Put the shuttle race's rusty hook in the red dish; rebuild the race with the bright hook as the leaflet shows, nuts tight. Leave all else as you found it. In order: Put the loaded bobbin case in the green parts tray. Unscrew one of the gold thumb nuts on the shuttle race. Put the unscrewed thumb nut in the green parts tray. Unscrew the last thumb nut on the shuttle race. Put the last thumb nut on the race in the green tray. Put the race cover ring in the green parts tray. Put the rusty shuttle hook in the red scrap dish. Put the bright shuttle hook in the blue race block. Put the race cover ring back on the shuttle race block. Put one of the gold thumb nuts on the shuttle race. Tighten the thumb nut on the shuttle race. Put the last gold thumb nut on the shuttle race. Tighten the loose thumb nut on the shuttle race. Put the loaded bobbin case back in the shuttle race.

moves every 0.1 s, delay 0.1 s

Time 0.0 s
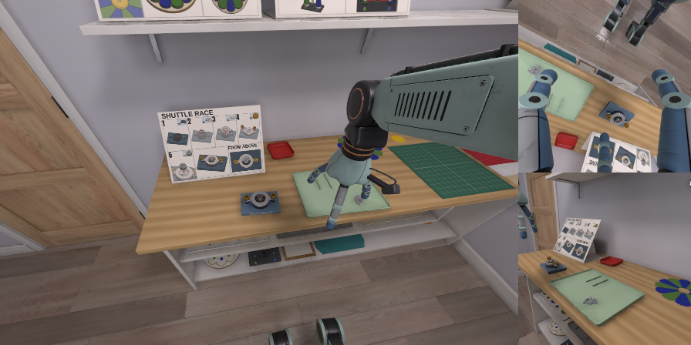C544 R550599327500600500401500487142t500418647i571541647m429541647e551510244

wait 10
B504499501
B514497502
B527495504
B540493506
B551492508
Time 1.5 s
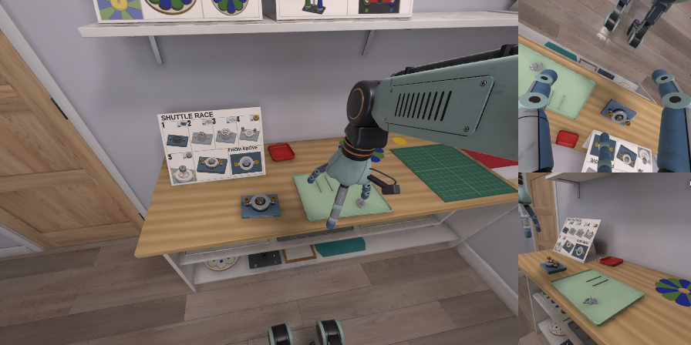C544 R550599327500600500401500487142t500418647i571541647m429541647e551510247

B557490509
B560490509
B558490509
B553491508
B545492507
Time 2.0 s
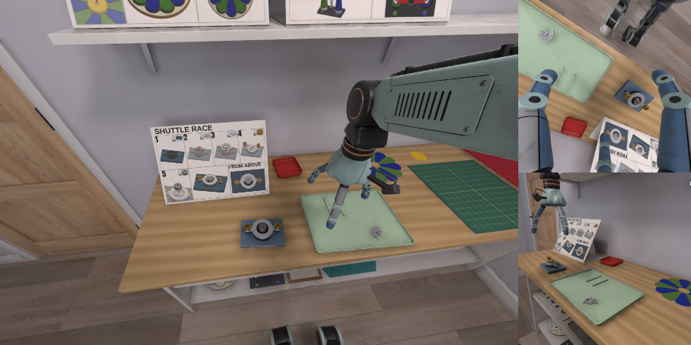C545 R550599327500600500401500487142t500418647i571541647m429541647e551510243

B535494506
B523496504
B510498501
hold
hold
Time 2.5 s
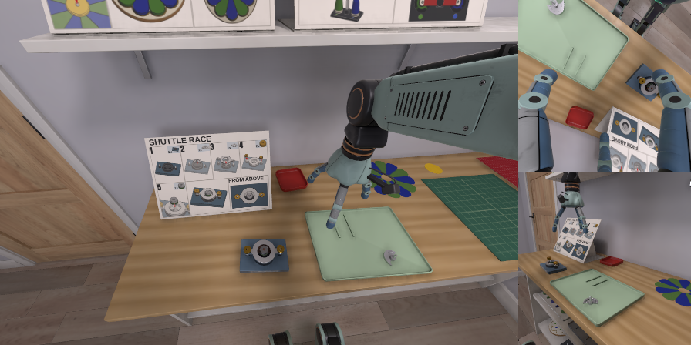C545 R550599327500600500401500487142t500418647i571541647m429541647e551510243

hold
hold
hold
hold
R492506497500505500500t500504500i496498500m504498500
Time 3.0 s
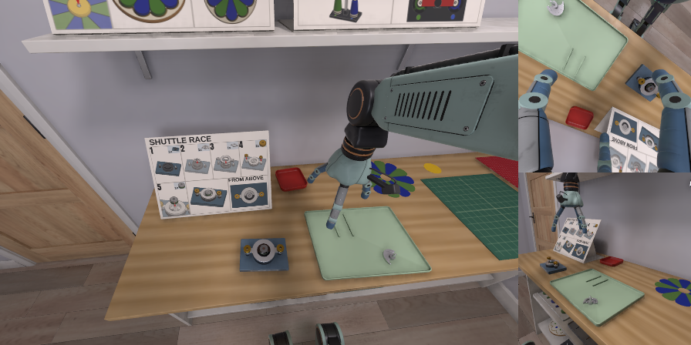C544 R550599327500600500401500487142t500418647i571541647m429541647e551510244

R482513495500511500500t500512500i490494500m510494500
R473520493500522500500i490494500m510494500
R467526491500533500500t500510499i491495499m509495499
R465527491500538500500t500507500i491495500m509495500
R466525491500540501500t500506500i490495500m510495500
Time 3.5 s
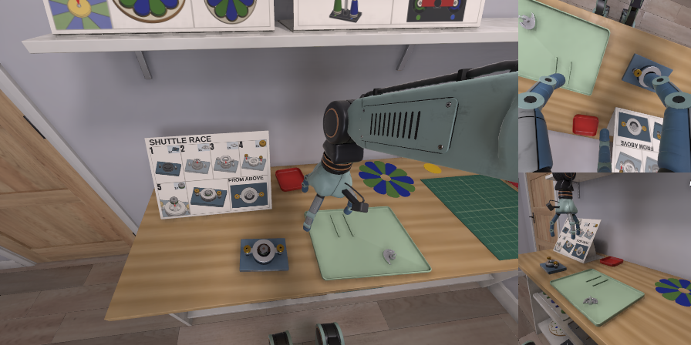C544 R541606324501600500401501513125t500429647i561535647m439535647e552510245

R468524491500541501500t500505500i490494500m510494500
R468525491500541501500t500506500i490494500m510494500
R468525492500541501500t500507500i490494500m510494500
R467526492500541501500t500508500i490494500m510494500
R465527491501540501500t500508500i490494500m510494500
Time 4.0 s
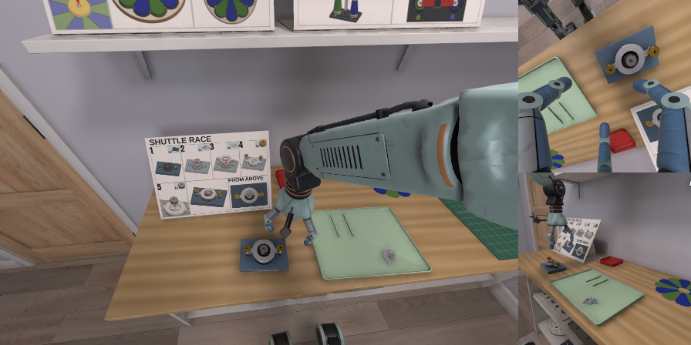C544 R521621319501600500444501583094t500440647i545526647m455526647e550512252

R465528491500537501500t500509500i490494500m510494500
R472523492500526501500t500509500i489494500m511494500
R481518495500514501500t500510500i489494500m511494500
R490510498500506501500t500512500i495497500m505497500
R496504500t500512500i495497500m505497500
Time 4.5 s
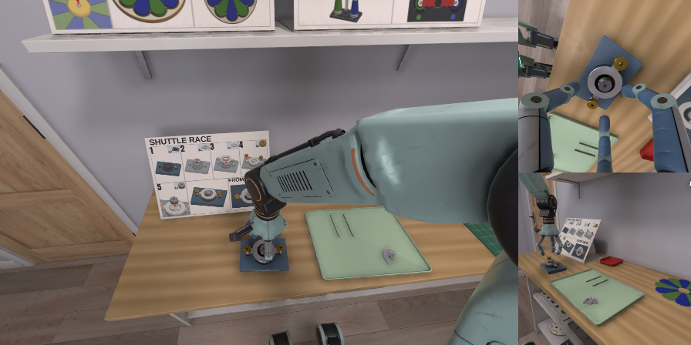C544 R505635315501600500496500600062t500454647i530518647m470518647e543515262

Rt500512500
Rt500503499i493496498m507496498
Rt500514495i479488491m521488491
Rt500505499i494497498m506497498
Rt500515496i486492494m514492494
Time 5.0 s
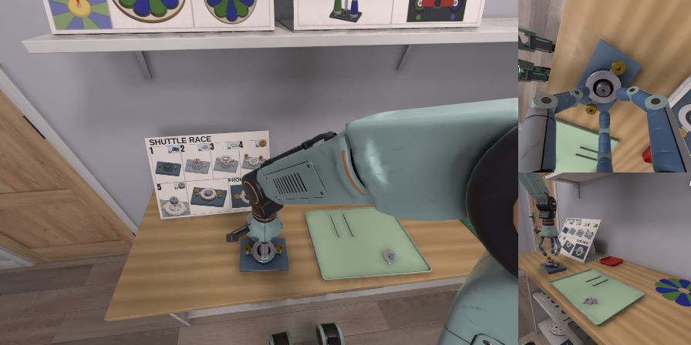C544 R504636315500600500497500600036t500468645i520512645m480512645e543515262

Rt500497503i511507505m489507505
Ri511506504m489506504
R502505500
R503511499
R502516499t500499500
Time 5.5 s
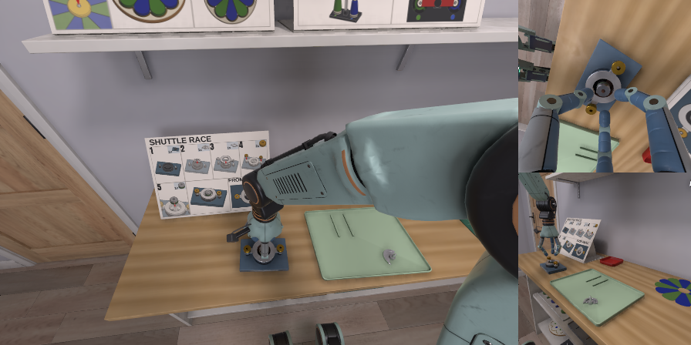C544 R504636315500600500497500600036t500473646i522513646m479513646e542515263

R500518499500501500500
R500515500
R500511500
R500506500
hold
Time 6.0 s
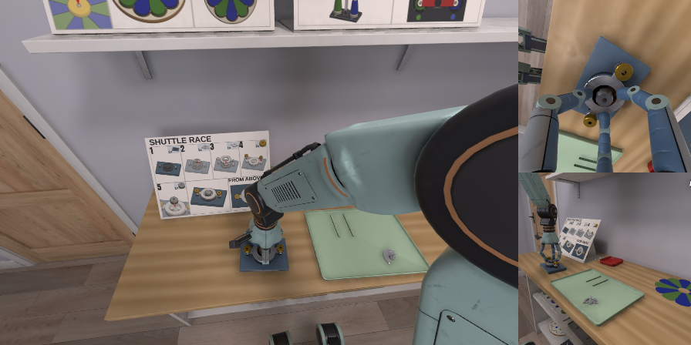C544 R505644314500600500498500600042t500471647i525514646m475514646e540518267

hold
Rt500505500i496498500m504498500
hold
Rt500505500i496498500
Rt500505500i496498500m504498500
Rt500505500i496498500m504498500
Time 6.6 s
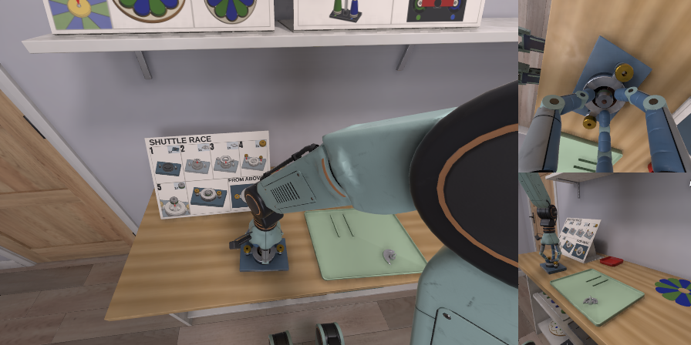C544 R505645315500600500498500600034t500476647i522512646m478512646e539518268

Rt500505500i496498500m504498500
Rt500505500i496498500m504498500
Rt500505500i496497500m504498500
Rt500500499i500499500m504498500
R500498501t500502499i498499499m501499499
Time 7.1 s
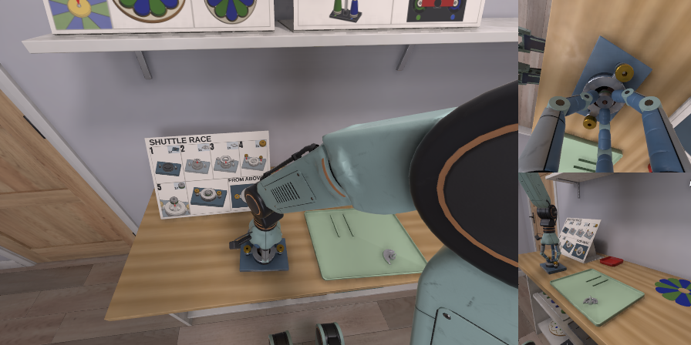C544 R505645314500600500498500600023t500481647i518510647m483510647e539518268

R500493501t500506497i494496497m505497497
R500486501t500510496i489494494m508495495
R500481500t500508497i491495496m507496497
R506482502500502500500i491495496m507496497
R517486503500506500500i491495496m508496496
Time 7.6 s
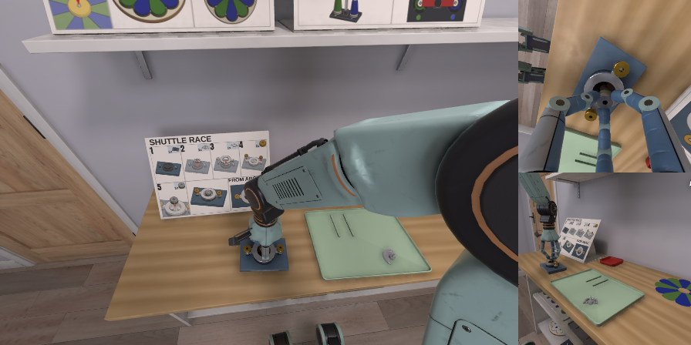C544 R505639315500600500498500600021t500482646i517510646m484509646e542516264

R533491504500513500500i492495497m507496497
R548495505500522500500
R557497506500530499500
R560498506500535499500t500507497i490494495m508495496
R559501507500536499500t500508497i489493495m510495496
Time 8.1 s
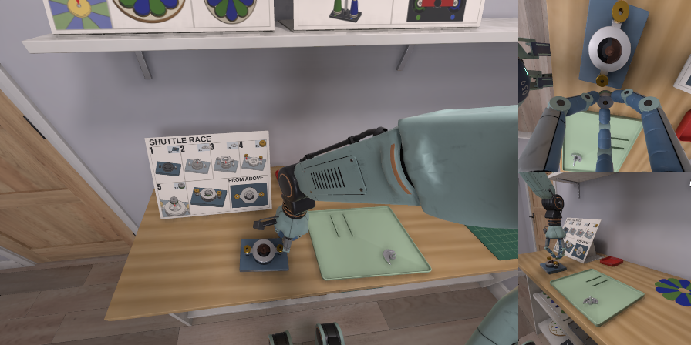C544 R525635317499600500530500595021t500483646i517510647m484509646e548513257

R558504508500537499500i488493494m511494495
R551511507500533499500t500509496
R542519506500526499500
R530526504500520499500
R518532503500514499500
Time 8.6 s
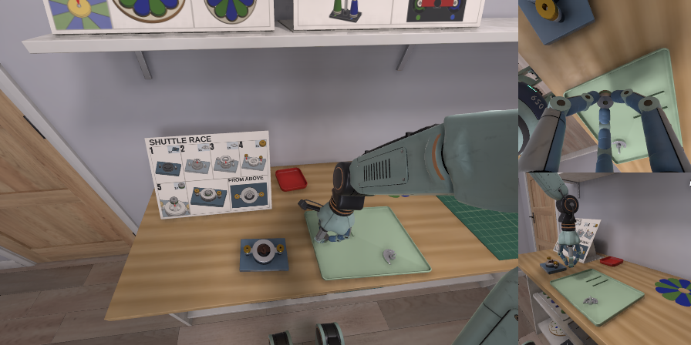C544 R553639321499600500580501560021t500483646i517510647m484509646e551514260

R508530502500508499500
R502522501
R500513499500501499500
R500506499t500507497i490494495m509496496
Rt500505498i492495496m507497497
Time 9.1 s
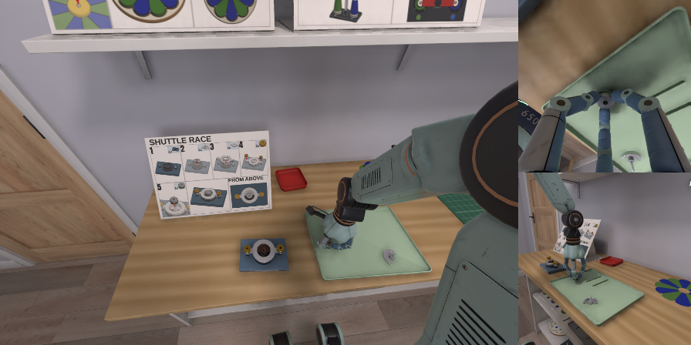C544 R558652322500600500588501548021t500483646i517510647m484509646e553519272

hold
hold
Rt500504498i494496497m505497497
R500500500500501500500t500501499i498499499m502499499
R501501500t500499500i501501500m499501500
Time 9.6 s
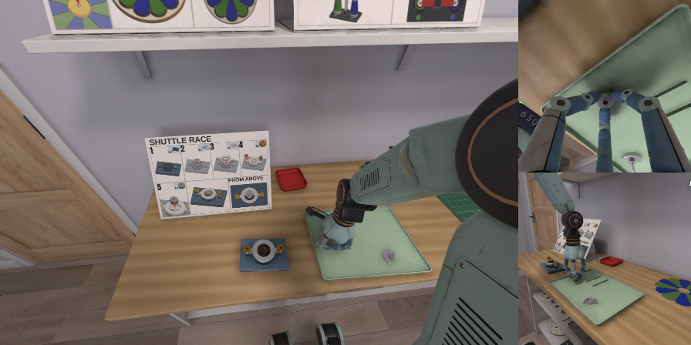C544 R558652322500600500588500548021t500483647i517510647m484509646e553519272

R501499500500501500500t500497500i503502500m497502500
R500490500500500500500t500494500i504503500m495503500
R498481499t500491500i507504500m493504500
R493476499500502500500t500494500i504502500m495503500
R486474499500507500500
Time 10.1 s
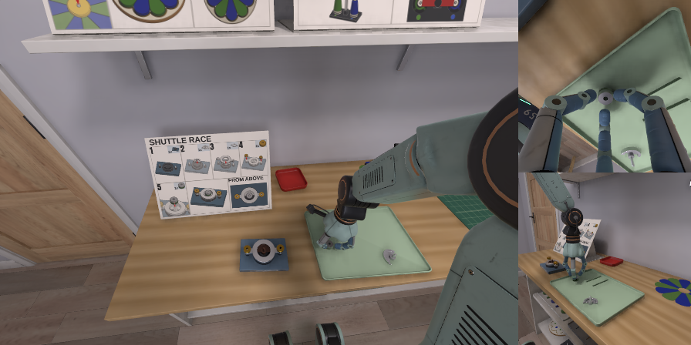C544 R558648321500600500588500547033t500476647i521513647m479512646e552517268

R472479498500513500500
R459484496500518500500
R450490495500524500500
R445494495500528501500
R443498495500531501500
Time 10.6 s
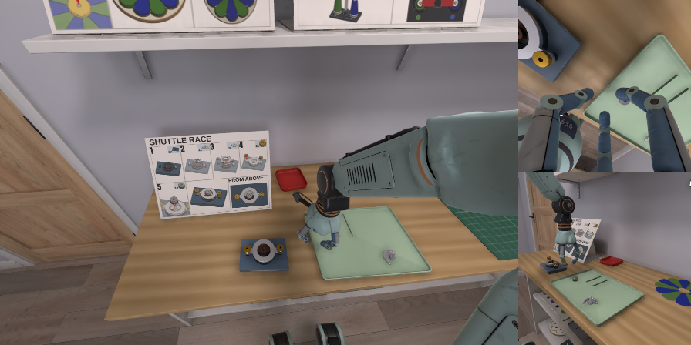C544 R544638320501600501597499525038t500473647i524514647m476514646e550514259

R443500494499532501500
R442500494499531501500
R442500493500529501500
R445502492500525501500
R451503493500520502500
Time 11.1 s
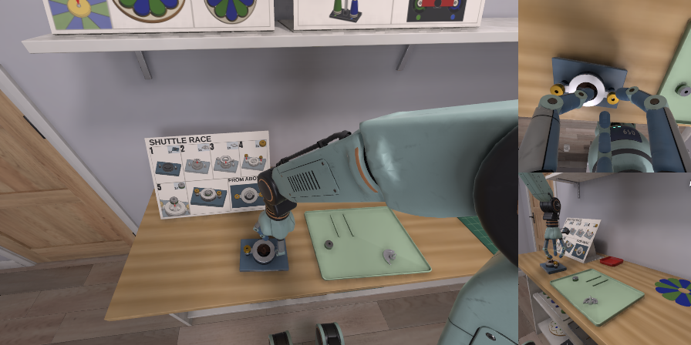C544 R509637317501600500593499463038t500473647i524514647m476514646e543515263

R463505496500513502500
R477505498500507501500
R488503499
hold
hold
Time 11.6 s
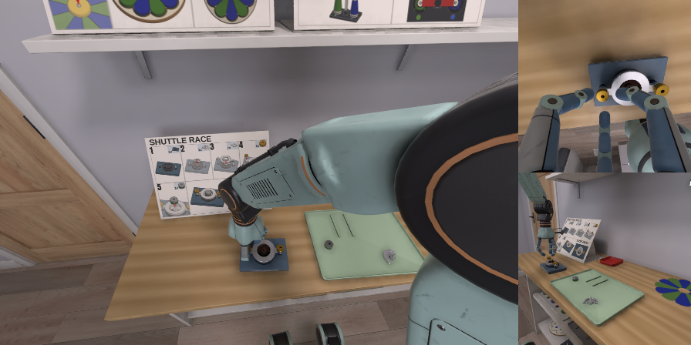C544 R492639314501600500583500444038t500473647i524514647m476514646e536518267

R500500501
hold
hold
hold
R499506499
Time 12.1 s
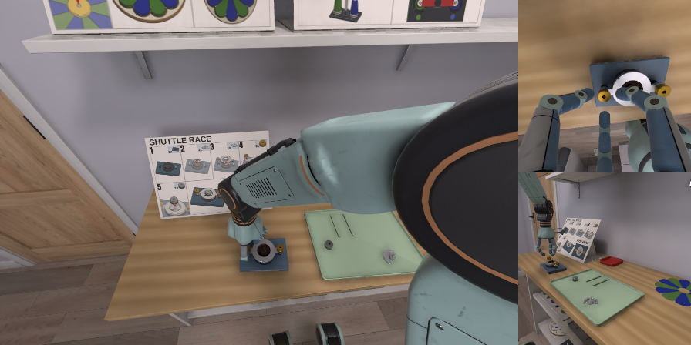C544 R492639315500600500583500444038t500473647i524514647m476514646e536518267

R499511499
R499512499
R500510500
R500507500
hold
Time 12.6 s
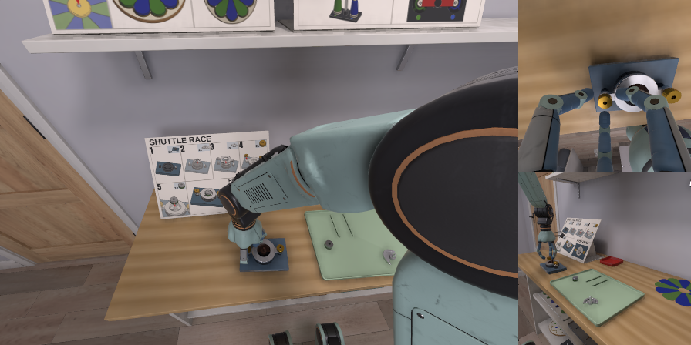C544 R491644314500600500583500444038t500473647i524514647m476514646e534520270

hold
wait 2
R500500500500499500500t500505500i495497500m503498500
hold
R500500500500499500500t500505500i495497500m503498500
R500500500500498500500t500505500i495497500m504498501
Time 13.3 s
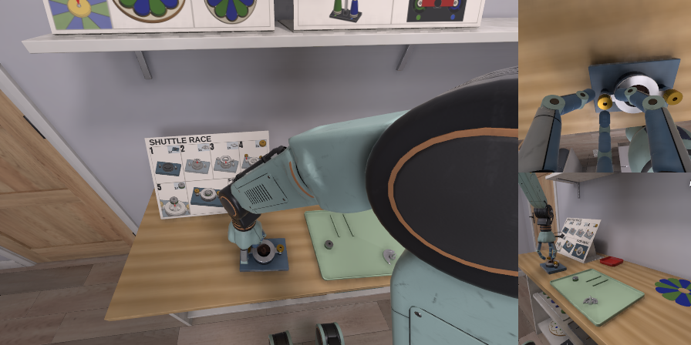C544 R491644314500600500583500445032t500477647i521512647m478513646e534520270

Rt500505500i495497500m504498500
R500500500500495500500t500505500i495497500m504498500
R500500499500476500500t500505500i495497500m505497500
R500499499500455500500t500503500i499499499
R500500500500446500500t500500499m504497500
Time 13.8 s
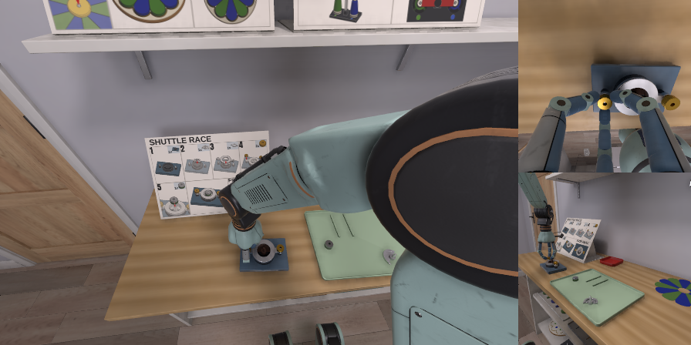C544 R491644314500600500592500461020t500483647i515509648m483510647e534520270

R500500500500444500500t500504498i494496497m505498498
R501500500500444500500t500510496i487492494m511495494
R501500500500444500500t500515493i482489490m517493490
R500500500500443500500m518493490
R500500500500444500500m517494491
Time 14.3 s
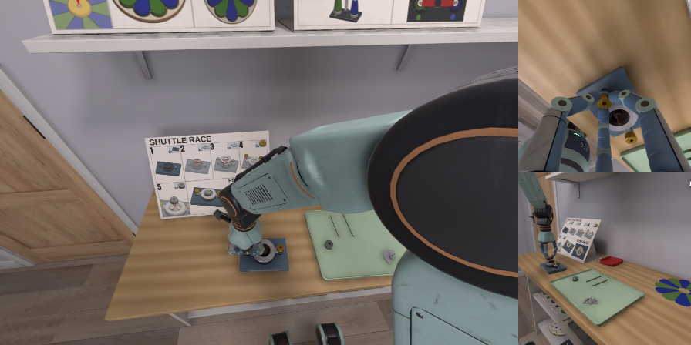C544 R492644314500600500580500560017t500484647i514508647m484507647e534520270

R501500501500444500500
R500500501500444500500
R500499501500444500500i482491490
R500499501500444500500
R500500501500443500500
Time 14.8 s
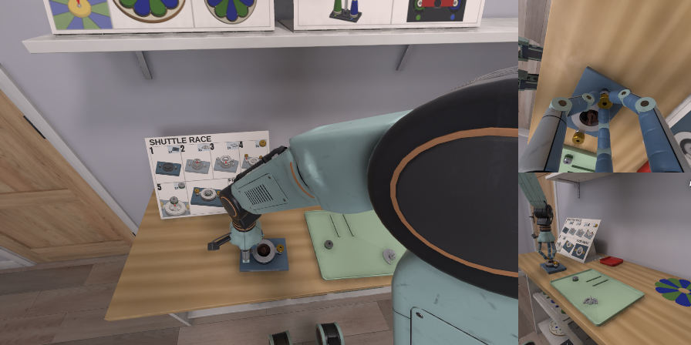C544 R491644314500600500486500599017t500484646i514508647m485507646e534520270

R500500501500444500500
R500499501500444500500
R500499501500445500500
R500500501500444500500
R500500501501444500500
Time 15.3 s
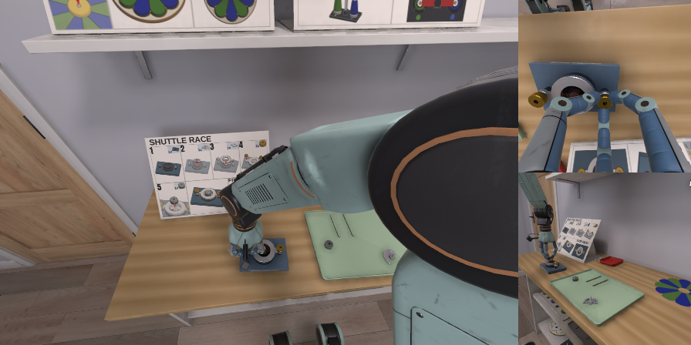C544 R492644314500600500406500535017t500484646i514508647m485507646e534520270

R499499501501444500500
R499499501500444500500m517495491
R499499501500444500500
R499499501500444500500
R499499501500443500500
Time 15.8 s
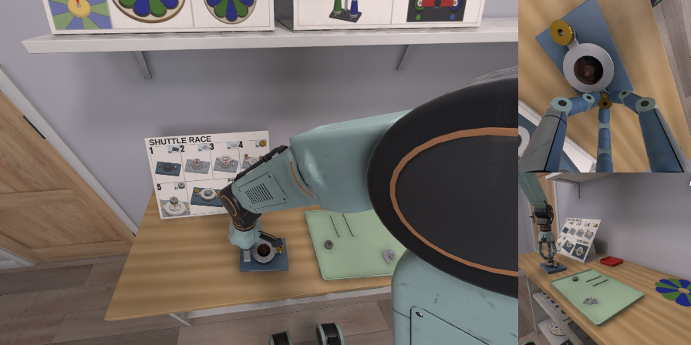C544 R492644314500600500417500444017t500485646i514508647m485508646e534520270

R500499500500444500500
R500499500501445500500
R500499500500448500500
R500499500500467500500
hold
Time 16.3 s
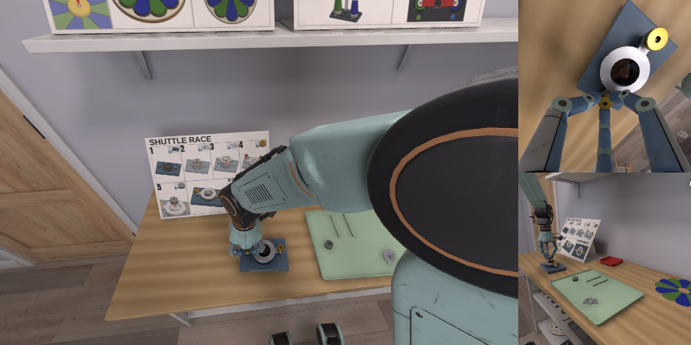C544 R492644314500600500509500400017t500485646i514508647m485509646e534520270

Rt500512494i482491490m518493490
hold
Rt500509496i486493493m514495493
Rt500503499i495498498m505498498
R500499499500505500500t500499500i501500500m499501500
R500499499500524500500t500497500i503501500m497502500
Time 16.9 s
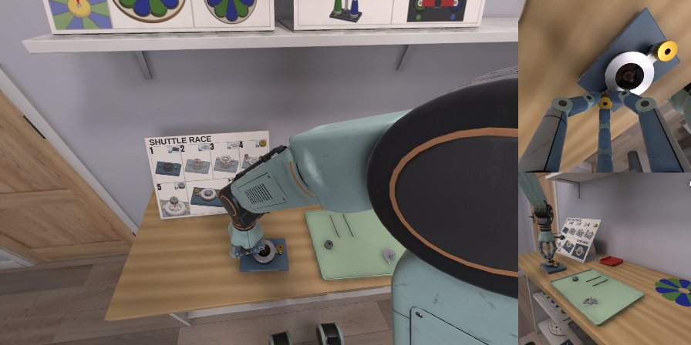C544 R492644314500600500527500404018t500484647i515509647m484509647e534520270

R500500500500544500500t500495500i504503500m496503500
R500500500500553500500t500494499i505504499m495503500
R500500500500555500500t500495500i503503499m498501500
R500500500500555500500
R500500500500555500500
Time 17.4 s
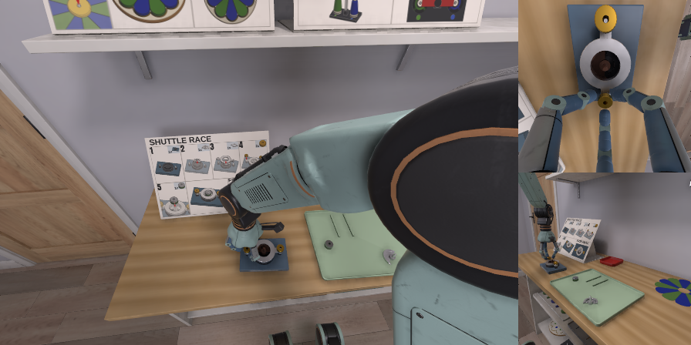C544 R492644314500600500444500417030t500477646i520512646m480512647e534520270

R500500500500555500500
R500500500500555500500
R500500500500556500500
R500500500500556500500
R500500500500555500500
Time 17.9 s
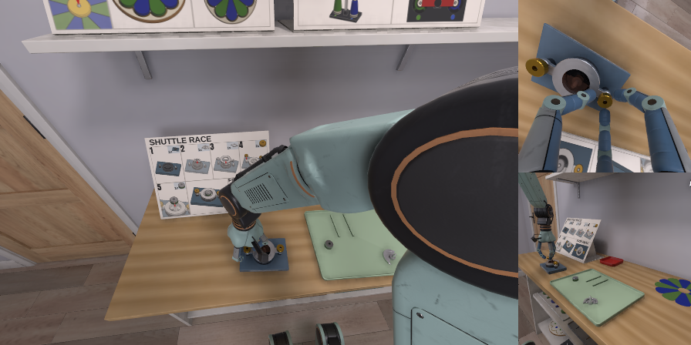C544 R492644314500600500400500508031t500477647i520512646m480512647e534520270

R500500500500555500500
R500500500500556500500
R500500501500555500500
R500501500500555500500
R500501500500556500500
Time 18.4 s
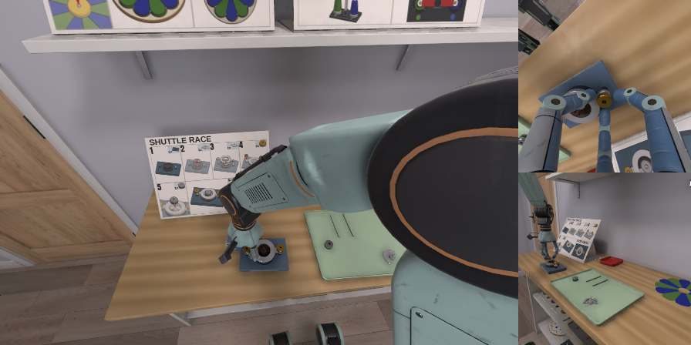C544 R492644314500600500457500590031t500477647i520512646m480512647e534520270

R500500500500556500500
R500500500500555500500
R500500500500554500500
R500500500500555500500
R500499500501555500500
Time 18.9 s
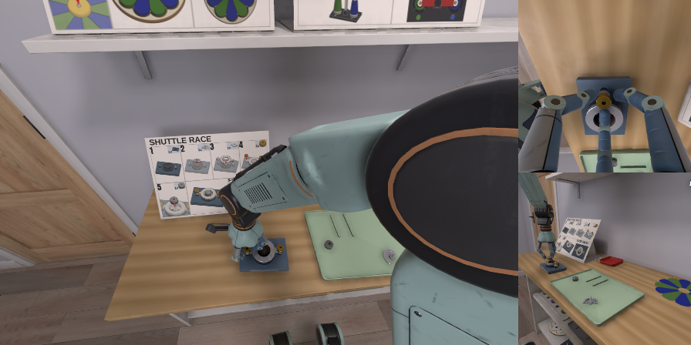C544 R492644314500600499558500582031t500477647i520512646m480512647e534520270

R500499500501555500500
R500500499500555500500
R500501500500555500500
R500500500500556500500
R500500500500552500500
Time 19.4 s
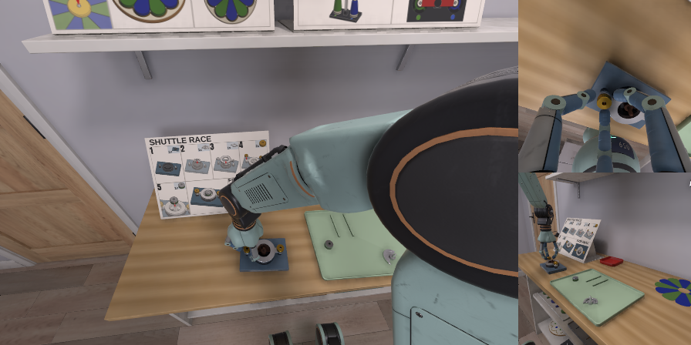C544 R492644314500600500600500490031t500477647i520512646m480512647e534520270

R500500500500531500500
R500500500500511500500
hold
hold
R500500500500499500500t500505500i496498500m504497500
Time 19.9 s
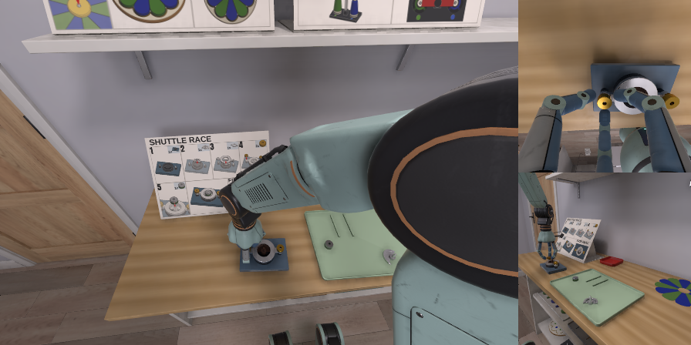C544 R492644314500600500588500453031t500477647i520512646m480512647e534520270

R500500500500498500500
Rt500505500i496498500m504497500
R500500500500495500500t500505500i496497500m505498500
R500500500500475500500t500505500i496497500m501500500
R500500500500455500500t500500499i496497500
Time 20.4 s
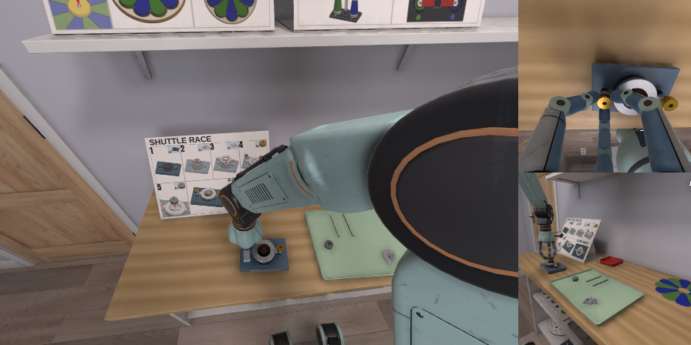C544 R491644314500600500592500462020t500482647i516509647m484509647e534520270

R500500500500446500500t500503499i498499499m504498498
R500500500500444500500t500507496i494496496m510494495
R500500500500444500500t500512495i489493493m515492493
R500500500500444500500t500513494i488491492m516492492
R500500500500443500500i488491493
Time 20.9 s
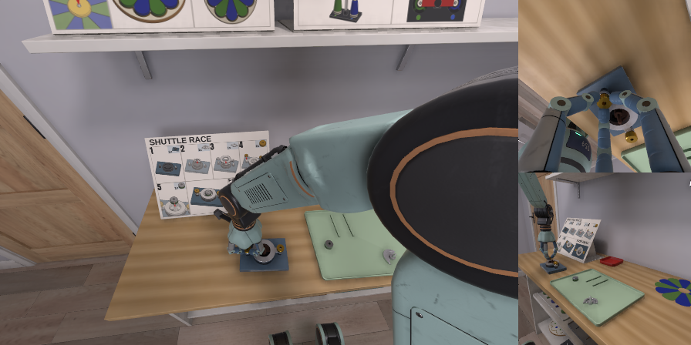C544 R491644314500600500581500559018t500483646i514509646m485508646e534520270

R500500500500444500500t500512495
R500499500500444500500
R500499500500443500500m514493493
R500500500500443500500
R500499501500443500500
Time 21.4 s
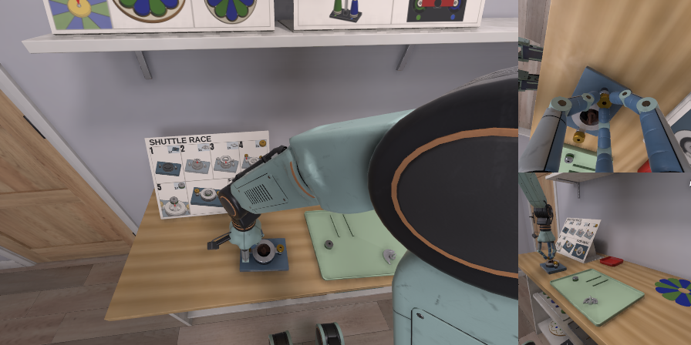C544 R491644314500600500486500599017t500484647i514509646m485508646e534520270

R500499501500444500500
R500500500500444500500
R500500500500444500500
R500500500500444500500
R500500501500444500500
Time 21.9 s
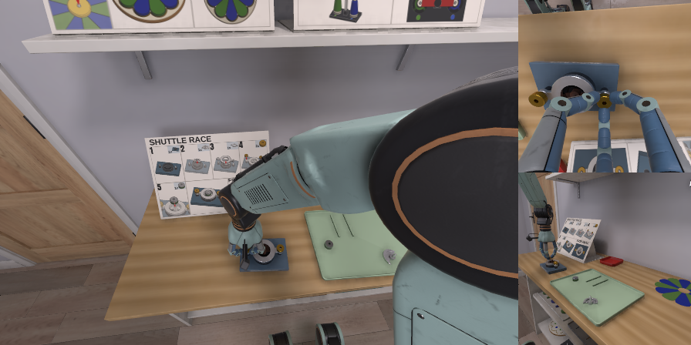C544 R491644314500600500407500536017t500483647i514509646m485508646e534520270

R500500501500444500500i489490493
R500500501500444500500
R500499500500443500500
R500499500500444500500
R500500500500444500500
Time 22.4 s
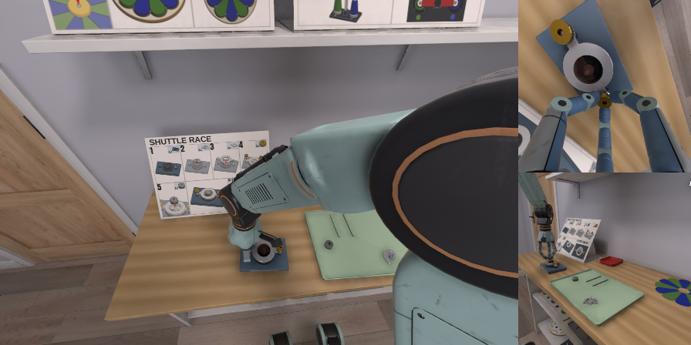C544 R491644314500600500417500444017t500484647i515508646m486508646e534520270

R499500500500443500500
R499499500500444500500
R500499500500444500500
R500500500500448500500t500512494i487491492m512492493
R500500500500468500500
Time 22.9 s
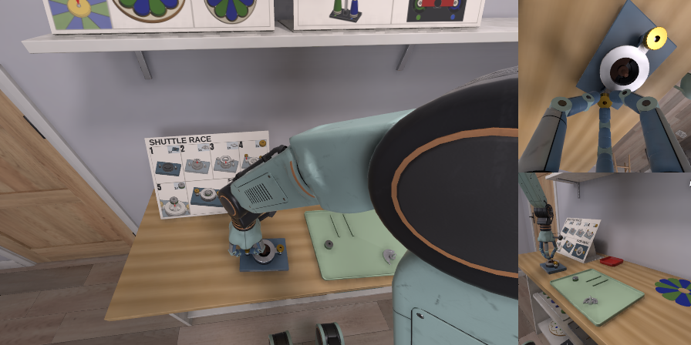C544 R491644314500600500519500402017t500484647i515508646m486508646e534520270

R499499500500488500500
Rt500510496i489492494m510494495
Rt500509496i490493495m509495496
R500500500t500507497i492494496m507495497
R500500500500501501500t500503499i497498499m503498499
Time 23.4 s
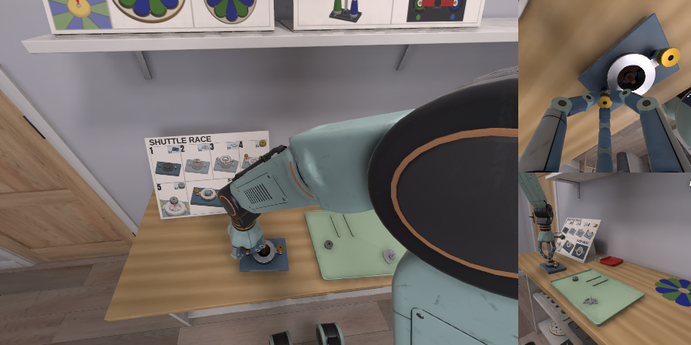C544 R491644314500600500538500408018t500484647i515508646m486509647e534520270

R500500500500505501500t500499500i501500500m499500500
R500500500500525500500t500497500i503501500m497501500
R499500501500545500500t500495499i504502499m496502499
R500500501500553500500t500494499i505503499m495502499
R500500500500554500500t500496500i503503500m497502500
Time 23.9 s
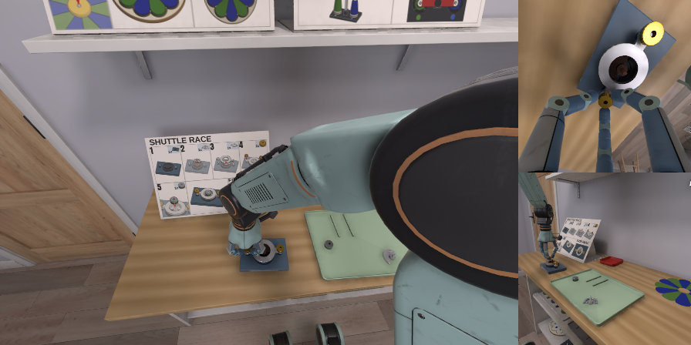C544 R491644314500600500502500400023t500481647i518509646m483510647e534520270

R500500500500555500500i501501500
R500500500500555500500
R500500500499556500500i499500500
R500500500499555500500
R500500500500555500500
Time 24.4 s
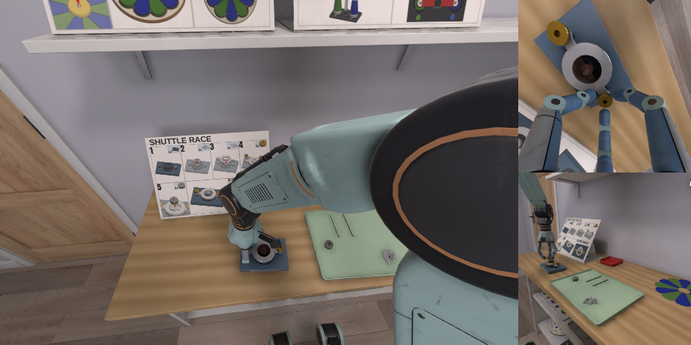C544 R491644314500600500410500457031t500477647i520512646m480512647e534520270

R500500500500555500500
R500500500500555500500
R500500500500555500500
R500500500500555500500
R500500500500555500500
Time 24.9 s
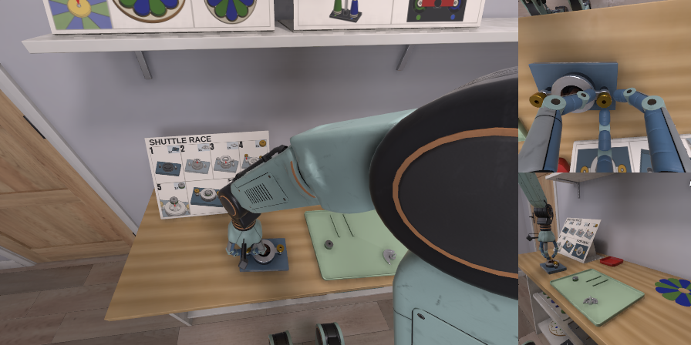C544 R491644314500600500418500558030t500477647i520512646m480512647e534520270

R500500500500555500500
R500500500500555500500
R500500500500555500500
R500500500500555501500
R501500500500556501500
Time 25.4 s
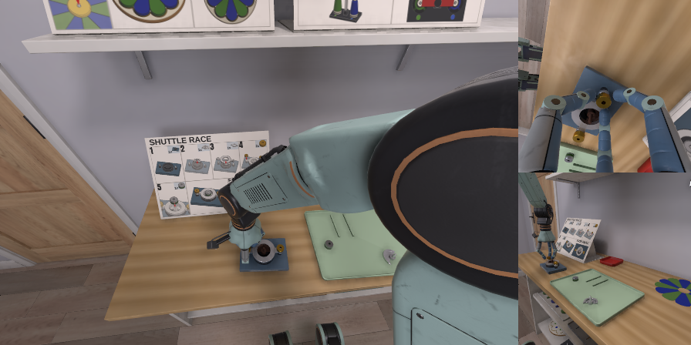C544 R491644314500600500498500600030t500477647i520512646m480512647e534520270

R501500500500556500500
R500501500500555500500
R500501500500555500500
R500500500500555500500
R500499500500555500500
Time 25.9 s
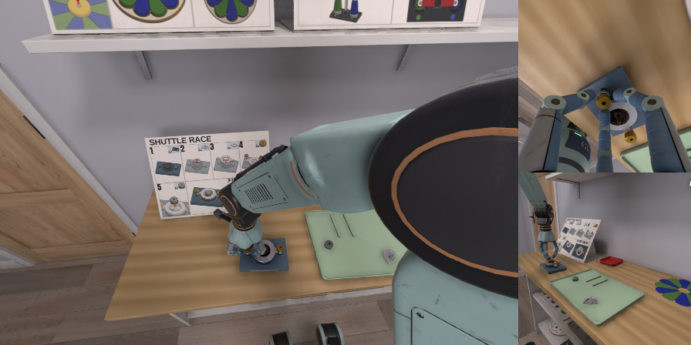C544 R492644314500600500591500541030t500477647i520512646m480512647e534520270

R500500500500555500500
R500500500500551500500
R500500500500532500500
R500500499500511500500
hold
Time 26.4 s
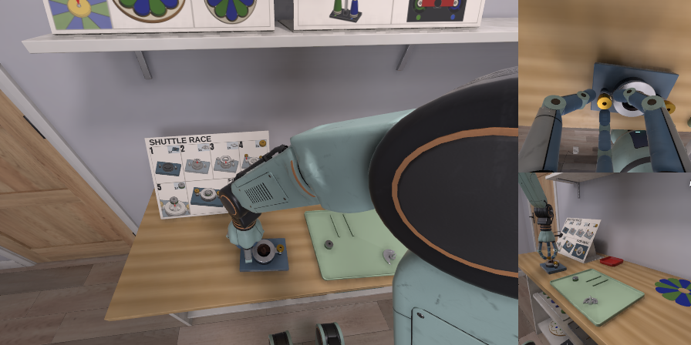C544 R491644314500600500593500463030t500477647i520512646m480512647e534520270

hold
R500500500500499500500t500505500i497498501m504497500
R500500500500498500500
Rt500505500i496498500m505497500
R500500500500495500500t500505500i495497500m505497500
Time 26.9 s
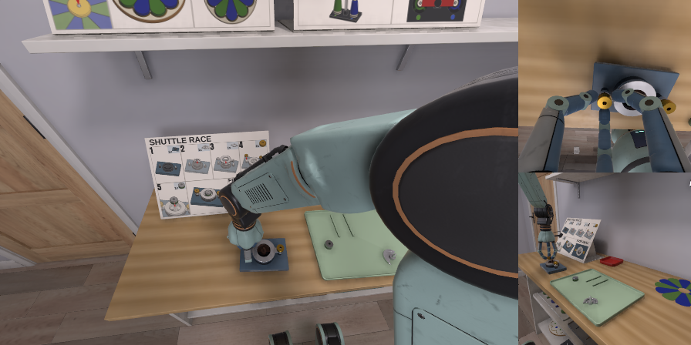C544 R491644314500600500593500464024t500481647i518510647m483510647e534520270

R499500500500475500500t500505500i495497500m501500500
R500500500500455500500t500501500i495497500
R500500500500446500500t500503498i496497497m506497497
R500500500500444500500t500507496i492494494m513494494
R500500500500444500500t500512494i488492492m517491491
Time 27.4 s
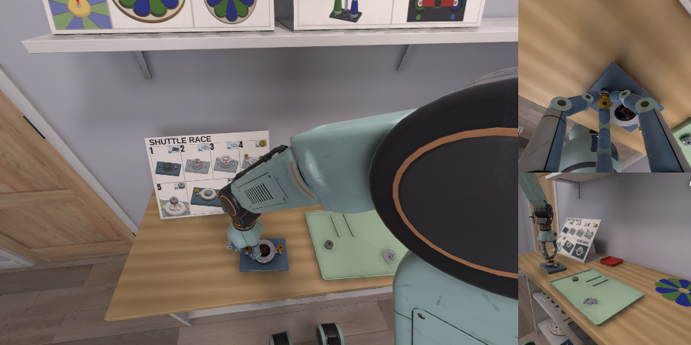C544 R491644314500600500595500530019t500483647i514509647m484509647e534520269

R500500500500444500500
R500499500500444500500i488492493
R500499500500444500500
R500499500500443500500
R500499500500443500500
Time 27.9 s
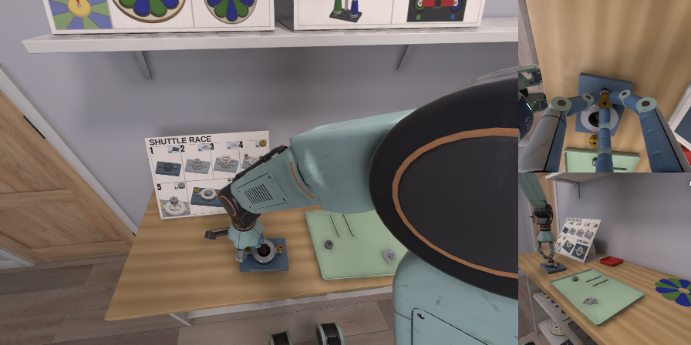C544 R491644314500600500520500598017t500484646i514508646m485509647e534520270

R500499500500443500500
R500499500500444500500
R500499500500445500500
R499499500500444500500
R499499500500444500500m514490492
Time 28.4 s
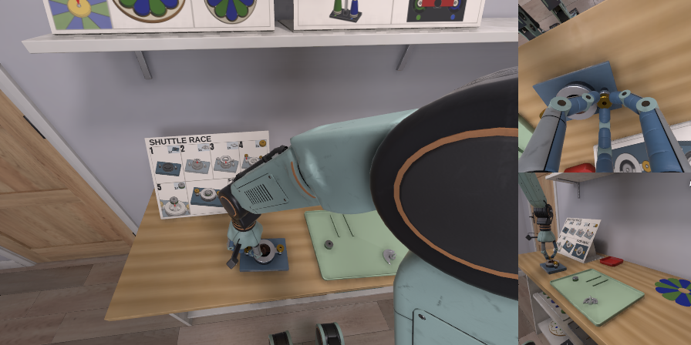C544 R491644314500600500423500564017t500484646i514508646m485509647e534520269

R500499500500444500500
R500499501500444500500
R499500501500444500500
R499499501500444500500
R499499501500444500500
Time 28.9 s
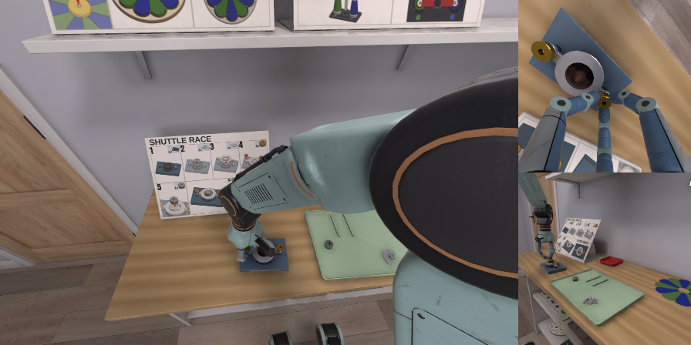C544 R491644314500600500407500463017t500483647i514508646m485508647e534520270

R499499501500444500500
R499499501500444500500
R499499501500444500500
R499499500500444500500
R499499500500444501500
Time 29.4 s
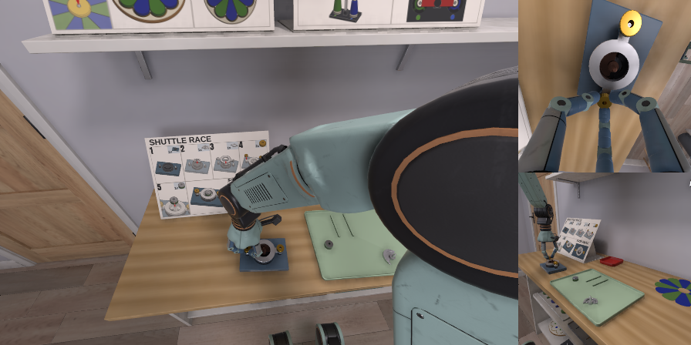C544 R491644314500600500488500401017t500483647i514508646m486508647e534520270

R499499500500448501500
R499499500501468500500
R499499500501489500500
hold
hold
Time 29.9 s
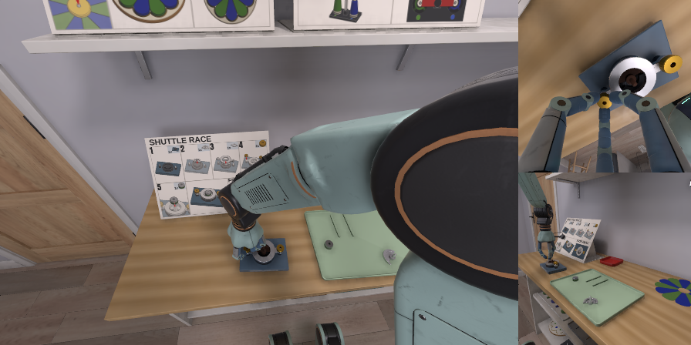C544 R491644314500600500548500412017t500483646i514508646m486508647e534520269

R499499500500501500500t500509496i491494495m510492494
R499499500500506500500t500503499i497498499m503497499
R499499500500525500500t500499500i501501500m499501500
R499500500500545500500t500497500i502502500m497502500
R500500500500554500500t500495500i503503500m495502500
R500500500500555500500t500495500i503503500m495502500
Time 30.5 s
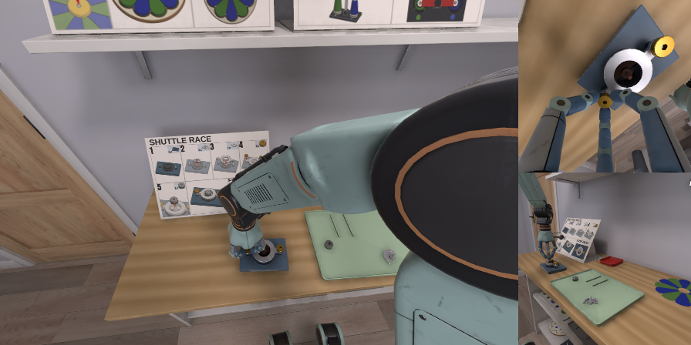C544 R491643314500600500513500401021t500482647i517509647m484510647e534520269

R500500500500555500500i503502500
R500500499500555500500m499501500
R500500499500556500500
R500500500500555500500
R500500501499555500500
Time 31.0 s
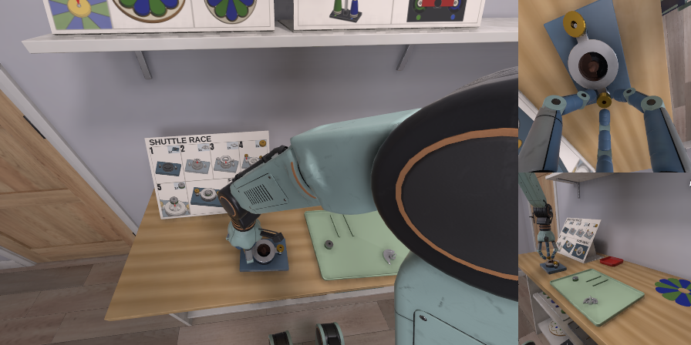C544 R491643314500600500421500439030t500477647i520512647m480512647e534520269

R500500500500555501500
R500500500500555500500
R501500500500555500500
R500500500500555500500
R500500500500556500500
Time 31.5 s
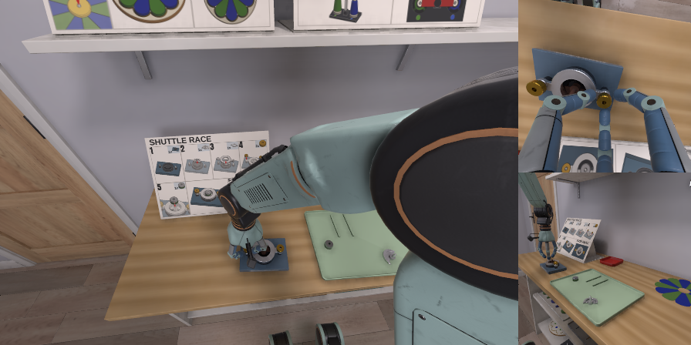C544 R491643314500600500408500539030t500477647i520512647m480512647e534520269

R500500500500555500500
R500500500500555500500
R500500500500555500500
R500500500500554500500
R500500500500555501500
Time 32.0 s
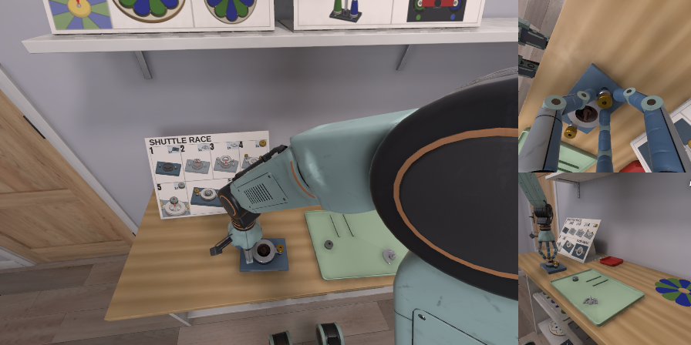C544 R491643314500600500489500599030t500477647i520512647m480512647e534520269

R500500500500556500500
R500500500500555500500
R500500500500555500500
R500499500500556500500
R500499500500555500500
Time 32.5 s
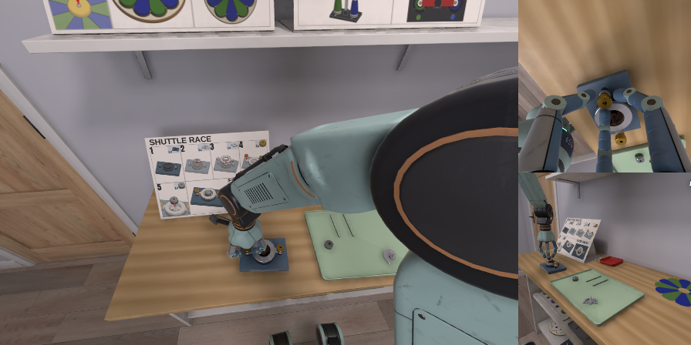C544 R491643314500600500580500559030t500477647i520512647m480512647e534520269

R500500500500555500500
R500500500500551500500
R499500500500532500500
hold
R500500500
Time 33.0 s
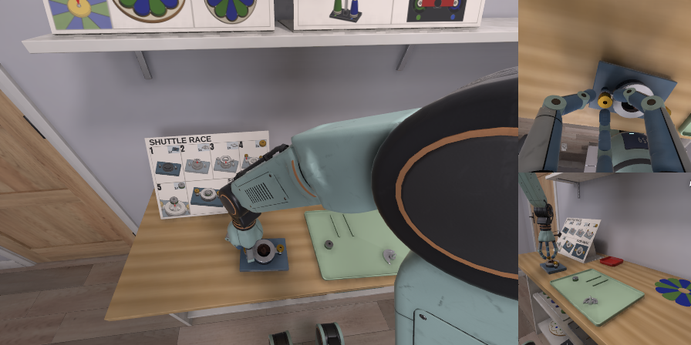C544 R491643314500600500597500476030t500477647i520512647m480512647e534520269

R500500500500500500500
hold
Rt500505500i495497500m505497500
hold
R501500501500499500500t500505500m505497500
Rt500505500i495497500m505497500
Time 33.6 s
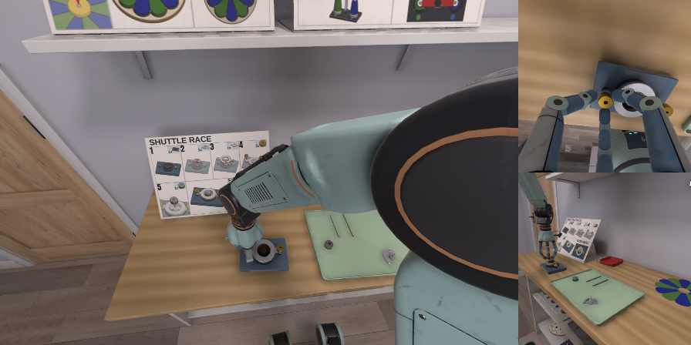C544 R491643314500600500596500472024t500480647i517510647m483510647e534520269

R500500501500495500500t500505500i500500499m501499500
R500500501500475500500t500501499i498499499m503498498
R500501500500454500500t500505497i493495496m509495495
R500501500501446500500t500508495i488493494m516493492
R500500501501445500500t500510495i486492493m518494491
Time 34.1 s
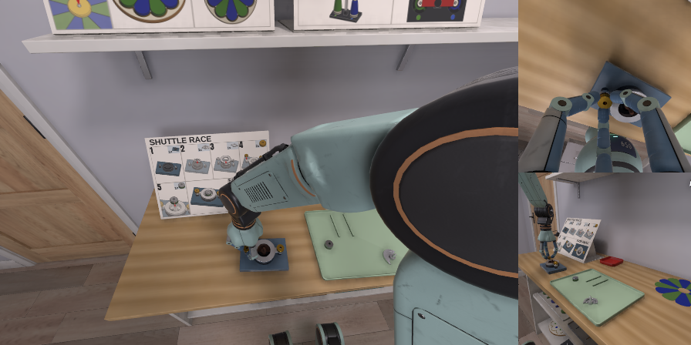C544 R491643314500600500600500510019t500484647i515509646m483507647e534520270

R501499501500444500500
R501499501500444500500
R500499501500443500500
R500499501500443500500t500510495m517496492
R500500502500444500500
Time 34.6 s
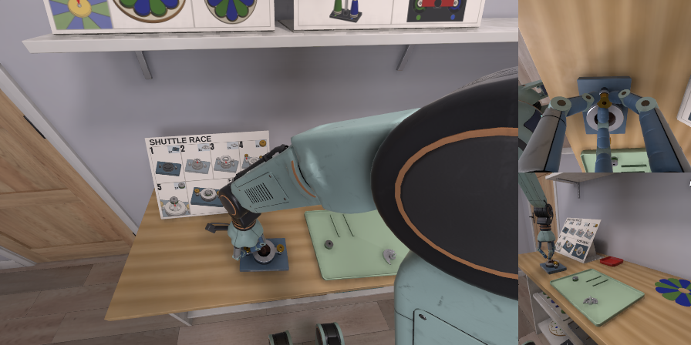C544 R491643314500600500540500592017t500484646i514507646m484506647e534520269

R500500502500444500500
R500499502500444500500
R500499502500443500500
R500499502500445500500
R500499502500445500500i485496493m516496493
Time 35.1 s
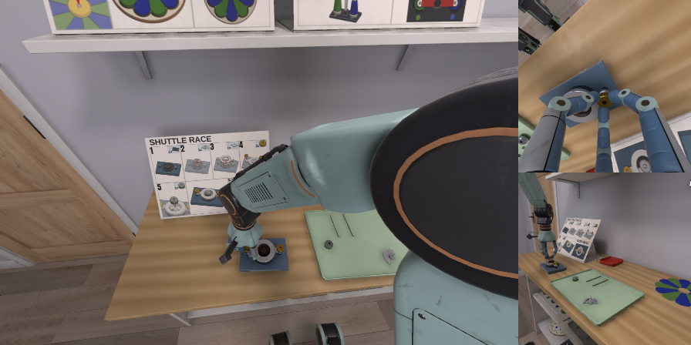C544 R491643314500600500438500579017t500484646i515507646m485507646e534520270

R499500502500443500500
R499500501500443501500
R499499501500444501500
R500500501501444500500
R499500501501444500500
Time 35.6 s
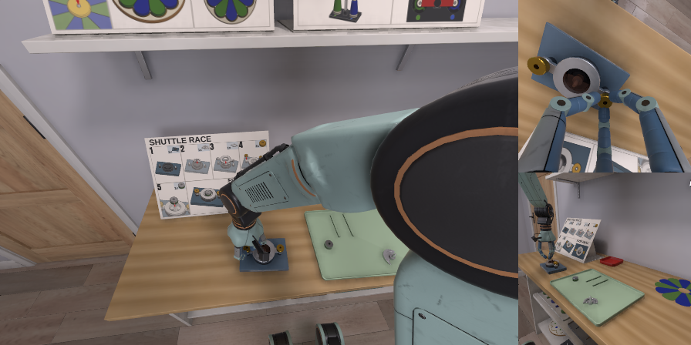C544 R491643314500600499401500484017t500484646i515507646m485508647e534520269

R499500501500445500500
R499500501500444500500
R499499500500443500500t500508497i483495492
R499499500500444500500
R500500500500444500500
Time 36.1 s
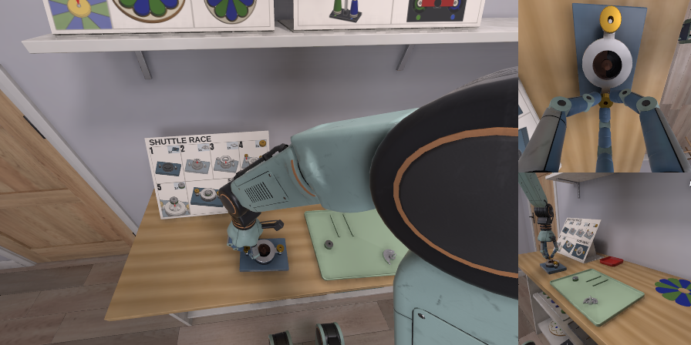C544 R491643314500600500456500410017t500485645i515508647m486509647e534520269

R500500500500444500500
R500500500500447501500
R500499500500468501500
hold
R500500500t500505498i485496493m514494493
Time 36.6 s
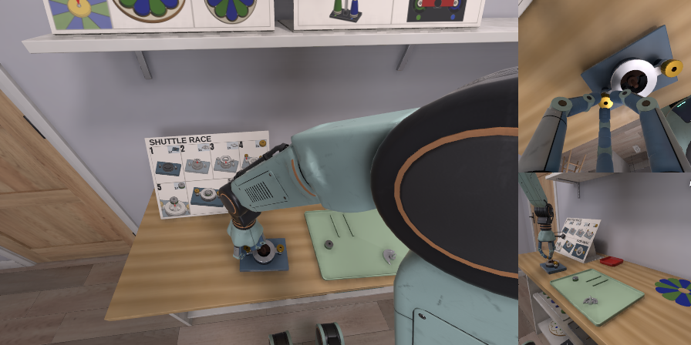C544 R491643314500600500555500416017t500485646i515509647m485509647e535520269

R500500500500500500500t500504498i487497494m512496494
R500500500
R500499500t500504498m513495493
R500493500
R502488500500501500500
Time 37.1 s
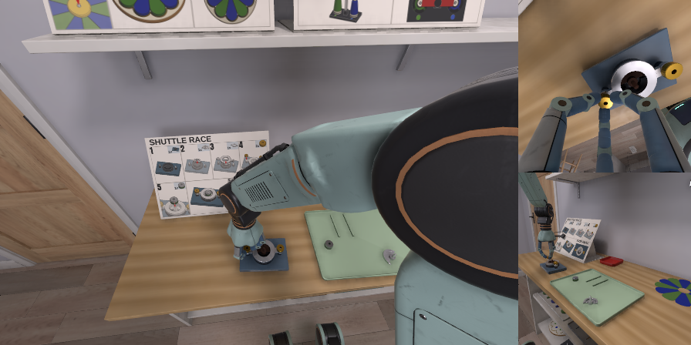C544 R491643314500600500556500417017t500485646i514509646m484509647e535520269

R512487502500505500500
R523489505500511500500
R538491509500520500500
R549495511500528499500t500504499i487496494m514496494
R554498512500534499500t500504498i486495493m515496493
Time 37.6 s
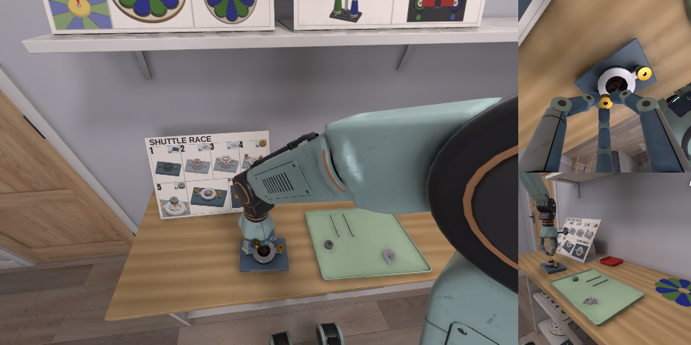C544 R502637316499600500540500408017t500485646i514509646m484508647e541516265

R555500512500539499500t500505497i485495492m516495492
R553500512500541499500t500507497i484494492m517495492
R550499511500540499500i483494491m518495491
R547499511500540499500i484494492m517495492
R545500511500541499500
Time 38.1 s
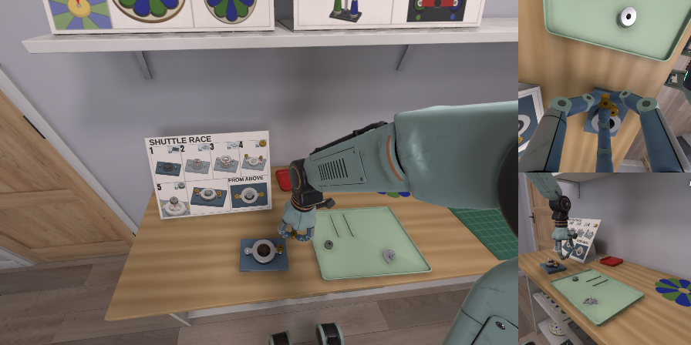C544 R530636323499600500470500404017t500485646i514509646m485508647e548514261

R544501511500541499500
R544501511500540499500
R544501510500541499500
R544501509499541499500
R545501510499541499500
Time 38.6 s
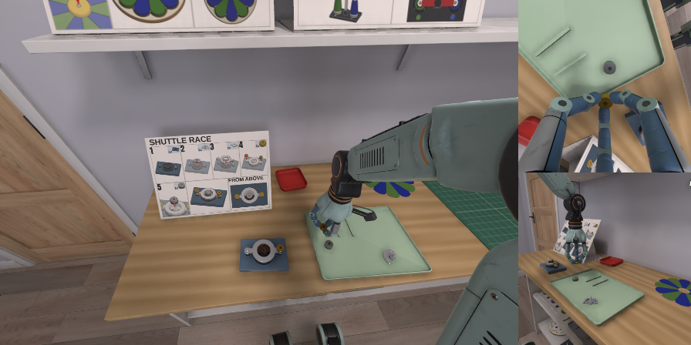C544 R555636329499600500412499452017t500485646i514509646m485508647e552515264

R546501510500540499500
R548501510500540499500
R550501510500540499500
R552503512500540499500
R553505513500538499500
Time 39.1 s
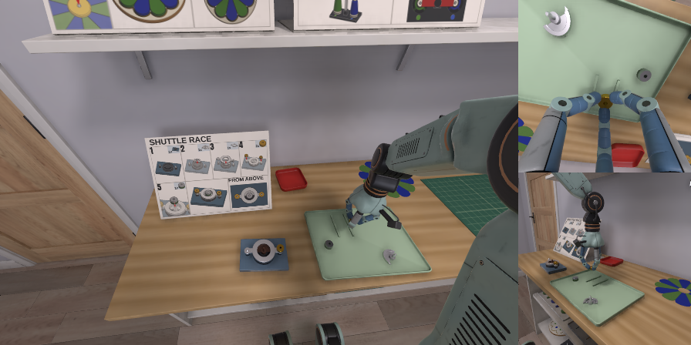C544 R581637334499600500404499527017t500485646i514509646m485508647e558518271

R548511512500533499500
R540518510500527499500
R527526507500520499500
R515531504500514499500t500506497i483494491m518496492
R506526502500507499500
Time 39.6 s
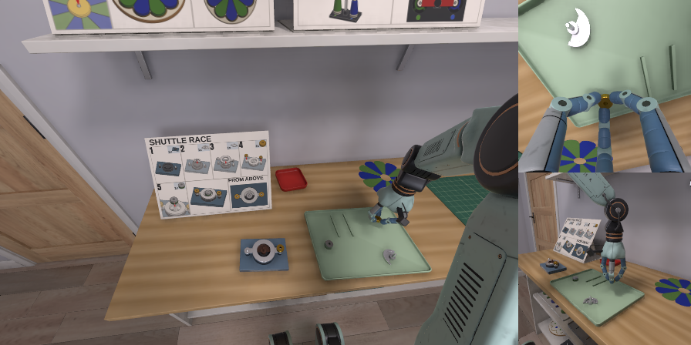C544 R604645340499600500435500576017t500485646i514509646m485508647e569527283

R502518501
R499509500t500504499i485495493m515496493
R499503500t500502499i488496494m513497494
hold
Ri487496494m515496494
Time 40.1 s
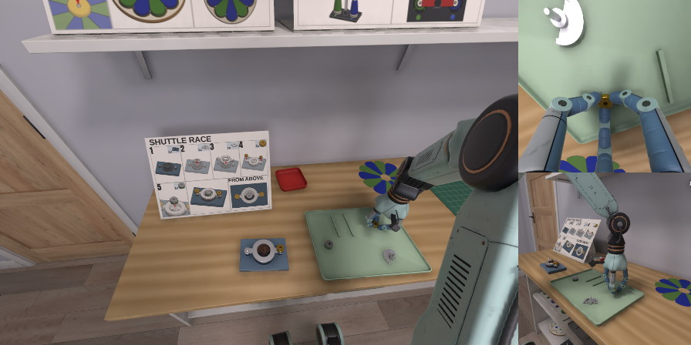C544 R605653340500600500439500580017t500485646i514509646m485509647e572530287

hold
hold
R500500500500501500500t500502499i493498497m508498497
Rt500501500i499500500m500500499
R500501500500501500500t500498500i502501500m498501500
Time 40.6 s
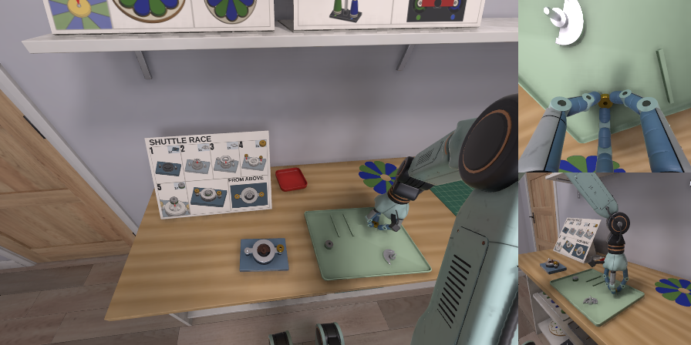C544 R606653340500600500440500580018t500484646i515509646m485509647e572530287

R500499500500501500500t500495500i503502500m497502500
R500490501500500500500t500491500i507504500m494504500
R499480501i507504500m494504499
R494474498500507500500i504502500m496502499
R486472495500516500500
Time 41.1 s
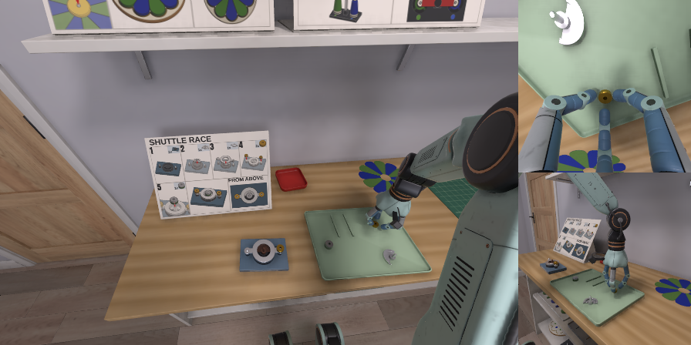C544 R605649341500600500440500580032t500476646i521512647m479512647e571529285

R472476491500526500500
R461483489500535500500
R457490489500540501500
R458496489500542501500
R460499489499542501500
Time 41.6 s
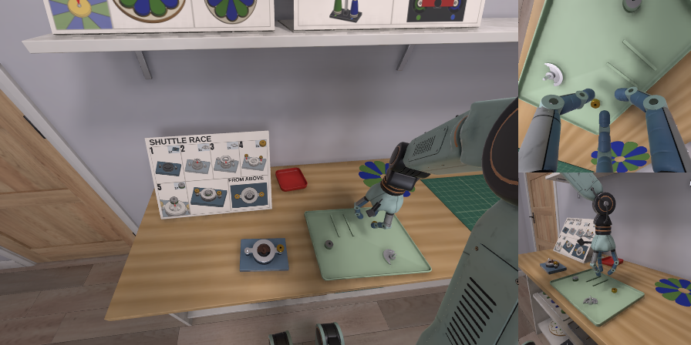C544 R592638337501600500482500598035t500475646i522513647m478513646e561520274

R461500490499543501500
R463500490500543501500
R464500489500543501500
R465499489500542501500
R466499490500542500500
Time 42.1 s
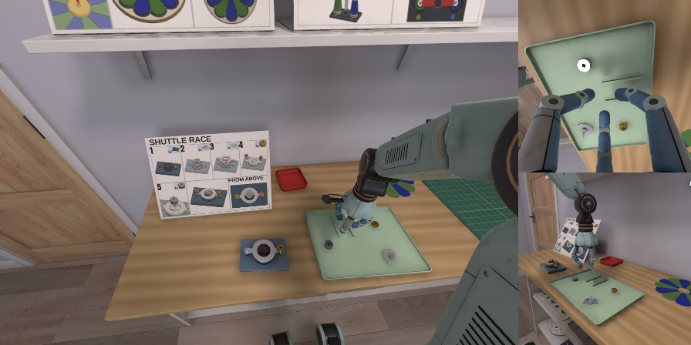C544 R570637331500600500559500581035t500475646i522513647m478513646e554516267

R465500491500542500500
R464500491500543501500
R463500489500543501500
R462500488500542501500
R459500487500543501500
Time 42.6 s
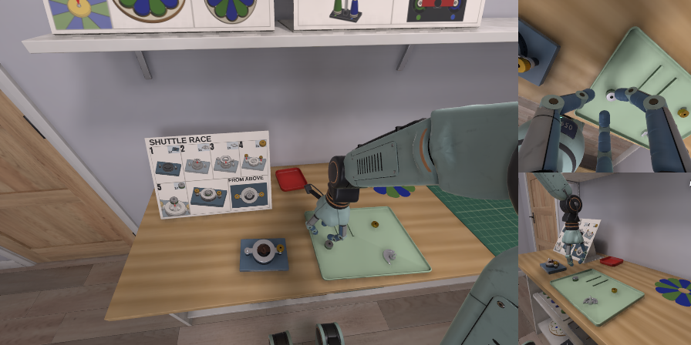C544 R551637325501600500599499514035t500475646i522513647m478513646e551514262

R457500486500543501500
R454501485500541501500
R453501486500538501500
R462503489500527501500
R473504492499516501500
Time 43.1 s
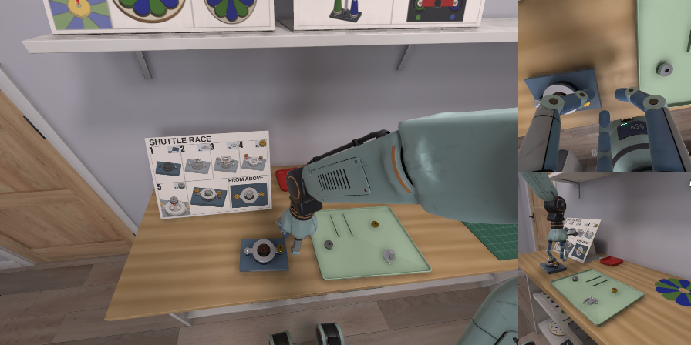C544 R524637317501600501576500435035t500475646i522513646m478513646e548514259

R486503496499507501500
R495501499
hold
hold
R500500500500501500500
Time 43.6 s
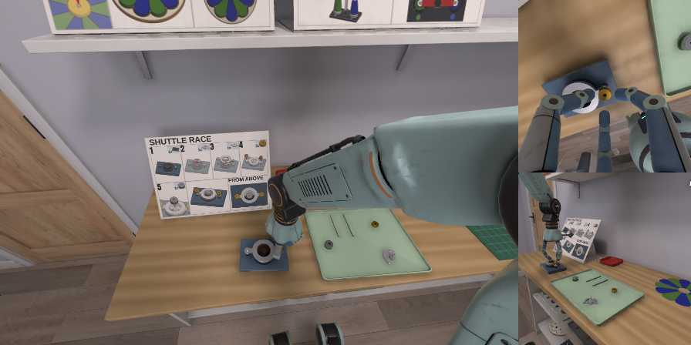C544 R517639315500600500565500424035t500475646i522513646m478513646e546514261

hold
hold
R500506500
R500511500
R500512500
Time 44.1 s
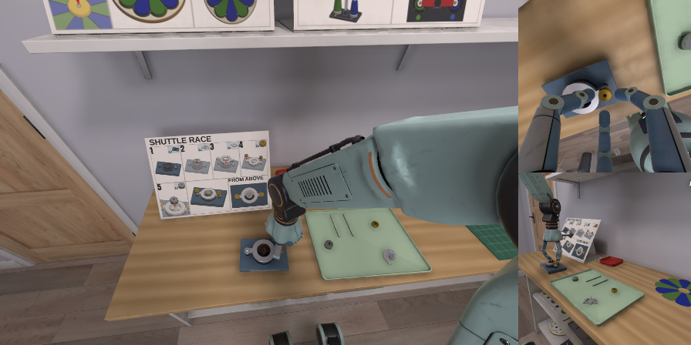C544 R517640315500600500565500424035t500475646i522513646m478513646e545515261

R500510500
R500506500
R500503500
hold
hold
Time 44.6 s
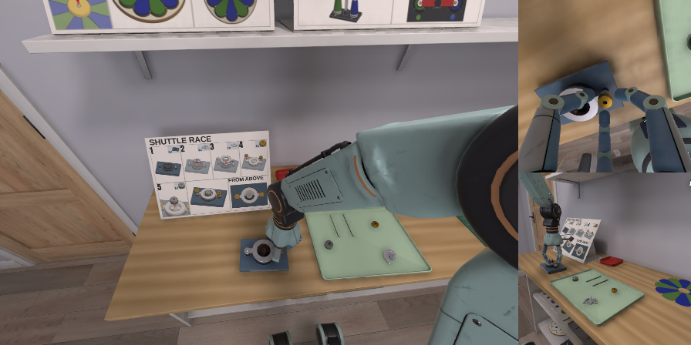C544 R517644315500600500565500424035t500475646i522513646m478513646e544516264

hold
R501500500500499500500t500504500i496498500m504498500
hold
R500500500500499500500t500504500i496498500
R500501501t500504500i496498500m504498500
R500501501500498500500t500504500i496498500m504498500
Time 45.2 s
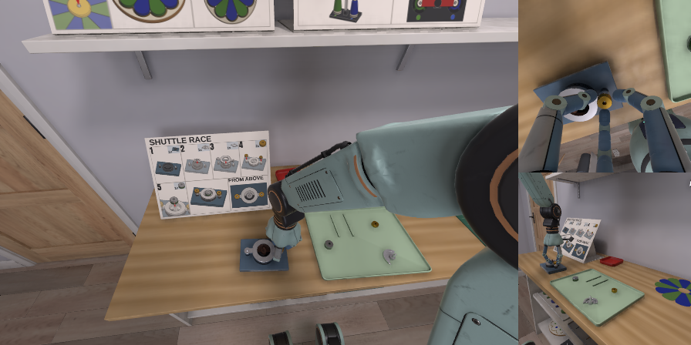C544 R517644315500600500566500425028t500479646i519511647m481511646e544516264

R500500501500494500500t500504500i496497500
R500500500500476500500t500504500i496497500m499500500
R500500500500455500500t500504500i496497500m499500500
R500500500500446500500t500501500i497498499m504498499
R500500500500445500500t500506497i492495495m510495496
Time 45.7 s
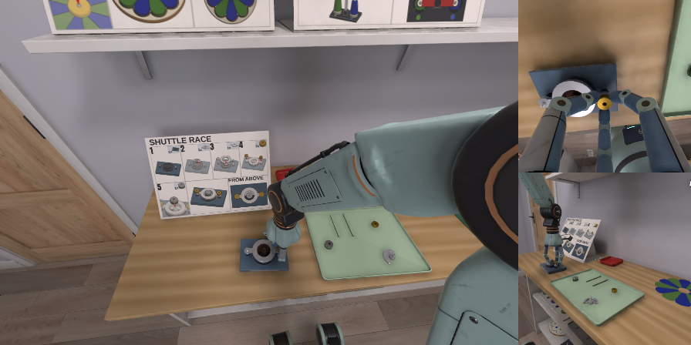C544 R517644315500600500589500454020t500483647i514509647m482510647e544516265

R500500500500444500500t500511494i487491491m516491492
R500500500500444500500t500514493i485490491m517491491
R500499500500444500500m516491491
R500499500500444501500i487492492m515491492
R501499500500443500500
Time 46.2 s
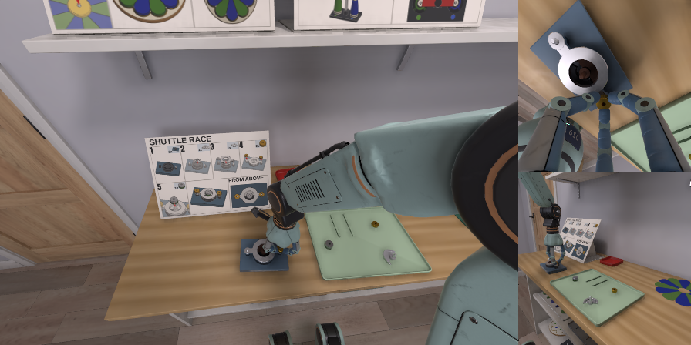C544 R517644315500600500584500555017t500483646i513507646m484509646e544516265

R501499500500444500500t500513494
R501499500500444500500
R501499501500444500500
R501499501500445500500t500513493m512490492
R501499501500444500500
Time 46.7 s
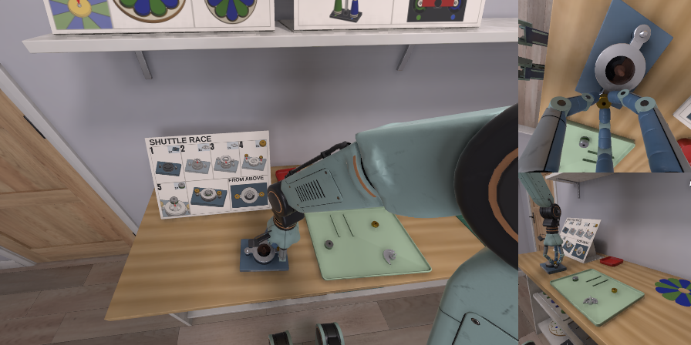C544 R517644315500600500492500600017t500483647i514506646m485509646e544516265

R501499501500443500500
R501499502500444500500
R501499502500444500500
R501499502501445500500i485493491m511489493
R500499503501445500500
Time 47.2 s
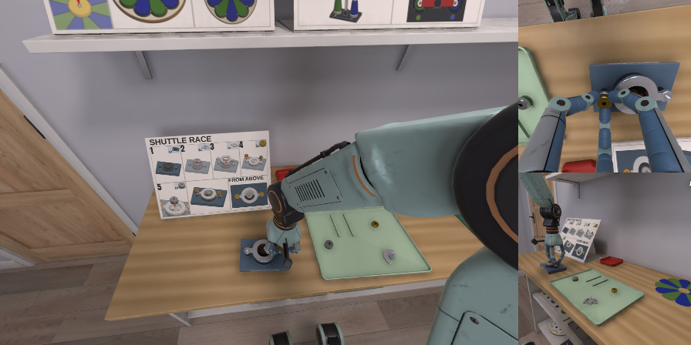C544 R517644315500600499409500540017t500483646i514506646m486509646e544516265

R500499503500444500500
R500498503500443500500
R500498503501443500500
R500498502501444501500t500513494m510488493
R500498502500444501500
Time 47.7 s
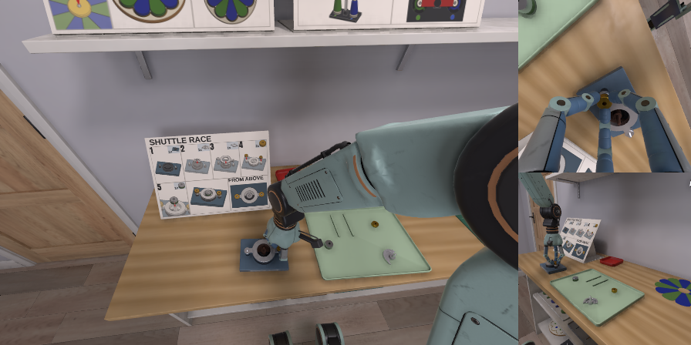C544 R517644315500600500420500440017t500484646i514507646m485509646e544516265

R499499502500445500500
R499499502501449500500
R499498502501468500500
R499499502500489500500i486491492m512488492
R499499502500498500500
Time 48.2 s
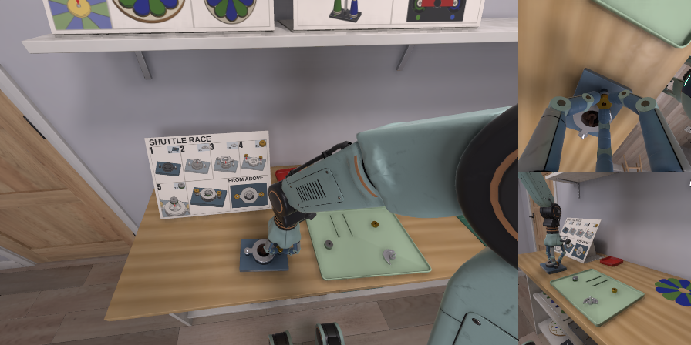C544 R517644315500600500499500400017t500484646i513508646m484508646e544516264

hold
R500500500500500500500
hold
Rt501513494i488491493
hold
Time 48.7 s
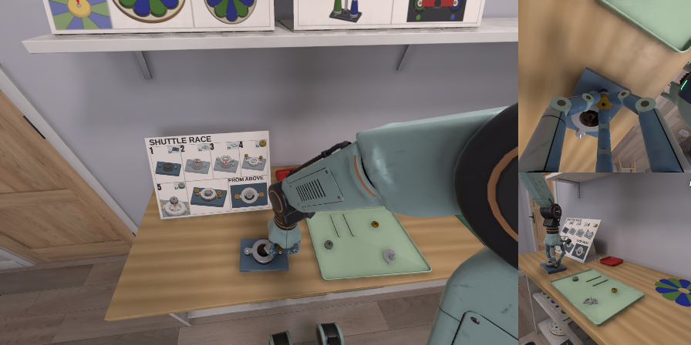C544 R517644315500600499501499400017t500484646i513507646m484508646e544516265

R500500500500500500500
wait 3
Ri489491493m513489492
R499499501500501500500t500506497i495496497m506494497
R498499501501506500500t500499500i500501500m499500500
R498499501501525500500t500497500i502501500m498501500
R499499500500545500500t500496500i503502500m496501500
R500500500500554500500t500496500m496501500
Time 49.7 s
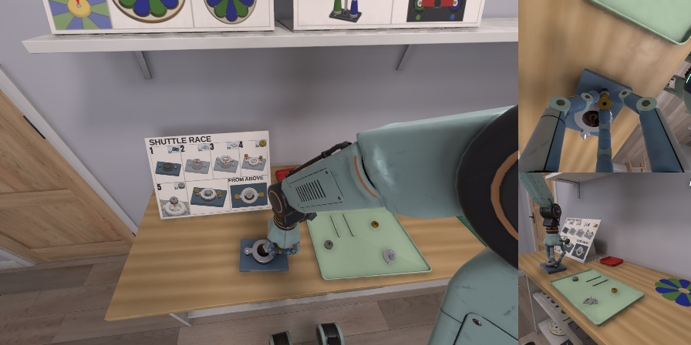C544 R517644315500600500485500401021t500482646i515508646m483509647e544516264

R500500500500555500500m498501500
R500500500500555500500
R500500500500555500500t500499500i502501500
R500500500500555500500m500501500
R499500500500555500500i502501500
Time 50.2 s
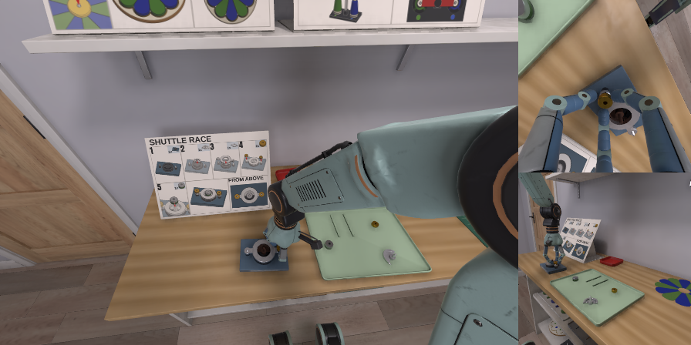C544 R517644315500600500411500454027t500478646i517510646m480510647e544516264

R499500500500555500500i501501500
R500500500500556500500t500499500i501501500
R500500500500555500500
R500500500500555500500
R500500500500555500500
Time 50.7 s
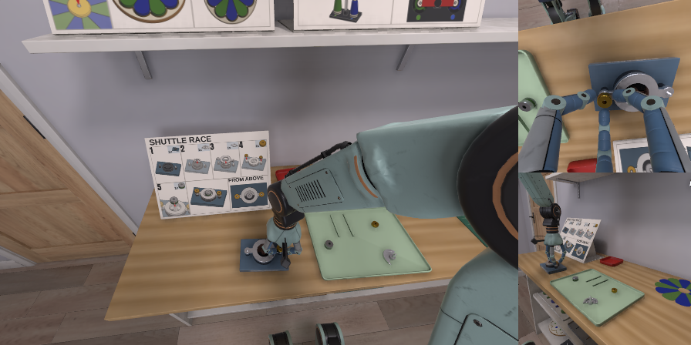C544 R517644315500600500422500563029t500477646i519511646m480511647e544516264

R500500500500556501500
R500500500500555501500
R500500500500555500500
R500500501500555500500
R500500500500556500500
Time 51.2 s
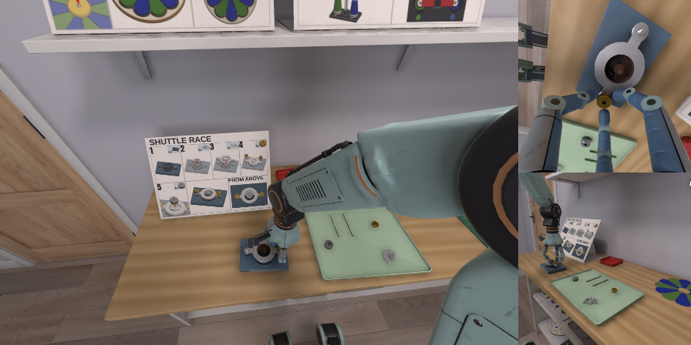C544 R517644315500600500515500599030t500477646i520511646m480511647e544516264

R500500500500555500500
R500500500500555500500
R500500500500555500500
R500500500500555500500
R500500500500555500500
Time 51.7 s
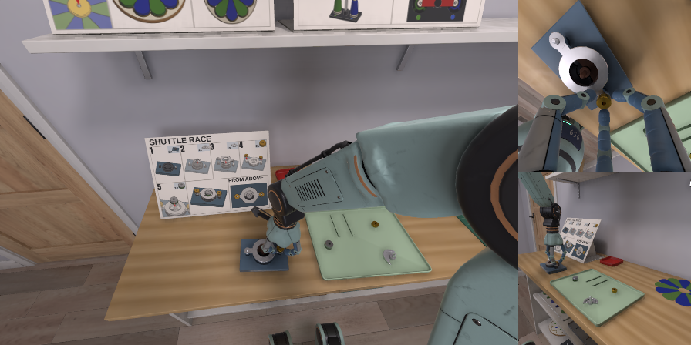C544 R517644315500600500594500535030t500477646i520511646m480511647e544516264

R500501500500556500500
R500501500500555500500
R500500500500551500500
R500499500500532500500
R500500500500511500500
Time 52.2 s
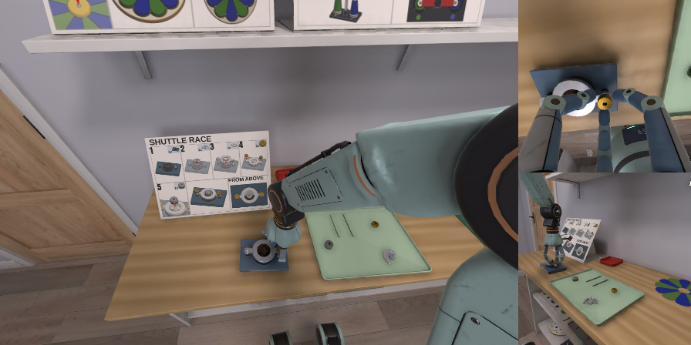C544 R517644315500600500579500438030t500477646i520511646m480511647e544516264

hold
hold
Rt500504500i496498500m505498500
R501500499500499500500
Rt500504500
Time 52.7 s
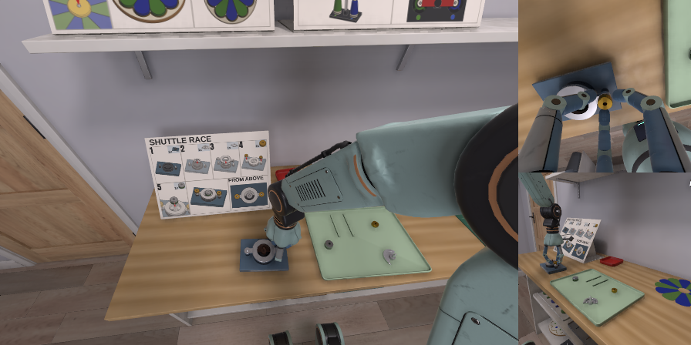C544 R517644315500600500572500431026t500479646i518510646m482510647e544516264

R501499500500495500500t500504500i496498500m505497500
R500500500500475500500t500504500i496498500m501500500
R500500500500454500500t500500501i496498500
R500500500500446500500t500502499i498499499m505499498
R500500500500444500500t500506497i494495496m511495495
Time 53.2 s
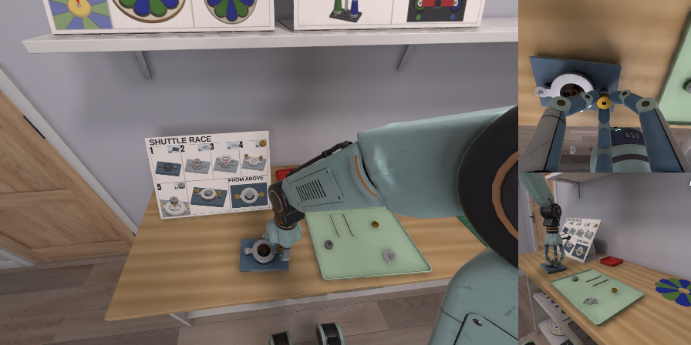C544 R517644315500600500596500472020t500482647i514509647m483509647e544516264

R500500500500443500500t500511495i490492494m514491493
R500499500500443500500t500512494i488491493m515491492
R500499500500443500500
R500499500500444500500m513492493
R500499500500444500500
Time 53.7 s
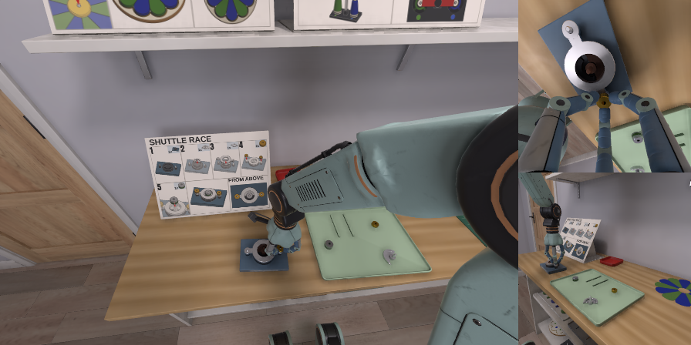C544 R517644315500600500571500571017t500482646i513508646m486508646e544516264

R500499500500444500500m512491493
R501499499500444500500
R501499499500443500500
R501499499500444500500
R501499500500444500500
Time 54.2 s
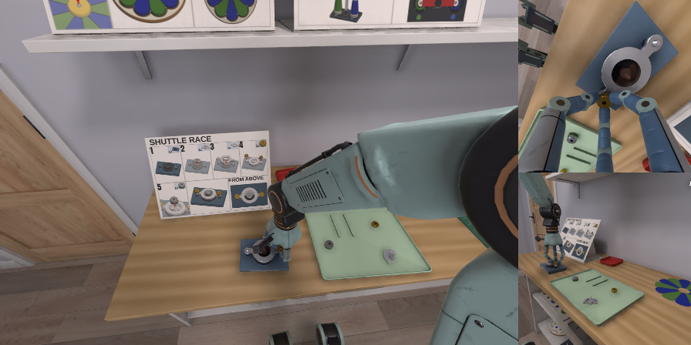C544 R517644315500600500471500596017t500483646i513509646m486508646e544516264

R501499500500444500500
R501499500500444500500i488490493
R501499500500444500500
R501499500500444499500
R501499500500444499500
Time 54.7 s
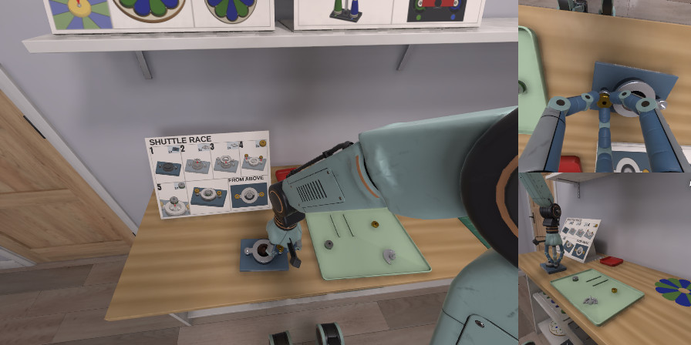C544 R517644315499600500405499532017t500483646i513509646m486508646e544516264

R501499500500444500500
R501499500500444500500
R501499500500444500500i489489492m512490493
R501498501500443500500
R501498501500443500500
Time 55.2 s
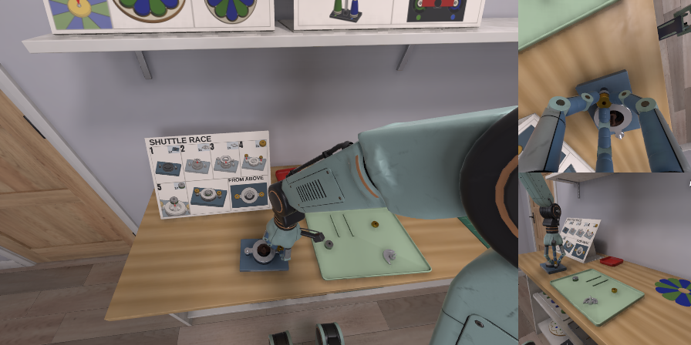C544 R517644314500600500434500425017t500483646i513508646m485508647e544516264

R501499501501444500500
R500499501501447500500
R500499501500468500500
R500499501500489500500
hold
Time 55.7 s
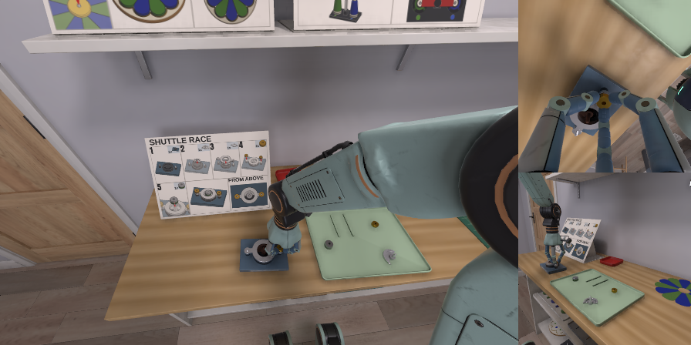C544 R517644314500600500511500401017t500483646i513508646m485508647e544516264

hold
Rt500506498i495494497m506495497
R500499501500505500500t500501500i499500500m501500500
R500499501500525500500t500498500i502501500m498501500
R500499501500545500500t500496500i503502500m496502500
R500500500500554500500t500495499i503502499
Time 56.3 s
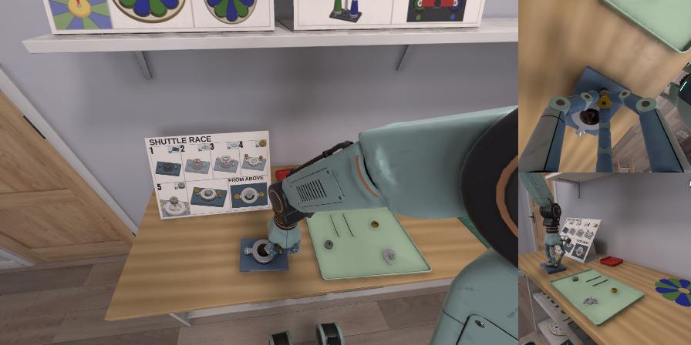C544 R517644315500600500503500400019t500482647i514509647m485509647e544516264

R500500499500556500500t500497500
R500500500500556500500i502501500m498501500
R500500500500555500500i502501500
R500500500500555500500
R500500500500555500500i502501500
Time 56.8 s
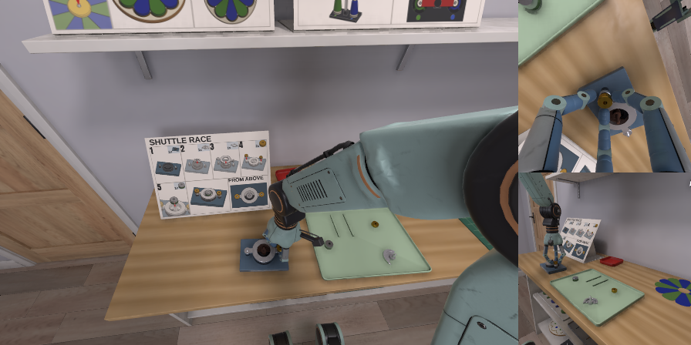C544 R517643315500600500411500454028t500477646i518511646m480511647e544516264

R500500500499555500500
R500500500499555500500m500501499
R500500500500555500500
R500500500500555500500i500500501
R500500500500555500500
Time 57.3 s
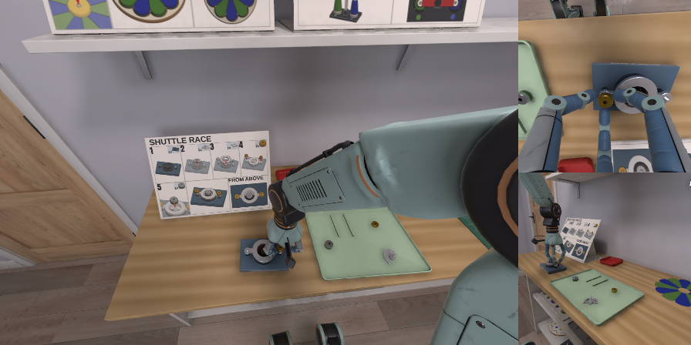C544 R517643315500600500416500554030t500477647i520512646m480511646e544516264

R500501500500555500500
R500500500500556500500
R500500500500556500500
R500500500500556500500
R500500500500555500500
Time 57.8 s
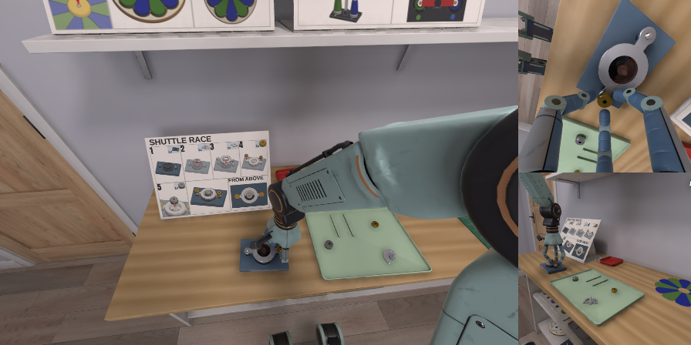C544 R517644315500600500505500600030t500477647i520512647m480512646e544516264

R500500500500554500500
R500500499500555500500
R500500499500555500500
R500500500500554500500
R500500500500555500500
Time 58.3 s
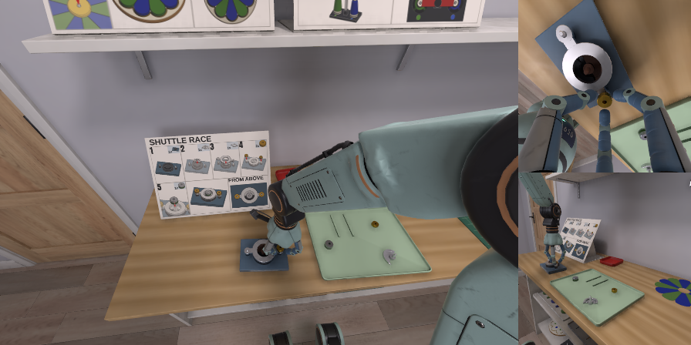C544 R517644314500600500590500545030t500477647i520512647m480512646e544516264

R500500500500555500500
R500500500500555500500
R500500501500552500500
R500500500500531500500
R500500500500511500500
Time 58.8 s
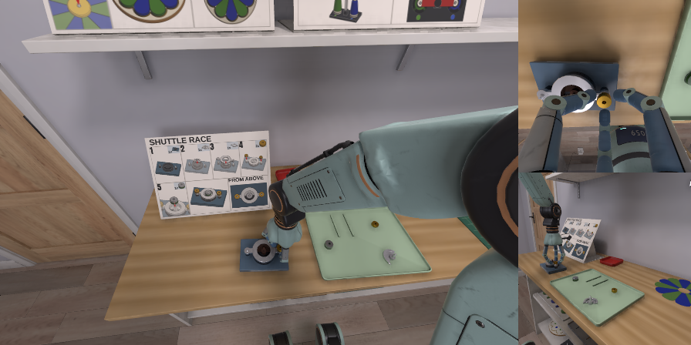C544 R517644315500600500589500454030t500477647i520512647m480512646e544516264

hold
hold
Rt500505500i495497499m504498500
R499500500500499499500
R499500500500498499500t500505500i495497500
R500500500500494500500t500505500i496497500m504498500
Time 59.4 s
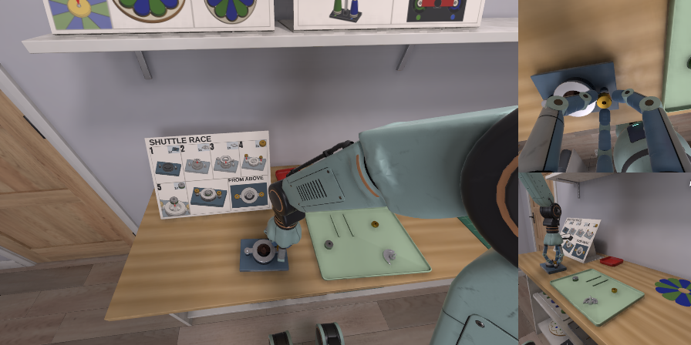C544 R517644315500600500579500439023t500481647i517510646m482511646e544516264

R500500500500475501500t500503500i501500500m504498500
R500500500500455500500t500501499i499499499m500499500
R500500500500446500500t500505498i493496497m506497497
R500500500500444500500t500509495i488493494m511495494
R500500500500444500500t500512494i486491492m515493492
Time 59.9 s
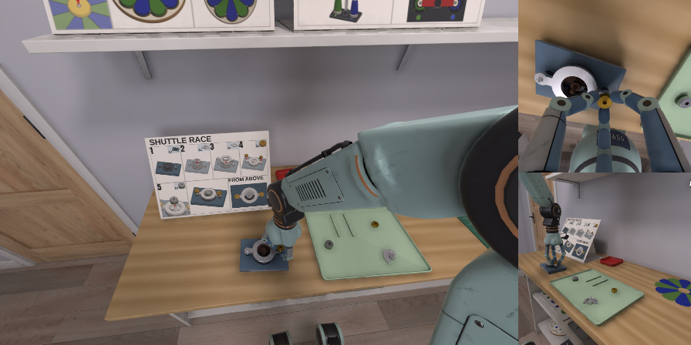C544 R517643315500600500600500493020t500483647i515509646m483509647e544516264

R500500499500444500500i488492493
R500500500500444500500m514494493
R501499500500444500500t500510495
R501499500500443500500
R500500500500443500500
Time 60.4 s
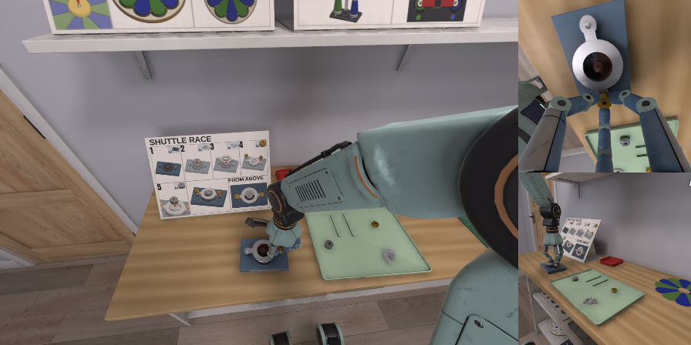C544 R517644315500600500555500584017t500484646i514508646m485509646e544516264

R500500500500444500500
R500500500500445500500
R500499501500444500500
R500499501500444500500
R500500501500444500500
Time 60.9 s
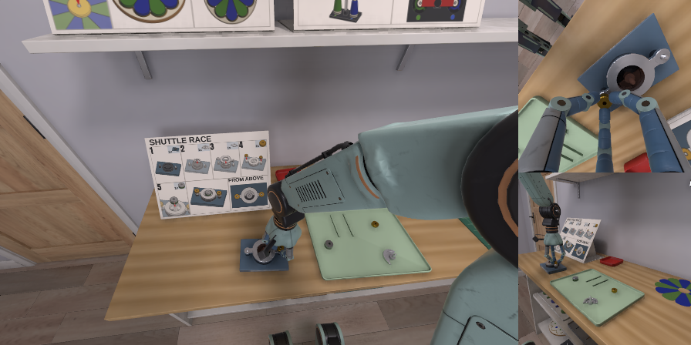C544 R517644315500600500453500588017t500484646i514508646m485509646e544516264

R500500501500443500500
R500499501500443500500
R500499501500444500500
R500499501500444500500
R500499501500444500500m512492493
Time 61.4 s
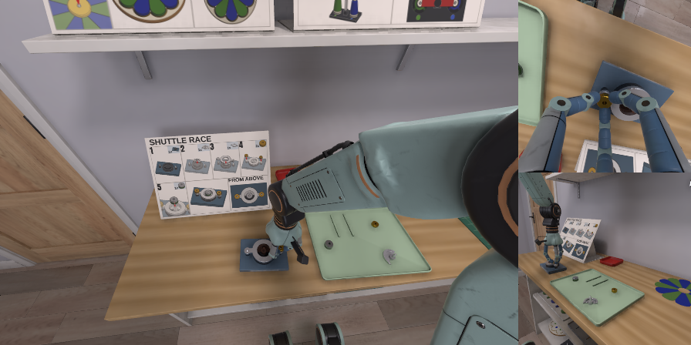C544 R517643315500600500400500500017t500484646i514508646m485509646e544516264

R500499500500444500500
R499499500501444500500
R499499501501444500500
R499499501500443500500
R499499501500444500500
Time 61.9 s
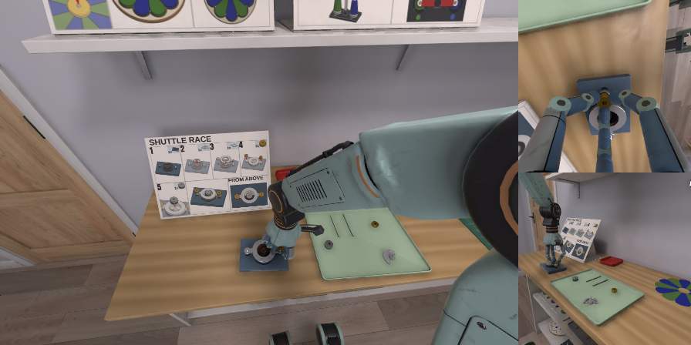C544 R517643315500600500451500413017t500484646i514508646m485508646e544516264

R500499500500448500500
R500499500500467500500
R499500500500489500500
hold
hold
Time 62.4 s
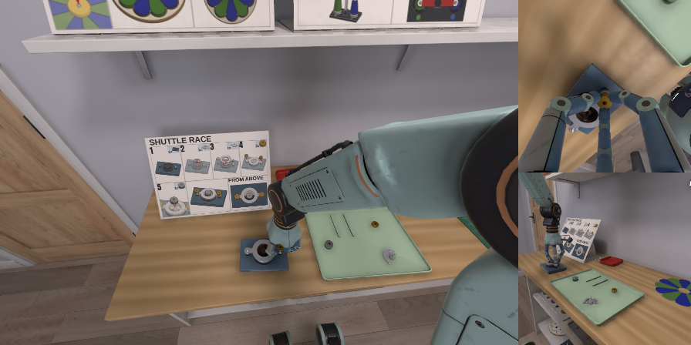C544 R517643315500600500521500402017t500484646i514508646m485508646e544516264

R500499500t500508497i491494496m510495495
R500499500500505500500t500503499i497498499m503498499
R500500500500524500500t500499500i501501500m499500500
R500500500500545500500t500497500i502502500m497501500
R500500500500553500500t500496500i503503500m496501500
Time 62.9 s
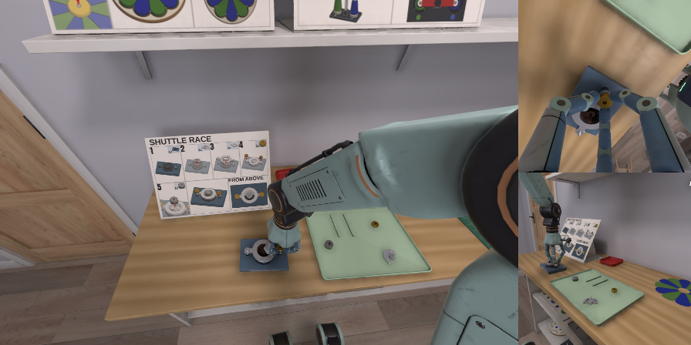C544 R517643315500600500505500400019t500483646i515508647m484509646e544516264

R500500500500555500500
R500500500500556500500m499501500
R500500500500555500500t500498500i502501500m500501500
R500500500500555500500m500501500
R500500499500555500500t500498500m499501500
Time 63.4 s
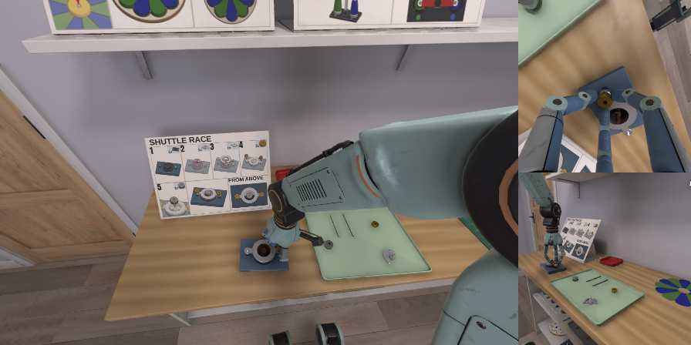C544 R517643315500600500411500454027t500479646i519511647m481511646e544516264

R500500499500555500500
R500500500500555500500
R500500500500555500500
R500500500500555500500
R500500500500556500500
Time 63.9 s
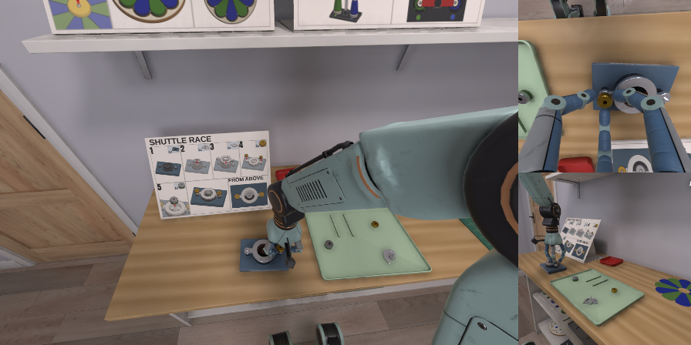C544 R517643315500600500416500554030t500477646i519511647m480512646e544516264

R500500500500555501500
R500500500500555501500
R500500500500555500500
R500500500500555500500
R500500500500556500500
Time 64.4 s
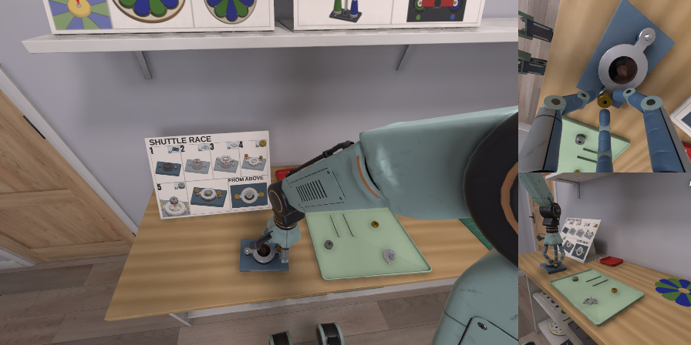C544 R517643315500600500505500600030t500477646i519511647m480512646e544516264

R500500500500555500500
R500500501500555500500
R500500500500555500500
R501500500500556500500
R500500500500555500500
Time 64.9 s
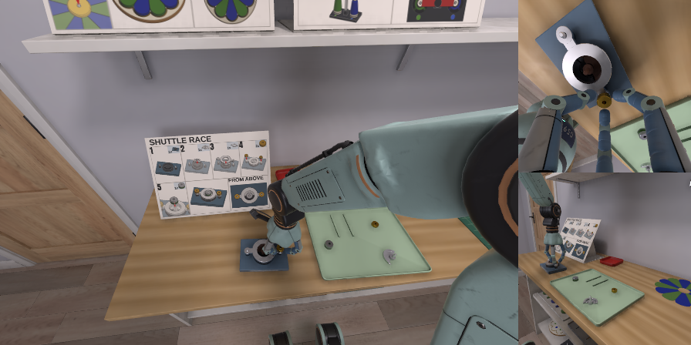C544 R517643315500600500590500544030t500477647i519511647m480512646e544516264

R500500500500554500500
R500500500500554500500
R500500499500552500500
R499500499500532500500
R499500500500511500500
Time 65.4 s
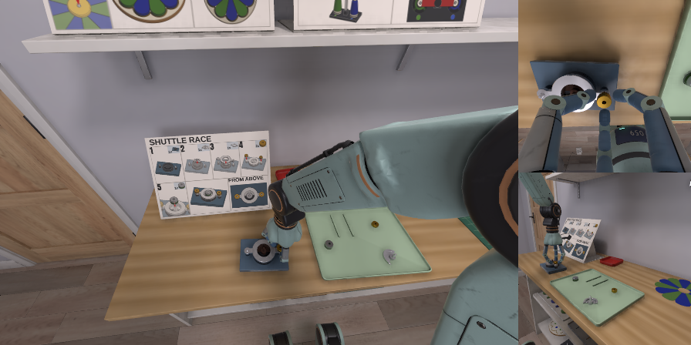C544 R517643314500600500587500450030t500477646i519511647m480512646e544516264

hold
hold
Rt500505500i496497500m504498500
R500500500500499500500
R500500501500498500500t500505500i496497500m504498500
R499500501500495500500t500505500i495497500m504497500
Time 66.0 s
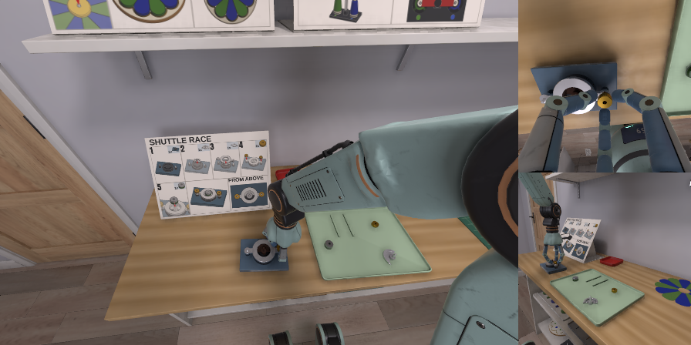C544 R517643315500600500585500447024t500480647i517510647m482510646e544516264

R499500500500476500500t500505500i495497500m504497500
R500500500500455500500t500501500i498499499m501499500
R500500500500445500500t500503498i494496496m506497497
R500500500500443500500t500508496i489493493m512495494
R500500500500443500500t500511494i486491491m516494491
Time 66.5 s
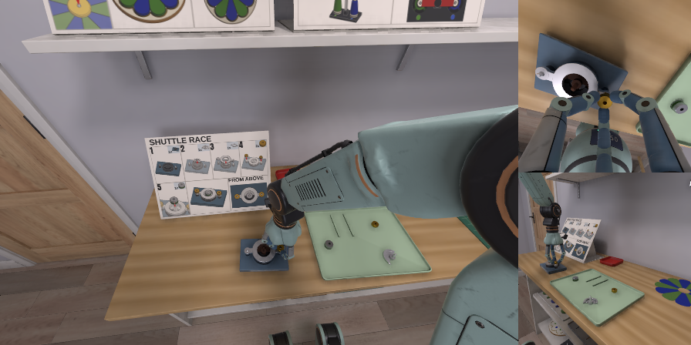C544 R517643315500600500600500502019t500483647i515509647m483508647e544516264

R500499501500444500500t500510495i487492493
R500499501500444501500m515495492
R500499501500444501500m515495493
R499499501500444500500
R499499501500444500500
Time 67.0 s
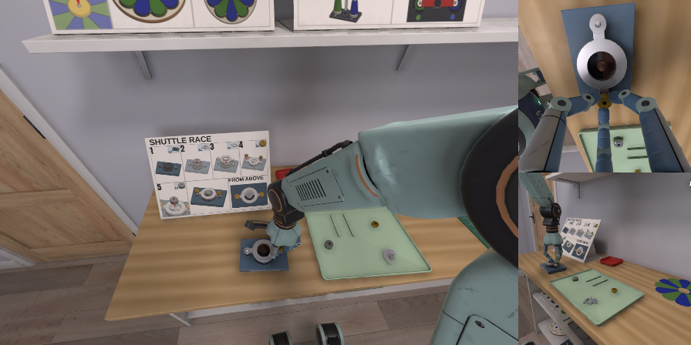C544 R517643315500600500545500589017t500484646i514508646m484507646e544516264

R499499501500443500500
R500499501501445500500
R500499501500444501500
R499499502500444500500
R499500502500444500500m515496493
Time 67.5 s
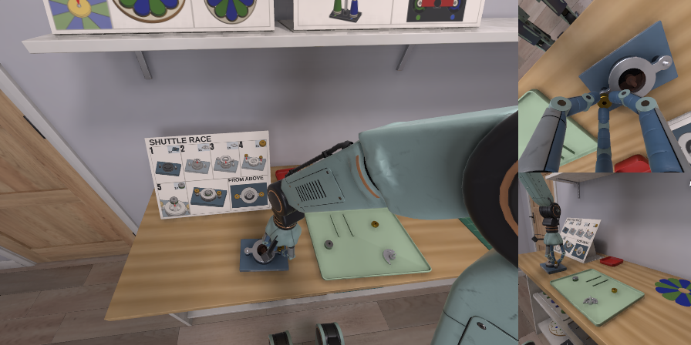C544 R517643315500600500443500582017t500484646i514507646m484507646e544516264

R499499501500444500500
R499499501500443500500
R499499501500444500500
R499499501500443501500
R499500501500444501500
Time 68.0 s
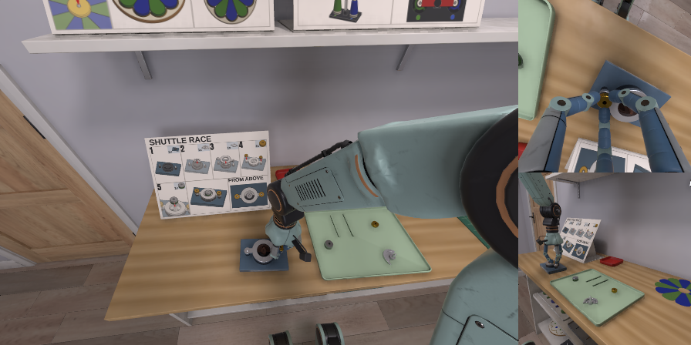C544 R517643315500600500400500501017t500484646i515507646m485508646e544516264

R499500501501444500500
R499499501501445500500i485495492
R499499500500444500500
R499499500500444500500
R499500500500444500500
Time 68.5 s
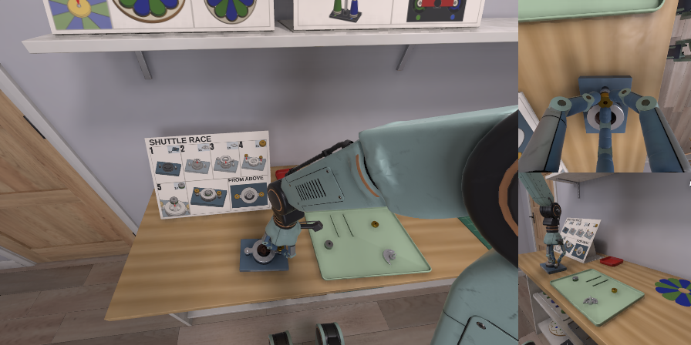C544 R517643315500600500461500408017t500485646i516507647m486509646e544516264

R499500500500448500500i484496493m512493494
R500500500500468500500
hold
Ri484494492m513493493
hold
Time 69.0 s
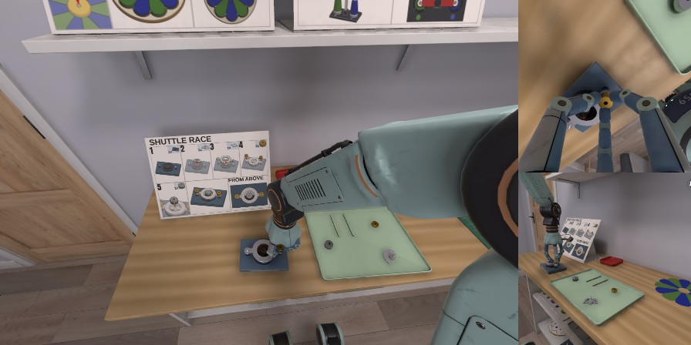C544 R517643315500600500531500405017t500485646i515508647m485509646e544516264

R500498500
R500493500
R502487500
R511487500500503500500t500505498i488497495m510496495
R523490501500507500500
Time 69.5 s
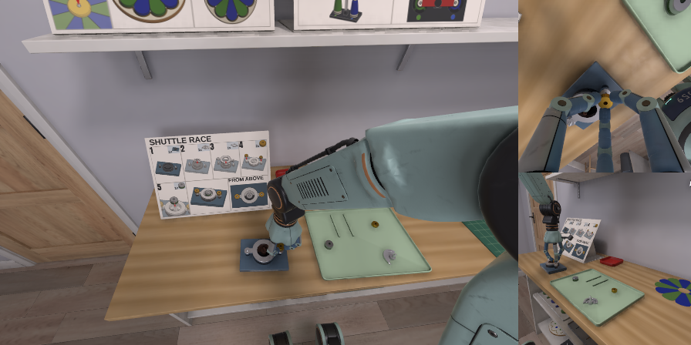C544 R517641315500600500531500405017t500485646i515508646m485509646e545515261

R539493503500514500500
R552496503500520500500i489496495
R558499504500526500500
R561500504500530499500t500507497i487494494m513495494
R561500505500532499500t500508496i485494492m514494492
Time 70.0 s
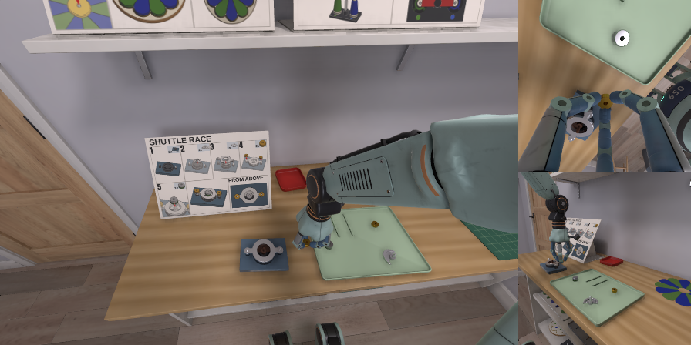C544 R539637316499600500501500400017t500485646i515509647m485509647e550513256

R561501505500533499500i485493492m515493492
R561503504500532499500
R561505503499530499500
R552511502499524498500m515494492
R542518502500519498500
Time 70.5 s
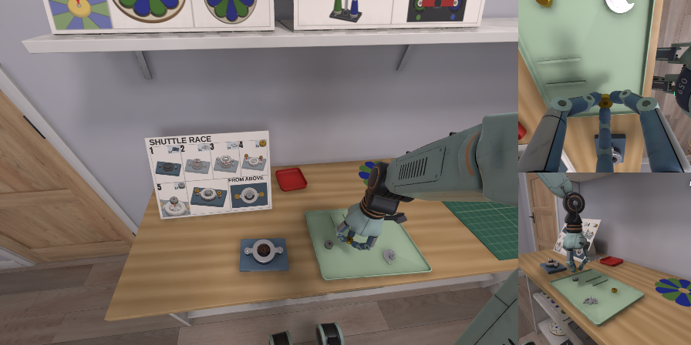C544 R573638319498600500444499417017t500485646i515509646m485509646e554514260

R527526502500514498500
R515530501500510499500
R507526501
R502518500
R500509500
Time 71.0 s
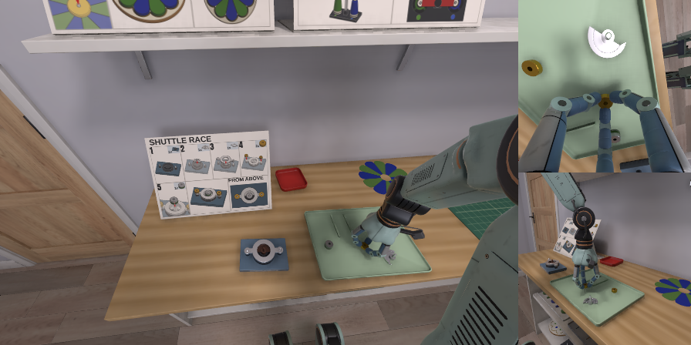C544 R586651319499600500426499432017t500485646i515508646m485509646e561519272

R500503501
Ri484495493m514494493
hold
hold
R500500500500501500500t500504499i492497497m508497497
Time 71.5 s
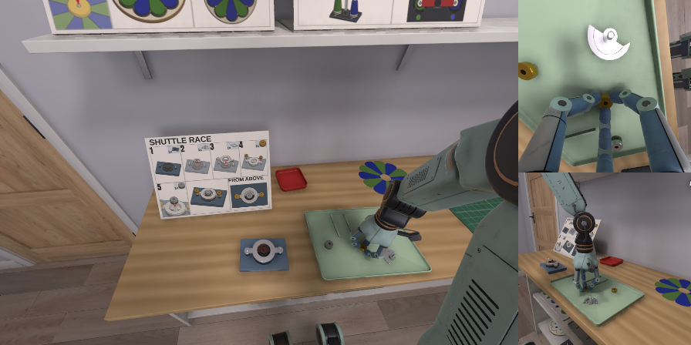C544 R586653320500600500427500432017t500485645i515509647m485509646e562520274

Rt500499500i500499500m501500500
R500500500500501500500t500498500i502501500m498501500
R500498500500501500500t500496500i504502500m497502500
R500489499t500489500i509505499m491505499
R500480499500499500500t500477500i519511499m480511499
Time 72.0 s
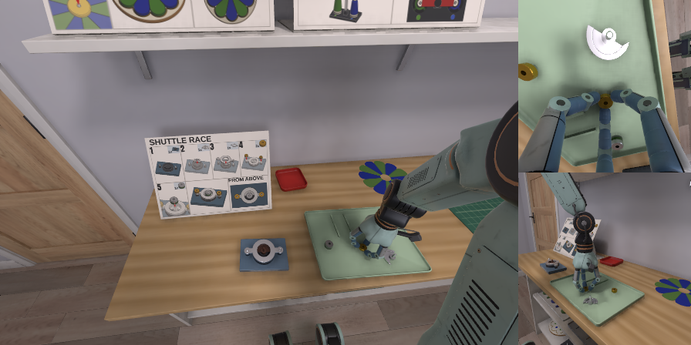C544 R586653320500600500426500433021t500483646i517509647m484510647e562520274

R495474500t500471500i524514499m475514500
R488473500500500500500t500478500i519511500
R474477499500502500500m489506500
R461482497500503500500m496502500
R451488497499503500500
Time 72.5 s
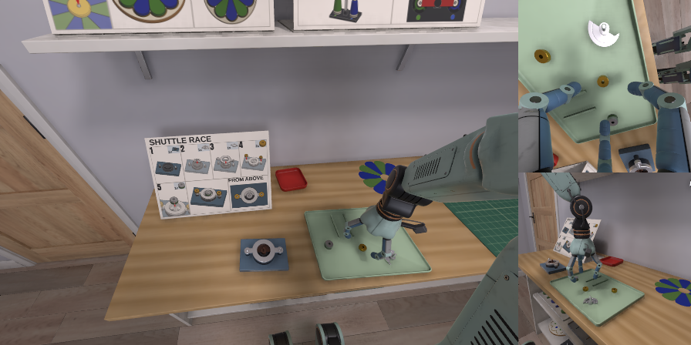C544 R580640319500600501425501434080t500452646i541524646m458525646e556515263

R444493497499504501500
R440498496500504501500
R438500496500505501500
R439501496500505501500
R440501497500505501500
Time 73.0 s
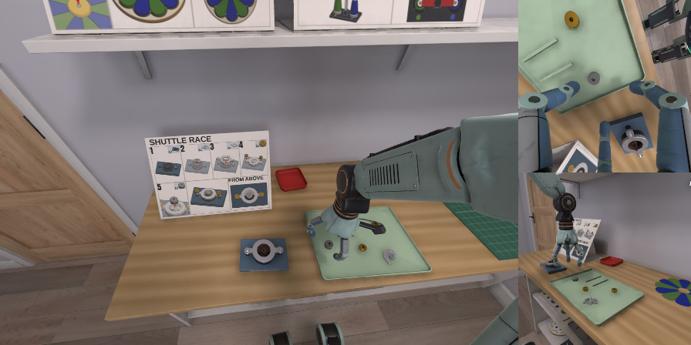C544 R550636317501600500420501440082t500451646i542524646m457525646e551513255

R440501497500504502500
R440500497500504502500
R442501498499504501500
R446503498499503501500
R459504498
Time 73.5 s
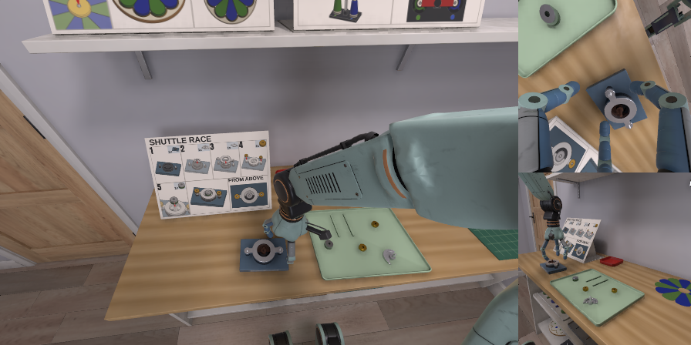C544 R518636316502600500416501446082t500451646i542524646m457525646e546514260

R472504498500501502500
R486503499
R495502499
hold
hold
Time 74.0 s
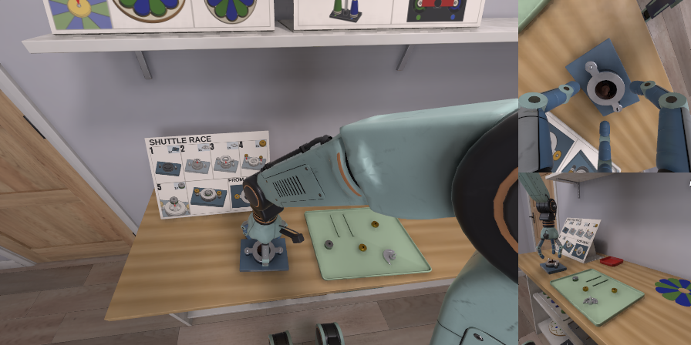C544 R504638315500600500415501448082t500451646i542524646m457525646e542516264

hold
R499506498
R499512497
R499516498
R499518499
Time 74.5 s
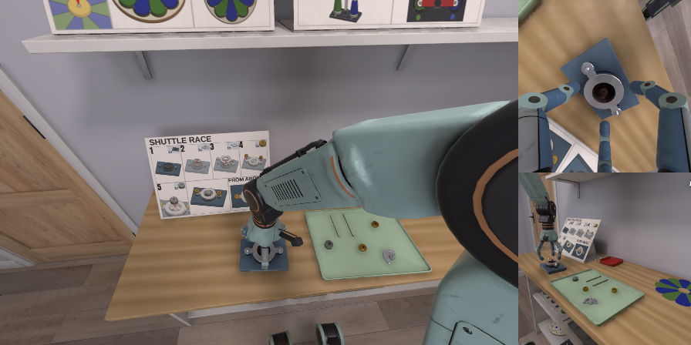C544 R504641314500600500415500448082t500451646i543524646m457525646e541516265

R500516499
R500511500
R500505500
hold
hold
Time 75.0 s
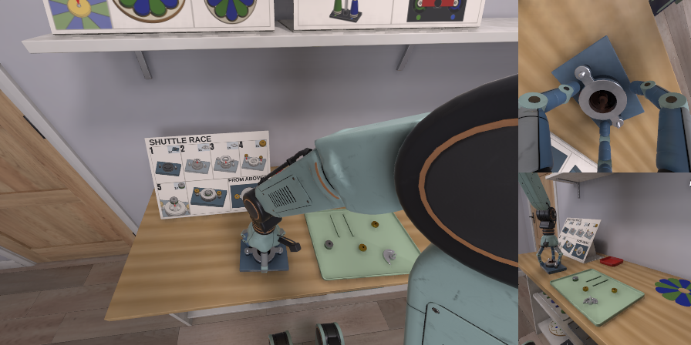C544 R504648314500600500415500448082t500451646i543524646m457525646e538519269

Rt500505500i496498500m504497500
hold
Rt500505500i496498500m504497500
Rt500505500i496498500m504498500
Rt500500501i496498500m504498500
Rt500499500i496497500m504498500
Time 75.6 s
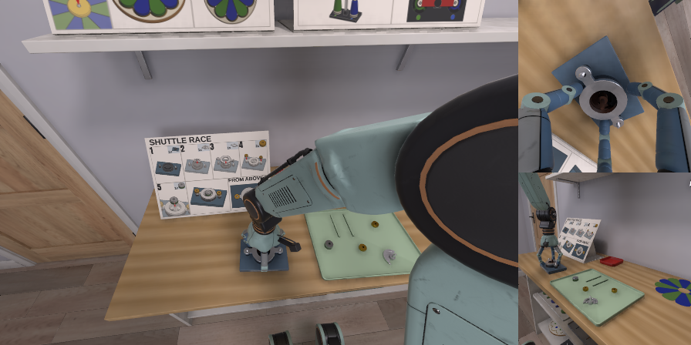C544 R504648314500600500415500448073t500456646i539522647m461522646e538519269

Ri496497500m504498500
Ri496497500m499500500
R500498500t500503500i497499500m503498500
R500493500t500509499i491495498m510495498
R500488500t500514498i485492496m517491496
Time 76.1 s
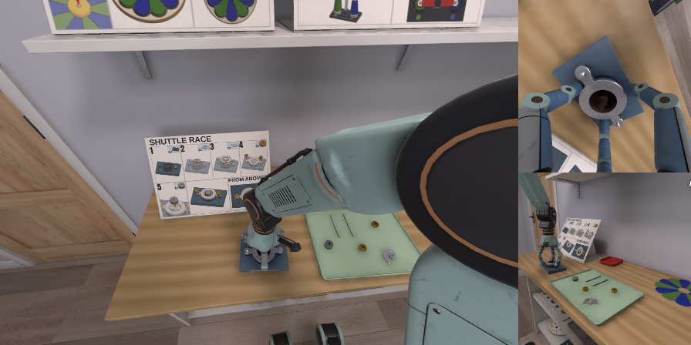C544 R504647314500600500415500448069t500454646i535520647m463521647e538519269

R501484501t500514497i483490494m519490494
R506483503m518490495
R515486506i483490495
R527490510
R539493515m517491495
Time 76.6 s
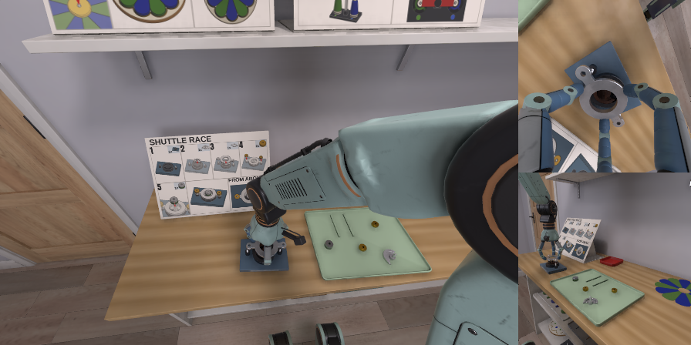C544 R506640315500600500415500448066t500457646i534519646m465520646e542516264

R547496518500499499500
R551498519
R553500520500499499500
R554500521
R555501522500499499500
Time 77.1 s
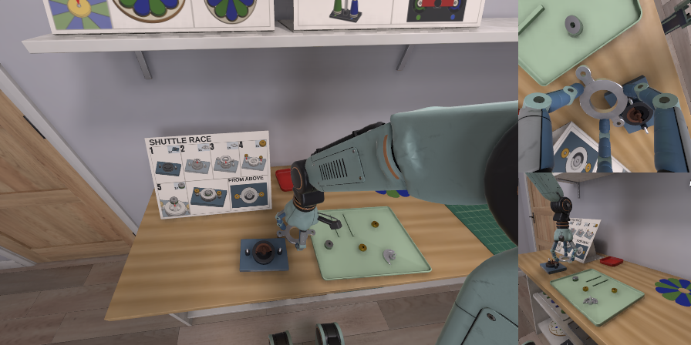C544 R532638325500600500415499447065t500457646i534519646m465520646e548515263

R555501521
R555501521501499499500
R553502520501499499500
R549507518
R543512515
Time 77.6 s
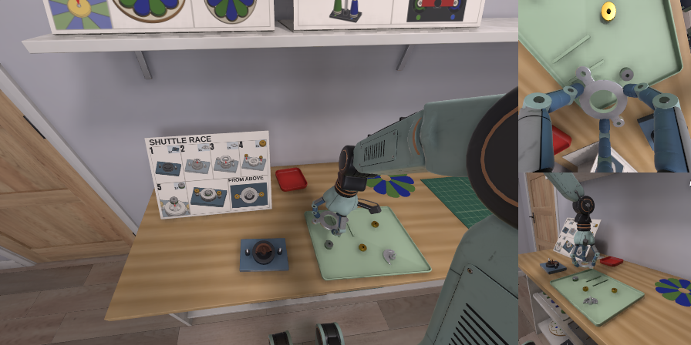C544 R562638336499600500416499445065t500457646i534519646m465520646e554518271

R531515510
R516516505
R505512502
R501506500
hold
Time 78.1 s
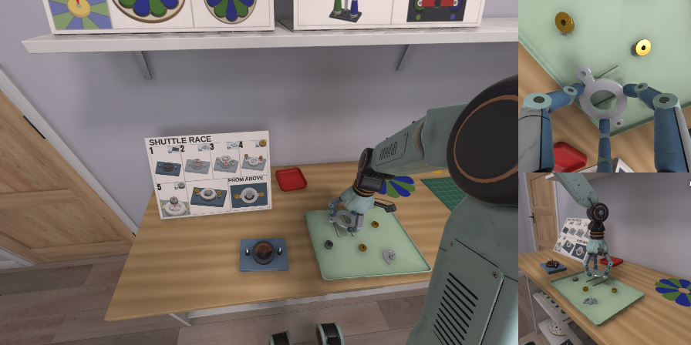C544 R576645341500600500416500445065t500457646i534519646m465520646e558523280

hold
R500499500
hold
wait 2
R500508502500498500500i482491495m518492495
R500516504500497500500
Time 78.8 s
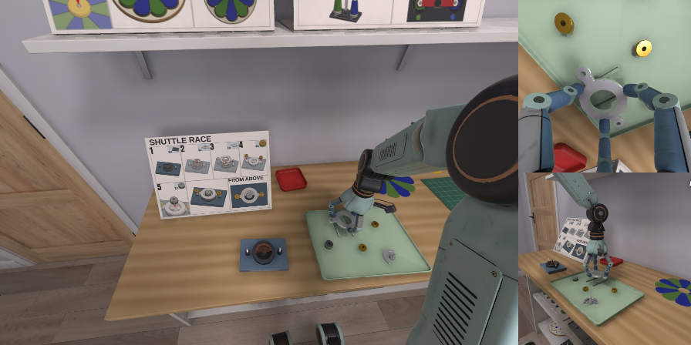C544 R576646341500600500417500445065t500457646i534519646m465520646e559523280

R500518503
R500514501
R500508500
R500502500
hold
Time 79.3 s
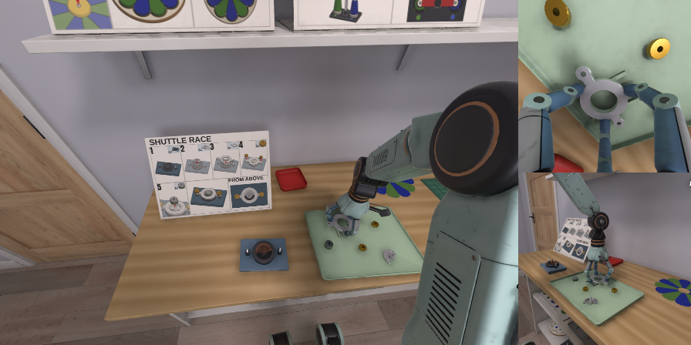C544 R576653342500600500418500443065t500458646i534520646m465521646e560526285

hold
R500501500500501500500t500506499i491495498m509496498
Rt500499500i499500500m500500501
R500500500500501500500t500498500i502501500m498501500
R499499500t500496500i503502500m496502500
R499491500t500496500i503502500
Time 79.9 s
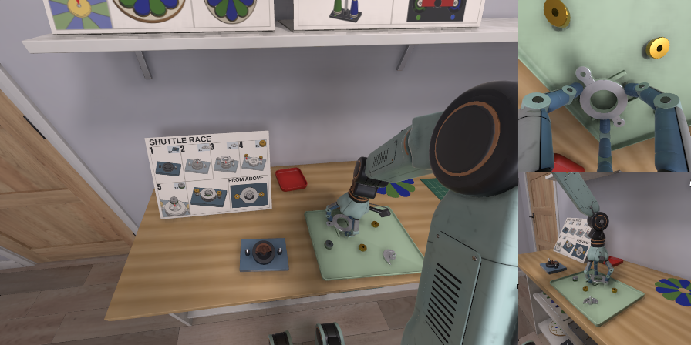C544 R576653342500600500417500444070t500456646i536520647m464522647e560526285

R499481500500499500500
R496474498t500499500i503502500m498501500
R491472497t500501500m498501500
R481474493t500501500
R471478489
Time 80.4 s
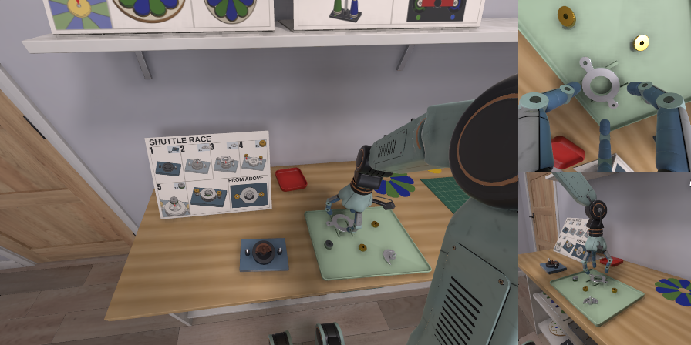C544 R573641341500600501417501443077t500453646i540523647m460523647e557522278

R460484485m499500500
R451490482
R447495480
R446499478
R446501478
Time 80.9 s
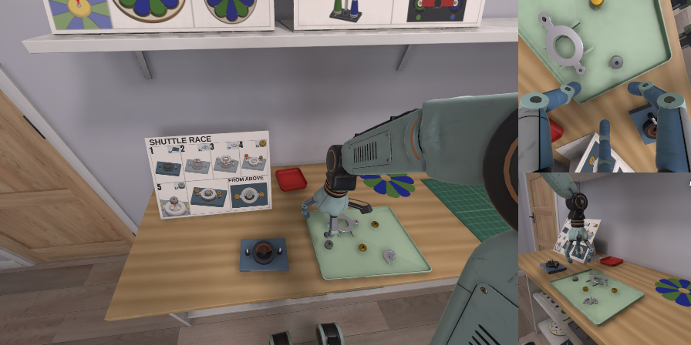C544 R548635331501600501417501444077t500453646i540523647m460524646e551516266

R444501478
R444501479
R444502480
R446503481
R451504483
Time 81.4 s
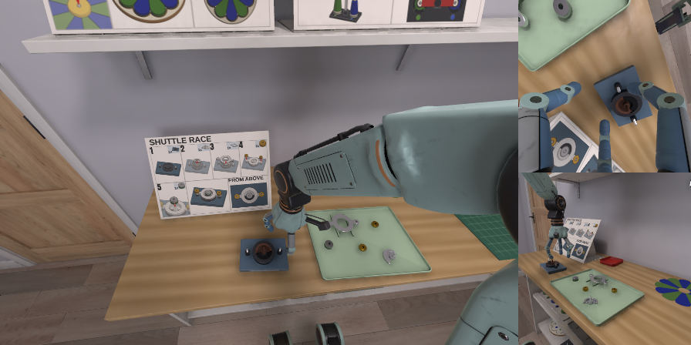C544 R518635320501600501418501443077t500453646i540523647m460524646e546514261

R463504486
R478504491
R490503496
hold
R500500499
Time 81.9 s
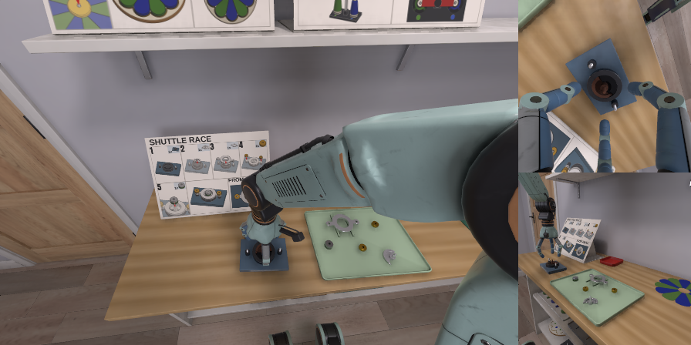C544 R504637314501600500418501443077t500453646i540523647m460524646e542515263

hold
hold
hold
R500500500500499500500t500512500i490494500m510494500
hold
R500500500500499500500t500512500i490494500m510494500
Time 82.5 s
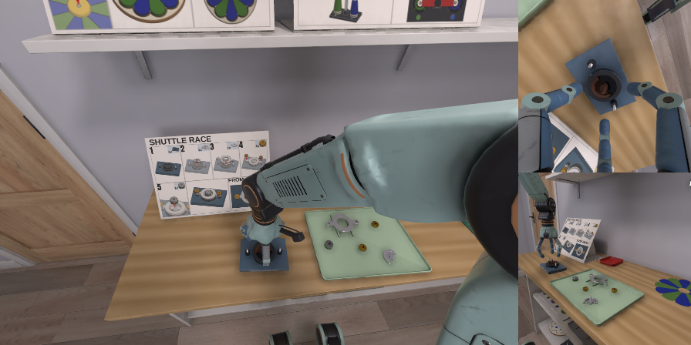C544 R504637314500600500418500443068t500459647i536521647m463521647e542515262

R500501499500499500500t500512500i489494500m510494500
R501509500t500512500i489494500m510494500
R502516500500501500500t500512500i489494500m510494500
R501519500t500501499i498499499m502499499
R501517500500501500500t500502500i497498499m504498499
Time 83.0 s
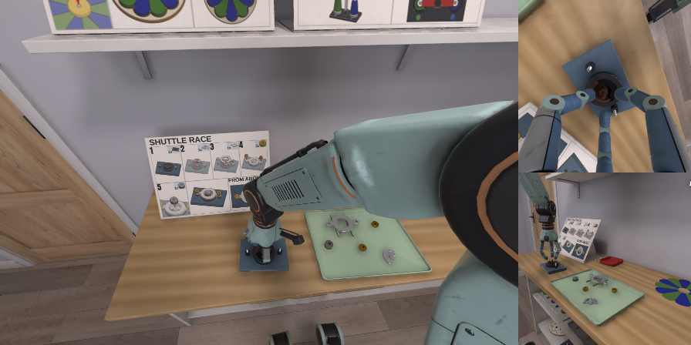C544 R504640314500600500418500443035t500476647i522513647m477513647e541516265

R501511500m501499500
Rt500504500i496498500m503498500
Ri497498499
Ri498499500m503498500
Rt500502499m502499499
Rt500501500i500500501m502499500
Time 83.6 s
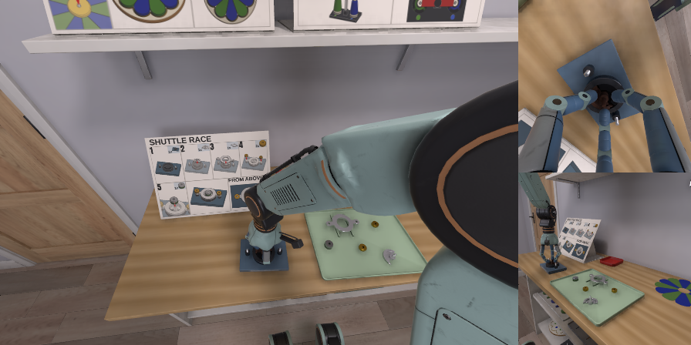C544 R505645314500600500418500443026t500479646i518510646m481511646e539518267

Rt500502499i497499499m503498499
Rt500503501i497498501m503499501
Ri497498501m503499501
Rt500503501i497498501m503499501
Rt500504500i495497500m504497500
Rt500505500i495497500m504497500
Rt500505500i495497500m505497500
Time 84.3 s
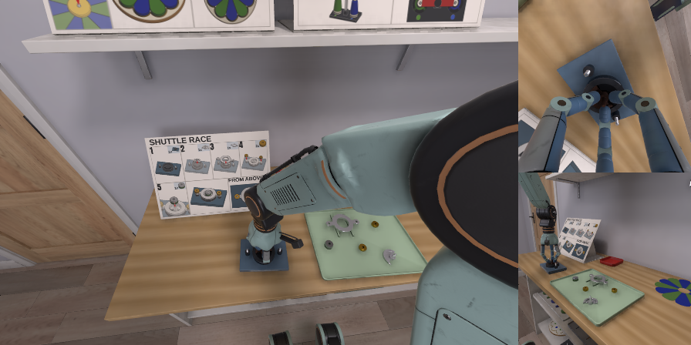C544 R505645314500600500418500443016t500484647i513508647m486508647e539518267

Rt500505500i495497500m505497500
Rt500505500i495497500m505497500
Rt500505500i495497499m501499499
Rt500502498i496498497m504497497
Rt500505496i492496494m508495494
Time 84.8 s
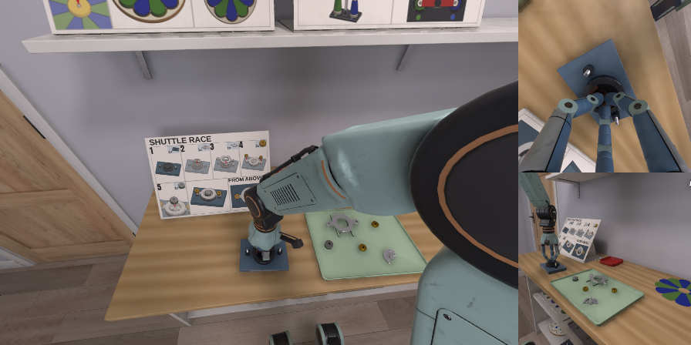C544 R505645314500600500418500443004t500490647i508504648m490506648e539518267

R499499500t500504497i494497496m508495496
R499491500i495497497m507496497
R501482502
R506479507
R513480515
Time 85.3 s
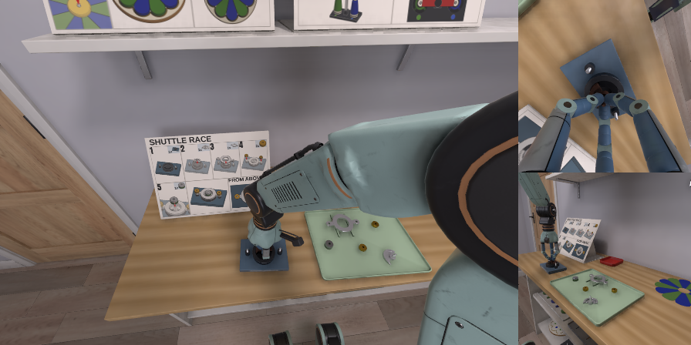C544 R505641314500600500418500443003t500490646i507504646m491505647e541517265

R523484527
R531490538
R536496543
R536499544t500505498i494497497m507496496
R534500546t500506497i493496496m508495495
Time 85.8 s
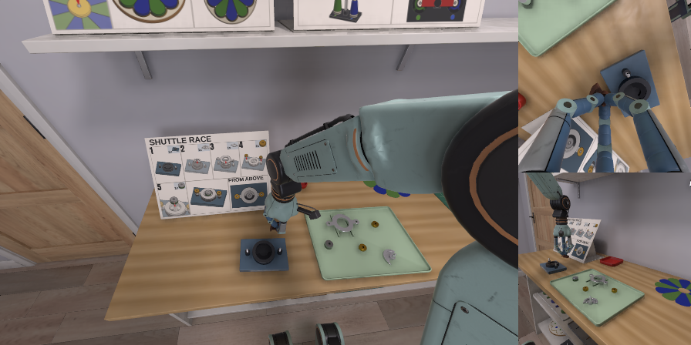C544 R518634330500600500418500443003t500490646i507504646m491505647e544517267

R531499548
R528499552
R523499554
R517500554
R511500555
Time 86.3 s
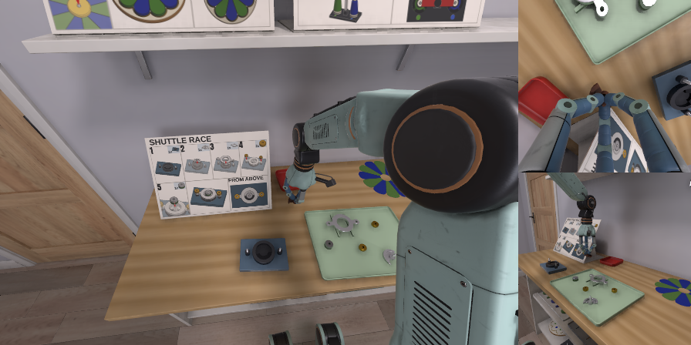C544 R534633357500600499418499443002t500490646i507504646m491505646e546526284

R505501557
R500502557
R498505555
R498508550
R499512536
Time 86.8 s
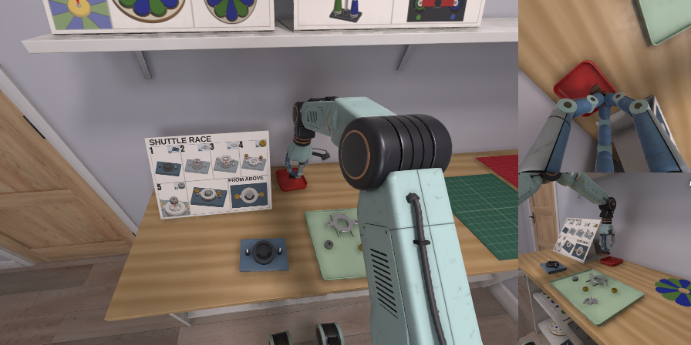C544 R537634388500600499418500443002t500490646i507504646m491505646e545546305

R499514520
R499509508
Ri494497497m507495496
Rt500504498i496498498m505496497
hold
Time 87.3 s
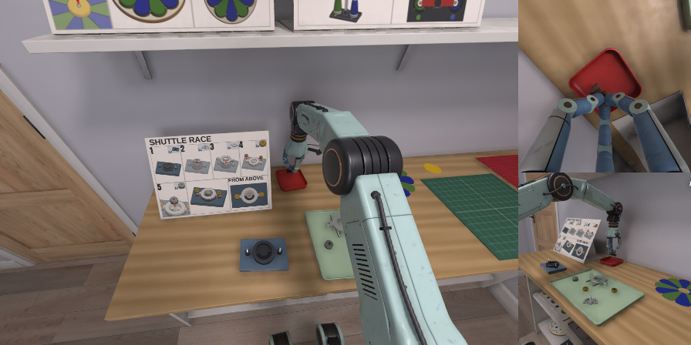C544 R537639398500600500418500443002t500490646i507504646m491505646e545559314

hold
R500507500
R500515500
R500521500
R500522500
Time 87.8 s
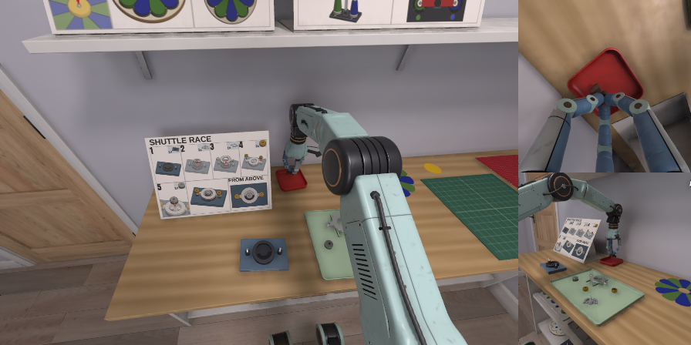C544 R537642398500600500418500443003t500490646i507504646m491505647e545560314

R501518500
R501512501
R500505500
R500502500
hold
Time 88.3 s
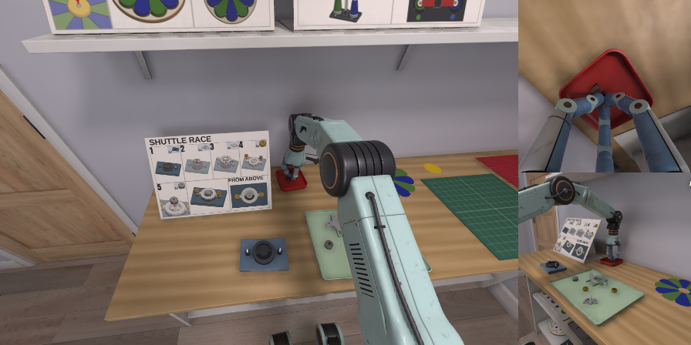C544 R537650398500600500418500443003t500490646i507504646m491505647e545563315

hold
hold
Rt500502499i498499499m503498498
Rt500501500i499500500m501500500
Rt500498500i502501500m498501500
Rt500496500i504502500m496502500
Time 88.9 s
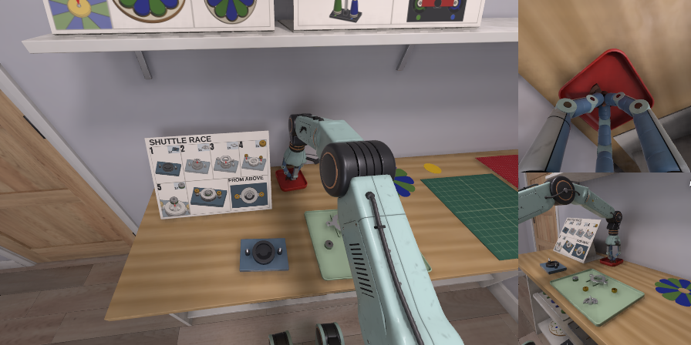C544 R537650398500600500418500443004t500489647i508504647m491506647e545563316

Rt500490499i510506499m492505499
Rt500491500
Rt500495500i506504500m495503500
hold
R500494500
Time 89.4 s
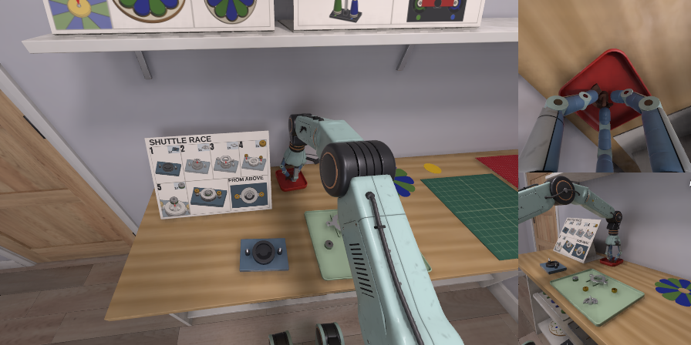C544 R537650398500600500418500443023t500480646i517509646m483510646e545563316

R500484500
R503477496500502500500
R508476489500505500500
R517480479500511500500
R527485468500517500500
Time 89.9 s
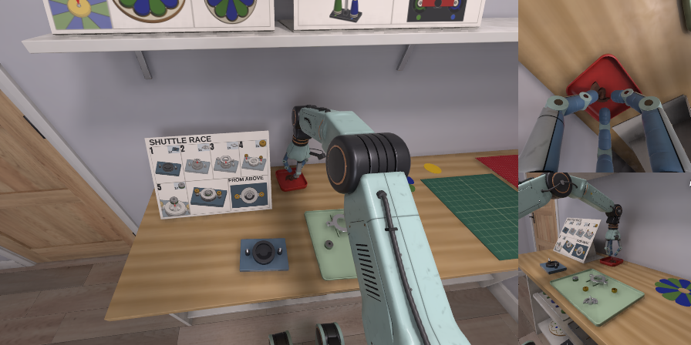C544 R538642396500600500416500446024t500480646i517510646m483510646e546557312

R534491460499522500500
R538497456499526500500
R538500456499529500500
R538499455499532500500
R539499453499534500500
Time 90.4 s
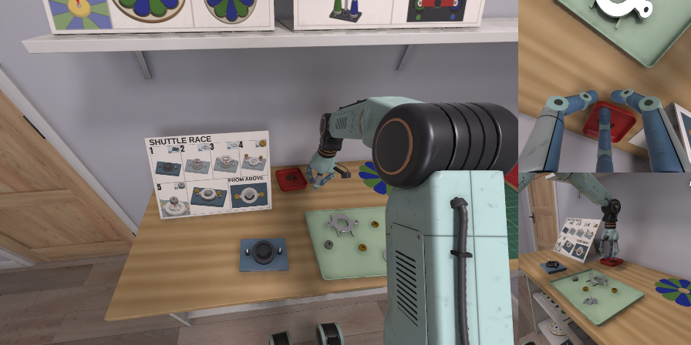C544 R559638373500600500400500494024t500480646i517510646m483510646e553536297

R538501453499535500500
R538502454499535500500
R538501455499535499500
R538500455499534499500
R538501455499533500500
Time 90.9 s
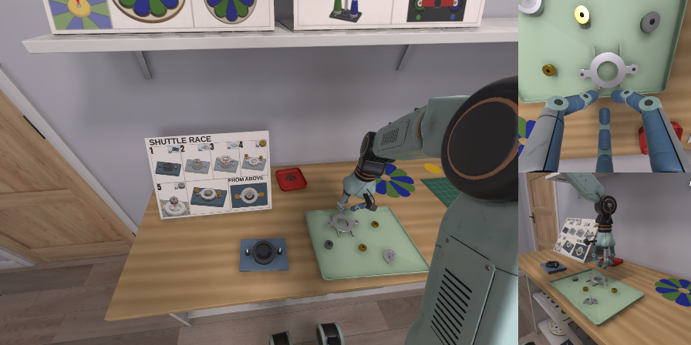C544 R578638349500600501414499551024t500480646i517510646m483510646e559524281

R538501455499532500500
R538500456499529499500
R537501457499526499500
R536503459499521500500
R530505467499515500500
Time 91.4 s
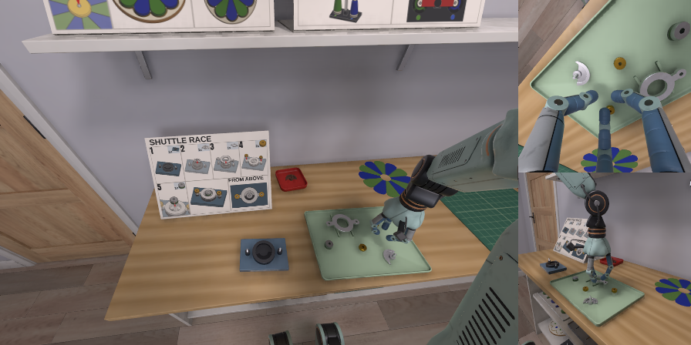C544 R599639325500600501457499590024t500480646i517510646m483510646e563518270

R519507478499509499500
R510506488499504499500
R504503496
hold
R500500501500500500500
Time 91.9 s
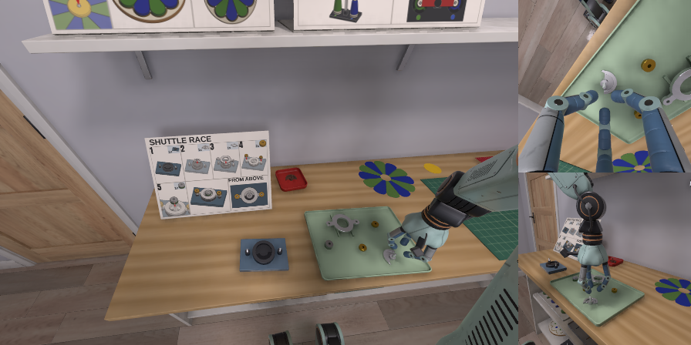C544 R608641314500600500472500596024t500480646i517510646m483510646e566518268

hold
R500500500
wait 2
R498504497500502499500
R496508495500504499500
R496513495
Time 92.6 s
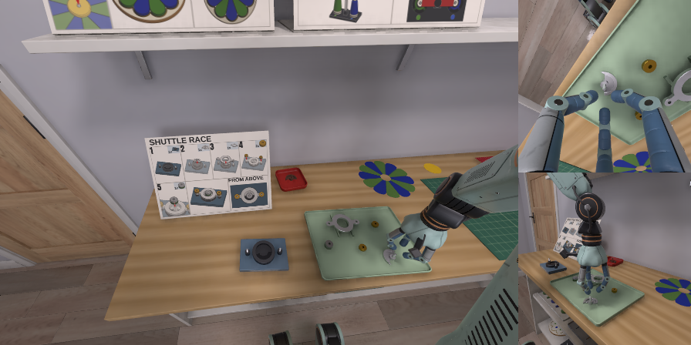C544 R607643313500600500474500597024t500480646i517510646m483510646e566518268

R497516496
R499515498
R500511500
R500506501
R500503500
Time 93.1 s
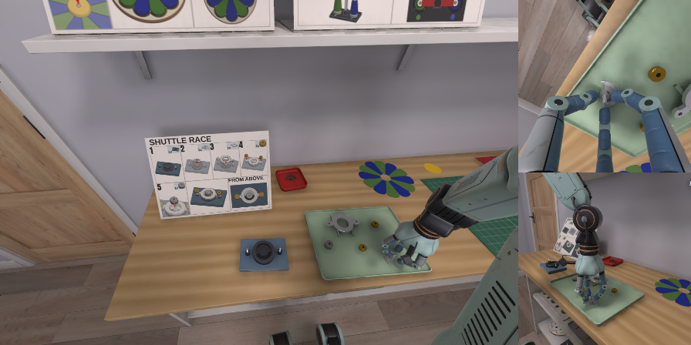C544 R606649312500600500476500597024t500480646i517510646m483510646e568520272

hold
R501500500
hold
hold
Rt500505500i496498500m504498500
hold
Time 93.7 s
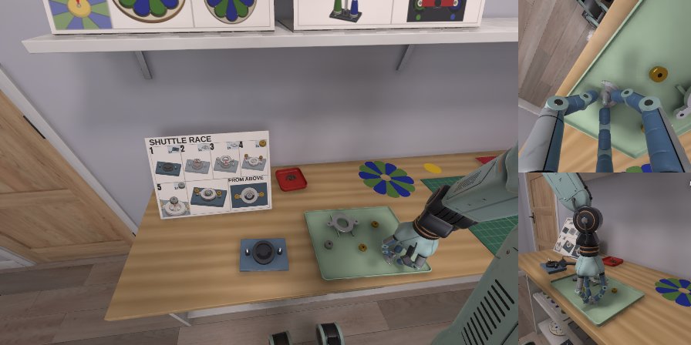C544 R607650312500600500476500597024t500480646i517510646m483510646e568520272

Rt500505500i496498500m504498500
Rt500505500i496498500m504497500
Rt500505500i496498500m504497500
Rt500505500i496498500m504497500
Rt500505500i496497500m504498500
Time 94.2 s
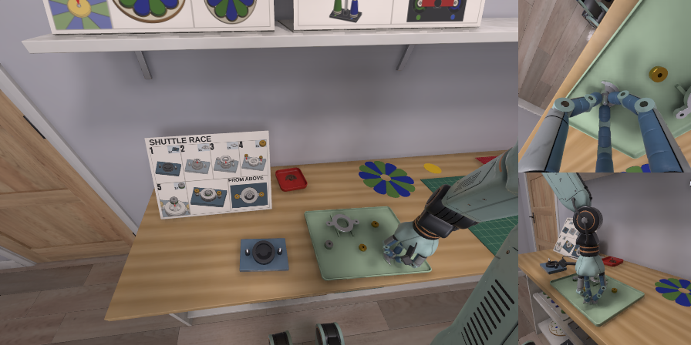C544 R607650312500600500475500597010t500488647i512507647m488507647e568520272

Rt500505500i496497500m505498500
R500499500t500499500i500499500m505498500
R500493500t500502498i497498498m503498498
R500485501500501500500t500506496i492495495m507496495
R495477501500502501500t500506497i492497496m505497496
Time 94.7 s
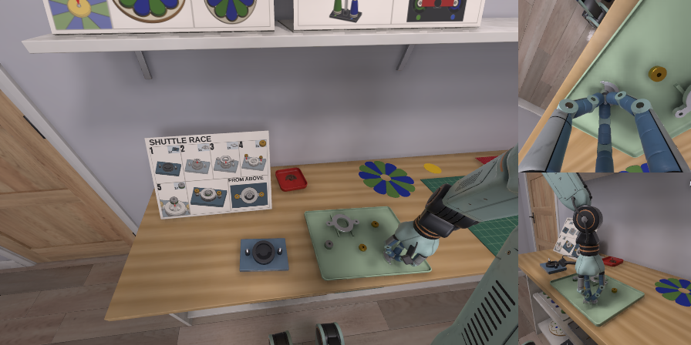C544 R607649312500600500475500597005t500490647i510505647m492505648e567519271

R488472500500503501500
R475473500500505500500
R461477501500508500500i494496496
R450486502500510500500i493495496
R443493502500512501500t500505498m507496496
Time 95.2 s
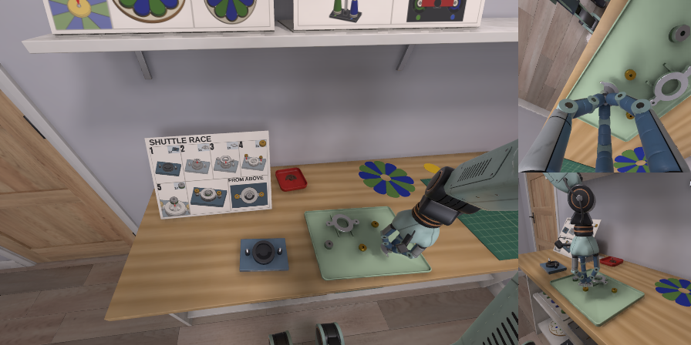C544 R596635312500600500484500599003t500492646i509506647m492505646e558514260

R439498501500513501500t500506497i492495495
R436500500499514501500
R435500500500515501500
R435500501500516501500
R436500502500516502500
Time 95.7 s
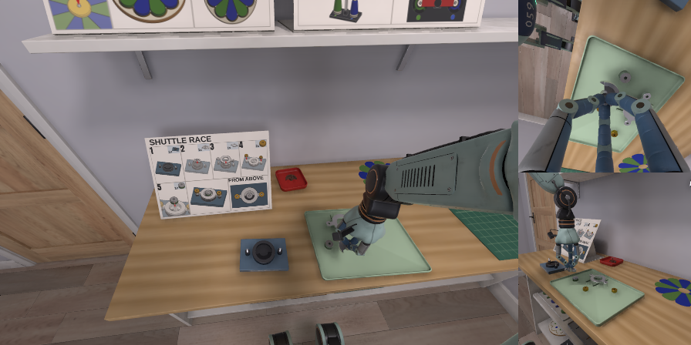C544 R563633313502600500509500600002t500492646i509505646m492505646e551511250

R436500504500515502500
R436501504500514502500
R434502502500513502500
R435503500500512502500
R436504500500511502500
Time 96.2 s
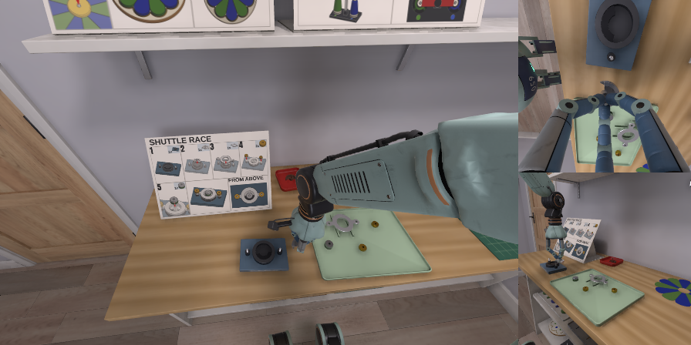C544 R528633314501600500536500593002t500492646i509505646m492505646e550512254

R448507500500508501500
R463511501500504501500m508495495
R480513501500502502500
R493513500
R500509499
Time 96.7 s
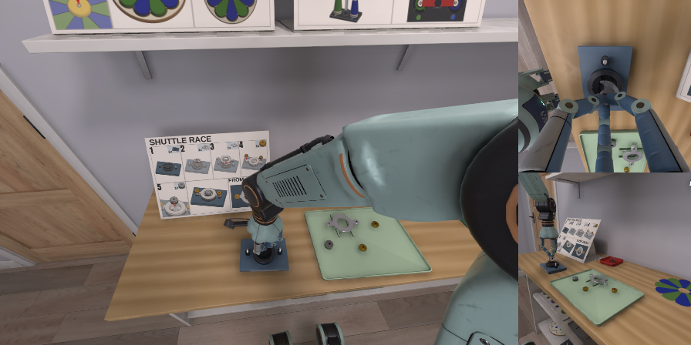C544 R504638314501600500548500588002t500492646i509505646m492504646e542516263

R501504500
hold
R500501500
hold
R500500500
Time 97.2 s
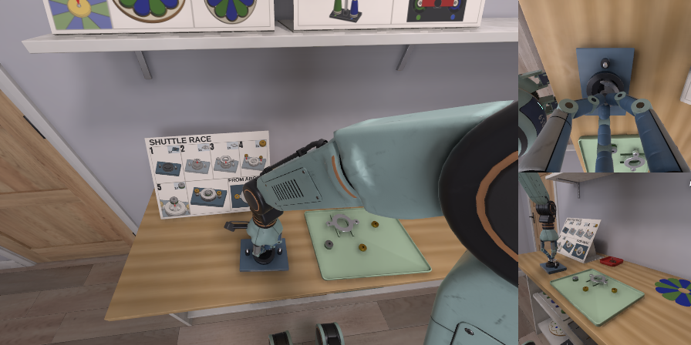C544 R504640314500600500548500588002t500492646i509505646m492504646e541516265

hold
hold
R501503500500502504500
R502505501500503508500
R502505501500502506500
R501503500
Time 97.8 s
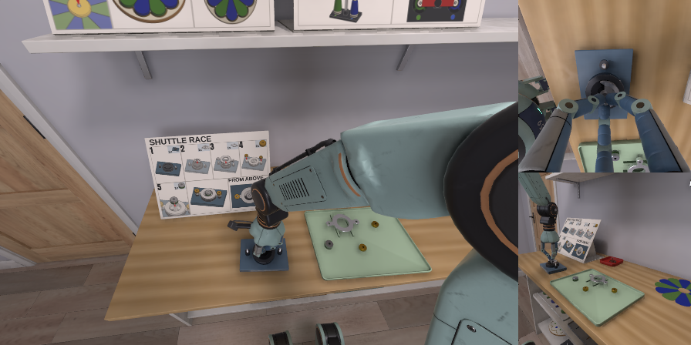C544 R504642314493600500550504587002t500492646i509505646m492504646e542516265

R500502500
R500502500
R501501500
R501501500
R501501501
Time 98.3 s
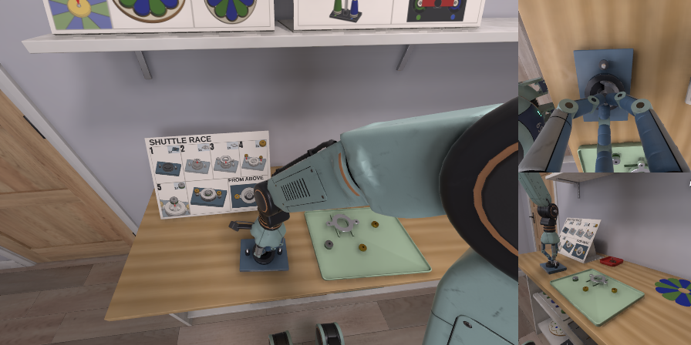C544 R505643314492600500550504586002t500492646i509505646m492504646e542516265

R501501501
R500502501500500498500
R499502500500500497500
R498502500500500496500
R498503499500500496500
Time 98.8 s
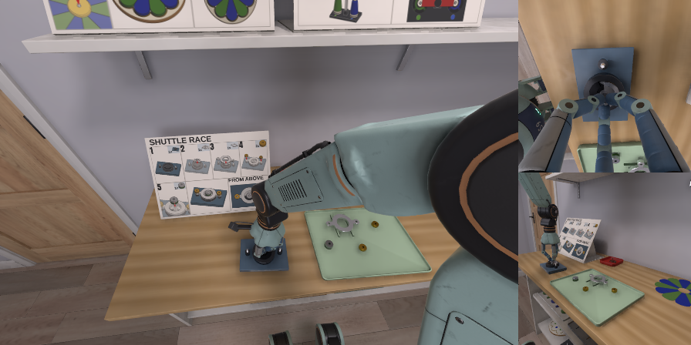C544 R505644314495600500550502586002t500492646i509505646m492504646e541517266

R498503499500500497500m508497496
R499502500500500497500
hold
hold
Rt500504498i494496497m506497497
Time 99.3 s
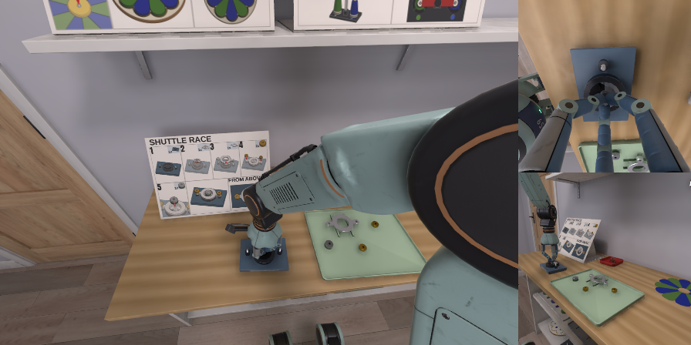C544 R504645314500600500550500586002t500492646i509505646m492504646e539518268

Rt500501499i498499499m502499499
Rt500499500i501501500m499501500
Rt500497500i503502500m497502500
Rt500495500i504503500m496503500
Rt500489500i508505500m492505500
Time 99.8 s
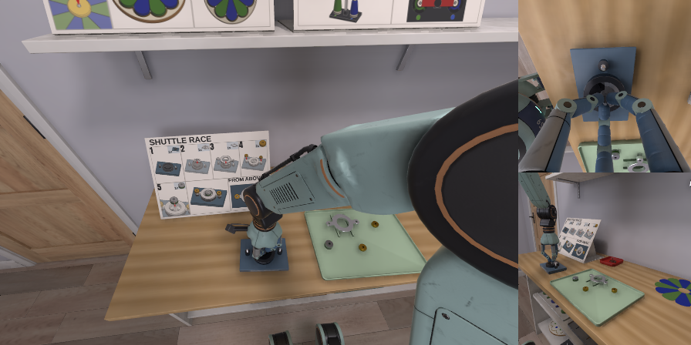C544 R504645314500600500550500586006t500490646i510506646m490505646e539518268

Rt500491500i506504500
Rm495503500
Rt500499500
hold
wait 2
R500489500t500487500i511506500m489506500
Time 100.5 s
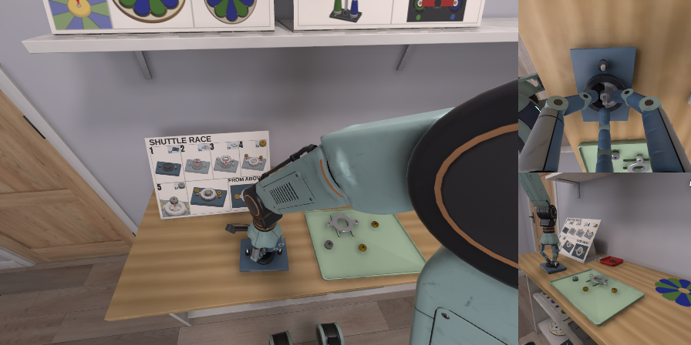C544 R504645314500600500550500586024t500480646i517510646m483510646e539518268

R502480500t500475500i521512500m479512500
R512481504500502500500t500473500i524514500m476514500
R524487510500503500500
R538492516500505500500
R549496519500508500500t500497500
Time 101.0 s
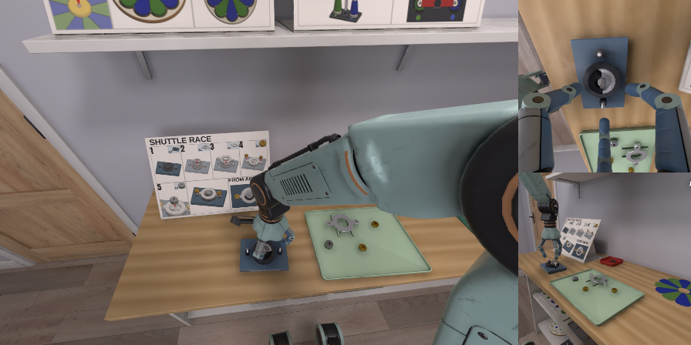C544 R508638316500600500552500586070t500456647i537521647m463521647e544515263

R555498521500511500500
R558500523500512499500
R559501523500512499500
R562501523500512499500
R563502523500512499500
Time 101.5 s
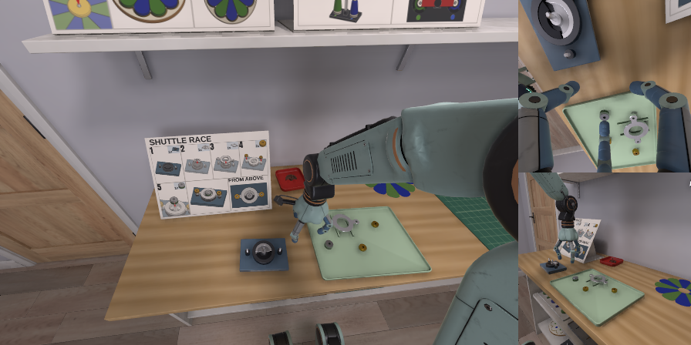C544 R536636327499600500566501575082t500451647i542525646m457524646e549516264

R562504522500512498500
R556508520501510498500
R549513519501508499500
R533517514500505499500
R517518508
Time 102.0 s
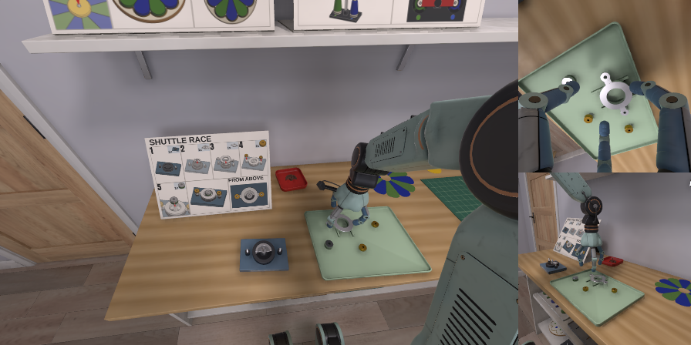C544 R571640340499600500581501559083t500451647i542525646m457524646e556520275

R507512503500501499500
R503504501
R501500500
hold
R500500500
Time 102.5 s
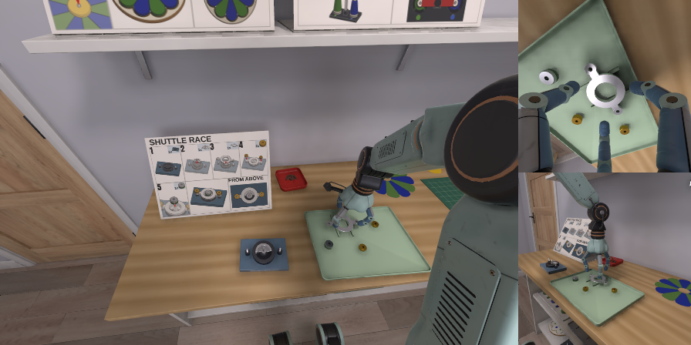C544 R575645342500600500582501557083t500451647i542525646m457524646e558523280

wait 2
R501508500
R502517500
R502520501
R502517501
R501510500
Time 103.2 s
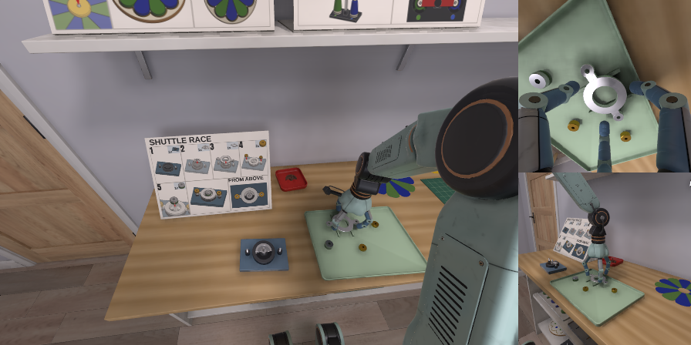C544 R576650342500600499582501557083t500451647i542525646m457524646e559526284

R500504500
hold
R500500500
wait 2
Rt500505500i496497500m505498500
hold
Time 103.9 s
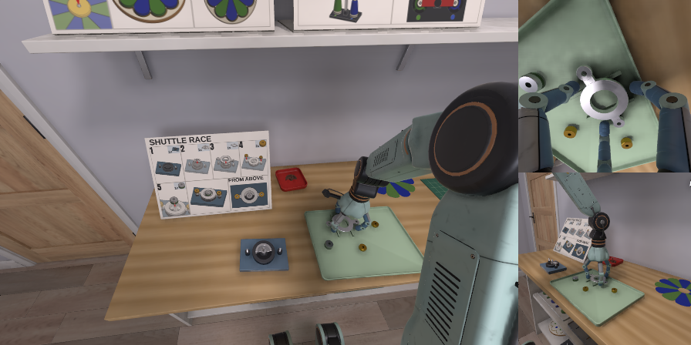C544 R576653342500600500582500557082t500451647i542525646m457524646e560527285

Rt500505500i496497500
Rt500505500i496498500m504497500
Rt500505500i496498500m504497500
Rt500505500i496498500m504497500
Rt500500499i499500500m504498500
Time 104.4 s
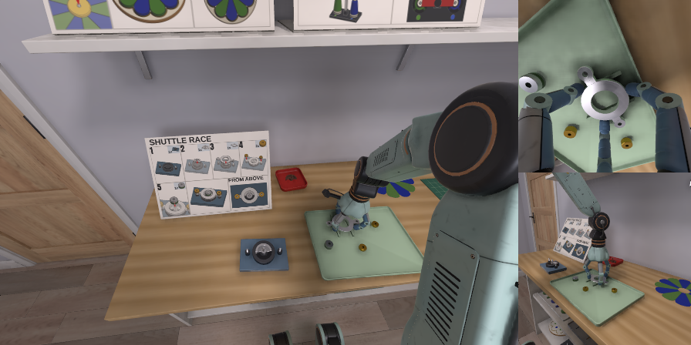C544 R576653342500600500582500557068t500458647i537521646m464521646e560527285

Rt500505499i494497499m506497499
Rt500510498i488493497m512493497
Rt500515497i482489495m517490495
R500499500
R500493500
R499486499
R496478498
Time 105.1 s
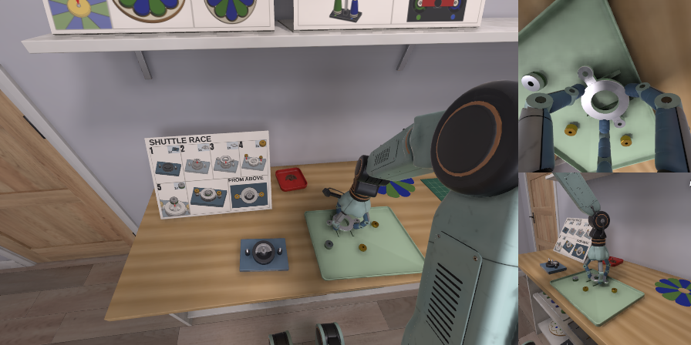C544 R576651342500600500582500557065t500460646i536521646m465520646e560526284

R491472497
R483472494
R473475490500501500500
R461482485
R453489481500501500500
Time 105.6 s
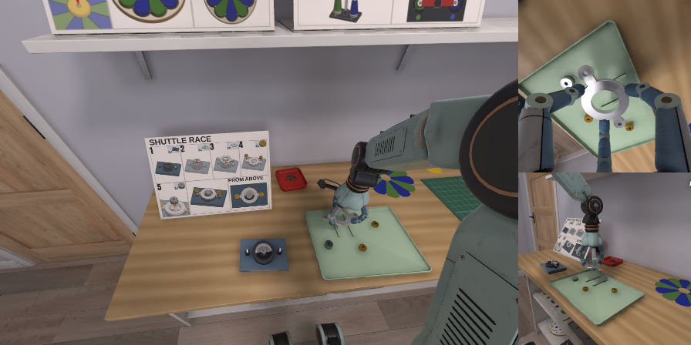C544 R569638339500600500582500557065t500460646i536521646m465520646e555520274

R447495480
R444498480500502501500
R444498480499502501500
R443498480499501501500
R444499480500501501500
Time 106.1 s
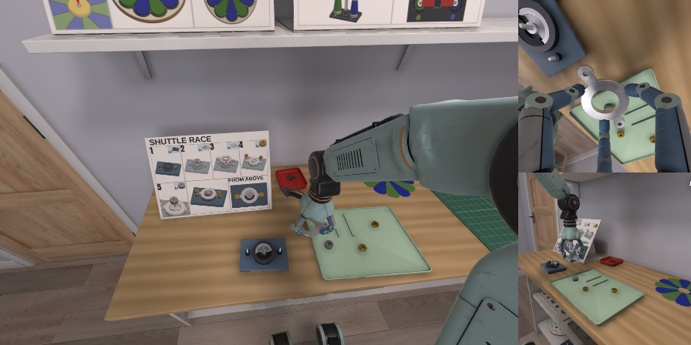C544 R537635327501600500584499554065t500460646i536521646m465520646e549515263

R446500480500502501500
R447501480
R451503482
R463505486m516492496
R476505490499501501500
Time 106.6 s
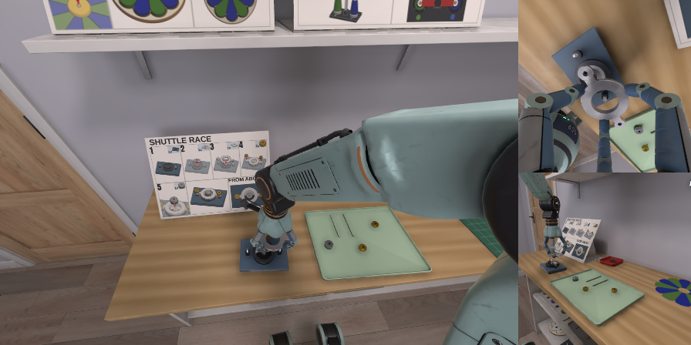C544 R509636317501600501585499553065t500460646i536521646m465520646e544515262

R488503495
R496501498
R499500499500500501500
hold
hold
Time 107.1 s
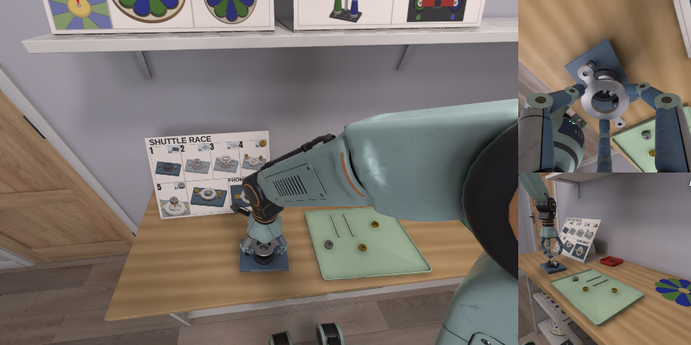C544 R504637314500600500585500552065t500460646i536521646m465520646e542515263

hold
hold
R500506500
R501512499500499500500
R501515499
R500515499
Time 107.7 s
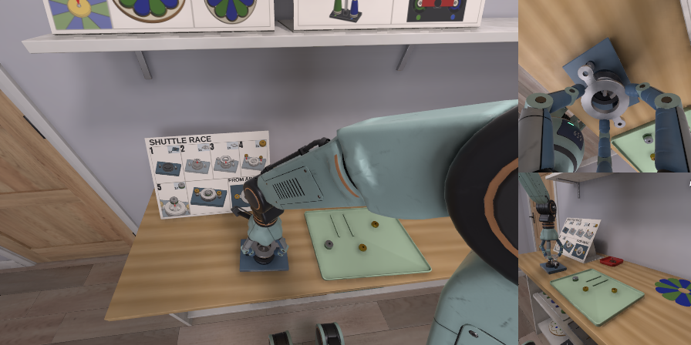C544 R505640314500600500585500553065t500460646i536521646m465520646e542516264

R500512500
R500509500
hold
hold
Ri484489496m517493496
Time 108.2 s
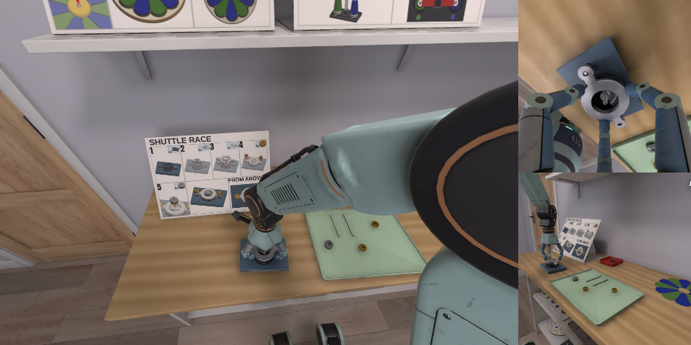C544 R504645314500600500585500553065t500460646i536521646m465520646e539518267

hold
R500501500
R500505500
R500508500
R500506500
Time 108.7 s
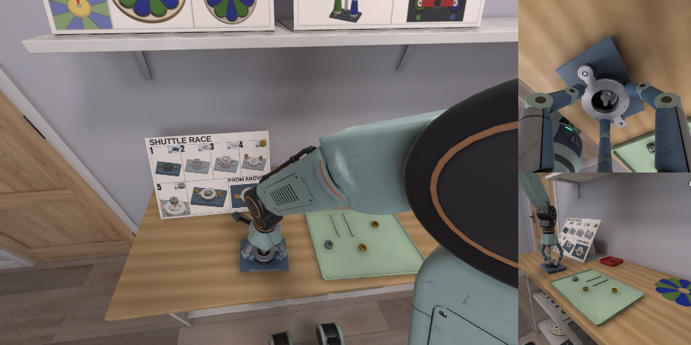C544 R504647314500600500585500553065t500460646i537520646m466520646e539518268

R500502500
hold
Ri482490495m515492496
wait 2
Rt500507499i491495498m508496498
R500500500500499500500t500499500i500499500m501500500
R500500500500498500500t500498500i502501500m498501500
Rt500496500i504502500m497502500
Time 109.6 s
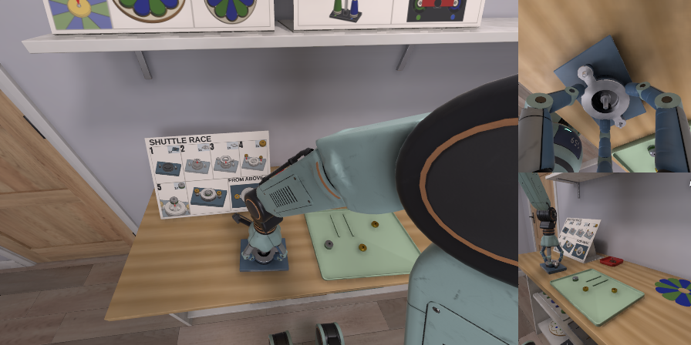C544 R504648314500600500585500553066t500459646i537521646m466521646e538519269

R499495500500500500500t500496500m497502500
R499490500500502500500
R500484500i500501500m497501500
R502481500500499500500
R511484501500495500500
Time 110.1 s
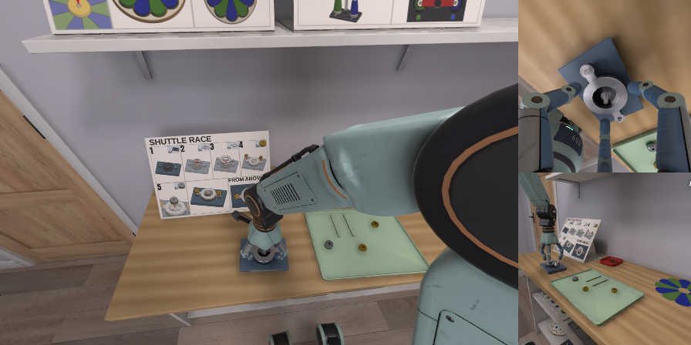C544 R504643314500600500585500553075t500454646i541522646m462523646e540517266

R523490503500488500500
R539493504500477500500
R550495504500468499500
R552497504500463499500
R550498504500461499500
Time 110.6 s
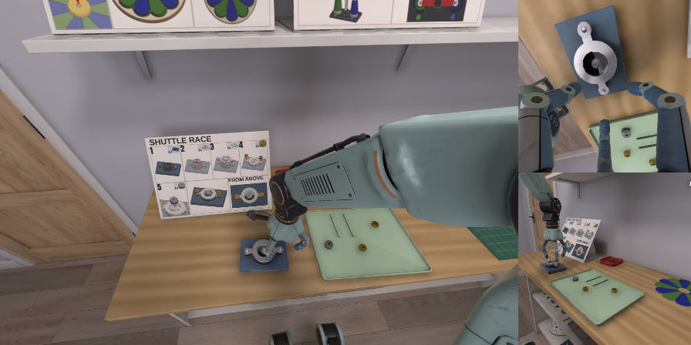C544 R520638315499600500563500577076t500454646i540523646m461523646e547514259

R546499504500460499500
R543500504500460499500
R542501504500460499500
R543501503500459499500
R543501503500459499500
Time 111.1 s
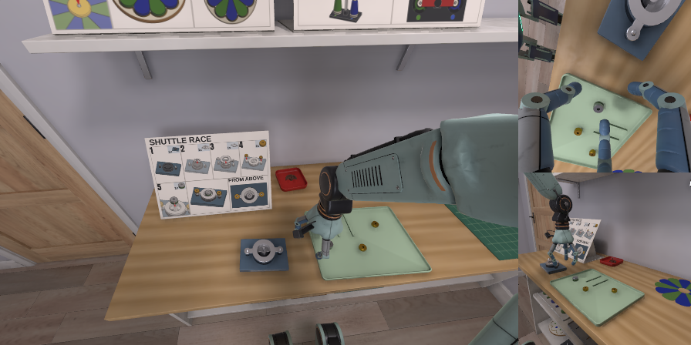C544 R543637317499600500500500600076t500454646i540523646m461523646e551513256

R543500503500460498500
R545501503500460498500
R549503504500460499500
R552507504500463499500
R551510504500467499500
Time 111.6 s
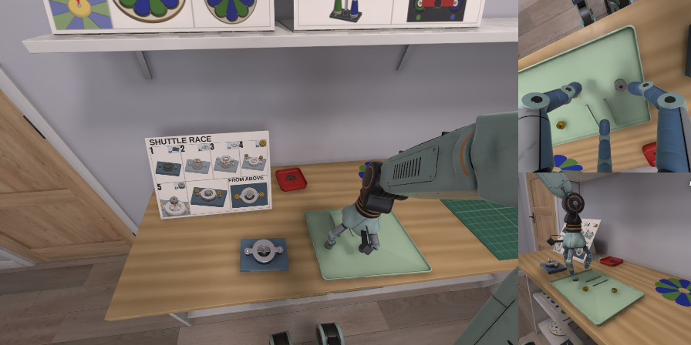C544 R570638319499600500425499566076t500454646i540523646m461523646e554514260

R537513503500477499500
R520515502500488499500
R508511501501495499500
R502504500500498499500
hold
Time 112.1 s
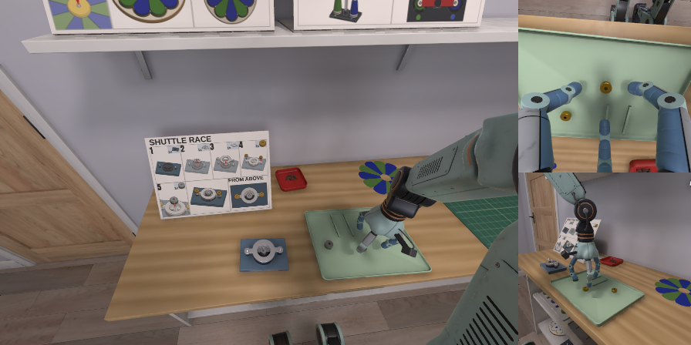C544 R586644320499600500406499535076t500454646i540523646m461523646e559517268

hold
hold
Rt500512500i490494500m510494500
R500500500501499500500
R499500500t500512500i490494500m510494500
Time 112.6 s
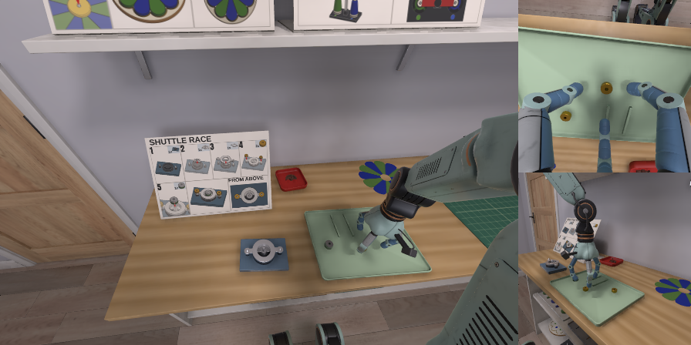C544 R587644320500600500406500534066t500460647i536521647m464521646e559517268

R499501499500499500500t500512500i490494500m510494500
R498505498t500505500i495498500m504498500
R498510496500501500500t500502499i497498499m503498499
R498515497500502500500t500503500i496498500m503498500
R499518499t500504500m504498500
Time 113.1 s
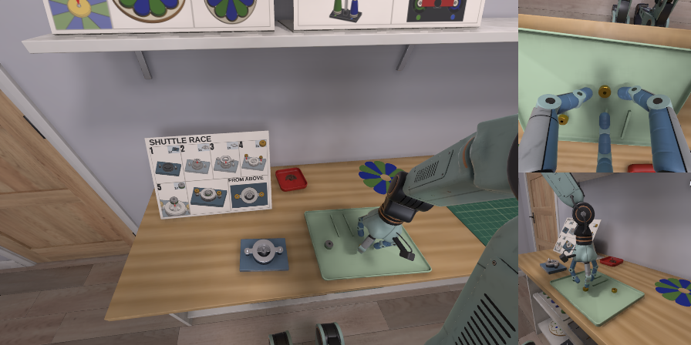C544 R586647319500600500406500534043t500471646i526515646m474515646e559518269

R500516501
R500512500i498499500
R500507500t500502499i497498499m502499499
hold
Rm502499499
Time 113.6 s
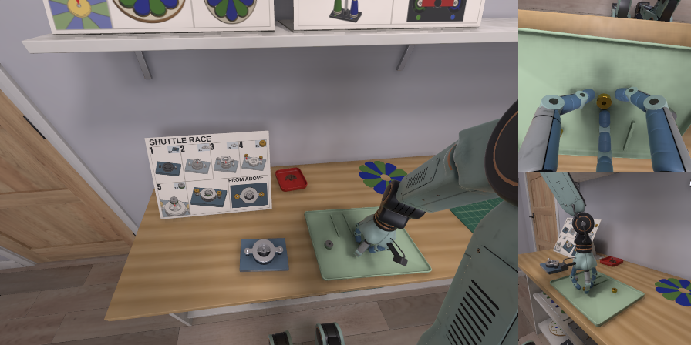C544 R586654319500600500406500534034t500476646i522513646m478513646e562520274

Rt500501500
Rm501499500
hold
Rt500502501i498499501m501499501
Rt500503501m502499501
Rt500503501i497499501
Rt500505500i496498500m503498500
Rt500505500i496497500m504498500
Rt500505500i496497500m504498500
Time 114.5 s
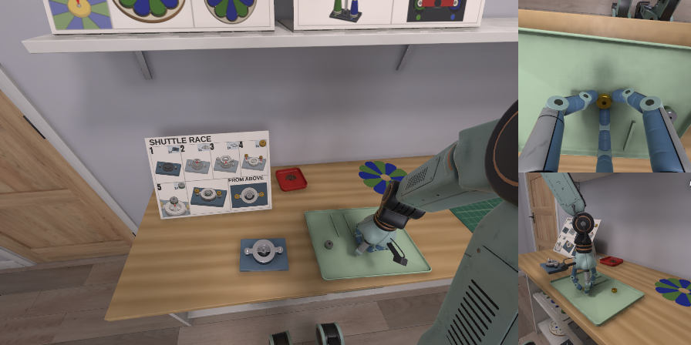C544 R586653319500600500406500534025t500480647i518511647m481511646e562520274

Rt500505500i496497500m504498500
Rt500502499i497499499m502499499
Rt500506497i492496496m507496497
Rt500510494i488493492m512493493
R500499500t500511494i486492492m514492492
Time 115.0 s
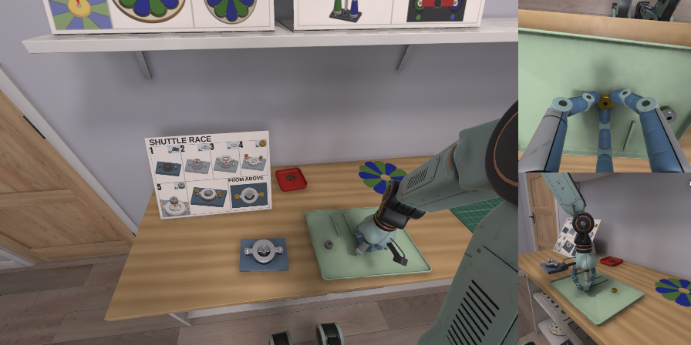C544 R586653319500600500406500534019t500484647i515509647m484510647e562520274

R500493499t500510495i487492493
R499485499500499500500
R496477499500493500500
R491471499500485500500i486493493m512493494
R481470499500477500500
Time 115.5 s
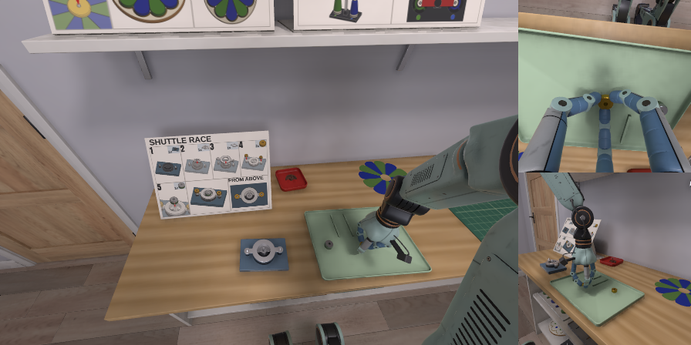C544 R585649319500600500405500533017t500485646i515508646m485509646e559518269

R471474498500471500500
R464481497499465500500
R460488498499461500500
R460494498500461500500
R462498498500461501500
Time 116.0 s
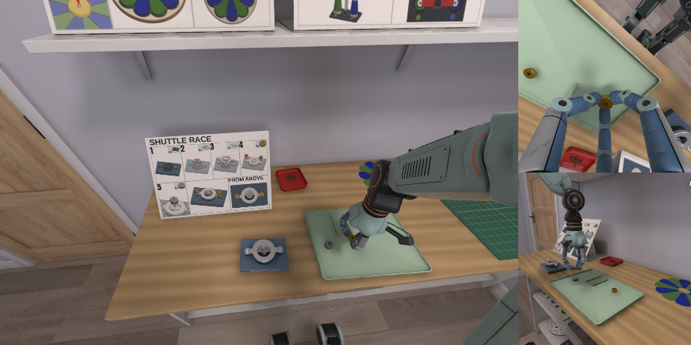C544 R569635318501600500404501472017t500486646i515508646m485509646e553513257

R463500498500460501500
R463501497500460501500
R463501498500461501500
R462501498499461501500
R460501498499461501500
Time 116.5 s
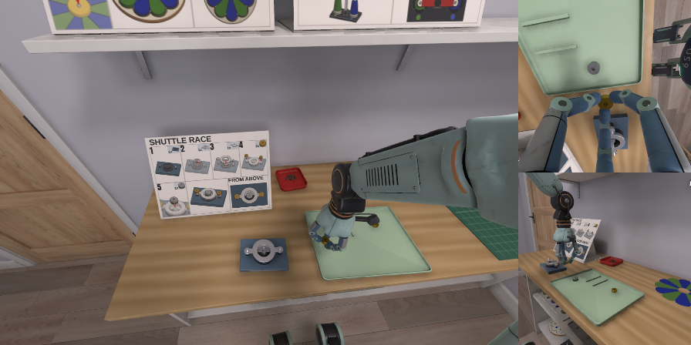C544 R548635317501600501450501414017t500486646i515508646m485509646e551512253

R457500497500461501500
R453501497500462501500
R452503498500466501500t500509496i486494492
R463504498500477501500
R476504498500487501500
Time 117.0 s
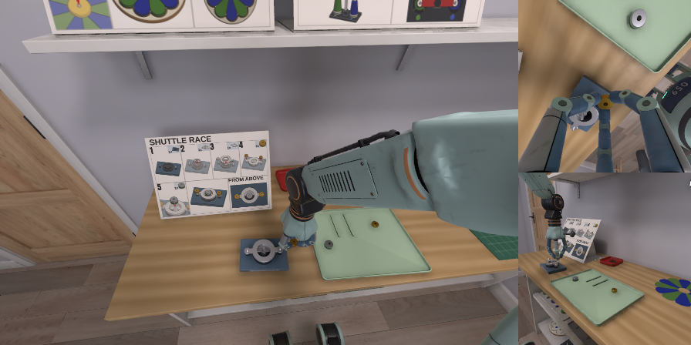C544 R524635315501600500519500402017t500486646i515508646m485509646e548513257

R487503499
R495501500500499501500
R499501500
Ri487494493m514494493
R500500499
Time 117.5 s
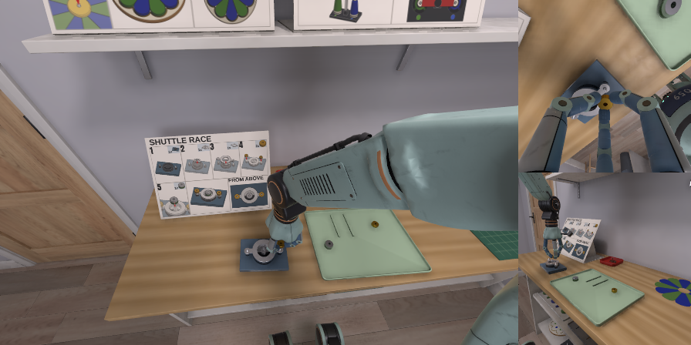C544 R517636315500600500531500405017t500485646i514508646m484509646e547514259

hold
hold
hold
R500506501
R500512501
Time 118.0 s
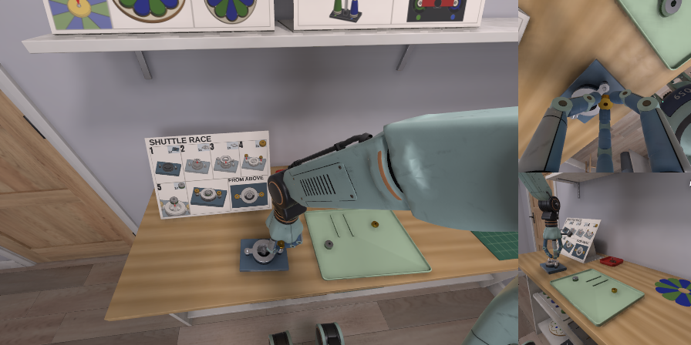C544 R517637314500600500531500405017t500486646i515509646m485509646e547514259

R501514501
R501513501
R501510500
R500506499
R500503499
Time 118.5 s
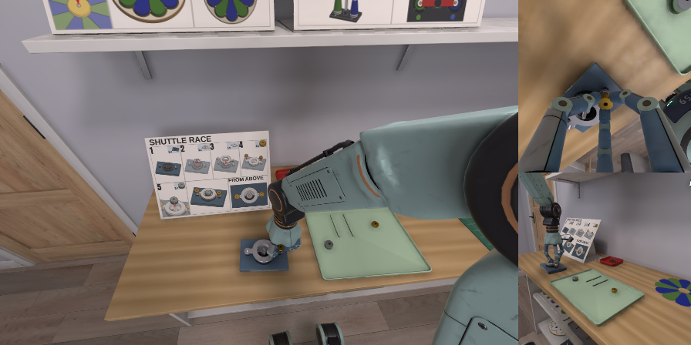C544 R517643315500600500530500405017t500486646i515509646m485509646e544516263

R500502499
hold
hold
hold
R501500499500524500500
R501500499500549500500
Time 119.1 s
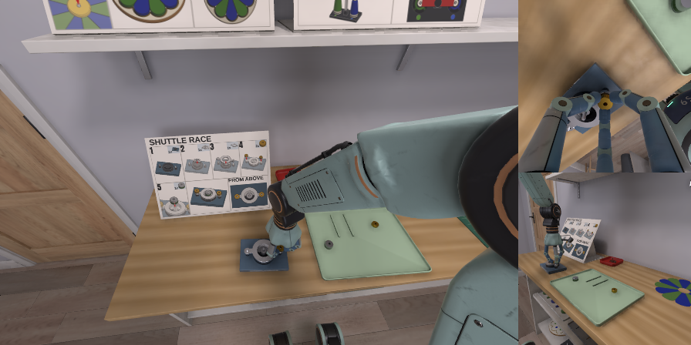C544 R517644315500600500526501403017t500485646i515508646m485509646e544516264

R501501498500558500500i486496493
R502501498499559500500
R501500498499559500500
R501500497500559500500
R501501497500559500500
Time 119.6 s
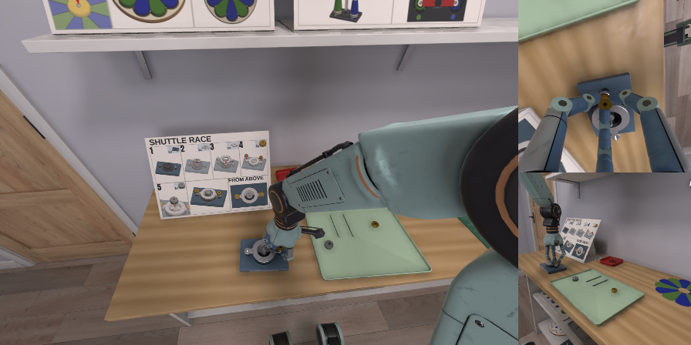C544 R517644315500600500427500432017t500485646i514508646m485509646e544516264

R500501497499559500500
R500500497499560500500
R499500497500559500500
R499501497500560500500
R499501498500560500500
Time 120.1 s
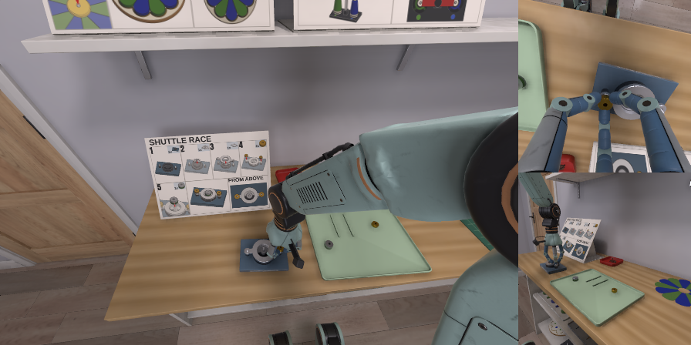C544 R517644314500600501407500536017t500486646i514509645m484509646e544516263

R499500499499558500500
R499500499499558501500
R498501499500559501500
R498501499500559500500
R498500500500559500500
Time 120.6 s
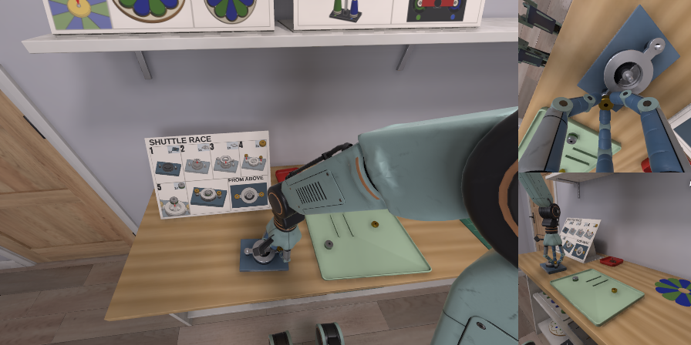C544 R517644314500600500491500600017t500487646i514509645m484510646e544516264

R498500500500559500500
R499500501500559500500
R500500501500558500500
R500500501500558500500t500507496i486494494m514491492
R500500501500558500500
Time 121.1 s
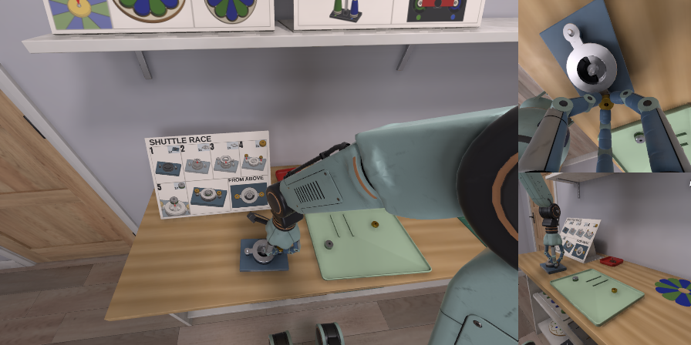C544 R516644314500600500579500561017t500487646i515509646m485510646e544516264

R500500501500558500500
R500500501501558500500
R501501500501559500500
R501501500500554500500
R501500500500534500500
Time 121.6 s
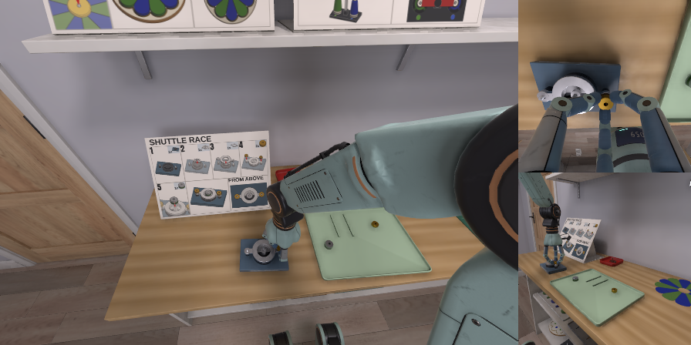C544 R517644315500600500585500447017t500485646i515508646m485509645e544516264

hold
hold
hold
Rt500505498i492498497m507497497
R500501500500495500500t500501500i499500500m501500500
R500501500500475500500t500498500i502501500m498501500
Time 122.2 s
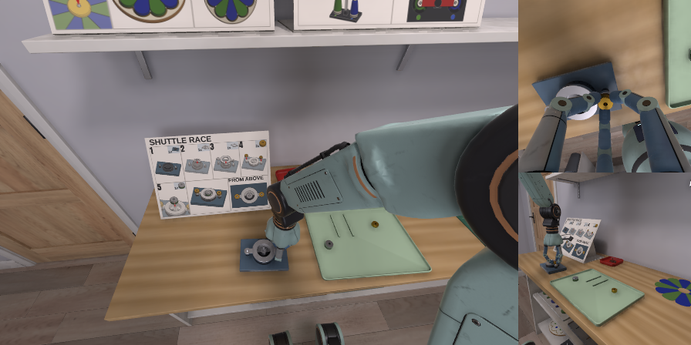C544 R517644315500600500573500431017t500485646i515508646m485509645e544516264

R500501499499453500500t500496500i504502500m497502500
R500501499499443500500
R500500500500442500500t500498500
R500499501500442500500t500497500
R500499500500442500500t500497500i501501500
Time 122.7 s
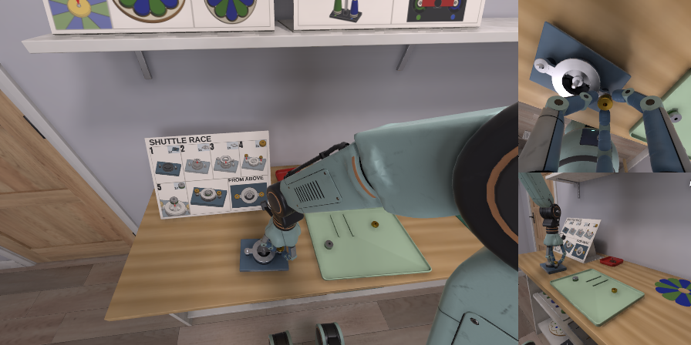C544 R517644315500600500599500517026t500481646i519510646m481511646e544516265

R500500500500442501500t500497500
R500500500500442500500m499500500
R500501500500442500500m499501501
R500501500500442500500
R500500501500442500500
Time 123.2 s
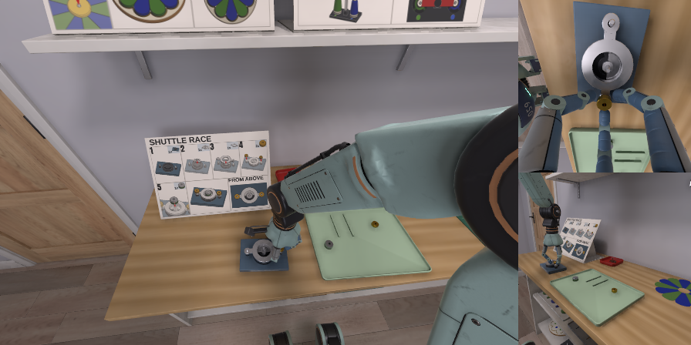C544 R517644315500600500530500595029t500477646i520511646m481511646e544516264

R500500501500442500500
R500500500500442500500
R500500499500441499500
R500500500500443499500
R500500500500443500500
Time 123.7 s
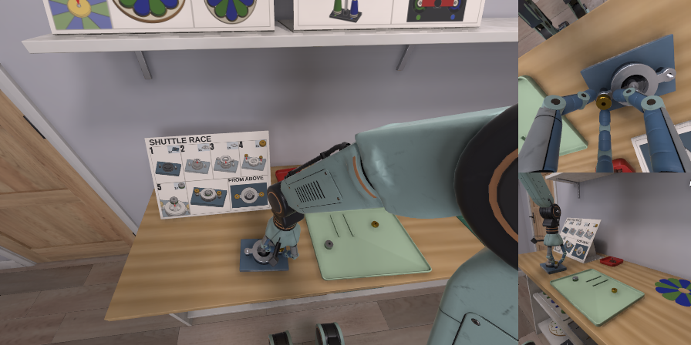C544 R517644315500600500428500569030t500477646i520511646m480512647e544516264

R500500500500442500500
R500500500500441500500
R500500500500442500500
R500500500500443499500
R500500500500442499500
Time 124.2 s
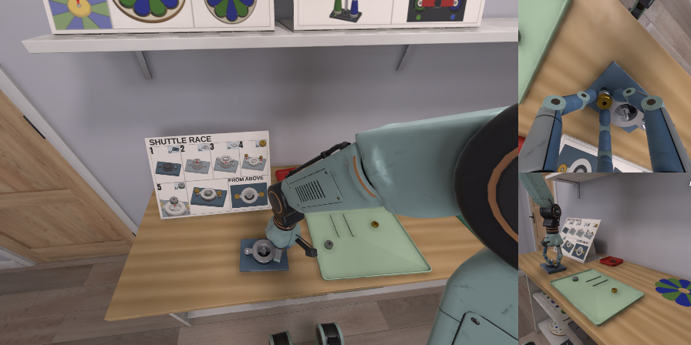C544 R517644315500600500403500477030t500477646i520511646m480512647e544516265

R500500500500442500500
R500500500500442500500
R500500500500442500500
R500500500500442500500
R500500500500446500500
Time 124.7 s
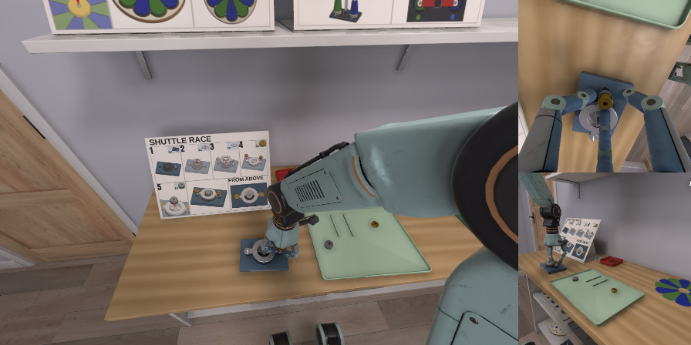C544 R517644315500600500487500401030t500477646i520511646m480512647e544516265

R500500500500466500500
hold
hold
hold
Rt500504500i496498500m504497500
R500499499500501500500
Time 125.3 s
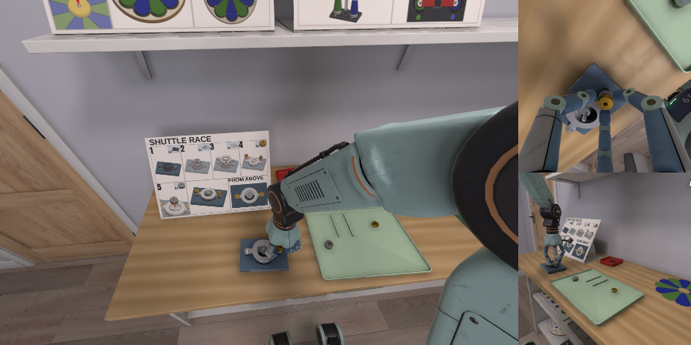C544 R517644315500600500527500404029t500477646i520511646m480512647e544516265

Rt500504500m504497500
R500500499500505500500t500504500i496498500m505497500
R500500499500526500500t500504500i500501500m505497500
R500500499500547500500t500499500i500501500m505497500
R500500500500556500500t500502499i495498498m503498498
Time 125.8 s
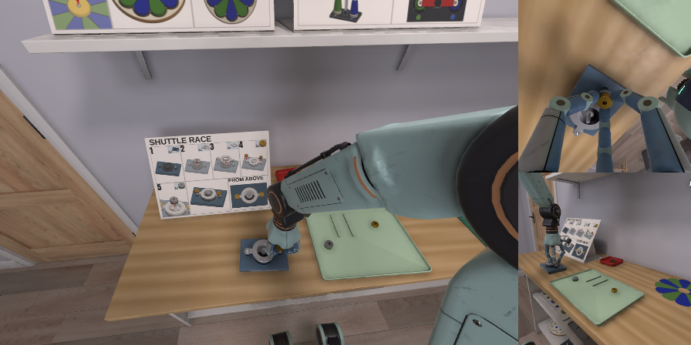C544 R517644314500600500500500400020t500482647i517510647m486508647e544516264

R501501500500558500500t500508496i490494495m508495494
R501501500500558500500t500513494i485491492m512491491
R501500500500558500500t500513494m513491492
R500499500500559500500i488491493m513491492
R500499499500559500500
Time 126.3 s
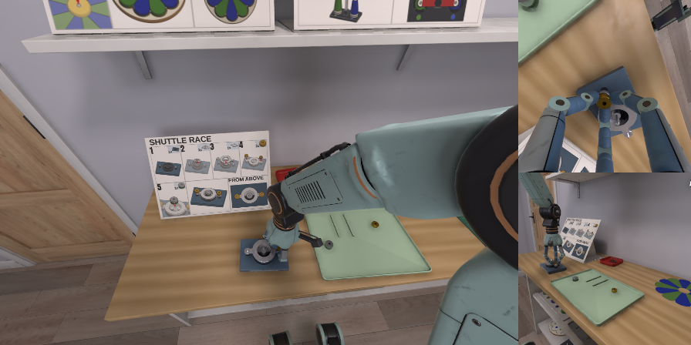C544 R517644314500600500417500445017t500482646i513509646m487508646e544516264

R500499499500558500500
R500499499500558500500
R500499499500558501500
R500499499500559501500
R500499499499559500500i489490493m513491492
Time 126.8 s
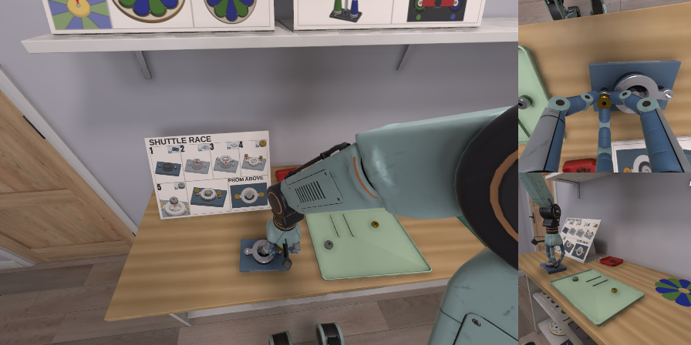C544 R517644315500600501414500550017t500482646i513509646m487508646e544516264

R500499499499559500500
R499499498500558500500
R499499498501558500500
R499499499500559500500i490489493m513490492
R499499499500558501500
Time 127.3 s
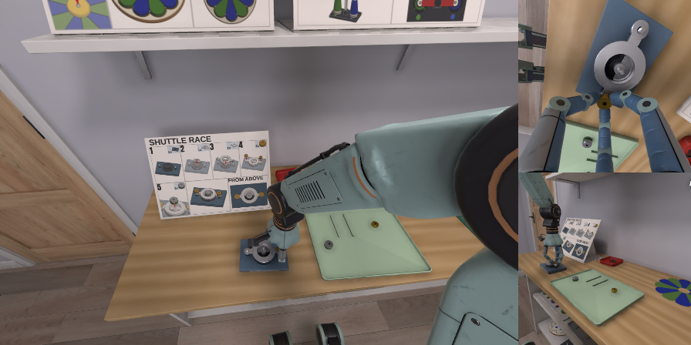C544 R517644315500600500517500598017t500483646i513509646m487508646e544516264

R499499499500559500500
R498499499500558500500
R498499500501558500500
R499499500501558500500
R499499500500559500500
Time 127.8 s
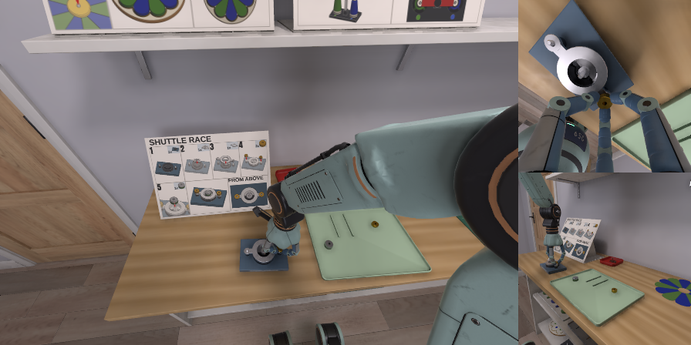C544 R517645314500600500596500528017t500483646i514509646m487508646e544516264

R499499501500558501500
R499499501501558500500i489489493m511489493
R499499501500554500500
R499499501500534500500
R500499501500512500500
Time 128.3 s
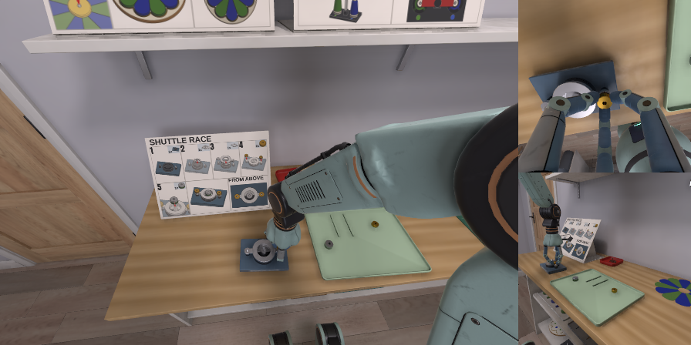C544 R517645314500600500573500432017t500483646i514509646m487507646e544516265

hold
hold
Rt500506497i494494497m506495497
R499499501501495500500t500501500i500500501m501500500
R499499501501474500500t500498500i502501500m498501500
R500499501500453500500t500496500i504501500m496502500
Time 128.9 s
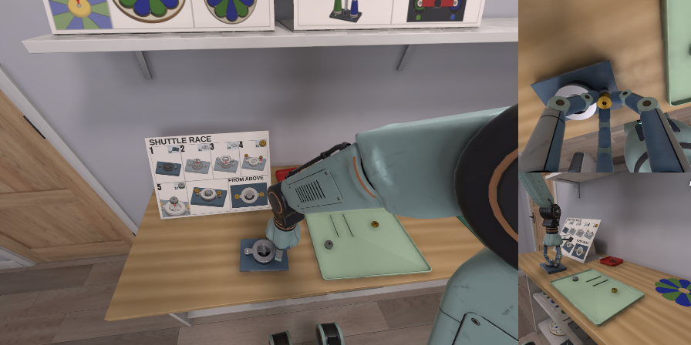C544 R517644314500600500572500430018t500482646i515510646m487508647e544516264

R500500501500444500500t500496500i504500499
R500501500500441500500
R500500500500442500500t500499500i500501500
R500500500500443500500i500501500m498502500
R500500500500442500500t500499500i501501501
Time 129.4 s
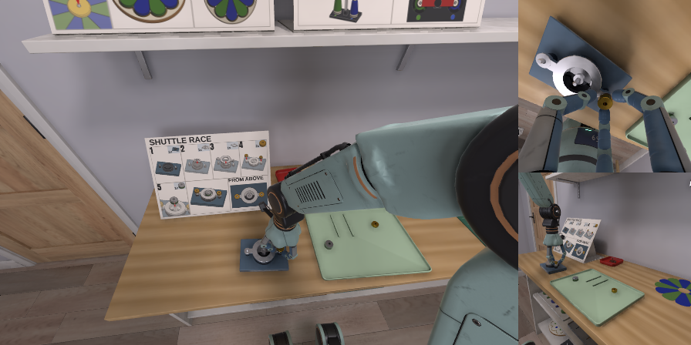C544 R517644314500600500597500524026t500478646i519511646m483510647e544516264

R500500500500442500500m498501500
R500500500500442500500
R501500500500442500500m499500500
R501500500500442499500
R500500500500442499500
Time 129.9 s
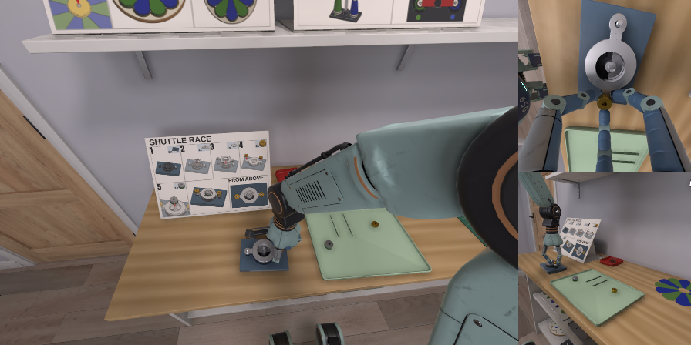C544 R517644315500600500533500594029t500477646i519512647m481511647e544516264

R499500500499442500500
R500500500499442500500
R500500500500443500500
R500500500500442500500
R500500500500441500500
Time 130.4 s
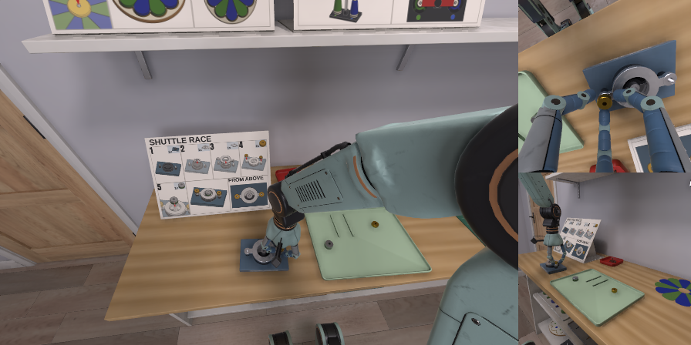C544 R517644314500600500431500572030t500477646i519512647m480511647e544516264

R500500500500442500500
R500500500500442500500
R500500500500442500500
R500500500500443500500
R500500500500442500500
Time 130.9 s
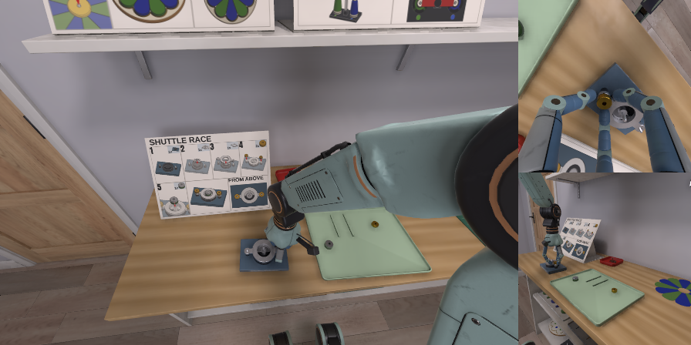C544 R517644315500600500405500470030t500477646i519512647m480511647e544516264

R500500499500443500500
R500500499500442500500
R500500500500442500500
R500500501500446500500
R500500500501466500500
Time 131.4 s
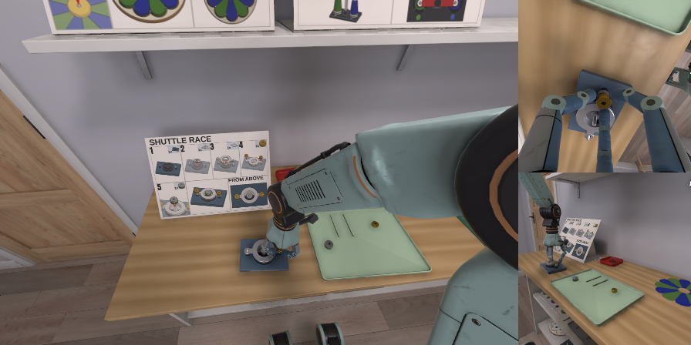C544 R517644314500600500494500400030t500477646i519512647m480511647e544516264

R500500500
R500500500500498500500
hold
hold
R500500500500501500500t500505500i495497500m505498500
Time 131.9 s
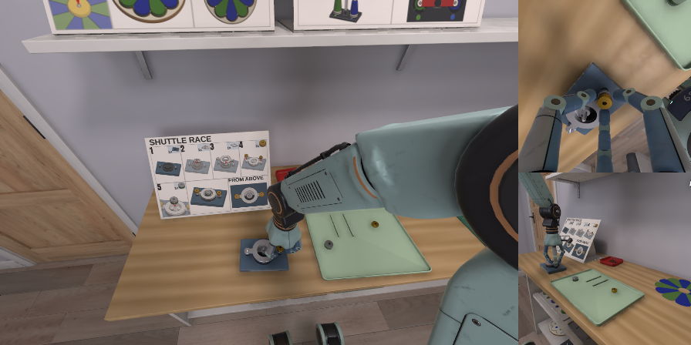C544 R517644314500600500525500403030t500477646i519512647m480511647e544516264

R501500500500502500500
Rt500505500i495497500m505498500
R500500501500505500500t500505500i495497500m505497500
R500500501500526500500t500499500i497498500m501499500
R500500500500547500500t500504498i494496497m506496497
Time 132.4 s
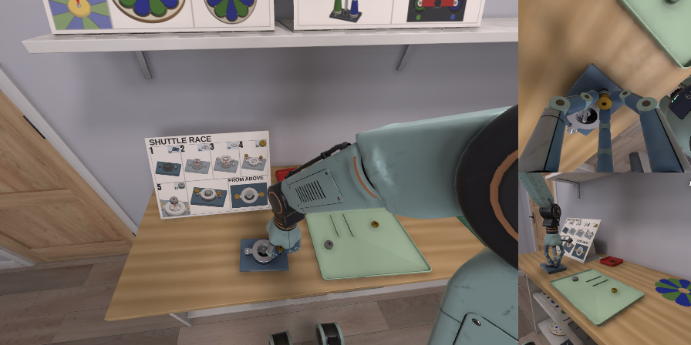C544 R517644315500600500520500402020t500482647i515509647m485510647e544516264

R500500500500556500500t500508496i488493493m511492493
R499500500500557500500t500512494i484492490m515489490
R499499500500559500500
R500499501500559500500m513490492
R500499501500559500500i485494492
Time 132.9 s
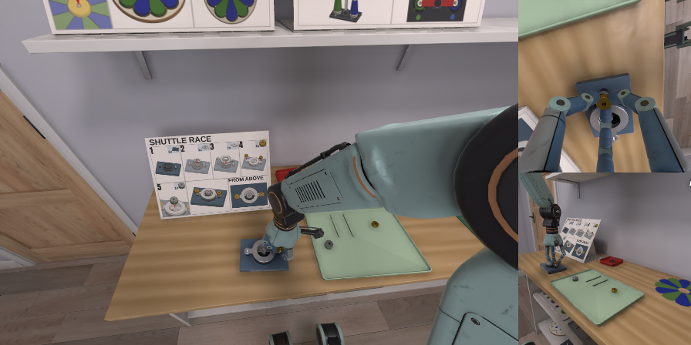C544 R517644314500600500428500430017t500483646i514506646m487510646e544516264

R500499500500558500500m513489492
R500499500500558500500
R500499500500558500500
R500499500500558500500
R500499500500559500500
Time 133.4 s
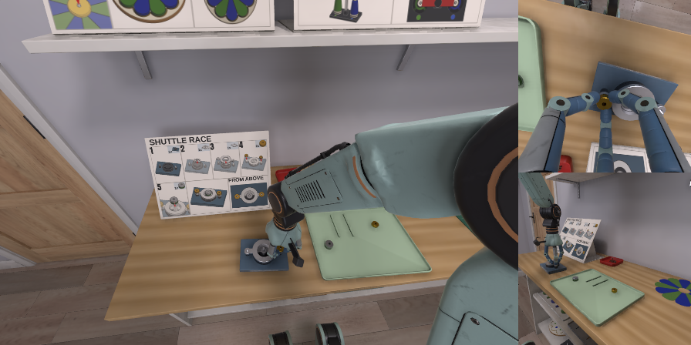C544 R517645314500600500406500533017t500483646i514507646m487510646e544516264

R500499500500558500500
R500499500500558500500
R500499500500558500500
R501499500500559500500
R501499500500558500500
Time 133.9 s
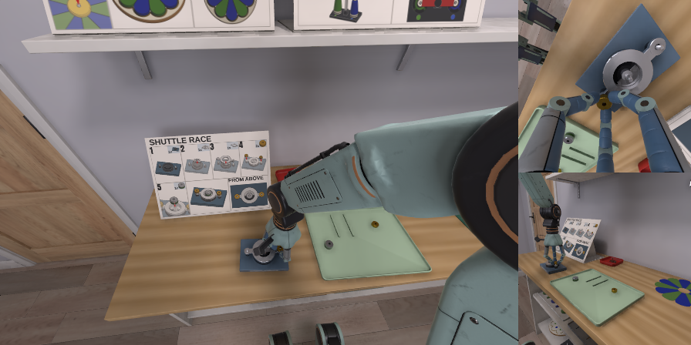C544 R517645315500600500488500599017t500483646i514507646m487510646e544516265

R500499499500558500500
R501499499500558500500
R501499499500559500500
R500499499500558500500i484495492m512488492
R500499499500559500500
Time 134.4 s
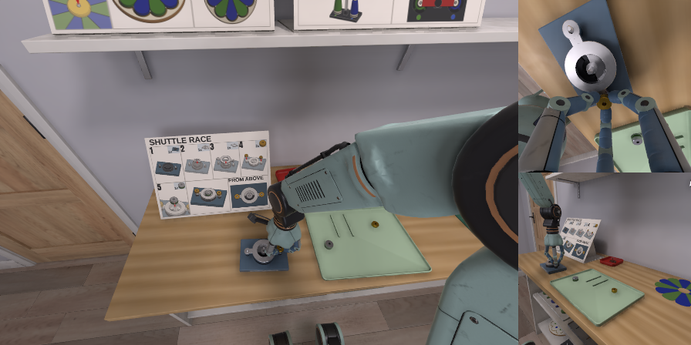C544 R517645315500600500583500555017t500483646i514507646m487510646e544516265

R500499499500559500500
R500499499500558500500
R500499499500557500500
R499499499500554500500
R499499499500534500500
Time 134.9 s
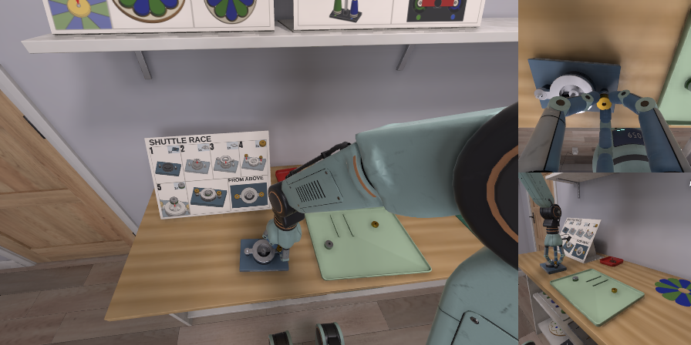C544 R517645315500600500591500459017t500483646i514507646m486510646e544516265

hold
hold
R499499499500500500500
hold
hold
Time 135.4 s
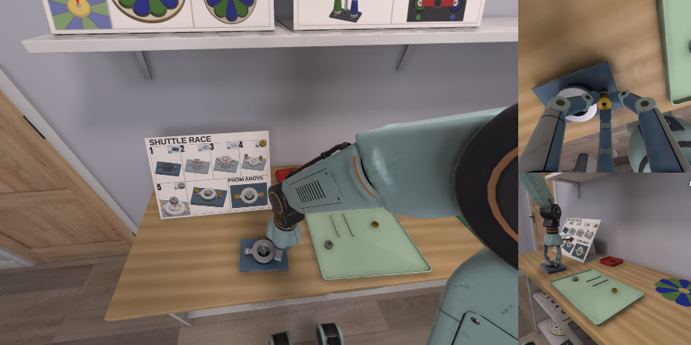C544 R517645314500600500567500426017t500483646i514507646m486510646e544516264

R500500500500500500500
hold
hold
hold
R499499499500499500500t500509496i488495493m511490493
R499498499500494500500t500504499i495498498m505496498
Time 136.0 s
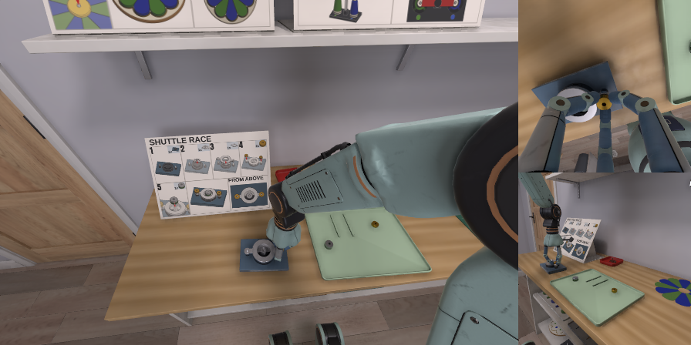C544 R517645315500600500567500426017t500483646i513508646m486510646e544516265

R499498500500474500500t500499500i501500500m499500500
R499499500500453500500t500497500i502501500m498502500
R499499499500444500500t500496499i504502499m496502499
R500499500500442500500i503501499
R500500500500442500500t500499500
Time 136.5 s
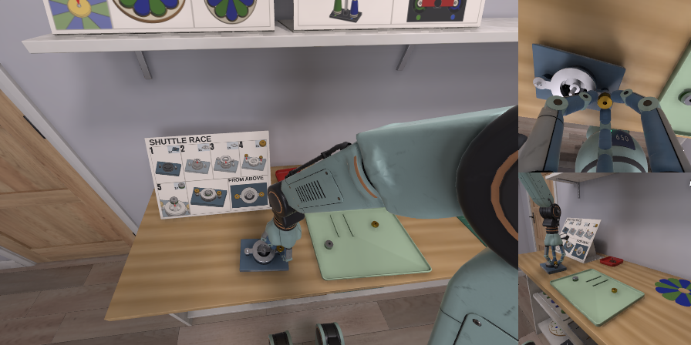C544 R517644314500600500599500488024t500480646i517510646m483511646e544516264

R500500500500442500500t500499500i502501500
R500500500500442500500t500499501m499500501
R500500500500443500500m499500501
R500500500500442500500t500499501
R500500500500442500500i501501500
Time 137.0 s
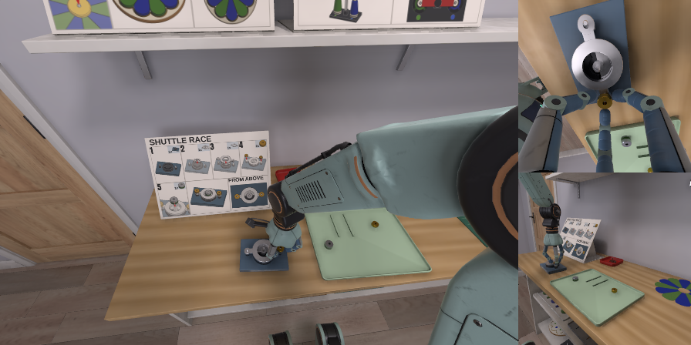C544 R517644315500600500556500583029t500478646i519511646m481512647e544516264

R500500500500442500500
R500500500500442500500
R500500500500442500500
R500501500500442500500
R500500500500442499500
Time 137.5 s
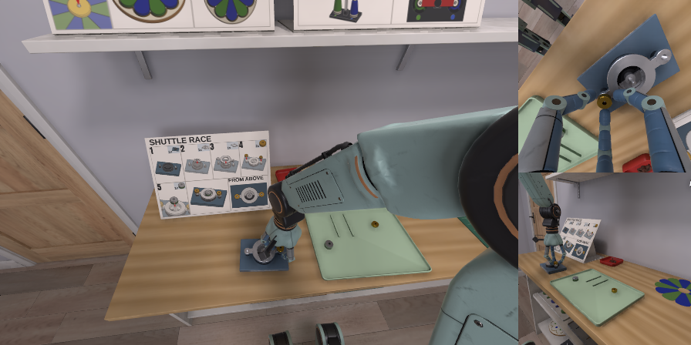C544 R517644315500600500451500587030t500477647i520512646m480512647e544516264

R500500500500442499500
R500500500500442500500
R500500500500442500500
R500500500500442500500
R500500500500442500500
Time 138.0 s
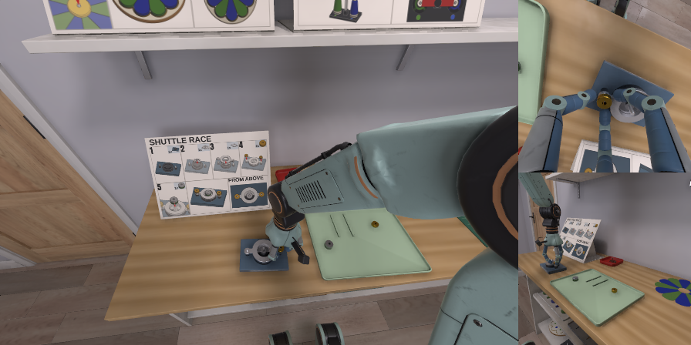C544 R517644314500600500400500495030t500477647i520512646m480512647e544516264

R500500500500442500500
R500500500500442500500
R500500500500442500500
R500500500500442500500
R500500500500443500500
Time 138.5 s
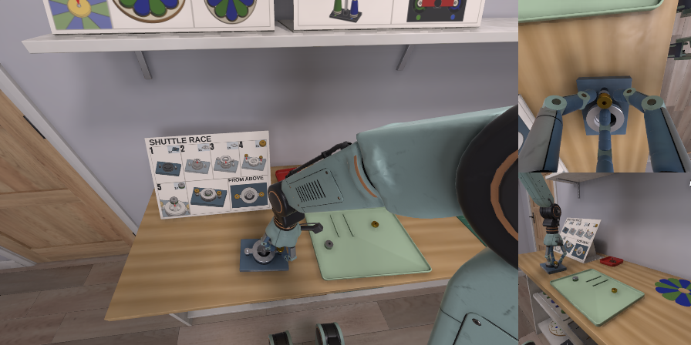C544 R517644315500600500460500409030t500477647i520512646m480512647e544516264

R500500500501447500500
R500500500501467500500
R500500500500488500500
hold
hold
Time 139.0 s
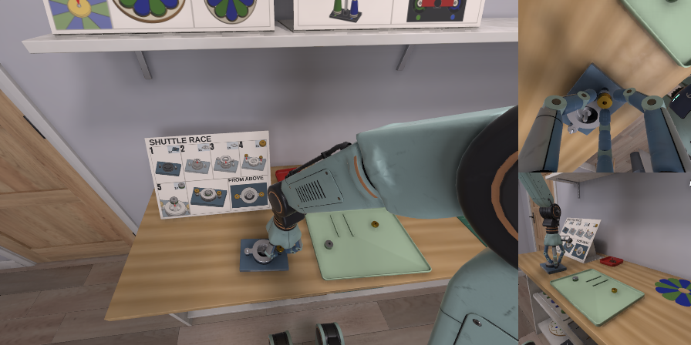C544 R517644315500600500521500402030t500477647i520512646m480512647e544516264

R500500500500501500500t500505500i496498501m505497500
R500500500500502500500
R500500499t500506500i496498500m505497500
R500500499500505500500t500505500i495497500m505496500
R501500500500522500500t500501499i495497499m505496499
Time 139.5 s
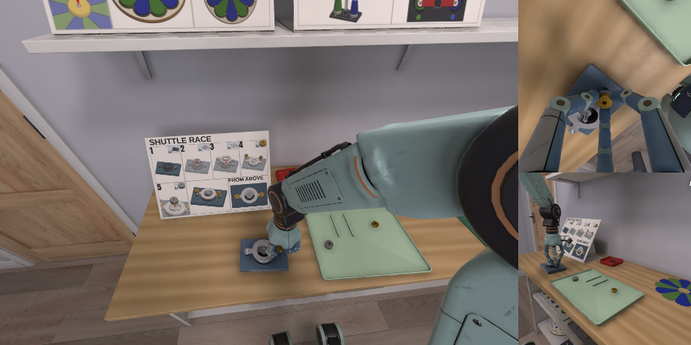C544 R517644314500600500519500402021t500482647i516510647m485509647e544516264

R501500500500541500500t500502499i498499499m502498499
R500500500500549500500t500507497i493496496m508495495
R500500500500551500500t500512495i488494493m514492492
R500500500500550500500t500514493i484492491m517489489
R500500500500550500500t500513494
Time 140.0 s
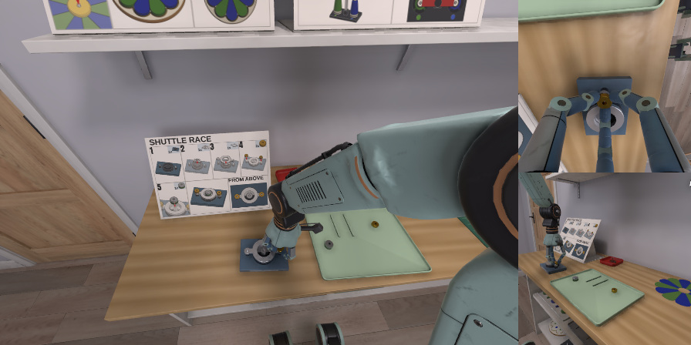C544 R517644314500600500450500413018t500483647i515508647m486509647e544516264

R500500500500551500500i485493492m516489491
R501499500499551500500m515489491
R501499499499550500500i484493492
R500500499500550500500
R500499499500551500500
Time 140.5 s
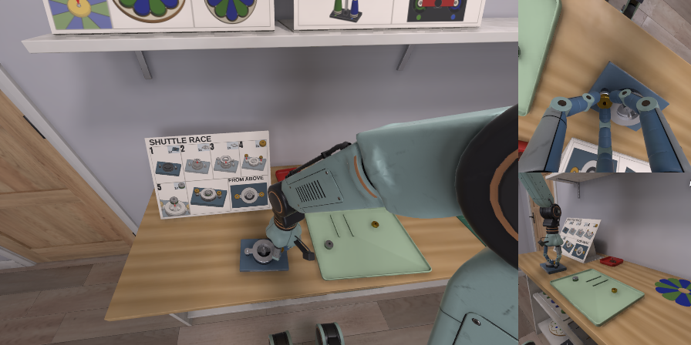C544 R517644314500600500400500500017t500484646i515508646m486509647e544516264

R500499500500551500500
R500500500500550500500
R500499500500549500500
R500499500500545500500
R500500500500540500500
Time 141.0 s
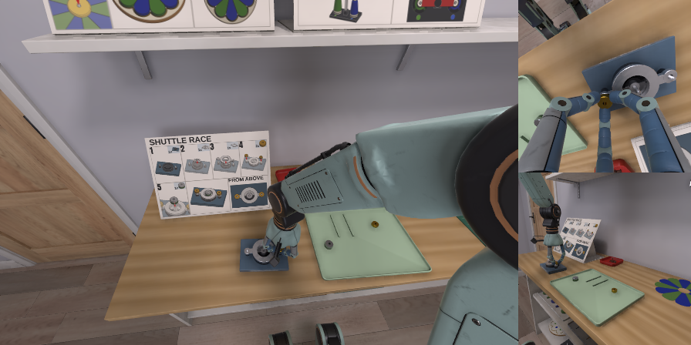C544 R517644314500600500442500581017t500484646i515508646m486509647e544516264

R500500500500537500500
R500499500500536500500
R500499500500536500500i484494492m516489490
R500500500500536500500
R500500500500537500500
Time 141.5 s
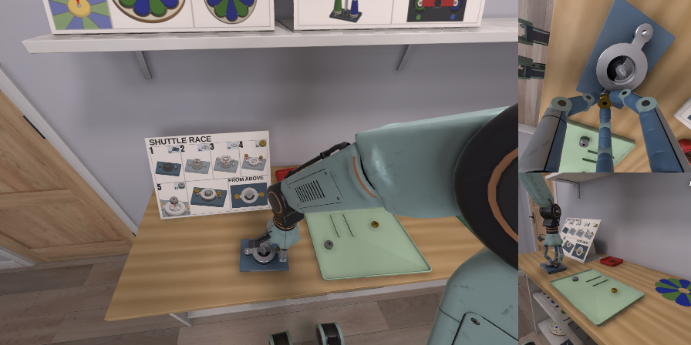C544 R517644314500600500508500600017t500484646i515508647m486509647e544516264

R500499500501537500500
R500499499501537500500
R500499500500537500500i483495491m513487491
R500500500500537501500
R500500500500535500500i481496490m511484491
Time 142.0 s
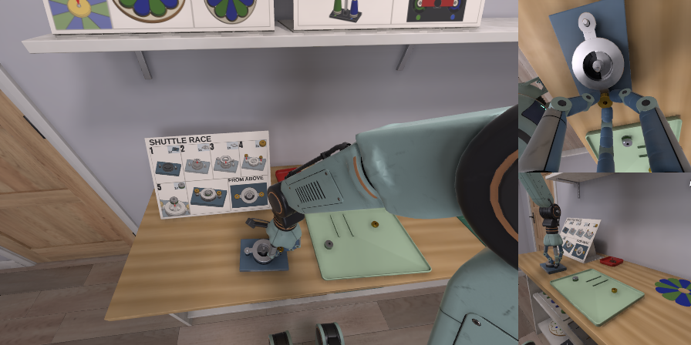C544 R517644314500600500565500576017t500484647i516507647m489511646e544516264

R500499500500527500500i482497492m510483491
R500499500500517500500
R501499499500513500500i482500493m509480491
R500500500500497500500
Ri482501492m508479490
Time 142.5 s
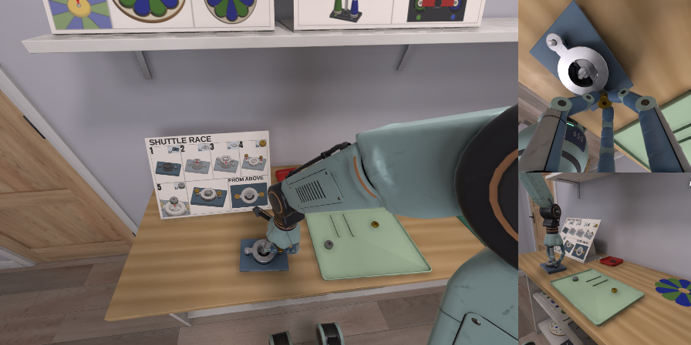C544 R517644315500600500591500541016t500484647i515506646m490512646e544516264

hold
hold
R500500499500501500500i484501493
Rt500509496i490498496m508486494
R500500499500500500500t500503499i497500499m502496499
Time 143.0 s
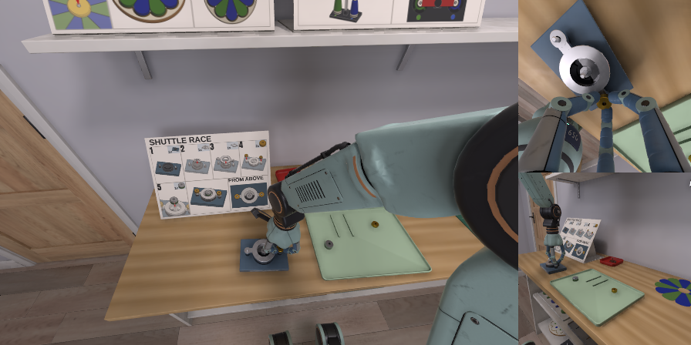C544 R517645315500600500588500547016t500484647i514507646m488511646e544516264

Rt500499500i501500500m499501500
R500500499500499500500t500497500i503502500m497501500
R500497500t500494500i504503500m494502500
R500488500500501500500t500491500i506505500m491501500
R502481501500501500500t500494500m493500500
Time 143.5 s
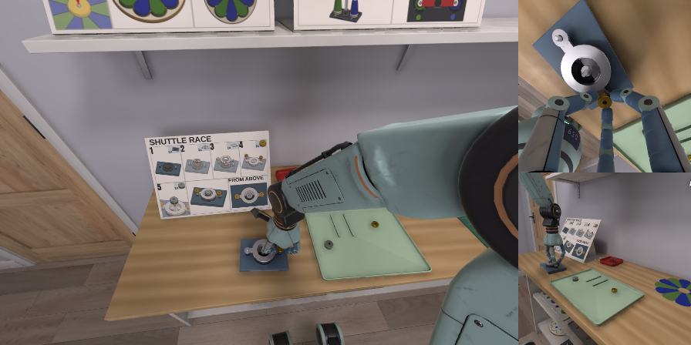C544 R517643314500600500588500547025t500479647i518509646m484514647e544516264

R511483503500496500500i503503500
R523489507500489500500m498499500
R537493512500479500500t500501500
R547496515500470499500
R550498515500464499500
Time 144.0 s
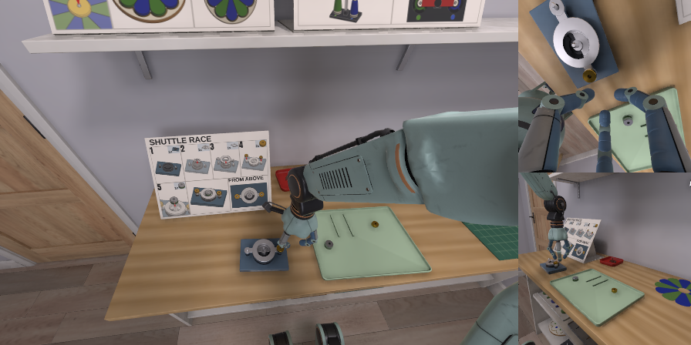C544 R529636318499600500575500566034t500475647i522512646m478513647e548514258

R548499514500461499500
R546500513500461499500
R544501513500461499500
R542500513500461499500
R542500512500460499500
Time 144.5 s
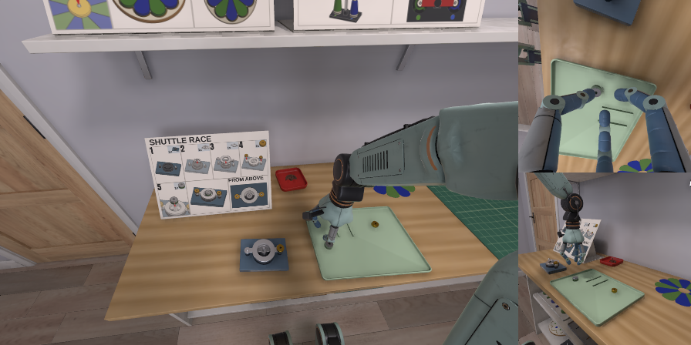C544 R552636325499600500519500598034t500475647i522512646m478513647e551514261

R542500512501460499500
R542501512501461499500
R543501512500461499500
R545501513500460499500
R547502514500461499500
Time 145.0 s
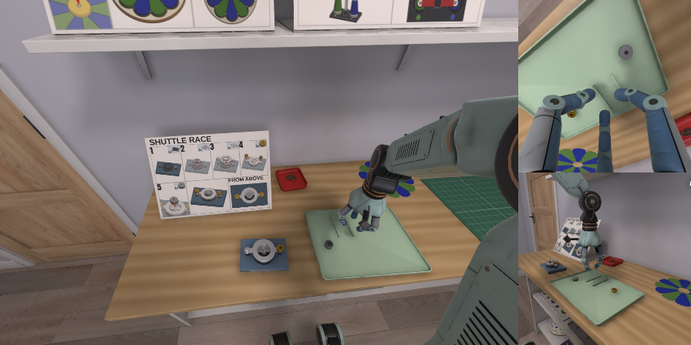C544 R578636332499600500441500580034t500475647i522512646m478513647e556517268

R549503514500462499500
R548508514500466499500
R542513514500472499500
R528516510501481499500
R514516504501490499500
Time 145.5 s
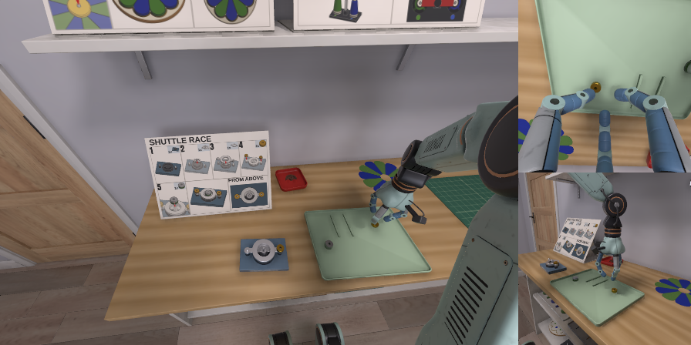C544 R601639339499600499406499534034t500475647i522512646m478513647e567524280

R504510501500496499500
R500504501
hold
R500500501
hold
hold
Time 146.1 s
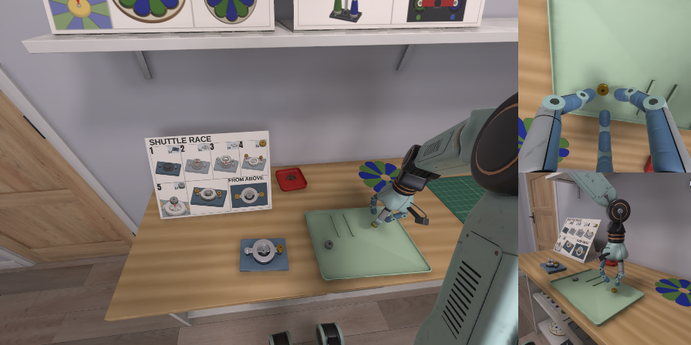C544 R605644341500600499403500525034t500475647i522512646m478513647e569527283

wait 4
R501505500
R502511500
R502516501501499500500
R500519500
R500516500
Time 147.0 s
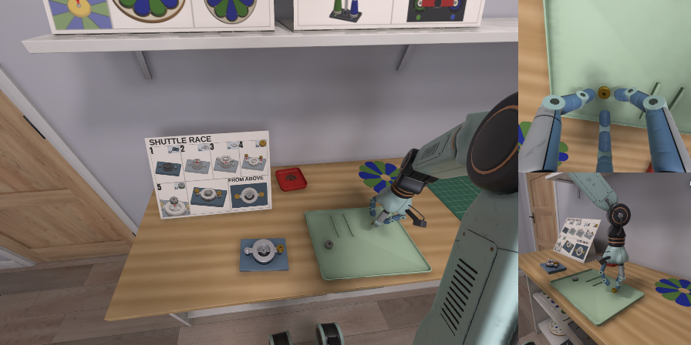C544 R605648341500600500403500525034t500475647i522512646m478513647e571528285

R501511501
R501506501
R500502500
hold
hold
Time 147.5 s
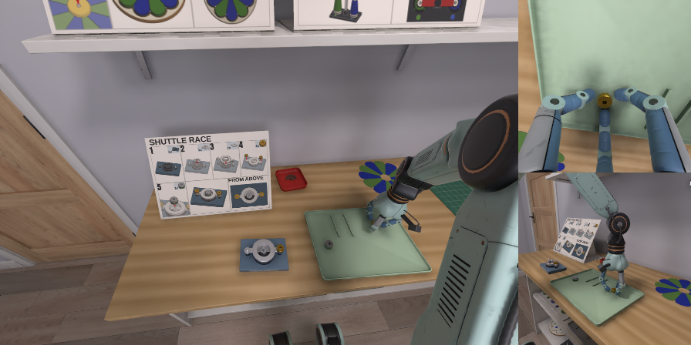C544 R605653341500600500403500525034t500475647i522512646m478513647e572530288

hold
Rt500506500i496498500m504497500
hold
Rt500506500m504497500
Rt500506500i496498500m505497500
Rt500506500i496498500m505497500
Rt500506500m505497500
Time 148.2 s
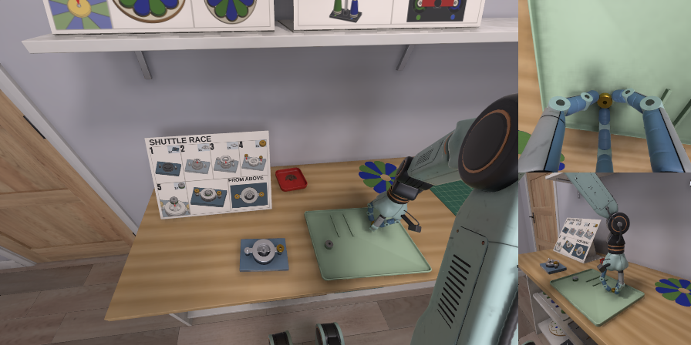C544 R605653341500600500403500525023t500482647i518510646m483510647e572530287

Rt500502499i499499500m502499499
Rt500506497i494496497m507496496
Rt500509495i489493494m512493493
Rt500511494i486492492m514492492
R500497500
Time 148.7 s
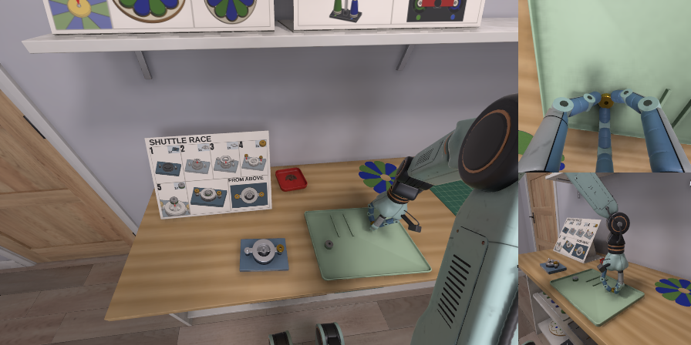C544 R605653341500600500403500525018t500486647i516509646m485508647e572530287

R500490500
R498481500500497500500
R494473499500493500500
R486470497500489500500
R476472494499485500500
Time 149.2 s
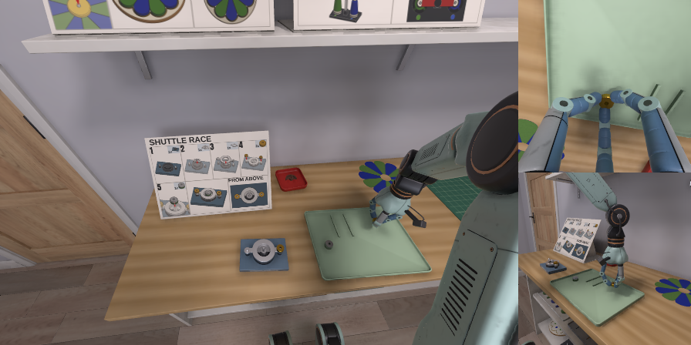C544 R604645341500600501402500520017t500486646i516509646m485508646e569527283

R465478491499480500500
R454486488500475500500
R445492487500469500500
R442497487499465501500
R442499487499462501500
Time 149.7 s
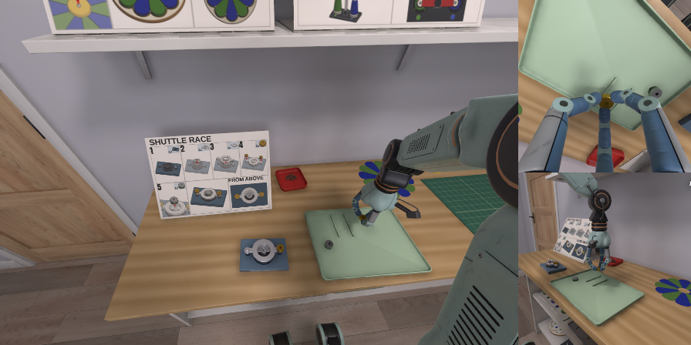C544 R583635336501600501403501477016t500486646i516509646m485508646e558519271

R443501487500461501500
R444501486500460501500
R444500486499460501500
R443500487499460501500
R443500487500460501500
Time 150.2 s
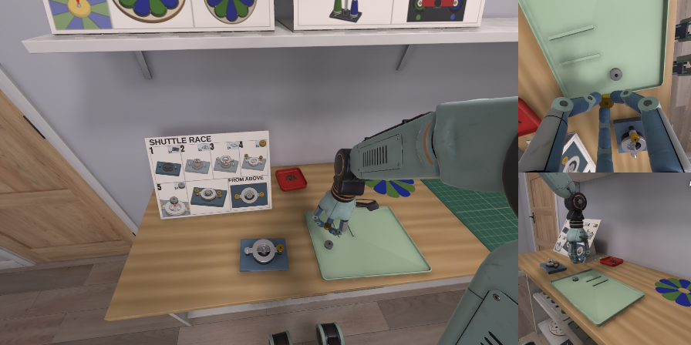C544 R552635328501600500444501417016t500486646i516509646m485508646e551515263

R442500486500461501500
R440501486500461501500t500509496i486494493
R440502486499463501500
R440501485499465501500
R442500486500469501500
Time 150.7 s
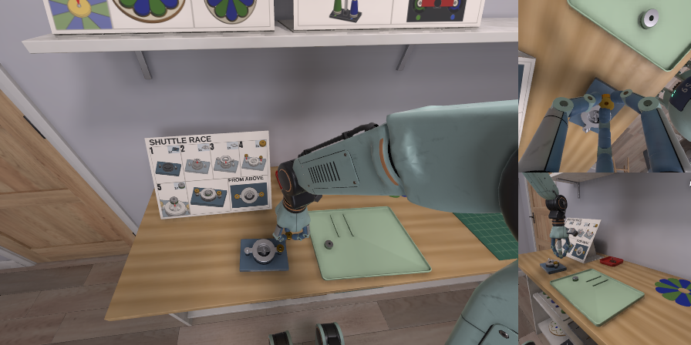C544 R520635320501600500514500401016t500486646i515510646m485508646e546515261

R445501487500474501500
R455503490499482502500
R469504493499489502500
R482503496499495501500m515494492
R491502499500498501500
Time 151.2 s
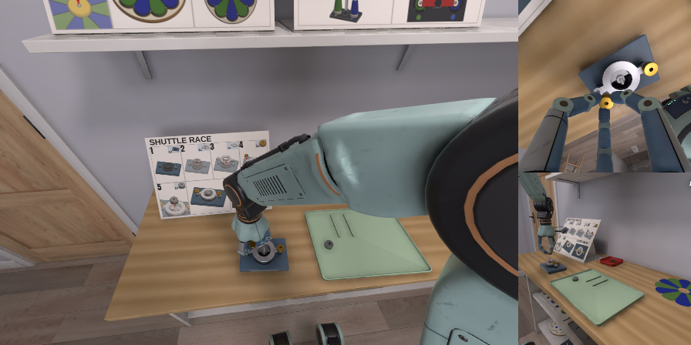C544 R494636314501600500554500416016t500486646i515510646m485508646e539517265

hold
R499500500
hold
hold
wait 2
R499505501
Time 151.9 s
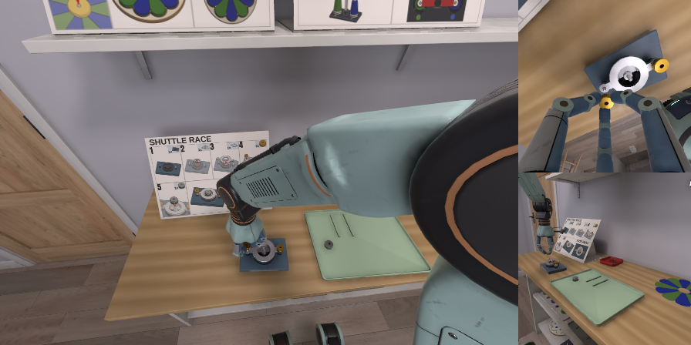C544 R491636314500600500556500417016t500486646i515510646m486509646e537517266

R499511502
R499514502
R499513501
R499509500
R499506500
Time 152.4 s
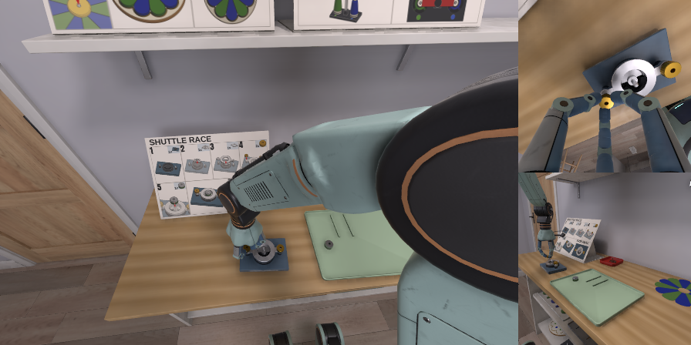C544 R491642314500600500556500417016t500486646i515510646m486509646e535519269

R500504500
hold
hold
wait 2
R500501500500525500500
R500501501500549500500
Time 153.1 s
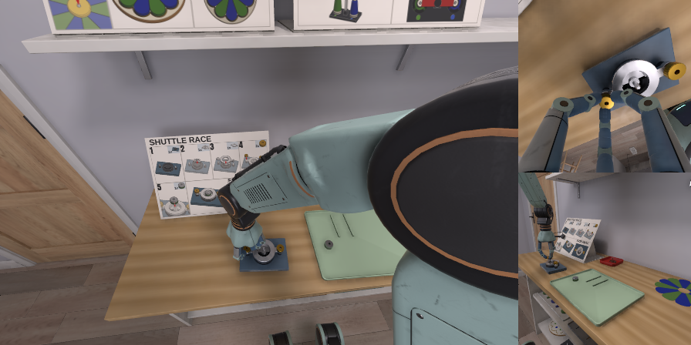C544 R491644314500600500556500417016t500487646i516510646m486509646e534520270

R501501501500558500500
R501500500500559500500m513492493
R501500500500558500500
R501500500500558500500i484495493
R501500499500559500500
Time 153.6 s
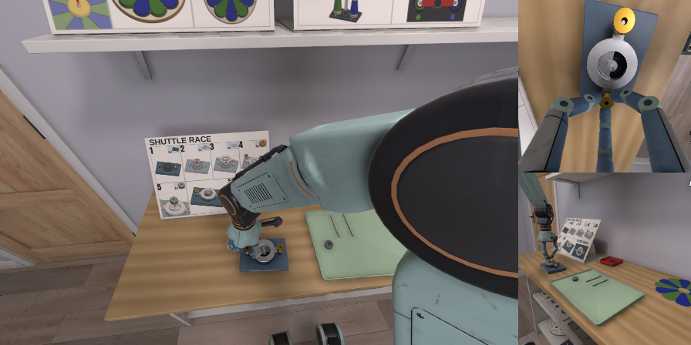C544 R491644315500600500458501409016t500486646i517509646m486509646e534520270

R501500499500558501500
R501500499500559501500
R500500499500558500500
R500500499499559500500
R500500499500559500500
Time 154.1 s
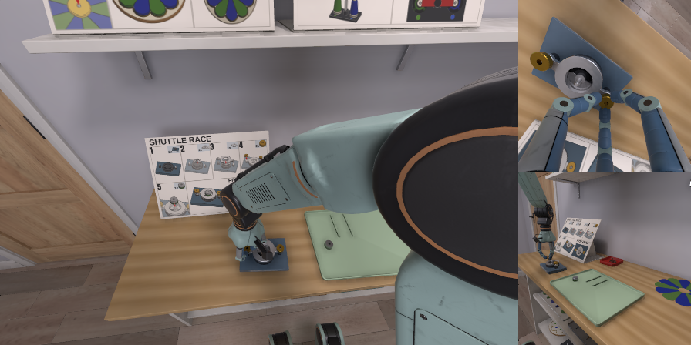C544 R492644314500600500400500498016t500486646i516509646m486509646e535520269

R499500498500558500500
R499500498500558500500i484495492
R499500499500559500500
R499501499500559500500
R499501499500559501500
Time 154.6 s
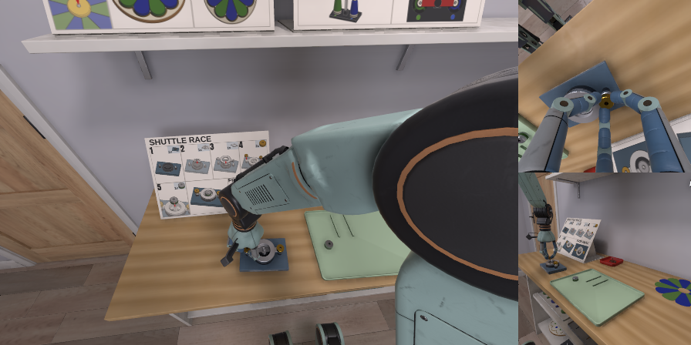C544 R492644313500600500444500583016t500486646i515509646m485508646e534519269

R499500499500558501500
R498500500500558500500
R498501500500558500500
R499501500500558500500
R499500501500559500500
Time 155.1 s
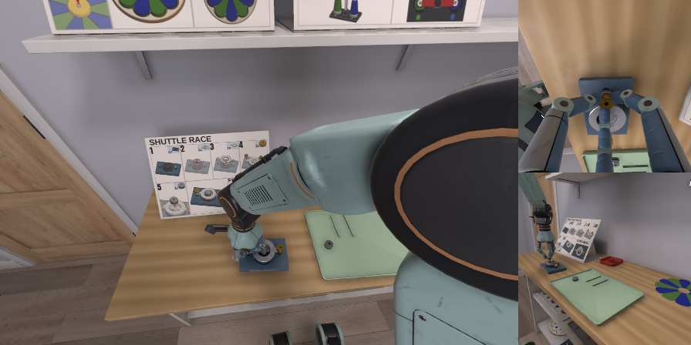C544 R491644313500600500559500581016t500487646i515510646m485509646e534520269

R499500501500559500500
R499501501500558500500
R500501501500558500500
R500501501500555500500
R500501500500535500500
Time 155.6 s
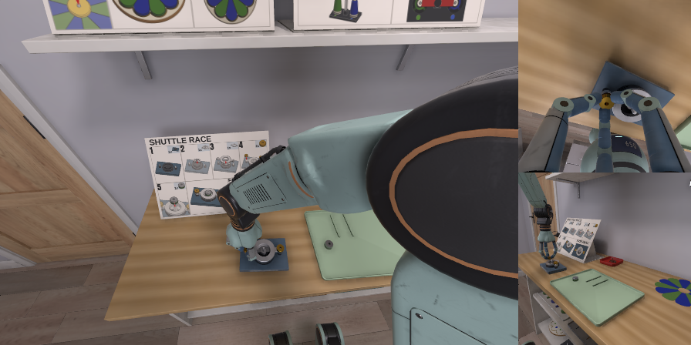C544 R491644314500600500599500483016t500487646i515510646m485509646e534520270

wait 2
R500500499500500500500
hold
Rt500506497i488496495m511495495
R500501499500499500500t500502499i496499498m504498498
R500501499500495500500t500499500i501501500m499500500
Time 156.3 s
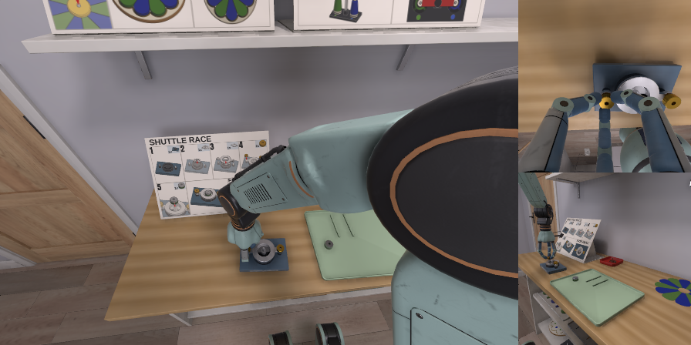C544 R491644314500600500588500453017t500486646i516510646m485509646e534520270

R500500499500474500500t500497500i502502500m497502500
R500500500500453500500t500495500i504502500m496503500
R500501500500444500500t500492500i505502500m495504500
R500500501500442500500m497502500
R500500500500443500500t500496500i500499500
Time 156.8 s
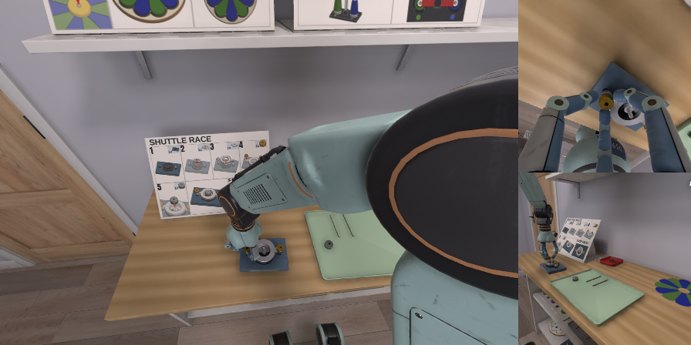C544 R491644314500600500597500523029t500479647i520512646m481511646e534520270

R500500500500443500500
R500500500500442500500
R500500500500441500500
R500500500500442500500
R500500500500443500500
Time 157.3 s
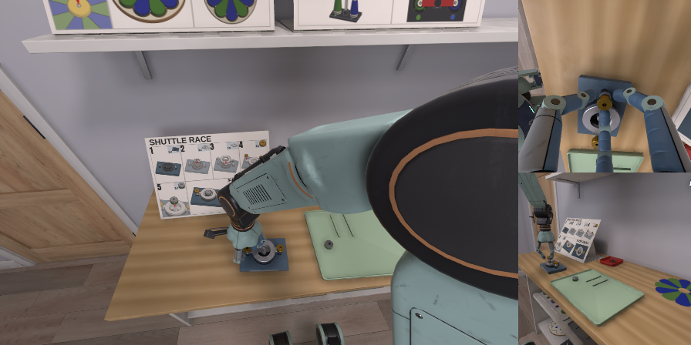C544 R491644314500600500524500597030t500477647i520511646m480512646e534520270

R500500501500441500500
R500500501500442500500
R500500500500442500500
R500500500500443500500
R500500500500442500500
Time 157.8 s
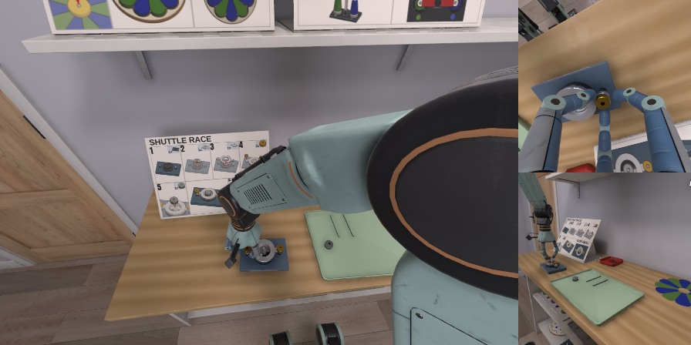C544 R491644314500600500424500565030t500477647i520511646m480512646e534520270

R500500500500442500500
R500500500500443499500
R500500500500442499500
R500500499500442500500
R500500499500443500500
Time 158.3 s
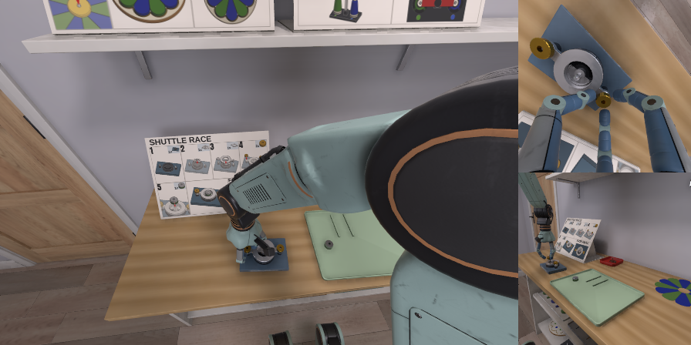C544 R491644314500600500408500462030t500477647i520511646m480512646e534520270

R500500500500442500500
R500500501500441500500
R500500500500443500500
R500500500500443500500
R500500500500442500500
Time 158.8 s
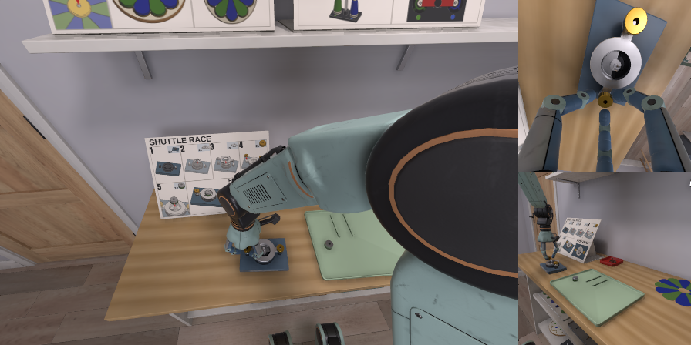C544 R491644314500600500481500402030t500477647i520511646m480512646e534520270

R500500501500446500500
R500500500500467500500
R500500500500488500500
hold
hold
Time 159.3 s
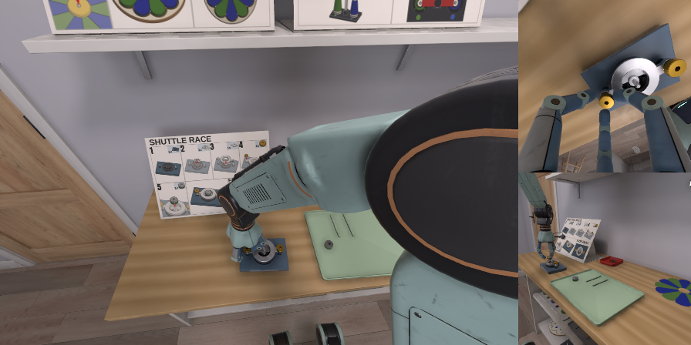C544 R491644314500600500553500415030t500477647i520511646m480512646e534520270

Rt500505500i497498500m504498500
R501500499500501500500
R502500498500502500500t500505500i497498500m504498500
R502500498500506500500t500505500i496498500m504497500
R501500499500525500500t500505500m504497500
R501500500500547500500t500500499i500501500m504497500
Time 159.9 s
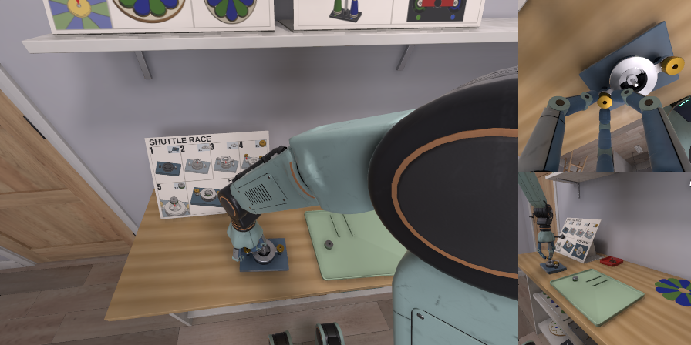C544 R491644314500600500549500413022t500482647i517509646m484510646e534520270

R501501499500557500500m504497500
R501501499500558500500t500507497i494497497m505497497
R500500500500557500500t500513496i489493495m510494494
R500500500500558500500t500517493i485491492m514490490
R501500500500559500500t500515493i487493493m513489491
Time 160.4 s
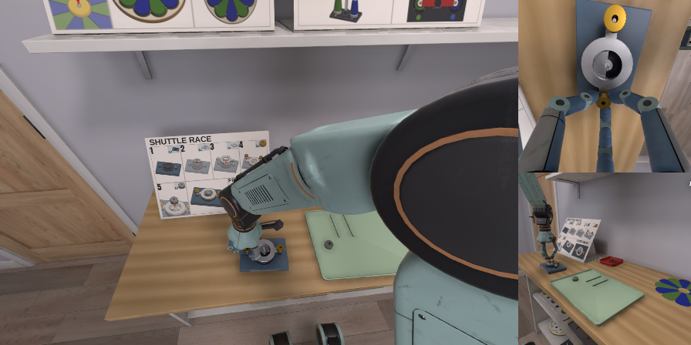C544 R491644313500600500453500412018t500482647i514508645m487510647e534520269

R501500500500558500500m513488491
R501500500500559500500t500514494m513487491
R501500500500559500500i489492494
R501500500500558500500
R501500500500558500500
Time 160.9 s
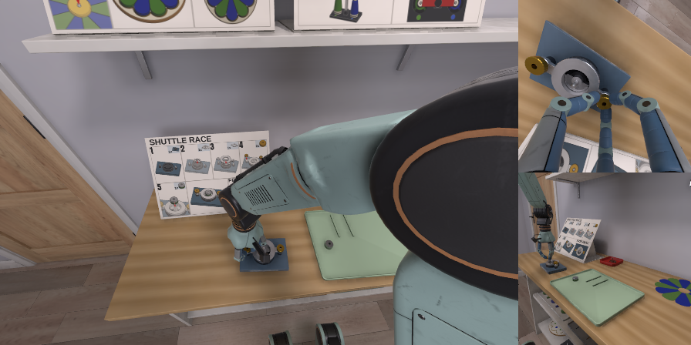C544 R492644314500600500400500492016t500484647i513509645m487510647e534520269

R500500499500559500500
R500500499500558500500t500512494i488491493m512485491
R501500500500557501500
R501500499500558501500
R500500499500558500500
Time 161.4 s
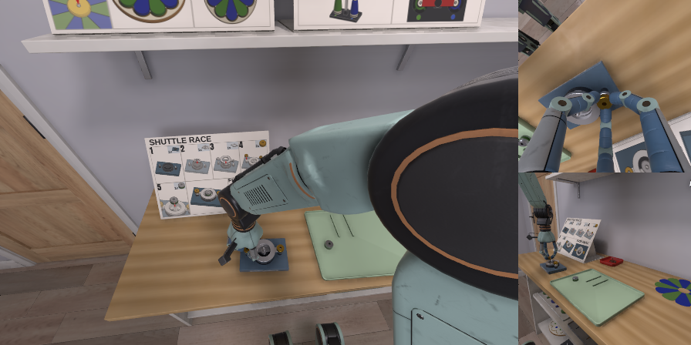C544 R491644314500600500458500591017t500484647i513509645m487510647e534520269

R500500499499558500500
R500500499500559500500
R500500499500558500500
R500500498500558500500
R500500498500558500500
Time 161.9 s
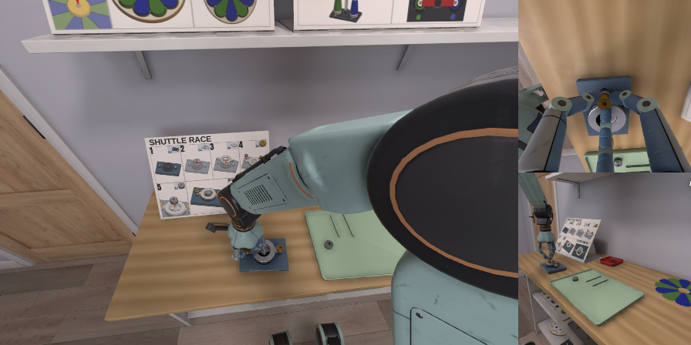C544 R491644314500600500563500578017t500484647i513509645m487510647e534520270

R500500498500559500500m512484490
R500500499500558500500
R499500499500558500500
R499500499500554500500
R499500499500533500500
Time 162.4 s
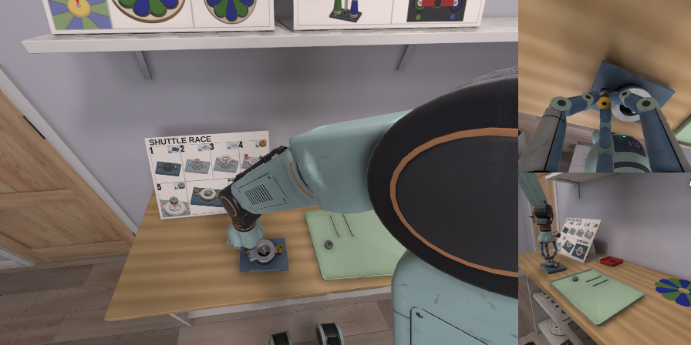C544 R492644314500600500598500478017t500483647i514508645m487509646e534520270

R499500499500512500500
R499500499500502500500
Rm511485491
R500500500
hold
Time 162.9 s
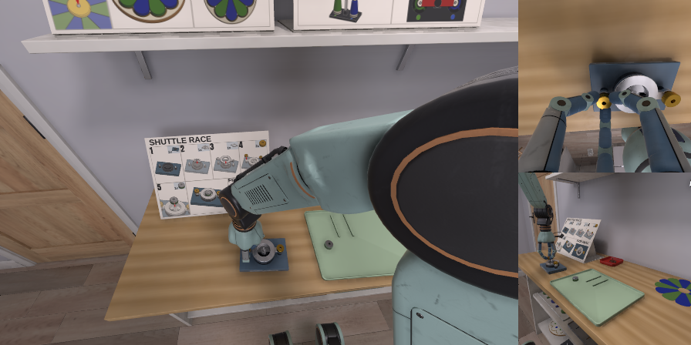C544 R492644314500600500587500450017t500483647i514508645m487509646e534520270

hold
hold
R500500500
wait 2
Ri489493494m511485492
Ri490493494m512487492
R499500500t500506498i495497498m505493497
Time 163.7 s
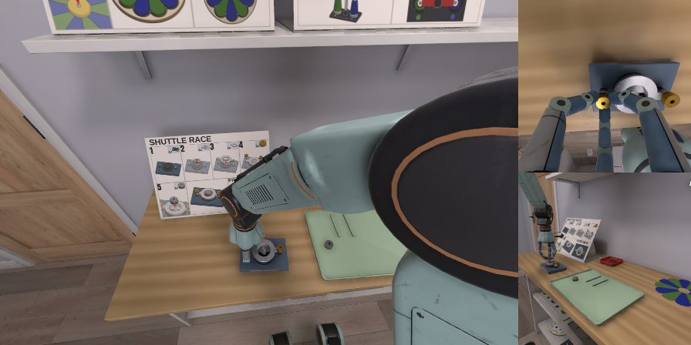C544 R492644314500600500587500451017t500482647i513508645m486508646e534520270

R498500499500499500500t500499500i501500500m501500500
R498500499500484500500t500497500i502501500m498501500
R499501499500460500500t500496500i503501500m496502500
R499501500500446500500t500496499i503501499m496502499
R499500500500442500500t500497500
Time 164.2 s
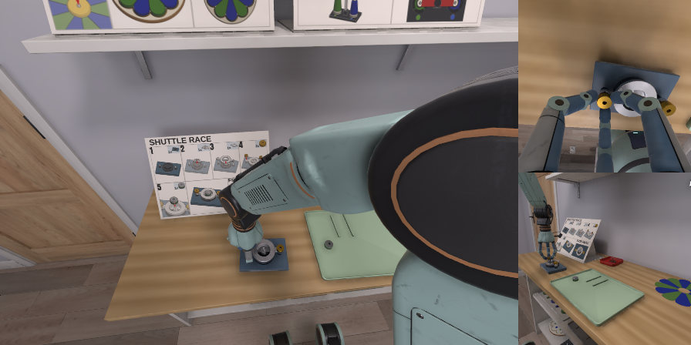C544 R492644314500600500597500477022t500479647i516510646m485509647e534520270

R500500500500442500500m498501500
R501500500500443500500i501500500
R500500500500442500500
R500500500500442500500m499500500
R500500500500442500500i501501501
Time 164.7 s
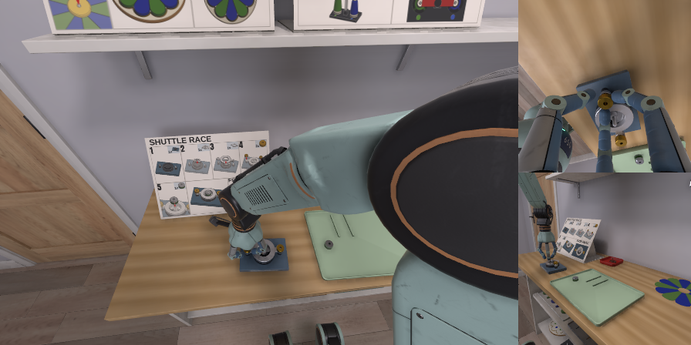C544 R491644314500600500564500576028t500476647i518510645m482511646e534520270

R500499500500443500500i502501501m499500500
R500499500500442500500
R500500500500442500500
R500500500500442500500t500501499
R500500500500442499500
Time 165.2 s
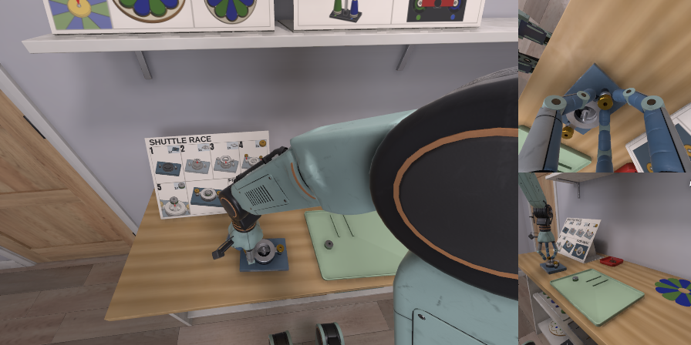C544 R491644314500600500461500592030t500476647i519511646m481511646e534520269

R500500500500442499500
R500500500500442500500
R500500500500442500500
R500500500500442500500
R500500500500442500500
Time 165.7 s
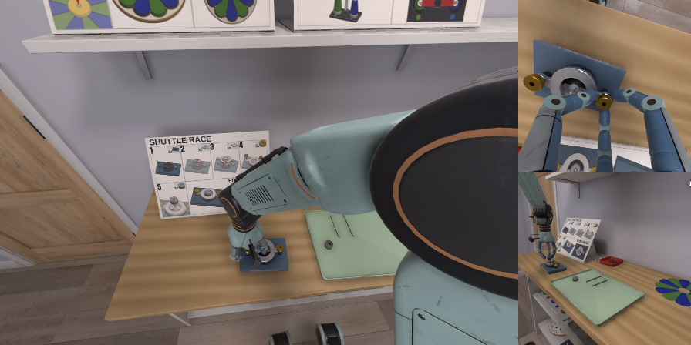C544 R491644314500600500400500506029t500477646i520511646m481511646e534520269

R500500500500441500500
R500500500500443499500
R500500500500443499500
R500500500500442500500
R500500500500442500500
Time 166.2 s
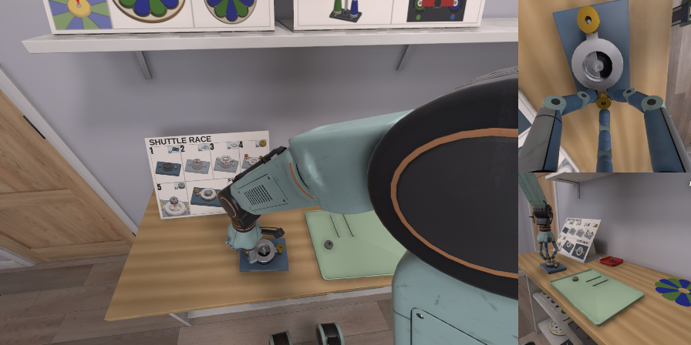C544 R491644314500600500449500414029t500477646i520511646m481511646e534520270

R500500500500442500500
R500501500500443500500
R500501500500457500500
R500500500500481500500
hold
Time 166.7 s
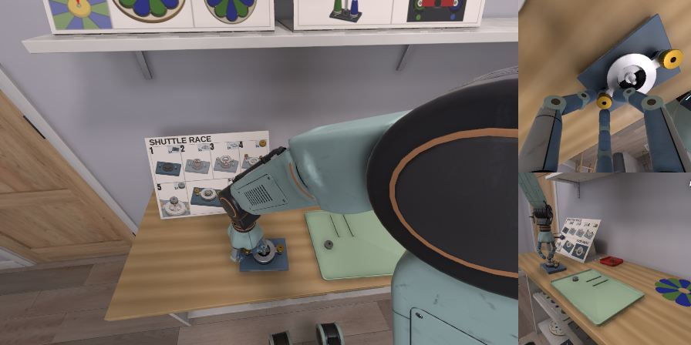C544 R491644314500600500542500409029t500477646i520511646m481511646e534520270

hold
hold
Rt500504500i497498500m504498500
R500500501500501500500
Rt500504500
R500500500500505500500t500504500i497498500m504498500
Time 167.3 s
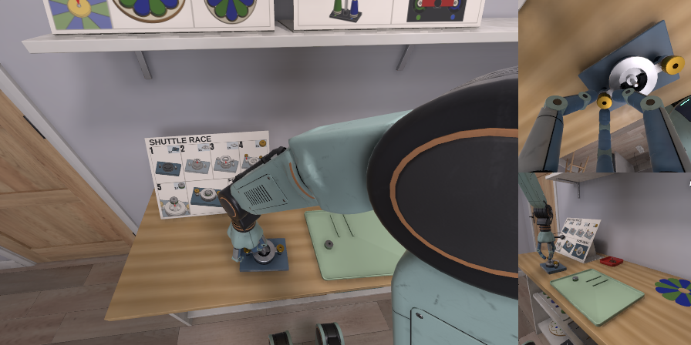C544 R491644314500600500549500413024t500480646i518510646m483510646e534520270

R500500500500526500500t500504500i497498500m504498500
R500500500500547500500t500499500i497498500
R500500500500556500500t500502499i497499499m503497498
R500500500500558500500t500507497i491497496m508493495
R500500500500559500500t500512495i486495493m513490492
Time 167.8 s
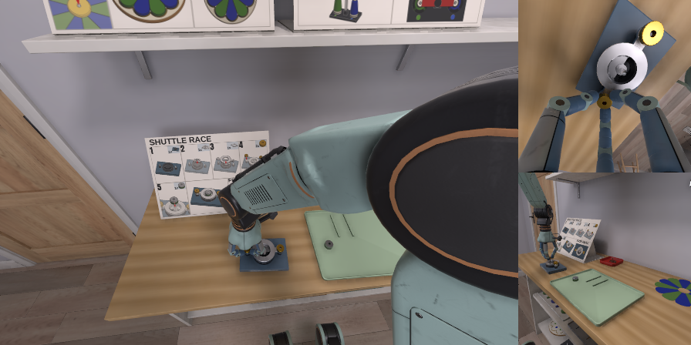C544 R491644314500600500492500400020t500481647i516508647m486510647e534520270

R500500500500558500500t500512494i485494492m514490491
R500499500500558500500
R500499500500558500500
R500499500500558500500t500511495
R500499499500559500500
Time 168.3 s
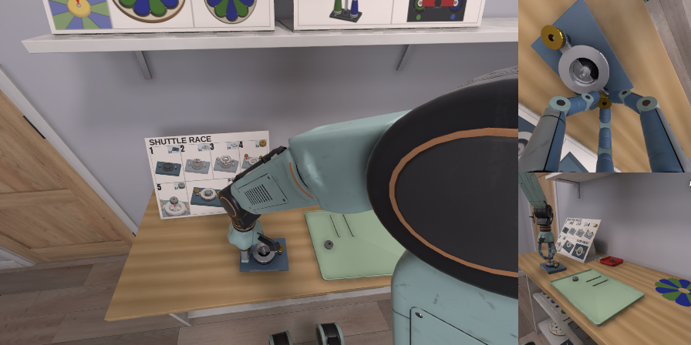C544 R491644314500600500407500463017t500483646i515507646m486509646e534520270

R500499499500559500500
R500499499500559500500
R500500499500558500500
R500500499500558500500
R500499500500557500500i487495493m514489491
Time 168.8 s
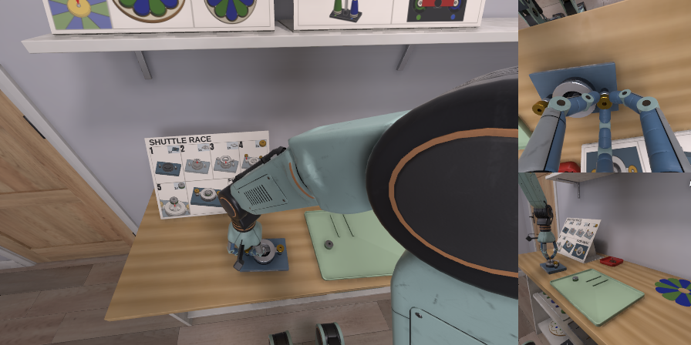C544 R491644314500600500419500559017t500484646i514508646m486509646e534520270

R500499500500558501500
R500499499500559501500
R500499499500559500500
R500499500500558500500
R500499500500558500500
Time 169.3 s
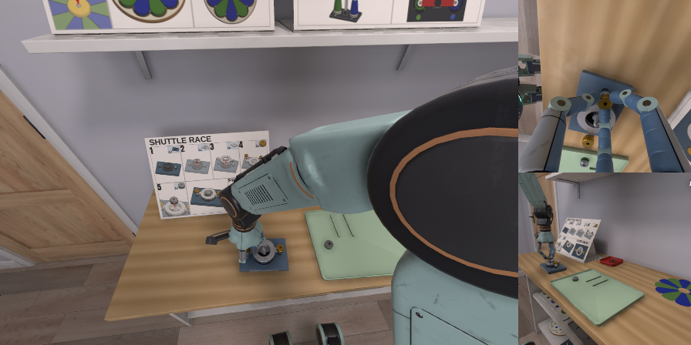C544 R491644314500600500527500596017t500484646i515508646m486509646e534520270

R500499500500558500500
R500499500500558500500
R500499499500558500500
R500499499500558500500
R500499499500558500500
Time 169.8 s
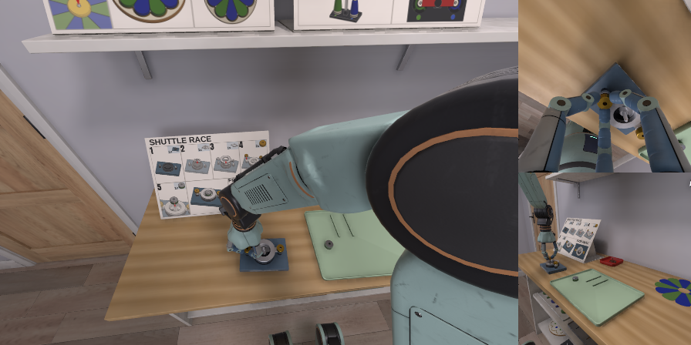C544 R491645314500600500598500519017t500484646i515508646m486508646e534520270

R500499499500555500500
R500499499500534500500
R500499499500512500500
hold
hold
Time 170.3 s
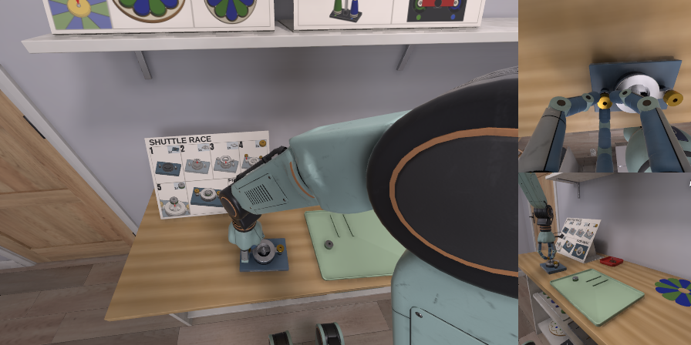C544 R491645314500600500585500448017t500484646i515508646m486508646e534520270

Rt500508497i489496495m511493494
R500499499500495500500t500503499i496499498m504497498
R500499499500474500500t500499500i501501500m499500500
R500500500500452500500t500497500i503502500m497501500
R500500500500443500500t500496500i503502500m496502500
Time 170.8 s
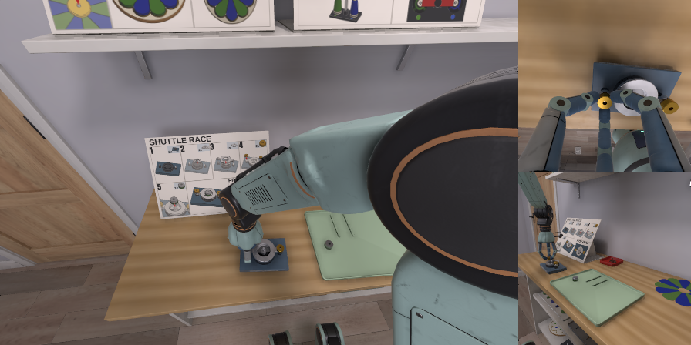C544 R491644314500600500596500471020t500482647i516509646m485509646e534520270

R500500500500442500500
R500499500500442500500
R500500500500442500500t500499500
R500500500500442500500t500499500i501500500m499501500
R501500500500442500500t500499500
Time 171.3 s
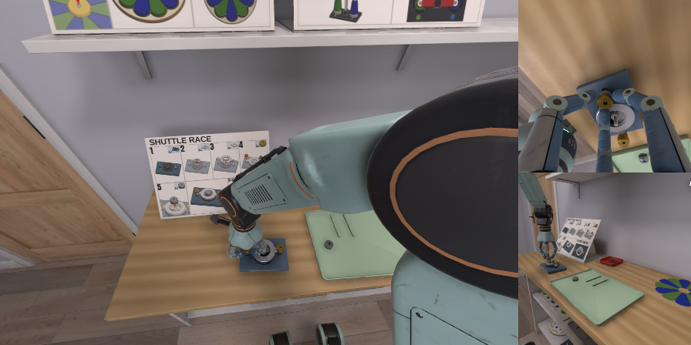C544 R491644314500600500569500573027t500478647i519511646m481510646e534520270

R501500500500442500500t500499500m499501500
R500500500500442500500i501501500
R499500501500443500500
R500500501500442500500
R500500500500442500500
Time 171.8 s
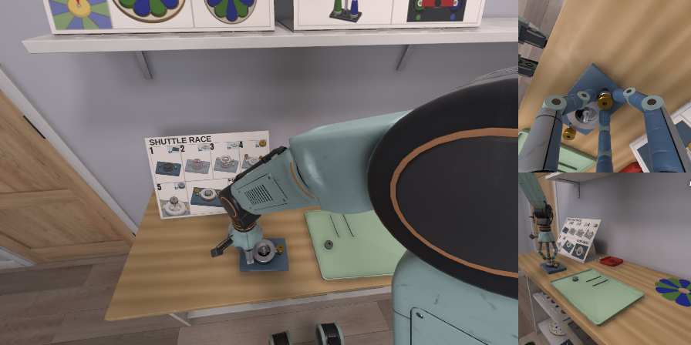C544 R491644314500600500467500594030t500477647i520511646m480511646e534520270

R500500500500442500500
R500500500500443500500
R500500500500442500500
R500500500500442500500
R500500500500442500500
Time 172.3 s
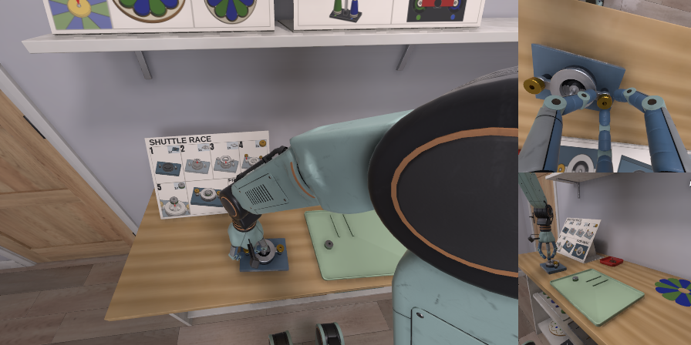C544 R492644314500600500403500523030t500477647i520512646m480511646e534520270

R500500500500442499500
R499500500500442499500
R499500500500442500500
R500500500500441500500
R500500500500442500500
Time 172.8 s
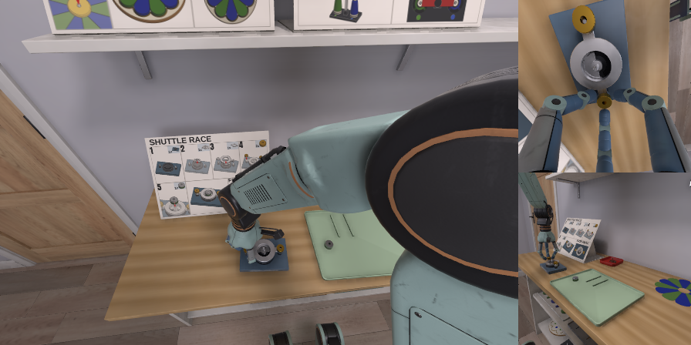C544 R491644314500600500436500424030t500477647i520512646m480511646e534520270

R500500499500442500500
R500500499500442500500
R500500500500446500500
R500500500500466500500
R501500500500488500500
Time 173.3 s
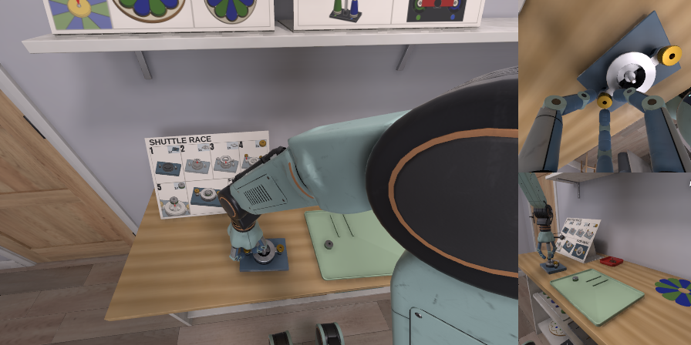C544 R491644314500600500543500410030t500477647i520512646m480511646e534520270

hold
R500500500
Rt500505500i497498500m504498500
R500500500500501500500
Rt500505500m504498500
R501500500500501500500t500505500i497498500m504497500
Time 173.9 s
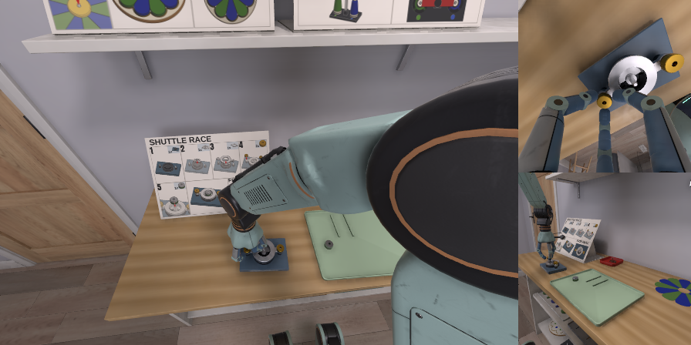C544 R491644314500600500547500412026t500480647i519511646m482511646e534520270

R501500500500505500500t500500499i497498500m504498500
R500500500500523500500t500500499i497498500m502499500
R500500501500541500500i496498500m500500499
R500500501500549500500t500507498i496498498m505496497
R500500500500550500500t500511496i491495495m511492494
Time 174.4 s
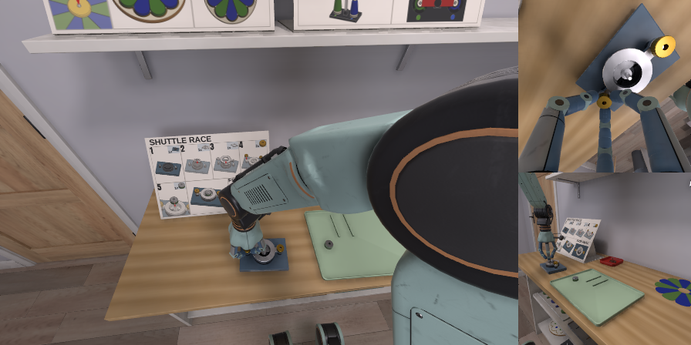C544 R492644314500600500515500401020t500481647i516508647m485510647e534520270

R500500500500550500500t500514494i486493491m516489491
R500499500500551500500
R500499500500551500500i486494493
R500500500500550500500i487494493
R500500500500551500500
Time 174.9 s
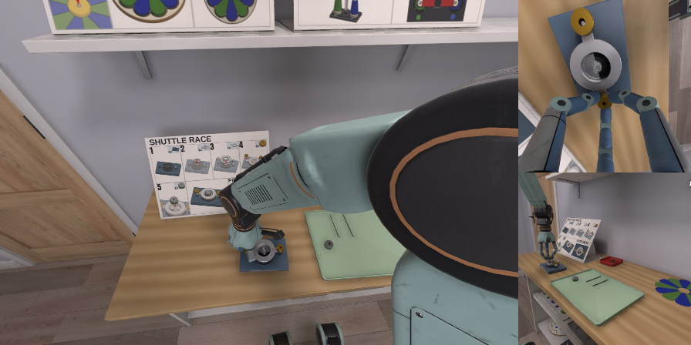C544 R492644314500600500427500431017t500484646i514507645m487510646e534520270

R500499500500551500500
R500499500500550500500
R500500500500550500500
R501500500500551500500
R501499501500550500500
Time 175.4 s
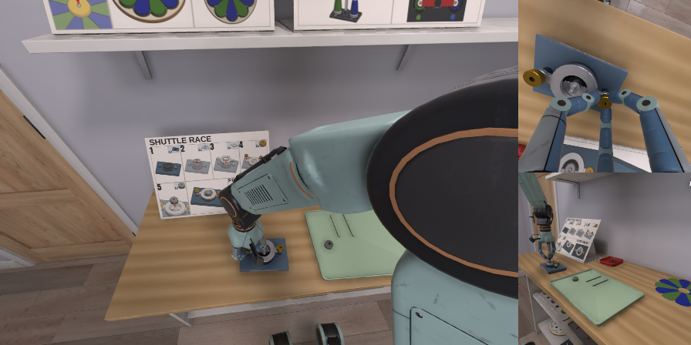C544 R492644314500600500402500520017t500484646i515507646m487510646e534520270

R501499500500544500500i486495493m514487491
R501499500500539500500
R501499500500537500500
R501499500500536500500
R501499500500536500500
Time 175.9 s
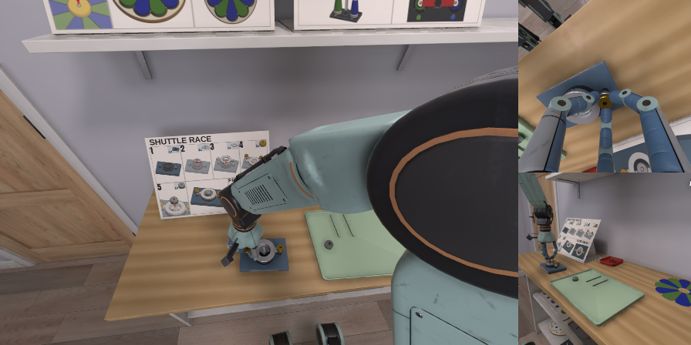C544 R492644314500600500449500586017t500484646i515507646m487511646e534520270

R501499500500536500500
R501500500500537500500
R501500500500537500500
R501499500500536500500i485497493m512487492
R501499500500536500500
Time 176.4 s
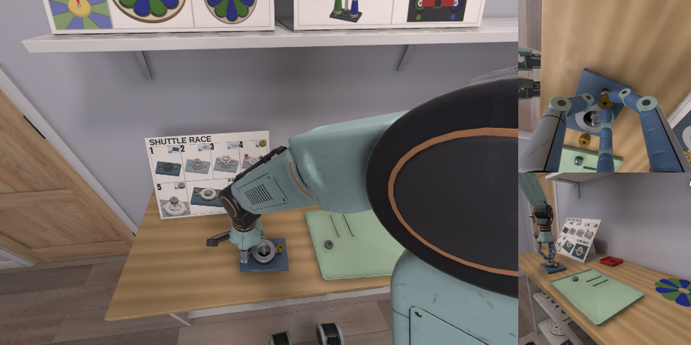C544 R492645314500600500509500600017t500484646i515507646m488511646e534520270

R501499500500537500500
R501499500501537500500
R500499500501537500500i483500493m511485492
R500499500500535500500
R500499501500526500500
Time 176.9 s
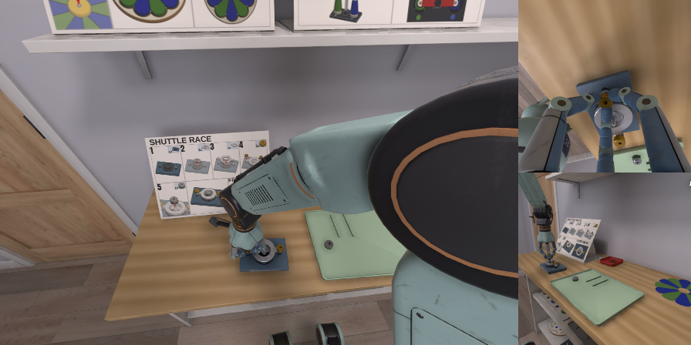C544 R492644314500600500571500571017t500484646i517505646m488510646e534520270

R500500500500500500500t501512494i481503493m510486492
hold
hold
hold
hold
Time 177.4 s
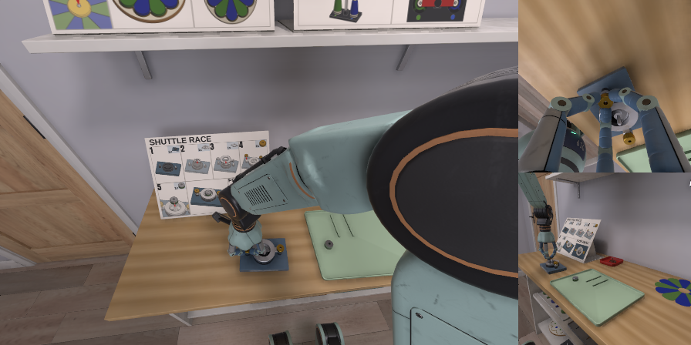C544 R492644313500600500583500556017t500485646i517506646m487510646e534520270

Rt501511495i482501493m512489492
R501500500500500500500t500505498i492499497m505494497
Rt500499500i500501500m499500500
R501500500500499500500t500498500i502501500m498501500
R501498500t500496500i503503500m496502500
R500489500500501500500t500491500i506507500m491504500
R502481500t500490500i506508500
R510482501500500500500t500493500i503505500m493502500
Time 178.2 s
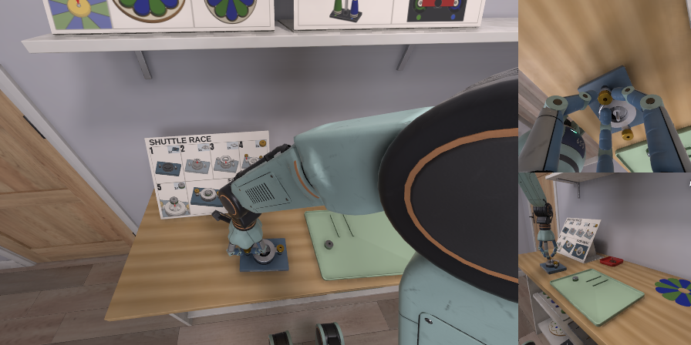C544 R492641313500600500583500556030t500477646i522510646m482513646e535519268

R521488503500498500500t500498500
R535493505500494500500
R547495507500491500500i499500500
R555497507500489500500
R558500508500487499500
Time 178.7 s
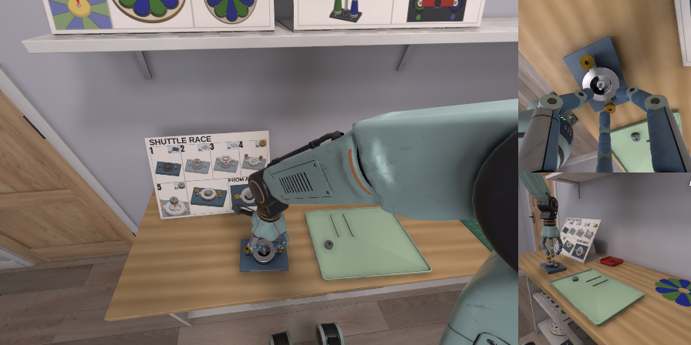C544 R507636316499600500578500563038t500473646i524513646m477514646e543515262

R557501509500486499500
R556501510500485499500
R556502508500486499500
R555503506500487499500
R551507506500489499500
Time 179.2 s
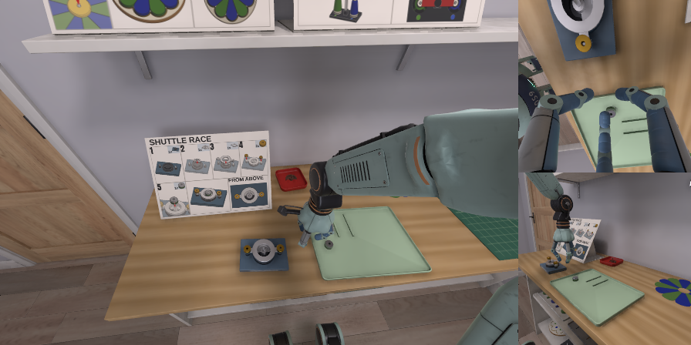C544 R541637320498600500557501582038t500473646i523513646m477514646e550513258

R545512505500491498500
R531516504500494498500
R516516502500497499500
R506511501
R502504501
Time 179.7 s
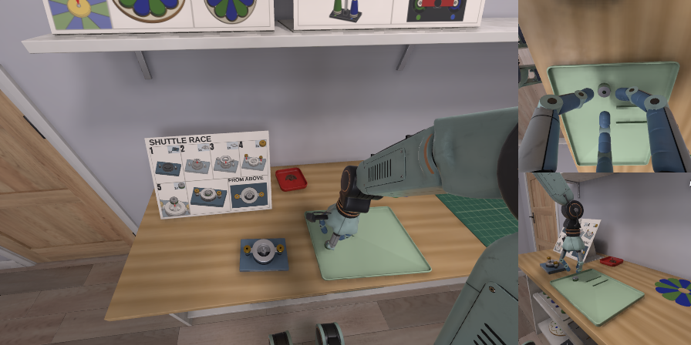C544 R558643322499600499547501588038t500473646i523513646m477514646e552516264

hold
hold
R500500500
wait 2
R501509499500499500500
R502518499
R501520499
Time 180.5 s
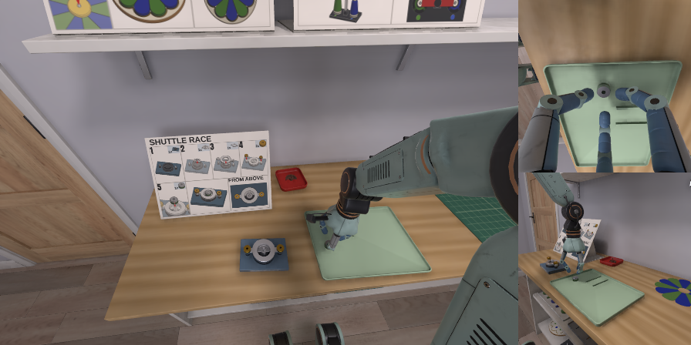C544 R559645322500600500546501589038t500473646i523513646m477514646e552516267

R500518499
R500510500
R501503500
hold
R500500500
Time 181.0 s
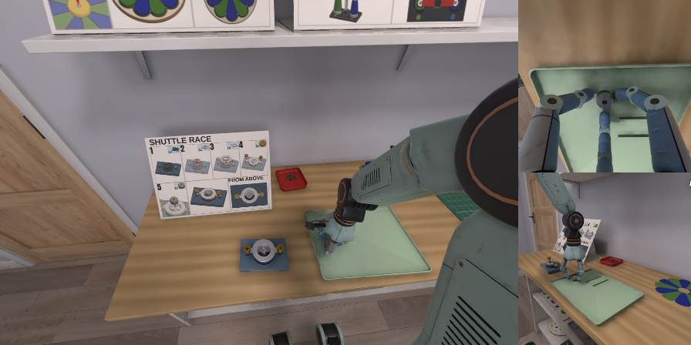C544 R559653322500600499546501589038t500473646i523513646m477514646e553519272

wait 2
Rt500504500i496498500m503498500
hold
Rt500504500i496498500m503498500
Rt500504500i496498500m503498500
Rt500504500i496498500m503498500
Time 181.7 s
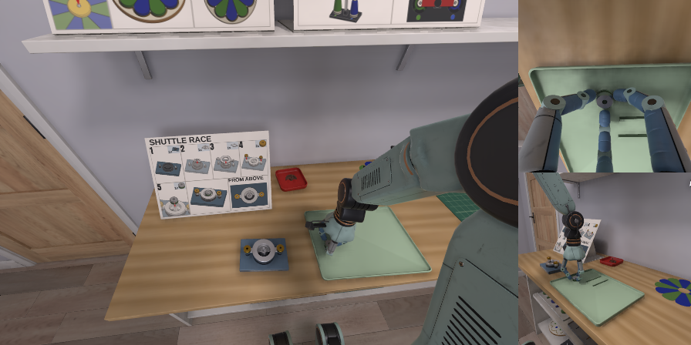C544 R559653322500600500546501589031t500477646i520511646m479512646e553519272

Rt500504500i496498500m503498500
Rt500504500i496498500m504498500
Rt500502500i498499500m504498500
Ri497498499m502499499
Rt500505498i493496497m506496497
R500499500t500506497i492495496m507496496
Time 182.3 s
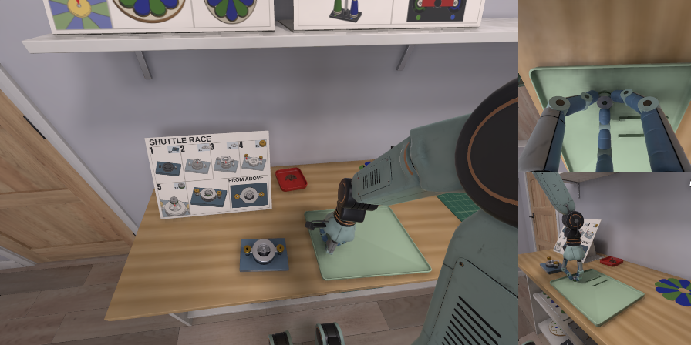C544 R559652322500600500546500589023t500481647i517510647m482510647e553519272

R500493500
R499486499
R497477499500498500500
R494471499500496500500
R487471498500494500500
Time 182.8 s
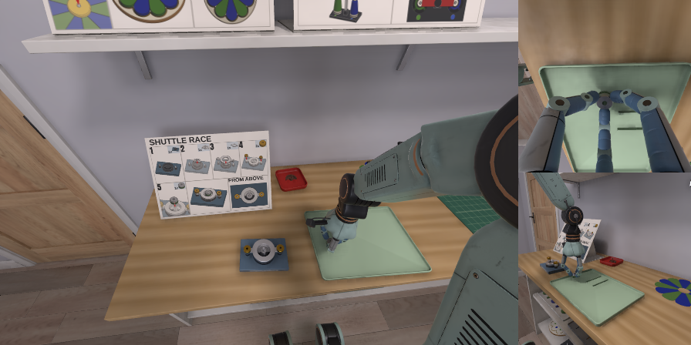C544 R559648322500600500546500589021t500482646i516509647m483510646e552516267

R479473497500493500500
R470479495500491500500t500506497i491495495m508496496
R463484493500489500500t500507497i490495495m509495496
R455491492499487500500
R448497492499485500500i490494495m510495496
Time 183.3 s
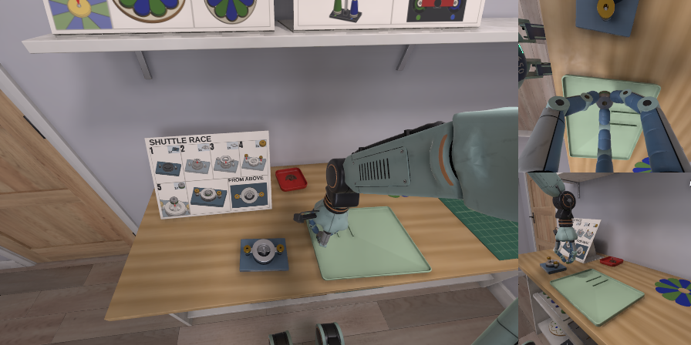C544 R545633319500600501531499595021t500482646i516509646m483510646e551512255

R445501494500485501500
R444501494500486501500
R448502493499488501500
R453502493499490501500
R465503495500493502500
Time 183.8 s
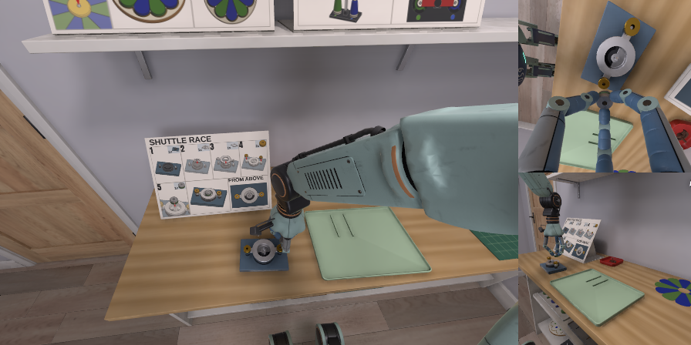C544 R516633316501600500505500600021t500482646i516508646m483510646e547513257

R478503497
R489502499500499501500
R495501500
hold
R499500500
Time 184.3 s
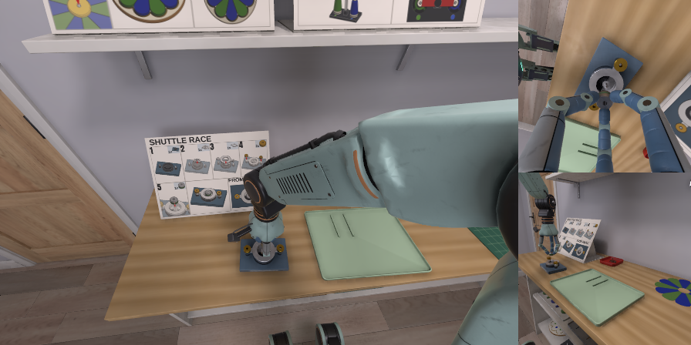C544 R505634314500600500498500600021t500482646i516508646m483509646e544515260

Ri489495495
hold
hold
R499506501
R498512501
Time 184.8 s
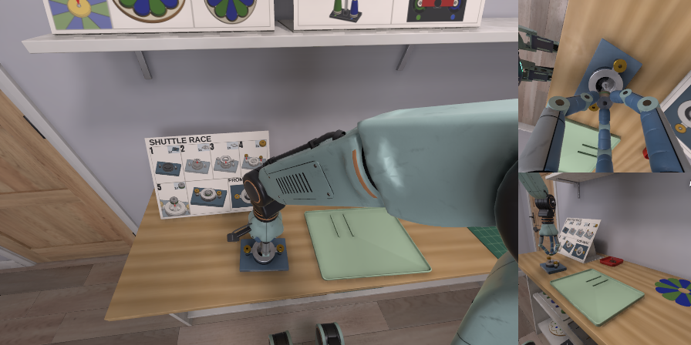C544 R505634314500600500498500600021t500482646i516509646m483510646e544515260

R499514501
R499513501
R500512500
R500509500
R500505500
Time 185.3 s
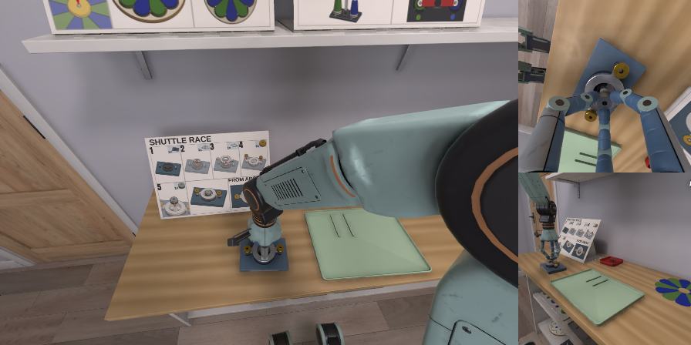C544 R504641314500600500498500600021t500482646i516509646m483510646e541517265

hold
hold
R500503500
R500507500
R500507500
R500506500
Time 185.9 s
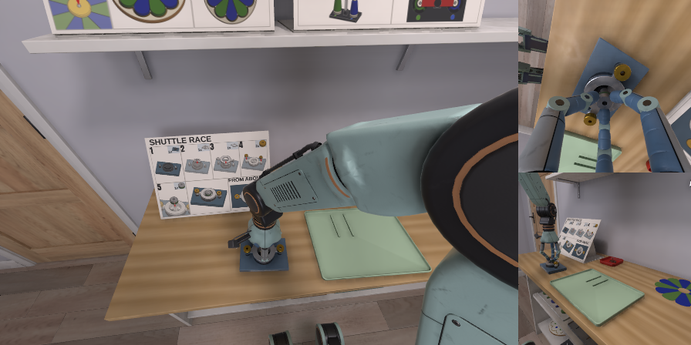C544 R504643314500600500498500600021t500482646i516509646m483510646e540517267

hold
hold
R500501500
hold
R500500500
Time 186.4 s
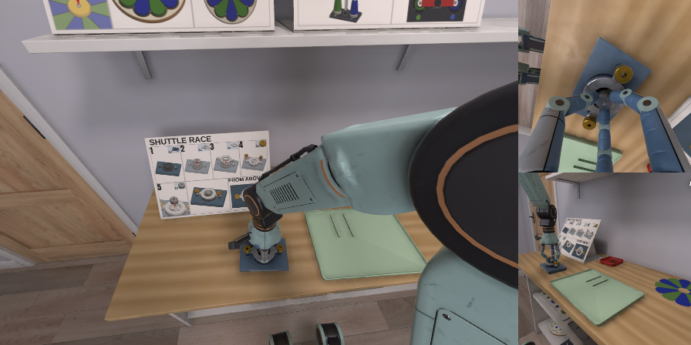C544 R504645314500600500498500600021t500482646i516509646m483509646e539518268

hold
Rt500505498i492497496m508496496
Rt500502499i497499499m503499499
R500500500499501500500t500499500i501500500m499501500
Rt500497500i503501500m497502500
R500499500500501500500t500495500i504502500m496502500
R500490500500500500500t500482500i516510500m485509500
R499479500500498500500t500483500
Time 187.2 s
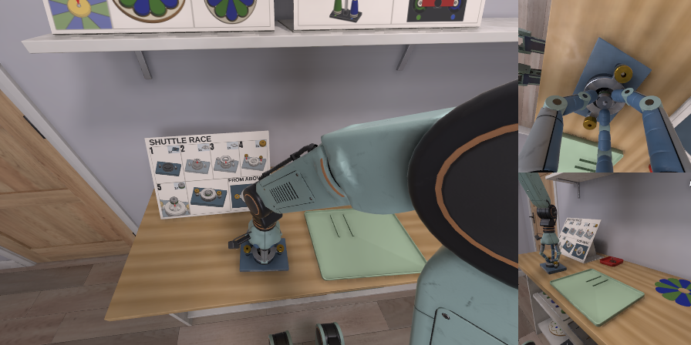C544 R504645314500600500499500600027t500479646i518510646m481511646e539518268

R496469499
R492465497i505503500
R484466492m499501500
R474469488
R463478485
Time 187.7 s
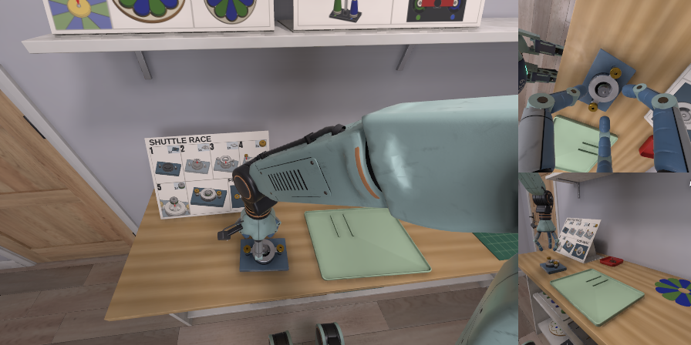C544 R499627312500600500498500600060t500462646i533519647m467519646e544514259

R454488483
R447496481
R446500480
R457504483
R473505488
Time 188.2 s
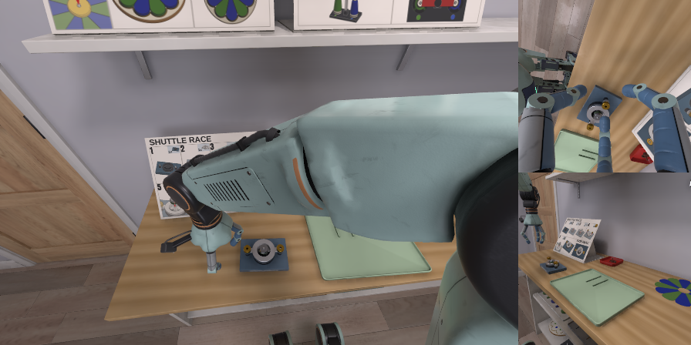C544 R473622302501600500498500600060t500462646i533519647m467519646e537516260

R488504495
R497502499
hold
hold
hold
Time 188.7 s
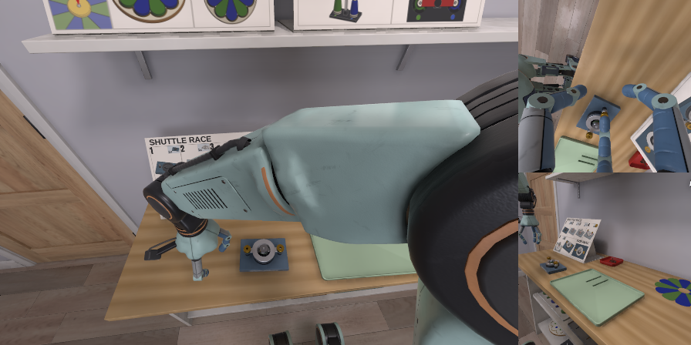C544 R468624300500600500498500600060t500462646i533519647m467519646e532517262

hold
hold
hold
hold
hold
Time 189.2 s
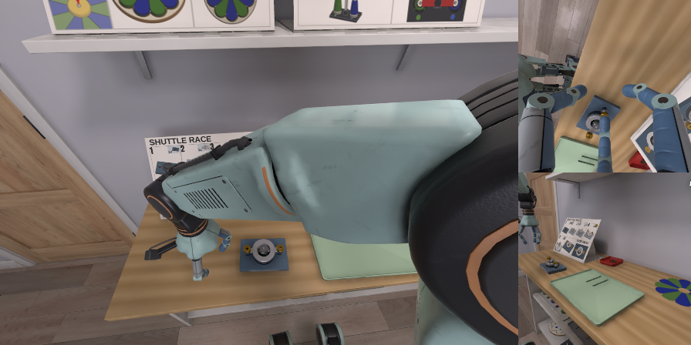C544 R468624300500600500498500600060t500462646i533519647m467519646e532517262

hold
hold
hold
hold
hold
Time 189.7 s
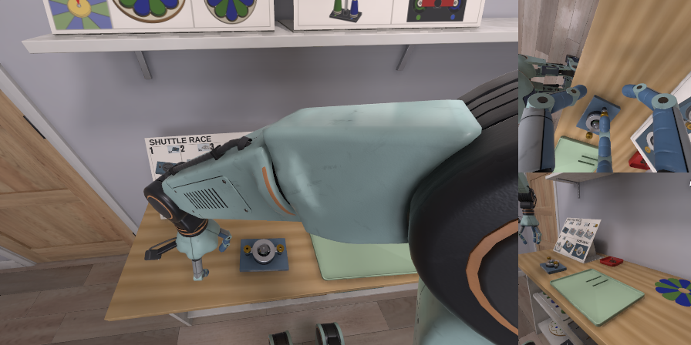C544 R468624300500600500498500600060t500462646i533519647m467519646e532517262

done
